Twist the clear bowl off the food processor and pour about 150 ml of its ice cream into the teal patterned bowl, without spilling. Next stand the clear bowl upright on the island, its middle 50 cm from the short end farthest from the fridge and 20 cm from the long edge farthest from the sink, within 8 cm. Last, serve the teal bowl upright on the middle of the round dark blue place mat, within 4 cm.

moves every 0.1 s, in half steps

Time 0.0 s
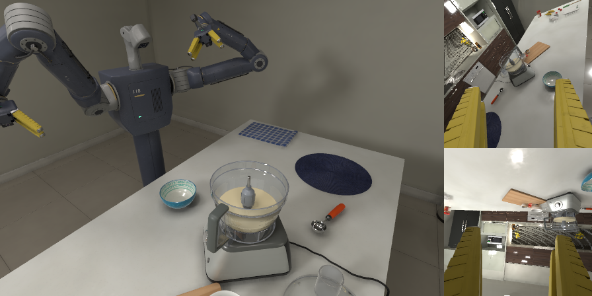C529 R335587419560550438573496568110e368509434 L479538535506541409408538510110e546561605

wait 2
R498500500
R497502503502500502500
R495504505
R495504505505500503500
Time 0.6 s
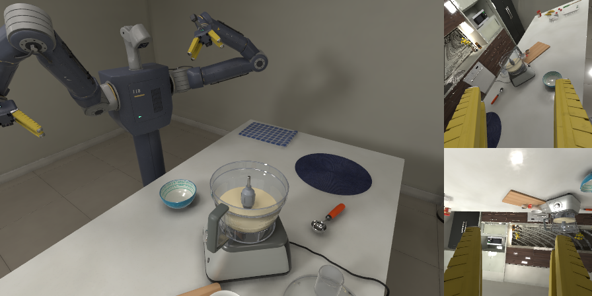C529 R335587419560551439573496568110e368509433 L479538535506541409408538510110e546561605

R492506508507500505500
R490506509507500505500e509518486
R488508511509502504500
R485510514510502506500
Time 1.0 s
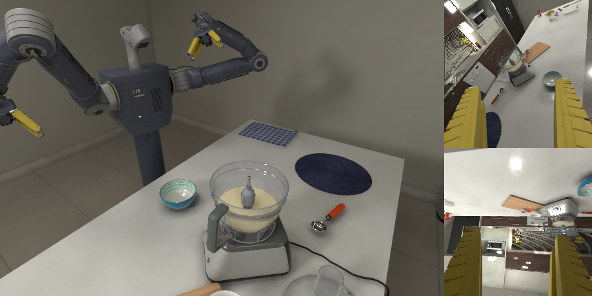C529 R333588421558556441573495568110e369512431 L479538535506541409408538510110e546561605

R483510516512502508500
R484508518514502507500e508524482
R482508519516502509500e511530477
R480508521517502511500e509532477
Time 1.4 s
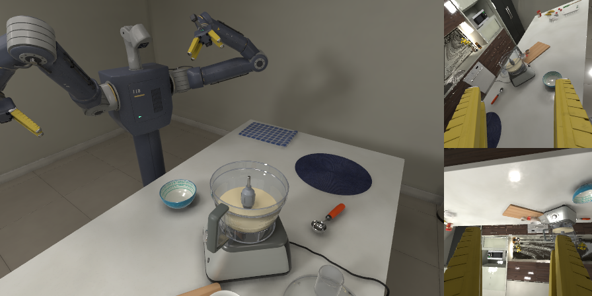C529 R329590425554565446575493566110e371517427 L479538535506541409408538510110e546561605

R477508526517502511500e507532478
R478506528519504510500e507534476
R476504528521504512500e509538475
R476502530523504513500e510542473
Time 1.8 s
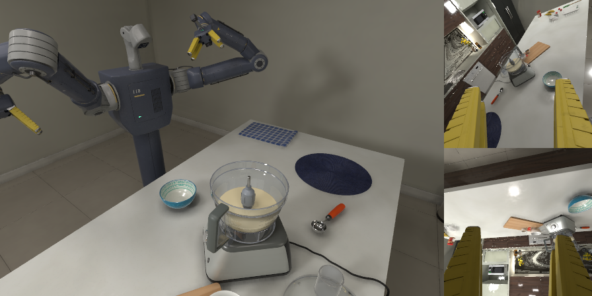C529 R324591430547576454577490563110e372524423 L479538535506541409408538510110e546561605

R477500534523506513500e508544473
R477498536525506513500e506546474
R478494538526508515500e506548474
R478490540528508516500e506552474
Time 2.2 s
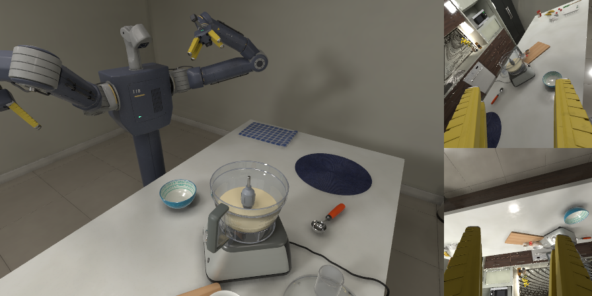C529 R319590438537587467581487557110e374533417 L479538535506541409408538510110e546561605

R480486539528510516500e506556474
R483482541531512518500e504560472
R487478542531512518500e504562474
R491472543533514519500e502564475
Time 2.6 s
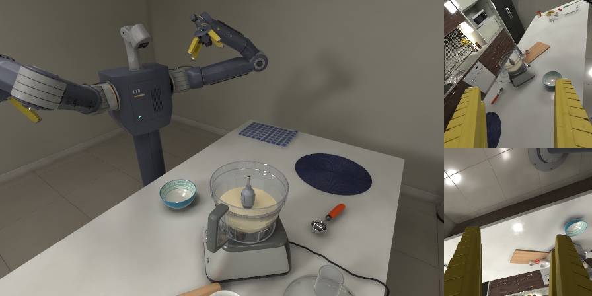C529 R316587446523596483587488548110e375545412 L479538535506541409408538510110e546561605

R495468542533516519500e501566477
R501466539534518521500e499570478
R507462539534520521500e498572480
R514458536534522523500e494574481
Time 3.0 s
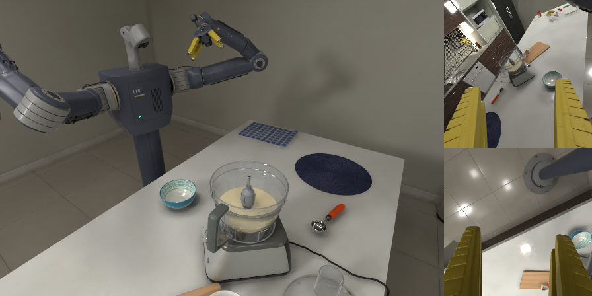C529 R316579454507600504594492533110e375559407 L479538535507541409408538510110e546561605

R522458534534522525500e492576483
R529458530534524525500e491578486
R537456527533526527500e485578487
R544458523531528528500e481580490
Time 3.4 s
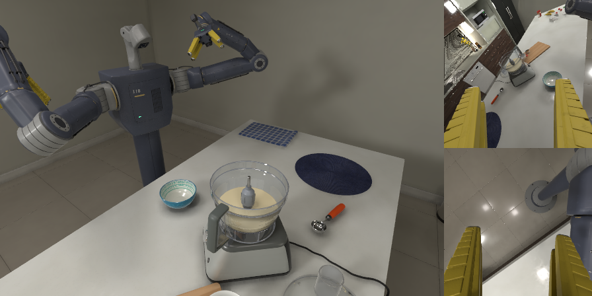C529 R321570461490596527599506516110e373574404 L479538535506541409408538510110e546561605

R551464519531528528500e475582491
R556470514531526528500e468582495
R559476509531524528500e460582497
R561484505529522526500e451580499
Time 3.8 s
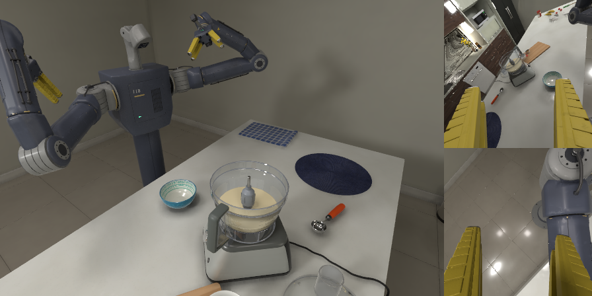C529 R333564464477584549597525501110e367591403 L479538535506541409408538510110e546561605

R558492503528520522500e437576502
R556502502527516519500e423570505
R549510499528512514500e410564508
R543518499527508508500e396554513
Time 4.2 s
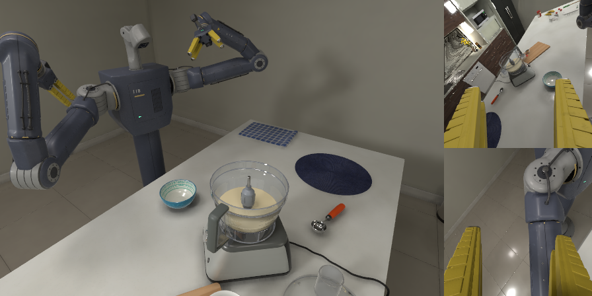C529 R345564464471568567591541497110e352606404 L479538535506541409408538510110e546561605

R533524499527504500500e385542518
R524526499525500494500e380526523
R516526500522496489500e381510525
R513526503521494483500e383494528
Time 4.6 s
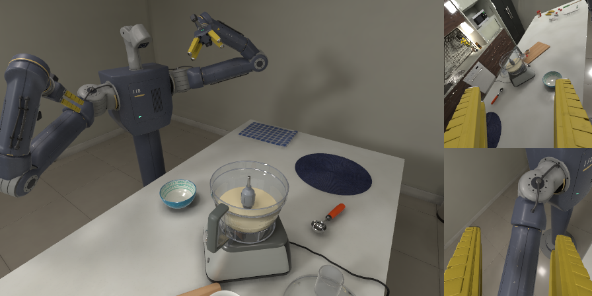C529 R350569464471555578591540505110e329613408 L479538535506541409408538510110e546561605

R513526505518496480500e388480530
R519530504513498477500e394466530
R533536503506502470500e402450530
R555546498496510464500e412436528
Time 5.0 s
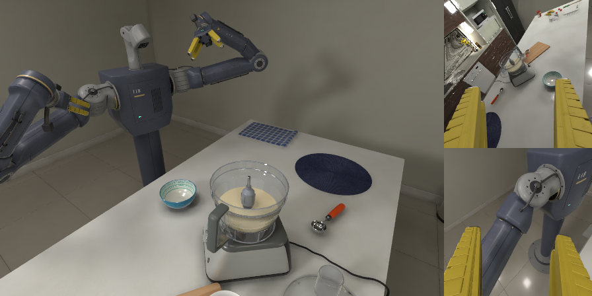C529 R355575465478550583596524511110e308607414 L479538535506541409408538510110e546561605

R572554490485516462500e426430527
R581556479477522462500e442432523
R585554468473526463500e452440521
R583550459469528462500e456446522
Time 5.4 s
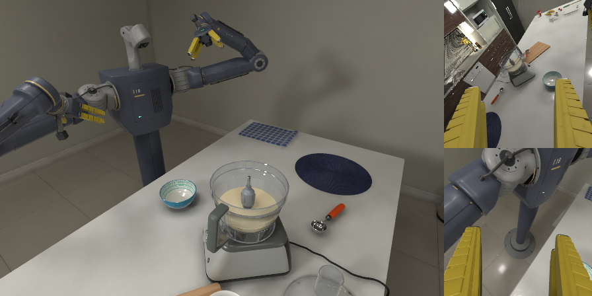C529 R371586461502563578600500498110e296595418 L479538535507541409408538510110e546561605

R579544449467528462500e457450526
R571538441467528462500e455456529
R565534432467528462500e454462533
R557530426467526462500e453468535
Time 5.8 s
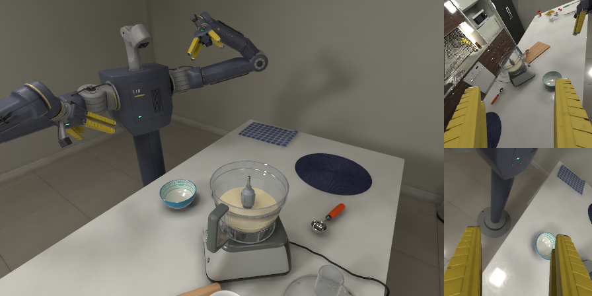C529 R385595449531574560595473484110e288586422 L479538535506541409408538510110e546561605

R550524423465526463500e453476537
R541520419465526463500e452482540
R532514417465524463500
R526508416465522463500
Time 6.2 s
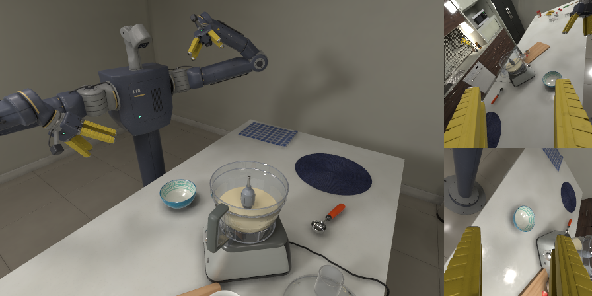C529 R394600433558574535581446480110e279583429 L479538535506541409408538510110e546561605

R523504419465522465500e460500540
R522498423467518462500e465508535
R527492428466512460500e472514529
R532488442466506460500e484514518
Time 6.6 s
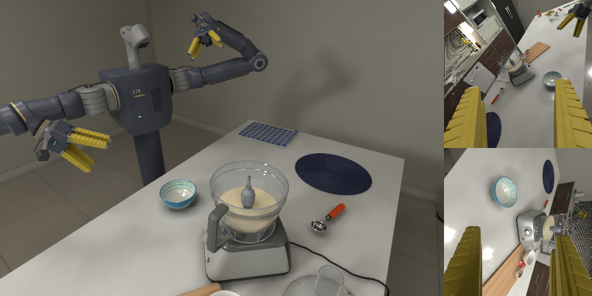C529 R399601418578562513563423487110e273583436 L479538535506541409408538510110e546561605

R544484457467498462500e497510503
R556478469467492462500e510508490
R566474477469490464500
R574470481469488464500
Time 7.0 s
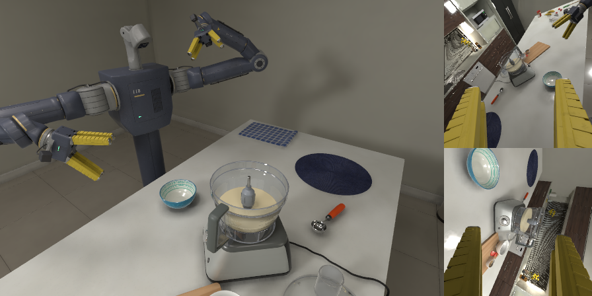C529 R409597411590542505542410509110e274585434 L479538535506541409408538510110e546561605

R579472486468488466500
R583474485468490468500
R582476483467494471500e553488455
R580480482467498473500e556484457
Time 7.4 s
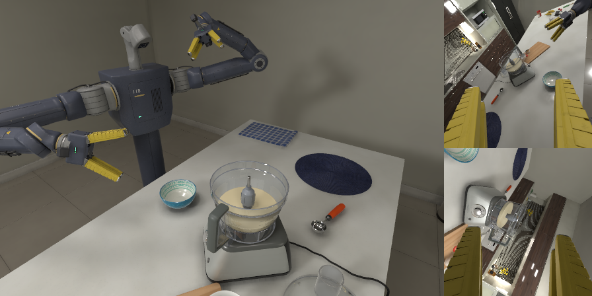C529 R425593408597523505521408532110e284584425 L479538535507541409408538510110e546561605

R577482478466502477500e558482458
R574492475469506480500e561484460
R570496474468510485500
R565500469467512489500
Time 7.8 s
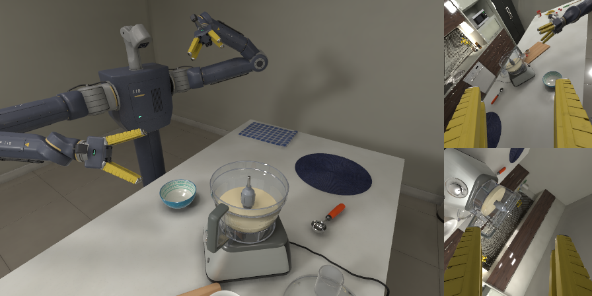C529 R440591403599510499509415553110e296580417 L479538535507541409408538510110e546561605

R561506470468514493500e560482468
R556512467469516497500e559480470
R550516466469518501500e558478475
R545520465468518503500e556480477
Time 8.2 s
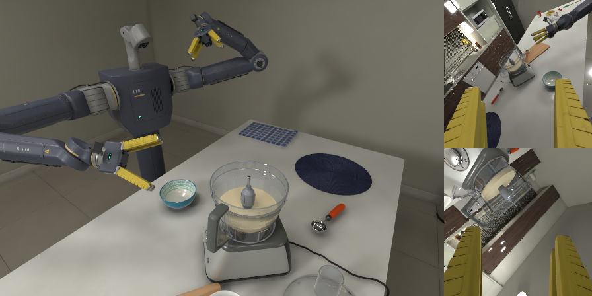C529 R451594396599506487513429569110e308577412 L479538535507541409408538510110e546561605

R542522466469518507500e555480479
R536524467469518509500e553480482
R532526468470518511500e550480485
R526528470470518513500e548480487
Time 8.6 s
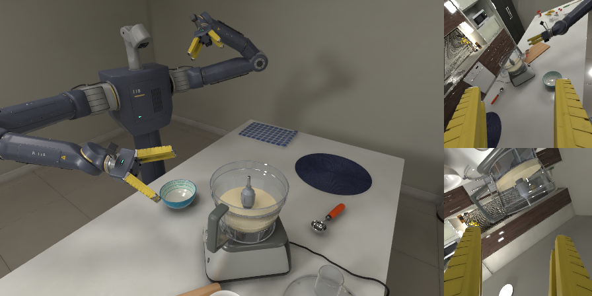C529 R459599389596507474526448581110e318574408 L479538535507541409408538510110e546561605

R522528470473518514500e546482487
R519526473473516516500e543482490
R517526474473516518500e541484491
R513524475475516518500
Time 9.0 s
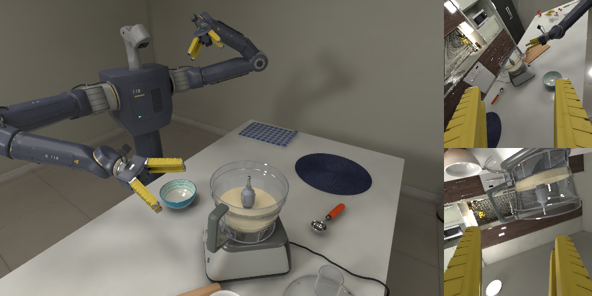C529 R463604384592510461540468586110e327570406 L479538535507541409408538510110e546561605

R509524477477514517500
R508520480479512517500
R506520480479510517500e530490495
R504518483481510517500e526494496
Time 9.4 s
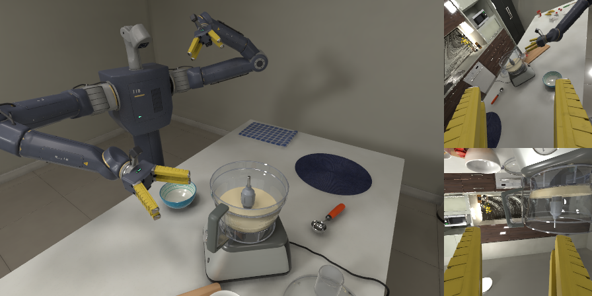C529 R465609379586514452550487586110e334567405 L479538535507541409408538510110e546561605

R502518483483510514500
R503512487485508514500
R502512489486506511500
R500510490490506510500
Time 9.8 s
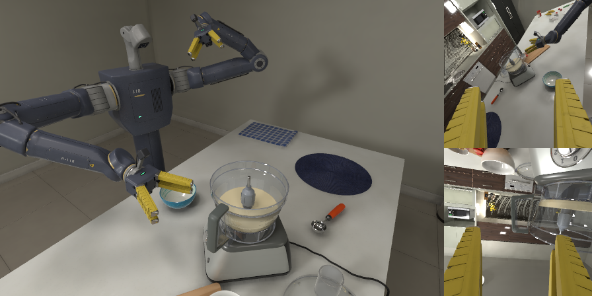C529 R465612376582516445555502583110e339566404 L479538535506541409408538510110e546561605

R500510492492506508500
R501506494494504508500
R499504496495502505500
R499502496497502503500
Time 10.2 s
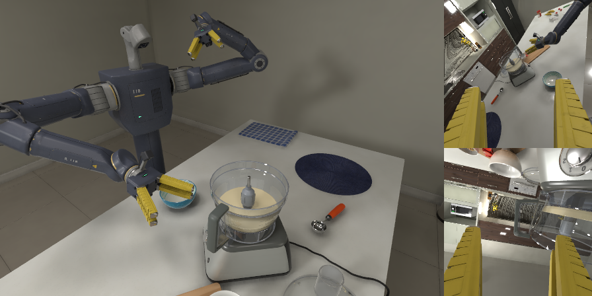C529 R465613375580517442557509582110e341565404 L479538535506541409408538510110e546561605

hold
hold
hold
R505500497500500500460e502508498
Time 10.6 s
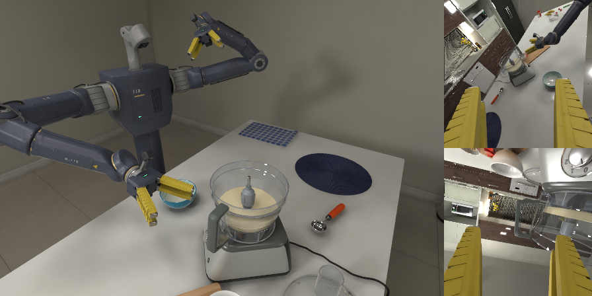C529 R465613375579517442558510581110e341565404 L479538535506541409408538510110e546561605

R513502493500500500460e503516497
R523504483500500500460e511524495
R532506476500500500460e521528493
R538508471500500500460
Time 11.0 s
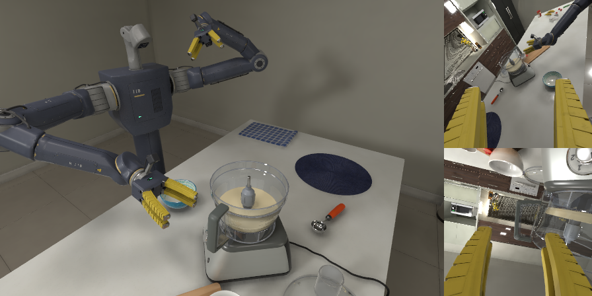C529 R471614371579517442558510581078e344569403 L479538535506541409408538510110e546561605

R540508468500500500460
R540508468500500500460
R540508468500500500472
R540508470
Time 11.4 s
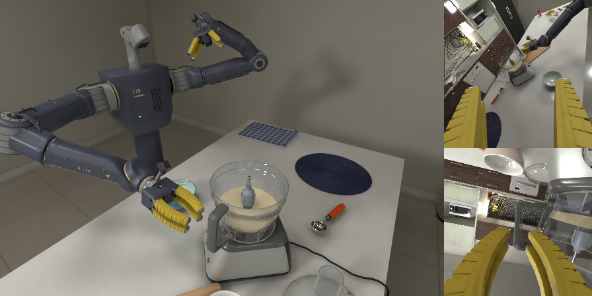C529 R479616364579517442557510581031e352571403 L479538535507541409408538510110e546561605

R538506469
R537508473
R531508474
R530504479
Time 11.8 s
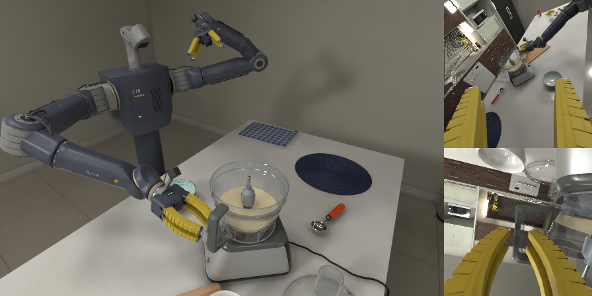C529 R486618359579517442557510581031e360573403 L479538535507541409408538510110e546561605

R526504480
R527506482
R523506483
R517504486
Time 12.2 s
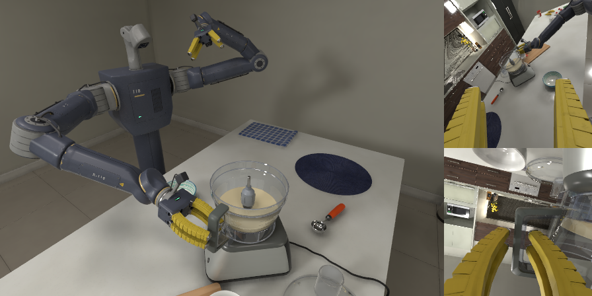C529 R492618355579517442557510581031e366574403 L479538535507541409408538510110e546561605

R510502491
R505502495
hold
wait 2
R500500502500500500469
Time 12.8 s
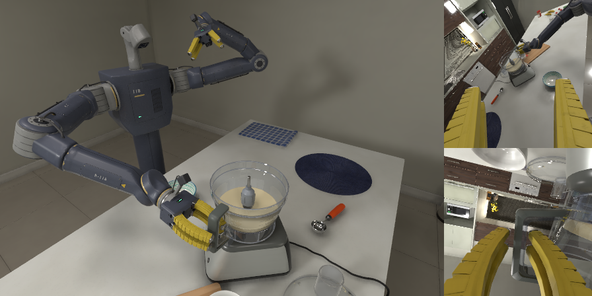C529 R493619354579517442558510581031e368575403 L479538535506541409408538510110e546561605

hold
hold
hold
hold
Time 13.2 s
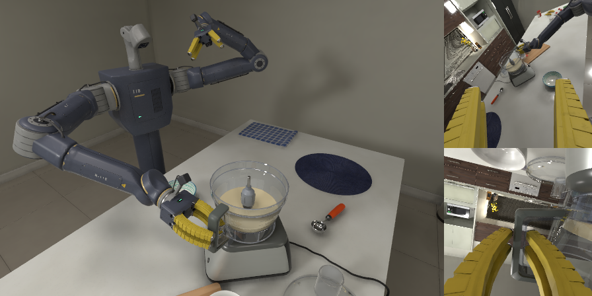C529 R493619354579517442557510581017e368575403 L479538535506541409408538510110e546561605

hold
R500500498
hold
hold
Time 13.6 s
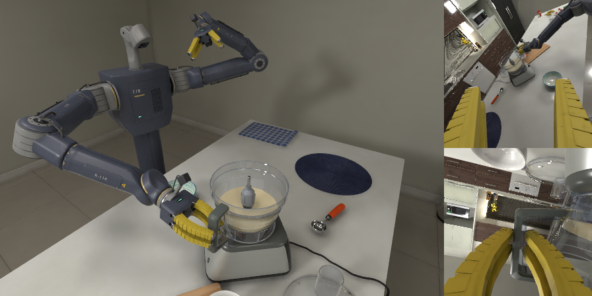C529 R493619354579517442557511581015e368575403 L479538535506541409408538510110e546561605

hold
R503500495500498500500
R508500492500494500500
R518498488500488500500
R523500484500484500500
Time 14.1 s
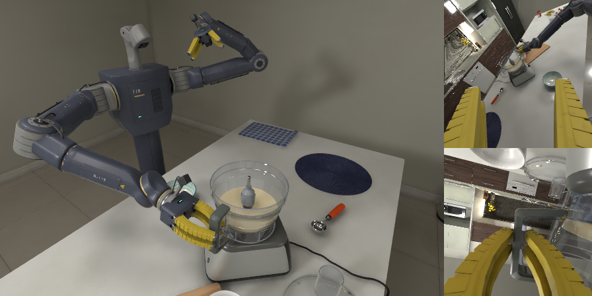C529 R494619353582517445553511584015e368576403 L479538535506541409408538510110e546561605

R527498484500482498500
R529498485500480498500
R532498487502480500500
R532498489502480500500
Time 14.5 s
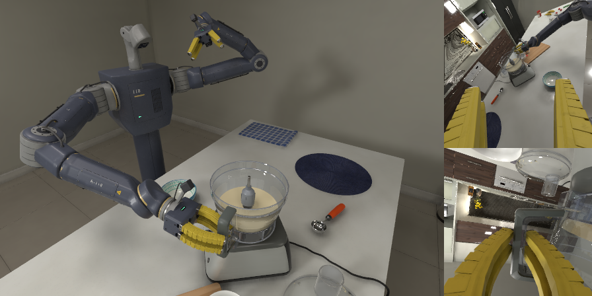C529 R500619351589518458540511591015e369583403 L479538535506541409408538510110e546561605

R533498491502482498500
R533498491502482498500
R533498491502482498500
R533500492502482498500
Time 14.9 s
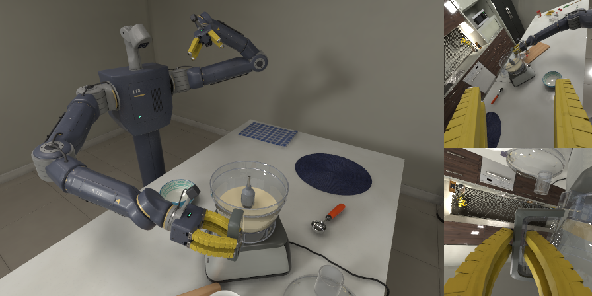C529 R506619349594518471527511596015e374597404 L479538535506541409408538510110e546561605

R533500492502482498500
R532500495502482500500
R532500495502482500500
R530500497502484500500
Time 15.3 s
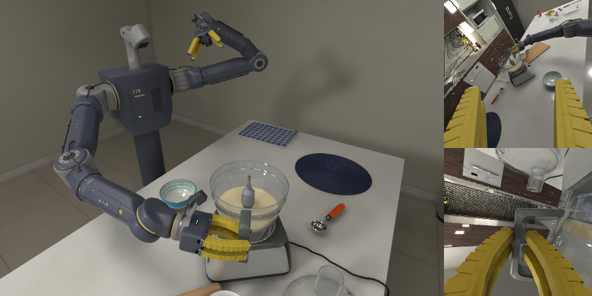C529 R512619348597518485513511599015e386605409 L479538535507541409408538510110e546561605

R524500499506488499500
R518496500510492498500
R511490502518498498500
R506484501526502498500
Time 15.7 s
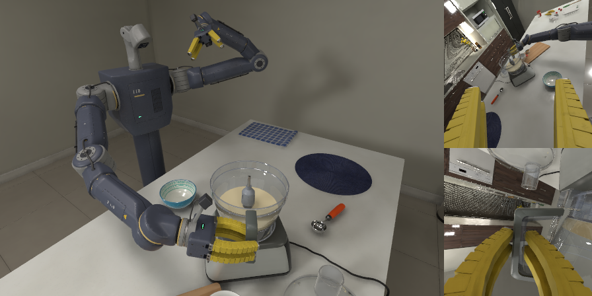C529 R516618348598517493506508600016e396604412 L479538535507541409408538510110e546561605

R502476502534504498500
R500470502536504496500
R500472500538504495500
R498474500538504497500
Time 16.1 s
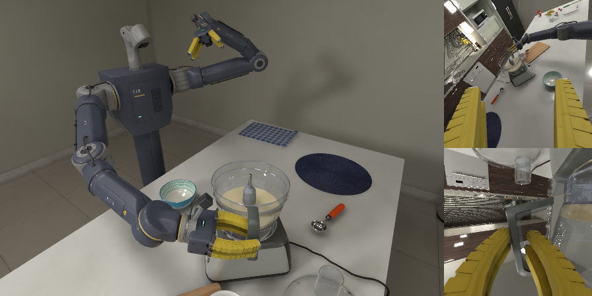C529 R516615348598518495507488599024e397601412 L479538535506541409408538510110e546561605

R499468504534504498500
R495462507528504498500
R492460510522502497500
R493454514
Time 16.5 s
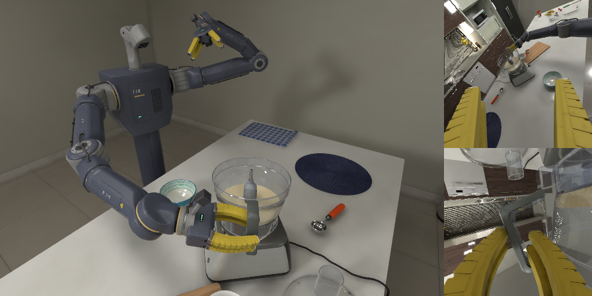C529 R515609349598518496509474596031e393597410 L479538535506541409408538510110e546561605

R491452516516502496500
R491456516516500496500
R492468512516500498500
R495476507
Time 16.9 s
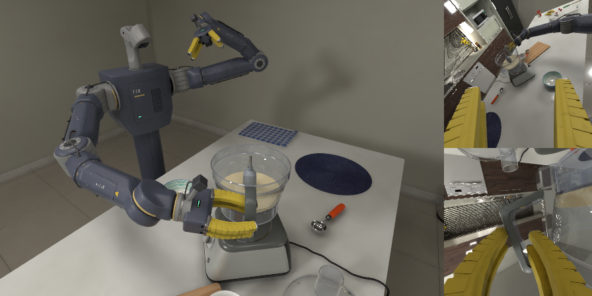C529 R514601352598518496509472595031e388594408 L479538535506541409408538510110e546561605

R497486505514500497500
R496492501514500497500
hold
R500494500512500499500
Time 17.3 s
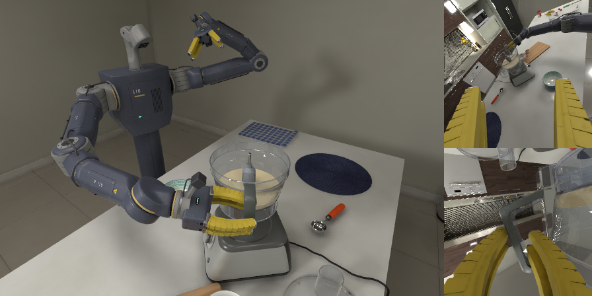C529 R514600352598517496509471595031e387593407 L479538535506541409408538510110e546561605

R500496502
hold
R497496503
R492490508
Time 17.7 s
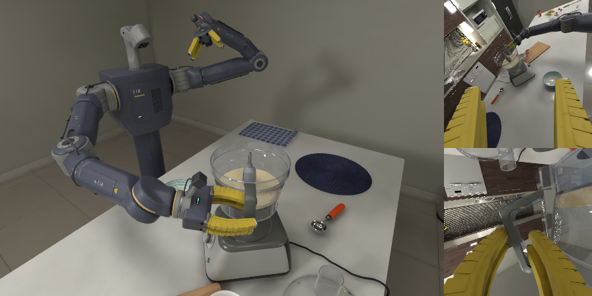C529 R514600353598518496509470595031e387593407 L479538535506541409408538510110e546561605

R485486516
R474478529
R460472542514498499500
R449464555
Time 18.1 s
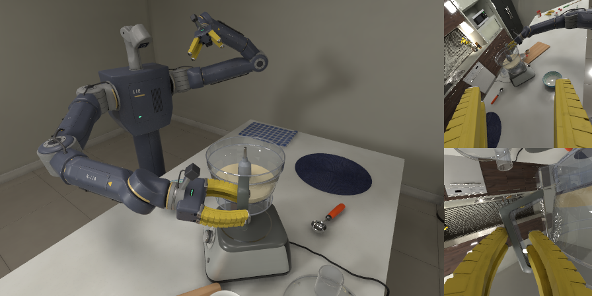C529 R509597358598517495510470595031e376591404 L479538535506541409408538510110e546561605

R442462560
R440462563
R442460562
R447462557
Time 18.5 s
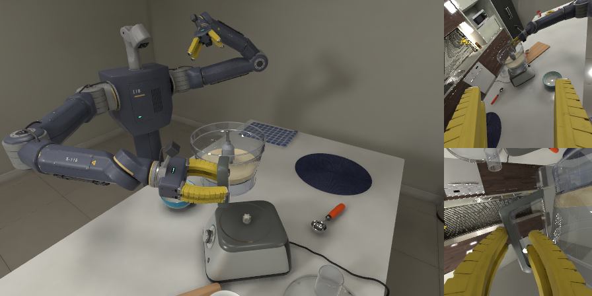C529 R497590370598517496509469595031e358582402 L479538535506541409408538510110e546561605

R454468549
R467476534
R478482521
R490490509
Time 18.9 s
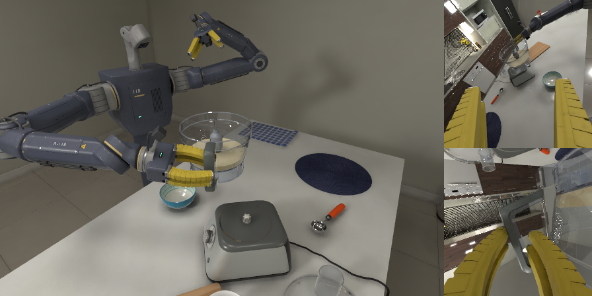C529 R490586378598518497509469595031e348575402 L479538535506541409408538510110e546561605

hold
hold
hold
hold
R500494502
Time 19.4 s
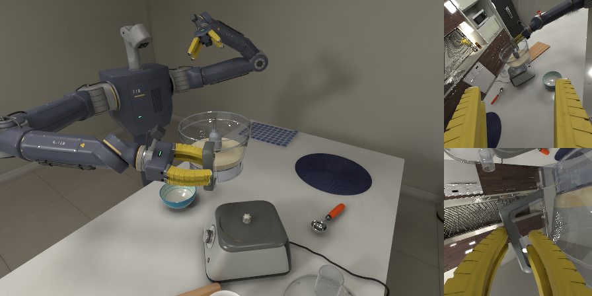C529 R489586378598518497509469595031e348574402 L479538535506541409408538510110e546561605

R500492502
hold
hold
hold
R498492500507502496500
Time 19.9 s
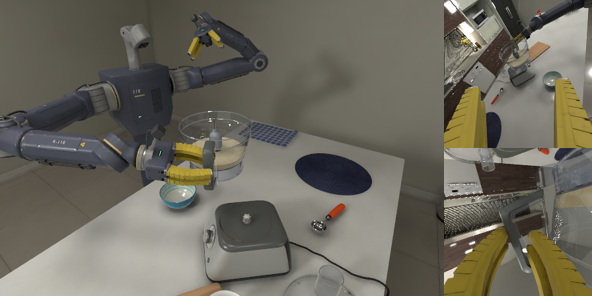C529 R490585378598518497509469595031e348574402 L479538535506541409408538510110e546561605

R497490503503504495500
R495484503496504493500
R493476504490506490500
R488472503483508489500
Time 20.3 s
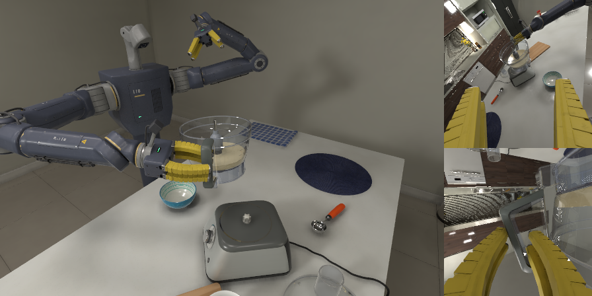C529 R489582378599512491511481598031e346571403 L479538535506541409408538510110e546561605

R487470505479508488500
R488468509478506486500
R488470511478506484500
R488470511478506483500
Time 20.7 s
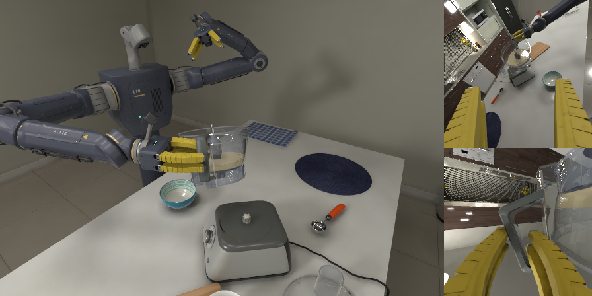C529 R486577380599500484516504599031e344565404 L479538535506541409408538510110e546561605

R487470515476506483500
R487472517476504483500
R486472522476502483500
R487474523475502481500
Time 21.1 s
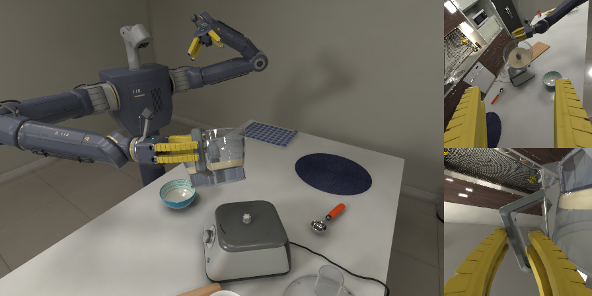C529 R483572383598486483520526595031e342565404 L479538535506541409408538510110e546561605

R485474526475500481500
R484476528475498481500
R482478531473498480500
R485478532473498480500
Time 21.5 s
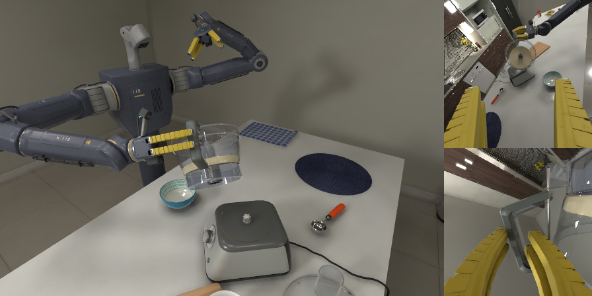C529 R480568389595471489524544586028e339570404 L479538535506541409408538510110e546561605

R485480534471496480500e498518498
R483480535471496480500e498512498
R482484537473496480500
R481484541473494480500
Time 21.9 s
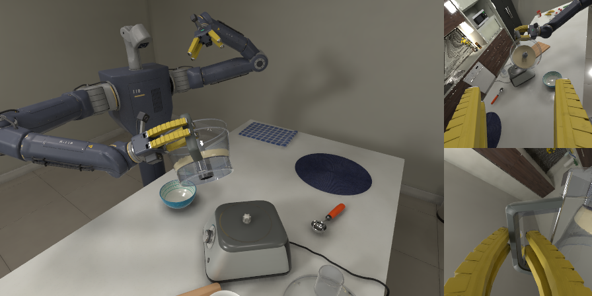C529 R476565397590457500528560575021e338573403 L479538535506541409408538510110e546561605

R479486544473492480500
R480488546471490480500
R480490546471490482500
R480492546471490482500
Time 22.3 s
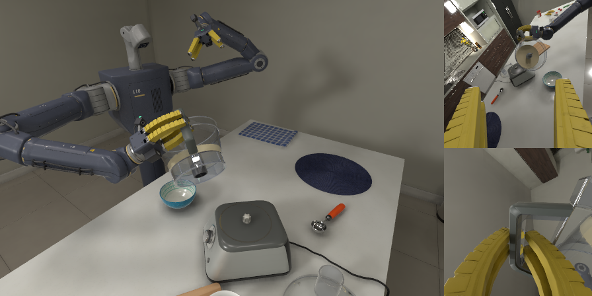C529 R471564406584448517532572561018e338576403 L480538535506541409408538510110e546561605

R476492548471490482500
R477496550471488480500e506492501
R475498551471486482500e506490501
R475498551469486482500e506494501
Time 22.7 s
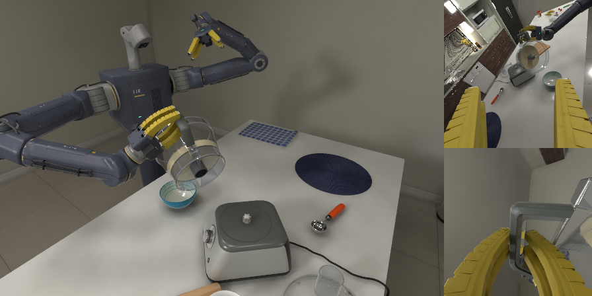C529 R466564416575445536537580547017e338575403 L479538535506541409408538510110e546561605

R473498551469486480500e504498499
R473500551469484480500e508498498
R473502551471484480500e508496500
R470504548469482482500e508494500
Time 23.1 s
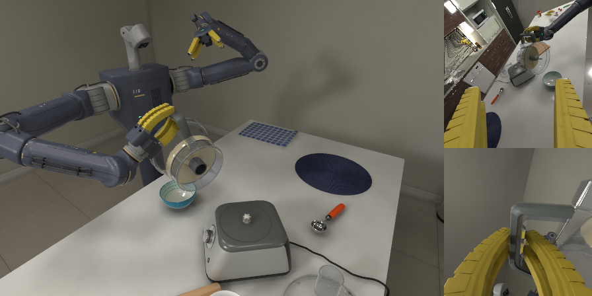C529 R460565426564446555542584533017e339575403 L479538535506541409408538510110e546561605

R467506546469482480500e506492501
R467506546469482480500e508492500
R468506548469482480500e508490500
R467508546469480482500e508488500
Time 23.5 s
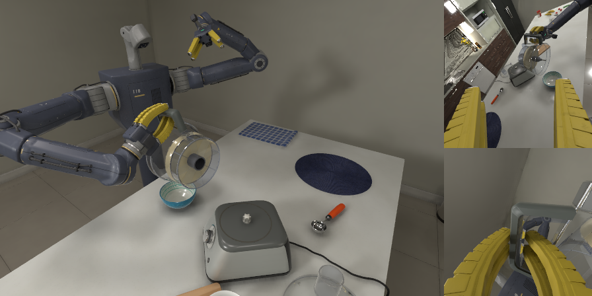C529 R452568436551454573547586521017e340573403 L479538535506541409408538510110e546561605

R467510542469478482500e510486500
R466510539469478482500e510486500
R465510537469478480500e511484502
R463510537469478480500e509484502
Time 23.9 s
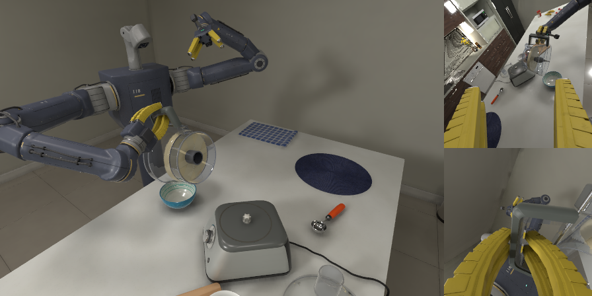C529 R445571443535467588552585512017e341570403 L479538535506541409408538510110e546561605

R463512535469478482500e509482502
R466510530472480484500e507482503
R471508525476482483500e507484503
R480504519482486486500e506488501
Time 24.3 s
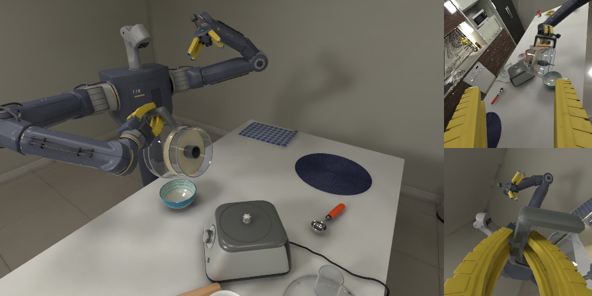C529 R438574449520481596556583505018e342567404 L479538535506541409408538510110e546561605

R489500513489490488500e504492501
R495498507494496491500e500496500
Re498498500
Re496500501
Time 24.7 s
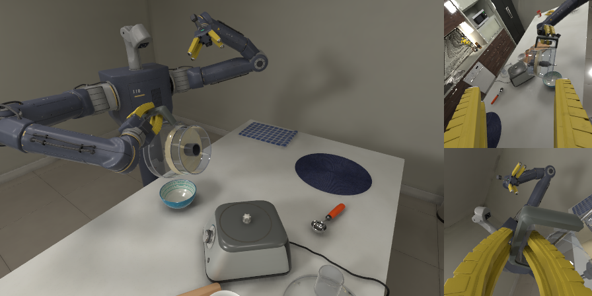C529 R437575450517484597557582503018e343566404 L479538535506541409408538510110e546561605

R500496500496500491500e496500501
R500496502494500491500e498502500
Re500502500
hold
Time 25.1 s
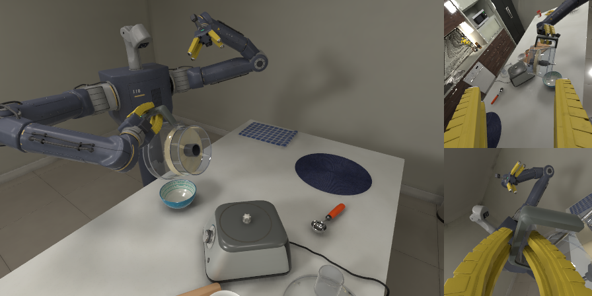C529 R437575450518486597558581501018e343566404 L479538535506541409408538510110e546561605

hold
R500496500496500493500
R500496498496500491500
hold
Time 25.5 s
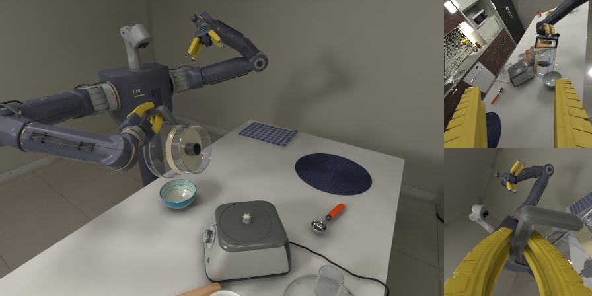C529 R437575450517487598558581500019e343565404 L479538535506541409408538510110e546561605

R498496500
R498496502496500493500
hold
hold
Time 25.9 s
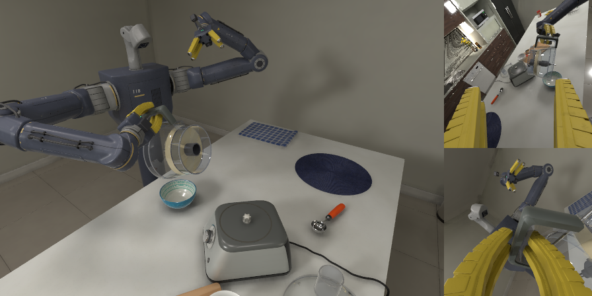C529 R437575450517489598559581499019e343565404 L479538535506541409408538510110e546561605

hold
hold
hold
hold
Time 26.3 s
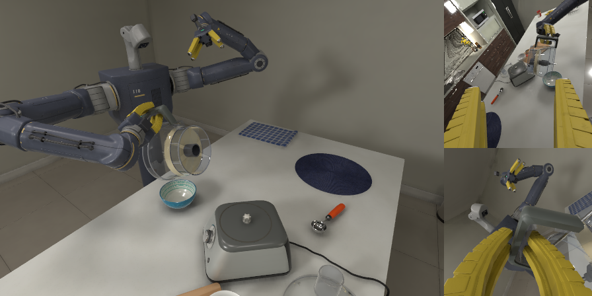C529 R437575450517489598559581499019e343565404 L479538535506541409408538510110e546561605

hold
hold
hold
hold
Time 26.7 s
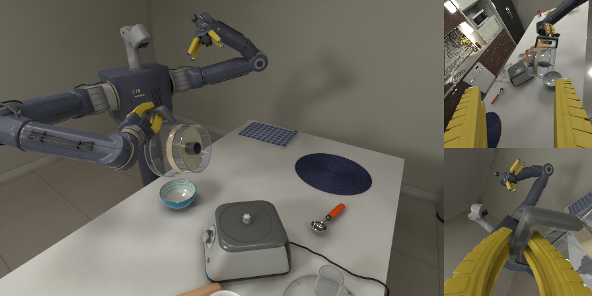C529 R437575450517488598559581499019e343565404 L479538535506541409408538510110e546561605

hold
hold
hold
hold
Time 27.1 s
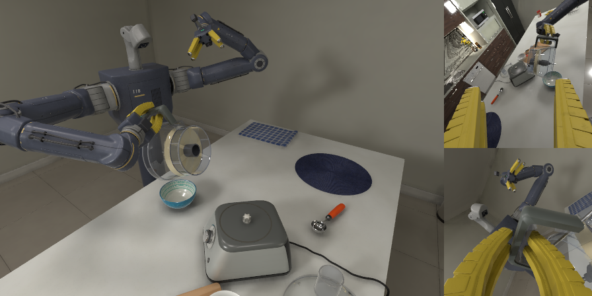C529 R437575450517489598559581499019e343565404 L479538535506541409408538510110e546561605

hold
hold
hold
hold
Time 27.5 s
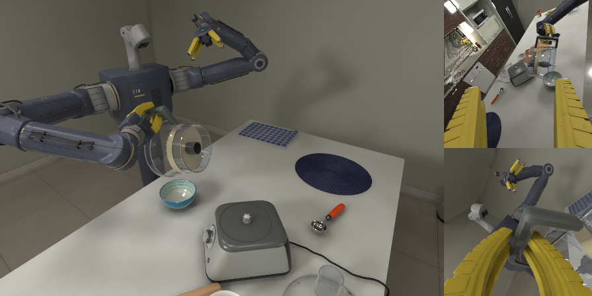C529 R437575450517488598559581499019e343565404 L479538535506541409408538510110e546561605

hold
hold
hold
hold
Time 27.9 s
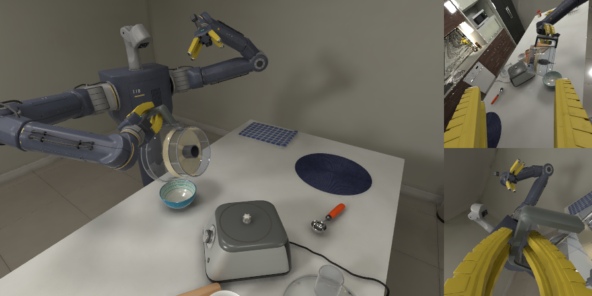C529 R437575450517489598559581499020e343565404 L479538535506541409408538510110e546561605

hold
hold
hold
hold
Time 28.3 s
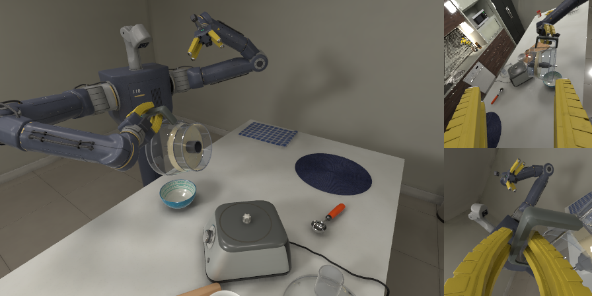C529 R437574450517488598559581500019e343565404 L479538535506541409408538510110e546561605

hold
hold
hold
hold
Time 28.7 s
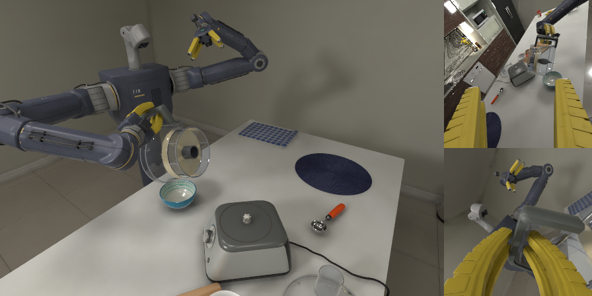C529 R437575450517489598559581499020e343565404 L479538535506541409408538510110e546561605

hold
hold
hold
hold
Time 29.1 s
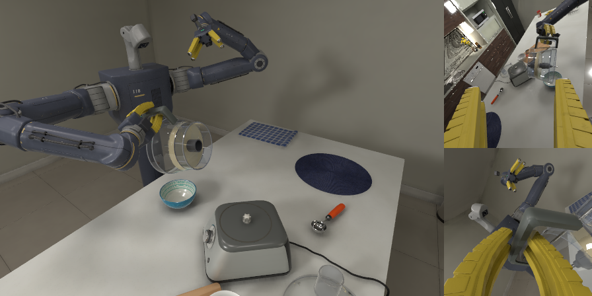C529 R437574450516488598559581500019e343565404 L479538535506541409408538510110e546561605

hold
hold
hold
hold
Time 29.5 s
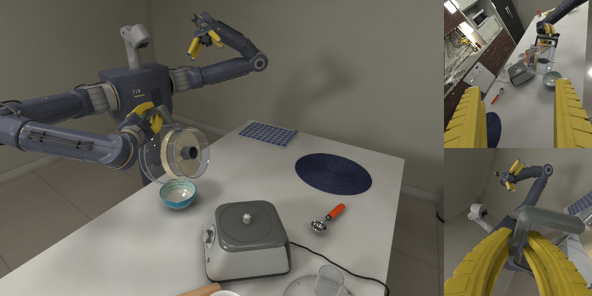C529 R437575450518489598559581499020e343565404 L479538535506541409408538510110e546561605

hold
hold
hold
hold
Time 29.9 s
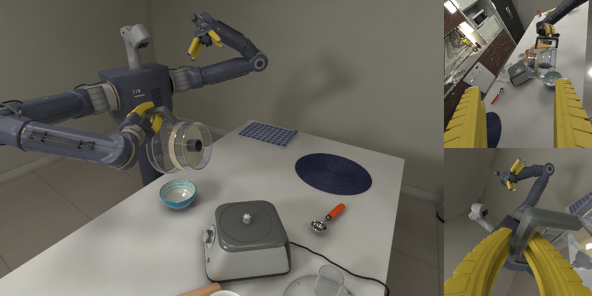C529 R437574450516488598559581500019e343565404 L479538535506541409408538510110e546561605

hold
hold
hold
hold
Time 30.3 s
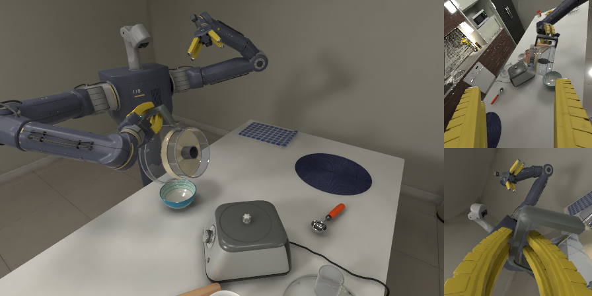C529 R437575450518489598559581499020e343565404 L479538535506541409408538510110e546561605

hold
hold
hold
hold
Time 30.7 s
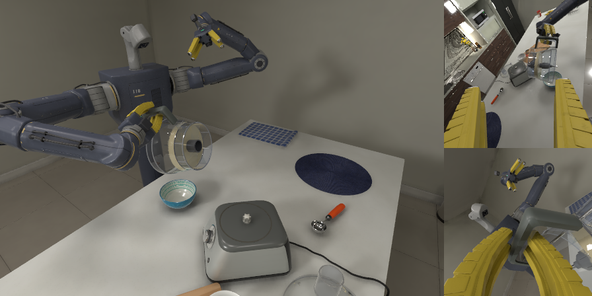C529 R437574450516488598559581500019e343565404 L479538535506541409408538510110e546561605

hold
hold
hold
hold
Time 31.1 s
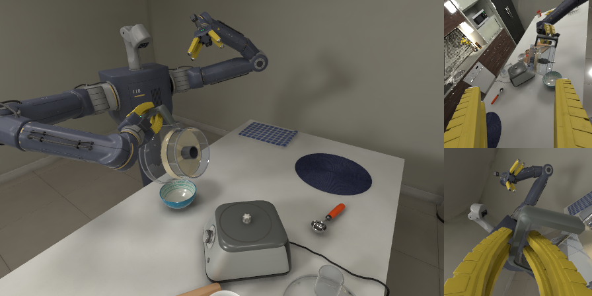C529 R437575450518489598559581499020e343565404 L479538535506541409408538510110e546561605

hold
hold
hold
hold
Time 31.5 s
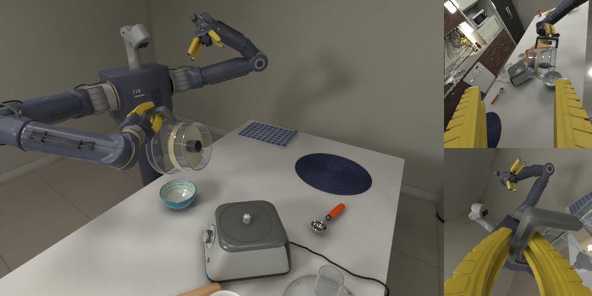C529 R437575450516488598559581500019e343565404 L479538535506541409408538510110e546561605

hold
hold
hold
hold
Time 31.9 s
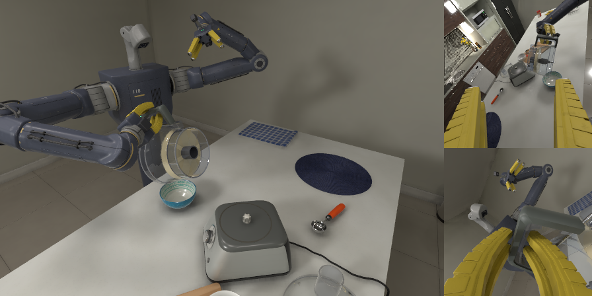C529 R437575450518489598559581499020e343565404 L479538535506541409408538510110e546561605

hold
hold
hold
hold
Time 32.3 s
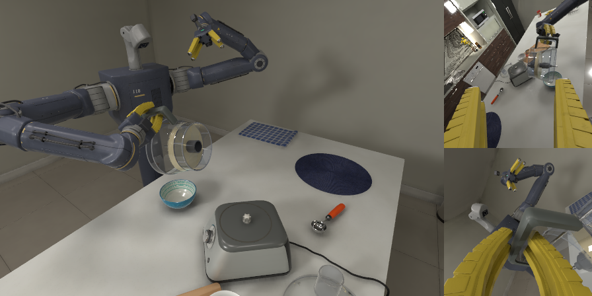C529 R437575450516488598559581500019e343565404 L479538535506541409408538510110e546561605

hold
hold
hold
hold
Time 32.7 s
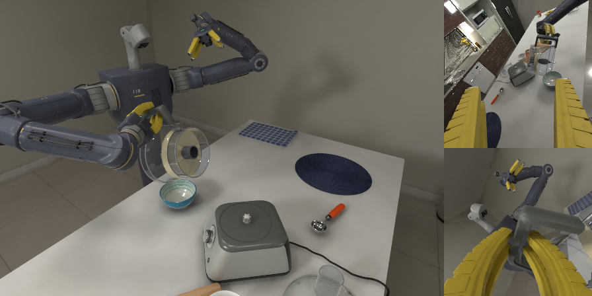C529 R437575450518489598559581499020e343565404 L479538535506541409408538510110e546561605

hold
hold
hold
hold
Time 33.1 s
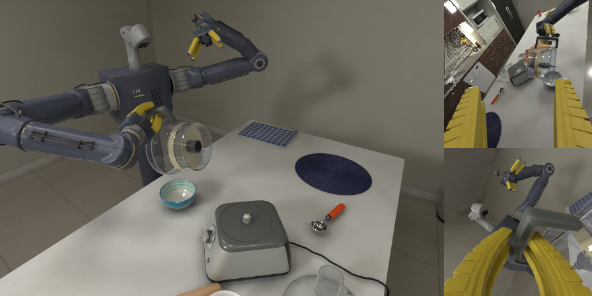C529 R437575450516488598559581500019e343565404 L479538535506541409408538510110e546561605

hold
hold
hold
hold
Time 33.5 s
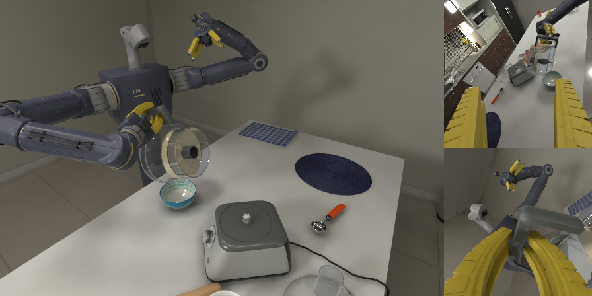C529 R437575450517489598559581499020e343565404 L479538535506541409408538510110e546561605

hold
hold
hold
hold
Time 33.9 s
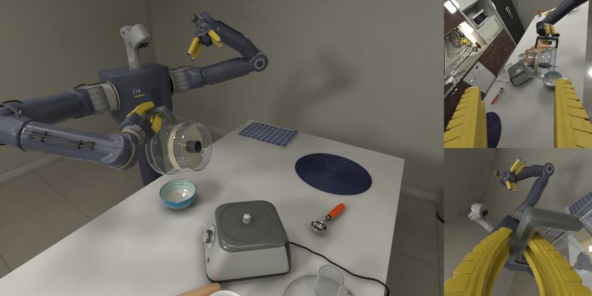C529 R437575450516488598559581500019e343565404 L479538535506541409408538510110e546561605

hold
hold
hold
hold
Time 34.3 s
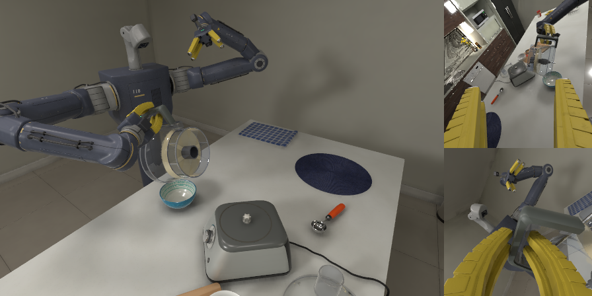C529 R437575450517489598559581499020e343565404 L479538535506541409408538510110e546561605

hold
hold
hold
hold
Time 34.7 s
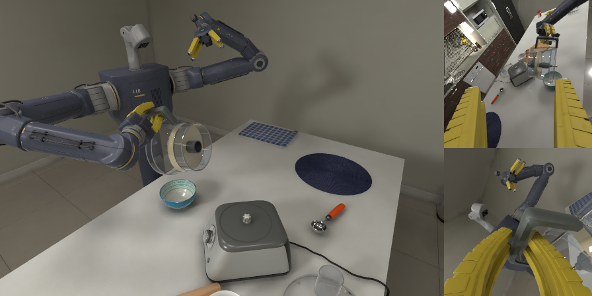C529 R437575450516488598559581500019e343565404 L479538535506541409408538510110e546561605

hold
hold
hold
hold
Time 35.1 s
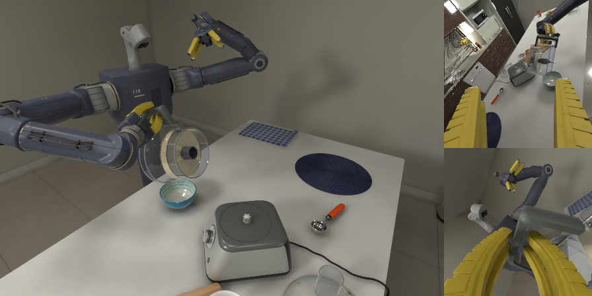C529 R437574450518489598559581499020e342565404 L479538535506541409408538510110e546561605

hold
hold
R500496500498500492500
hold
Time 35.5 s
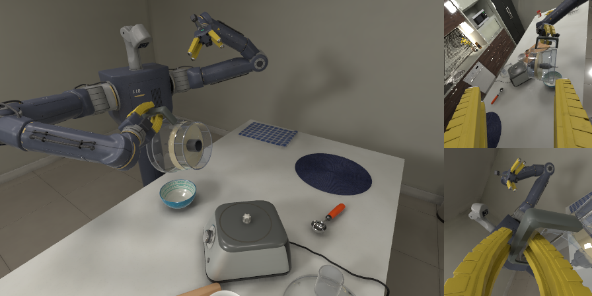C529 R437575450516489598559581500020e344565404 L479538535506541409408538510110e546561605

hold
hold
hold
hold
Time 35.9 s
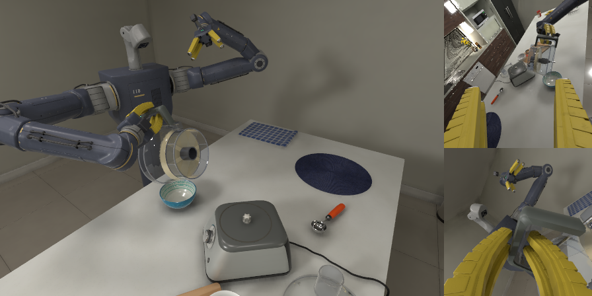C529 R437575450518489598559581499020e342565404 L479538535506541409408538510110e546561605

hold
hold
hold
hold
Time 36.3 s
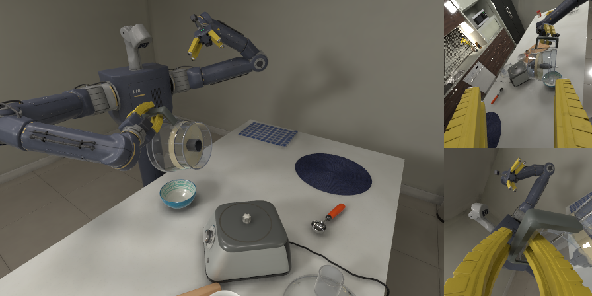C529 R437575450516489598559581500020e344565404 L479538535506541409408538510110e546561605

hold
hold
hold
hold
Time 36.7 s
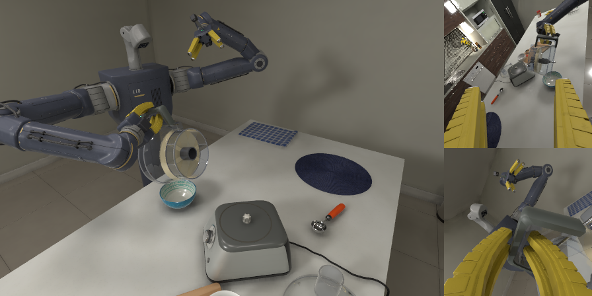C529 R437575450518489598559581499021e342565404 L479538535506541409408538510110e546561605

hold
hold
hold
hold
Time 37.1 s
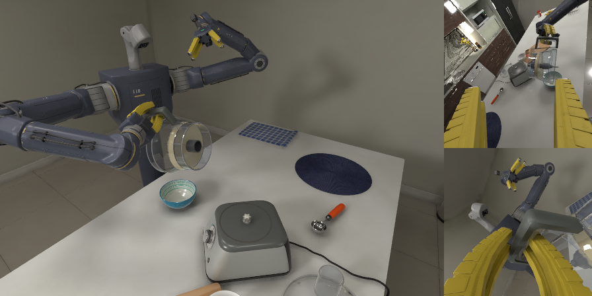C529 R437575450516489598559581500020e344565404 L479538535506541409408538510110e546561605

hold
hold
hold
hold
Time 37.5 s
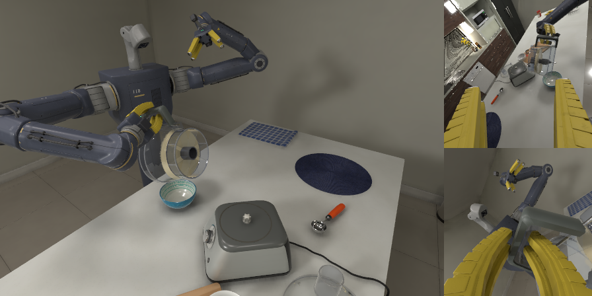C529 R437575450517489598559581499021e343565404 L479538535506541409408538510110e546561605

hold
hold
hold
hold
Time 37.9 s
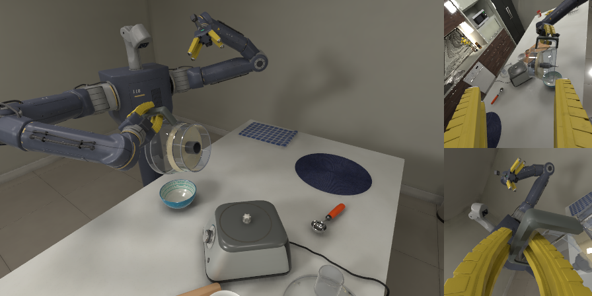C529 R437575450516489598559581500020e344565404 L479538535506541409408538510110e546561605

hold
hold
hold
hold
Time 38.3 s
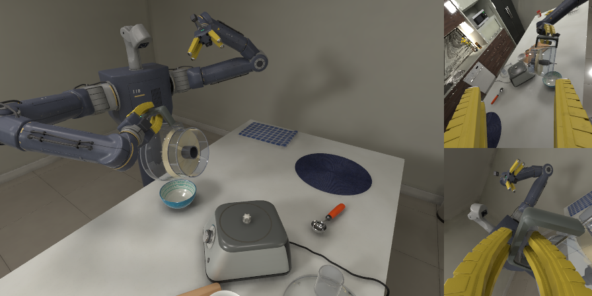C529 R437575450517489598559581499021e343565404 L479538535506541409408538510110e546561605

hold
hold
hold
hold
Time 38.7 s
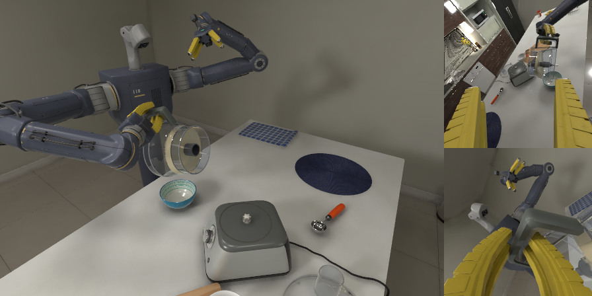C529 R437575450517489598559581499021e344565404 L479538535506541409408538510110e546561605

hold
hold
hold
hold
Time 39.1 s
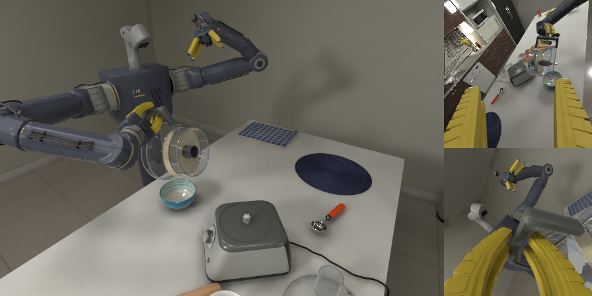C529 R437575450517489598559581499021e343565404 L479538535506541409408538510110e546561605

hold
hold
hold
hold
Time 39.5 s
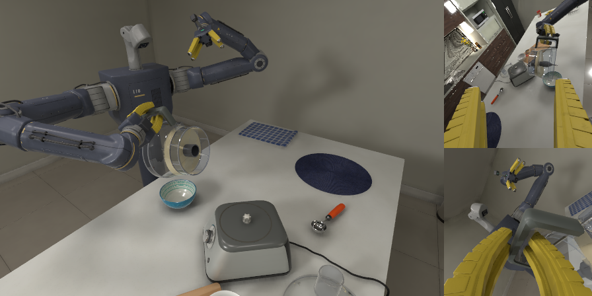C529 R437575450517489598559581499021e343565404 L479538535506541409408538510110e546561605

hold
hold
hold
hold
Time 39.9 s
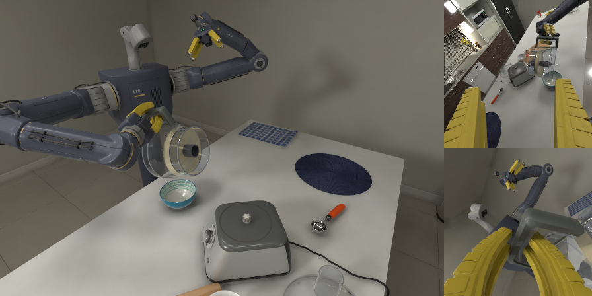C529 R437575450517489598559581499021e343565404 L479538535506541409408538510110e546561605

hold
hold
hold
hold
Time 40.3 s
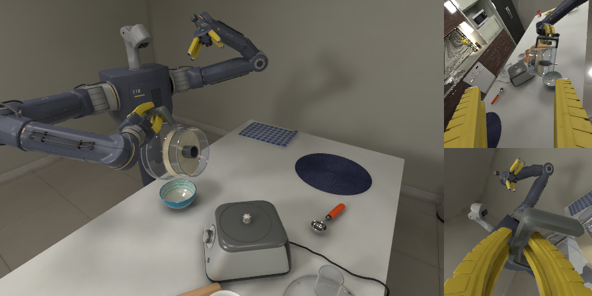C529 R437575450517489598558581499021e343565404 L479538535506541409408538510110e546561605

hold
hold
hold
hold
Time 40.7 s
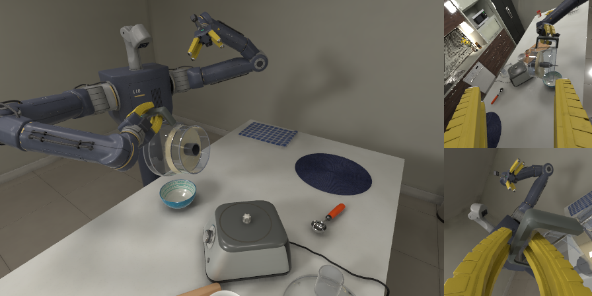C529 R437575450517489598559581499021e343565404 L479538535506541409408538510110e546561605

hold
hold
hold
hold
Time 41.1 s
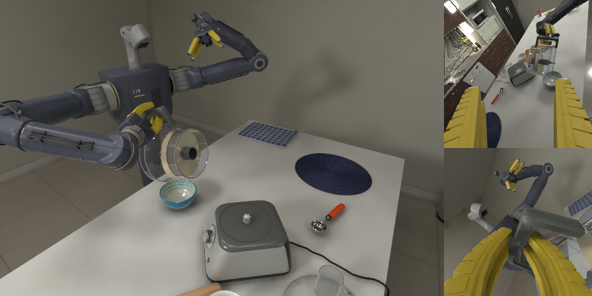C529 R437575450517489598559581499021e343565404 L479538535506541409408538510110e546561605

hold
hold
hold
hold
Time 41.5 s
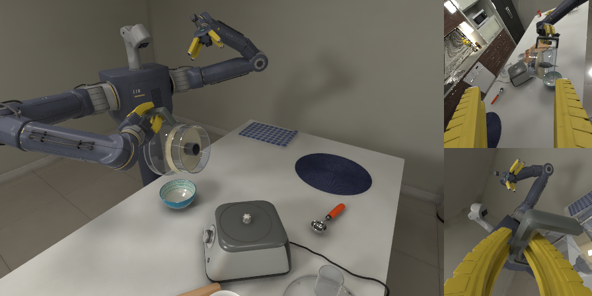C529 R437575450516489598559581500021e343565404 L479538535506541409408538510110e546561605

hold
hold
hold
hold
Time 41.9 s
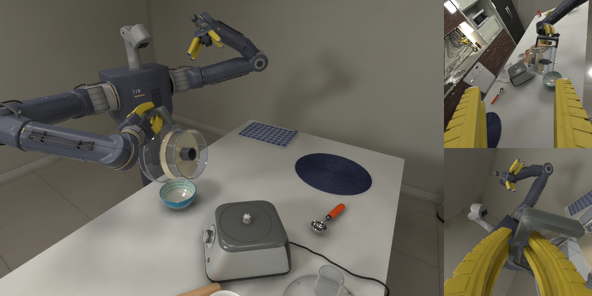C529 R437575450518489598558581498022e343565404 L479538535506541409408538510110e546561605

hold
hold
R501496504
hold
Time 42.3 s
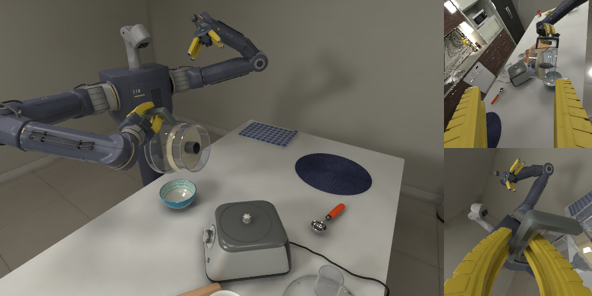C529 R437574450516488598559581500021e343565404 L479538535506541409408538510110e546561605

hold
hold
hold
hold
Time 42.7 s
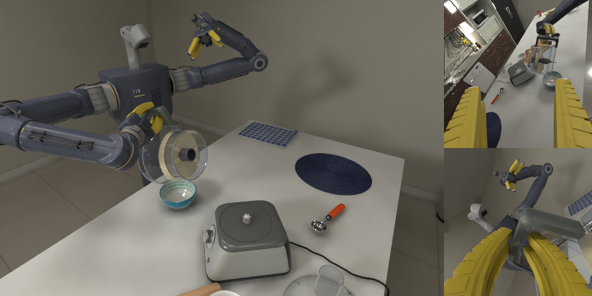C529 R437575449518490598559581498022e343565404 L479538535506541409408538510110e546561605

hold
hold
hold
hold
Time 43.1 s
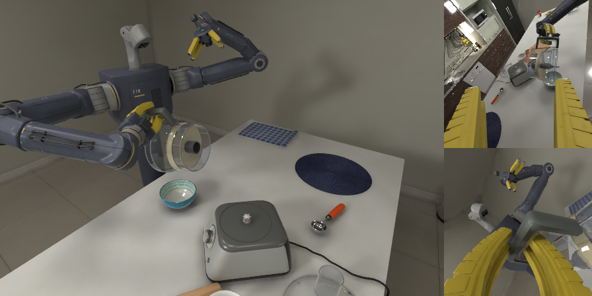C529 R437574450516488598559581500022e343565404 L479538535507541409408538510110e546561605

hold
hold
hold
hold
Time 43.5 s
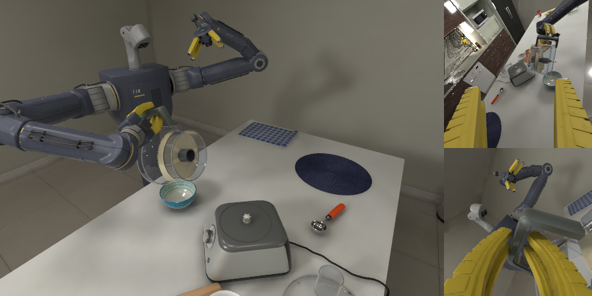C529 R437575449518490598559581498022e343565404 L479538535506541409408538510110e546561605

R500494508
R504496534
R505496558
R505496556
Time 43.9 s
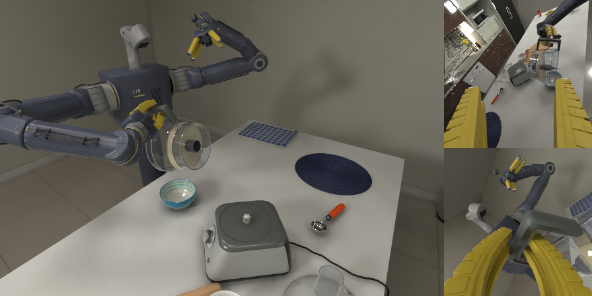C529 R438574457516489598559580500021e343565404 L479538535506541409408538510110e546561605

R501496533
R498496482
R494494446
R493496444
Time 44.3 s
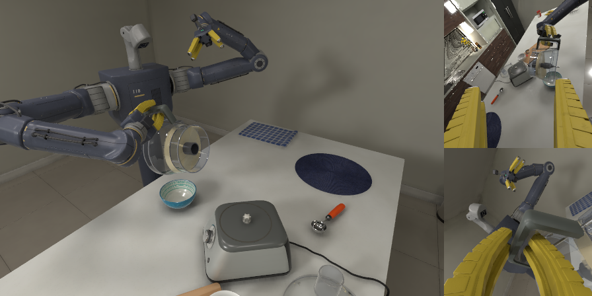C529 R437574453517489598559581499021e343565404 L479538535506541409408538510110e546561605

R496496466
R499496488
hold
R500496502
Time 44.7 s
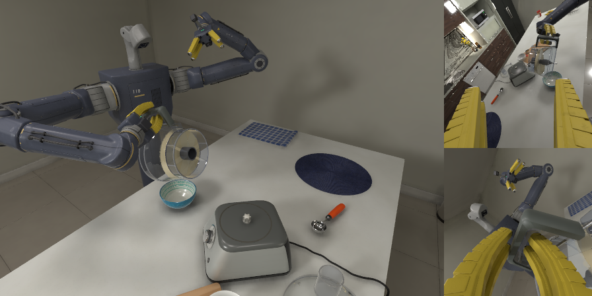C529 R437575450517489598559581499021e343566404 L479538535506541409408538510110e546561605

hold
hold
hold
hold
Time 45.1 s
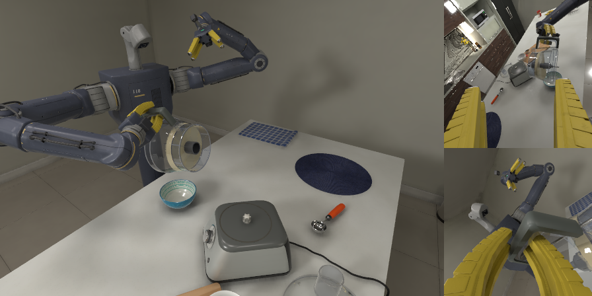C529 R437574450516489598559581499021e343566404 L479538535506541409408538510110e546561605

hold
hold
hold
hold
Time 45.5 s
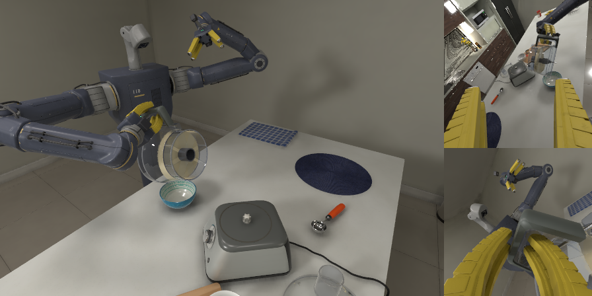C529 R437574450517489598559581499022e342566404 L479538535506541409408538510110e546561605

hold
hold
hold
hold
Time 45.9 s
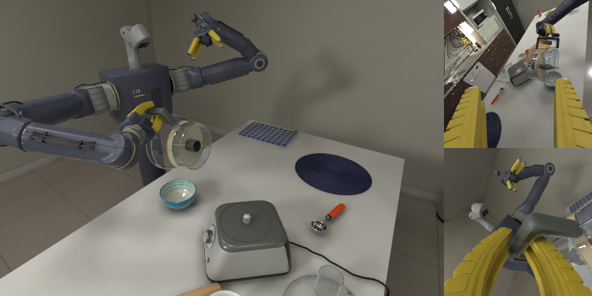C529 R437574450516489598559581500021e344566404 L479538535506541409408538510110e546561605

hold
hold
hold
hold
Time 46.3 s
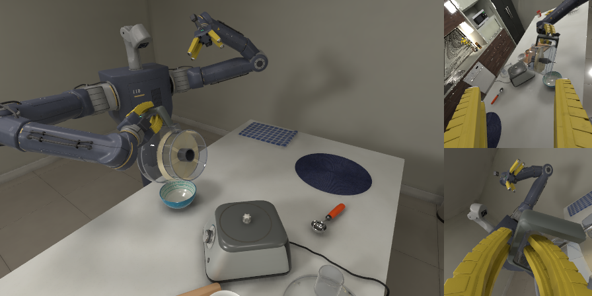C529 R437574450517489598559580499022e342566404 L479538535506541409408538510110e546561605

hold
hold
hold
hold
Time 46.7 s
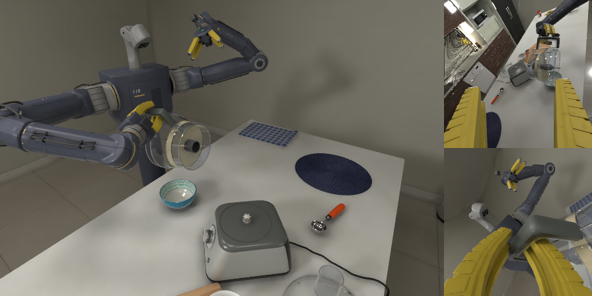C529 R437574451516488598559580500022e344566404 L479538535506541409408538510110e546561605

hold
R498496490
R500494490
R500496510
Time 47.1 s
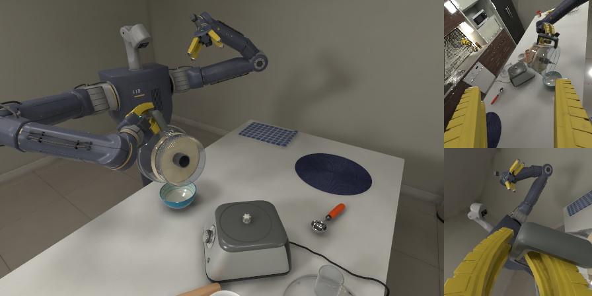C529 R437574449517489598559580499017e343566404 L479538535506541409408538510110e546561605

R503496530
R502496534
R501496522
R499498494
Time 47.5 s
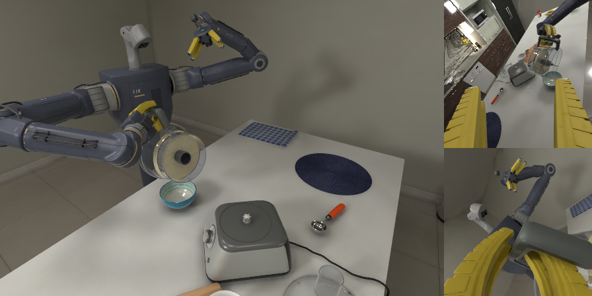C529 R437575454517487598560580500016e343566404 L479538535506541409408538510110e546561605

R496496472
R496496474
hold
hold
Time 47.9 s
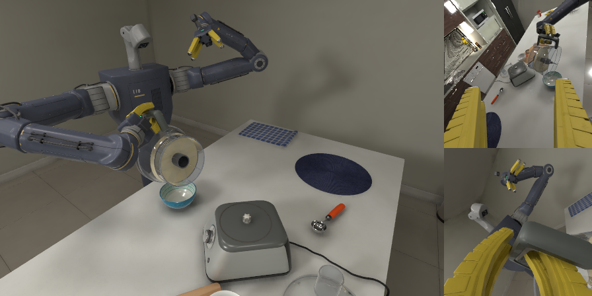C529 R437574450517488598560580500016e342567404 L479538535506541409408538510110e546561605

hold
hold
R500496500495500497500
hold
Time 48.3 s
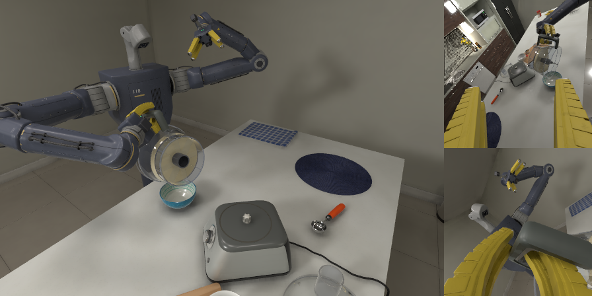C529 R437574450517488598559581500016e343567404 L479538535506541409408538510110e546561605

hold
hold
hold
R500496500495500497500
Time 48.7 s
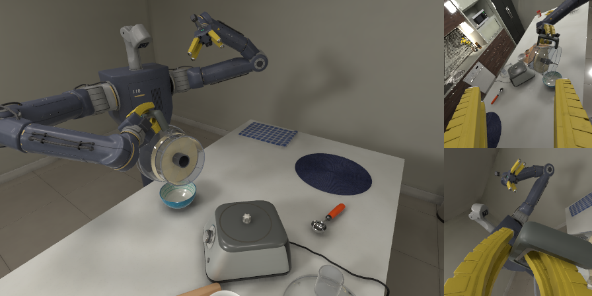C529 R437574450517488598559581500016e343567404 L479538535506541409408538510110e546561605

hold
hold
hold
hold
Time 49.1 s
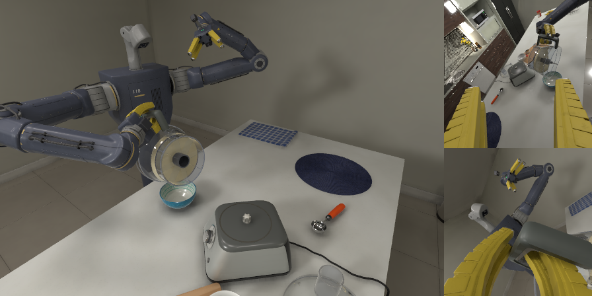C529 R437574450517489598559581499016e343566404 L479538535506541409408538510110e546561605

hold
hold
hold
hold
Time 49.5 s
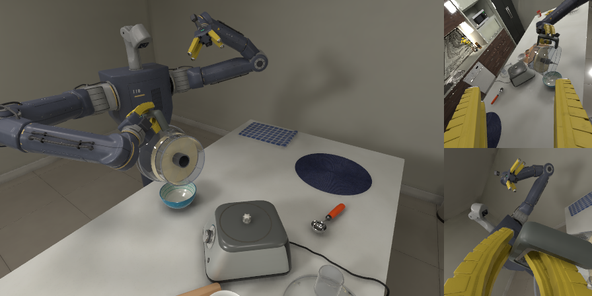C529 R437574450517489598559581499016e343566404 L479538535506541409408538510110e546561605

hold
hold
hold
hold
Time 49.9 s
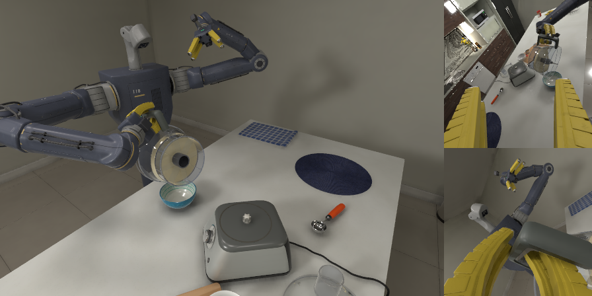C529 R437574450517489598559581499016e343566404 L479538535506541409408538510110e546561605

hold
R520496496
R537496490
R548496487
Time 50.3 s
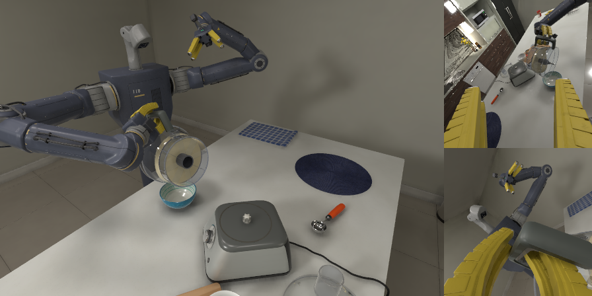C529 R442574448516489598559581499016e347566403 L480538535507541409408538510110e546561605

R544472488e543486500
R529352491e523434513
R514222497e509380529
R499158504e516356544
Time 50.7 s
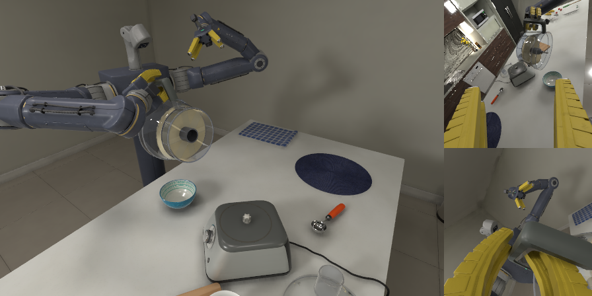C529 R447538447516489598558581499017e353555406 L479538535506541409408538510110e546561605

R497176505e538370549
R500358502e519446522
R502602502e481544482
R505788493e460622452
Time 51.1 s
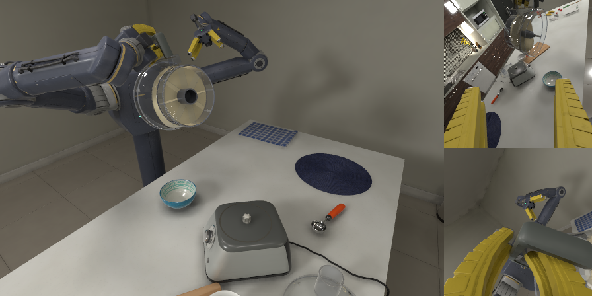C529 R447526448517492598560580497016e356542410 L479538535507541409408538510110e546561605

R502850489e475648452
R497730503e492598473
R497466505e497486505
R497238503490500494500e507386531
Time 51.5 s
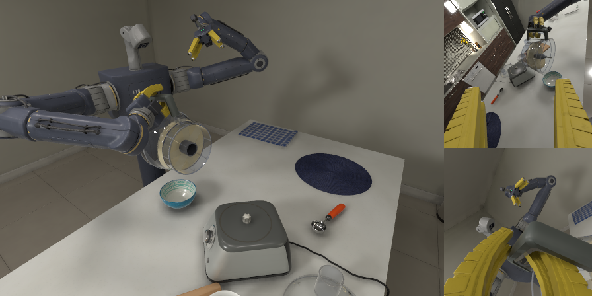C529 R447549446517485597558581502018e352560404 L479538535506541409408538510110e546561605

R497158507e528352549
R499230504e539384545
R500454500e506478509
R502682500e471572472
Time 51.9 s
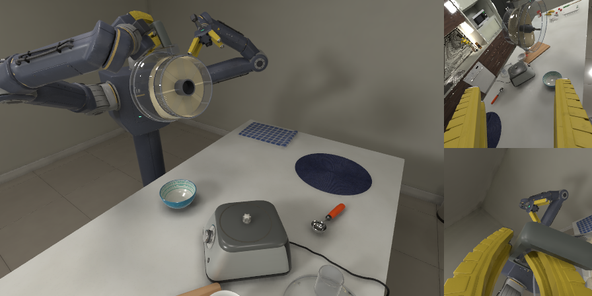C529 R447517448517492598560580496016e357539412 L479538536507541409408538510110e546561605

R505824493e464634451
R499836496e486642458
R495630505e495554485
R497358503e500440516
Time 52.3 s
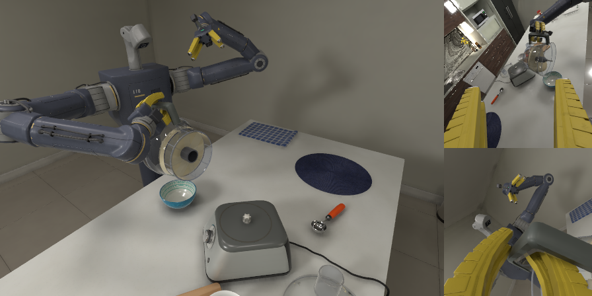C529 R447559446517485597558582503019e353563404 L480538534506541409408538510110e546561605

R497180505e513360540
R498162509e541354552
R500312502e530420532
R500550502e490520492
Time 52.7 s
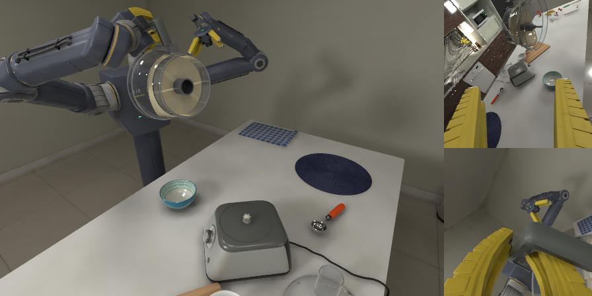C529 R447510448517492598560580496017e357538412 L479538536507541409408538510110e546561605

R503752497e464604459
R502842491e470642451
R498774498e491614467
R497520503e498508498
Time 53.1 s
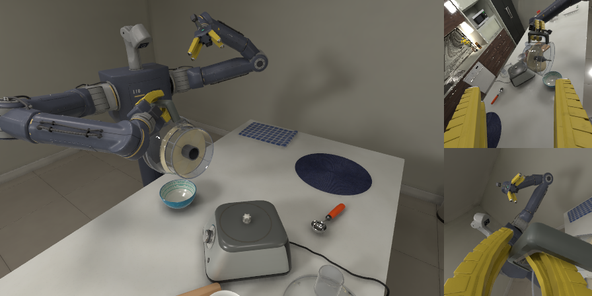C529 R447566447517488598559581500018e353561404 L480538535506541409408538510110e546561605

R498272502e504404528
R498158509e522358544
R498196509e542374548
R500406500e514460517
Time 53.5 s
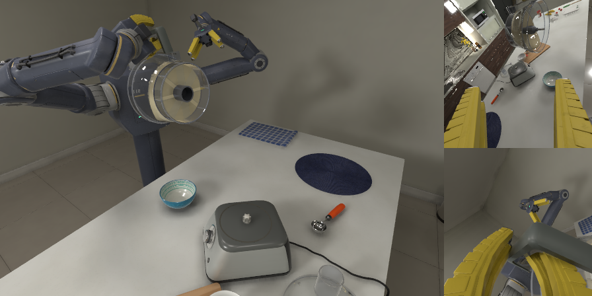C529 R447507447517490598559580498017e356540411 L480538535507541409408538510110e546561605

R500640500e476556477
R505806493e462626451
R501848494e482646455
R497684503e495576479
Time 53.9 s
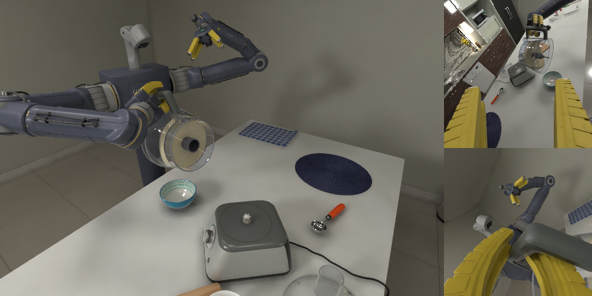C529 R447564447517489598560580499017e352558405 L479538535506541409408538510110e546561605

R497410503e500462510
R499206504e510372537
R498160509e534354550
R499266504e536402539
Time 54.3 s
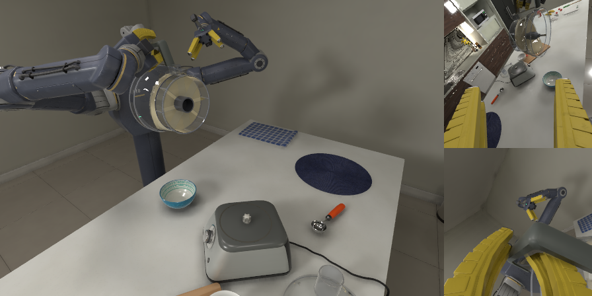C529 R447513447517489598559581499017e355544410 L480538535507541409408538510110e546561605

R500502500e498498500
R504716499e467588464
R504834491e469638452
R500832498e491640459
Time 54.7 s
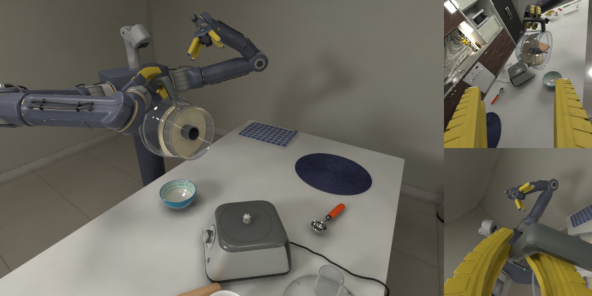C529 R447554447517489598560580498017e353554406 L479538535506541409408538510110e546561605

R495722505e503592477
R495590503e503534493
Re500496500
hold
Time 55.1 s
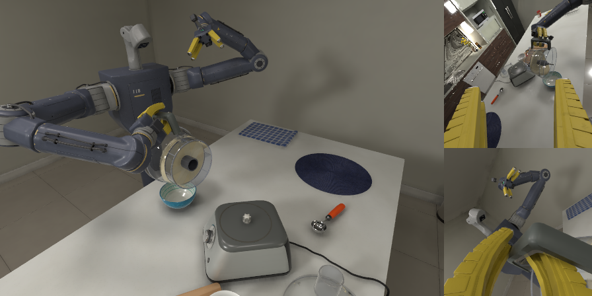C529 R447574447517488598559580499017e353566403 L479538535506541409408538510110e546561605

hold
hold
hold
hold
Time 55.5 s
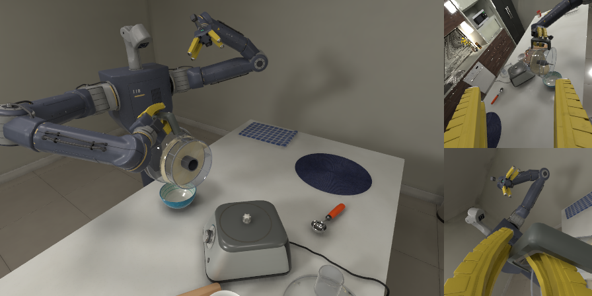C529 R447574447517489598559581499017e353566403 L479538535506541409408538510110e546561605

hold
hold
hold
hold
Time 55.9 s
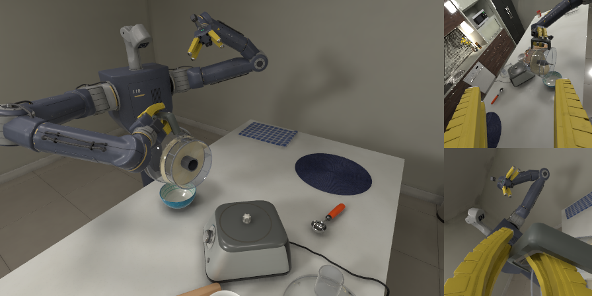C529 R447574447517489598559581499017e353566403 L479538535506541409408538510110e546561605

hold
hold
hold
hold
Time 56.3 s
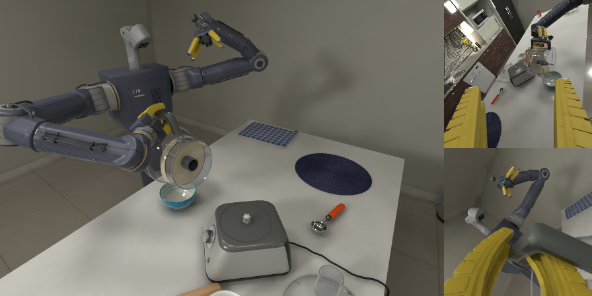C529 R447574447517489598560580499017e353566403 L479538535506541409408538510110e546561605

hold
hold
hold
hold
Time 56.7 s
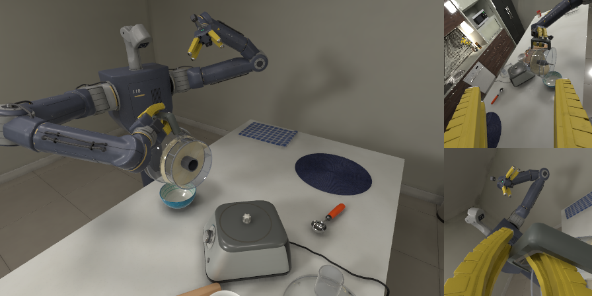C529 R447574447517489598559580499017e353566403 L479538535506541409408538510110e546561605

hold
hold
hold
hold
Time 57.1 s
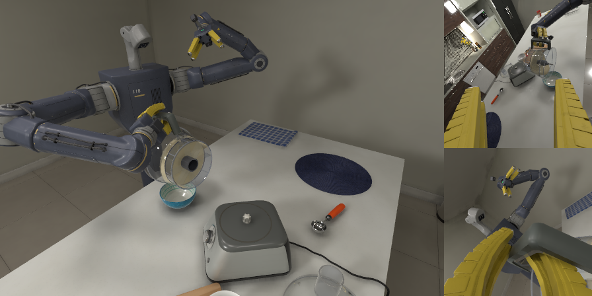C529 R447574447517489598559581499017e353566403 L479538535506541409408538510110e546561605

R499496504494498493500
R495498507491496488500
R493500514486494483500
R490504519483492477500
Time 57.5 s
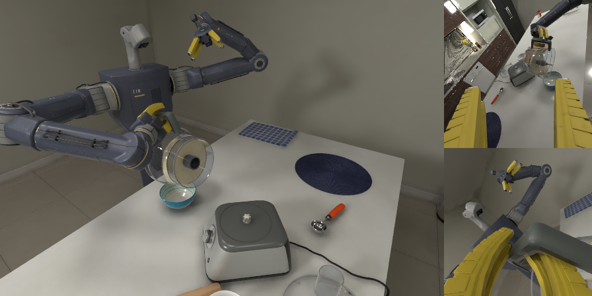C529 R446575449513494599564576496017e354565404 L479538535506541409408538510110e546561605

R484504522480490474500
R480506521479488472500
R474506520477488472500e493484504
R470508521477490472500e486484503
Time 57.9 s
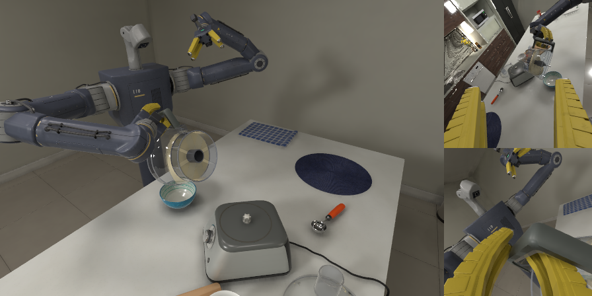C529 R441577453505505600576564493017e354564404 L479538535506541409408538510110e546561605

R473504518483492477500e484486504
R482478510488494482500e489482505
R495356503e494434518
R500224500e504382534
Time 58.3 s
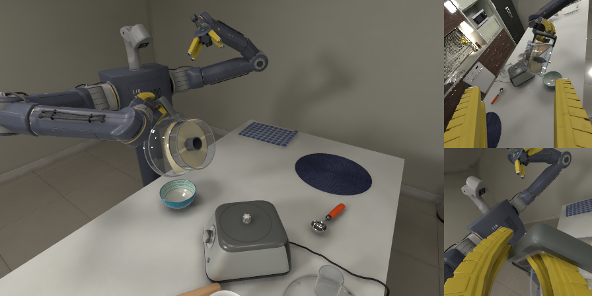C529 R439560455502507600579561494018e352559405 L480538535506541409408538510110e546561605

R498168502489500486500e521358548
R499184504e545368555
R500324502e532428534
R500544502e488518492
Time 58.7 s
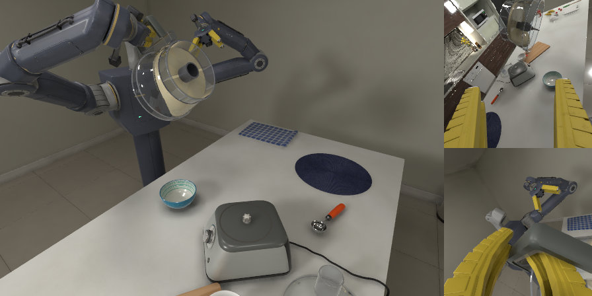C529 R438513456503514599582557490017e357534414 L479538536506541409408538510110e546561605

R503728495e457594456
R502818489e459632448
R498802498e481626459
R497578503e492530492
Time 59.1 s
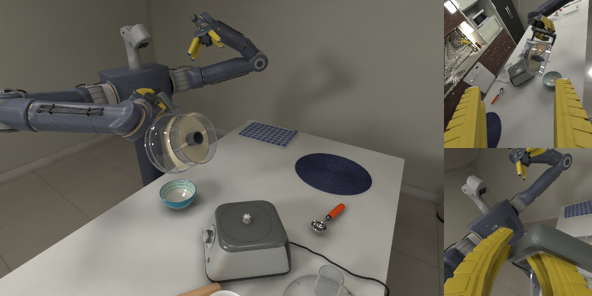C529 R438570455502508600580559493018e351557405 L479538535506541409408538510110e546561605

R498318498e506420525
R499176504e521358548
R497180507e545364555
R500324500e532424534
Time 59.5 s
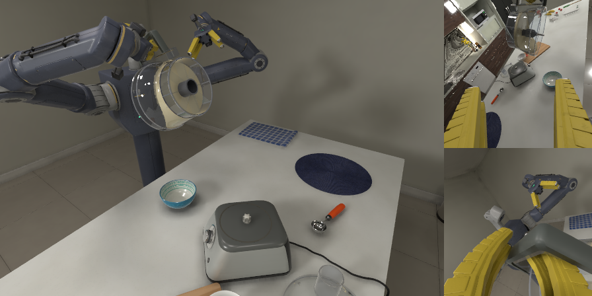C529 R438513455502511599580559492019e356538412 L480538535507541409408538510110e546561605

R500548502e488514492
R504728499e458592458
R502820491e461632447
R499798496e481624459
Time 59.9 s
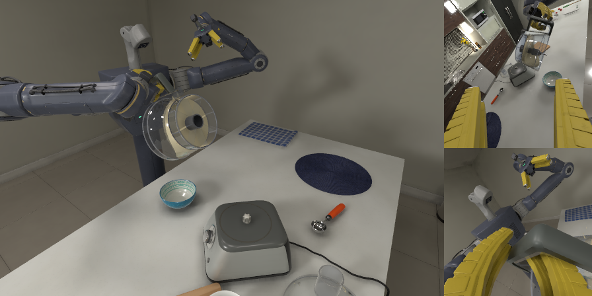C529 R439559455502511599581558492018e352550408 L480538535506541409408538510110e546561605

R496572501e492528492
R498312498e504420526
R499176504e521358548
R499180506e546364557
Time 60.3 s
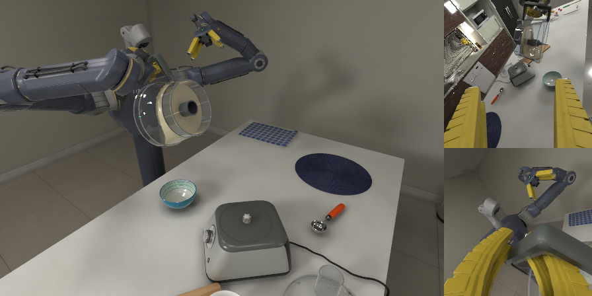C529 R438527455502509600580560492019e353544410 L479538536507541409408538510110e546561605

R500326500e532426534
R498542502e488514492
R502724500e458590458
R502816491e462630449
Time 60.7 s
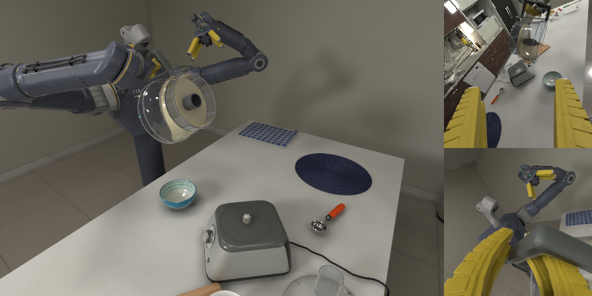C529 R439541455502511599582557491017e353542410 L479538535506541409408538510110e546561605

R499800496e482624459
R496574501e494528491
R498314500e504420526
R499176504e521362548
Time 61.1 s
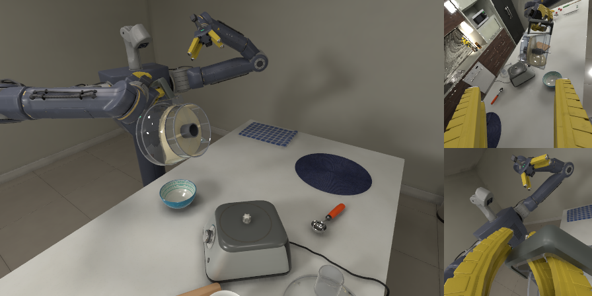C529 R438543455502509600580559493018e352551407 L479538535506541409408538510110e546561605

R499182506e545368555
R500324500e532428534
R500542502e488514492
R502728498e458588460
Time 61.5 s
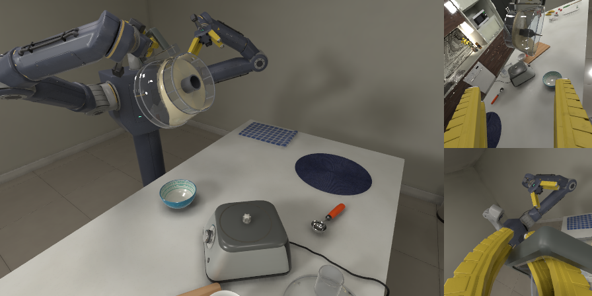C529 R438525456503512599582557491016e356537413 L479538536506541409408538510110e546561605

R502816491e462628449
R500824498e484632456
R495718503e496588474
R496588501e498534492
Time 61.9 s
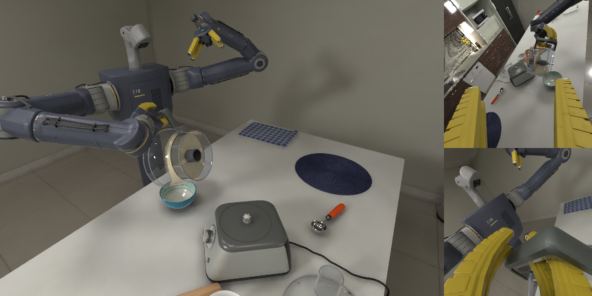C529 R438578455502508600581559493016e352561404 L479538535506541409408538510110e546561605

Re498498500
hold
hold
hold
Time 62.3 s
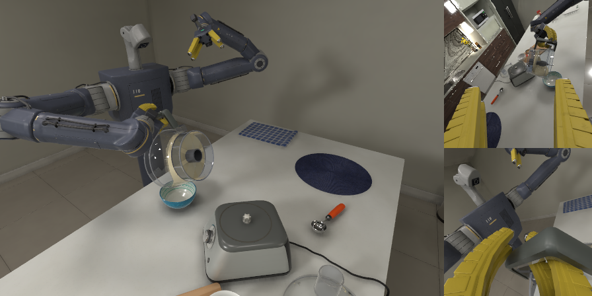C529 R438578455502510599581558492016e352561404 L479538535506541409408538510110e546561605

R498496500
hold
hold
hold
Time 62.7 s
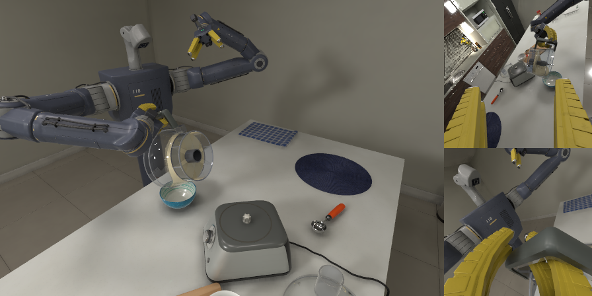C529 R438578455502510599581559492016e351561404 L479538535506541409408538510110e546561605

hold
hold
hold
hold
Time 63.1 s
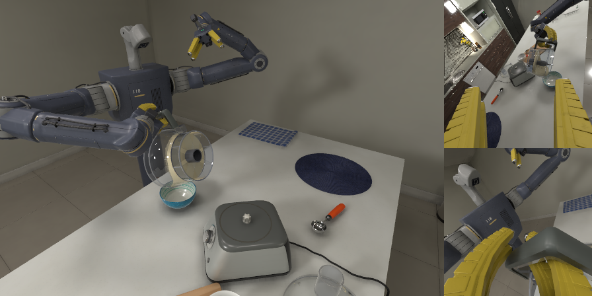C529 R438578455502510599581558492016e351561404 L479538535506541409408538510110e546561605

hold
hold
hold
hold
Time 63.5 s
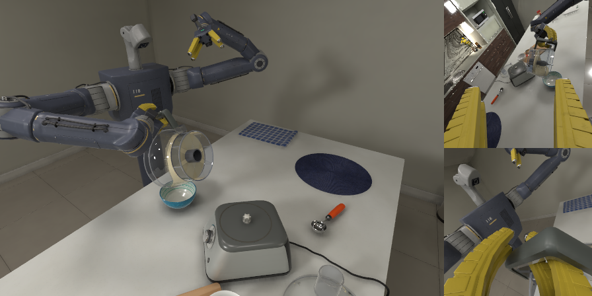C529 R438578455502510599581558492016e351561404 L479538535506541409408538510110e546561605

R495498503495498489500
R490500509495496485500
R479504517491492479500
R470508521488488476500
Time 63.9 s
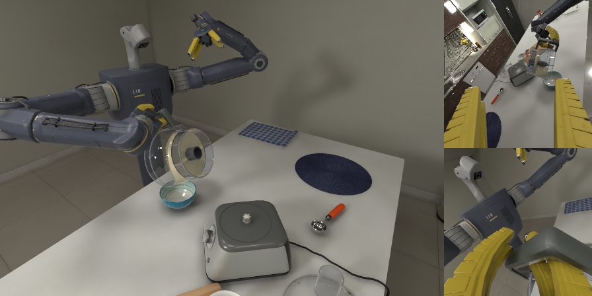C529 R435579458499512599585552494016e350562404 L479538535506541409408538510110e546561605

R462510523488486472500e482498502
R459514519487486470500e480500501
R458516514487486468500e474504502
R457516508489488470500e471506500
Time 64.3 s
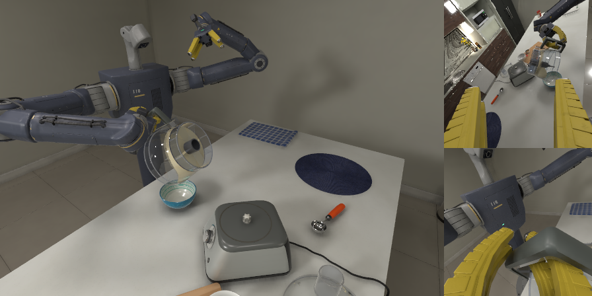C529 R427583461492519598593538500016e346563404 L479538535506541409408538510110e546561605

R466512506490490476500e476504501
R478508503492494481500e484502502
R490502502e492500500
R496498499495500487500e494500501
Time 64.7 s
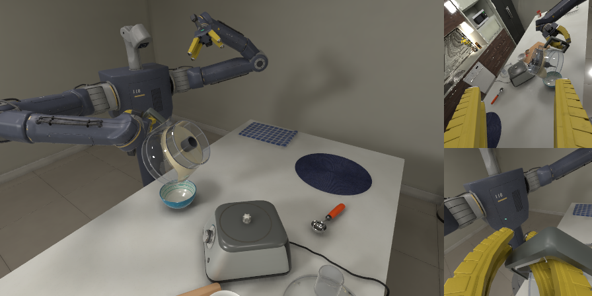C529 R423585462489521597594533503016e343564404 L479538535506541409408538510110e546561605

Re496498501
hold
hold
hold
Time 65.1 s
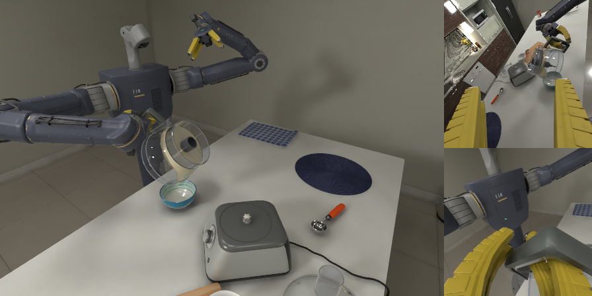C529 R423585462489521597595533503016e343564404 L479538535506541409408538510110e546561605

hold
hold
hold
hold
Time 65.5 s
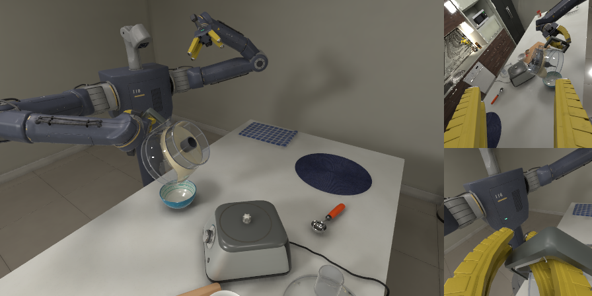C529 R423585462489521597594533503016e343564404 L479538535506541409408538510110e546561605

hold
hold
R500496500497500488500
hold
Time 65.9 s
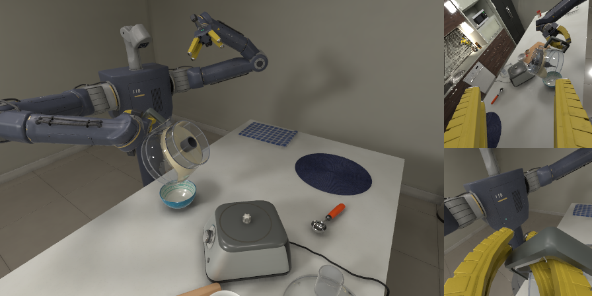C529 R423585462489521597595532503016e343564404 L479538535506541409408538510110e546561605

hold
hold
hold
R502496498495500489500
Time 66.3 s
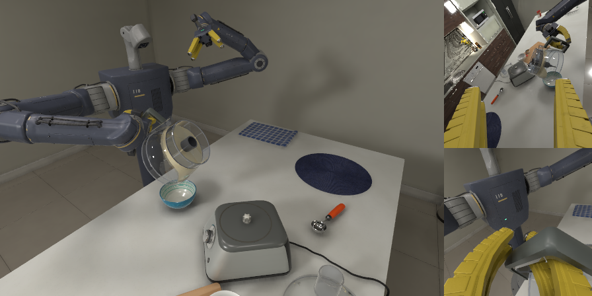C529 R423585462489521597595532503016e343564404 L479538535506541409408538510110e546561605

hold
R500496500495500489500
hold
hold
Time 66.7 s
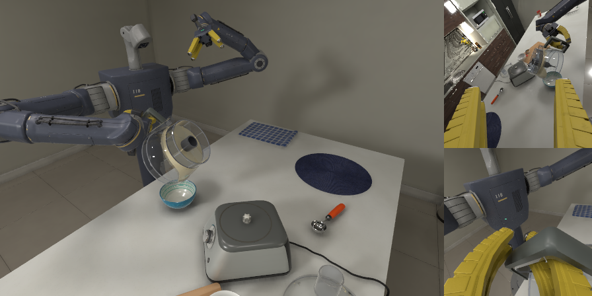C529 R423585462489521597595532503016e343564404 L479538535506541409408538510110e546561605

hold
hold
hold
hold
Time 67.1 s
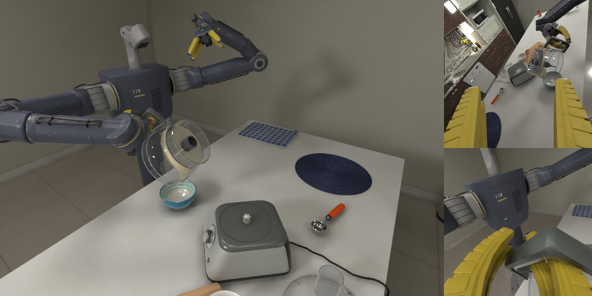C529 R423585462490521597595531503016e343564404 L479538535506541409408538510110e546561605

hold
hold
hold
hold
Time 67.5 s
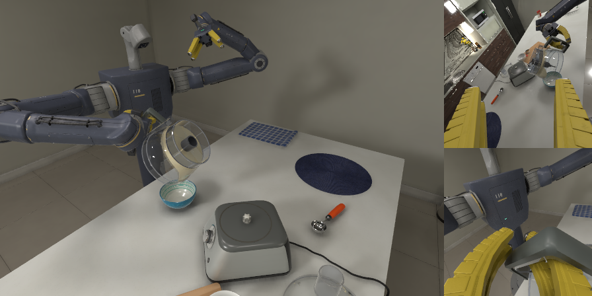C529 R423585462490521597595531503016e343564404 L479538535506541409408538510110e546561605

hold
hold
R488506501
R478494503
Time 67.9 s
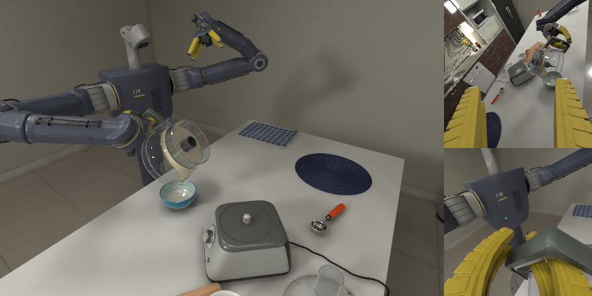C529 R421586462489521597595531504016e342564404 L480538535506541409408538510110e546561605

R482382500e478448513
R494292499e489408525
R500434502e496466509
R500624502e499552488
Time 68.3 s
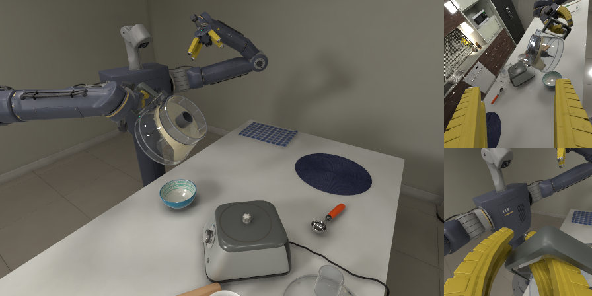C529 R420570463490523597595531503014e339555407 L479538536507540409408538510110e546561605

R501554494e501524494
R500370498e499446515
R497438507e494472508
R498622500e497550488
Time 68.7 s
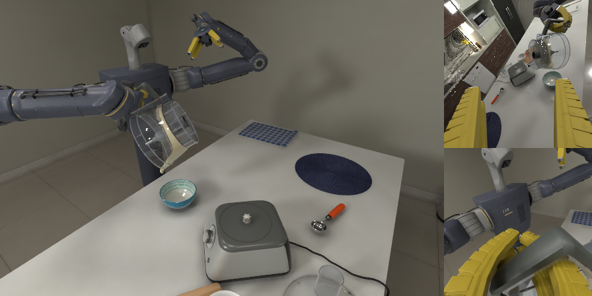C529 R420570463490523597595530503000e339554407 L479538536507540409408538510110e546561605

R502558489504500499500e501524494
R498374500e499446515
R500514510494500493500e500504498
R502616502
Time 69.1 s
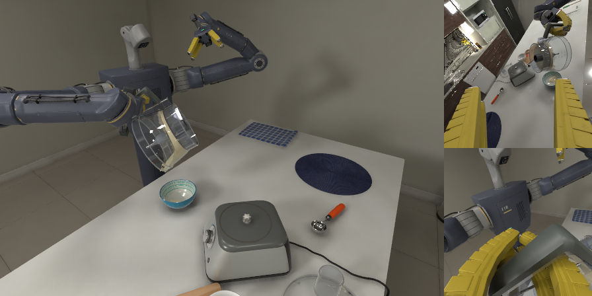C529 R420578463489522597594533503000e340556406 L479538536507540409408538510110e546561605

hold
hold
L498498511
R503496493
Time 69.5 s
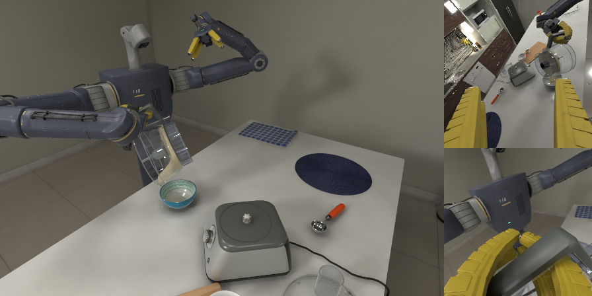C529 R420580462489520597594534504000e341561405 L480538535506541409408538510110e546561605

hold
R498494502 L497498505
R502498498495500489500
hold
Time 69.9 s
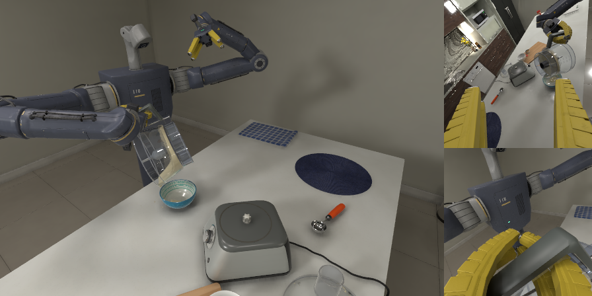C529 R420580462489521597595532504000e340561405 L479538535506541409408538510110e546561605

R498496500495500489500
hold
R500496500
hold
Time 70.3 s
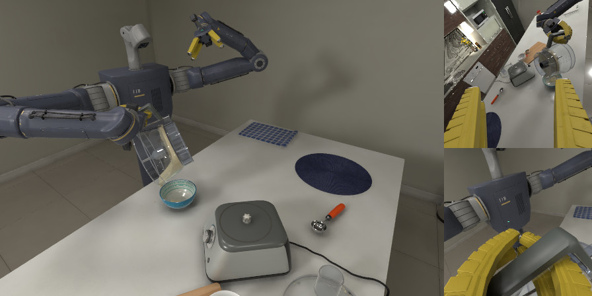C529 R420580462489521597595532503000e340561405 L479538535506541409408538510110e546561605

R500496500496500491500
hold
hold
hold
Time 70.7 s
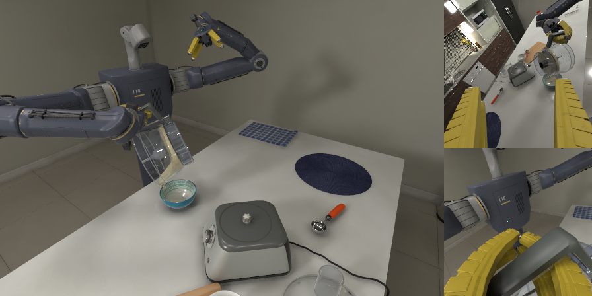C529 R420580462490522597595531503000e340561405 L479538535506541409408538510110e546561605

hold
hold
hold
hold
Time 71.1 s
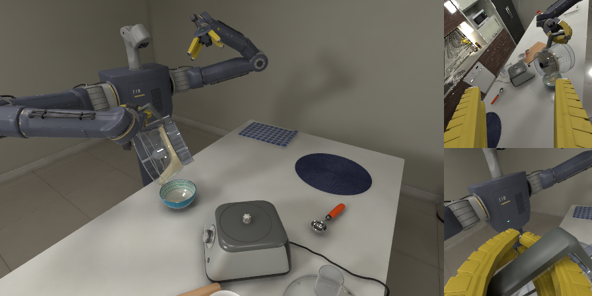C529 R420580462490522597595531503000e340561405 L479538535506541409408538510110e546561605

hold
hold
hold
R505496503
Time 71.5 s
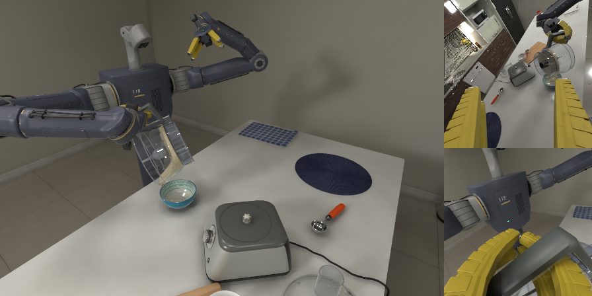C529 R420580462490522597595531503000e340561405 L479538535506541409408538510110e546561605

R512496506
R521494510
R528494514
R537494520
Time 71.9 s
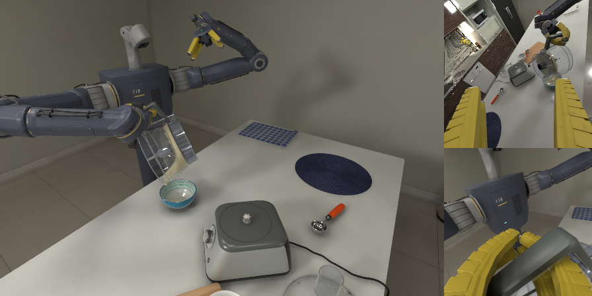C529 R424580465489522597595531503000e344561405 L479538535506541409408538510110e546561605

R543494525
R547494526
R545494525e546490502
R540494522e540488503
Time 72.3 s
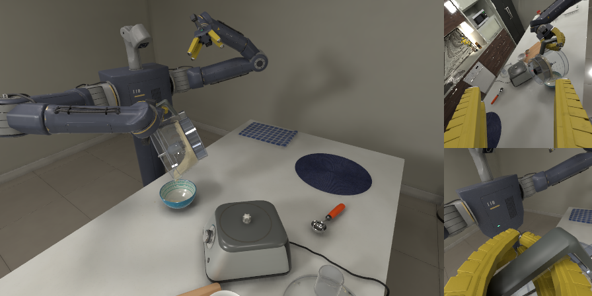C529 R434579470489522597595531504000e354560405 L479538535506541409408538510110e546561605

R533494517e533490503
R523494511e521494501
R514496507e513496501
R507496503e504496501
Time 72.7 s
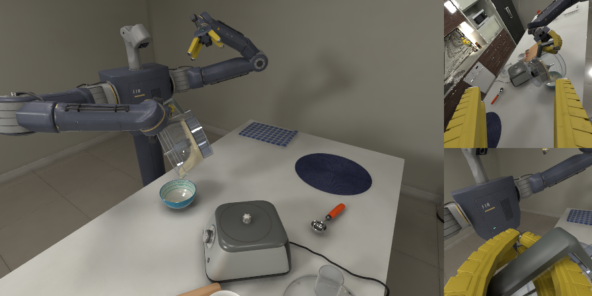C529 R438579473489522597595531504000e359559405 L479538535506541409408538510110e546561605

Re502496502
R500496500
hold
hold
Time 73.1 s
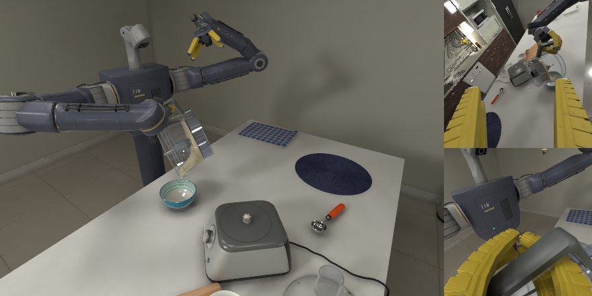C529 R438579473490522597595531503000e359559405 L479538535506541409408538510110e546561605

R496496493499500488500
R491498486500502484500
R480498474503502479500
R472498465506504474500
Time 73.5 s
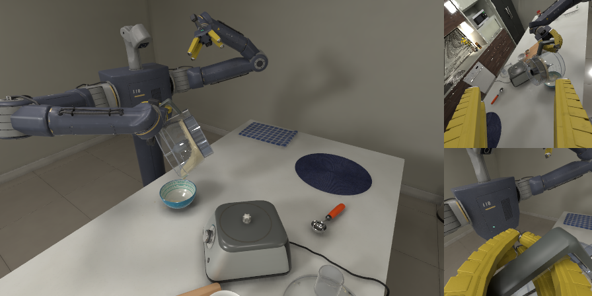C529 R436579469492520598597523503000e356561404 L479538535506541409408538510110e546561605

R468502460510504471500
R468506458512504471500
R466510460514502470500e456536496
R463514461514500470500e456534498
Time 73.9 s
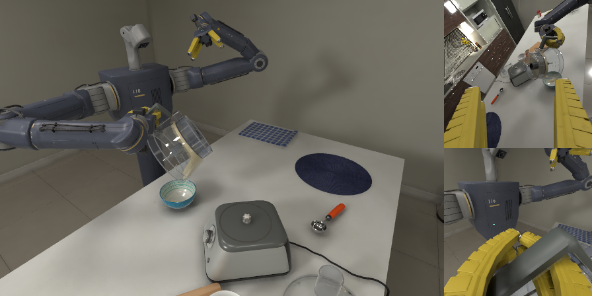C529 R429581461498510599600507502000e345569403 L479538535506541409408538510110e546561605

R460518466512500471500e457536500
R458520470512502471500e457538501
R458520479511502469500e458536503
R460520485510500471500e462532505
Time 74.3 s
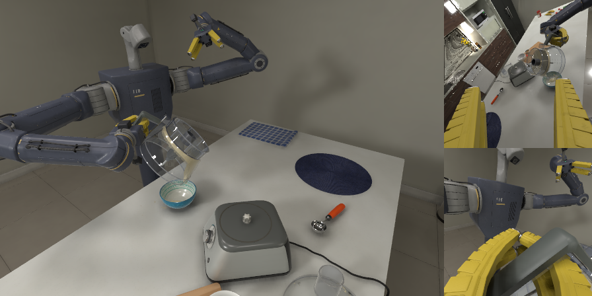C529 R420586455500500600600491500000e336577403 L479538535506541409408538510110e546561605

R467514489507500476500e472524504
R478508495504500481500e482514502
R489502498500500484500
hold
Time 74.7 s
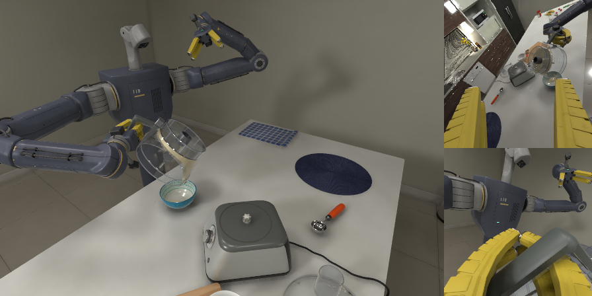C529 R416588454500497600599485500000e331580404 L479538535506541409408538510110e546561605

hold
R500496500
hold
hold
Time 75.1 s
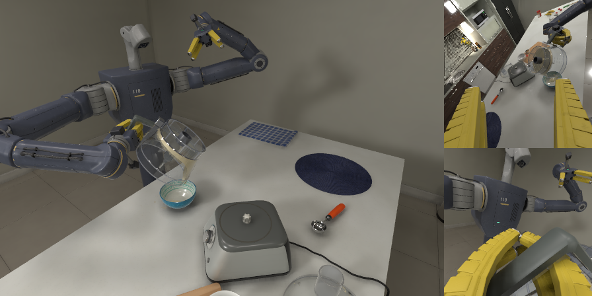C529 R416588454500497600599486500000e331580404 L479538535506541409408538510110e546561605

hold
hold
hold
hold
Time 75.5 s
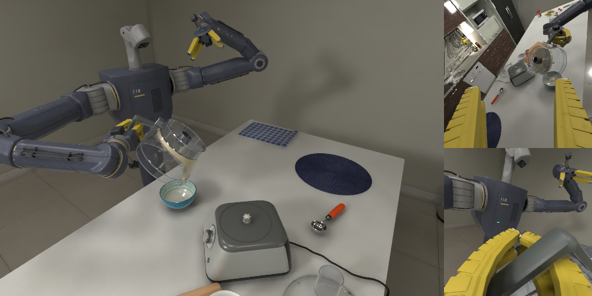C529 R417588454500497600599485500000e331580404 L479538535506541409408538510110e546561605

hold
R489506513
R479516525
R472520531
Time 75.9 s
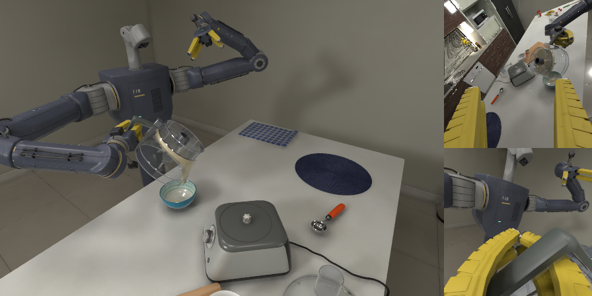C529 R414591457500497600599485500000e329581404 L479538535506541409408538510110e546561605

R474496529
R480382521e474456510
R484282512e482418510
R495410503e495466503
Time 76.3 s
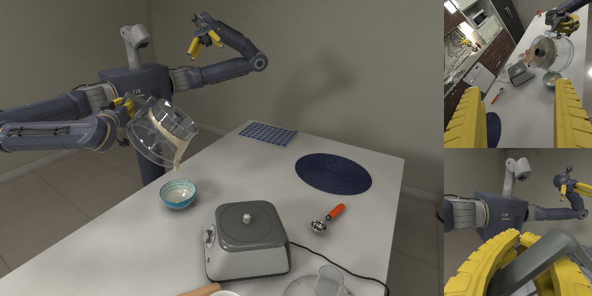C529 R410565461500499600599486500000e324574406 L479538535506541409408538510110e546561605

R505626497e513552493 L500500502
R505592493e509542494
R494384501504500507500e495458505
R492382510e491452506
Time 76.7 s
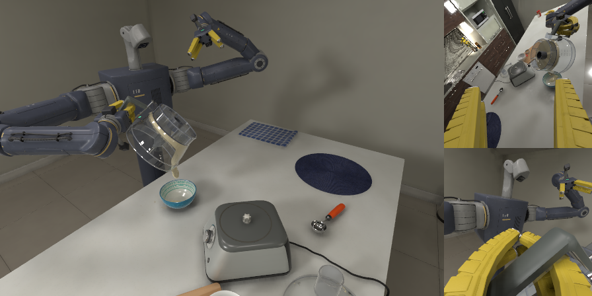C529 R410566461500496600600491499000e324575406 L479538536506541409408538510110e546561605

R502594502496500480500e509534496
R508616490e510550491
R496416499e498474502
R490362510e491446506
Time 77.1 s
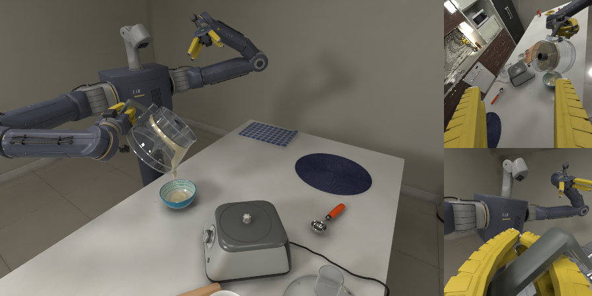C529 R410568461500495600600492499000e324576406 L479538535506541409408538510110e546561605

R501554504e507518496
R508644490e512554491
R498468498e500492500
R492350510e492444508
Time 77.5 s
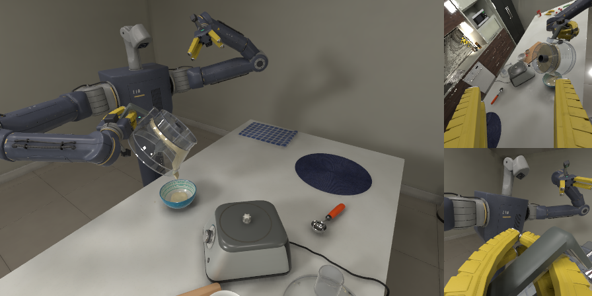C529 R410571461500494600600493499000e325577406 L479538535506541409408538510110e546561605

R499500506e502498500
R510682491e518570490
R504674491e514568491
R498560502
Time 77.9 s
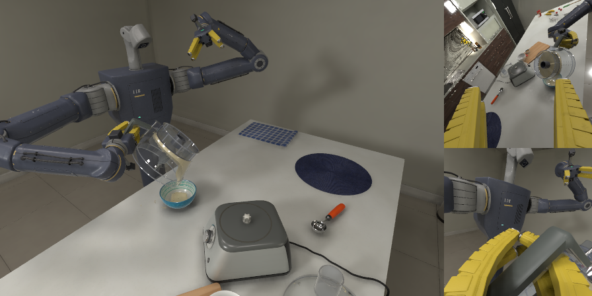C529 R411593460500493600600491500000e326583405 L479538535506541409408538510110e546561605

R498498502
hold
hold
R498498502
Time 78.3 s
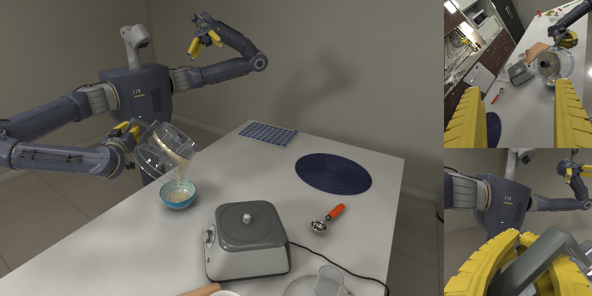C529 R411593460500495600599488500000e326582405 L479538535506541409408538510110e546561605

hold
hold
hold
hold
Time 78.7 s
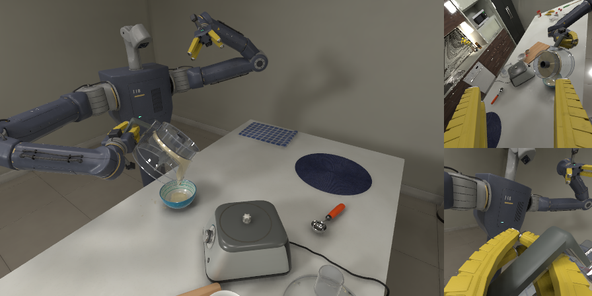C529 R411593460500495600599488500000e326582405 L479538535506541409408538510110e546561605

hold
hold
hold
hold
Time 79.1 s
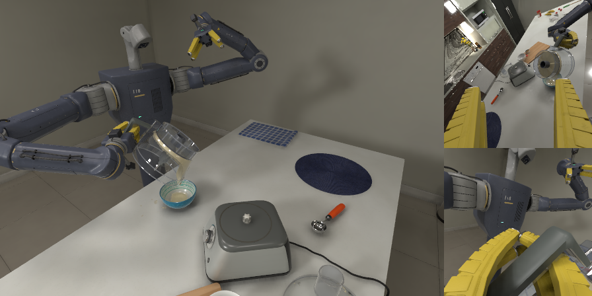C529 R411593460500495600599488500000e326582405 L479538535506541409408538510110e546561605

hold
hold
hold
hold
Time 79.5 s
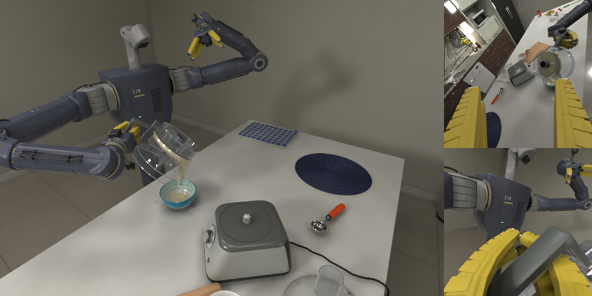C529 R411593460500495600599488500000e326582405 L479538535506541409408538510110e546561605

hold
hold
hold
hold
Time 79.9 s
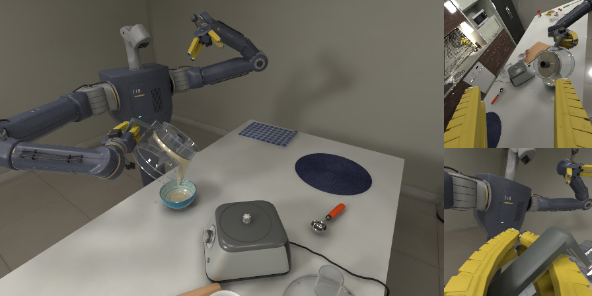C529 R411593460500495600599488500000e326582405 L479538535506541409408538510110e546561605

hold
hold
hold
hold
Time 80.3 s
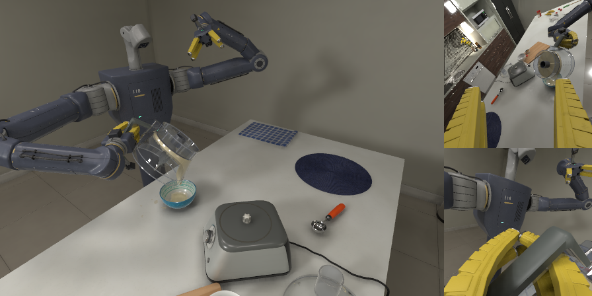C529 R411593460500495600599488500000e326582405 L479538535506541409408538510110e546561605

hold
R508490498498500492500
R516482498500500498500
R530470497499500504500
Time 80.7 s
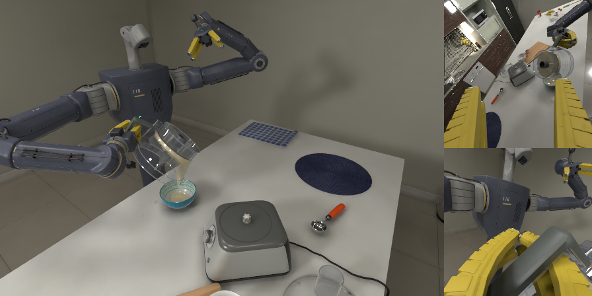C529 R413591460500495600600493500000e327581405 L479538535506541409408538510110e546561605

R542462495500498508500
R552456492500498508500
R557454491500500510500
R559456491501500514500
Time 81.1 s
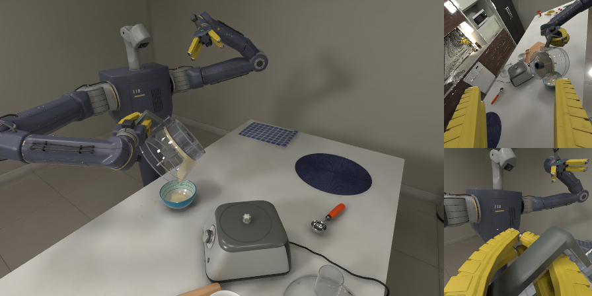C529 R424583458500495600600508500000e337577403 L479538535507541409408538510110e546561605

R563458490504500518500e558472495
R564464492506500517500
R562466494506502517500
R561472496504502516500
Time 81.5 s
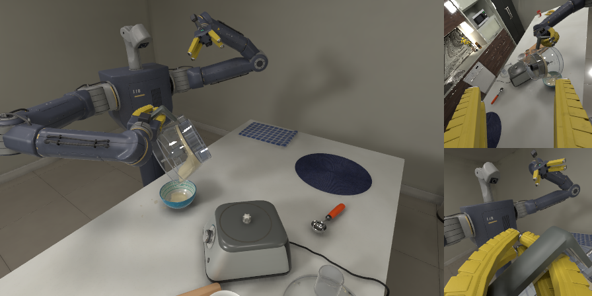C529 R437576457501492600597526501000e349572403 L479538535507541409408538510110e546561605

R555478498504502516500
R543484499504502509500
R527490500503502505500
R513492501
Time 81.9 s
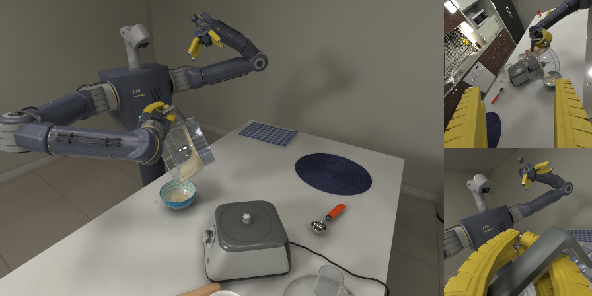C529 R445574456503490599593537501000e357571403 L479538535506541409408538510110e546561605

hold
R500496500
R498498500498500492500
hold
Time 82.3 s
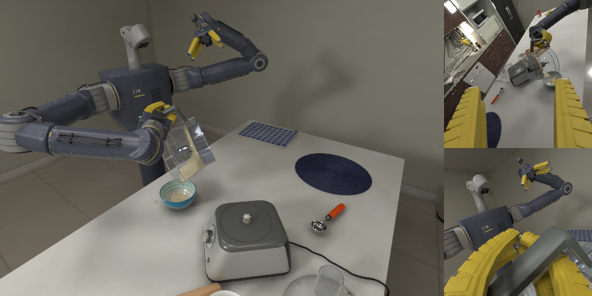C529 R445574456503490599593536501000e357571403 L479538535506541409408538510110e546561605

hold
R500496500498500492500
hold
R500496500
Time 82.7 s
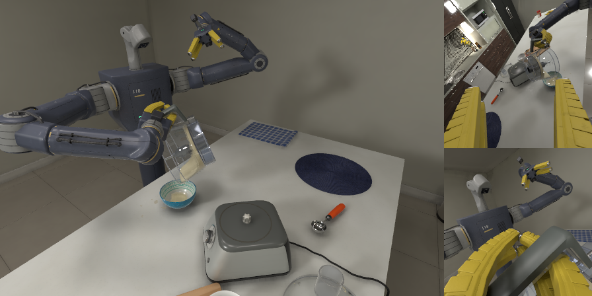C529 R445574456503490599593536501000e357571403 L479538535506541409408538510110e546561605

hold
hold
hold
hold
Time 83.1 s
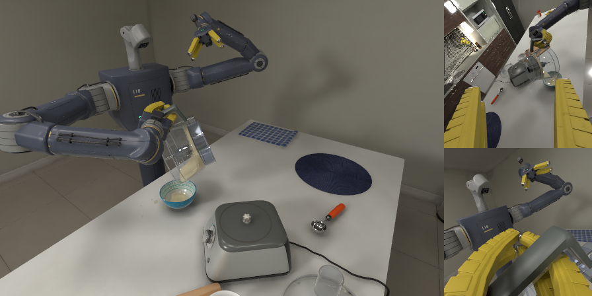C529 R445574456503490599593536501000e357571403 L479538535506541409408538510110e546561605

hold
R495510515498500492500
R491496531
R488374527e484438510
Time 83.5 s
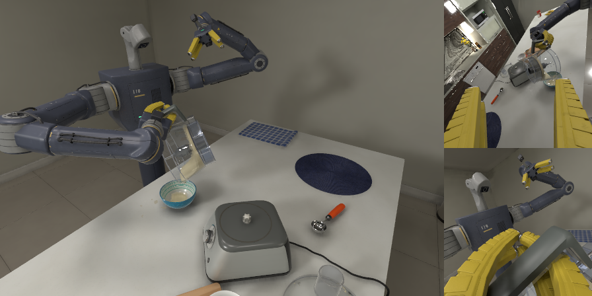C529 R444573460503489599593536501000e357571403 L479538535506541409408538510110e546561605

R487228515e485374526
R484138512e501340541
R484174512e520366545
R495414505e506474509
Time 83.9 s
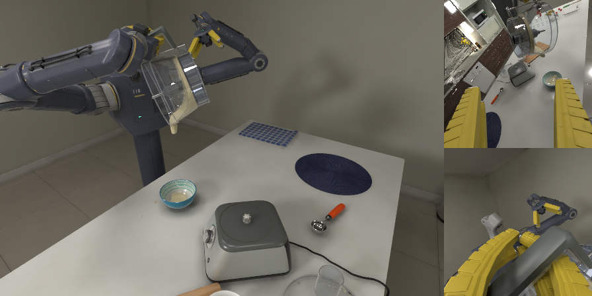C529 R441511462504493600593536499000e356543410 L479538535506541409408538510110e546561605

R509682496e489588470
R519848483511500504500e489656451
R511824487e502640465
R494406508494500493500e501458512
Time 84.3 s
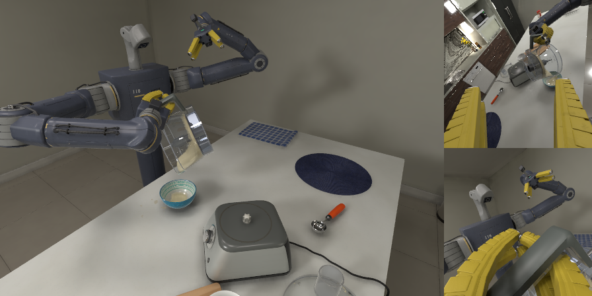C529 R444569460504486599592539502000e355567403 L479538535506541409408538510110e546561605

Re499398523
hold
L499498504
hold
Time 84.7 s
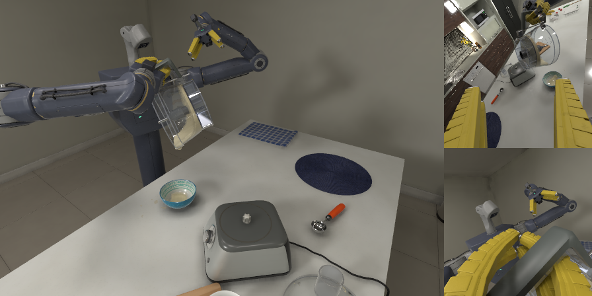C529 R443538461504490599593537500000e355554406 L480538535506541409408538510110e546561605

hold
hold
hold
R500498498499500496500
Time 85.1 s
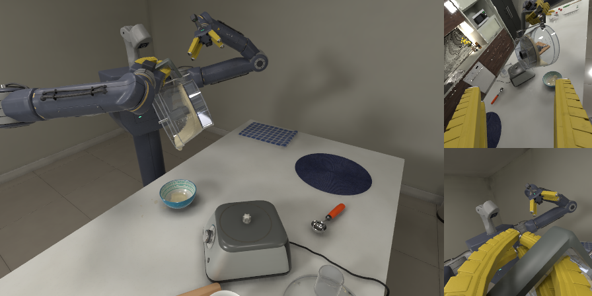C529 R443538461503490599593536501000e355554406 L479538535506541409408538510110e546561605

R497494503
hold
hold
hold
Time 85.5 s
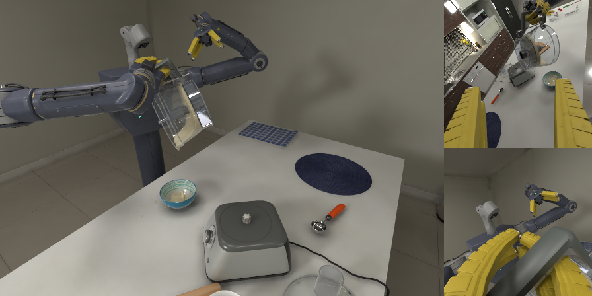C529 R443538461503489599593536501000e355554406 L479538535506541409408538510110e546561605

hold
hold
hold
hold
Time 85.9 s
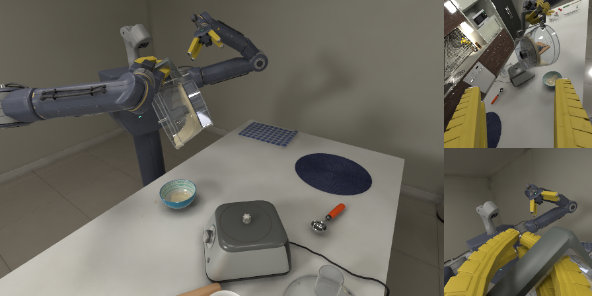C529 R443538462503489599593536501000e355554406 L479538535506541409408538510110e546561605

hold
hold
hold
hold
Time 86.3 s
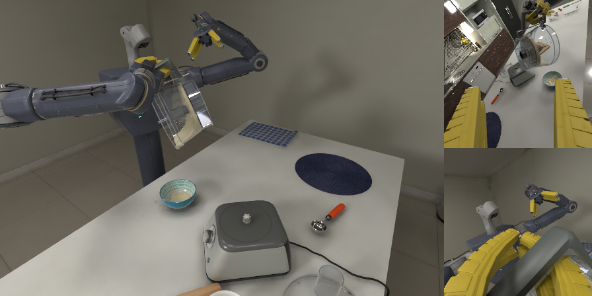C529 R443538462503489599593536501000e355554406 L479538535506541409408538510110e546561605

hold
hold
hold
R500506500
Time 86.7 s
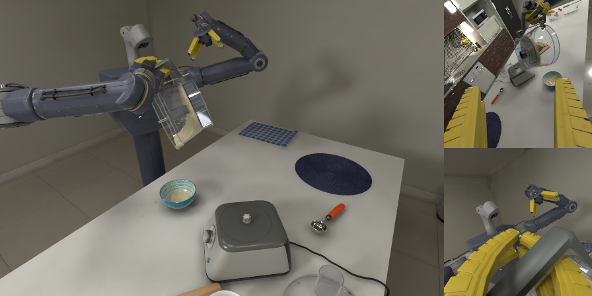C529 R443538462503489599593536501000e355554406 L479538535506541409408538510110e546561605

R500536498
R505654497e500564484
R508732498e505598478
R502566500e501528494
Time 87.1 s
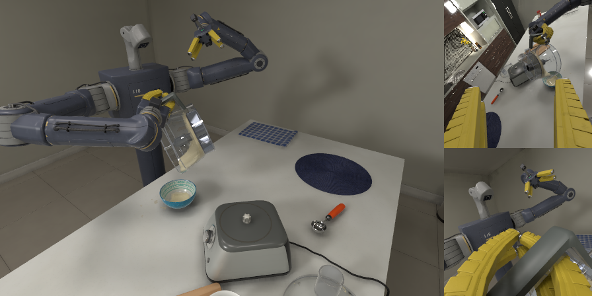C529 R444570461503487599593537502000e356566403 L480538535506541409408538510110e546561605

R494330501e496424517
R488284509e493398522
R495426507
R507632494
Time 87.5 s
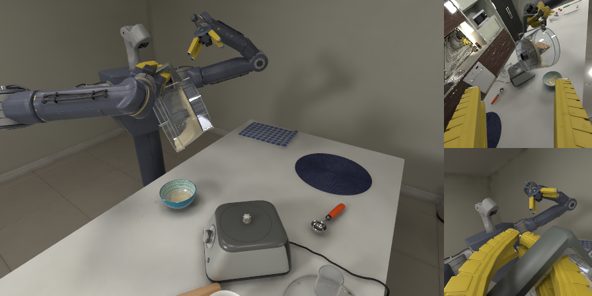C529 R443544461503490599593536501000e355555406 L479538535506541409408538510110e546561605

R505726497e507600478
R500564500e499526494
R494328499e496418517
R490282509
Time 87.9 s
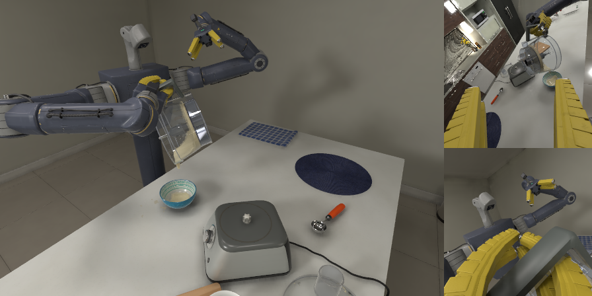C529 R443545461504491599592538500000e355560405 L479538536506541409408538510110e546561605

R494418508
R509626494e505562485
R507724496e507600478
R498560502e499526494
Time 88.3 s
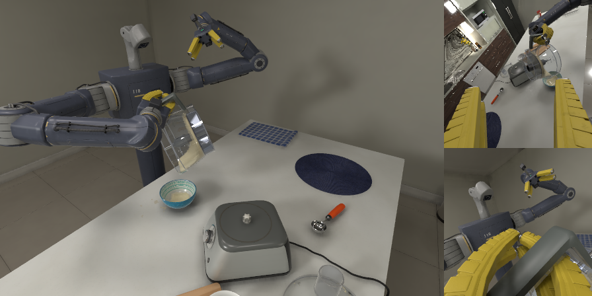C529 R444570461503487599593537502000e356566403 L479538535506541409408538510110e546561605

R494326499e494422518
R489284507e495396524
R494422510
R507628496
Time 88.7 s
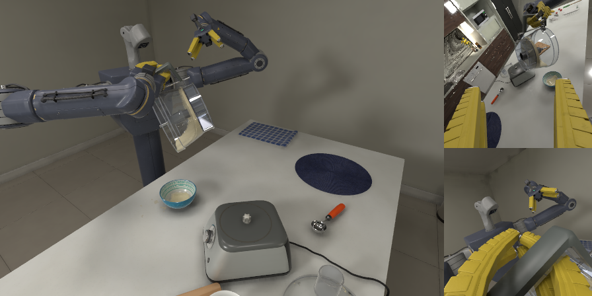C529 R443544461503490599594535500000e355555406 L479538535506541409408538510110e546561605

R507724496e507602478
R500562500e501524494
R494326499e494416518
R489284507
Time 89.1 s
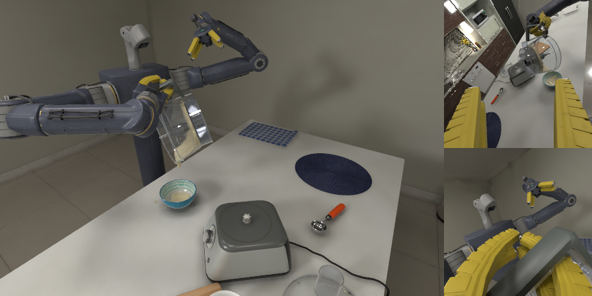C529 R443545461504487599592538502000e355561404 L479538535506541409408538510110e546561605

R494422508
R507628496e503552487
R508722498e508596480
R500560502e501526494
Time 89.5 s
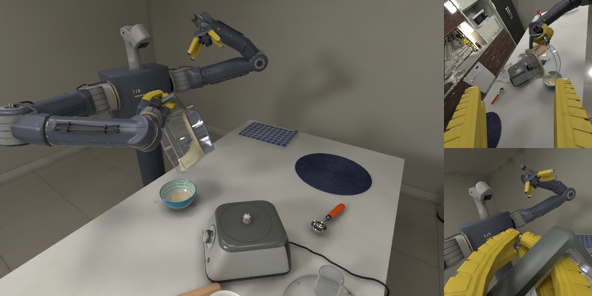C529 R444570461503487599593537502000e356566403 L479538535506541409408538510110e546561605

R494328499e494420518
R489282507
R494420508
R507626494e505562485
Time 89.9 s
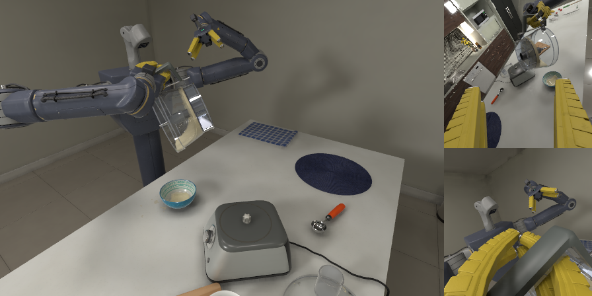C529 R443544461503490599594535500000e355555406 L479538535506541409408538510110e546561605

R507724496e507602478
R498562502e501526494
R494328499e494420518
R489282507e493396522
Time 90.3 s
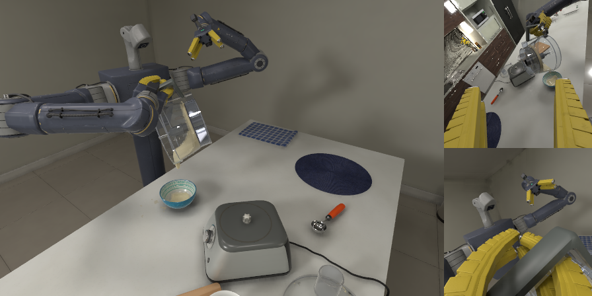C529 R443545461504490599592538500000e355560405 L479538535506541409408538510110e546561605

R494420508e500466508
R507626494e505562485
R507724496e507602478
R500560502e501526494
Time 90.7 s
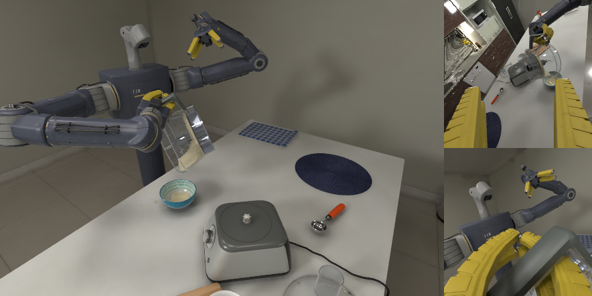C529 R444570461503487599593537502000e356566403 L479538535507541409408538510110e546561605

R494326499e494418518
R489280507
R494418508
R507624494e505560485
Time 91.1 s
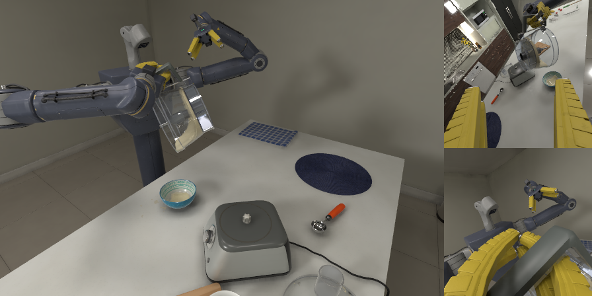C529 R443544461503490599594535501000e355555406 L479538535506541409408538510110e546561605

R507722496e507598478
R498558502e499524494
R494326499e494420518
R489282507e493398522
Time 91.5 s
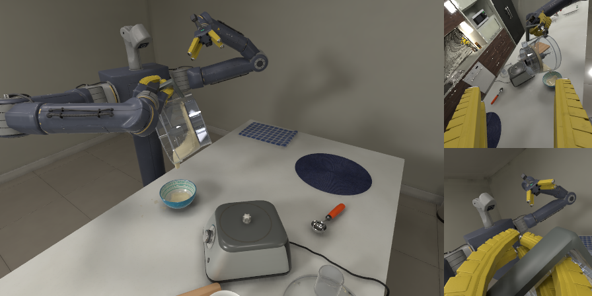C529 R443545461504490599592538500000e355560405 L479538535506541409408538510110e546561605

R494420508e500466508
R507626496e505560485
R507724496e507600478
R498560500e499526494
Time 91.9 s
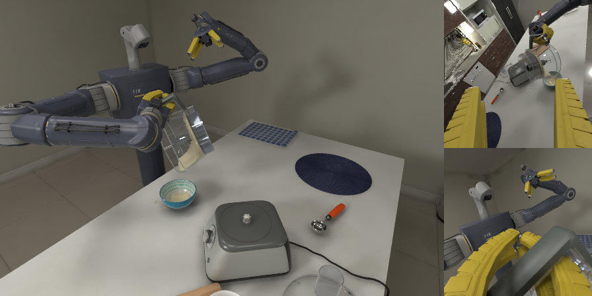C529 R444570461503487599593537502000e356566403 L479538535507541409408538510110e546561605

R494326499e494420518
R489280507
R494418508
R507626494e505560485
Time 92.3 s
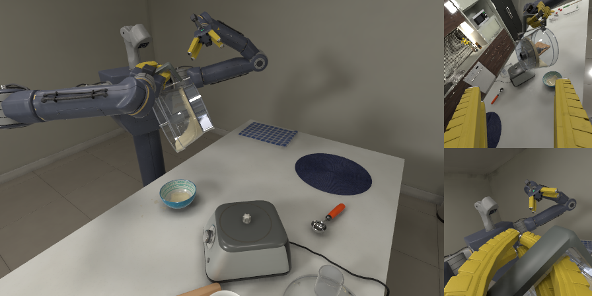C529 R443544461503490599594535501000e355555406 L479538535506541409408538510110e546561605

R507748496e509608477
R501702504
R500580502
R498498502
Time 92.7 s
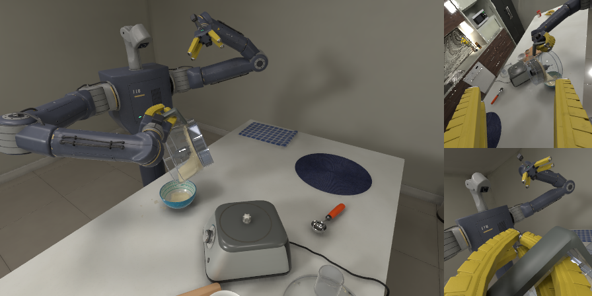C529 R443578462503489599593537501000e356571403 L479538535506541409408538510110e546561605

hold
hold
hold
hold
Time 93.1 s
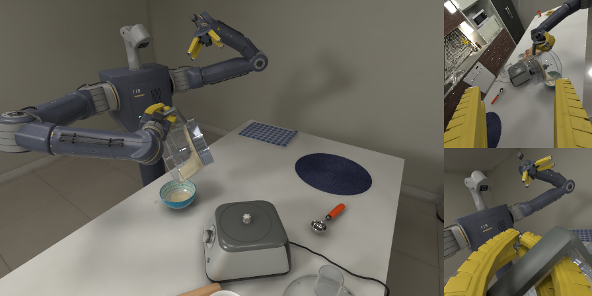C529 R443577461503489599593536501000e356571403 L479538535506541409408538510110e546561605

hold
hold
hold
hold
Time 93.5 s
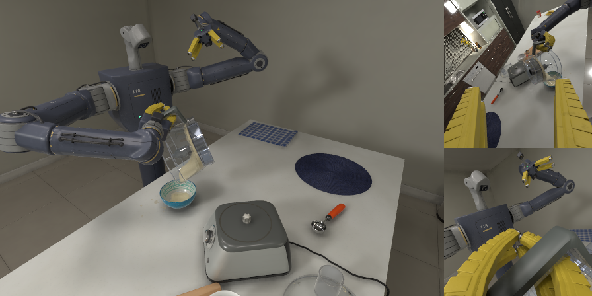C529 R443577461503489599593536501000e356570403 L479538535506541409408538510110e546561605

hold
hold
hold
hold
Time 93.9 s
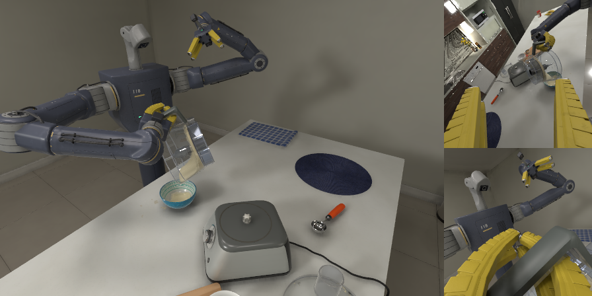C529 R444577461503489599593536501000e356570403 L479538535506541409408538510110e546561605

hold
hold
hold
hold
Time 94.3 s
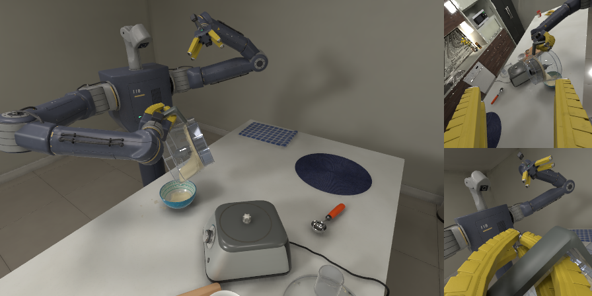C529 R443577461503489599593536501000e356570403 L479538535506541409408538510110e546561605

hold
hold
hold
hold
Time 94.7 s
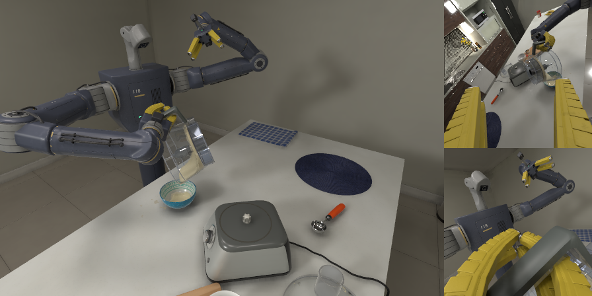C529 R443577461503489599593536501000e356570403 L479538535506541409408538510110e546561605

hold
hold
hold
hold
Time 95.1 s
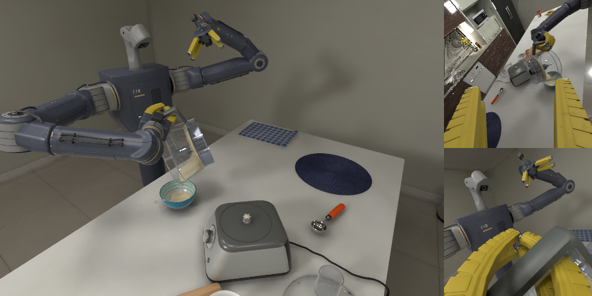C529 R443577461503489599593536501000e356570403 L479538535506541409408538510110e546561605

hold
hold
hold
hold
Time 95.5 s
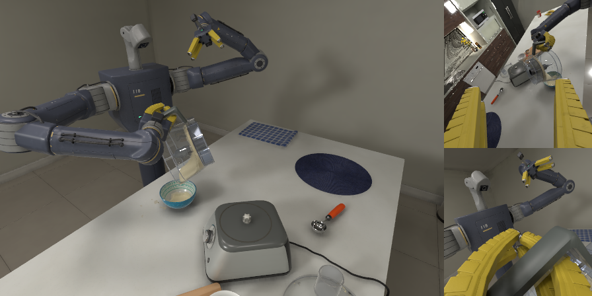C529 R443577461503489599593536501000e356570403 L479538535506541409408538510110e546561605

hold
hold
hold
hold
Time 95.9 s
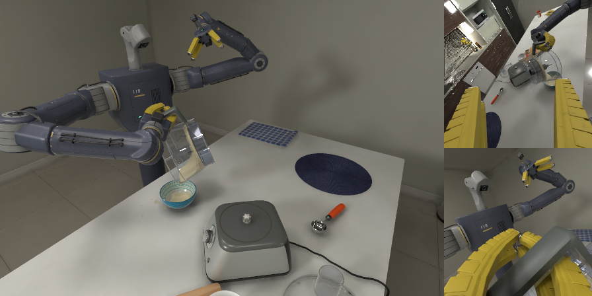C529 R443577461503489599593536501000e356570403 L479538535506541409408538510110e546561605

hold
hold
hold
hold
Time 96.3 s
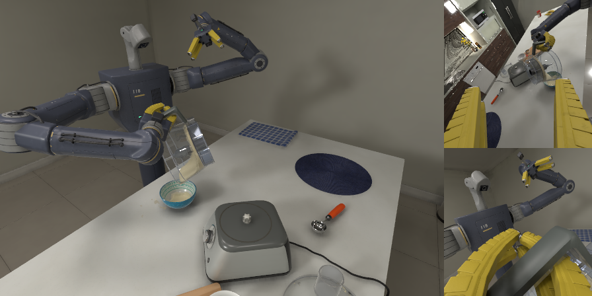C529 R443577461503489599593536501000e356570403 L479538535506541409408538510110e546561605

hold
hold
hold
hold
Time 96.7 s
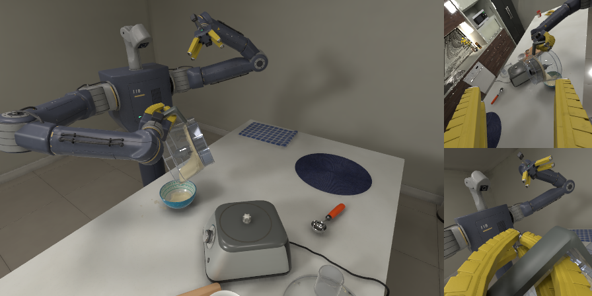C529 R443577461503489599593536501000e356570403 L479538535506541409408538510110e546561605

hold
hold
hold
hold
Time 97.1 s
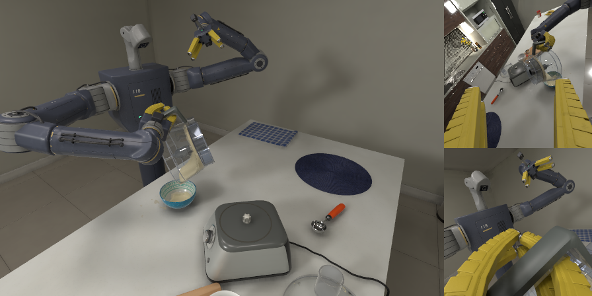C529 R443577461503489599593536501000e356570403 L479538535506541409408538510110e546561605

hold
hold
hold
hold
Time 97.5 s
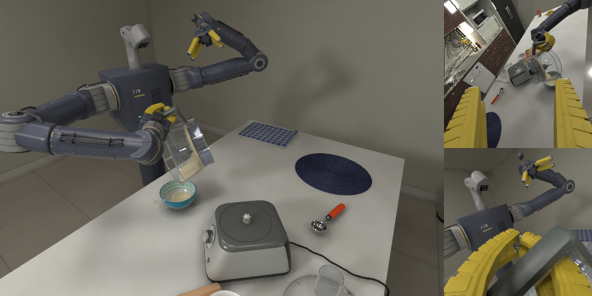C529 R443577461503489599593536501000e356570403 L479538535506541409408538510110e546561605

hold
hold
hold
R489500496500500490500
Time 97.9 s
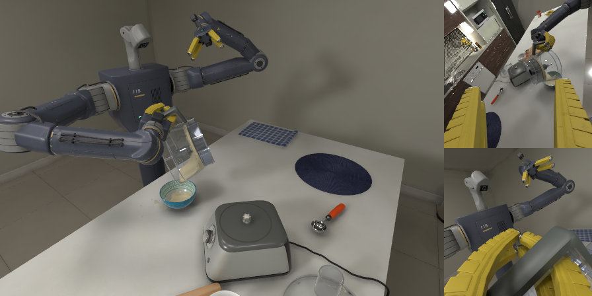C529 R443577461503489599593536501000e356570403 L479538535506541409408538510110e546561605

R477504491503500485500
R460512485507500478500
R444520480510498471500
R433524476509498467500
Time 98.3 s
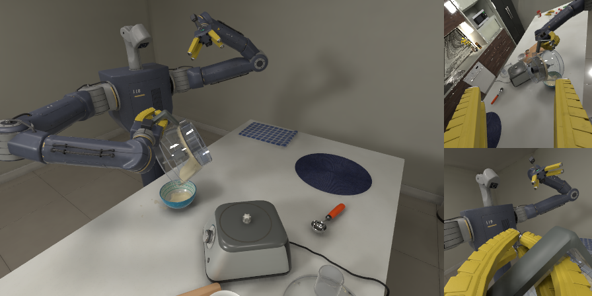C529 R434581458501483598597523503000e350576402 L479538535506541409408538510110e546561605

R431526475509498465500e451534501
R432528479509498465500e453530502
R432530481509498465500e458532503
R432534483508498463500e460534505
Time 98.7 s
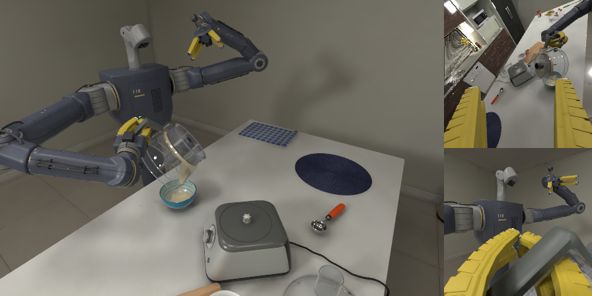C529 R420587453497476597600504504000e339583402 L479538535506541409408538510110e546561605

R434536482508498463500
R439540483508496463500
R441544485508496463500
R444546486508496461500
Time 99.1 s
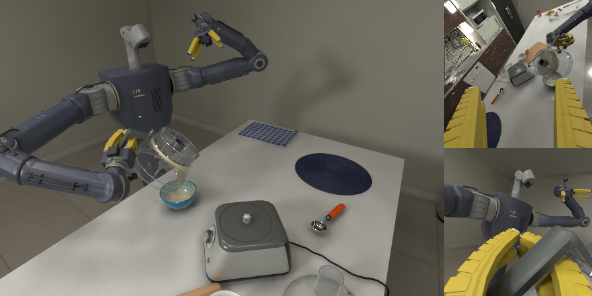C529 R408596449490471595598483505000e332590404 L479538535506541409408538510110e546561605

R450544487506498464500
R463534490506498470500
R474522494503498477500
R487508499
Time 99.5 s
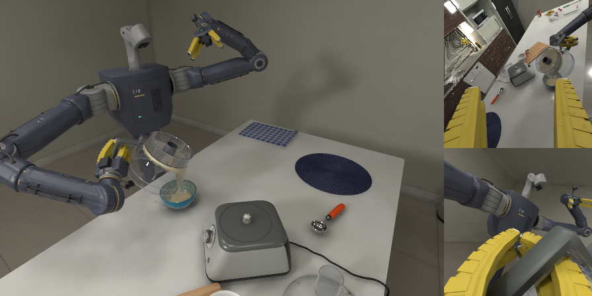C529 R400603447486470594596471505000e328595405 L479538535506541409408538510110e546561605

hold
hold
hold
R500496502501500487500
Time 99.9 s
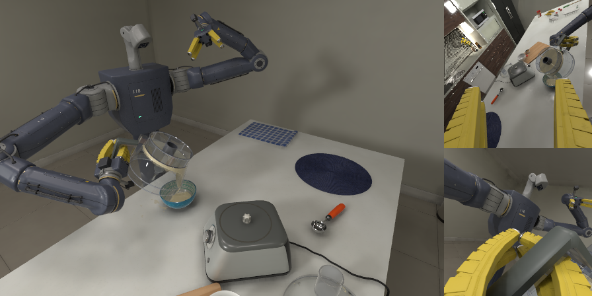C529 R400603447485470594595471506000e328595405 L479538535506541409408538510110e546561605

hold
hold
R498496500
hold
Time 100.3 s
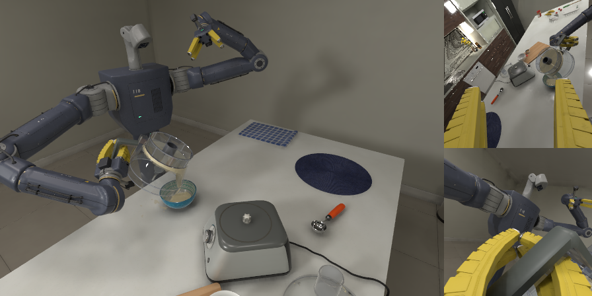C529 R400603447485469594595471505000e328596405 L479538535506541409408538510110e546561605

hold
hold
R501482506e505488497
R502468510
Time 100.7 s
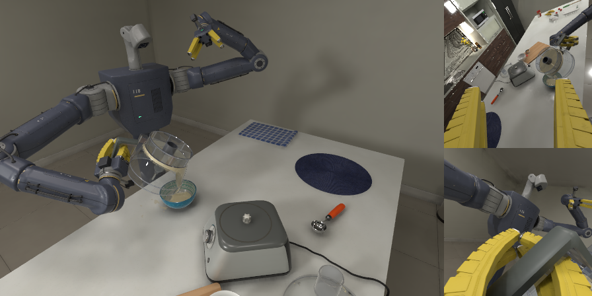C529 R401602448485469594595471505000e328595405 L479538535506541409408538510110e546561605

R503460512
R502442510
R499340504e484442502
R494226501e480402504
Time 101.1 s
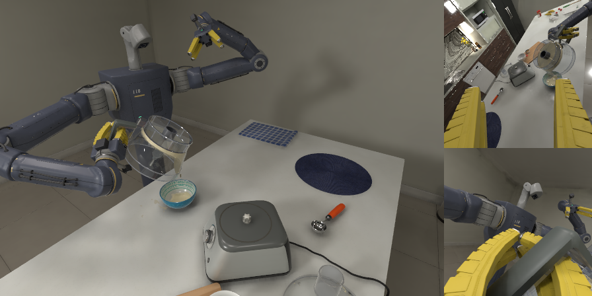C529 R401579449486469594596473506000e326589405 L479538535506541409408538510110e546561605

R490152500e495378505
R488154501e522380505
R490264500e528418504
R495416503
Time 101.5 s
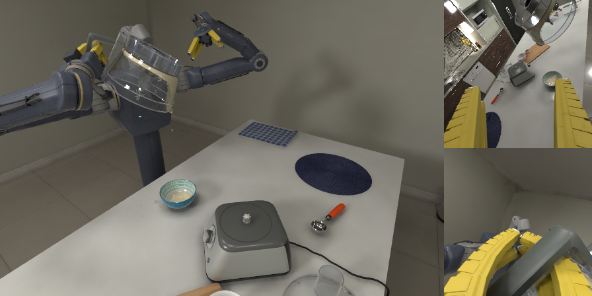C529 R399522450484473595595468506000e327565407 L479538536506541409408538510110e546561605

R508612498
R513762495e484600491
R512842497e496620491
R504836501e519612492
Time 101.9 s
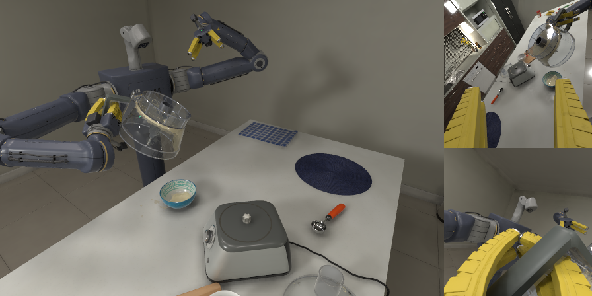C529 R401574449486467593596471504000e324582405 L479538535506541409408538510110e546561605

R499626504e516540496
R497360503e498446500
R489176505e497382505
R487140505e522370505
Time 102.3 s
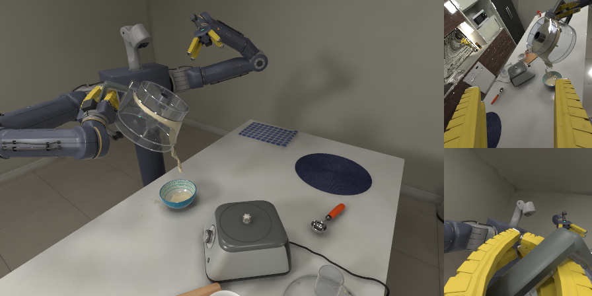C529 R400546449486470594596472505000e324578406 L479538536506541409408538510110e546561605

R488236503e531406503
R493376504e523458501
R506576499e497534495
R513744493e482592492
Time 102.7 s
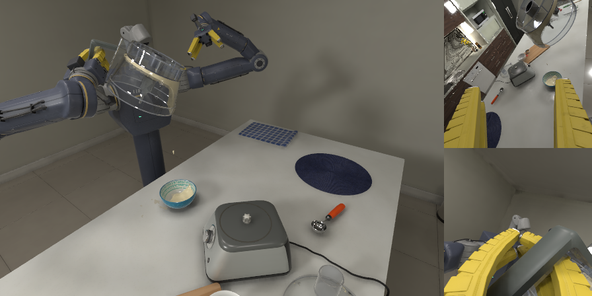C529 R400534449484470594594468505000e326568406 L479538535506541409408538510110e546561605

R511836495e490620492
R506852501e514622491
R499680504e517558494
R495412503e500464500
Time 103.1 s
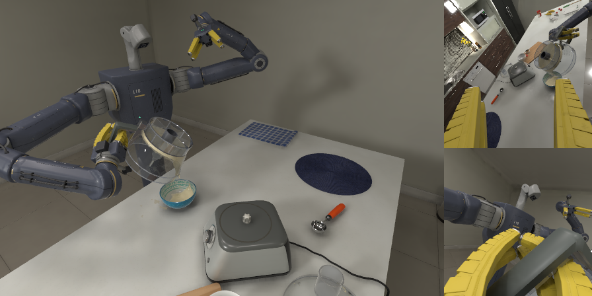C529 R401585448487466593597475504000e326589405 L480538535506541409408538510110e546561605

R489202505e495392503
R487136507e517372504
R488212503e531396503
R491346504
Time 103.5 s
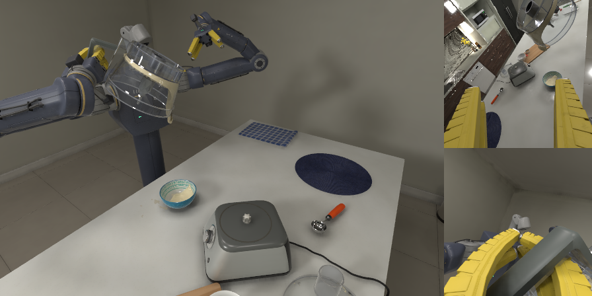C529 R399523449485473595595468506000e326567407 L479538536506541409408538510110e546561605

R502534500
R511714493e484584491
R513824495e486616491
R508854500e510622491
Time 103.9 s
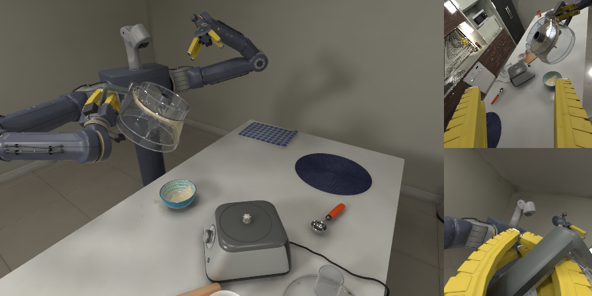C529 R401567449486467593595470504000e324579406 L479538535506541409408538510110e546561605

R501790504e529600491
R499658504e525554494
R497540505
R497494505
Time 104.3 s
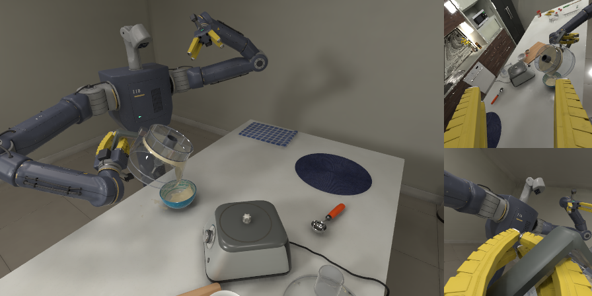C529 R401596449485469594595471505000e327592405 L479538535506541409408538510110e546561605

hold
hold
hold
hold
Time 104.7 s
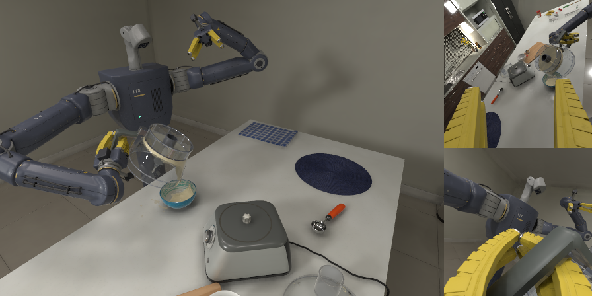C529 R401596449485469594595470505000e327592405 L479538535506541409408538510110e546561605

hold
hold
hold
hold
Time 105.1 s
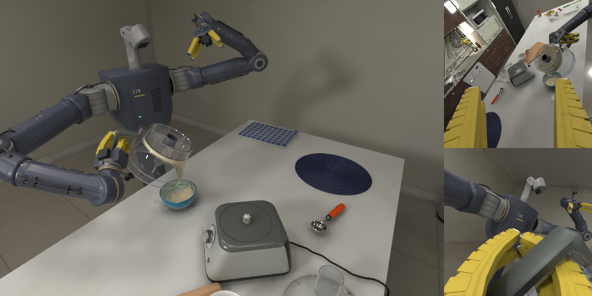C529 R401596449485469594595470505000e327592405 L479538535506541409408538510110e546561605

hold
hold
hold
hold
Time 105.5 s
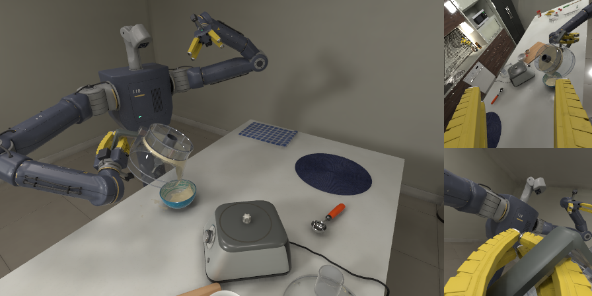C529 R401596449485469594595470505000e327592405 L479538535506541409408538510110e546561605

hold
hold
hold
hold
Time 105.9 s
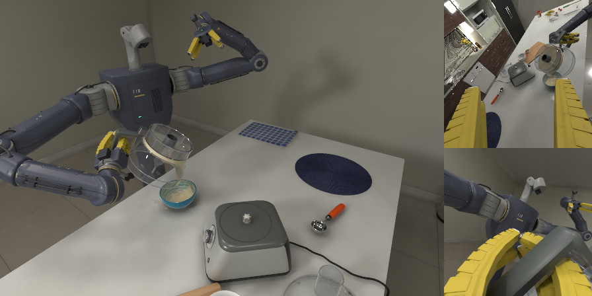C529 R401596449485469594595470505000e327592405 L479538535506541409408538510110e546561605

hold
hold
hold
hold
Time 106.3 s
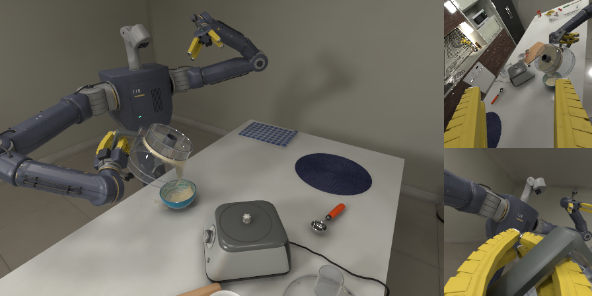C529 R401596449485469594595470505000e327592405 L479538535506541409408538510110e546561605

hold
hold
hold
hold
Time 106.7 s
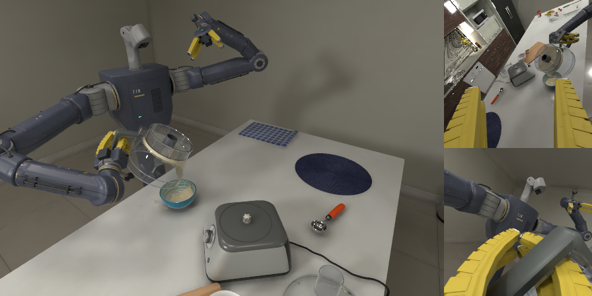C529 R401596449485469594595470505000e327592405 L479538535506541409408538510110e546561605

hold
hold
hold
hold
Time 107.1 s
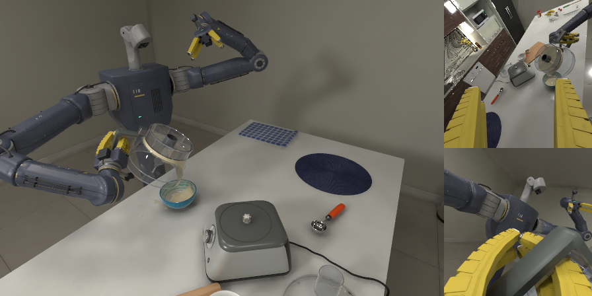C529 R401596449485469594595470505000e327592405 L479538535506541409408538510110e546561605

hold
R509492502501500494500
R519484502500500498500
R533474503497500507500
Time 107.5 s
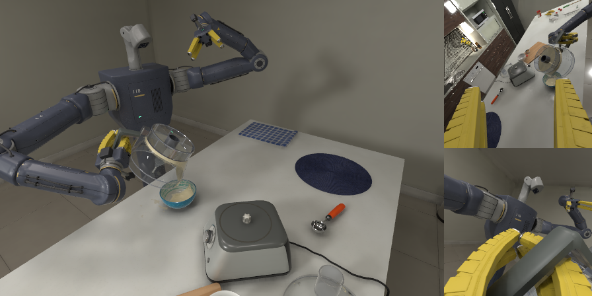C529 R403595449487469594597475506000e328592405 L479538535506541409408538510110e546561605

R546466502497500513500
R554458504498500517500
R561454505498500519500
R563452508496500519500e545470492
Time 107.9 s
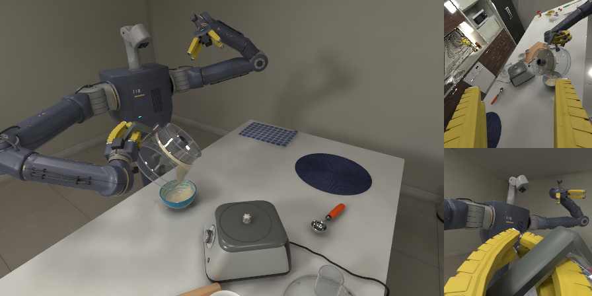C529 R415587450492470595600496507000e335588403 L479538535507541409408538510110e546561605

R566454510497500521500e548468493
R566458512497500521500e548470495
R568462511497500521500e550472495
R572466510497502521500e554472496
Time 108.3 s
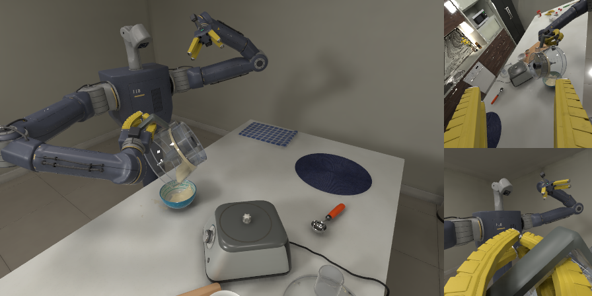C529 R429579452498472596598518507000e344581402 L479538535507541409408538510110e546561605

R574470512497502521500e557472497
R575476514495500524500e560474501
R575480514495500524500e562476502
R574486512497502523500e561478505
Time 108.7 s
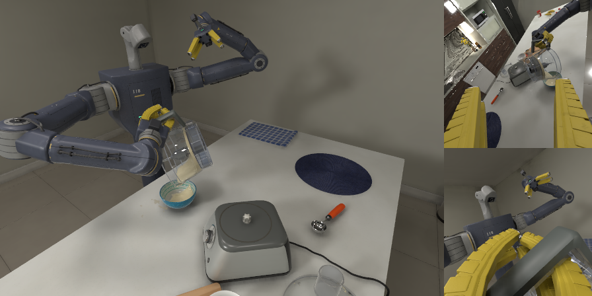C529 R445575454504476597592539506000e356575402 L479538535507541409408538510110e546561605

R570488511496502519500e557480506
R554492510497502515500e544486504
R534470507498502509500e526478504
R513352501e503430512
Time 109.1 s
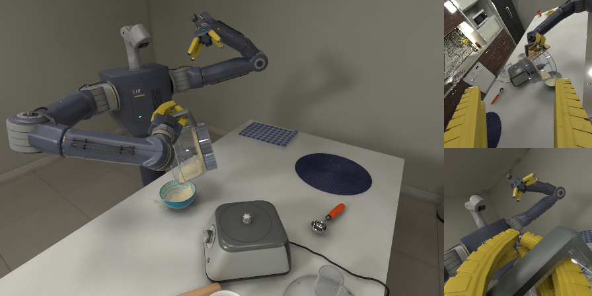C529 R455571456508478597585552505000e365571403 L479538535506541409408538510110e546561605

R500218500e493374524
R490138502e505344542
R489154505e530360551
R490274502e529416537
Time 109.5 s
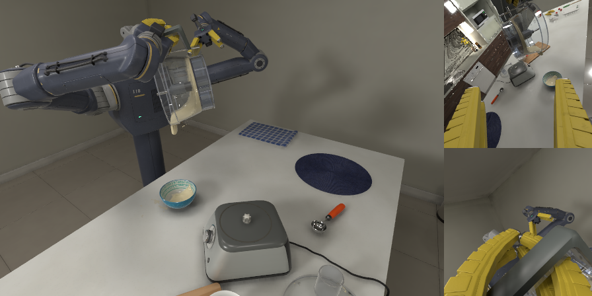C529 R453504456508481598586552503000e366543411 L479538535507541409408538510110e546561605

R497432503e510480510
R507636496e483564471
R511780493e475620452
R509858496e487654452
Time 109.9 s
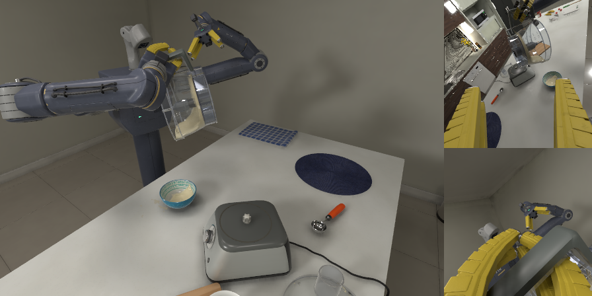C529 R454536456508476597586550505000e364551408 L479538535506541409408538510110e546561605

R504820499e507636468
R498578500e505528495
R494312501e499408521
R487142505e505338542
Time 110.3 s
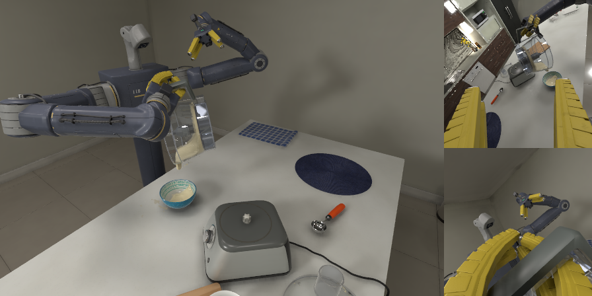C529 R454538455508477597585552505000e364560405 L479538535506541409408538510110e546561605

R488150509e531348555
R492272502e532406540
R497432503500500492500e515476513
R507632496e484562473
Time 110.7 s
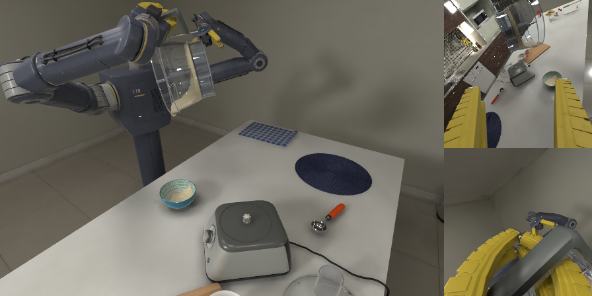C529 R453503456507479597587550504000e367540413 L479538536507541409408538510110e546561605

R511778495e475618452
R510856498e487652452
R504816501e505634468
R498576502e503526495
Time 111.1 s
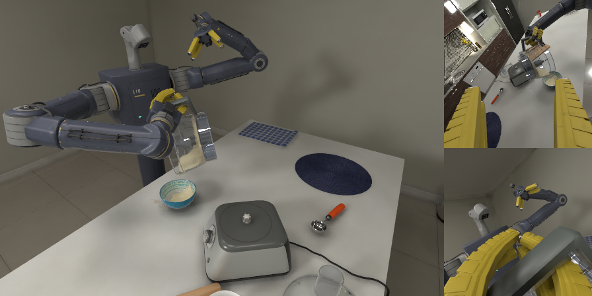C529 R455567456508475597586551506000e365567404 L479538535506541409408538510110e546561605

R494306499e497408521
R489142505e505336542
R489150507e531346555
R493274504e532406540
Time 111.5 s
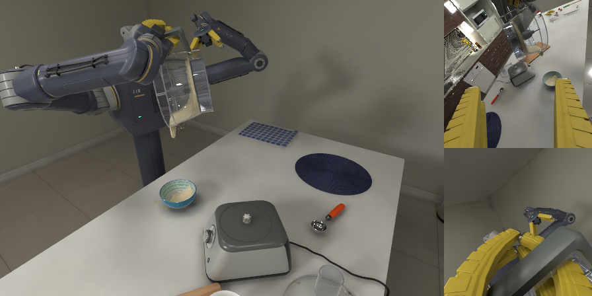C529 R453505455508480598585552504000e366544411 L479538535507541409408538510110e546561605

R497428503e513474513
R506630499e484560473
R511778495e475618452
R511858495e487652452
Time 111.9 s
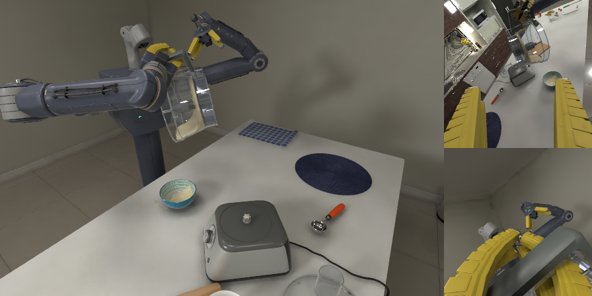C529 R454537456507475597587548506000e365551408 L479538535506541409408538510110e546561605

R504818499e505632468
R498576502e501524496
R492306502e495406522
R489142505e505336542
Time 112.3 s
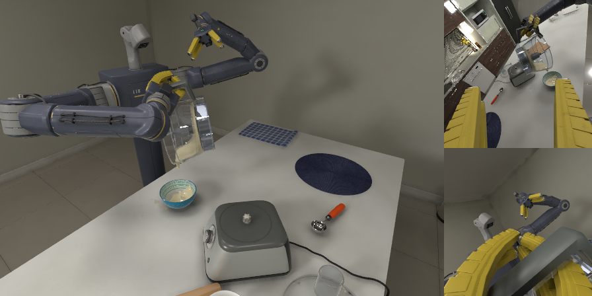C529 R454538455508477597585552506000e364560405 L479538535506541409408538510110e546561605

R489150507e531348555
R495276503e532406540
R497432503e513476511
R506630499e486562473
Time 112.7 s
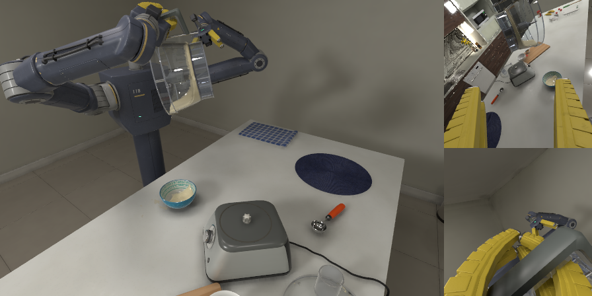C529 R453503456507478597587549504000e367539413 L479538536506541409408538510110e546561605

R511778495e475620452
R511858495e487652452
R504820501e505632468
R498578502e501524496
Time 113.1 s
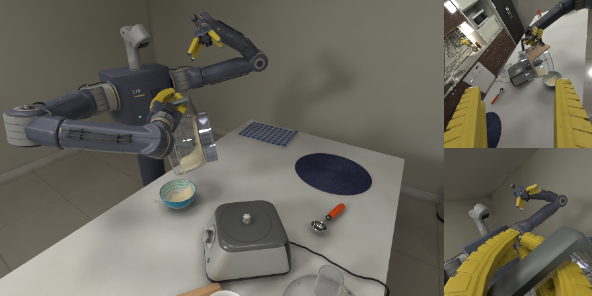C529 R455567456508475597586551506000e365567404 L479538535506541409408538510110e546561605

R494308501e497406521
R489144505e503338542
R489154507e531350555
R492278502e532406540
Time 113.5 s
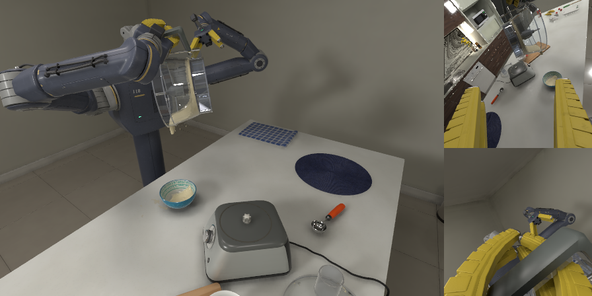C529 R453504455508479598585552504000e366544411 L479538535507541409408538510110e546561605

R497432503e513474513
R508632498e486562473
R513780495e475620452
R511860495e487652452
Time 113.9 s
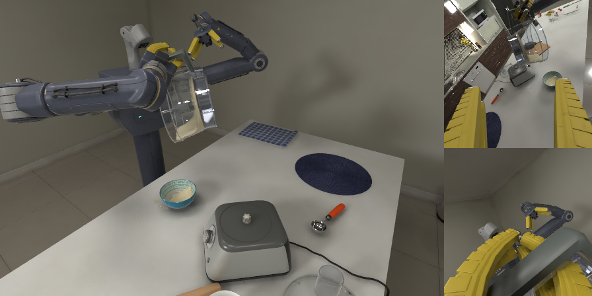C529 R454536456507475597587548506000e365551408 L479538535506541409408538510110e546561605

R504820501e505634468
R498578502e501524494
R494310501e495406522
R489146505e503336542
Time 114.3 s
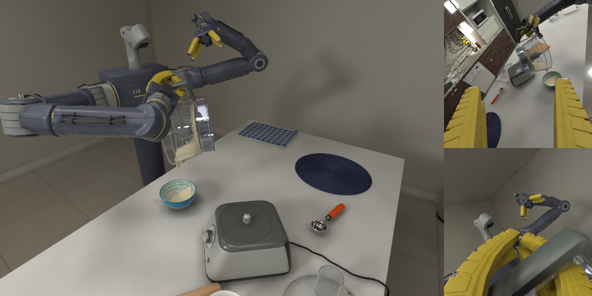C529 R454538455508476597585552506000e364560405 L479538535506541409408538510110e546561605

R487152507e529346555
R492276502e530406540
R497430503e515474513
R508632500e486562473
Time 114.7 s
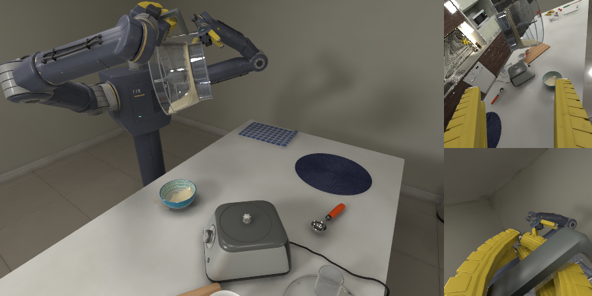C529 R453503456507478597587549504000e367539413 L479538536506541409408538510110e546561605

R513780495e475620452
R511858495e487650452
R504844499e507642468
R499720504e513588485
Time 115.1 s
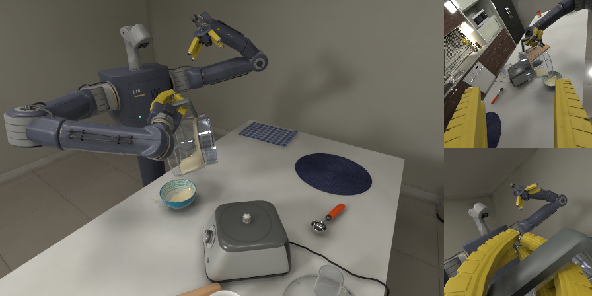C529 R455570456507475597587550506000e365567404 L479538535506541409408538510110e546561605

R497586505
R499506504
hold
hold
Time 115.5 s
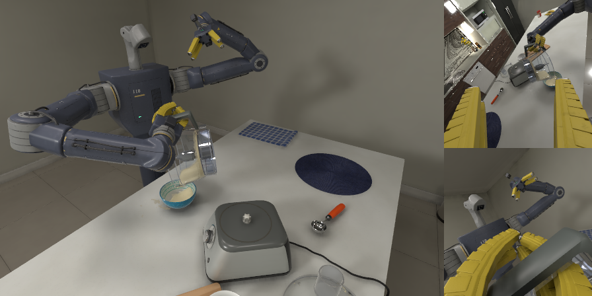C529 R455574456508478597586550505000e366571403 L479538535506541409408538510110e546561605

R498498500
hold
hold
hold
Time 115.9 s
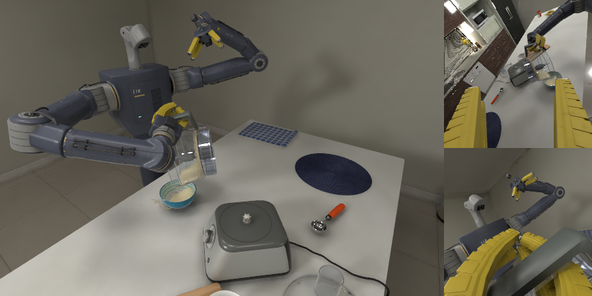C529 R455574456508478597586551505000e366571403 L479538535506541409408538510110e546561605

hold
hold
hold
hold
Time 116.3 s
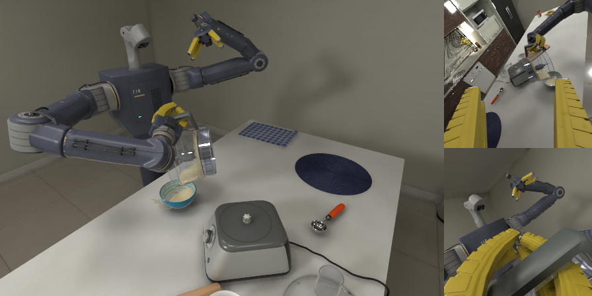C529 R455574456508478597586551505000e366571403 L479538535506541409408538510110e546561605

hold
hold
hold
hold
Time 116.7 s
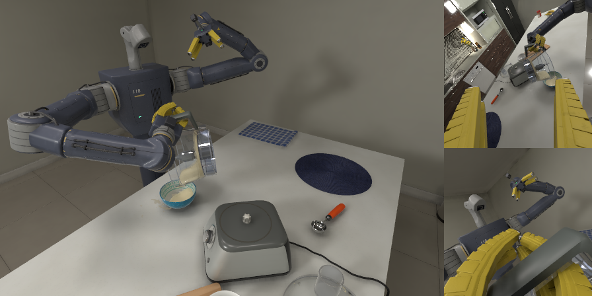C529 R455574456508478597586551505000e366571403 L479538535506541409408538510110e546561605

hold
hold
hold
hold
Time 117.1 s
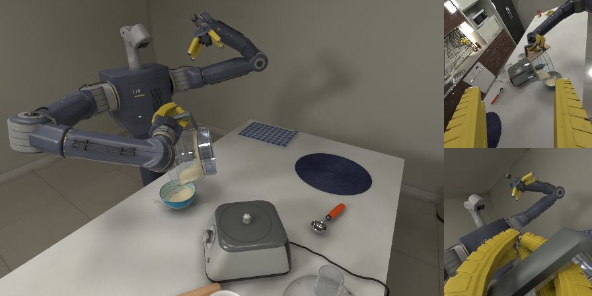C529 R455574456508478597586551505000e366571403 L479538535506541409408538510110e546561605

hold
hold
hold
hold
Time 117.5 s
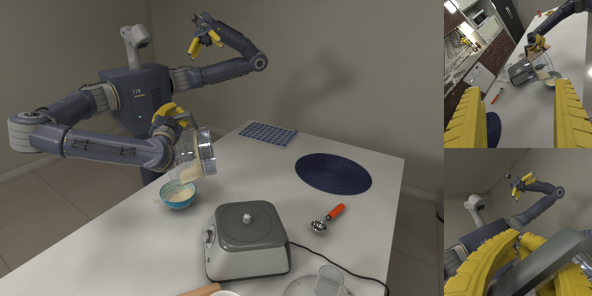C529 R455574456508478597586551505000e366571403 L479538535506541409408538510110e546561605

hold
hold
hold
hold
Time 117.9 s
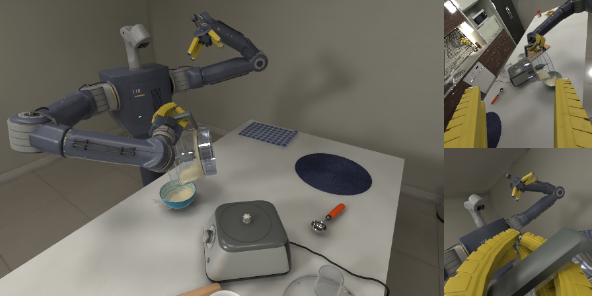C529 R455574456508478597586551505000e366571403 L479538535506541409408538510110e546561605

hold
hold
hold
hold
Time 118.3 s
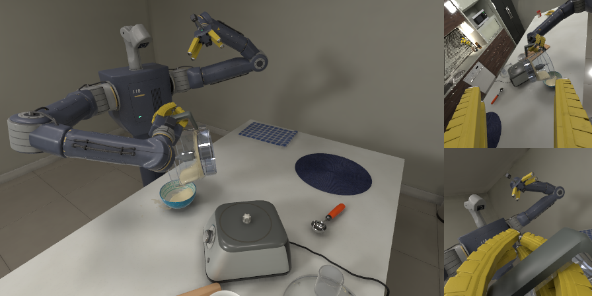C529 R455574456508478597586551505000e366571403 L479538535506541409408538510110e546561605

hold
hold
hold
hold
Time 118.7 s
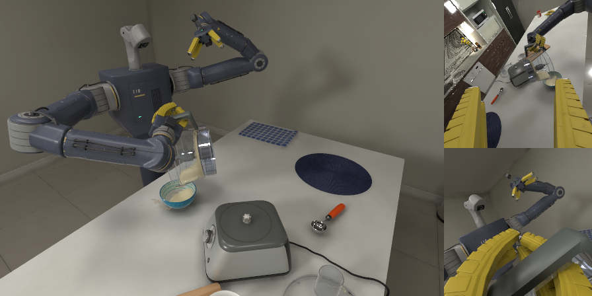C529 R455574456508478597586551505000e366571403 L479538535506541409408538510110e546561605

hold
hold
hold
hold
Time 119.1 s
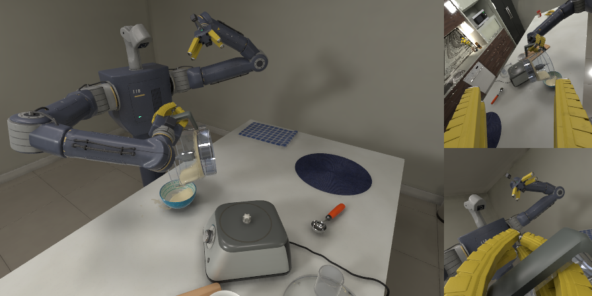C529 R455574456508478597586551505000e366571403 L479538535506541409408538510110e546561605

hold
hold
hold
hold
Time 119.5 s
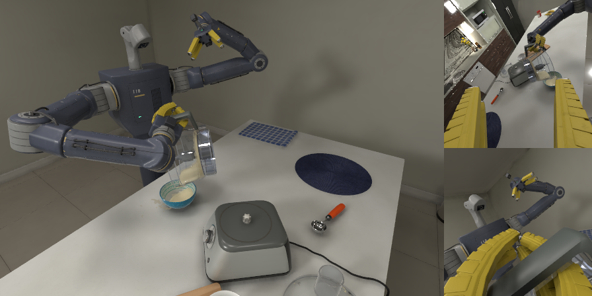C529 R455574456508478597586551505000e366571403 L479538535506541409408538510110e546561605

hold
hold
hold
hold
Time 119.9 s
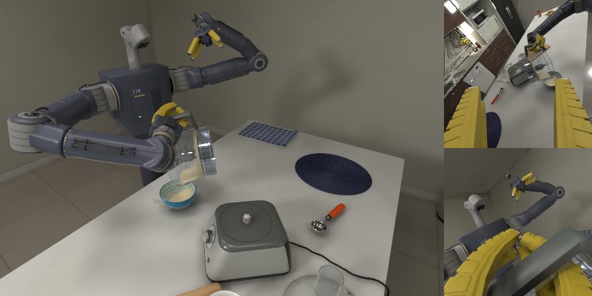C529 R455574456508478597586551505000e366571403 L479538535506541409408538510110e546561605

hold
hold
hold
hold
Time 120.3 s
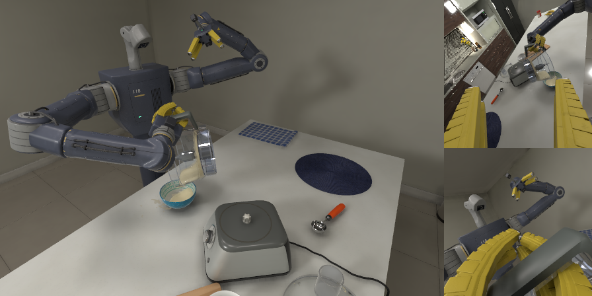C529 R455574456508478597586551505000e366571403 L479538535506541409408538510110e546561605

hold
hold
hold
hold
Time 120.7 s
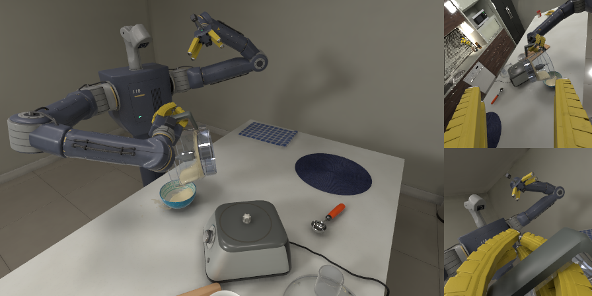C529 R455574456508478597586551505000e366571403 L479538535506541409408538510110e546561605

hold
hold
hold
hold
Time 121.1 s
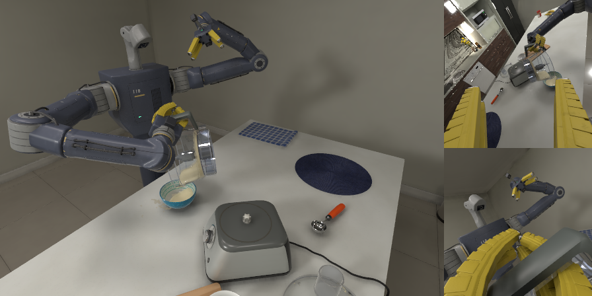C529 R455574456508478597586551505000e366571403 L479538535506541409408538510110e546561605

hold
hold
hold
hold
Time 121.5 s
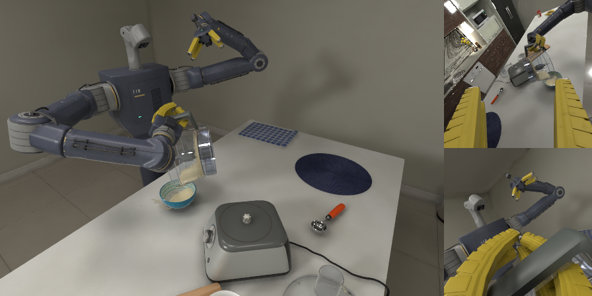C529 R455574456508478597586551505000e366571403 L479538535506541409408538510110e546561605

hold
hold
hold
hold
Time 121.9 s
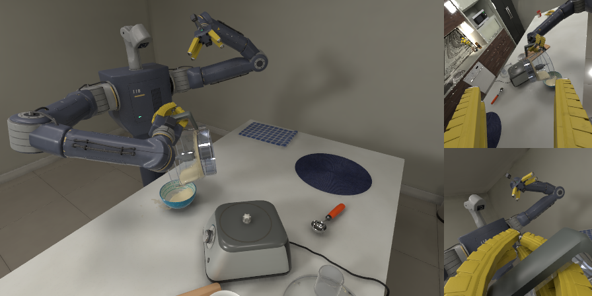C529 R455574456508478597586551505000e366571403 L479538535506541409408538510110e546561605

hold
hold
hold
hold
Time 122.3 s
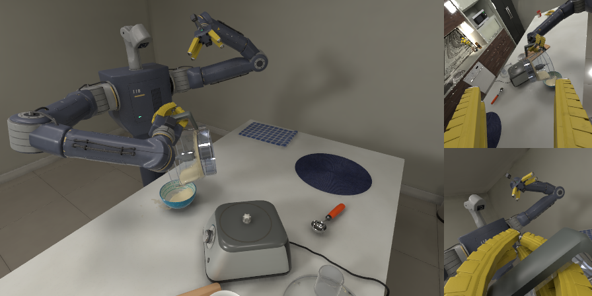C529 R455574456508478597586551505000e366571403 L479538535506541409408538510110e546561605

hold
hold
hold
hold
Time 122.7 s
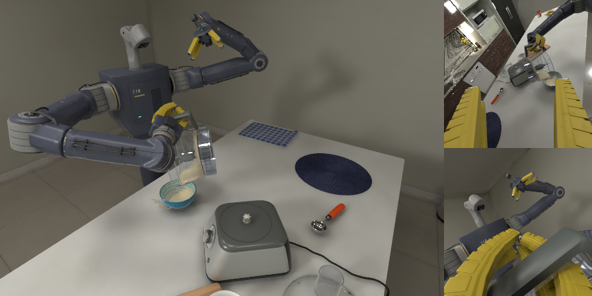C529 R455574456508478597586551505000e366571403 L479538535506541409408538510110e546561605

hold
R488498501500500490500
R471498498500498484500
R446500496501498477500
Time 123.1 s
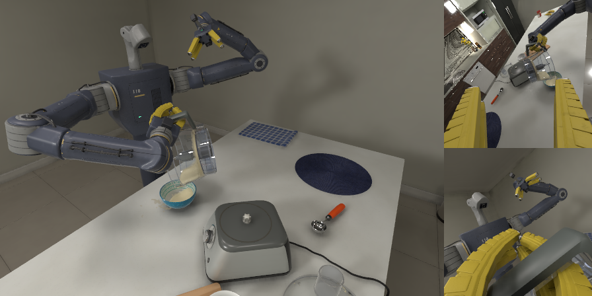C529 R451575456506476597589546506000e364573403 L479538535506541409408538510110e546561605

R427500494502498471500
R414504493500500465500
R412510493500498463500e434518499
R410514494500498463500e438518500
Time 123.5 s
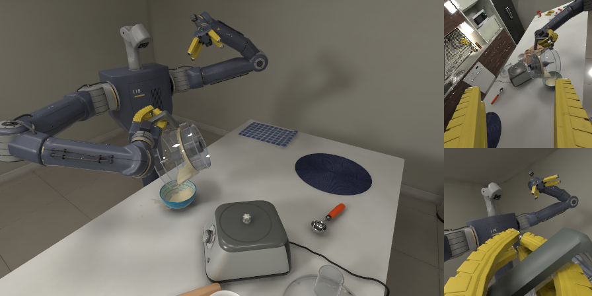C529 R434577454500473596596526507000e350577402 L479538535506541409408538510110e546561605

R411518496502496463500e441520503
R413524495499496461500
R415528495499496461500
R417532494501498461500
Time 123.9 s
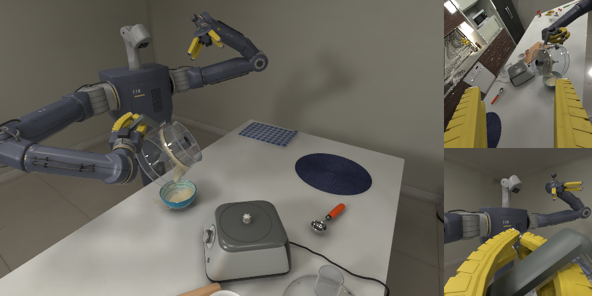C529 R416582453493473596599505509000e337582403 L479538535506541409408538510110e546561605

R417538494501498461500
R419544494501496459500
R423550493500496457500e461522509
R428556492502496454500e469522509
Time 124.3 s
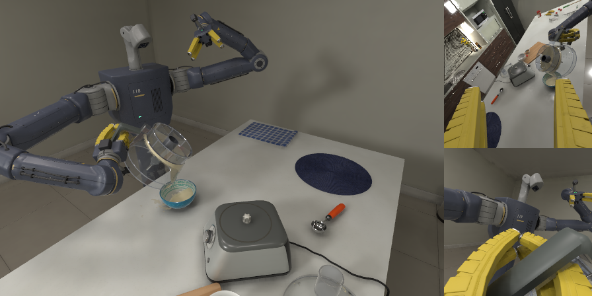C529 R400592451485473595598481510000e326588405 L479538535506541409408538510110e546561605

R432562491502496454500e473524508
R439566491502496456500e479526507
R447564492501498459500e485522505
R462550494500498465500
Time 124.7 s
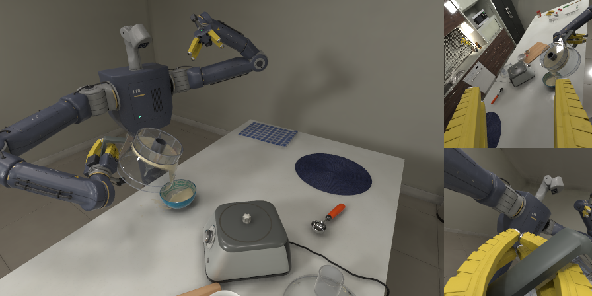C529 R388605449478475594591459510000e320593407 L479538535506541409408538510110e546561605

R474532496500498473500
R487514499499498480500
R496504499
hold
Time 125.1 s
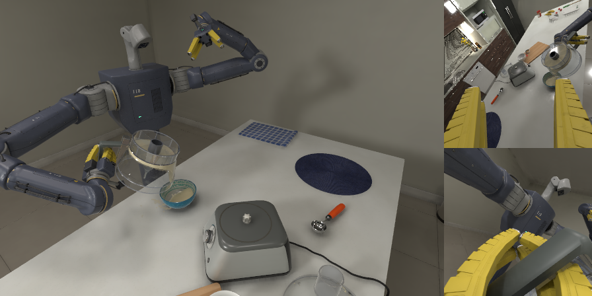C529 R385609448476477594588454511000e319594407 L479538535506541409408538510110e546561605

hold
hold
hold
hold
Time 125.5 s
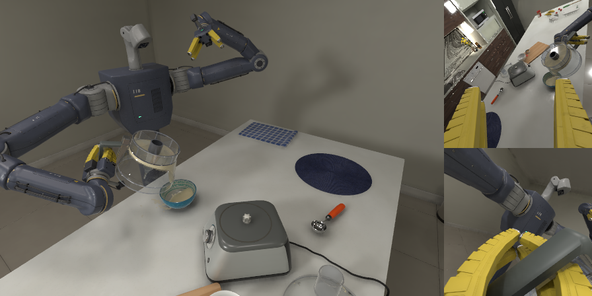C529 R385609448476476594588455511000e320594407 L479538535506541409408538510110e546561605

hold
hold
hold
hold
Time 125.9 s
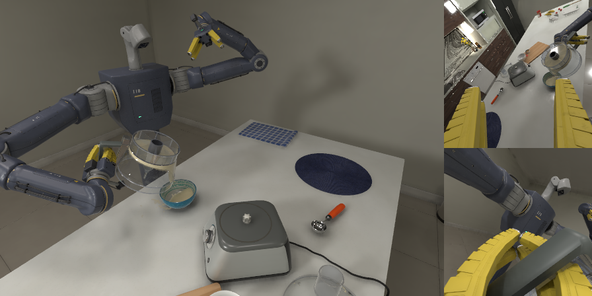C529 R385609448476476594588454511000e320594407 L479538535506541409408538510110e546561605

hold
hold
hold
hold
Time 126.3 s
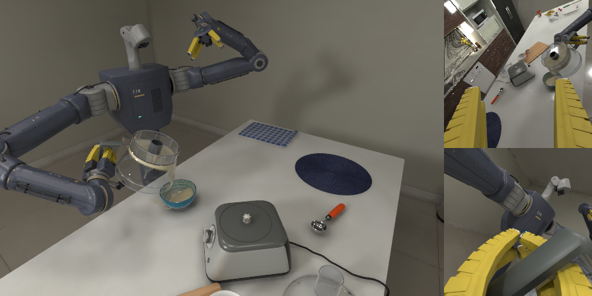C529 R385609448476476594588454511000e320594407 L479538535506541409408538510110e546561605

hold
hold
hold
hold
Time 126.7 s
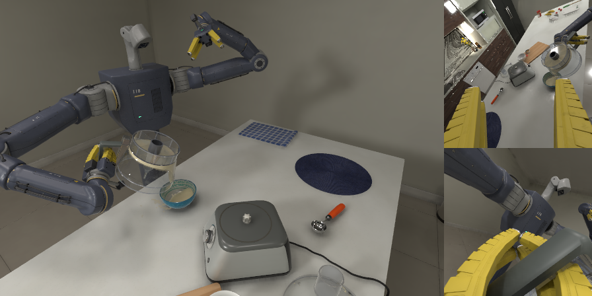C529 R385609448476476594588454511000e320594407 L479538535506541409408538510110e546561605

hold
hold
hold
hold
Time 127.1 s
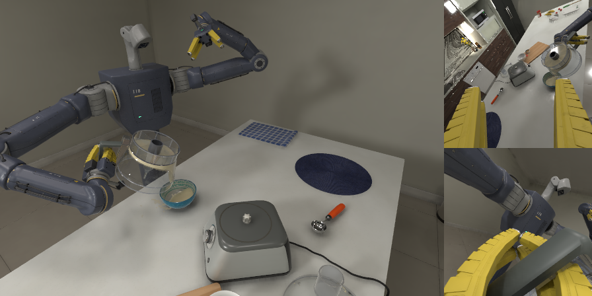C529 R385609448476476594588454511000e320594407 L479538535506541409408538510110e546561605

hold
hold
hold
hold
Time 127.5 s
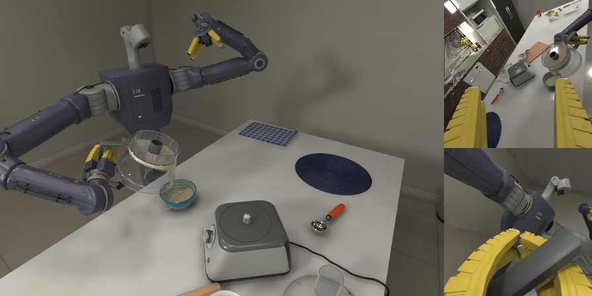C529 R385609448476476594588454511000e320594407 L479538535506541409408538510110e546561605

hold
hold
hold
hold
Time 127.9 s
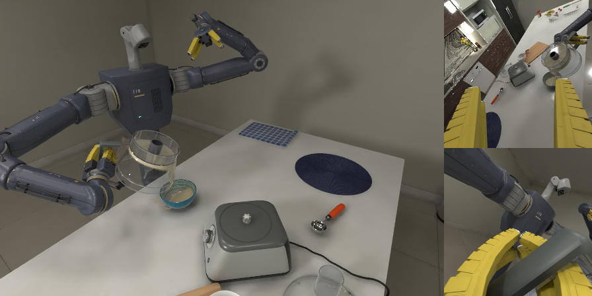C529 R385609448476476594588454511000e320594407 L479538535506541409408538510110e546561605

hold
hold
hold
hold
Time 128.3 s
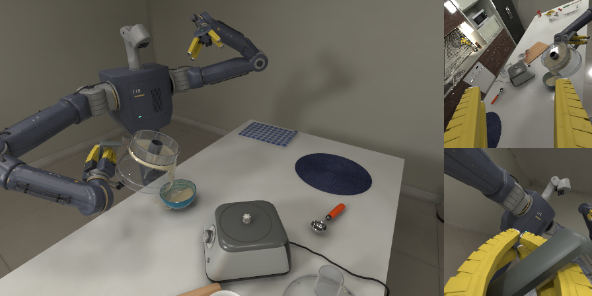C529 R385609448476476594588454511000e320594407 L479538535506541409408538510110e546561605

hold
hold
hold
R502486498
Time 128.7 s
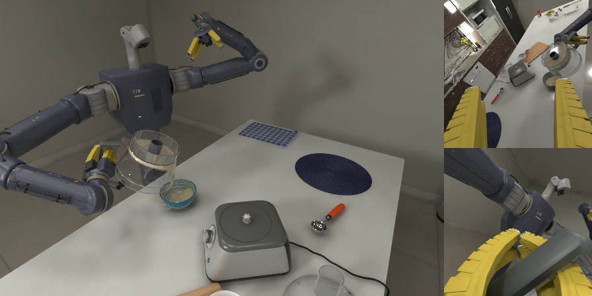C529 R385609448476476594588455511000e320594407 L479538535506541409408538510110e546561605

R497456495500500484500
R471348490503500460500e465446510
R442250490507500439500e443418519
R446290496504500444500e455436516
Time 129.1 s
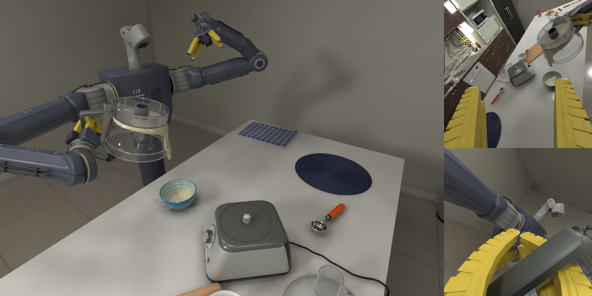C529 R378575447472481594575435510000e313585409 L479538535506541409408538510110e546561605

R476420501e487480505
R531606499504498520500e528532488
R561728505499500541500e561570478
R528606504500500516500e528532489
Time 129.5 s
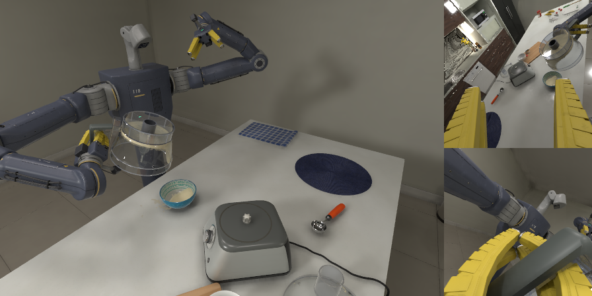C529 R385599447474474593587453511000e316588408 L479538535507541409408538510110e546561605

R466368495501502461500e468460511
R442286499499504431500e451432517
R466388504
R524574499505498511500
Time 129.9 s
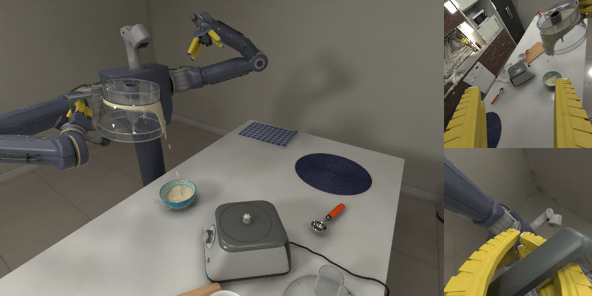C529 R377571446470482594573433510000e310581410 L480538535506541409408538510110e546561605

R560720503499500541500e561568478
R536648504499500525500e540544485
R477414497502500473500e481470506
R444288498499504434500e451432517
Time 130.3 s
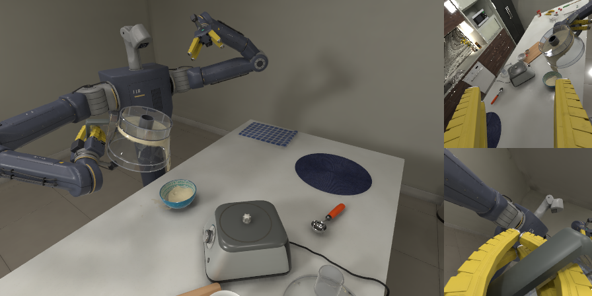C529 R380579446472478593579440509000e314587408 L479538535506541409408538510110e546561605

R460360503497502451500
R514538497502498502500
R555700500501498539500e555562479
R561742509498500544500e568576476
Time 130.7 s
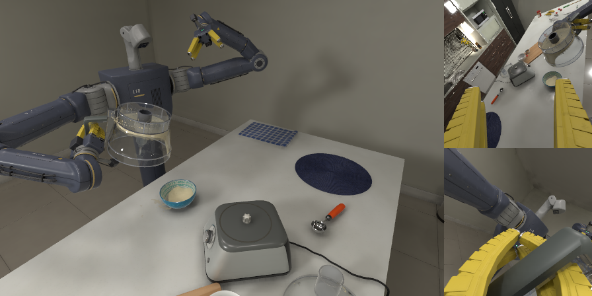C529 R383594447473476593585448511000e315586408 L479538536507541409408538510110e546561605

R534652507497500521500
R507544505
hold
hold
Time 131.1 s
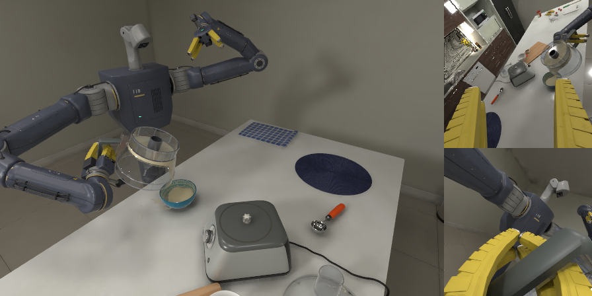C529 R386606448476477594588454511000e320593407 L479538535506541409408538510110e546561605

R500498500501500487500
R498498502501500485500
R500498500500500484500
R500498500
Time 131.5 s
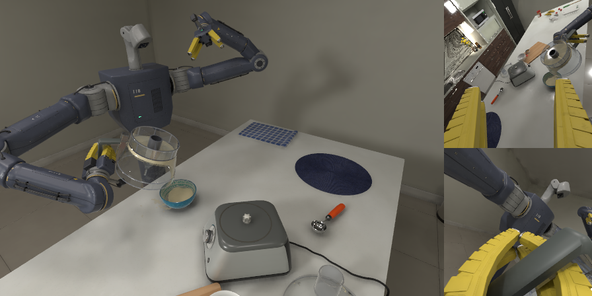C529 R386606448475477594587451511000e320593407 L479538535506541409408538510110e546561605

R500496500499500486500
hold
hold
R498496500501500487500
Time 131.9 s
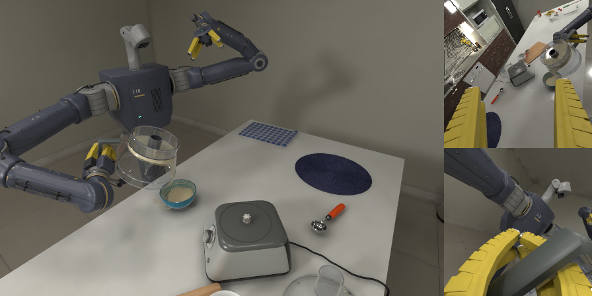C529 R386606448475478594586451512000e320593407 L479538535506541409408538510110e546561605

hold
hold
R500498502
hold
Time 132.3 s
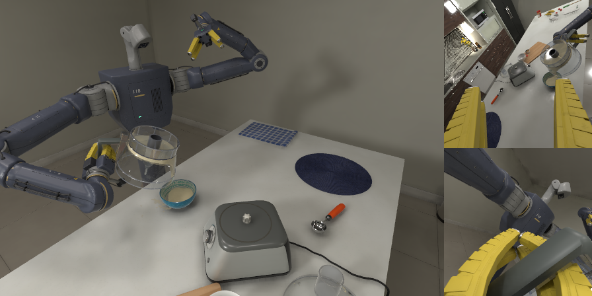C529 R386606448475477594586450511000e320593407 L479538535506541409408538510110e546561605

hold
hold
hold
hold
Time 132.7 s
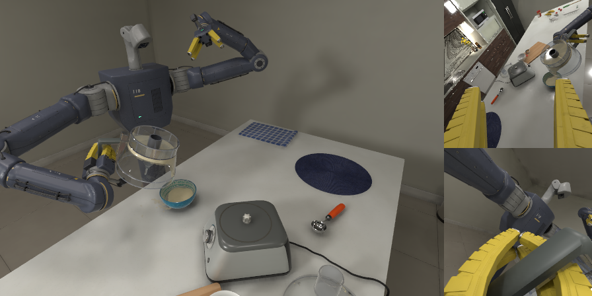C529 R386606448474477594586450511000e320593407 L479538535506541409408538510110e546561605

hold
hold
hold
hold
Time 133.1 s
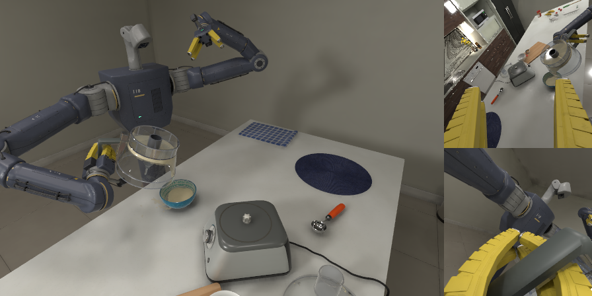C529 R386606448474477594586450511000e320593407 L479538535506541409408538510110e546561605

R509500477
R511482459500500484500
R485376462504500462500e482450504
R449262481507500441500e444420517
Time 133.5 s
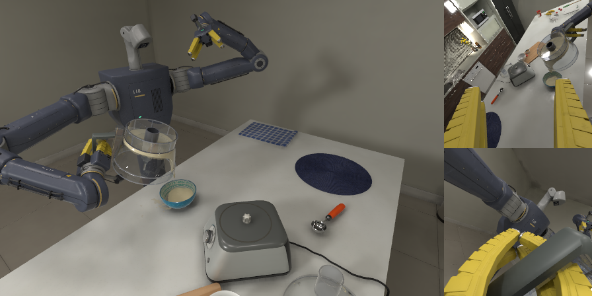C529 R385591441473478594580441510000e321589406 L479538535506541409408538510110e546561605

R444286498503500442500e451434517
R476408501e481474508
R527590500504498516500e523526491
R559726505499500541500e559568480
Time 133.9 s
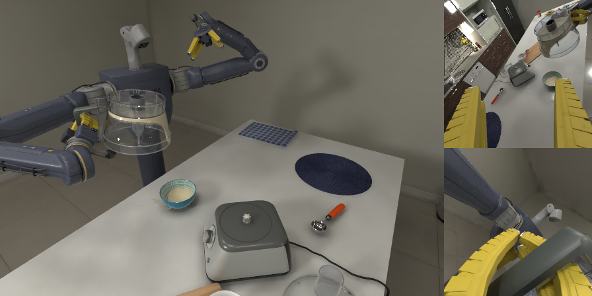C529 R383585441471481594576436510000e316582408 L479538536507541409408538510110e546561605

R531632503499500523500e532538489
R474398496501500469500e474468510
R444282496499504431500e445432519
R462362503499500451500e470460511
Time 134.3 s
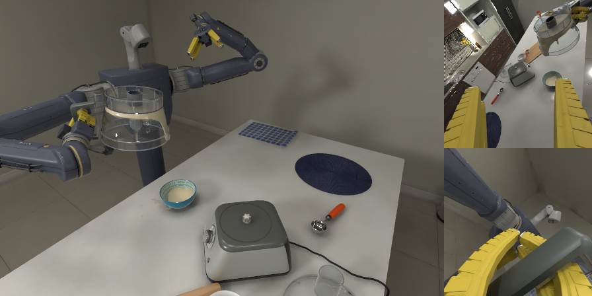C529 R379572441470485594568428510000e315581408 L479538536506540409408538510110e546561605

R512534499505498503500e509510496
R552688503502498536500e549556483
R557740508498500544500e567576479
R536658504497500521500e546552487
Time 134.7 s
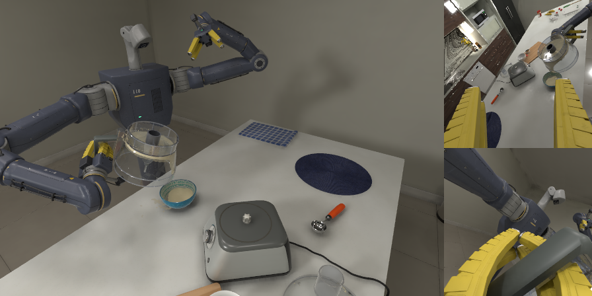C529 R388605442474475593587451511000e322590406 L480538535507541409408538510110e546561605

R509550504494502493500e516516496
Re500496500
hold
hold
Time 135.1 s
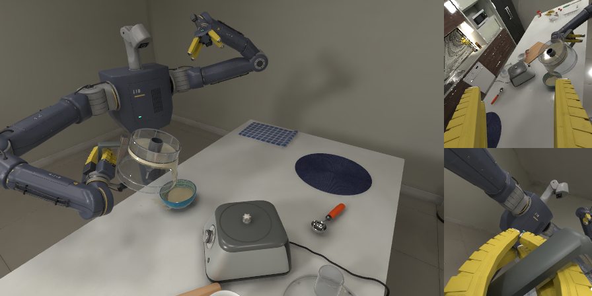C529 R388607442475478594586449511000e324591406 L479538535506541409408538510110e546561605

hold
hold
R500500500
hold
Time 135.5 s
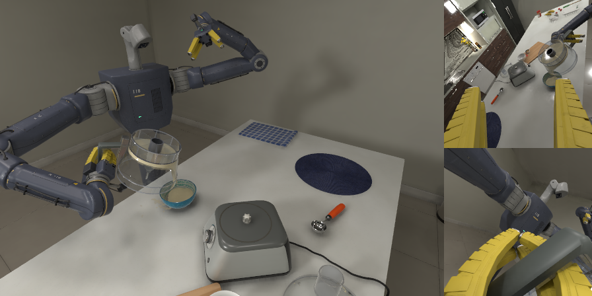C529 R388607442475478594586450511000e324591406 L479538535506541409408538510110e546561605

hold
hold
hold
hold
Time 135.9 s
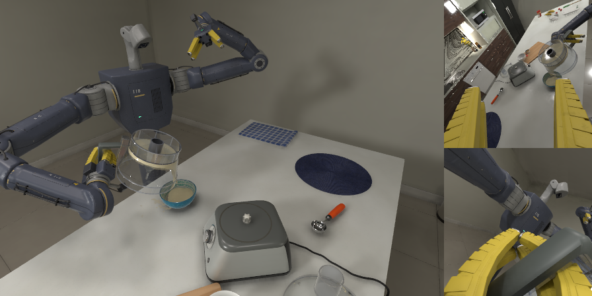C529 R388607442475478594586450511000e324592406 L479538535506541409408538510110e546561605

hold
hold
hold
hold
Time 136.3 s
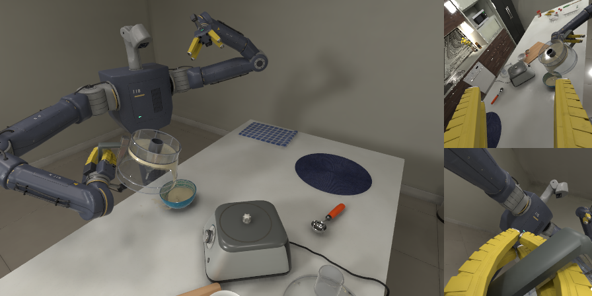C529 R388607442475478594586450511000e324592406 L479538535506541409408538510110e546561605

hold
hold
hold
hold
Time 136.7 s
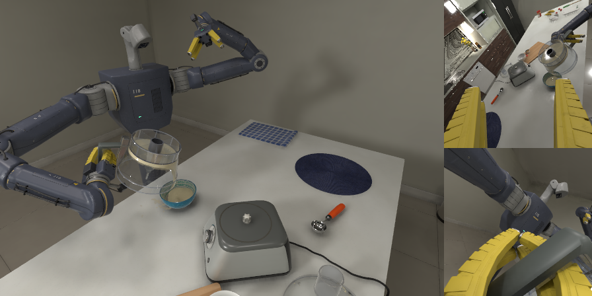C529 R388607442475478594586450511000e324592406 L479538535506541409408538510110e546561605

hold
hold
hold
hold
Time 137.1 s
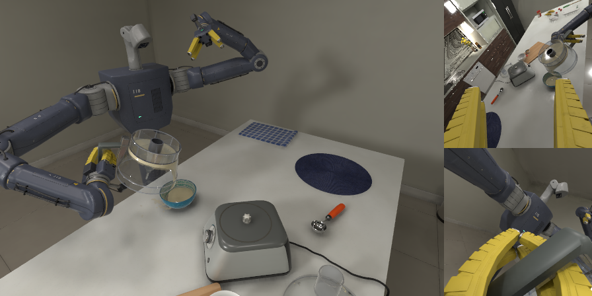C529 R388607442475478594586450511000e324592406 L479538535506541409408538510110e546561605

R507488505501500494500
R518478508500502498500
R536462514497504507500
R550448521497508513500
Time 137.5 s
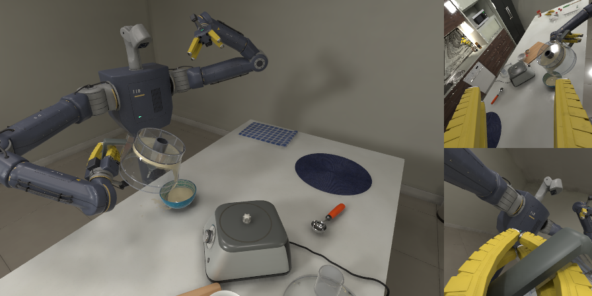C529 R393602444478477595591459511000e325591405 L479538535506541409408538510110e546561605

R563436527496508519500
R572428529497510521500e521468493
R578428529498510525500e527462494
R580432529496512528500e529462493
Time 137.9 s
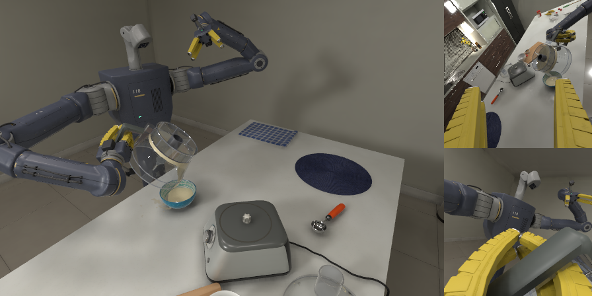C529 R408589450490476596598482506000e330585404 L479538535506541409408538510110e546561605

R582438527496510530500e534464494
R585442524498510527500e538462495
R589448521498510527500
R592456518498510529500
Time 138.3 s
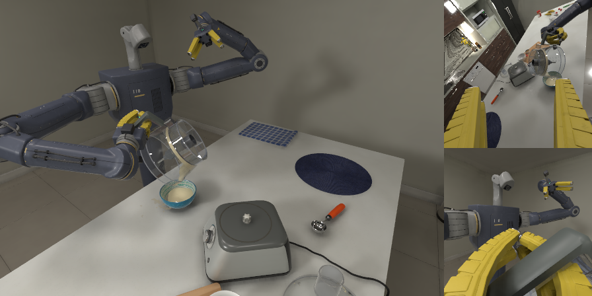C529 R426579455502477597600509500000e339577403 L479538535507541409408538510110e546561605

R595464513499510531500
R598470508499510531500
R600478506499510531500
R601484502499510531500e564460504
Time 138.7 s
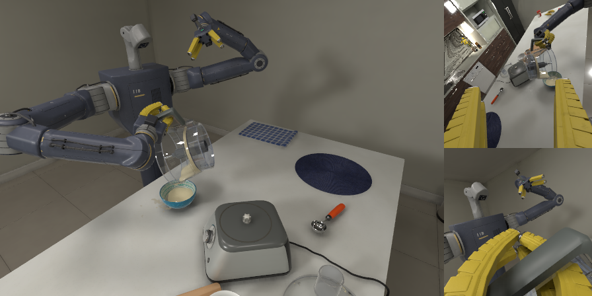C529 R446574457514479597593536494000e351572403 L479538535507541409408538510110e546561605

R600492498499510533500e567460507
R600498496499508533500e568468509
R601508492502508534500e570478509
R598512490502508534500e570482511
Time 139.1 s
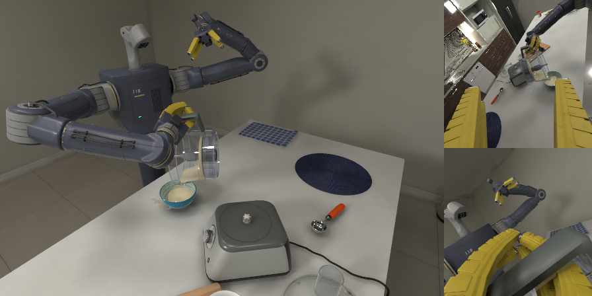C529 R466575455524484596580560490000e366565404 L479538535507541409408538510110e546561605

R590516490502508534500e562484513
R578514491502508536500e552484513
R558512493504508536500e535482510
R538506497506506536500e519478510
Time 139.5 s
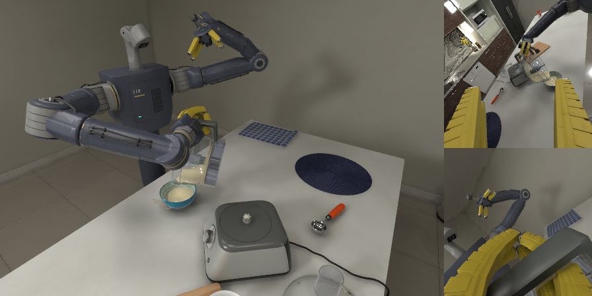C529 R481578454533489594560579489000e378563407 L479538535507541409408538510110e546561605

R521502503508506535500e506474507
R513500503508504537500e497472507
R508500506507504539500e495470505
R508498506507504541500e495470507
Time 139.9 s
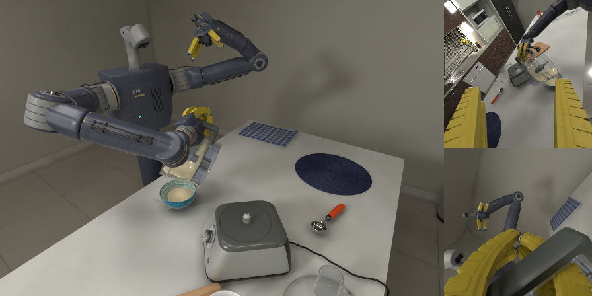C529 R483579455538492592536593493000e379558408 L479538535506541409408538510110e546561605

R510498510509504539500e497472507
R510498510509504539500e502472508
R513500511511504539500
R513498511511504541500
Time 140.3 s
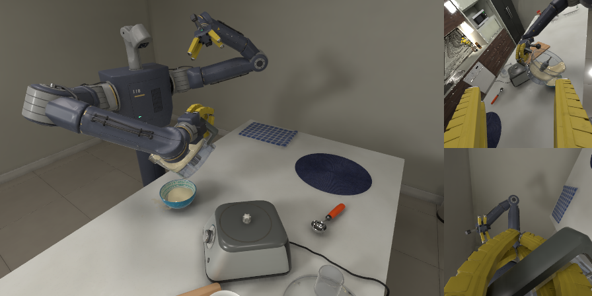C529 R485579457543496590510600500000e379554409 L479538535506541409408538510110e546561605

R513500513512504542500
R514498515512504544500e504478507
R514498517514506544500e503490503
R516500517516506542500e505488505
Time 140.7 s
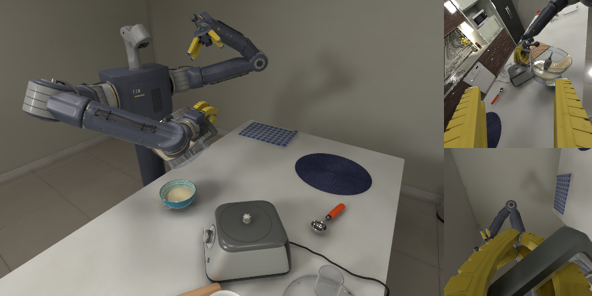C529 R488579460546500589481598510000e380551411 L479538535506541409408538510110e546561605

R517500519516506542500e512480509
R519502520516504535500e517476513
R500500500500500498500
hold
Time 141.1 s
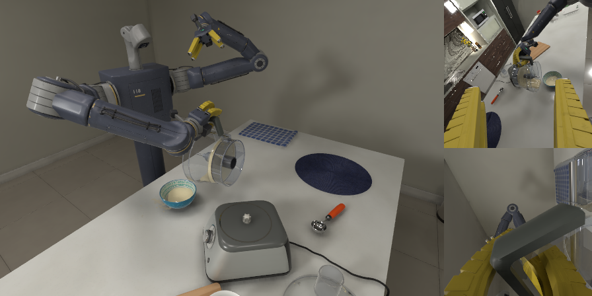C529 R490580462548498588473595516000e382550412 L480538536507541409408538510110e546561605

hold
hold
hold
hold
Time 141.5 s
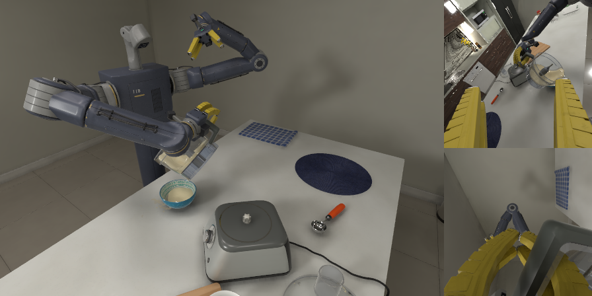C529 R489580462548499588473595516000e380550411 L479538535506541409408538510110e546561605

hold
hold
hold
hold
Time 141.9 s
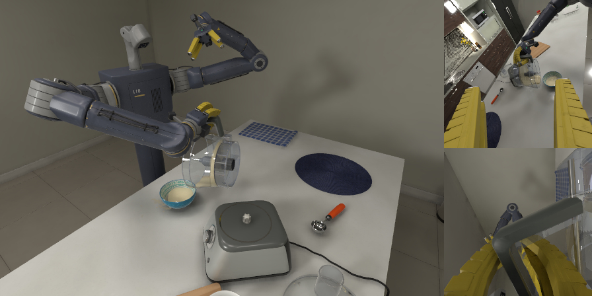C529 R490580461548499588473595516000e381551411 L479538535506541409408538510110e546561605

hold
hold
hold
hold
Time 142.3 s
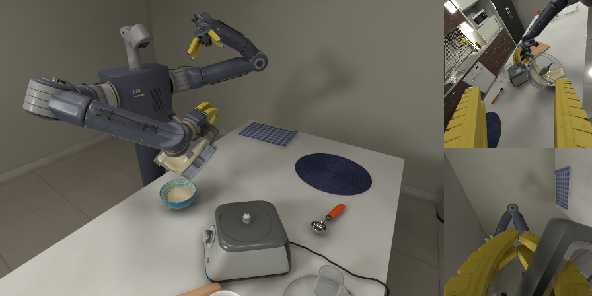C529 R489580462548499588472595517000e380550411 L479538535506541409408538510110e546561605

hold
hold
hold
hold
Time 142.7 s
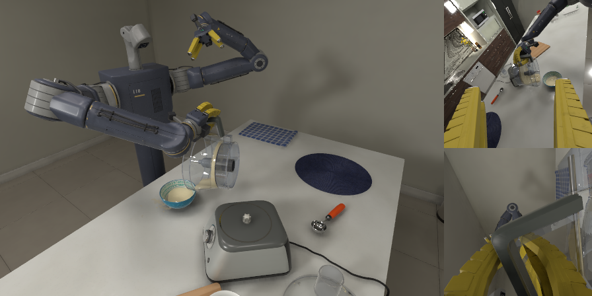C529 R490580461547498588474595516000e381551411 L479538535506541409408538510110e546561605

hold
hold
hold
hold
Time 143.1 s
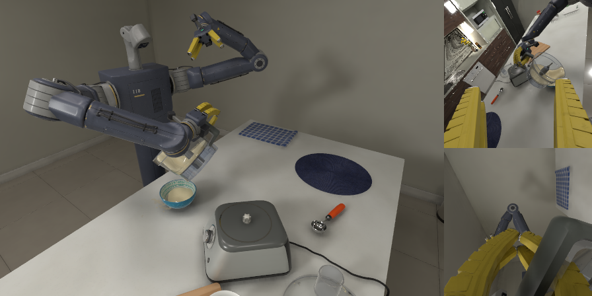C529 R489580462548498588473595517000e380551411 L479538535506541409408538510110e546561605

hold
hold
hold
hold
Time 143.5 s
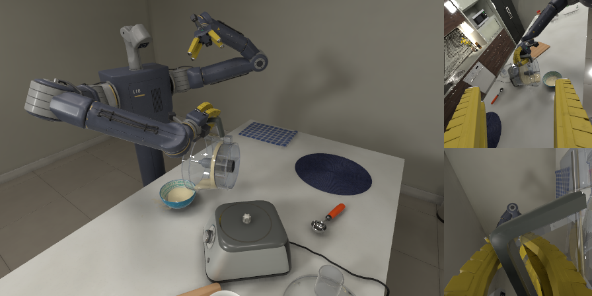C529 R490580461547498588474595516000e381551411 L479538535506541409408538510110e546561605

hold
hold
hold
hold
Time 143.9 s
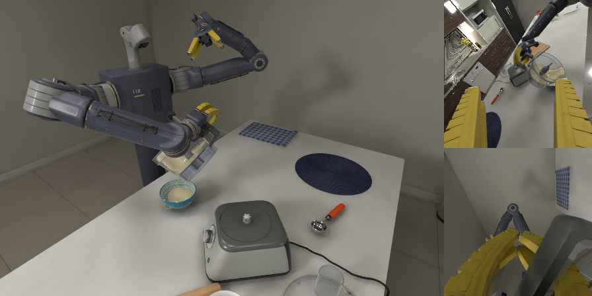C529 R489580462548498588473595517000e380551411 L479538535506541409408538510110e546561605

hold
hold
hold
hold
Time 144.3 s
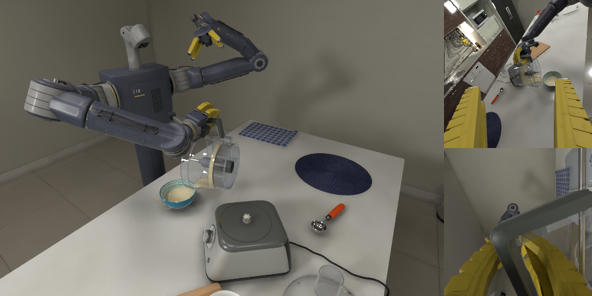C529 R490580461548498588474595516000e381551411 L479538535506541409408538510110e546561605

hold
R498498500497500505500
hold
hold
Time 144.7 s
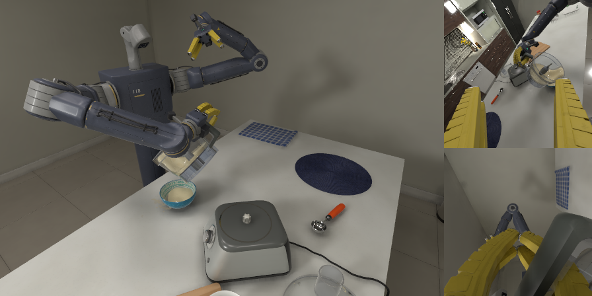C529 R489580462548498588472595517000e380551411 L479538535506541409408538510110e546561605

hold
hold
hold
hold
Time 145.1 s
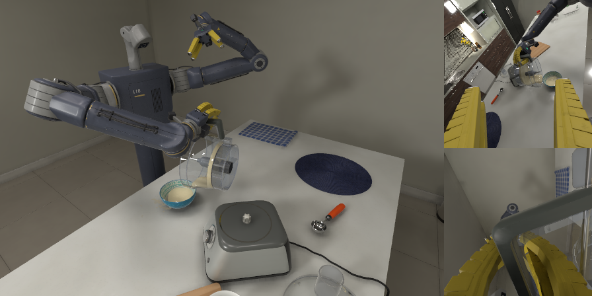C529 R490580461548498588473595516000e381551411 L479538535506541409408538510110e546561605

hold
hold
hold
hold
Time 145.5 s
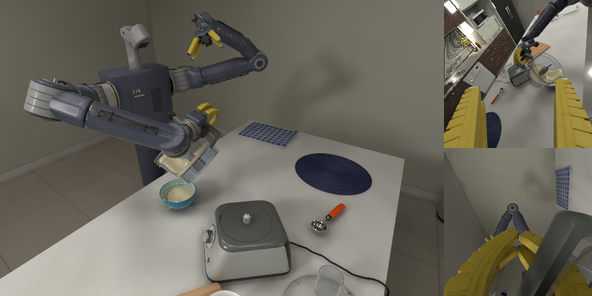C529 R489580462548498588473595517000e380551411 L479538535506541409408538510110e546561605

hold
hold
hold
hold
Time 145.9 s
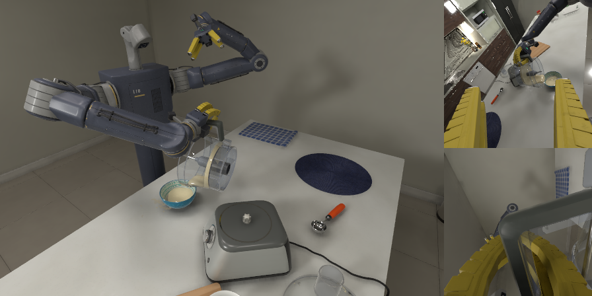C529 R490580461548498588473595516000e381551411 L479538535506541409408538510110e546561605

hold
hold
hold
hold
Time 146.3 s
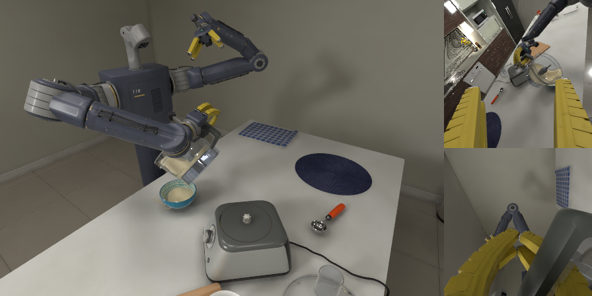C529 R489580462548498588473595517000e381551411 L479538535506541409408538510110e546561605

hold
hold
hold
R501496504499500504500
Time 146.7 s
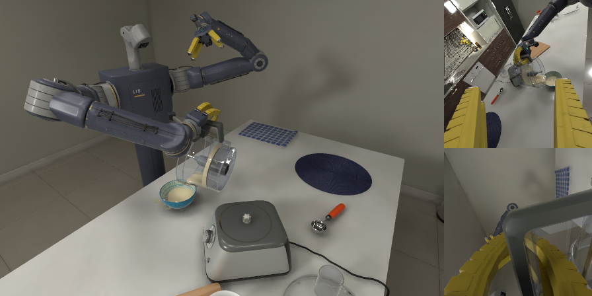C529 R490580461548498588473595516000e381551411 L479538535506541409408538510110e546561605

R501496506500500508500
R502496508501502512500
R504494509502502516500
R507492513505504521500
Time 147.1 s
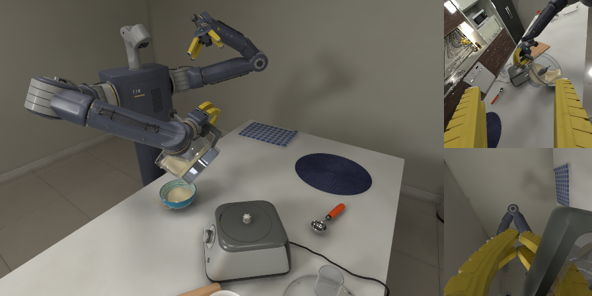C529 R490580463549499587466592520000e381550411 L479538535506541409408538510110e546561605

R509492514506502525500
R512492516508502525500
R514492515508502525500
R512492518508504527500
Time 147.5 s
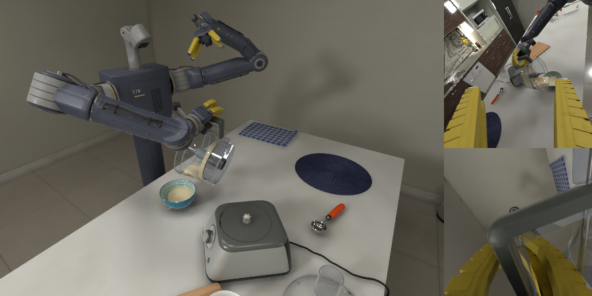C529 R493579466550500587454585526000e383547413 L479538535506541409408538510110e546561605

R510494518509504529500e504480509
R508492519509504531500e499490504
R510492516509504529500
R512492518508504527500
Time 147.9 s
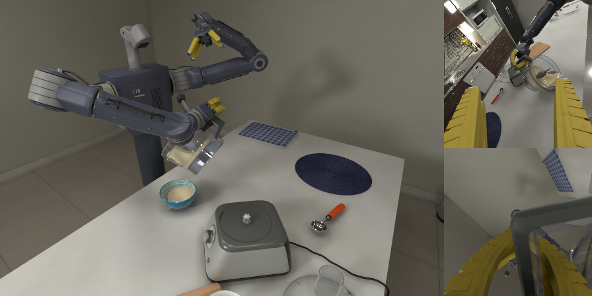C529 R495578470552503585440572534000e384545414 L479538535506541409408538510110e546561605

R512494518508504527500
R514496517510506526500
R514498517510508524500
R517502521512510526500
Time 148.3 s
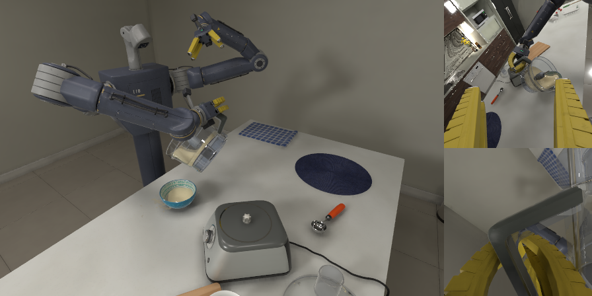C529 R498578473555505583431559542000e386542416 L479538535506541409408538510110e546561605

R519504520510512524500
R519508520509514523500
R519508518509516523500
R521510520512516524500
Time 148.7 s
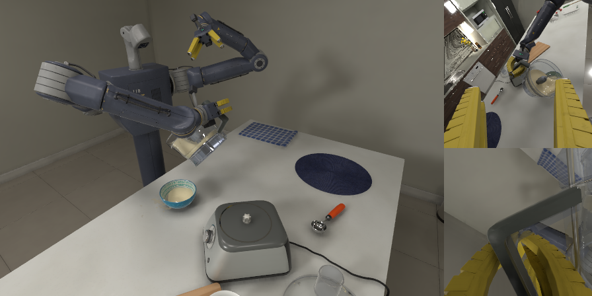C529 R502580477563506577430546554000e387541417 L479538535506541409408538510110e546561605

R523512521514518526500
R524518525514518526500
R524522525516520525500
R528526524520522526500
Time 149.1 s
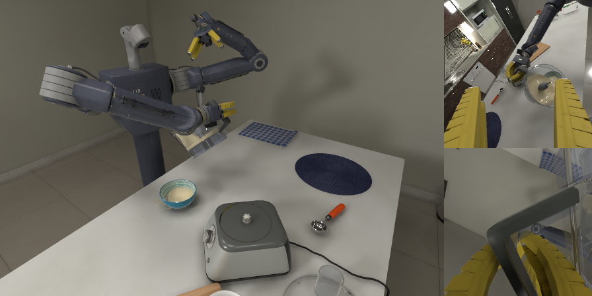C529 R507584482572507569432531567000e390544417 L479538535506541409408538510110e546561605

R529530526523524528500e517534492
R526532525523522528500e519538494
R524534525522520526500e521544493
R522534524524518523500e524542497
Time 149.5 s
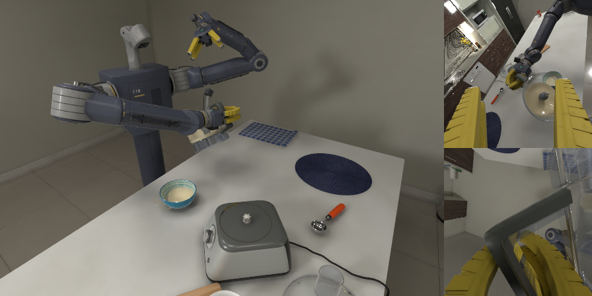C529 R513591487580509559441511580000e394555414 L479538535506541409408538510110e546561605

R518532525521516520500e528512508
R517532523521516520500
R522536524525518521500
R526546523530522522500
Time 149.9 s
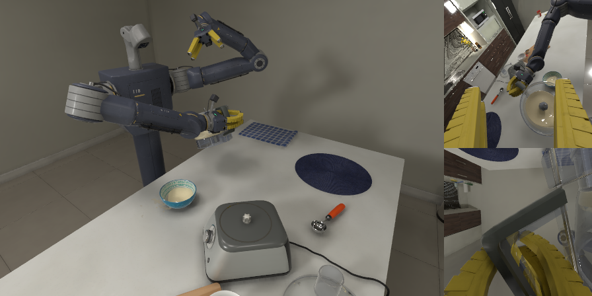C529 R517599492586508550450494587000e401555418 L479538535507541409408538510110e546561605

R526554523530524522500
R526558523530524522500
R526560525534524521500
R526560525535522519500e555540526
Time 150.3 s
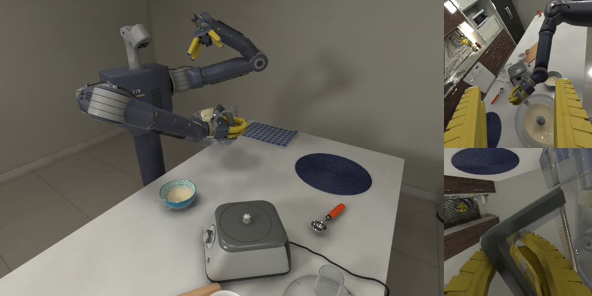C529 R523611497593509536467474591000e414559424 L479538535507541409408538510110e546561605

R526558525535522517500
R524558525536522514500
R524558525538522514500
R524558523538520512500
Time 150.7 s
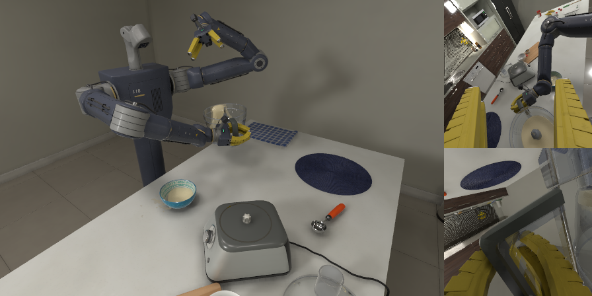C529 R528624502597508522484454587000e424574429 L479538535507541409408538510110e546561605

R521548520533518511500e529570518
R516540517529514510500e520558516
R511526512524510507500e513540511
R506516507520506506500
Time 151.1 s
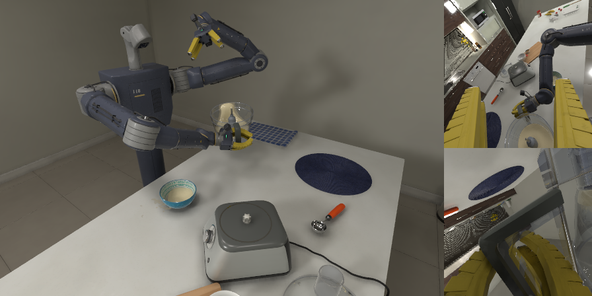C529 R532632505599508513494443582000e430587433 L479538535506541409408538510110e546561605

R501506504
R500500502
hold
hold
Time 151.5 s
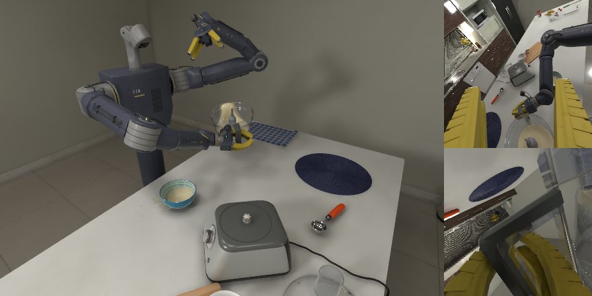C529 R532632505599508513494442581000e430589433 L479538535506541409408538510110e546561605

hold
hold
hold
hold
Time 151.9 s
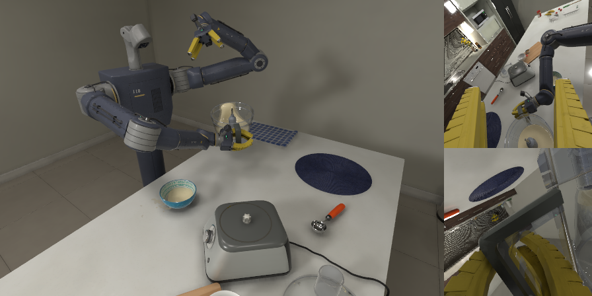C529 R532632505599508513494442581000e430589433 L479538535506541409408538510110e546561605

hold
hold
hold
hold
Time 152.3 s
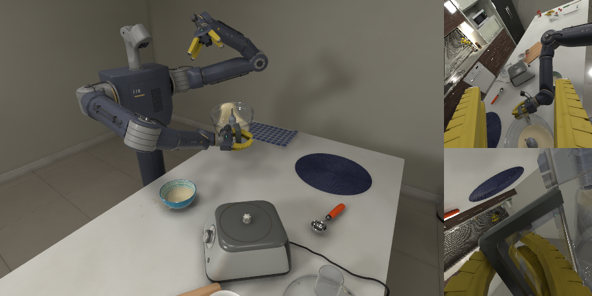C529 R532632505599508513494442581000e430589433 L479538535506541409408538510110e546561605

hold
hold
hold
hold
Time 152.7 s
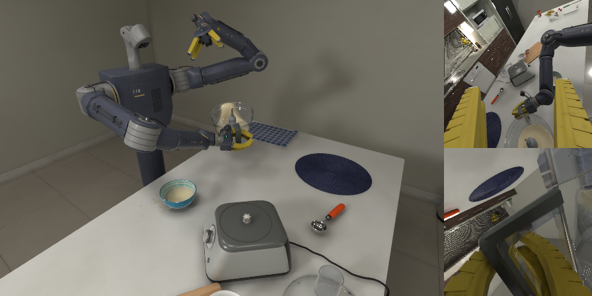C529 R532632505599508513494442581000e430589433 L479538535506541409408538510110e546561605

hold
hold
hold
hold
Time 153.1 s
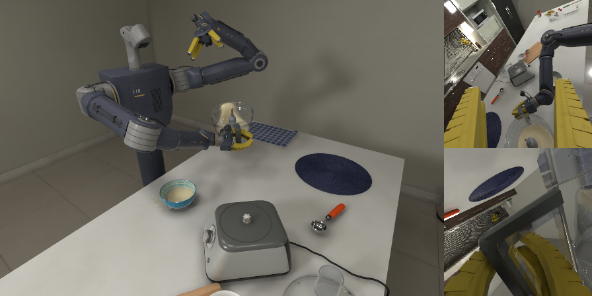C529 R532632505599508513494442581000e430589433 L479538535506541409408538510110e546561605

hold
hold
hold
hold
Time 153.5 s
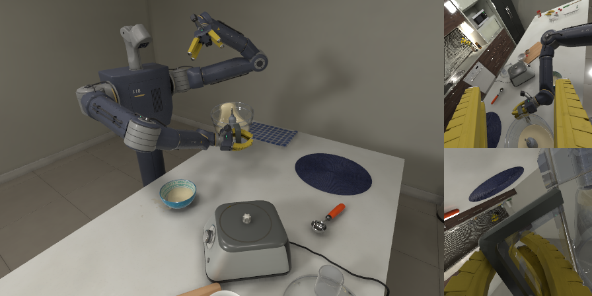C529 R532632505599508513494442581000e430589433 L479538535506541409408538510110e546561605

hold
hold
hold
hold
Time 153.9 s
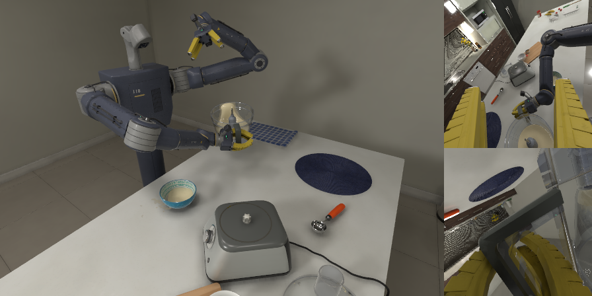C529 R532632505599508513494442581000e430589433 L479538535506541409408538510110e546561605

hold
hold
hold
hold
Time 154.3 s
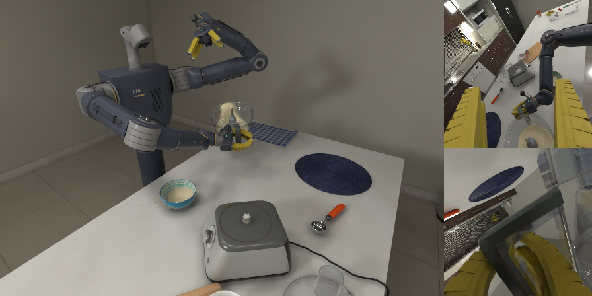C529 R532632505599508513494442581000e430589433 L479538535506541409408538510110e546561605

hold
hold
hold
hold
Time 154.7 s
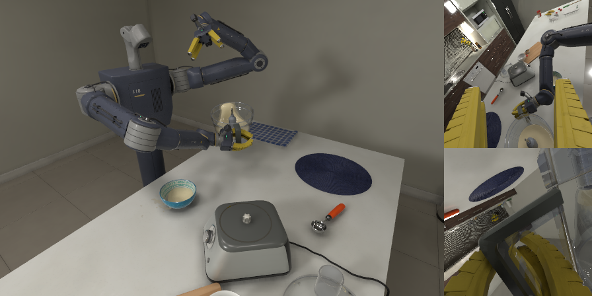C529 R532632505599508513494442581000e430589433 L479538535506541409408538510110e546561605

hold
hold
hold
hold
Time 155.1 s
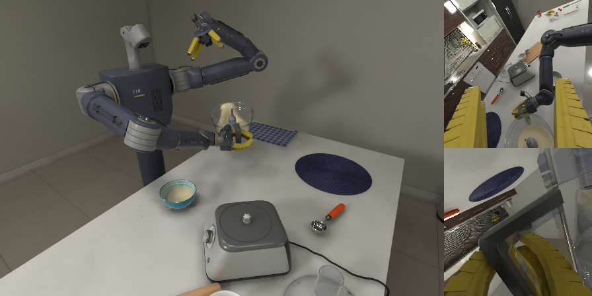C529 R532632505599508513494442581000e430589433 L479538535506541409408538510110e546561605

hold
hold
hold
hold
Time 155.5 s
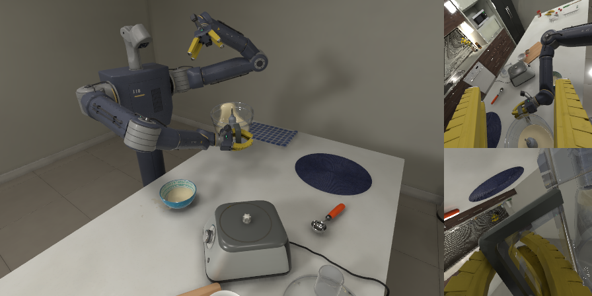C529 R532632505599508513494442581000e430589433 L479538535506541409408538510110e546561605

hold
hold
hold
hold
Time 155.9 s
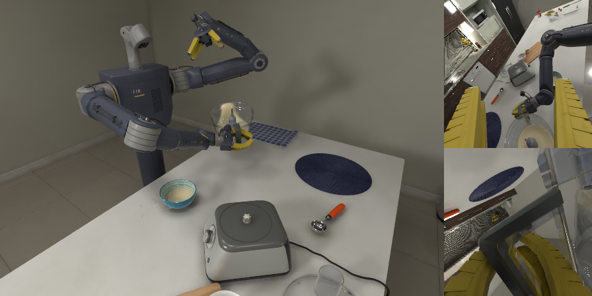C529 R532632505599508513494442581000e430589433 L479538535506541409408538510110e546561605

hold
hold
hold
hold
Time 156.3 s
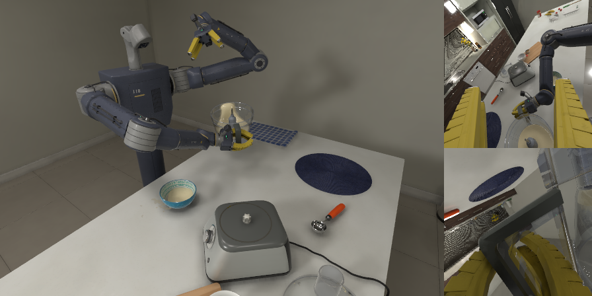C529 R532632505599508513494442581000e430589433 L479538535506541409408538510110e546561605

hold
hold
hold
hold
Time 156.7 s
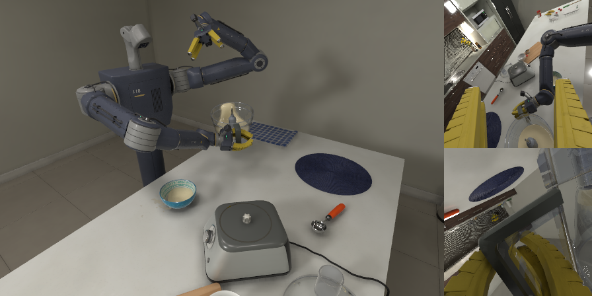C529 R532632505599508513494442581000e430589433 L479538535506541409408538510110e546561605

hold
hold
hold
hold
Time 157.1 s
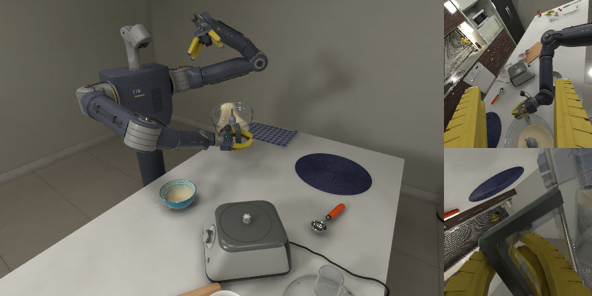C529 R532632505599508513494442581000e430589433 L479538535506541409408538510110e546561605

hold
hold
hold
hold
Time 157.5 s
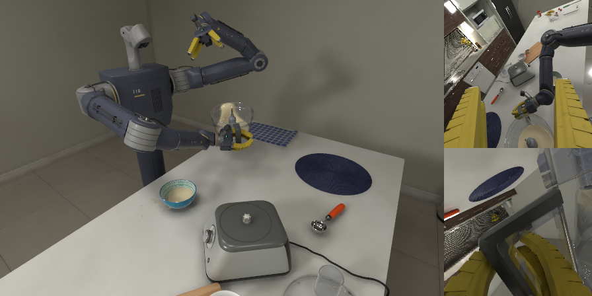C529 R532632505599508513494442581000e430589433 L479538535506541409408538510110e546561605

hold
hold
hold
hold
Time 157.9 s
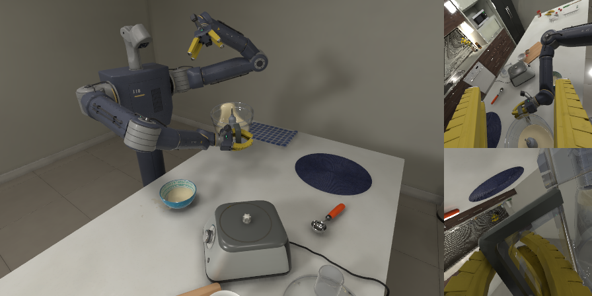C529 R532632505599508513494442581000e430589433 L479538535506541409408538510110e546561605

hold
hold
hold
hold
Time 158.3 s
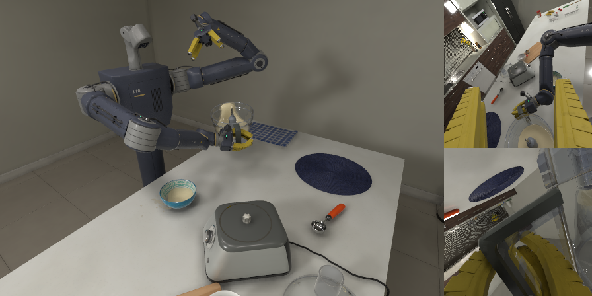C529 R532632505599508513494442581000e430589433 L479538535506541409408538510110e546561605

hold
hold
hold
hold
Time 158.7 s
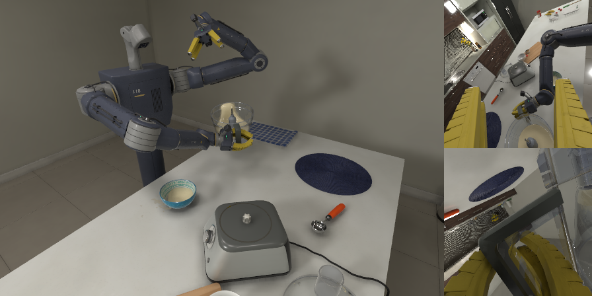C529 R532632505599508513494442581000e430589433 L479538535506541409408538510110e546561605

hold
hold
R502506500510500506500
R506516501506500507500
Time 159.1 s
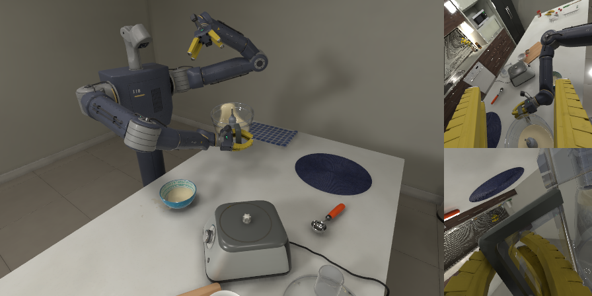C529 R532633505599509513495442581000e430589433 L479538535506541409408538510110e546561605

R510532500502500508500
R512540499500500508500
R514544499500498510500
R514544499500498510500e513502513
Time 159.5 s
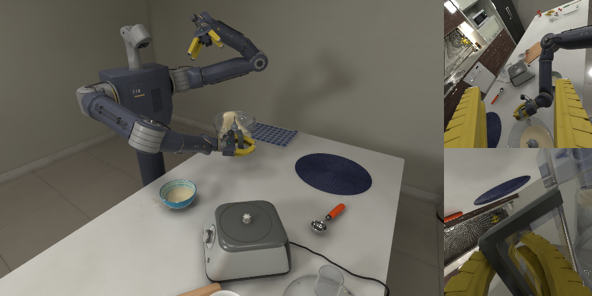C529 R535642505598512513495449586000e433592436 L479538535506541409408538510110e546561605

R515544501500498510500
R512542499500500510500
R508534498
R502528500508500508500
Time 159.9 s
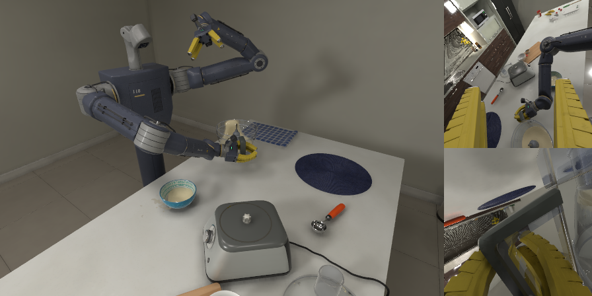C529 R537651505598515512497454589000e436595440 L479538535507541409408538510110e546561605

R498522500
R498522500
R498520498509500504500
R498516498505500505500
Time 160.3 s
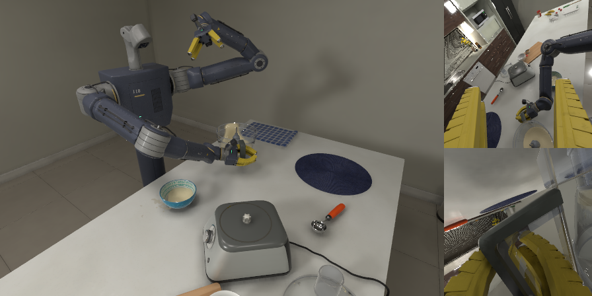C529 R537655505598515512496454589000e436599440 L479538535506541409408538510110e546561605

R498512498501500504500
R498512498491498504509
R496510499482498502500e512476509
R496508499475498499505
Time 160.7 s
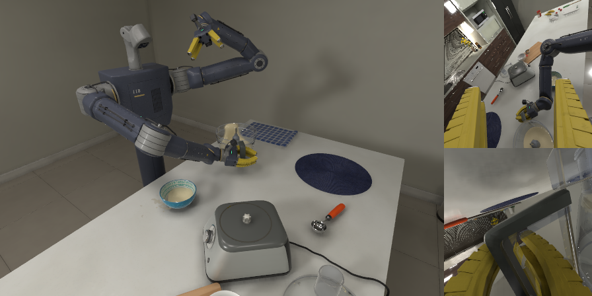C529 R537656504598517512496461592009e436597441 L479538535506541409408538510110e546561605

R496508501471496498500
R498506500469496497503
R500502500469496497500e508490508
R498504500470496496503e502502502
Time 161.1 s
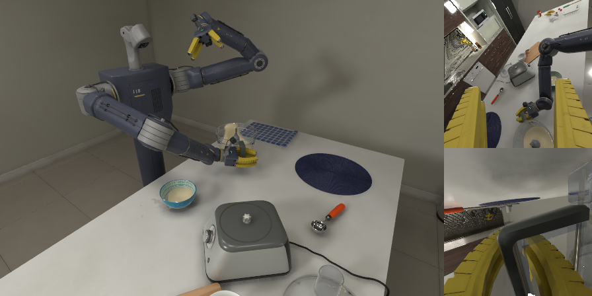C529 R537657504598517512492481598020e439593443 L479538535506541409408538510110e546561605

R498502498470496496500e503500503
R500500498470496494503e500502502
R500498498470496494500e498506498
R500500498472496496500e495510495
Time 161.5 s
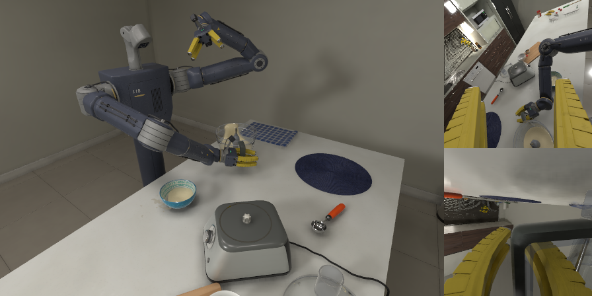C529 R537657504598516511488502599025e438594443 L479538535506541409408538510110e546561605

R500500498477496497500e498504498
R500500500483498498500e503496503
hold
R500500500498500500504
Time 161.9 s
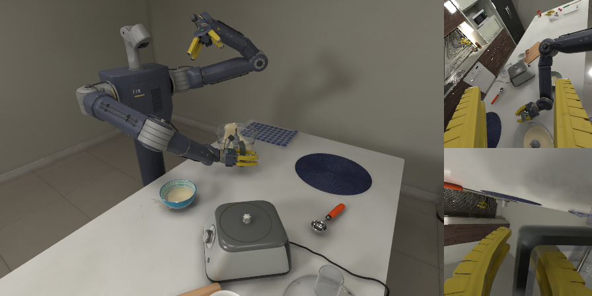C529 R537657504598515511487512598025e439594443 L479538535506541409408538510110e546561605

hold
hold
R500500500500500500496
hold
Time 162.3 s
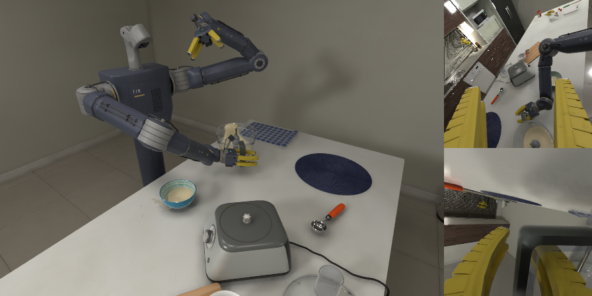C529 R537657504598516511487512598031e439594443 L479538535506541409408538510110e546561605

hold
R492498500500500500505
R484498500
R473496498
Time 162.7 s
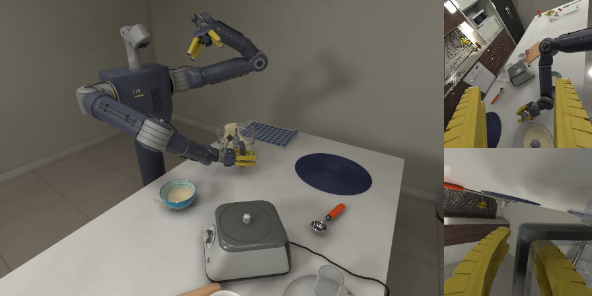C529 R534657504598516511487512598027e438594442 L479538535506541409408538510110e546561605

R466494495
R464494494
R466494495
R469496497
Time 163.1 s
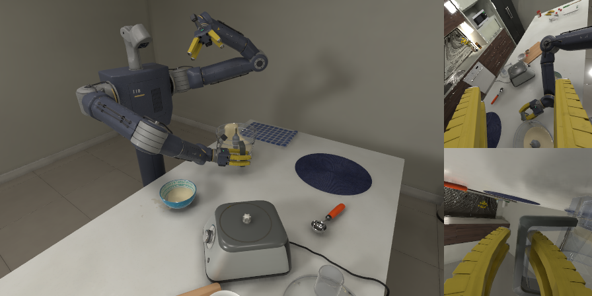C529 R527655502598516511487512598027e434593438 L479538535506541409408538510110e546561605

R469496497
R469496497
R470496496e487496487
R470496496e489494488
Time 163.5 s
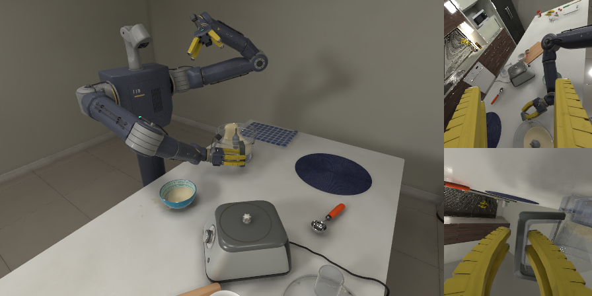C529 R521654502598516511487512598027e431593435 L479538535506541409408538510110e546561605

R470494496
R468494495
R468494495
R471496498
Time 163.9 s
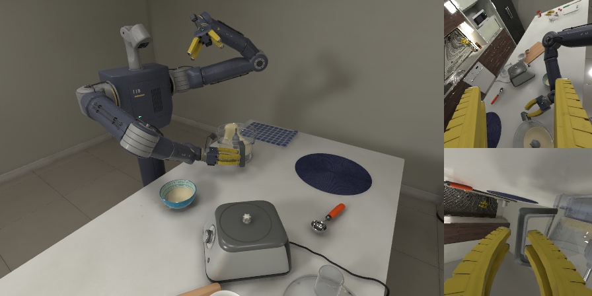C529 R514653501598516511487512598027e428593432 L479538535506541409408538510110e546561605

R479498499
R489500498
hold
hold
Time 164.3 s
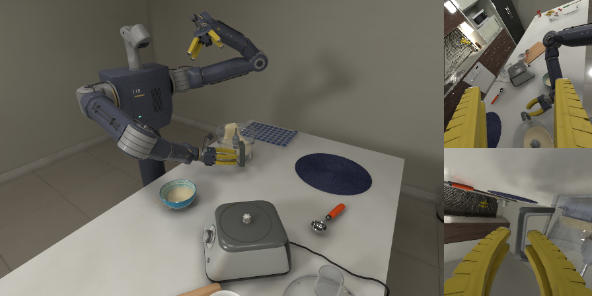C529 R512653501598516511487512598027e426593430 L479538535506541409408538510110e546561605

hold
R498492498
R493482495
R488464491
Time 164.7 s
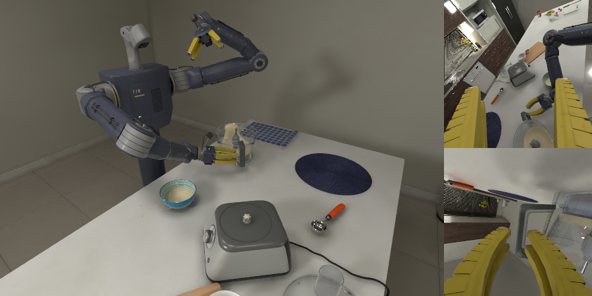C529 R511651500598516511487512598027e426592429 L479538535506541409408538510110e546561605

R484450485e484452483
R480438476500502500500e477440479
R477434464502504500500e468438475
R477436446502510502500
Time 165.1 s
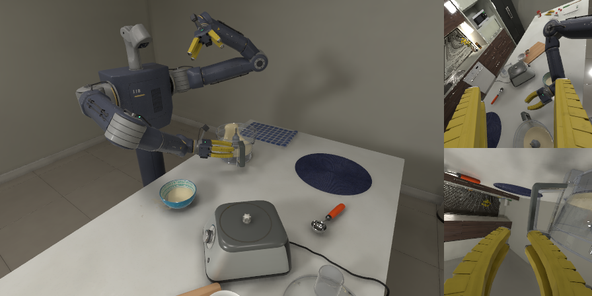C529 R507638494598516509489511599027e421581425 L479538535506541409408538510110e546561605

R480442429503514503500
R483446416503520505500
R483450405505522505500e440444471
R484450401505524505500e439442475
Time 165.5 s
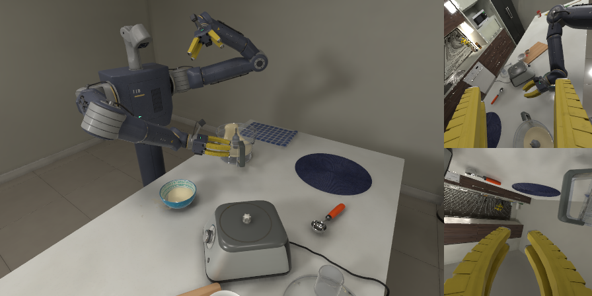C529 R503627476598519496502508600027e409569419 L479538535506541409408538510110e546561605

R483450399503524505500e438442479
R483450399503524505500e439442483
R481452400505524505500e440442487
R481452400505524505500e441442491
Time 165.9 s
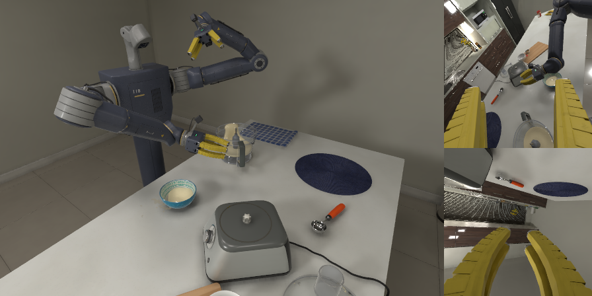C529 R500617456595523481519505598027e396557414 L479538535506541409408538510110e546561605

R481452400503524505500e441448493
R479452400503524505500e433472486
R474456403505524505500e431480485
R462466406505522505500e430478489
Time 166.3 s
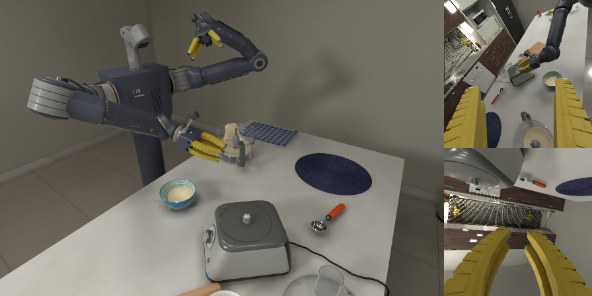C529 R495608435590527466534503594027e383550412 L479538535506541409408538510110e546561605

R451476409503518503500e423492485
R439486411503518503500e411512479
R431492411503516503500
R428496416503516503500e404520483
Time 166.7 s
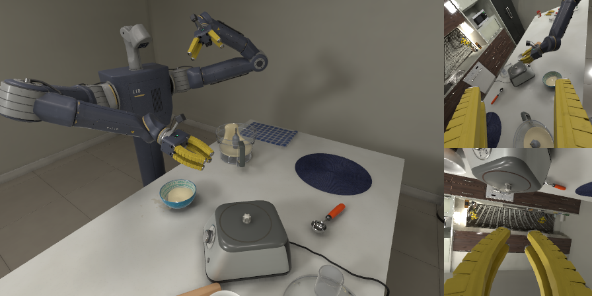C529 R482605417585530457545502589027e365550408 L479538535506541409408538510110e546561605

R426496416503514503500e403526487
R425496414503516503500e406520493
R425494414503514503500e407524497
R426496416503516503500e410528500
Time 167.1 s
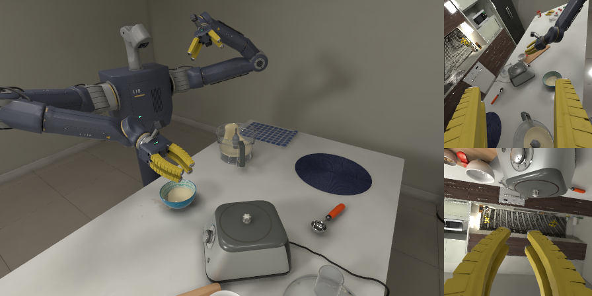C529 R467604399579534449554501584027e345555406 L479538536506541409408538510110e546561605

R425496414503516503500
R425496414501516504500e420524508
R426496416503514503500e422530509
R425498414503514503500
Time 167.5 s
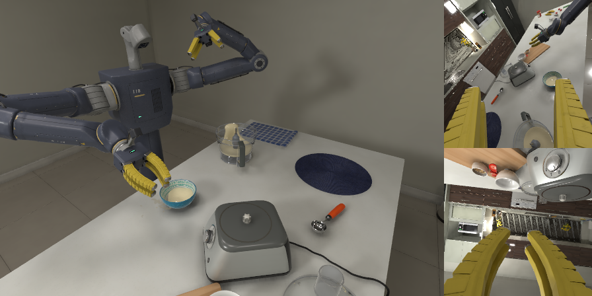C529 R452603382572536441563501578027e328560407 L479538535506541409408538510110e546561605

R425496414503514503500
R426494416503516503500e440518516
R426494416503516503500e446526514
R425496414503516503500
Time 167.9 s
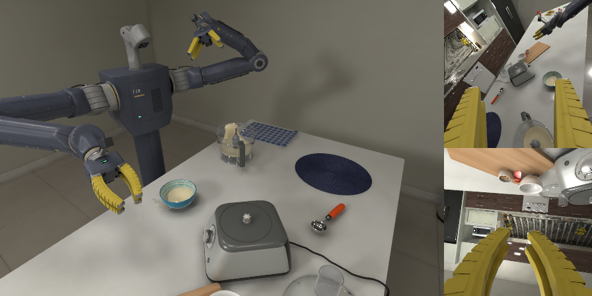C529 R437602364565539435570501571027e315565410 L479538535506541409408538510110e546561605

R426496416503516503500
R431496423503514503500
R442498433503512503500
R458496452500510502500
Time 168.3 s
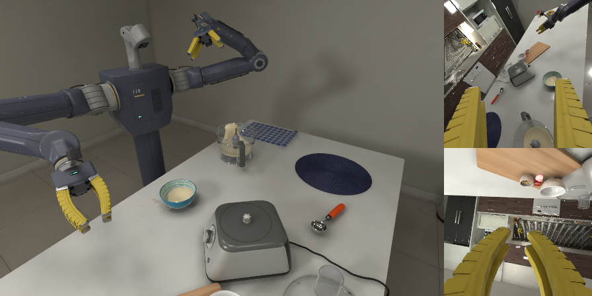C529 R424602349558542430576501564027e307567413 L479538535506541409408538510110e546561605

R473496471
R487500487
hold
hold
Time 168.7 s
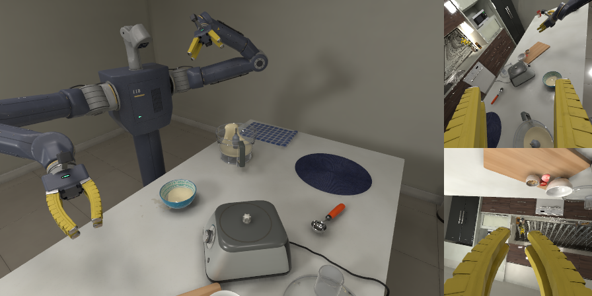C529 R421602346557542429577502563027e306568414 L479538535506541409408538510110e546561605

hold
hold
L500500498500500502500
L498502492501500504500
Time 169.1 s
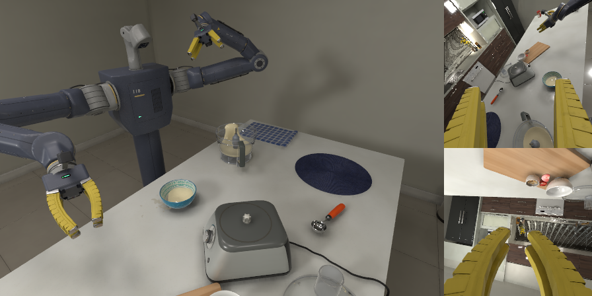C529 R421602346557542429577502563027e306568414 L479538535506541409408537510110e546561605

L496506482504500507500e499498488
L493510471505498513500e500494484
L490512463506496519500e499494478
L488516456507496523500e500494471
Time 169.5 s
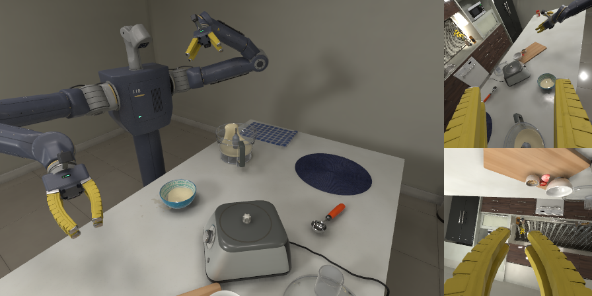C529 R421602346557542429577502563027e306568414 L478540529503545411404527510110e546560601

L484520446510496526500e500494465
L482528438513494530500e499494459
L479534433515492531500e498492453
L475542428516490535500e497494449
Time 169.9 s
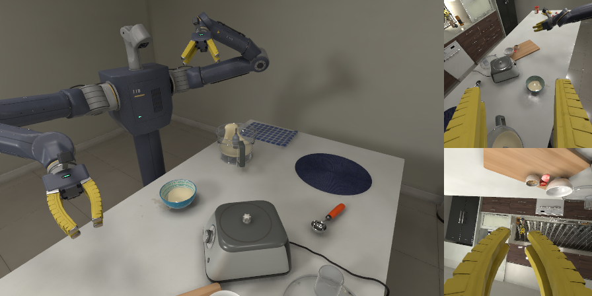C529 R421602346557542429577502563027e306568414 L474546516497553415400505507110e546558593

L472550422519488537500e494494446
L469560419521486538500e493494444
L467568419523482540500e491494441
L466578422523478540500e488494439
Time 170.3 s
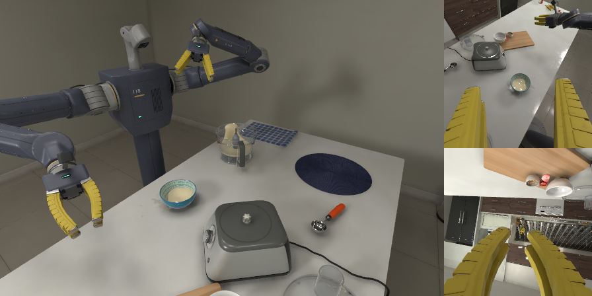C529 R421602346557542429577502563027e306568414 L468559499490564424403477494110e544556581

L464586422525476539500e486494440
L463594426527474537500e484494438
L466602432528472535500e482494438
L468608440528470533500e482494440
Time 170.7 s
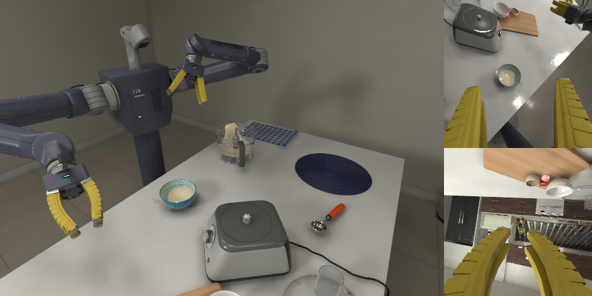C529 R421602346557542429577502563027e306568414 L461579484486575435415457469110e541555568

L472612447529468530500e481496443
L474614457529468526500e479496443
L479616464528466522500e478496448
L484614473525466521500e478496450
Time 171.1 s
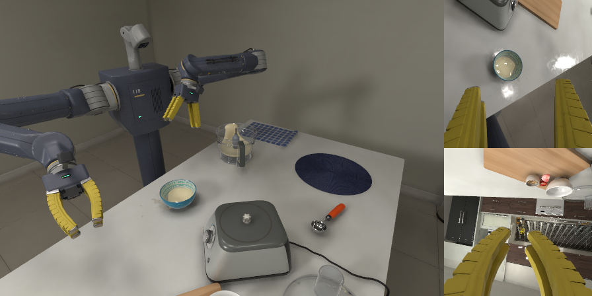C529 R421602346557542429577502563027e306568414 L456602475485584448434452442110e537554556

L489612480524466517500e477496454
L495606487522466516500e478496458
L498598492521468512500e479496462
L502588498518472508500e480496466
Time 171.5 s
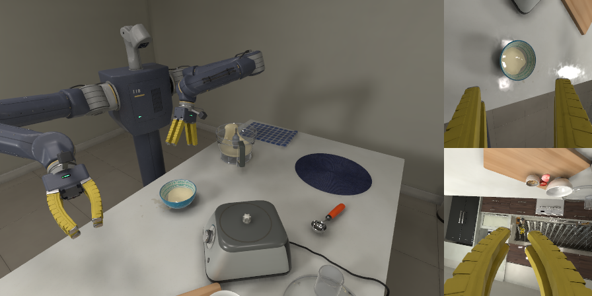C529 R421602346557542429577502563027e306568414 L455623473487590458455457422110e533554547

L504578501516474507500e483496469
L507568505513476505500e484498475
L508558506513480503500e487498478
L507546505511484502500e488498482
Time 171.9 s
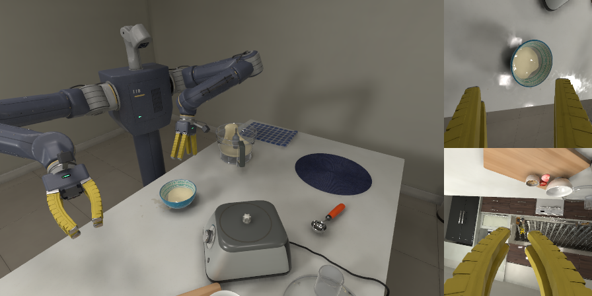C529 R421602346557542429577502563027e306568414 L456637474490593465470464412110e529553541

L507534503507488503500e491498488
L505522503504492501500e494498493
L503512503e497498497
hold
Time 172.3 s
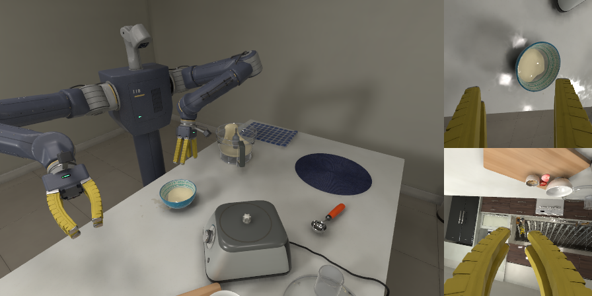C529 R421602346557542429577502563027e306568414 L457641474491594467474466410110e528553539

hold
hold
L500504498500500500460
L499508496500500500460
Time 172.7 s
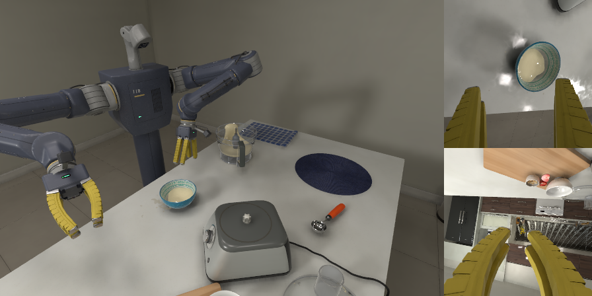C529 R421602346557542429577502563027e306568414 L457642474491594467474466410110e528553539

L501518494500500500460
L500526492
L500534490
L500536490500500500460
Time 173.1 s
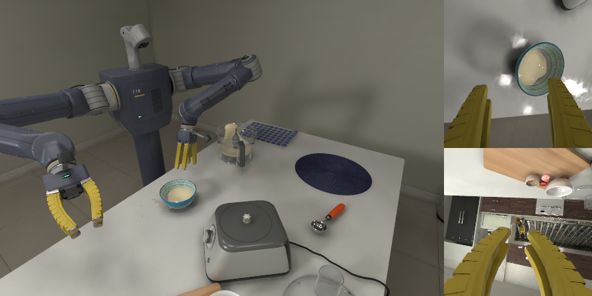C529 R421602346557542429577502563027e306568414 L457647472491594467474466410088e528557537

L500536490500500500460
L500534490500500500460e497522486
L500534490500500500461e495520487
L500534490
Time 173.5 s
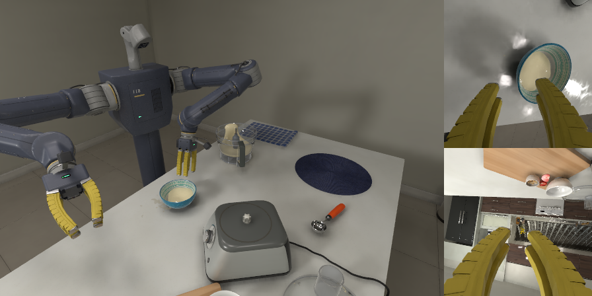C529 R421602346557542429577502563027e306568414 L457655470491594468474466410055e527562534

L499534488
L497532488
L498532490
L498530490
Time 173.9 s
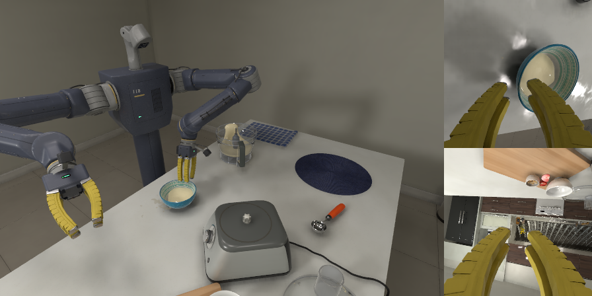C529 R421602346557542429577502563027e306568414 L456661468491594468474466410033e527568531

L498530490
L498528490e493518487
L498522492
L499514494
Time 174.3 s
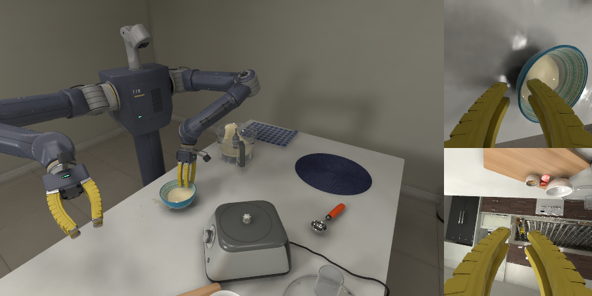C529 R421602346557542429577502563027e306568414 L456666466491594468474466410033e526572529

hold
L500502500
hold
hold
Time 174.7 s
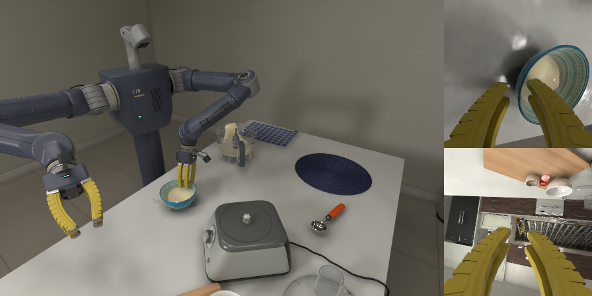C529 R421602346557542429577502563027e306568414 L456667466491594467474466410033e526573528

L500500500500500500467
hold
hold
hold
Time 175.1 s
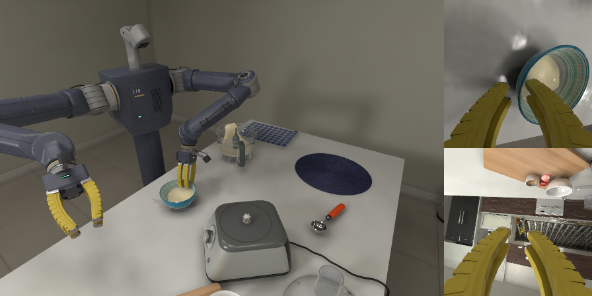C529 R421602346557542429577502563027e306568414 L456667466491594467474466410022e526573528

hold
hold
hold
hold
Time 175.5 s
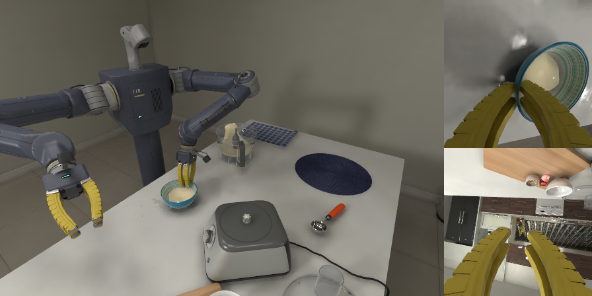C529 R421602346557542429577502563027e306568414 L456667466491594467474466410003e526573528

hold
hold
hold
hold
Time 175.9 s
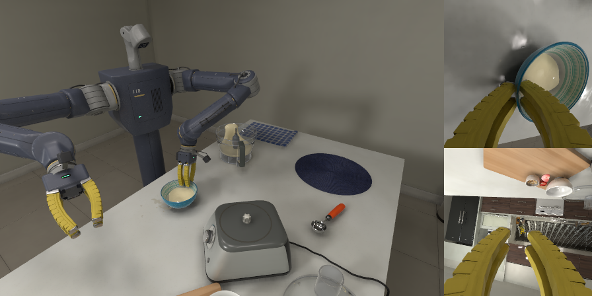C529 R421602346557542429577502563027e306568414 L456667466490594468474466410003e526573528

hold
hold
hold
hold
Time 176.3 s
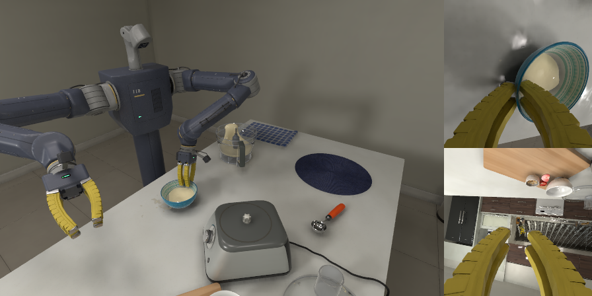C529 R421602346557542429577502563027e306568414 L456667466490594468474466410003e526573528

hold
hold
hold
hold
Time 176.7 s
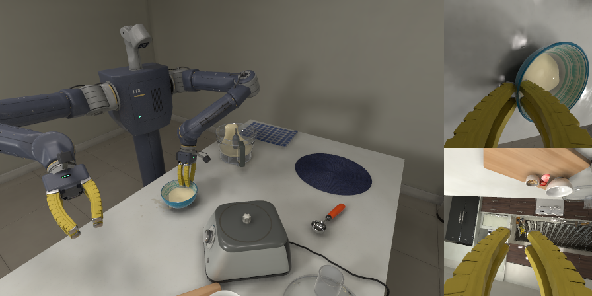C529 R421602346557542429577502563027e306568414 L456667466490594468474466410003e526573528

hold
L502494500
L502486502
L504472501498498500500
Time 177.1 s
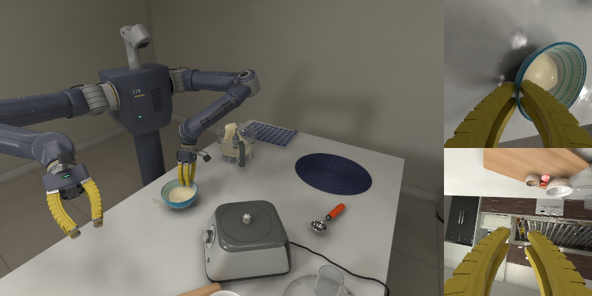C529 R421602346557542429577502563027e306568414 L456665466491594468474466409003e526572529

L507460503
L509444502e504456518
L511434504500498500500e504446520
L513428503e506444525
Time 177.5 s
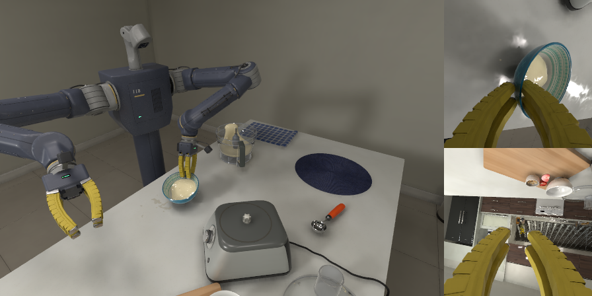C529 R421602346557542429577502563027e306568414 L458654467491594468475467409004e527564532

L515428505498498500500e507450531
L522428507498496500500e510452537
L531430509e514454544
L546436514498494500500e521458555
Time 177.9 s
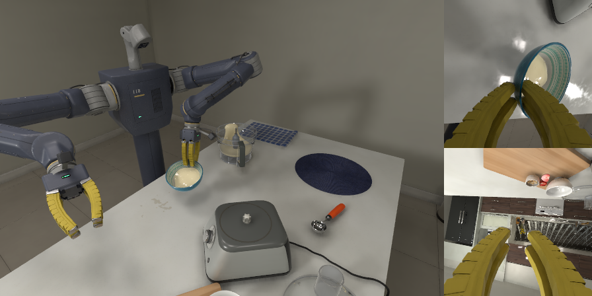C529 R421602346557542429577502563027e306568414 L463640468492594467477466409004e528554539

L560440519498492500500e525464566
L571444523498488500500e529468575
L580446525498488500500e529472582
L586446528498486500500e528474586
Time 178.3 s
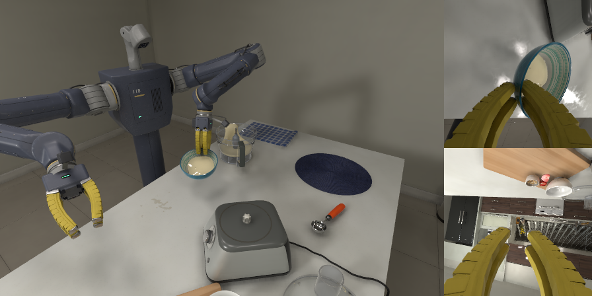C529 R421602346557542429577502563027e306568414 L478629473494594467485466407004e534547554

L589446529498486500500e523478585
L589448529498486500500e521480583
L586452528498488498500
L591460529500486498500
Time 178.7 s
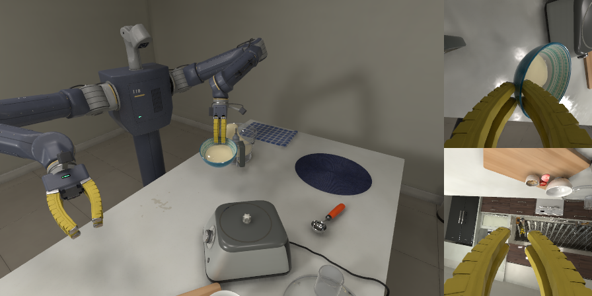C529 R421602346557542429577502563027e306568414 L496619479497594466493466406004e538543571

L593468528500486498500
L597478529498486500500
L599486529498486500500
L599494531498484500500e510510561
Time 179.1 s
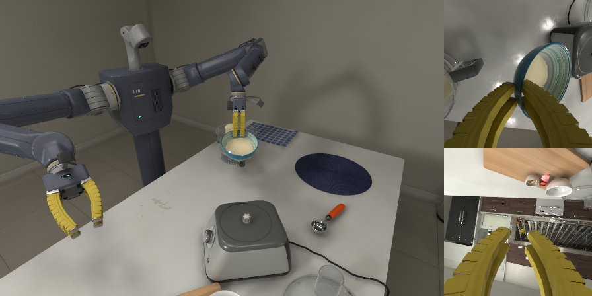C529 R421602346557542429577502563027e306568414 L516616486500594467503467406004e541545585

L599496531498484498500
L601496530498484498500
L604496532500484498500
L601498530500484498500
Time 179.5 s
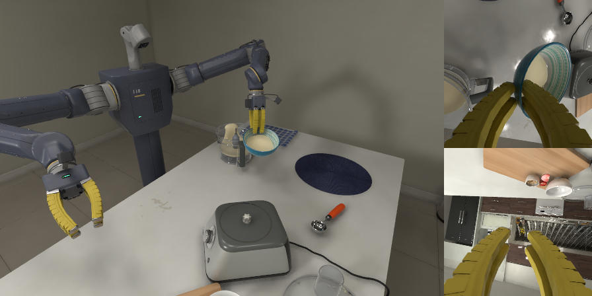C529 R421602346557542429577502563027e306568414 L537616492504594467514467407004e543548596

L599498531498484498500
L601498530498486498500e502510534
L601498530498486498500
L601496528498484498500
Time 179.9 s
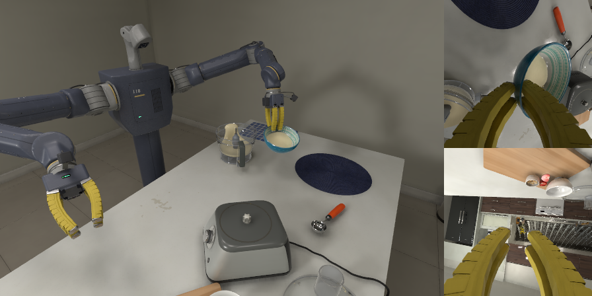C529 R421602346557542429577502563027e306568414 L558616498507594467523466409004e543550602

L599498531500484498500
L601504530500484498500
L599510529498486498500
L596520527498486498500
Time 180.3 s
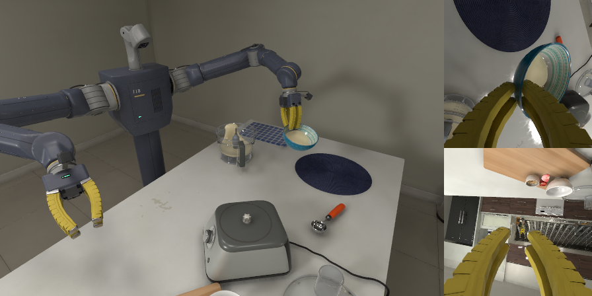C529 R421602346557542429577502563027e306568414 L578618505510594468533467412004e544554605

L594526526497486497500
L592534524499486496500e506522492
L592536524500486498500e507524486
L592540524498486498500e508528482
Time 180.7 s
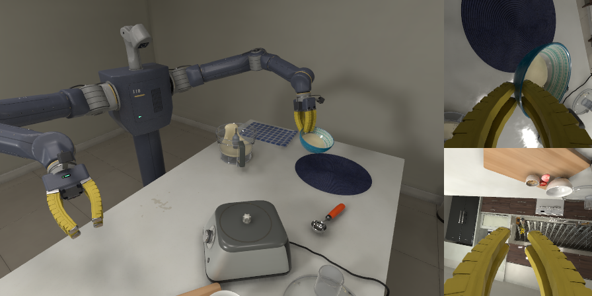C529 R421602346557542429577502563027e306568414 L598625510514594470541467415004e546559602

L592540524497486497500
L588542525499486496500
L585542522500486498500
L574546518500488498500
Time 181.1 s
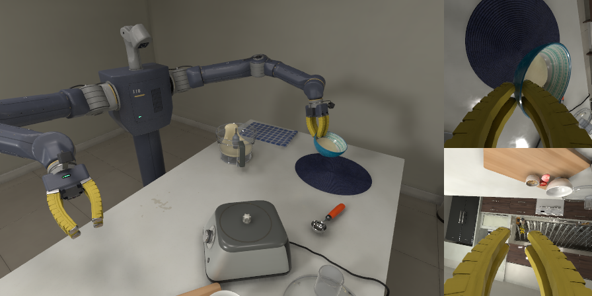C529 R421602346557542429577502563027e306568414 L616634515516595472550467419004e547566596

L561550515497490497500
L541554509497494497500
L528558506498496498500
L515554503500498498500
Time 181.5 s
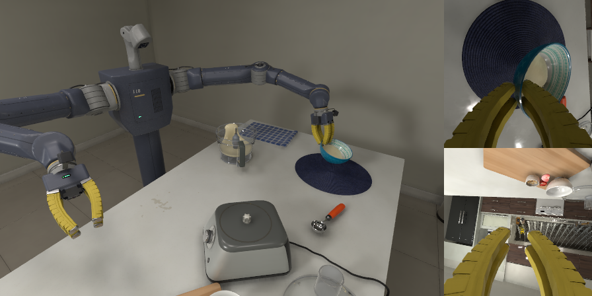C529 R421602346557542429577502563027e306568414 L624646518518594472553467422004e549575590

L506544501
L502528500
L502518500
hold
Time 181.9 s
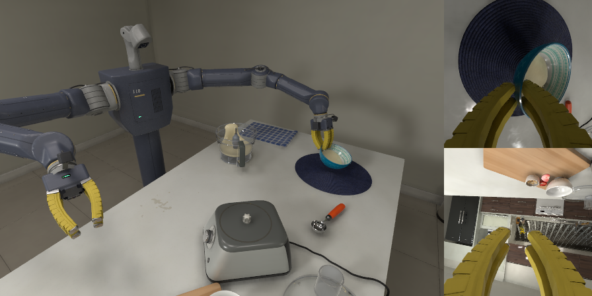C529 R421602346557542429577502563027e306568414 L624653518518594472553467422004e549579589

L500500500498500498500
hold
hold
L502506500493500495500
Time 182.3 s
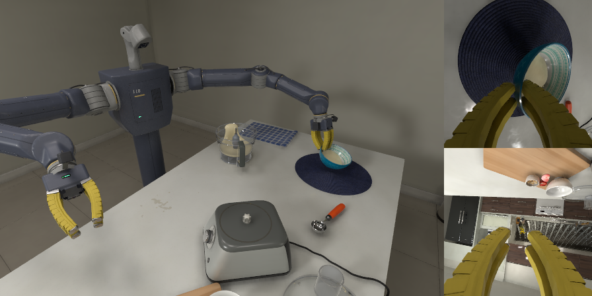C529 R421602346557542429577502563027e306568414 L624653518519594472553466422004e549579589

L502516500488500491500
L500528500483500487500
L500532498478500486500
L500534500478500486500
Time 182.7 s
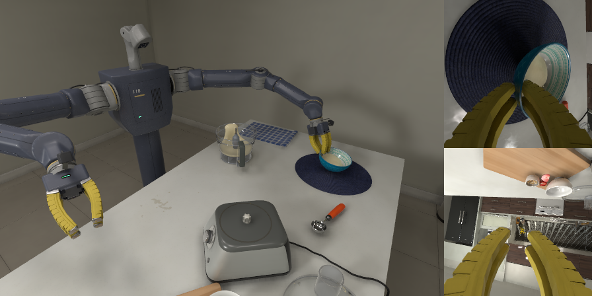C529 R421602346557542429577502563027e306568414 L625659517526588462550453427004e549583597

L500530500481500488500
L500526500
L500522500
L500516500498500498500
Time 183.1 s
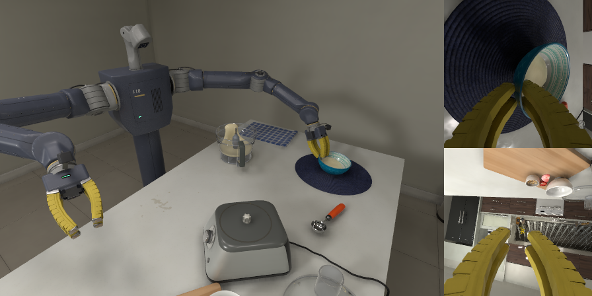C529 R421602346557542429577502563027e306568414 L625665517529585456547447429004e549588601

L498512500
L500506502
L500502500
hold
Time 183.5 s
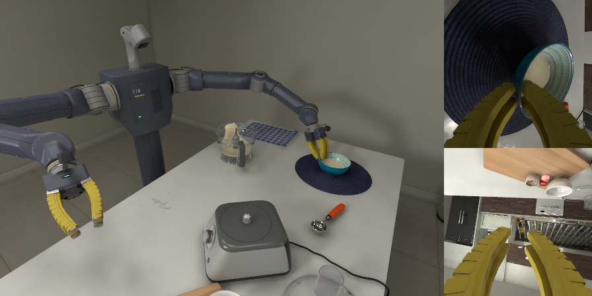C529 R421602346557542429577502563027e306568414 L625666517530585456547447430004e549589602

L500500500
hold
L500502500500500500514
L500502500500500500513
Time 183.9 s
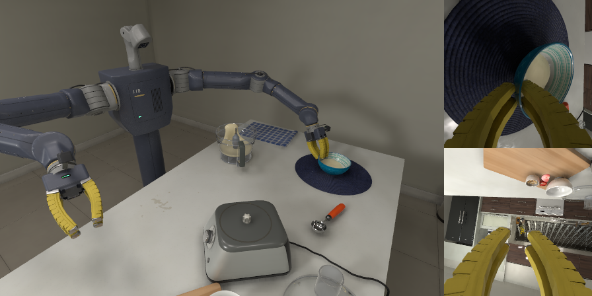C529 R421602346557542429577502563027e306568414 L625666517529585456548447430004e549589602

hold
hold
hold
hold
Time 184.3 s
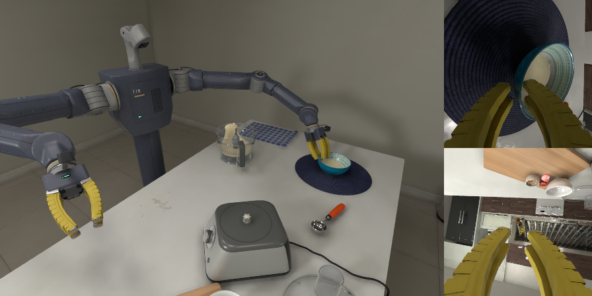C529 R421602346557542429577502563027e306568414 L625666517530585456547447430021e549589601

L500500500500500500509
hold
hold
hold
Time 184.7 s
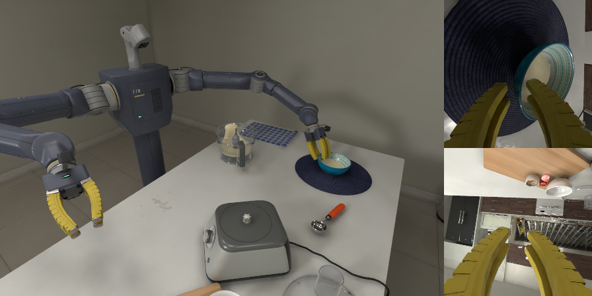C529 R421602346557542429577502563027e306568414 L625666517530585456548447430031e549589602

hold
hold
L500498500
L498494502
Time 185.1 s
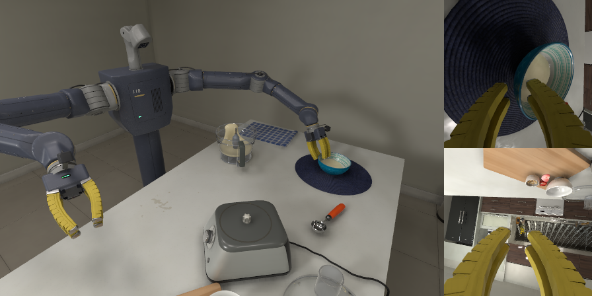C529 R421602346557542429577502563027e306568414 L625666517530585456547447430031e549589602

L497486505
L494476510
L491468514
L489464517
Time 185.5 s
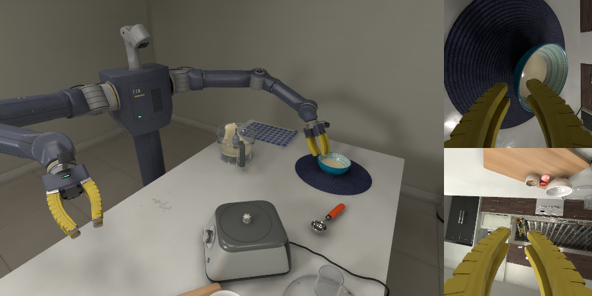C529 R421602346557542429577502563027e306568414 L623661520530585456547447430031e549586605

L489458517
L490452521e496466528
L493440524
L496428530
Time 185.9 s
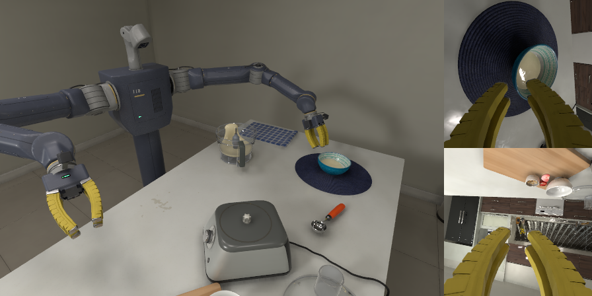C529 R421602346557542429577502563027e306568414 L621650524530585456547447430031e548580612

L497418531
L500412535
L500410535
L500410537
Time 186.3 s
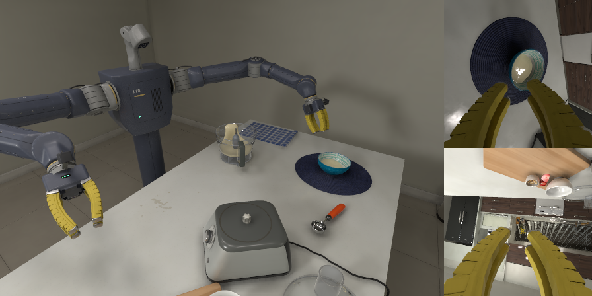C529 R421602346557542429577502563027e306568414 L621632531530585456547447430031e546573620

L500410535
L500414535
L498426529
L499448521
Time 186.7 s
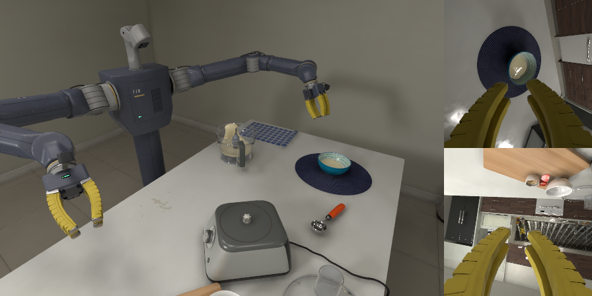C529 R421602346557542429577502563027e306568414 L621615538530585456547447430031e543567626

L501468512e495480505
hold
hold
hold
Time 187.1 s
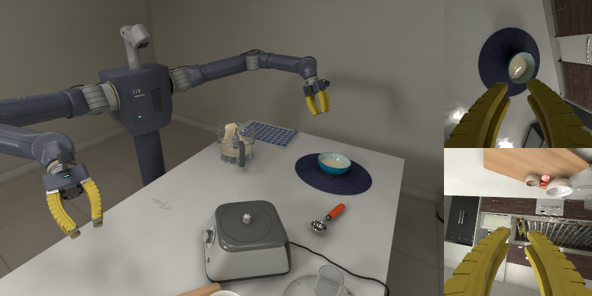C529 R421602346557542429577502563027e306568414 L621612539529585456547447430031e543564626

hold
hold
hold
hold
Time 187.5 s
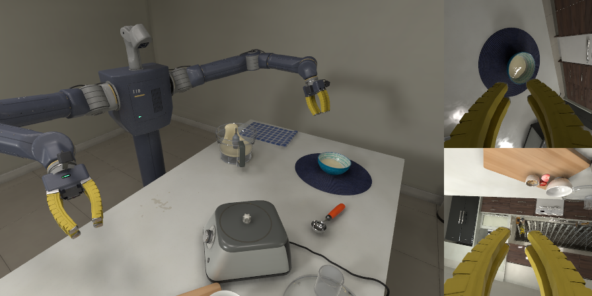C529 R421602346557542429577502563027e306568414 L621612539530585456547447430031e543564626

hold
hold
hold
hold
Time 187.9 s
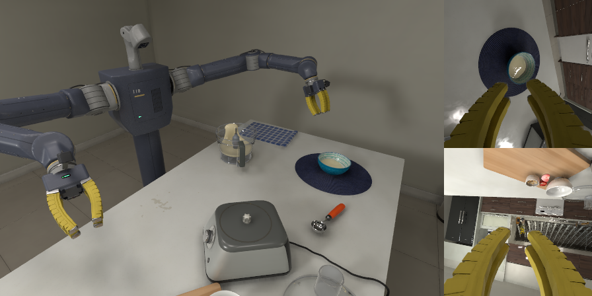C529 R421602346557542429577502563027e306568414 L621612539530585456547447430031e543564626

hold
hold
hold
hold
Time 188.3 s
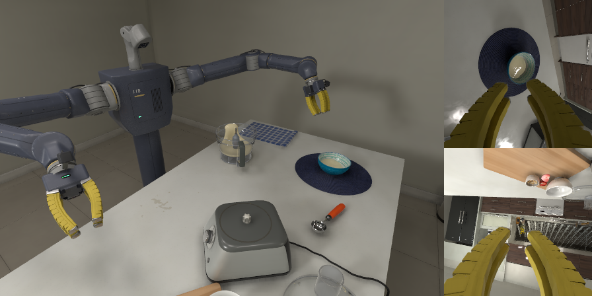C529 R421602346557542429577502563027e306568414 L621612539530585456547447430031e543564626

done
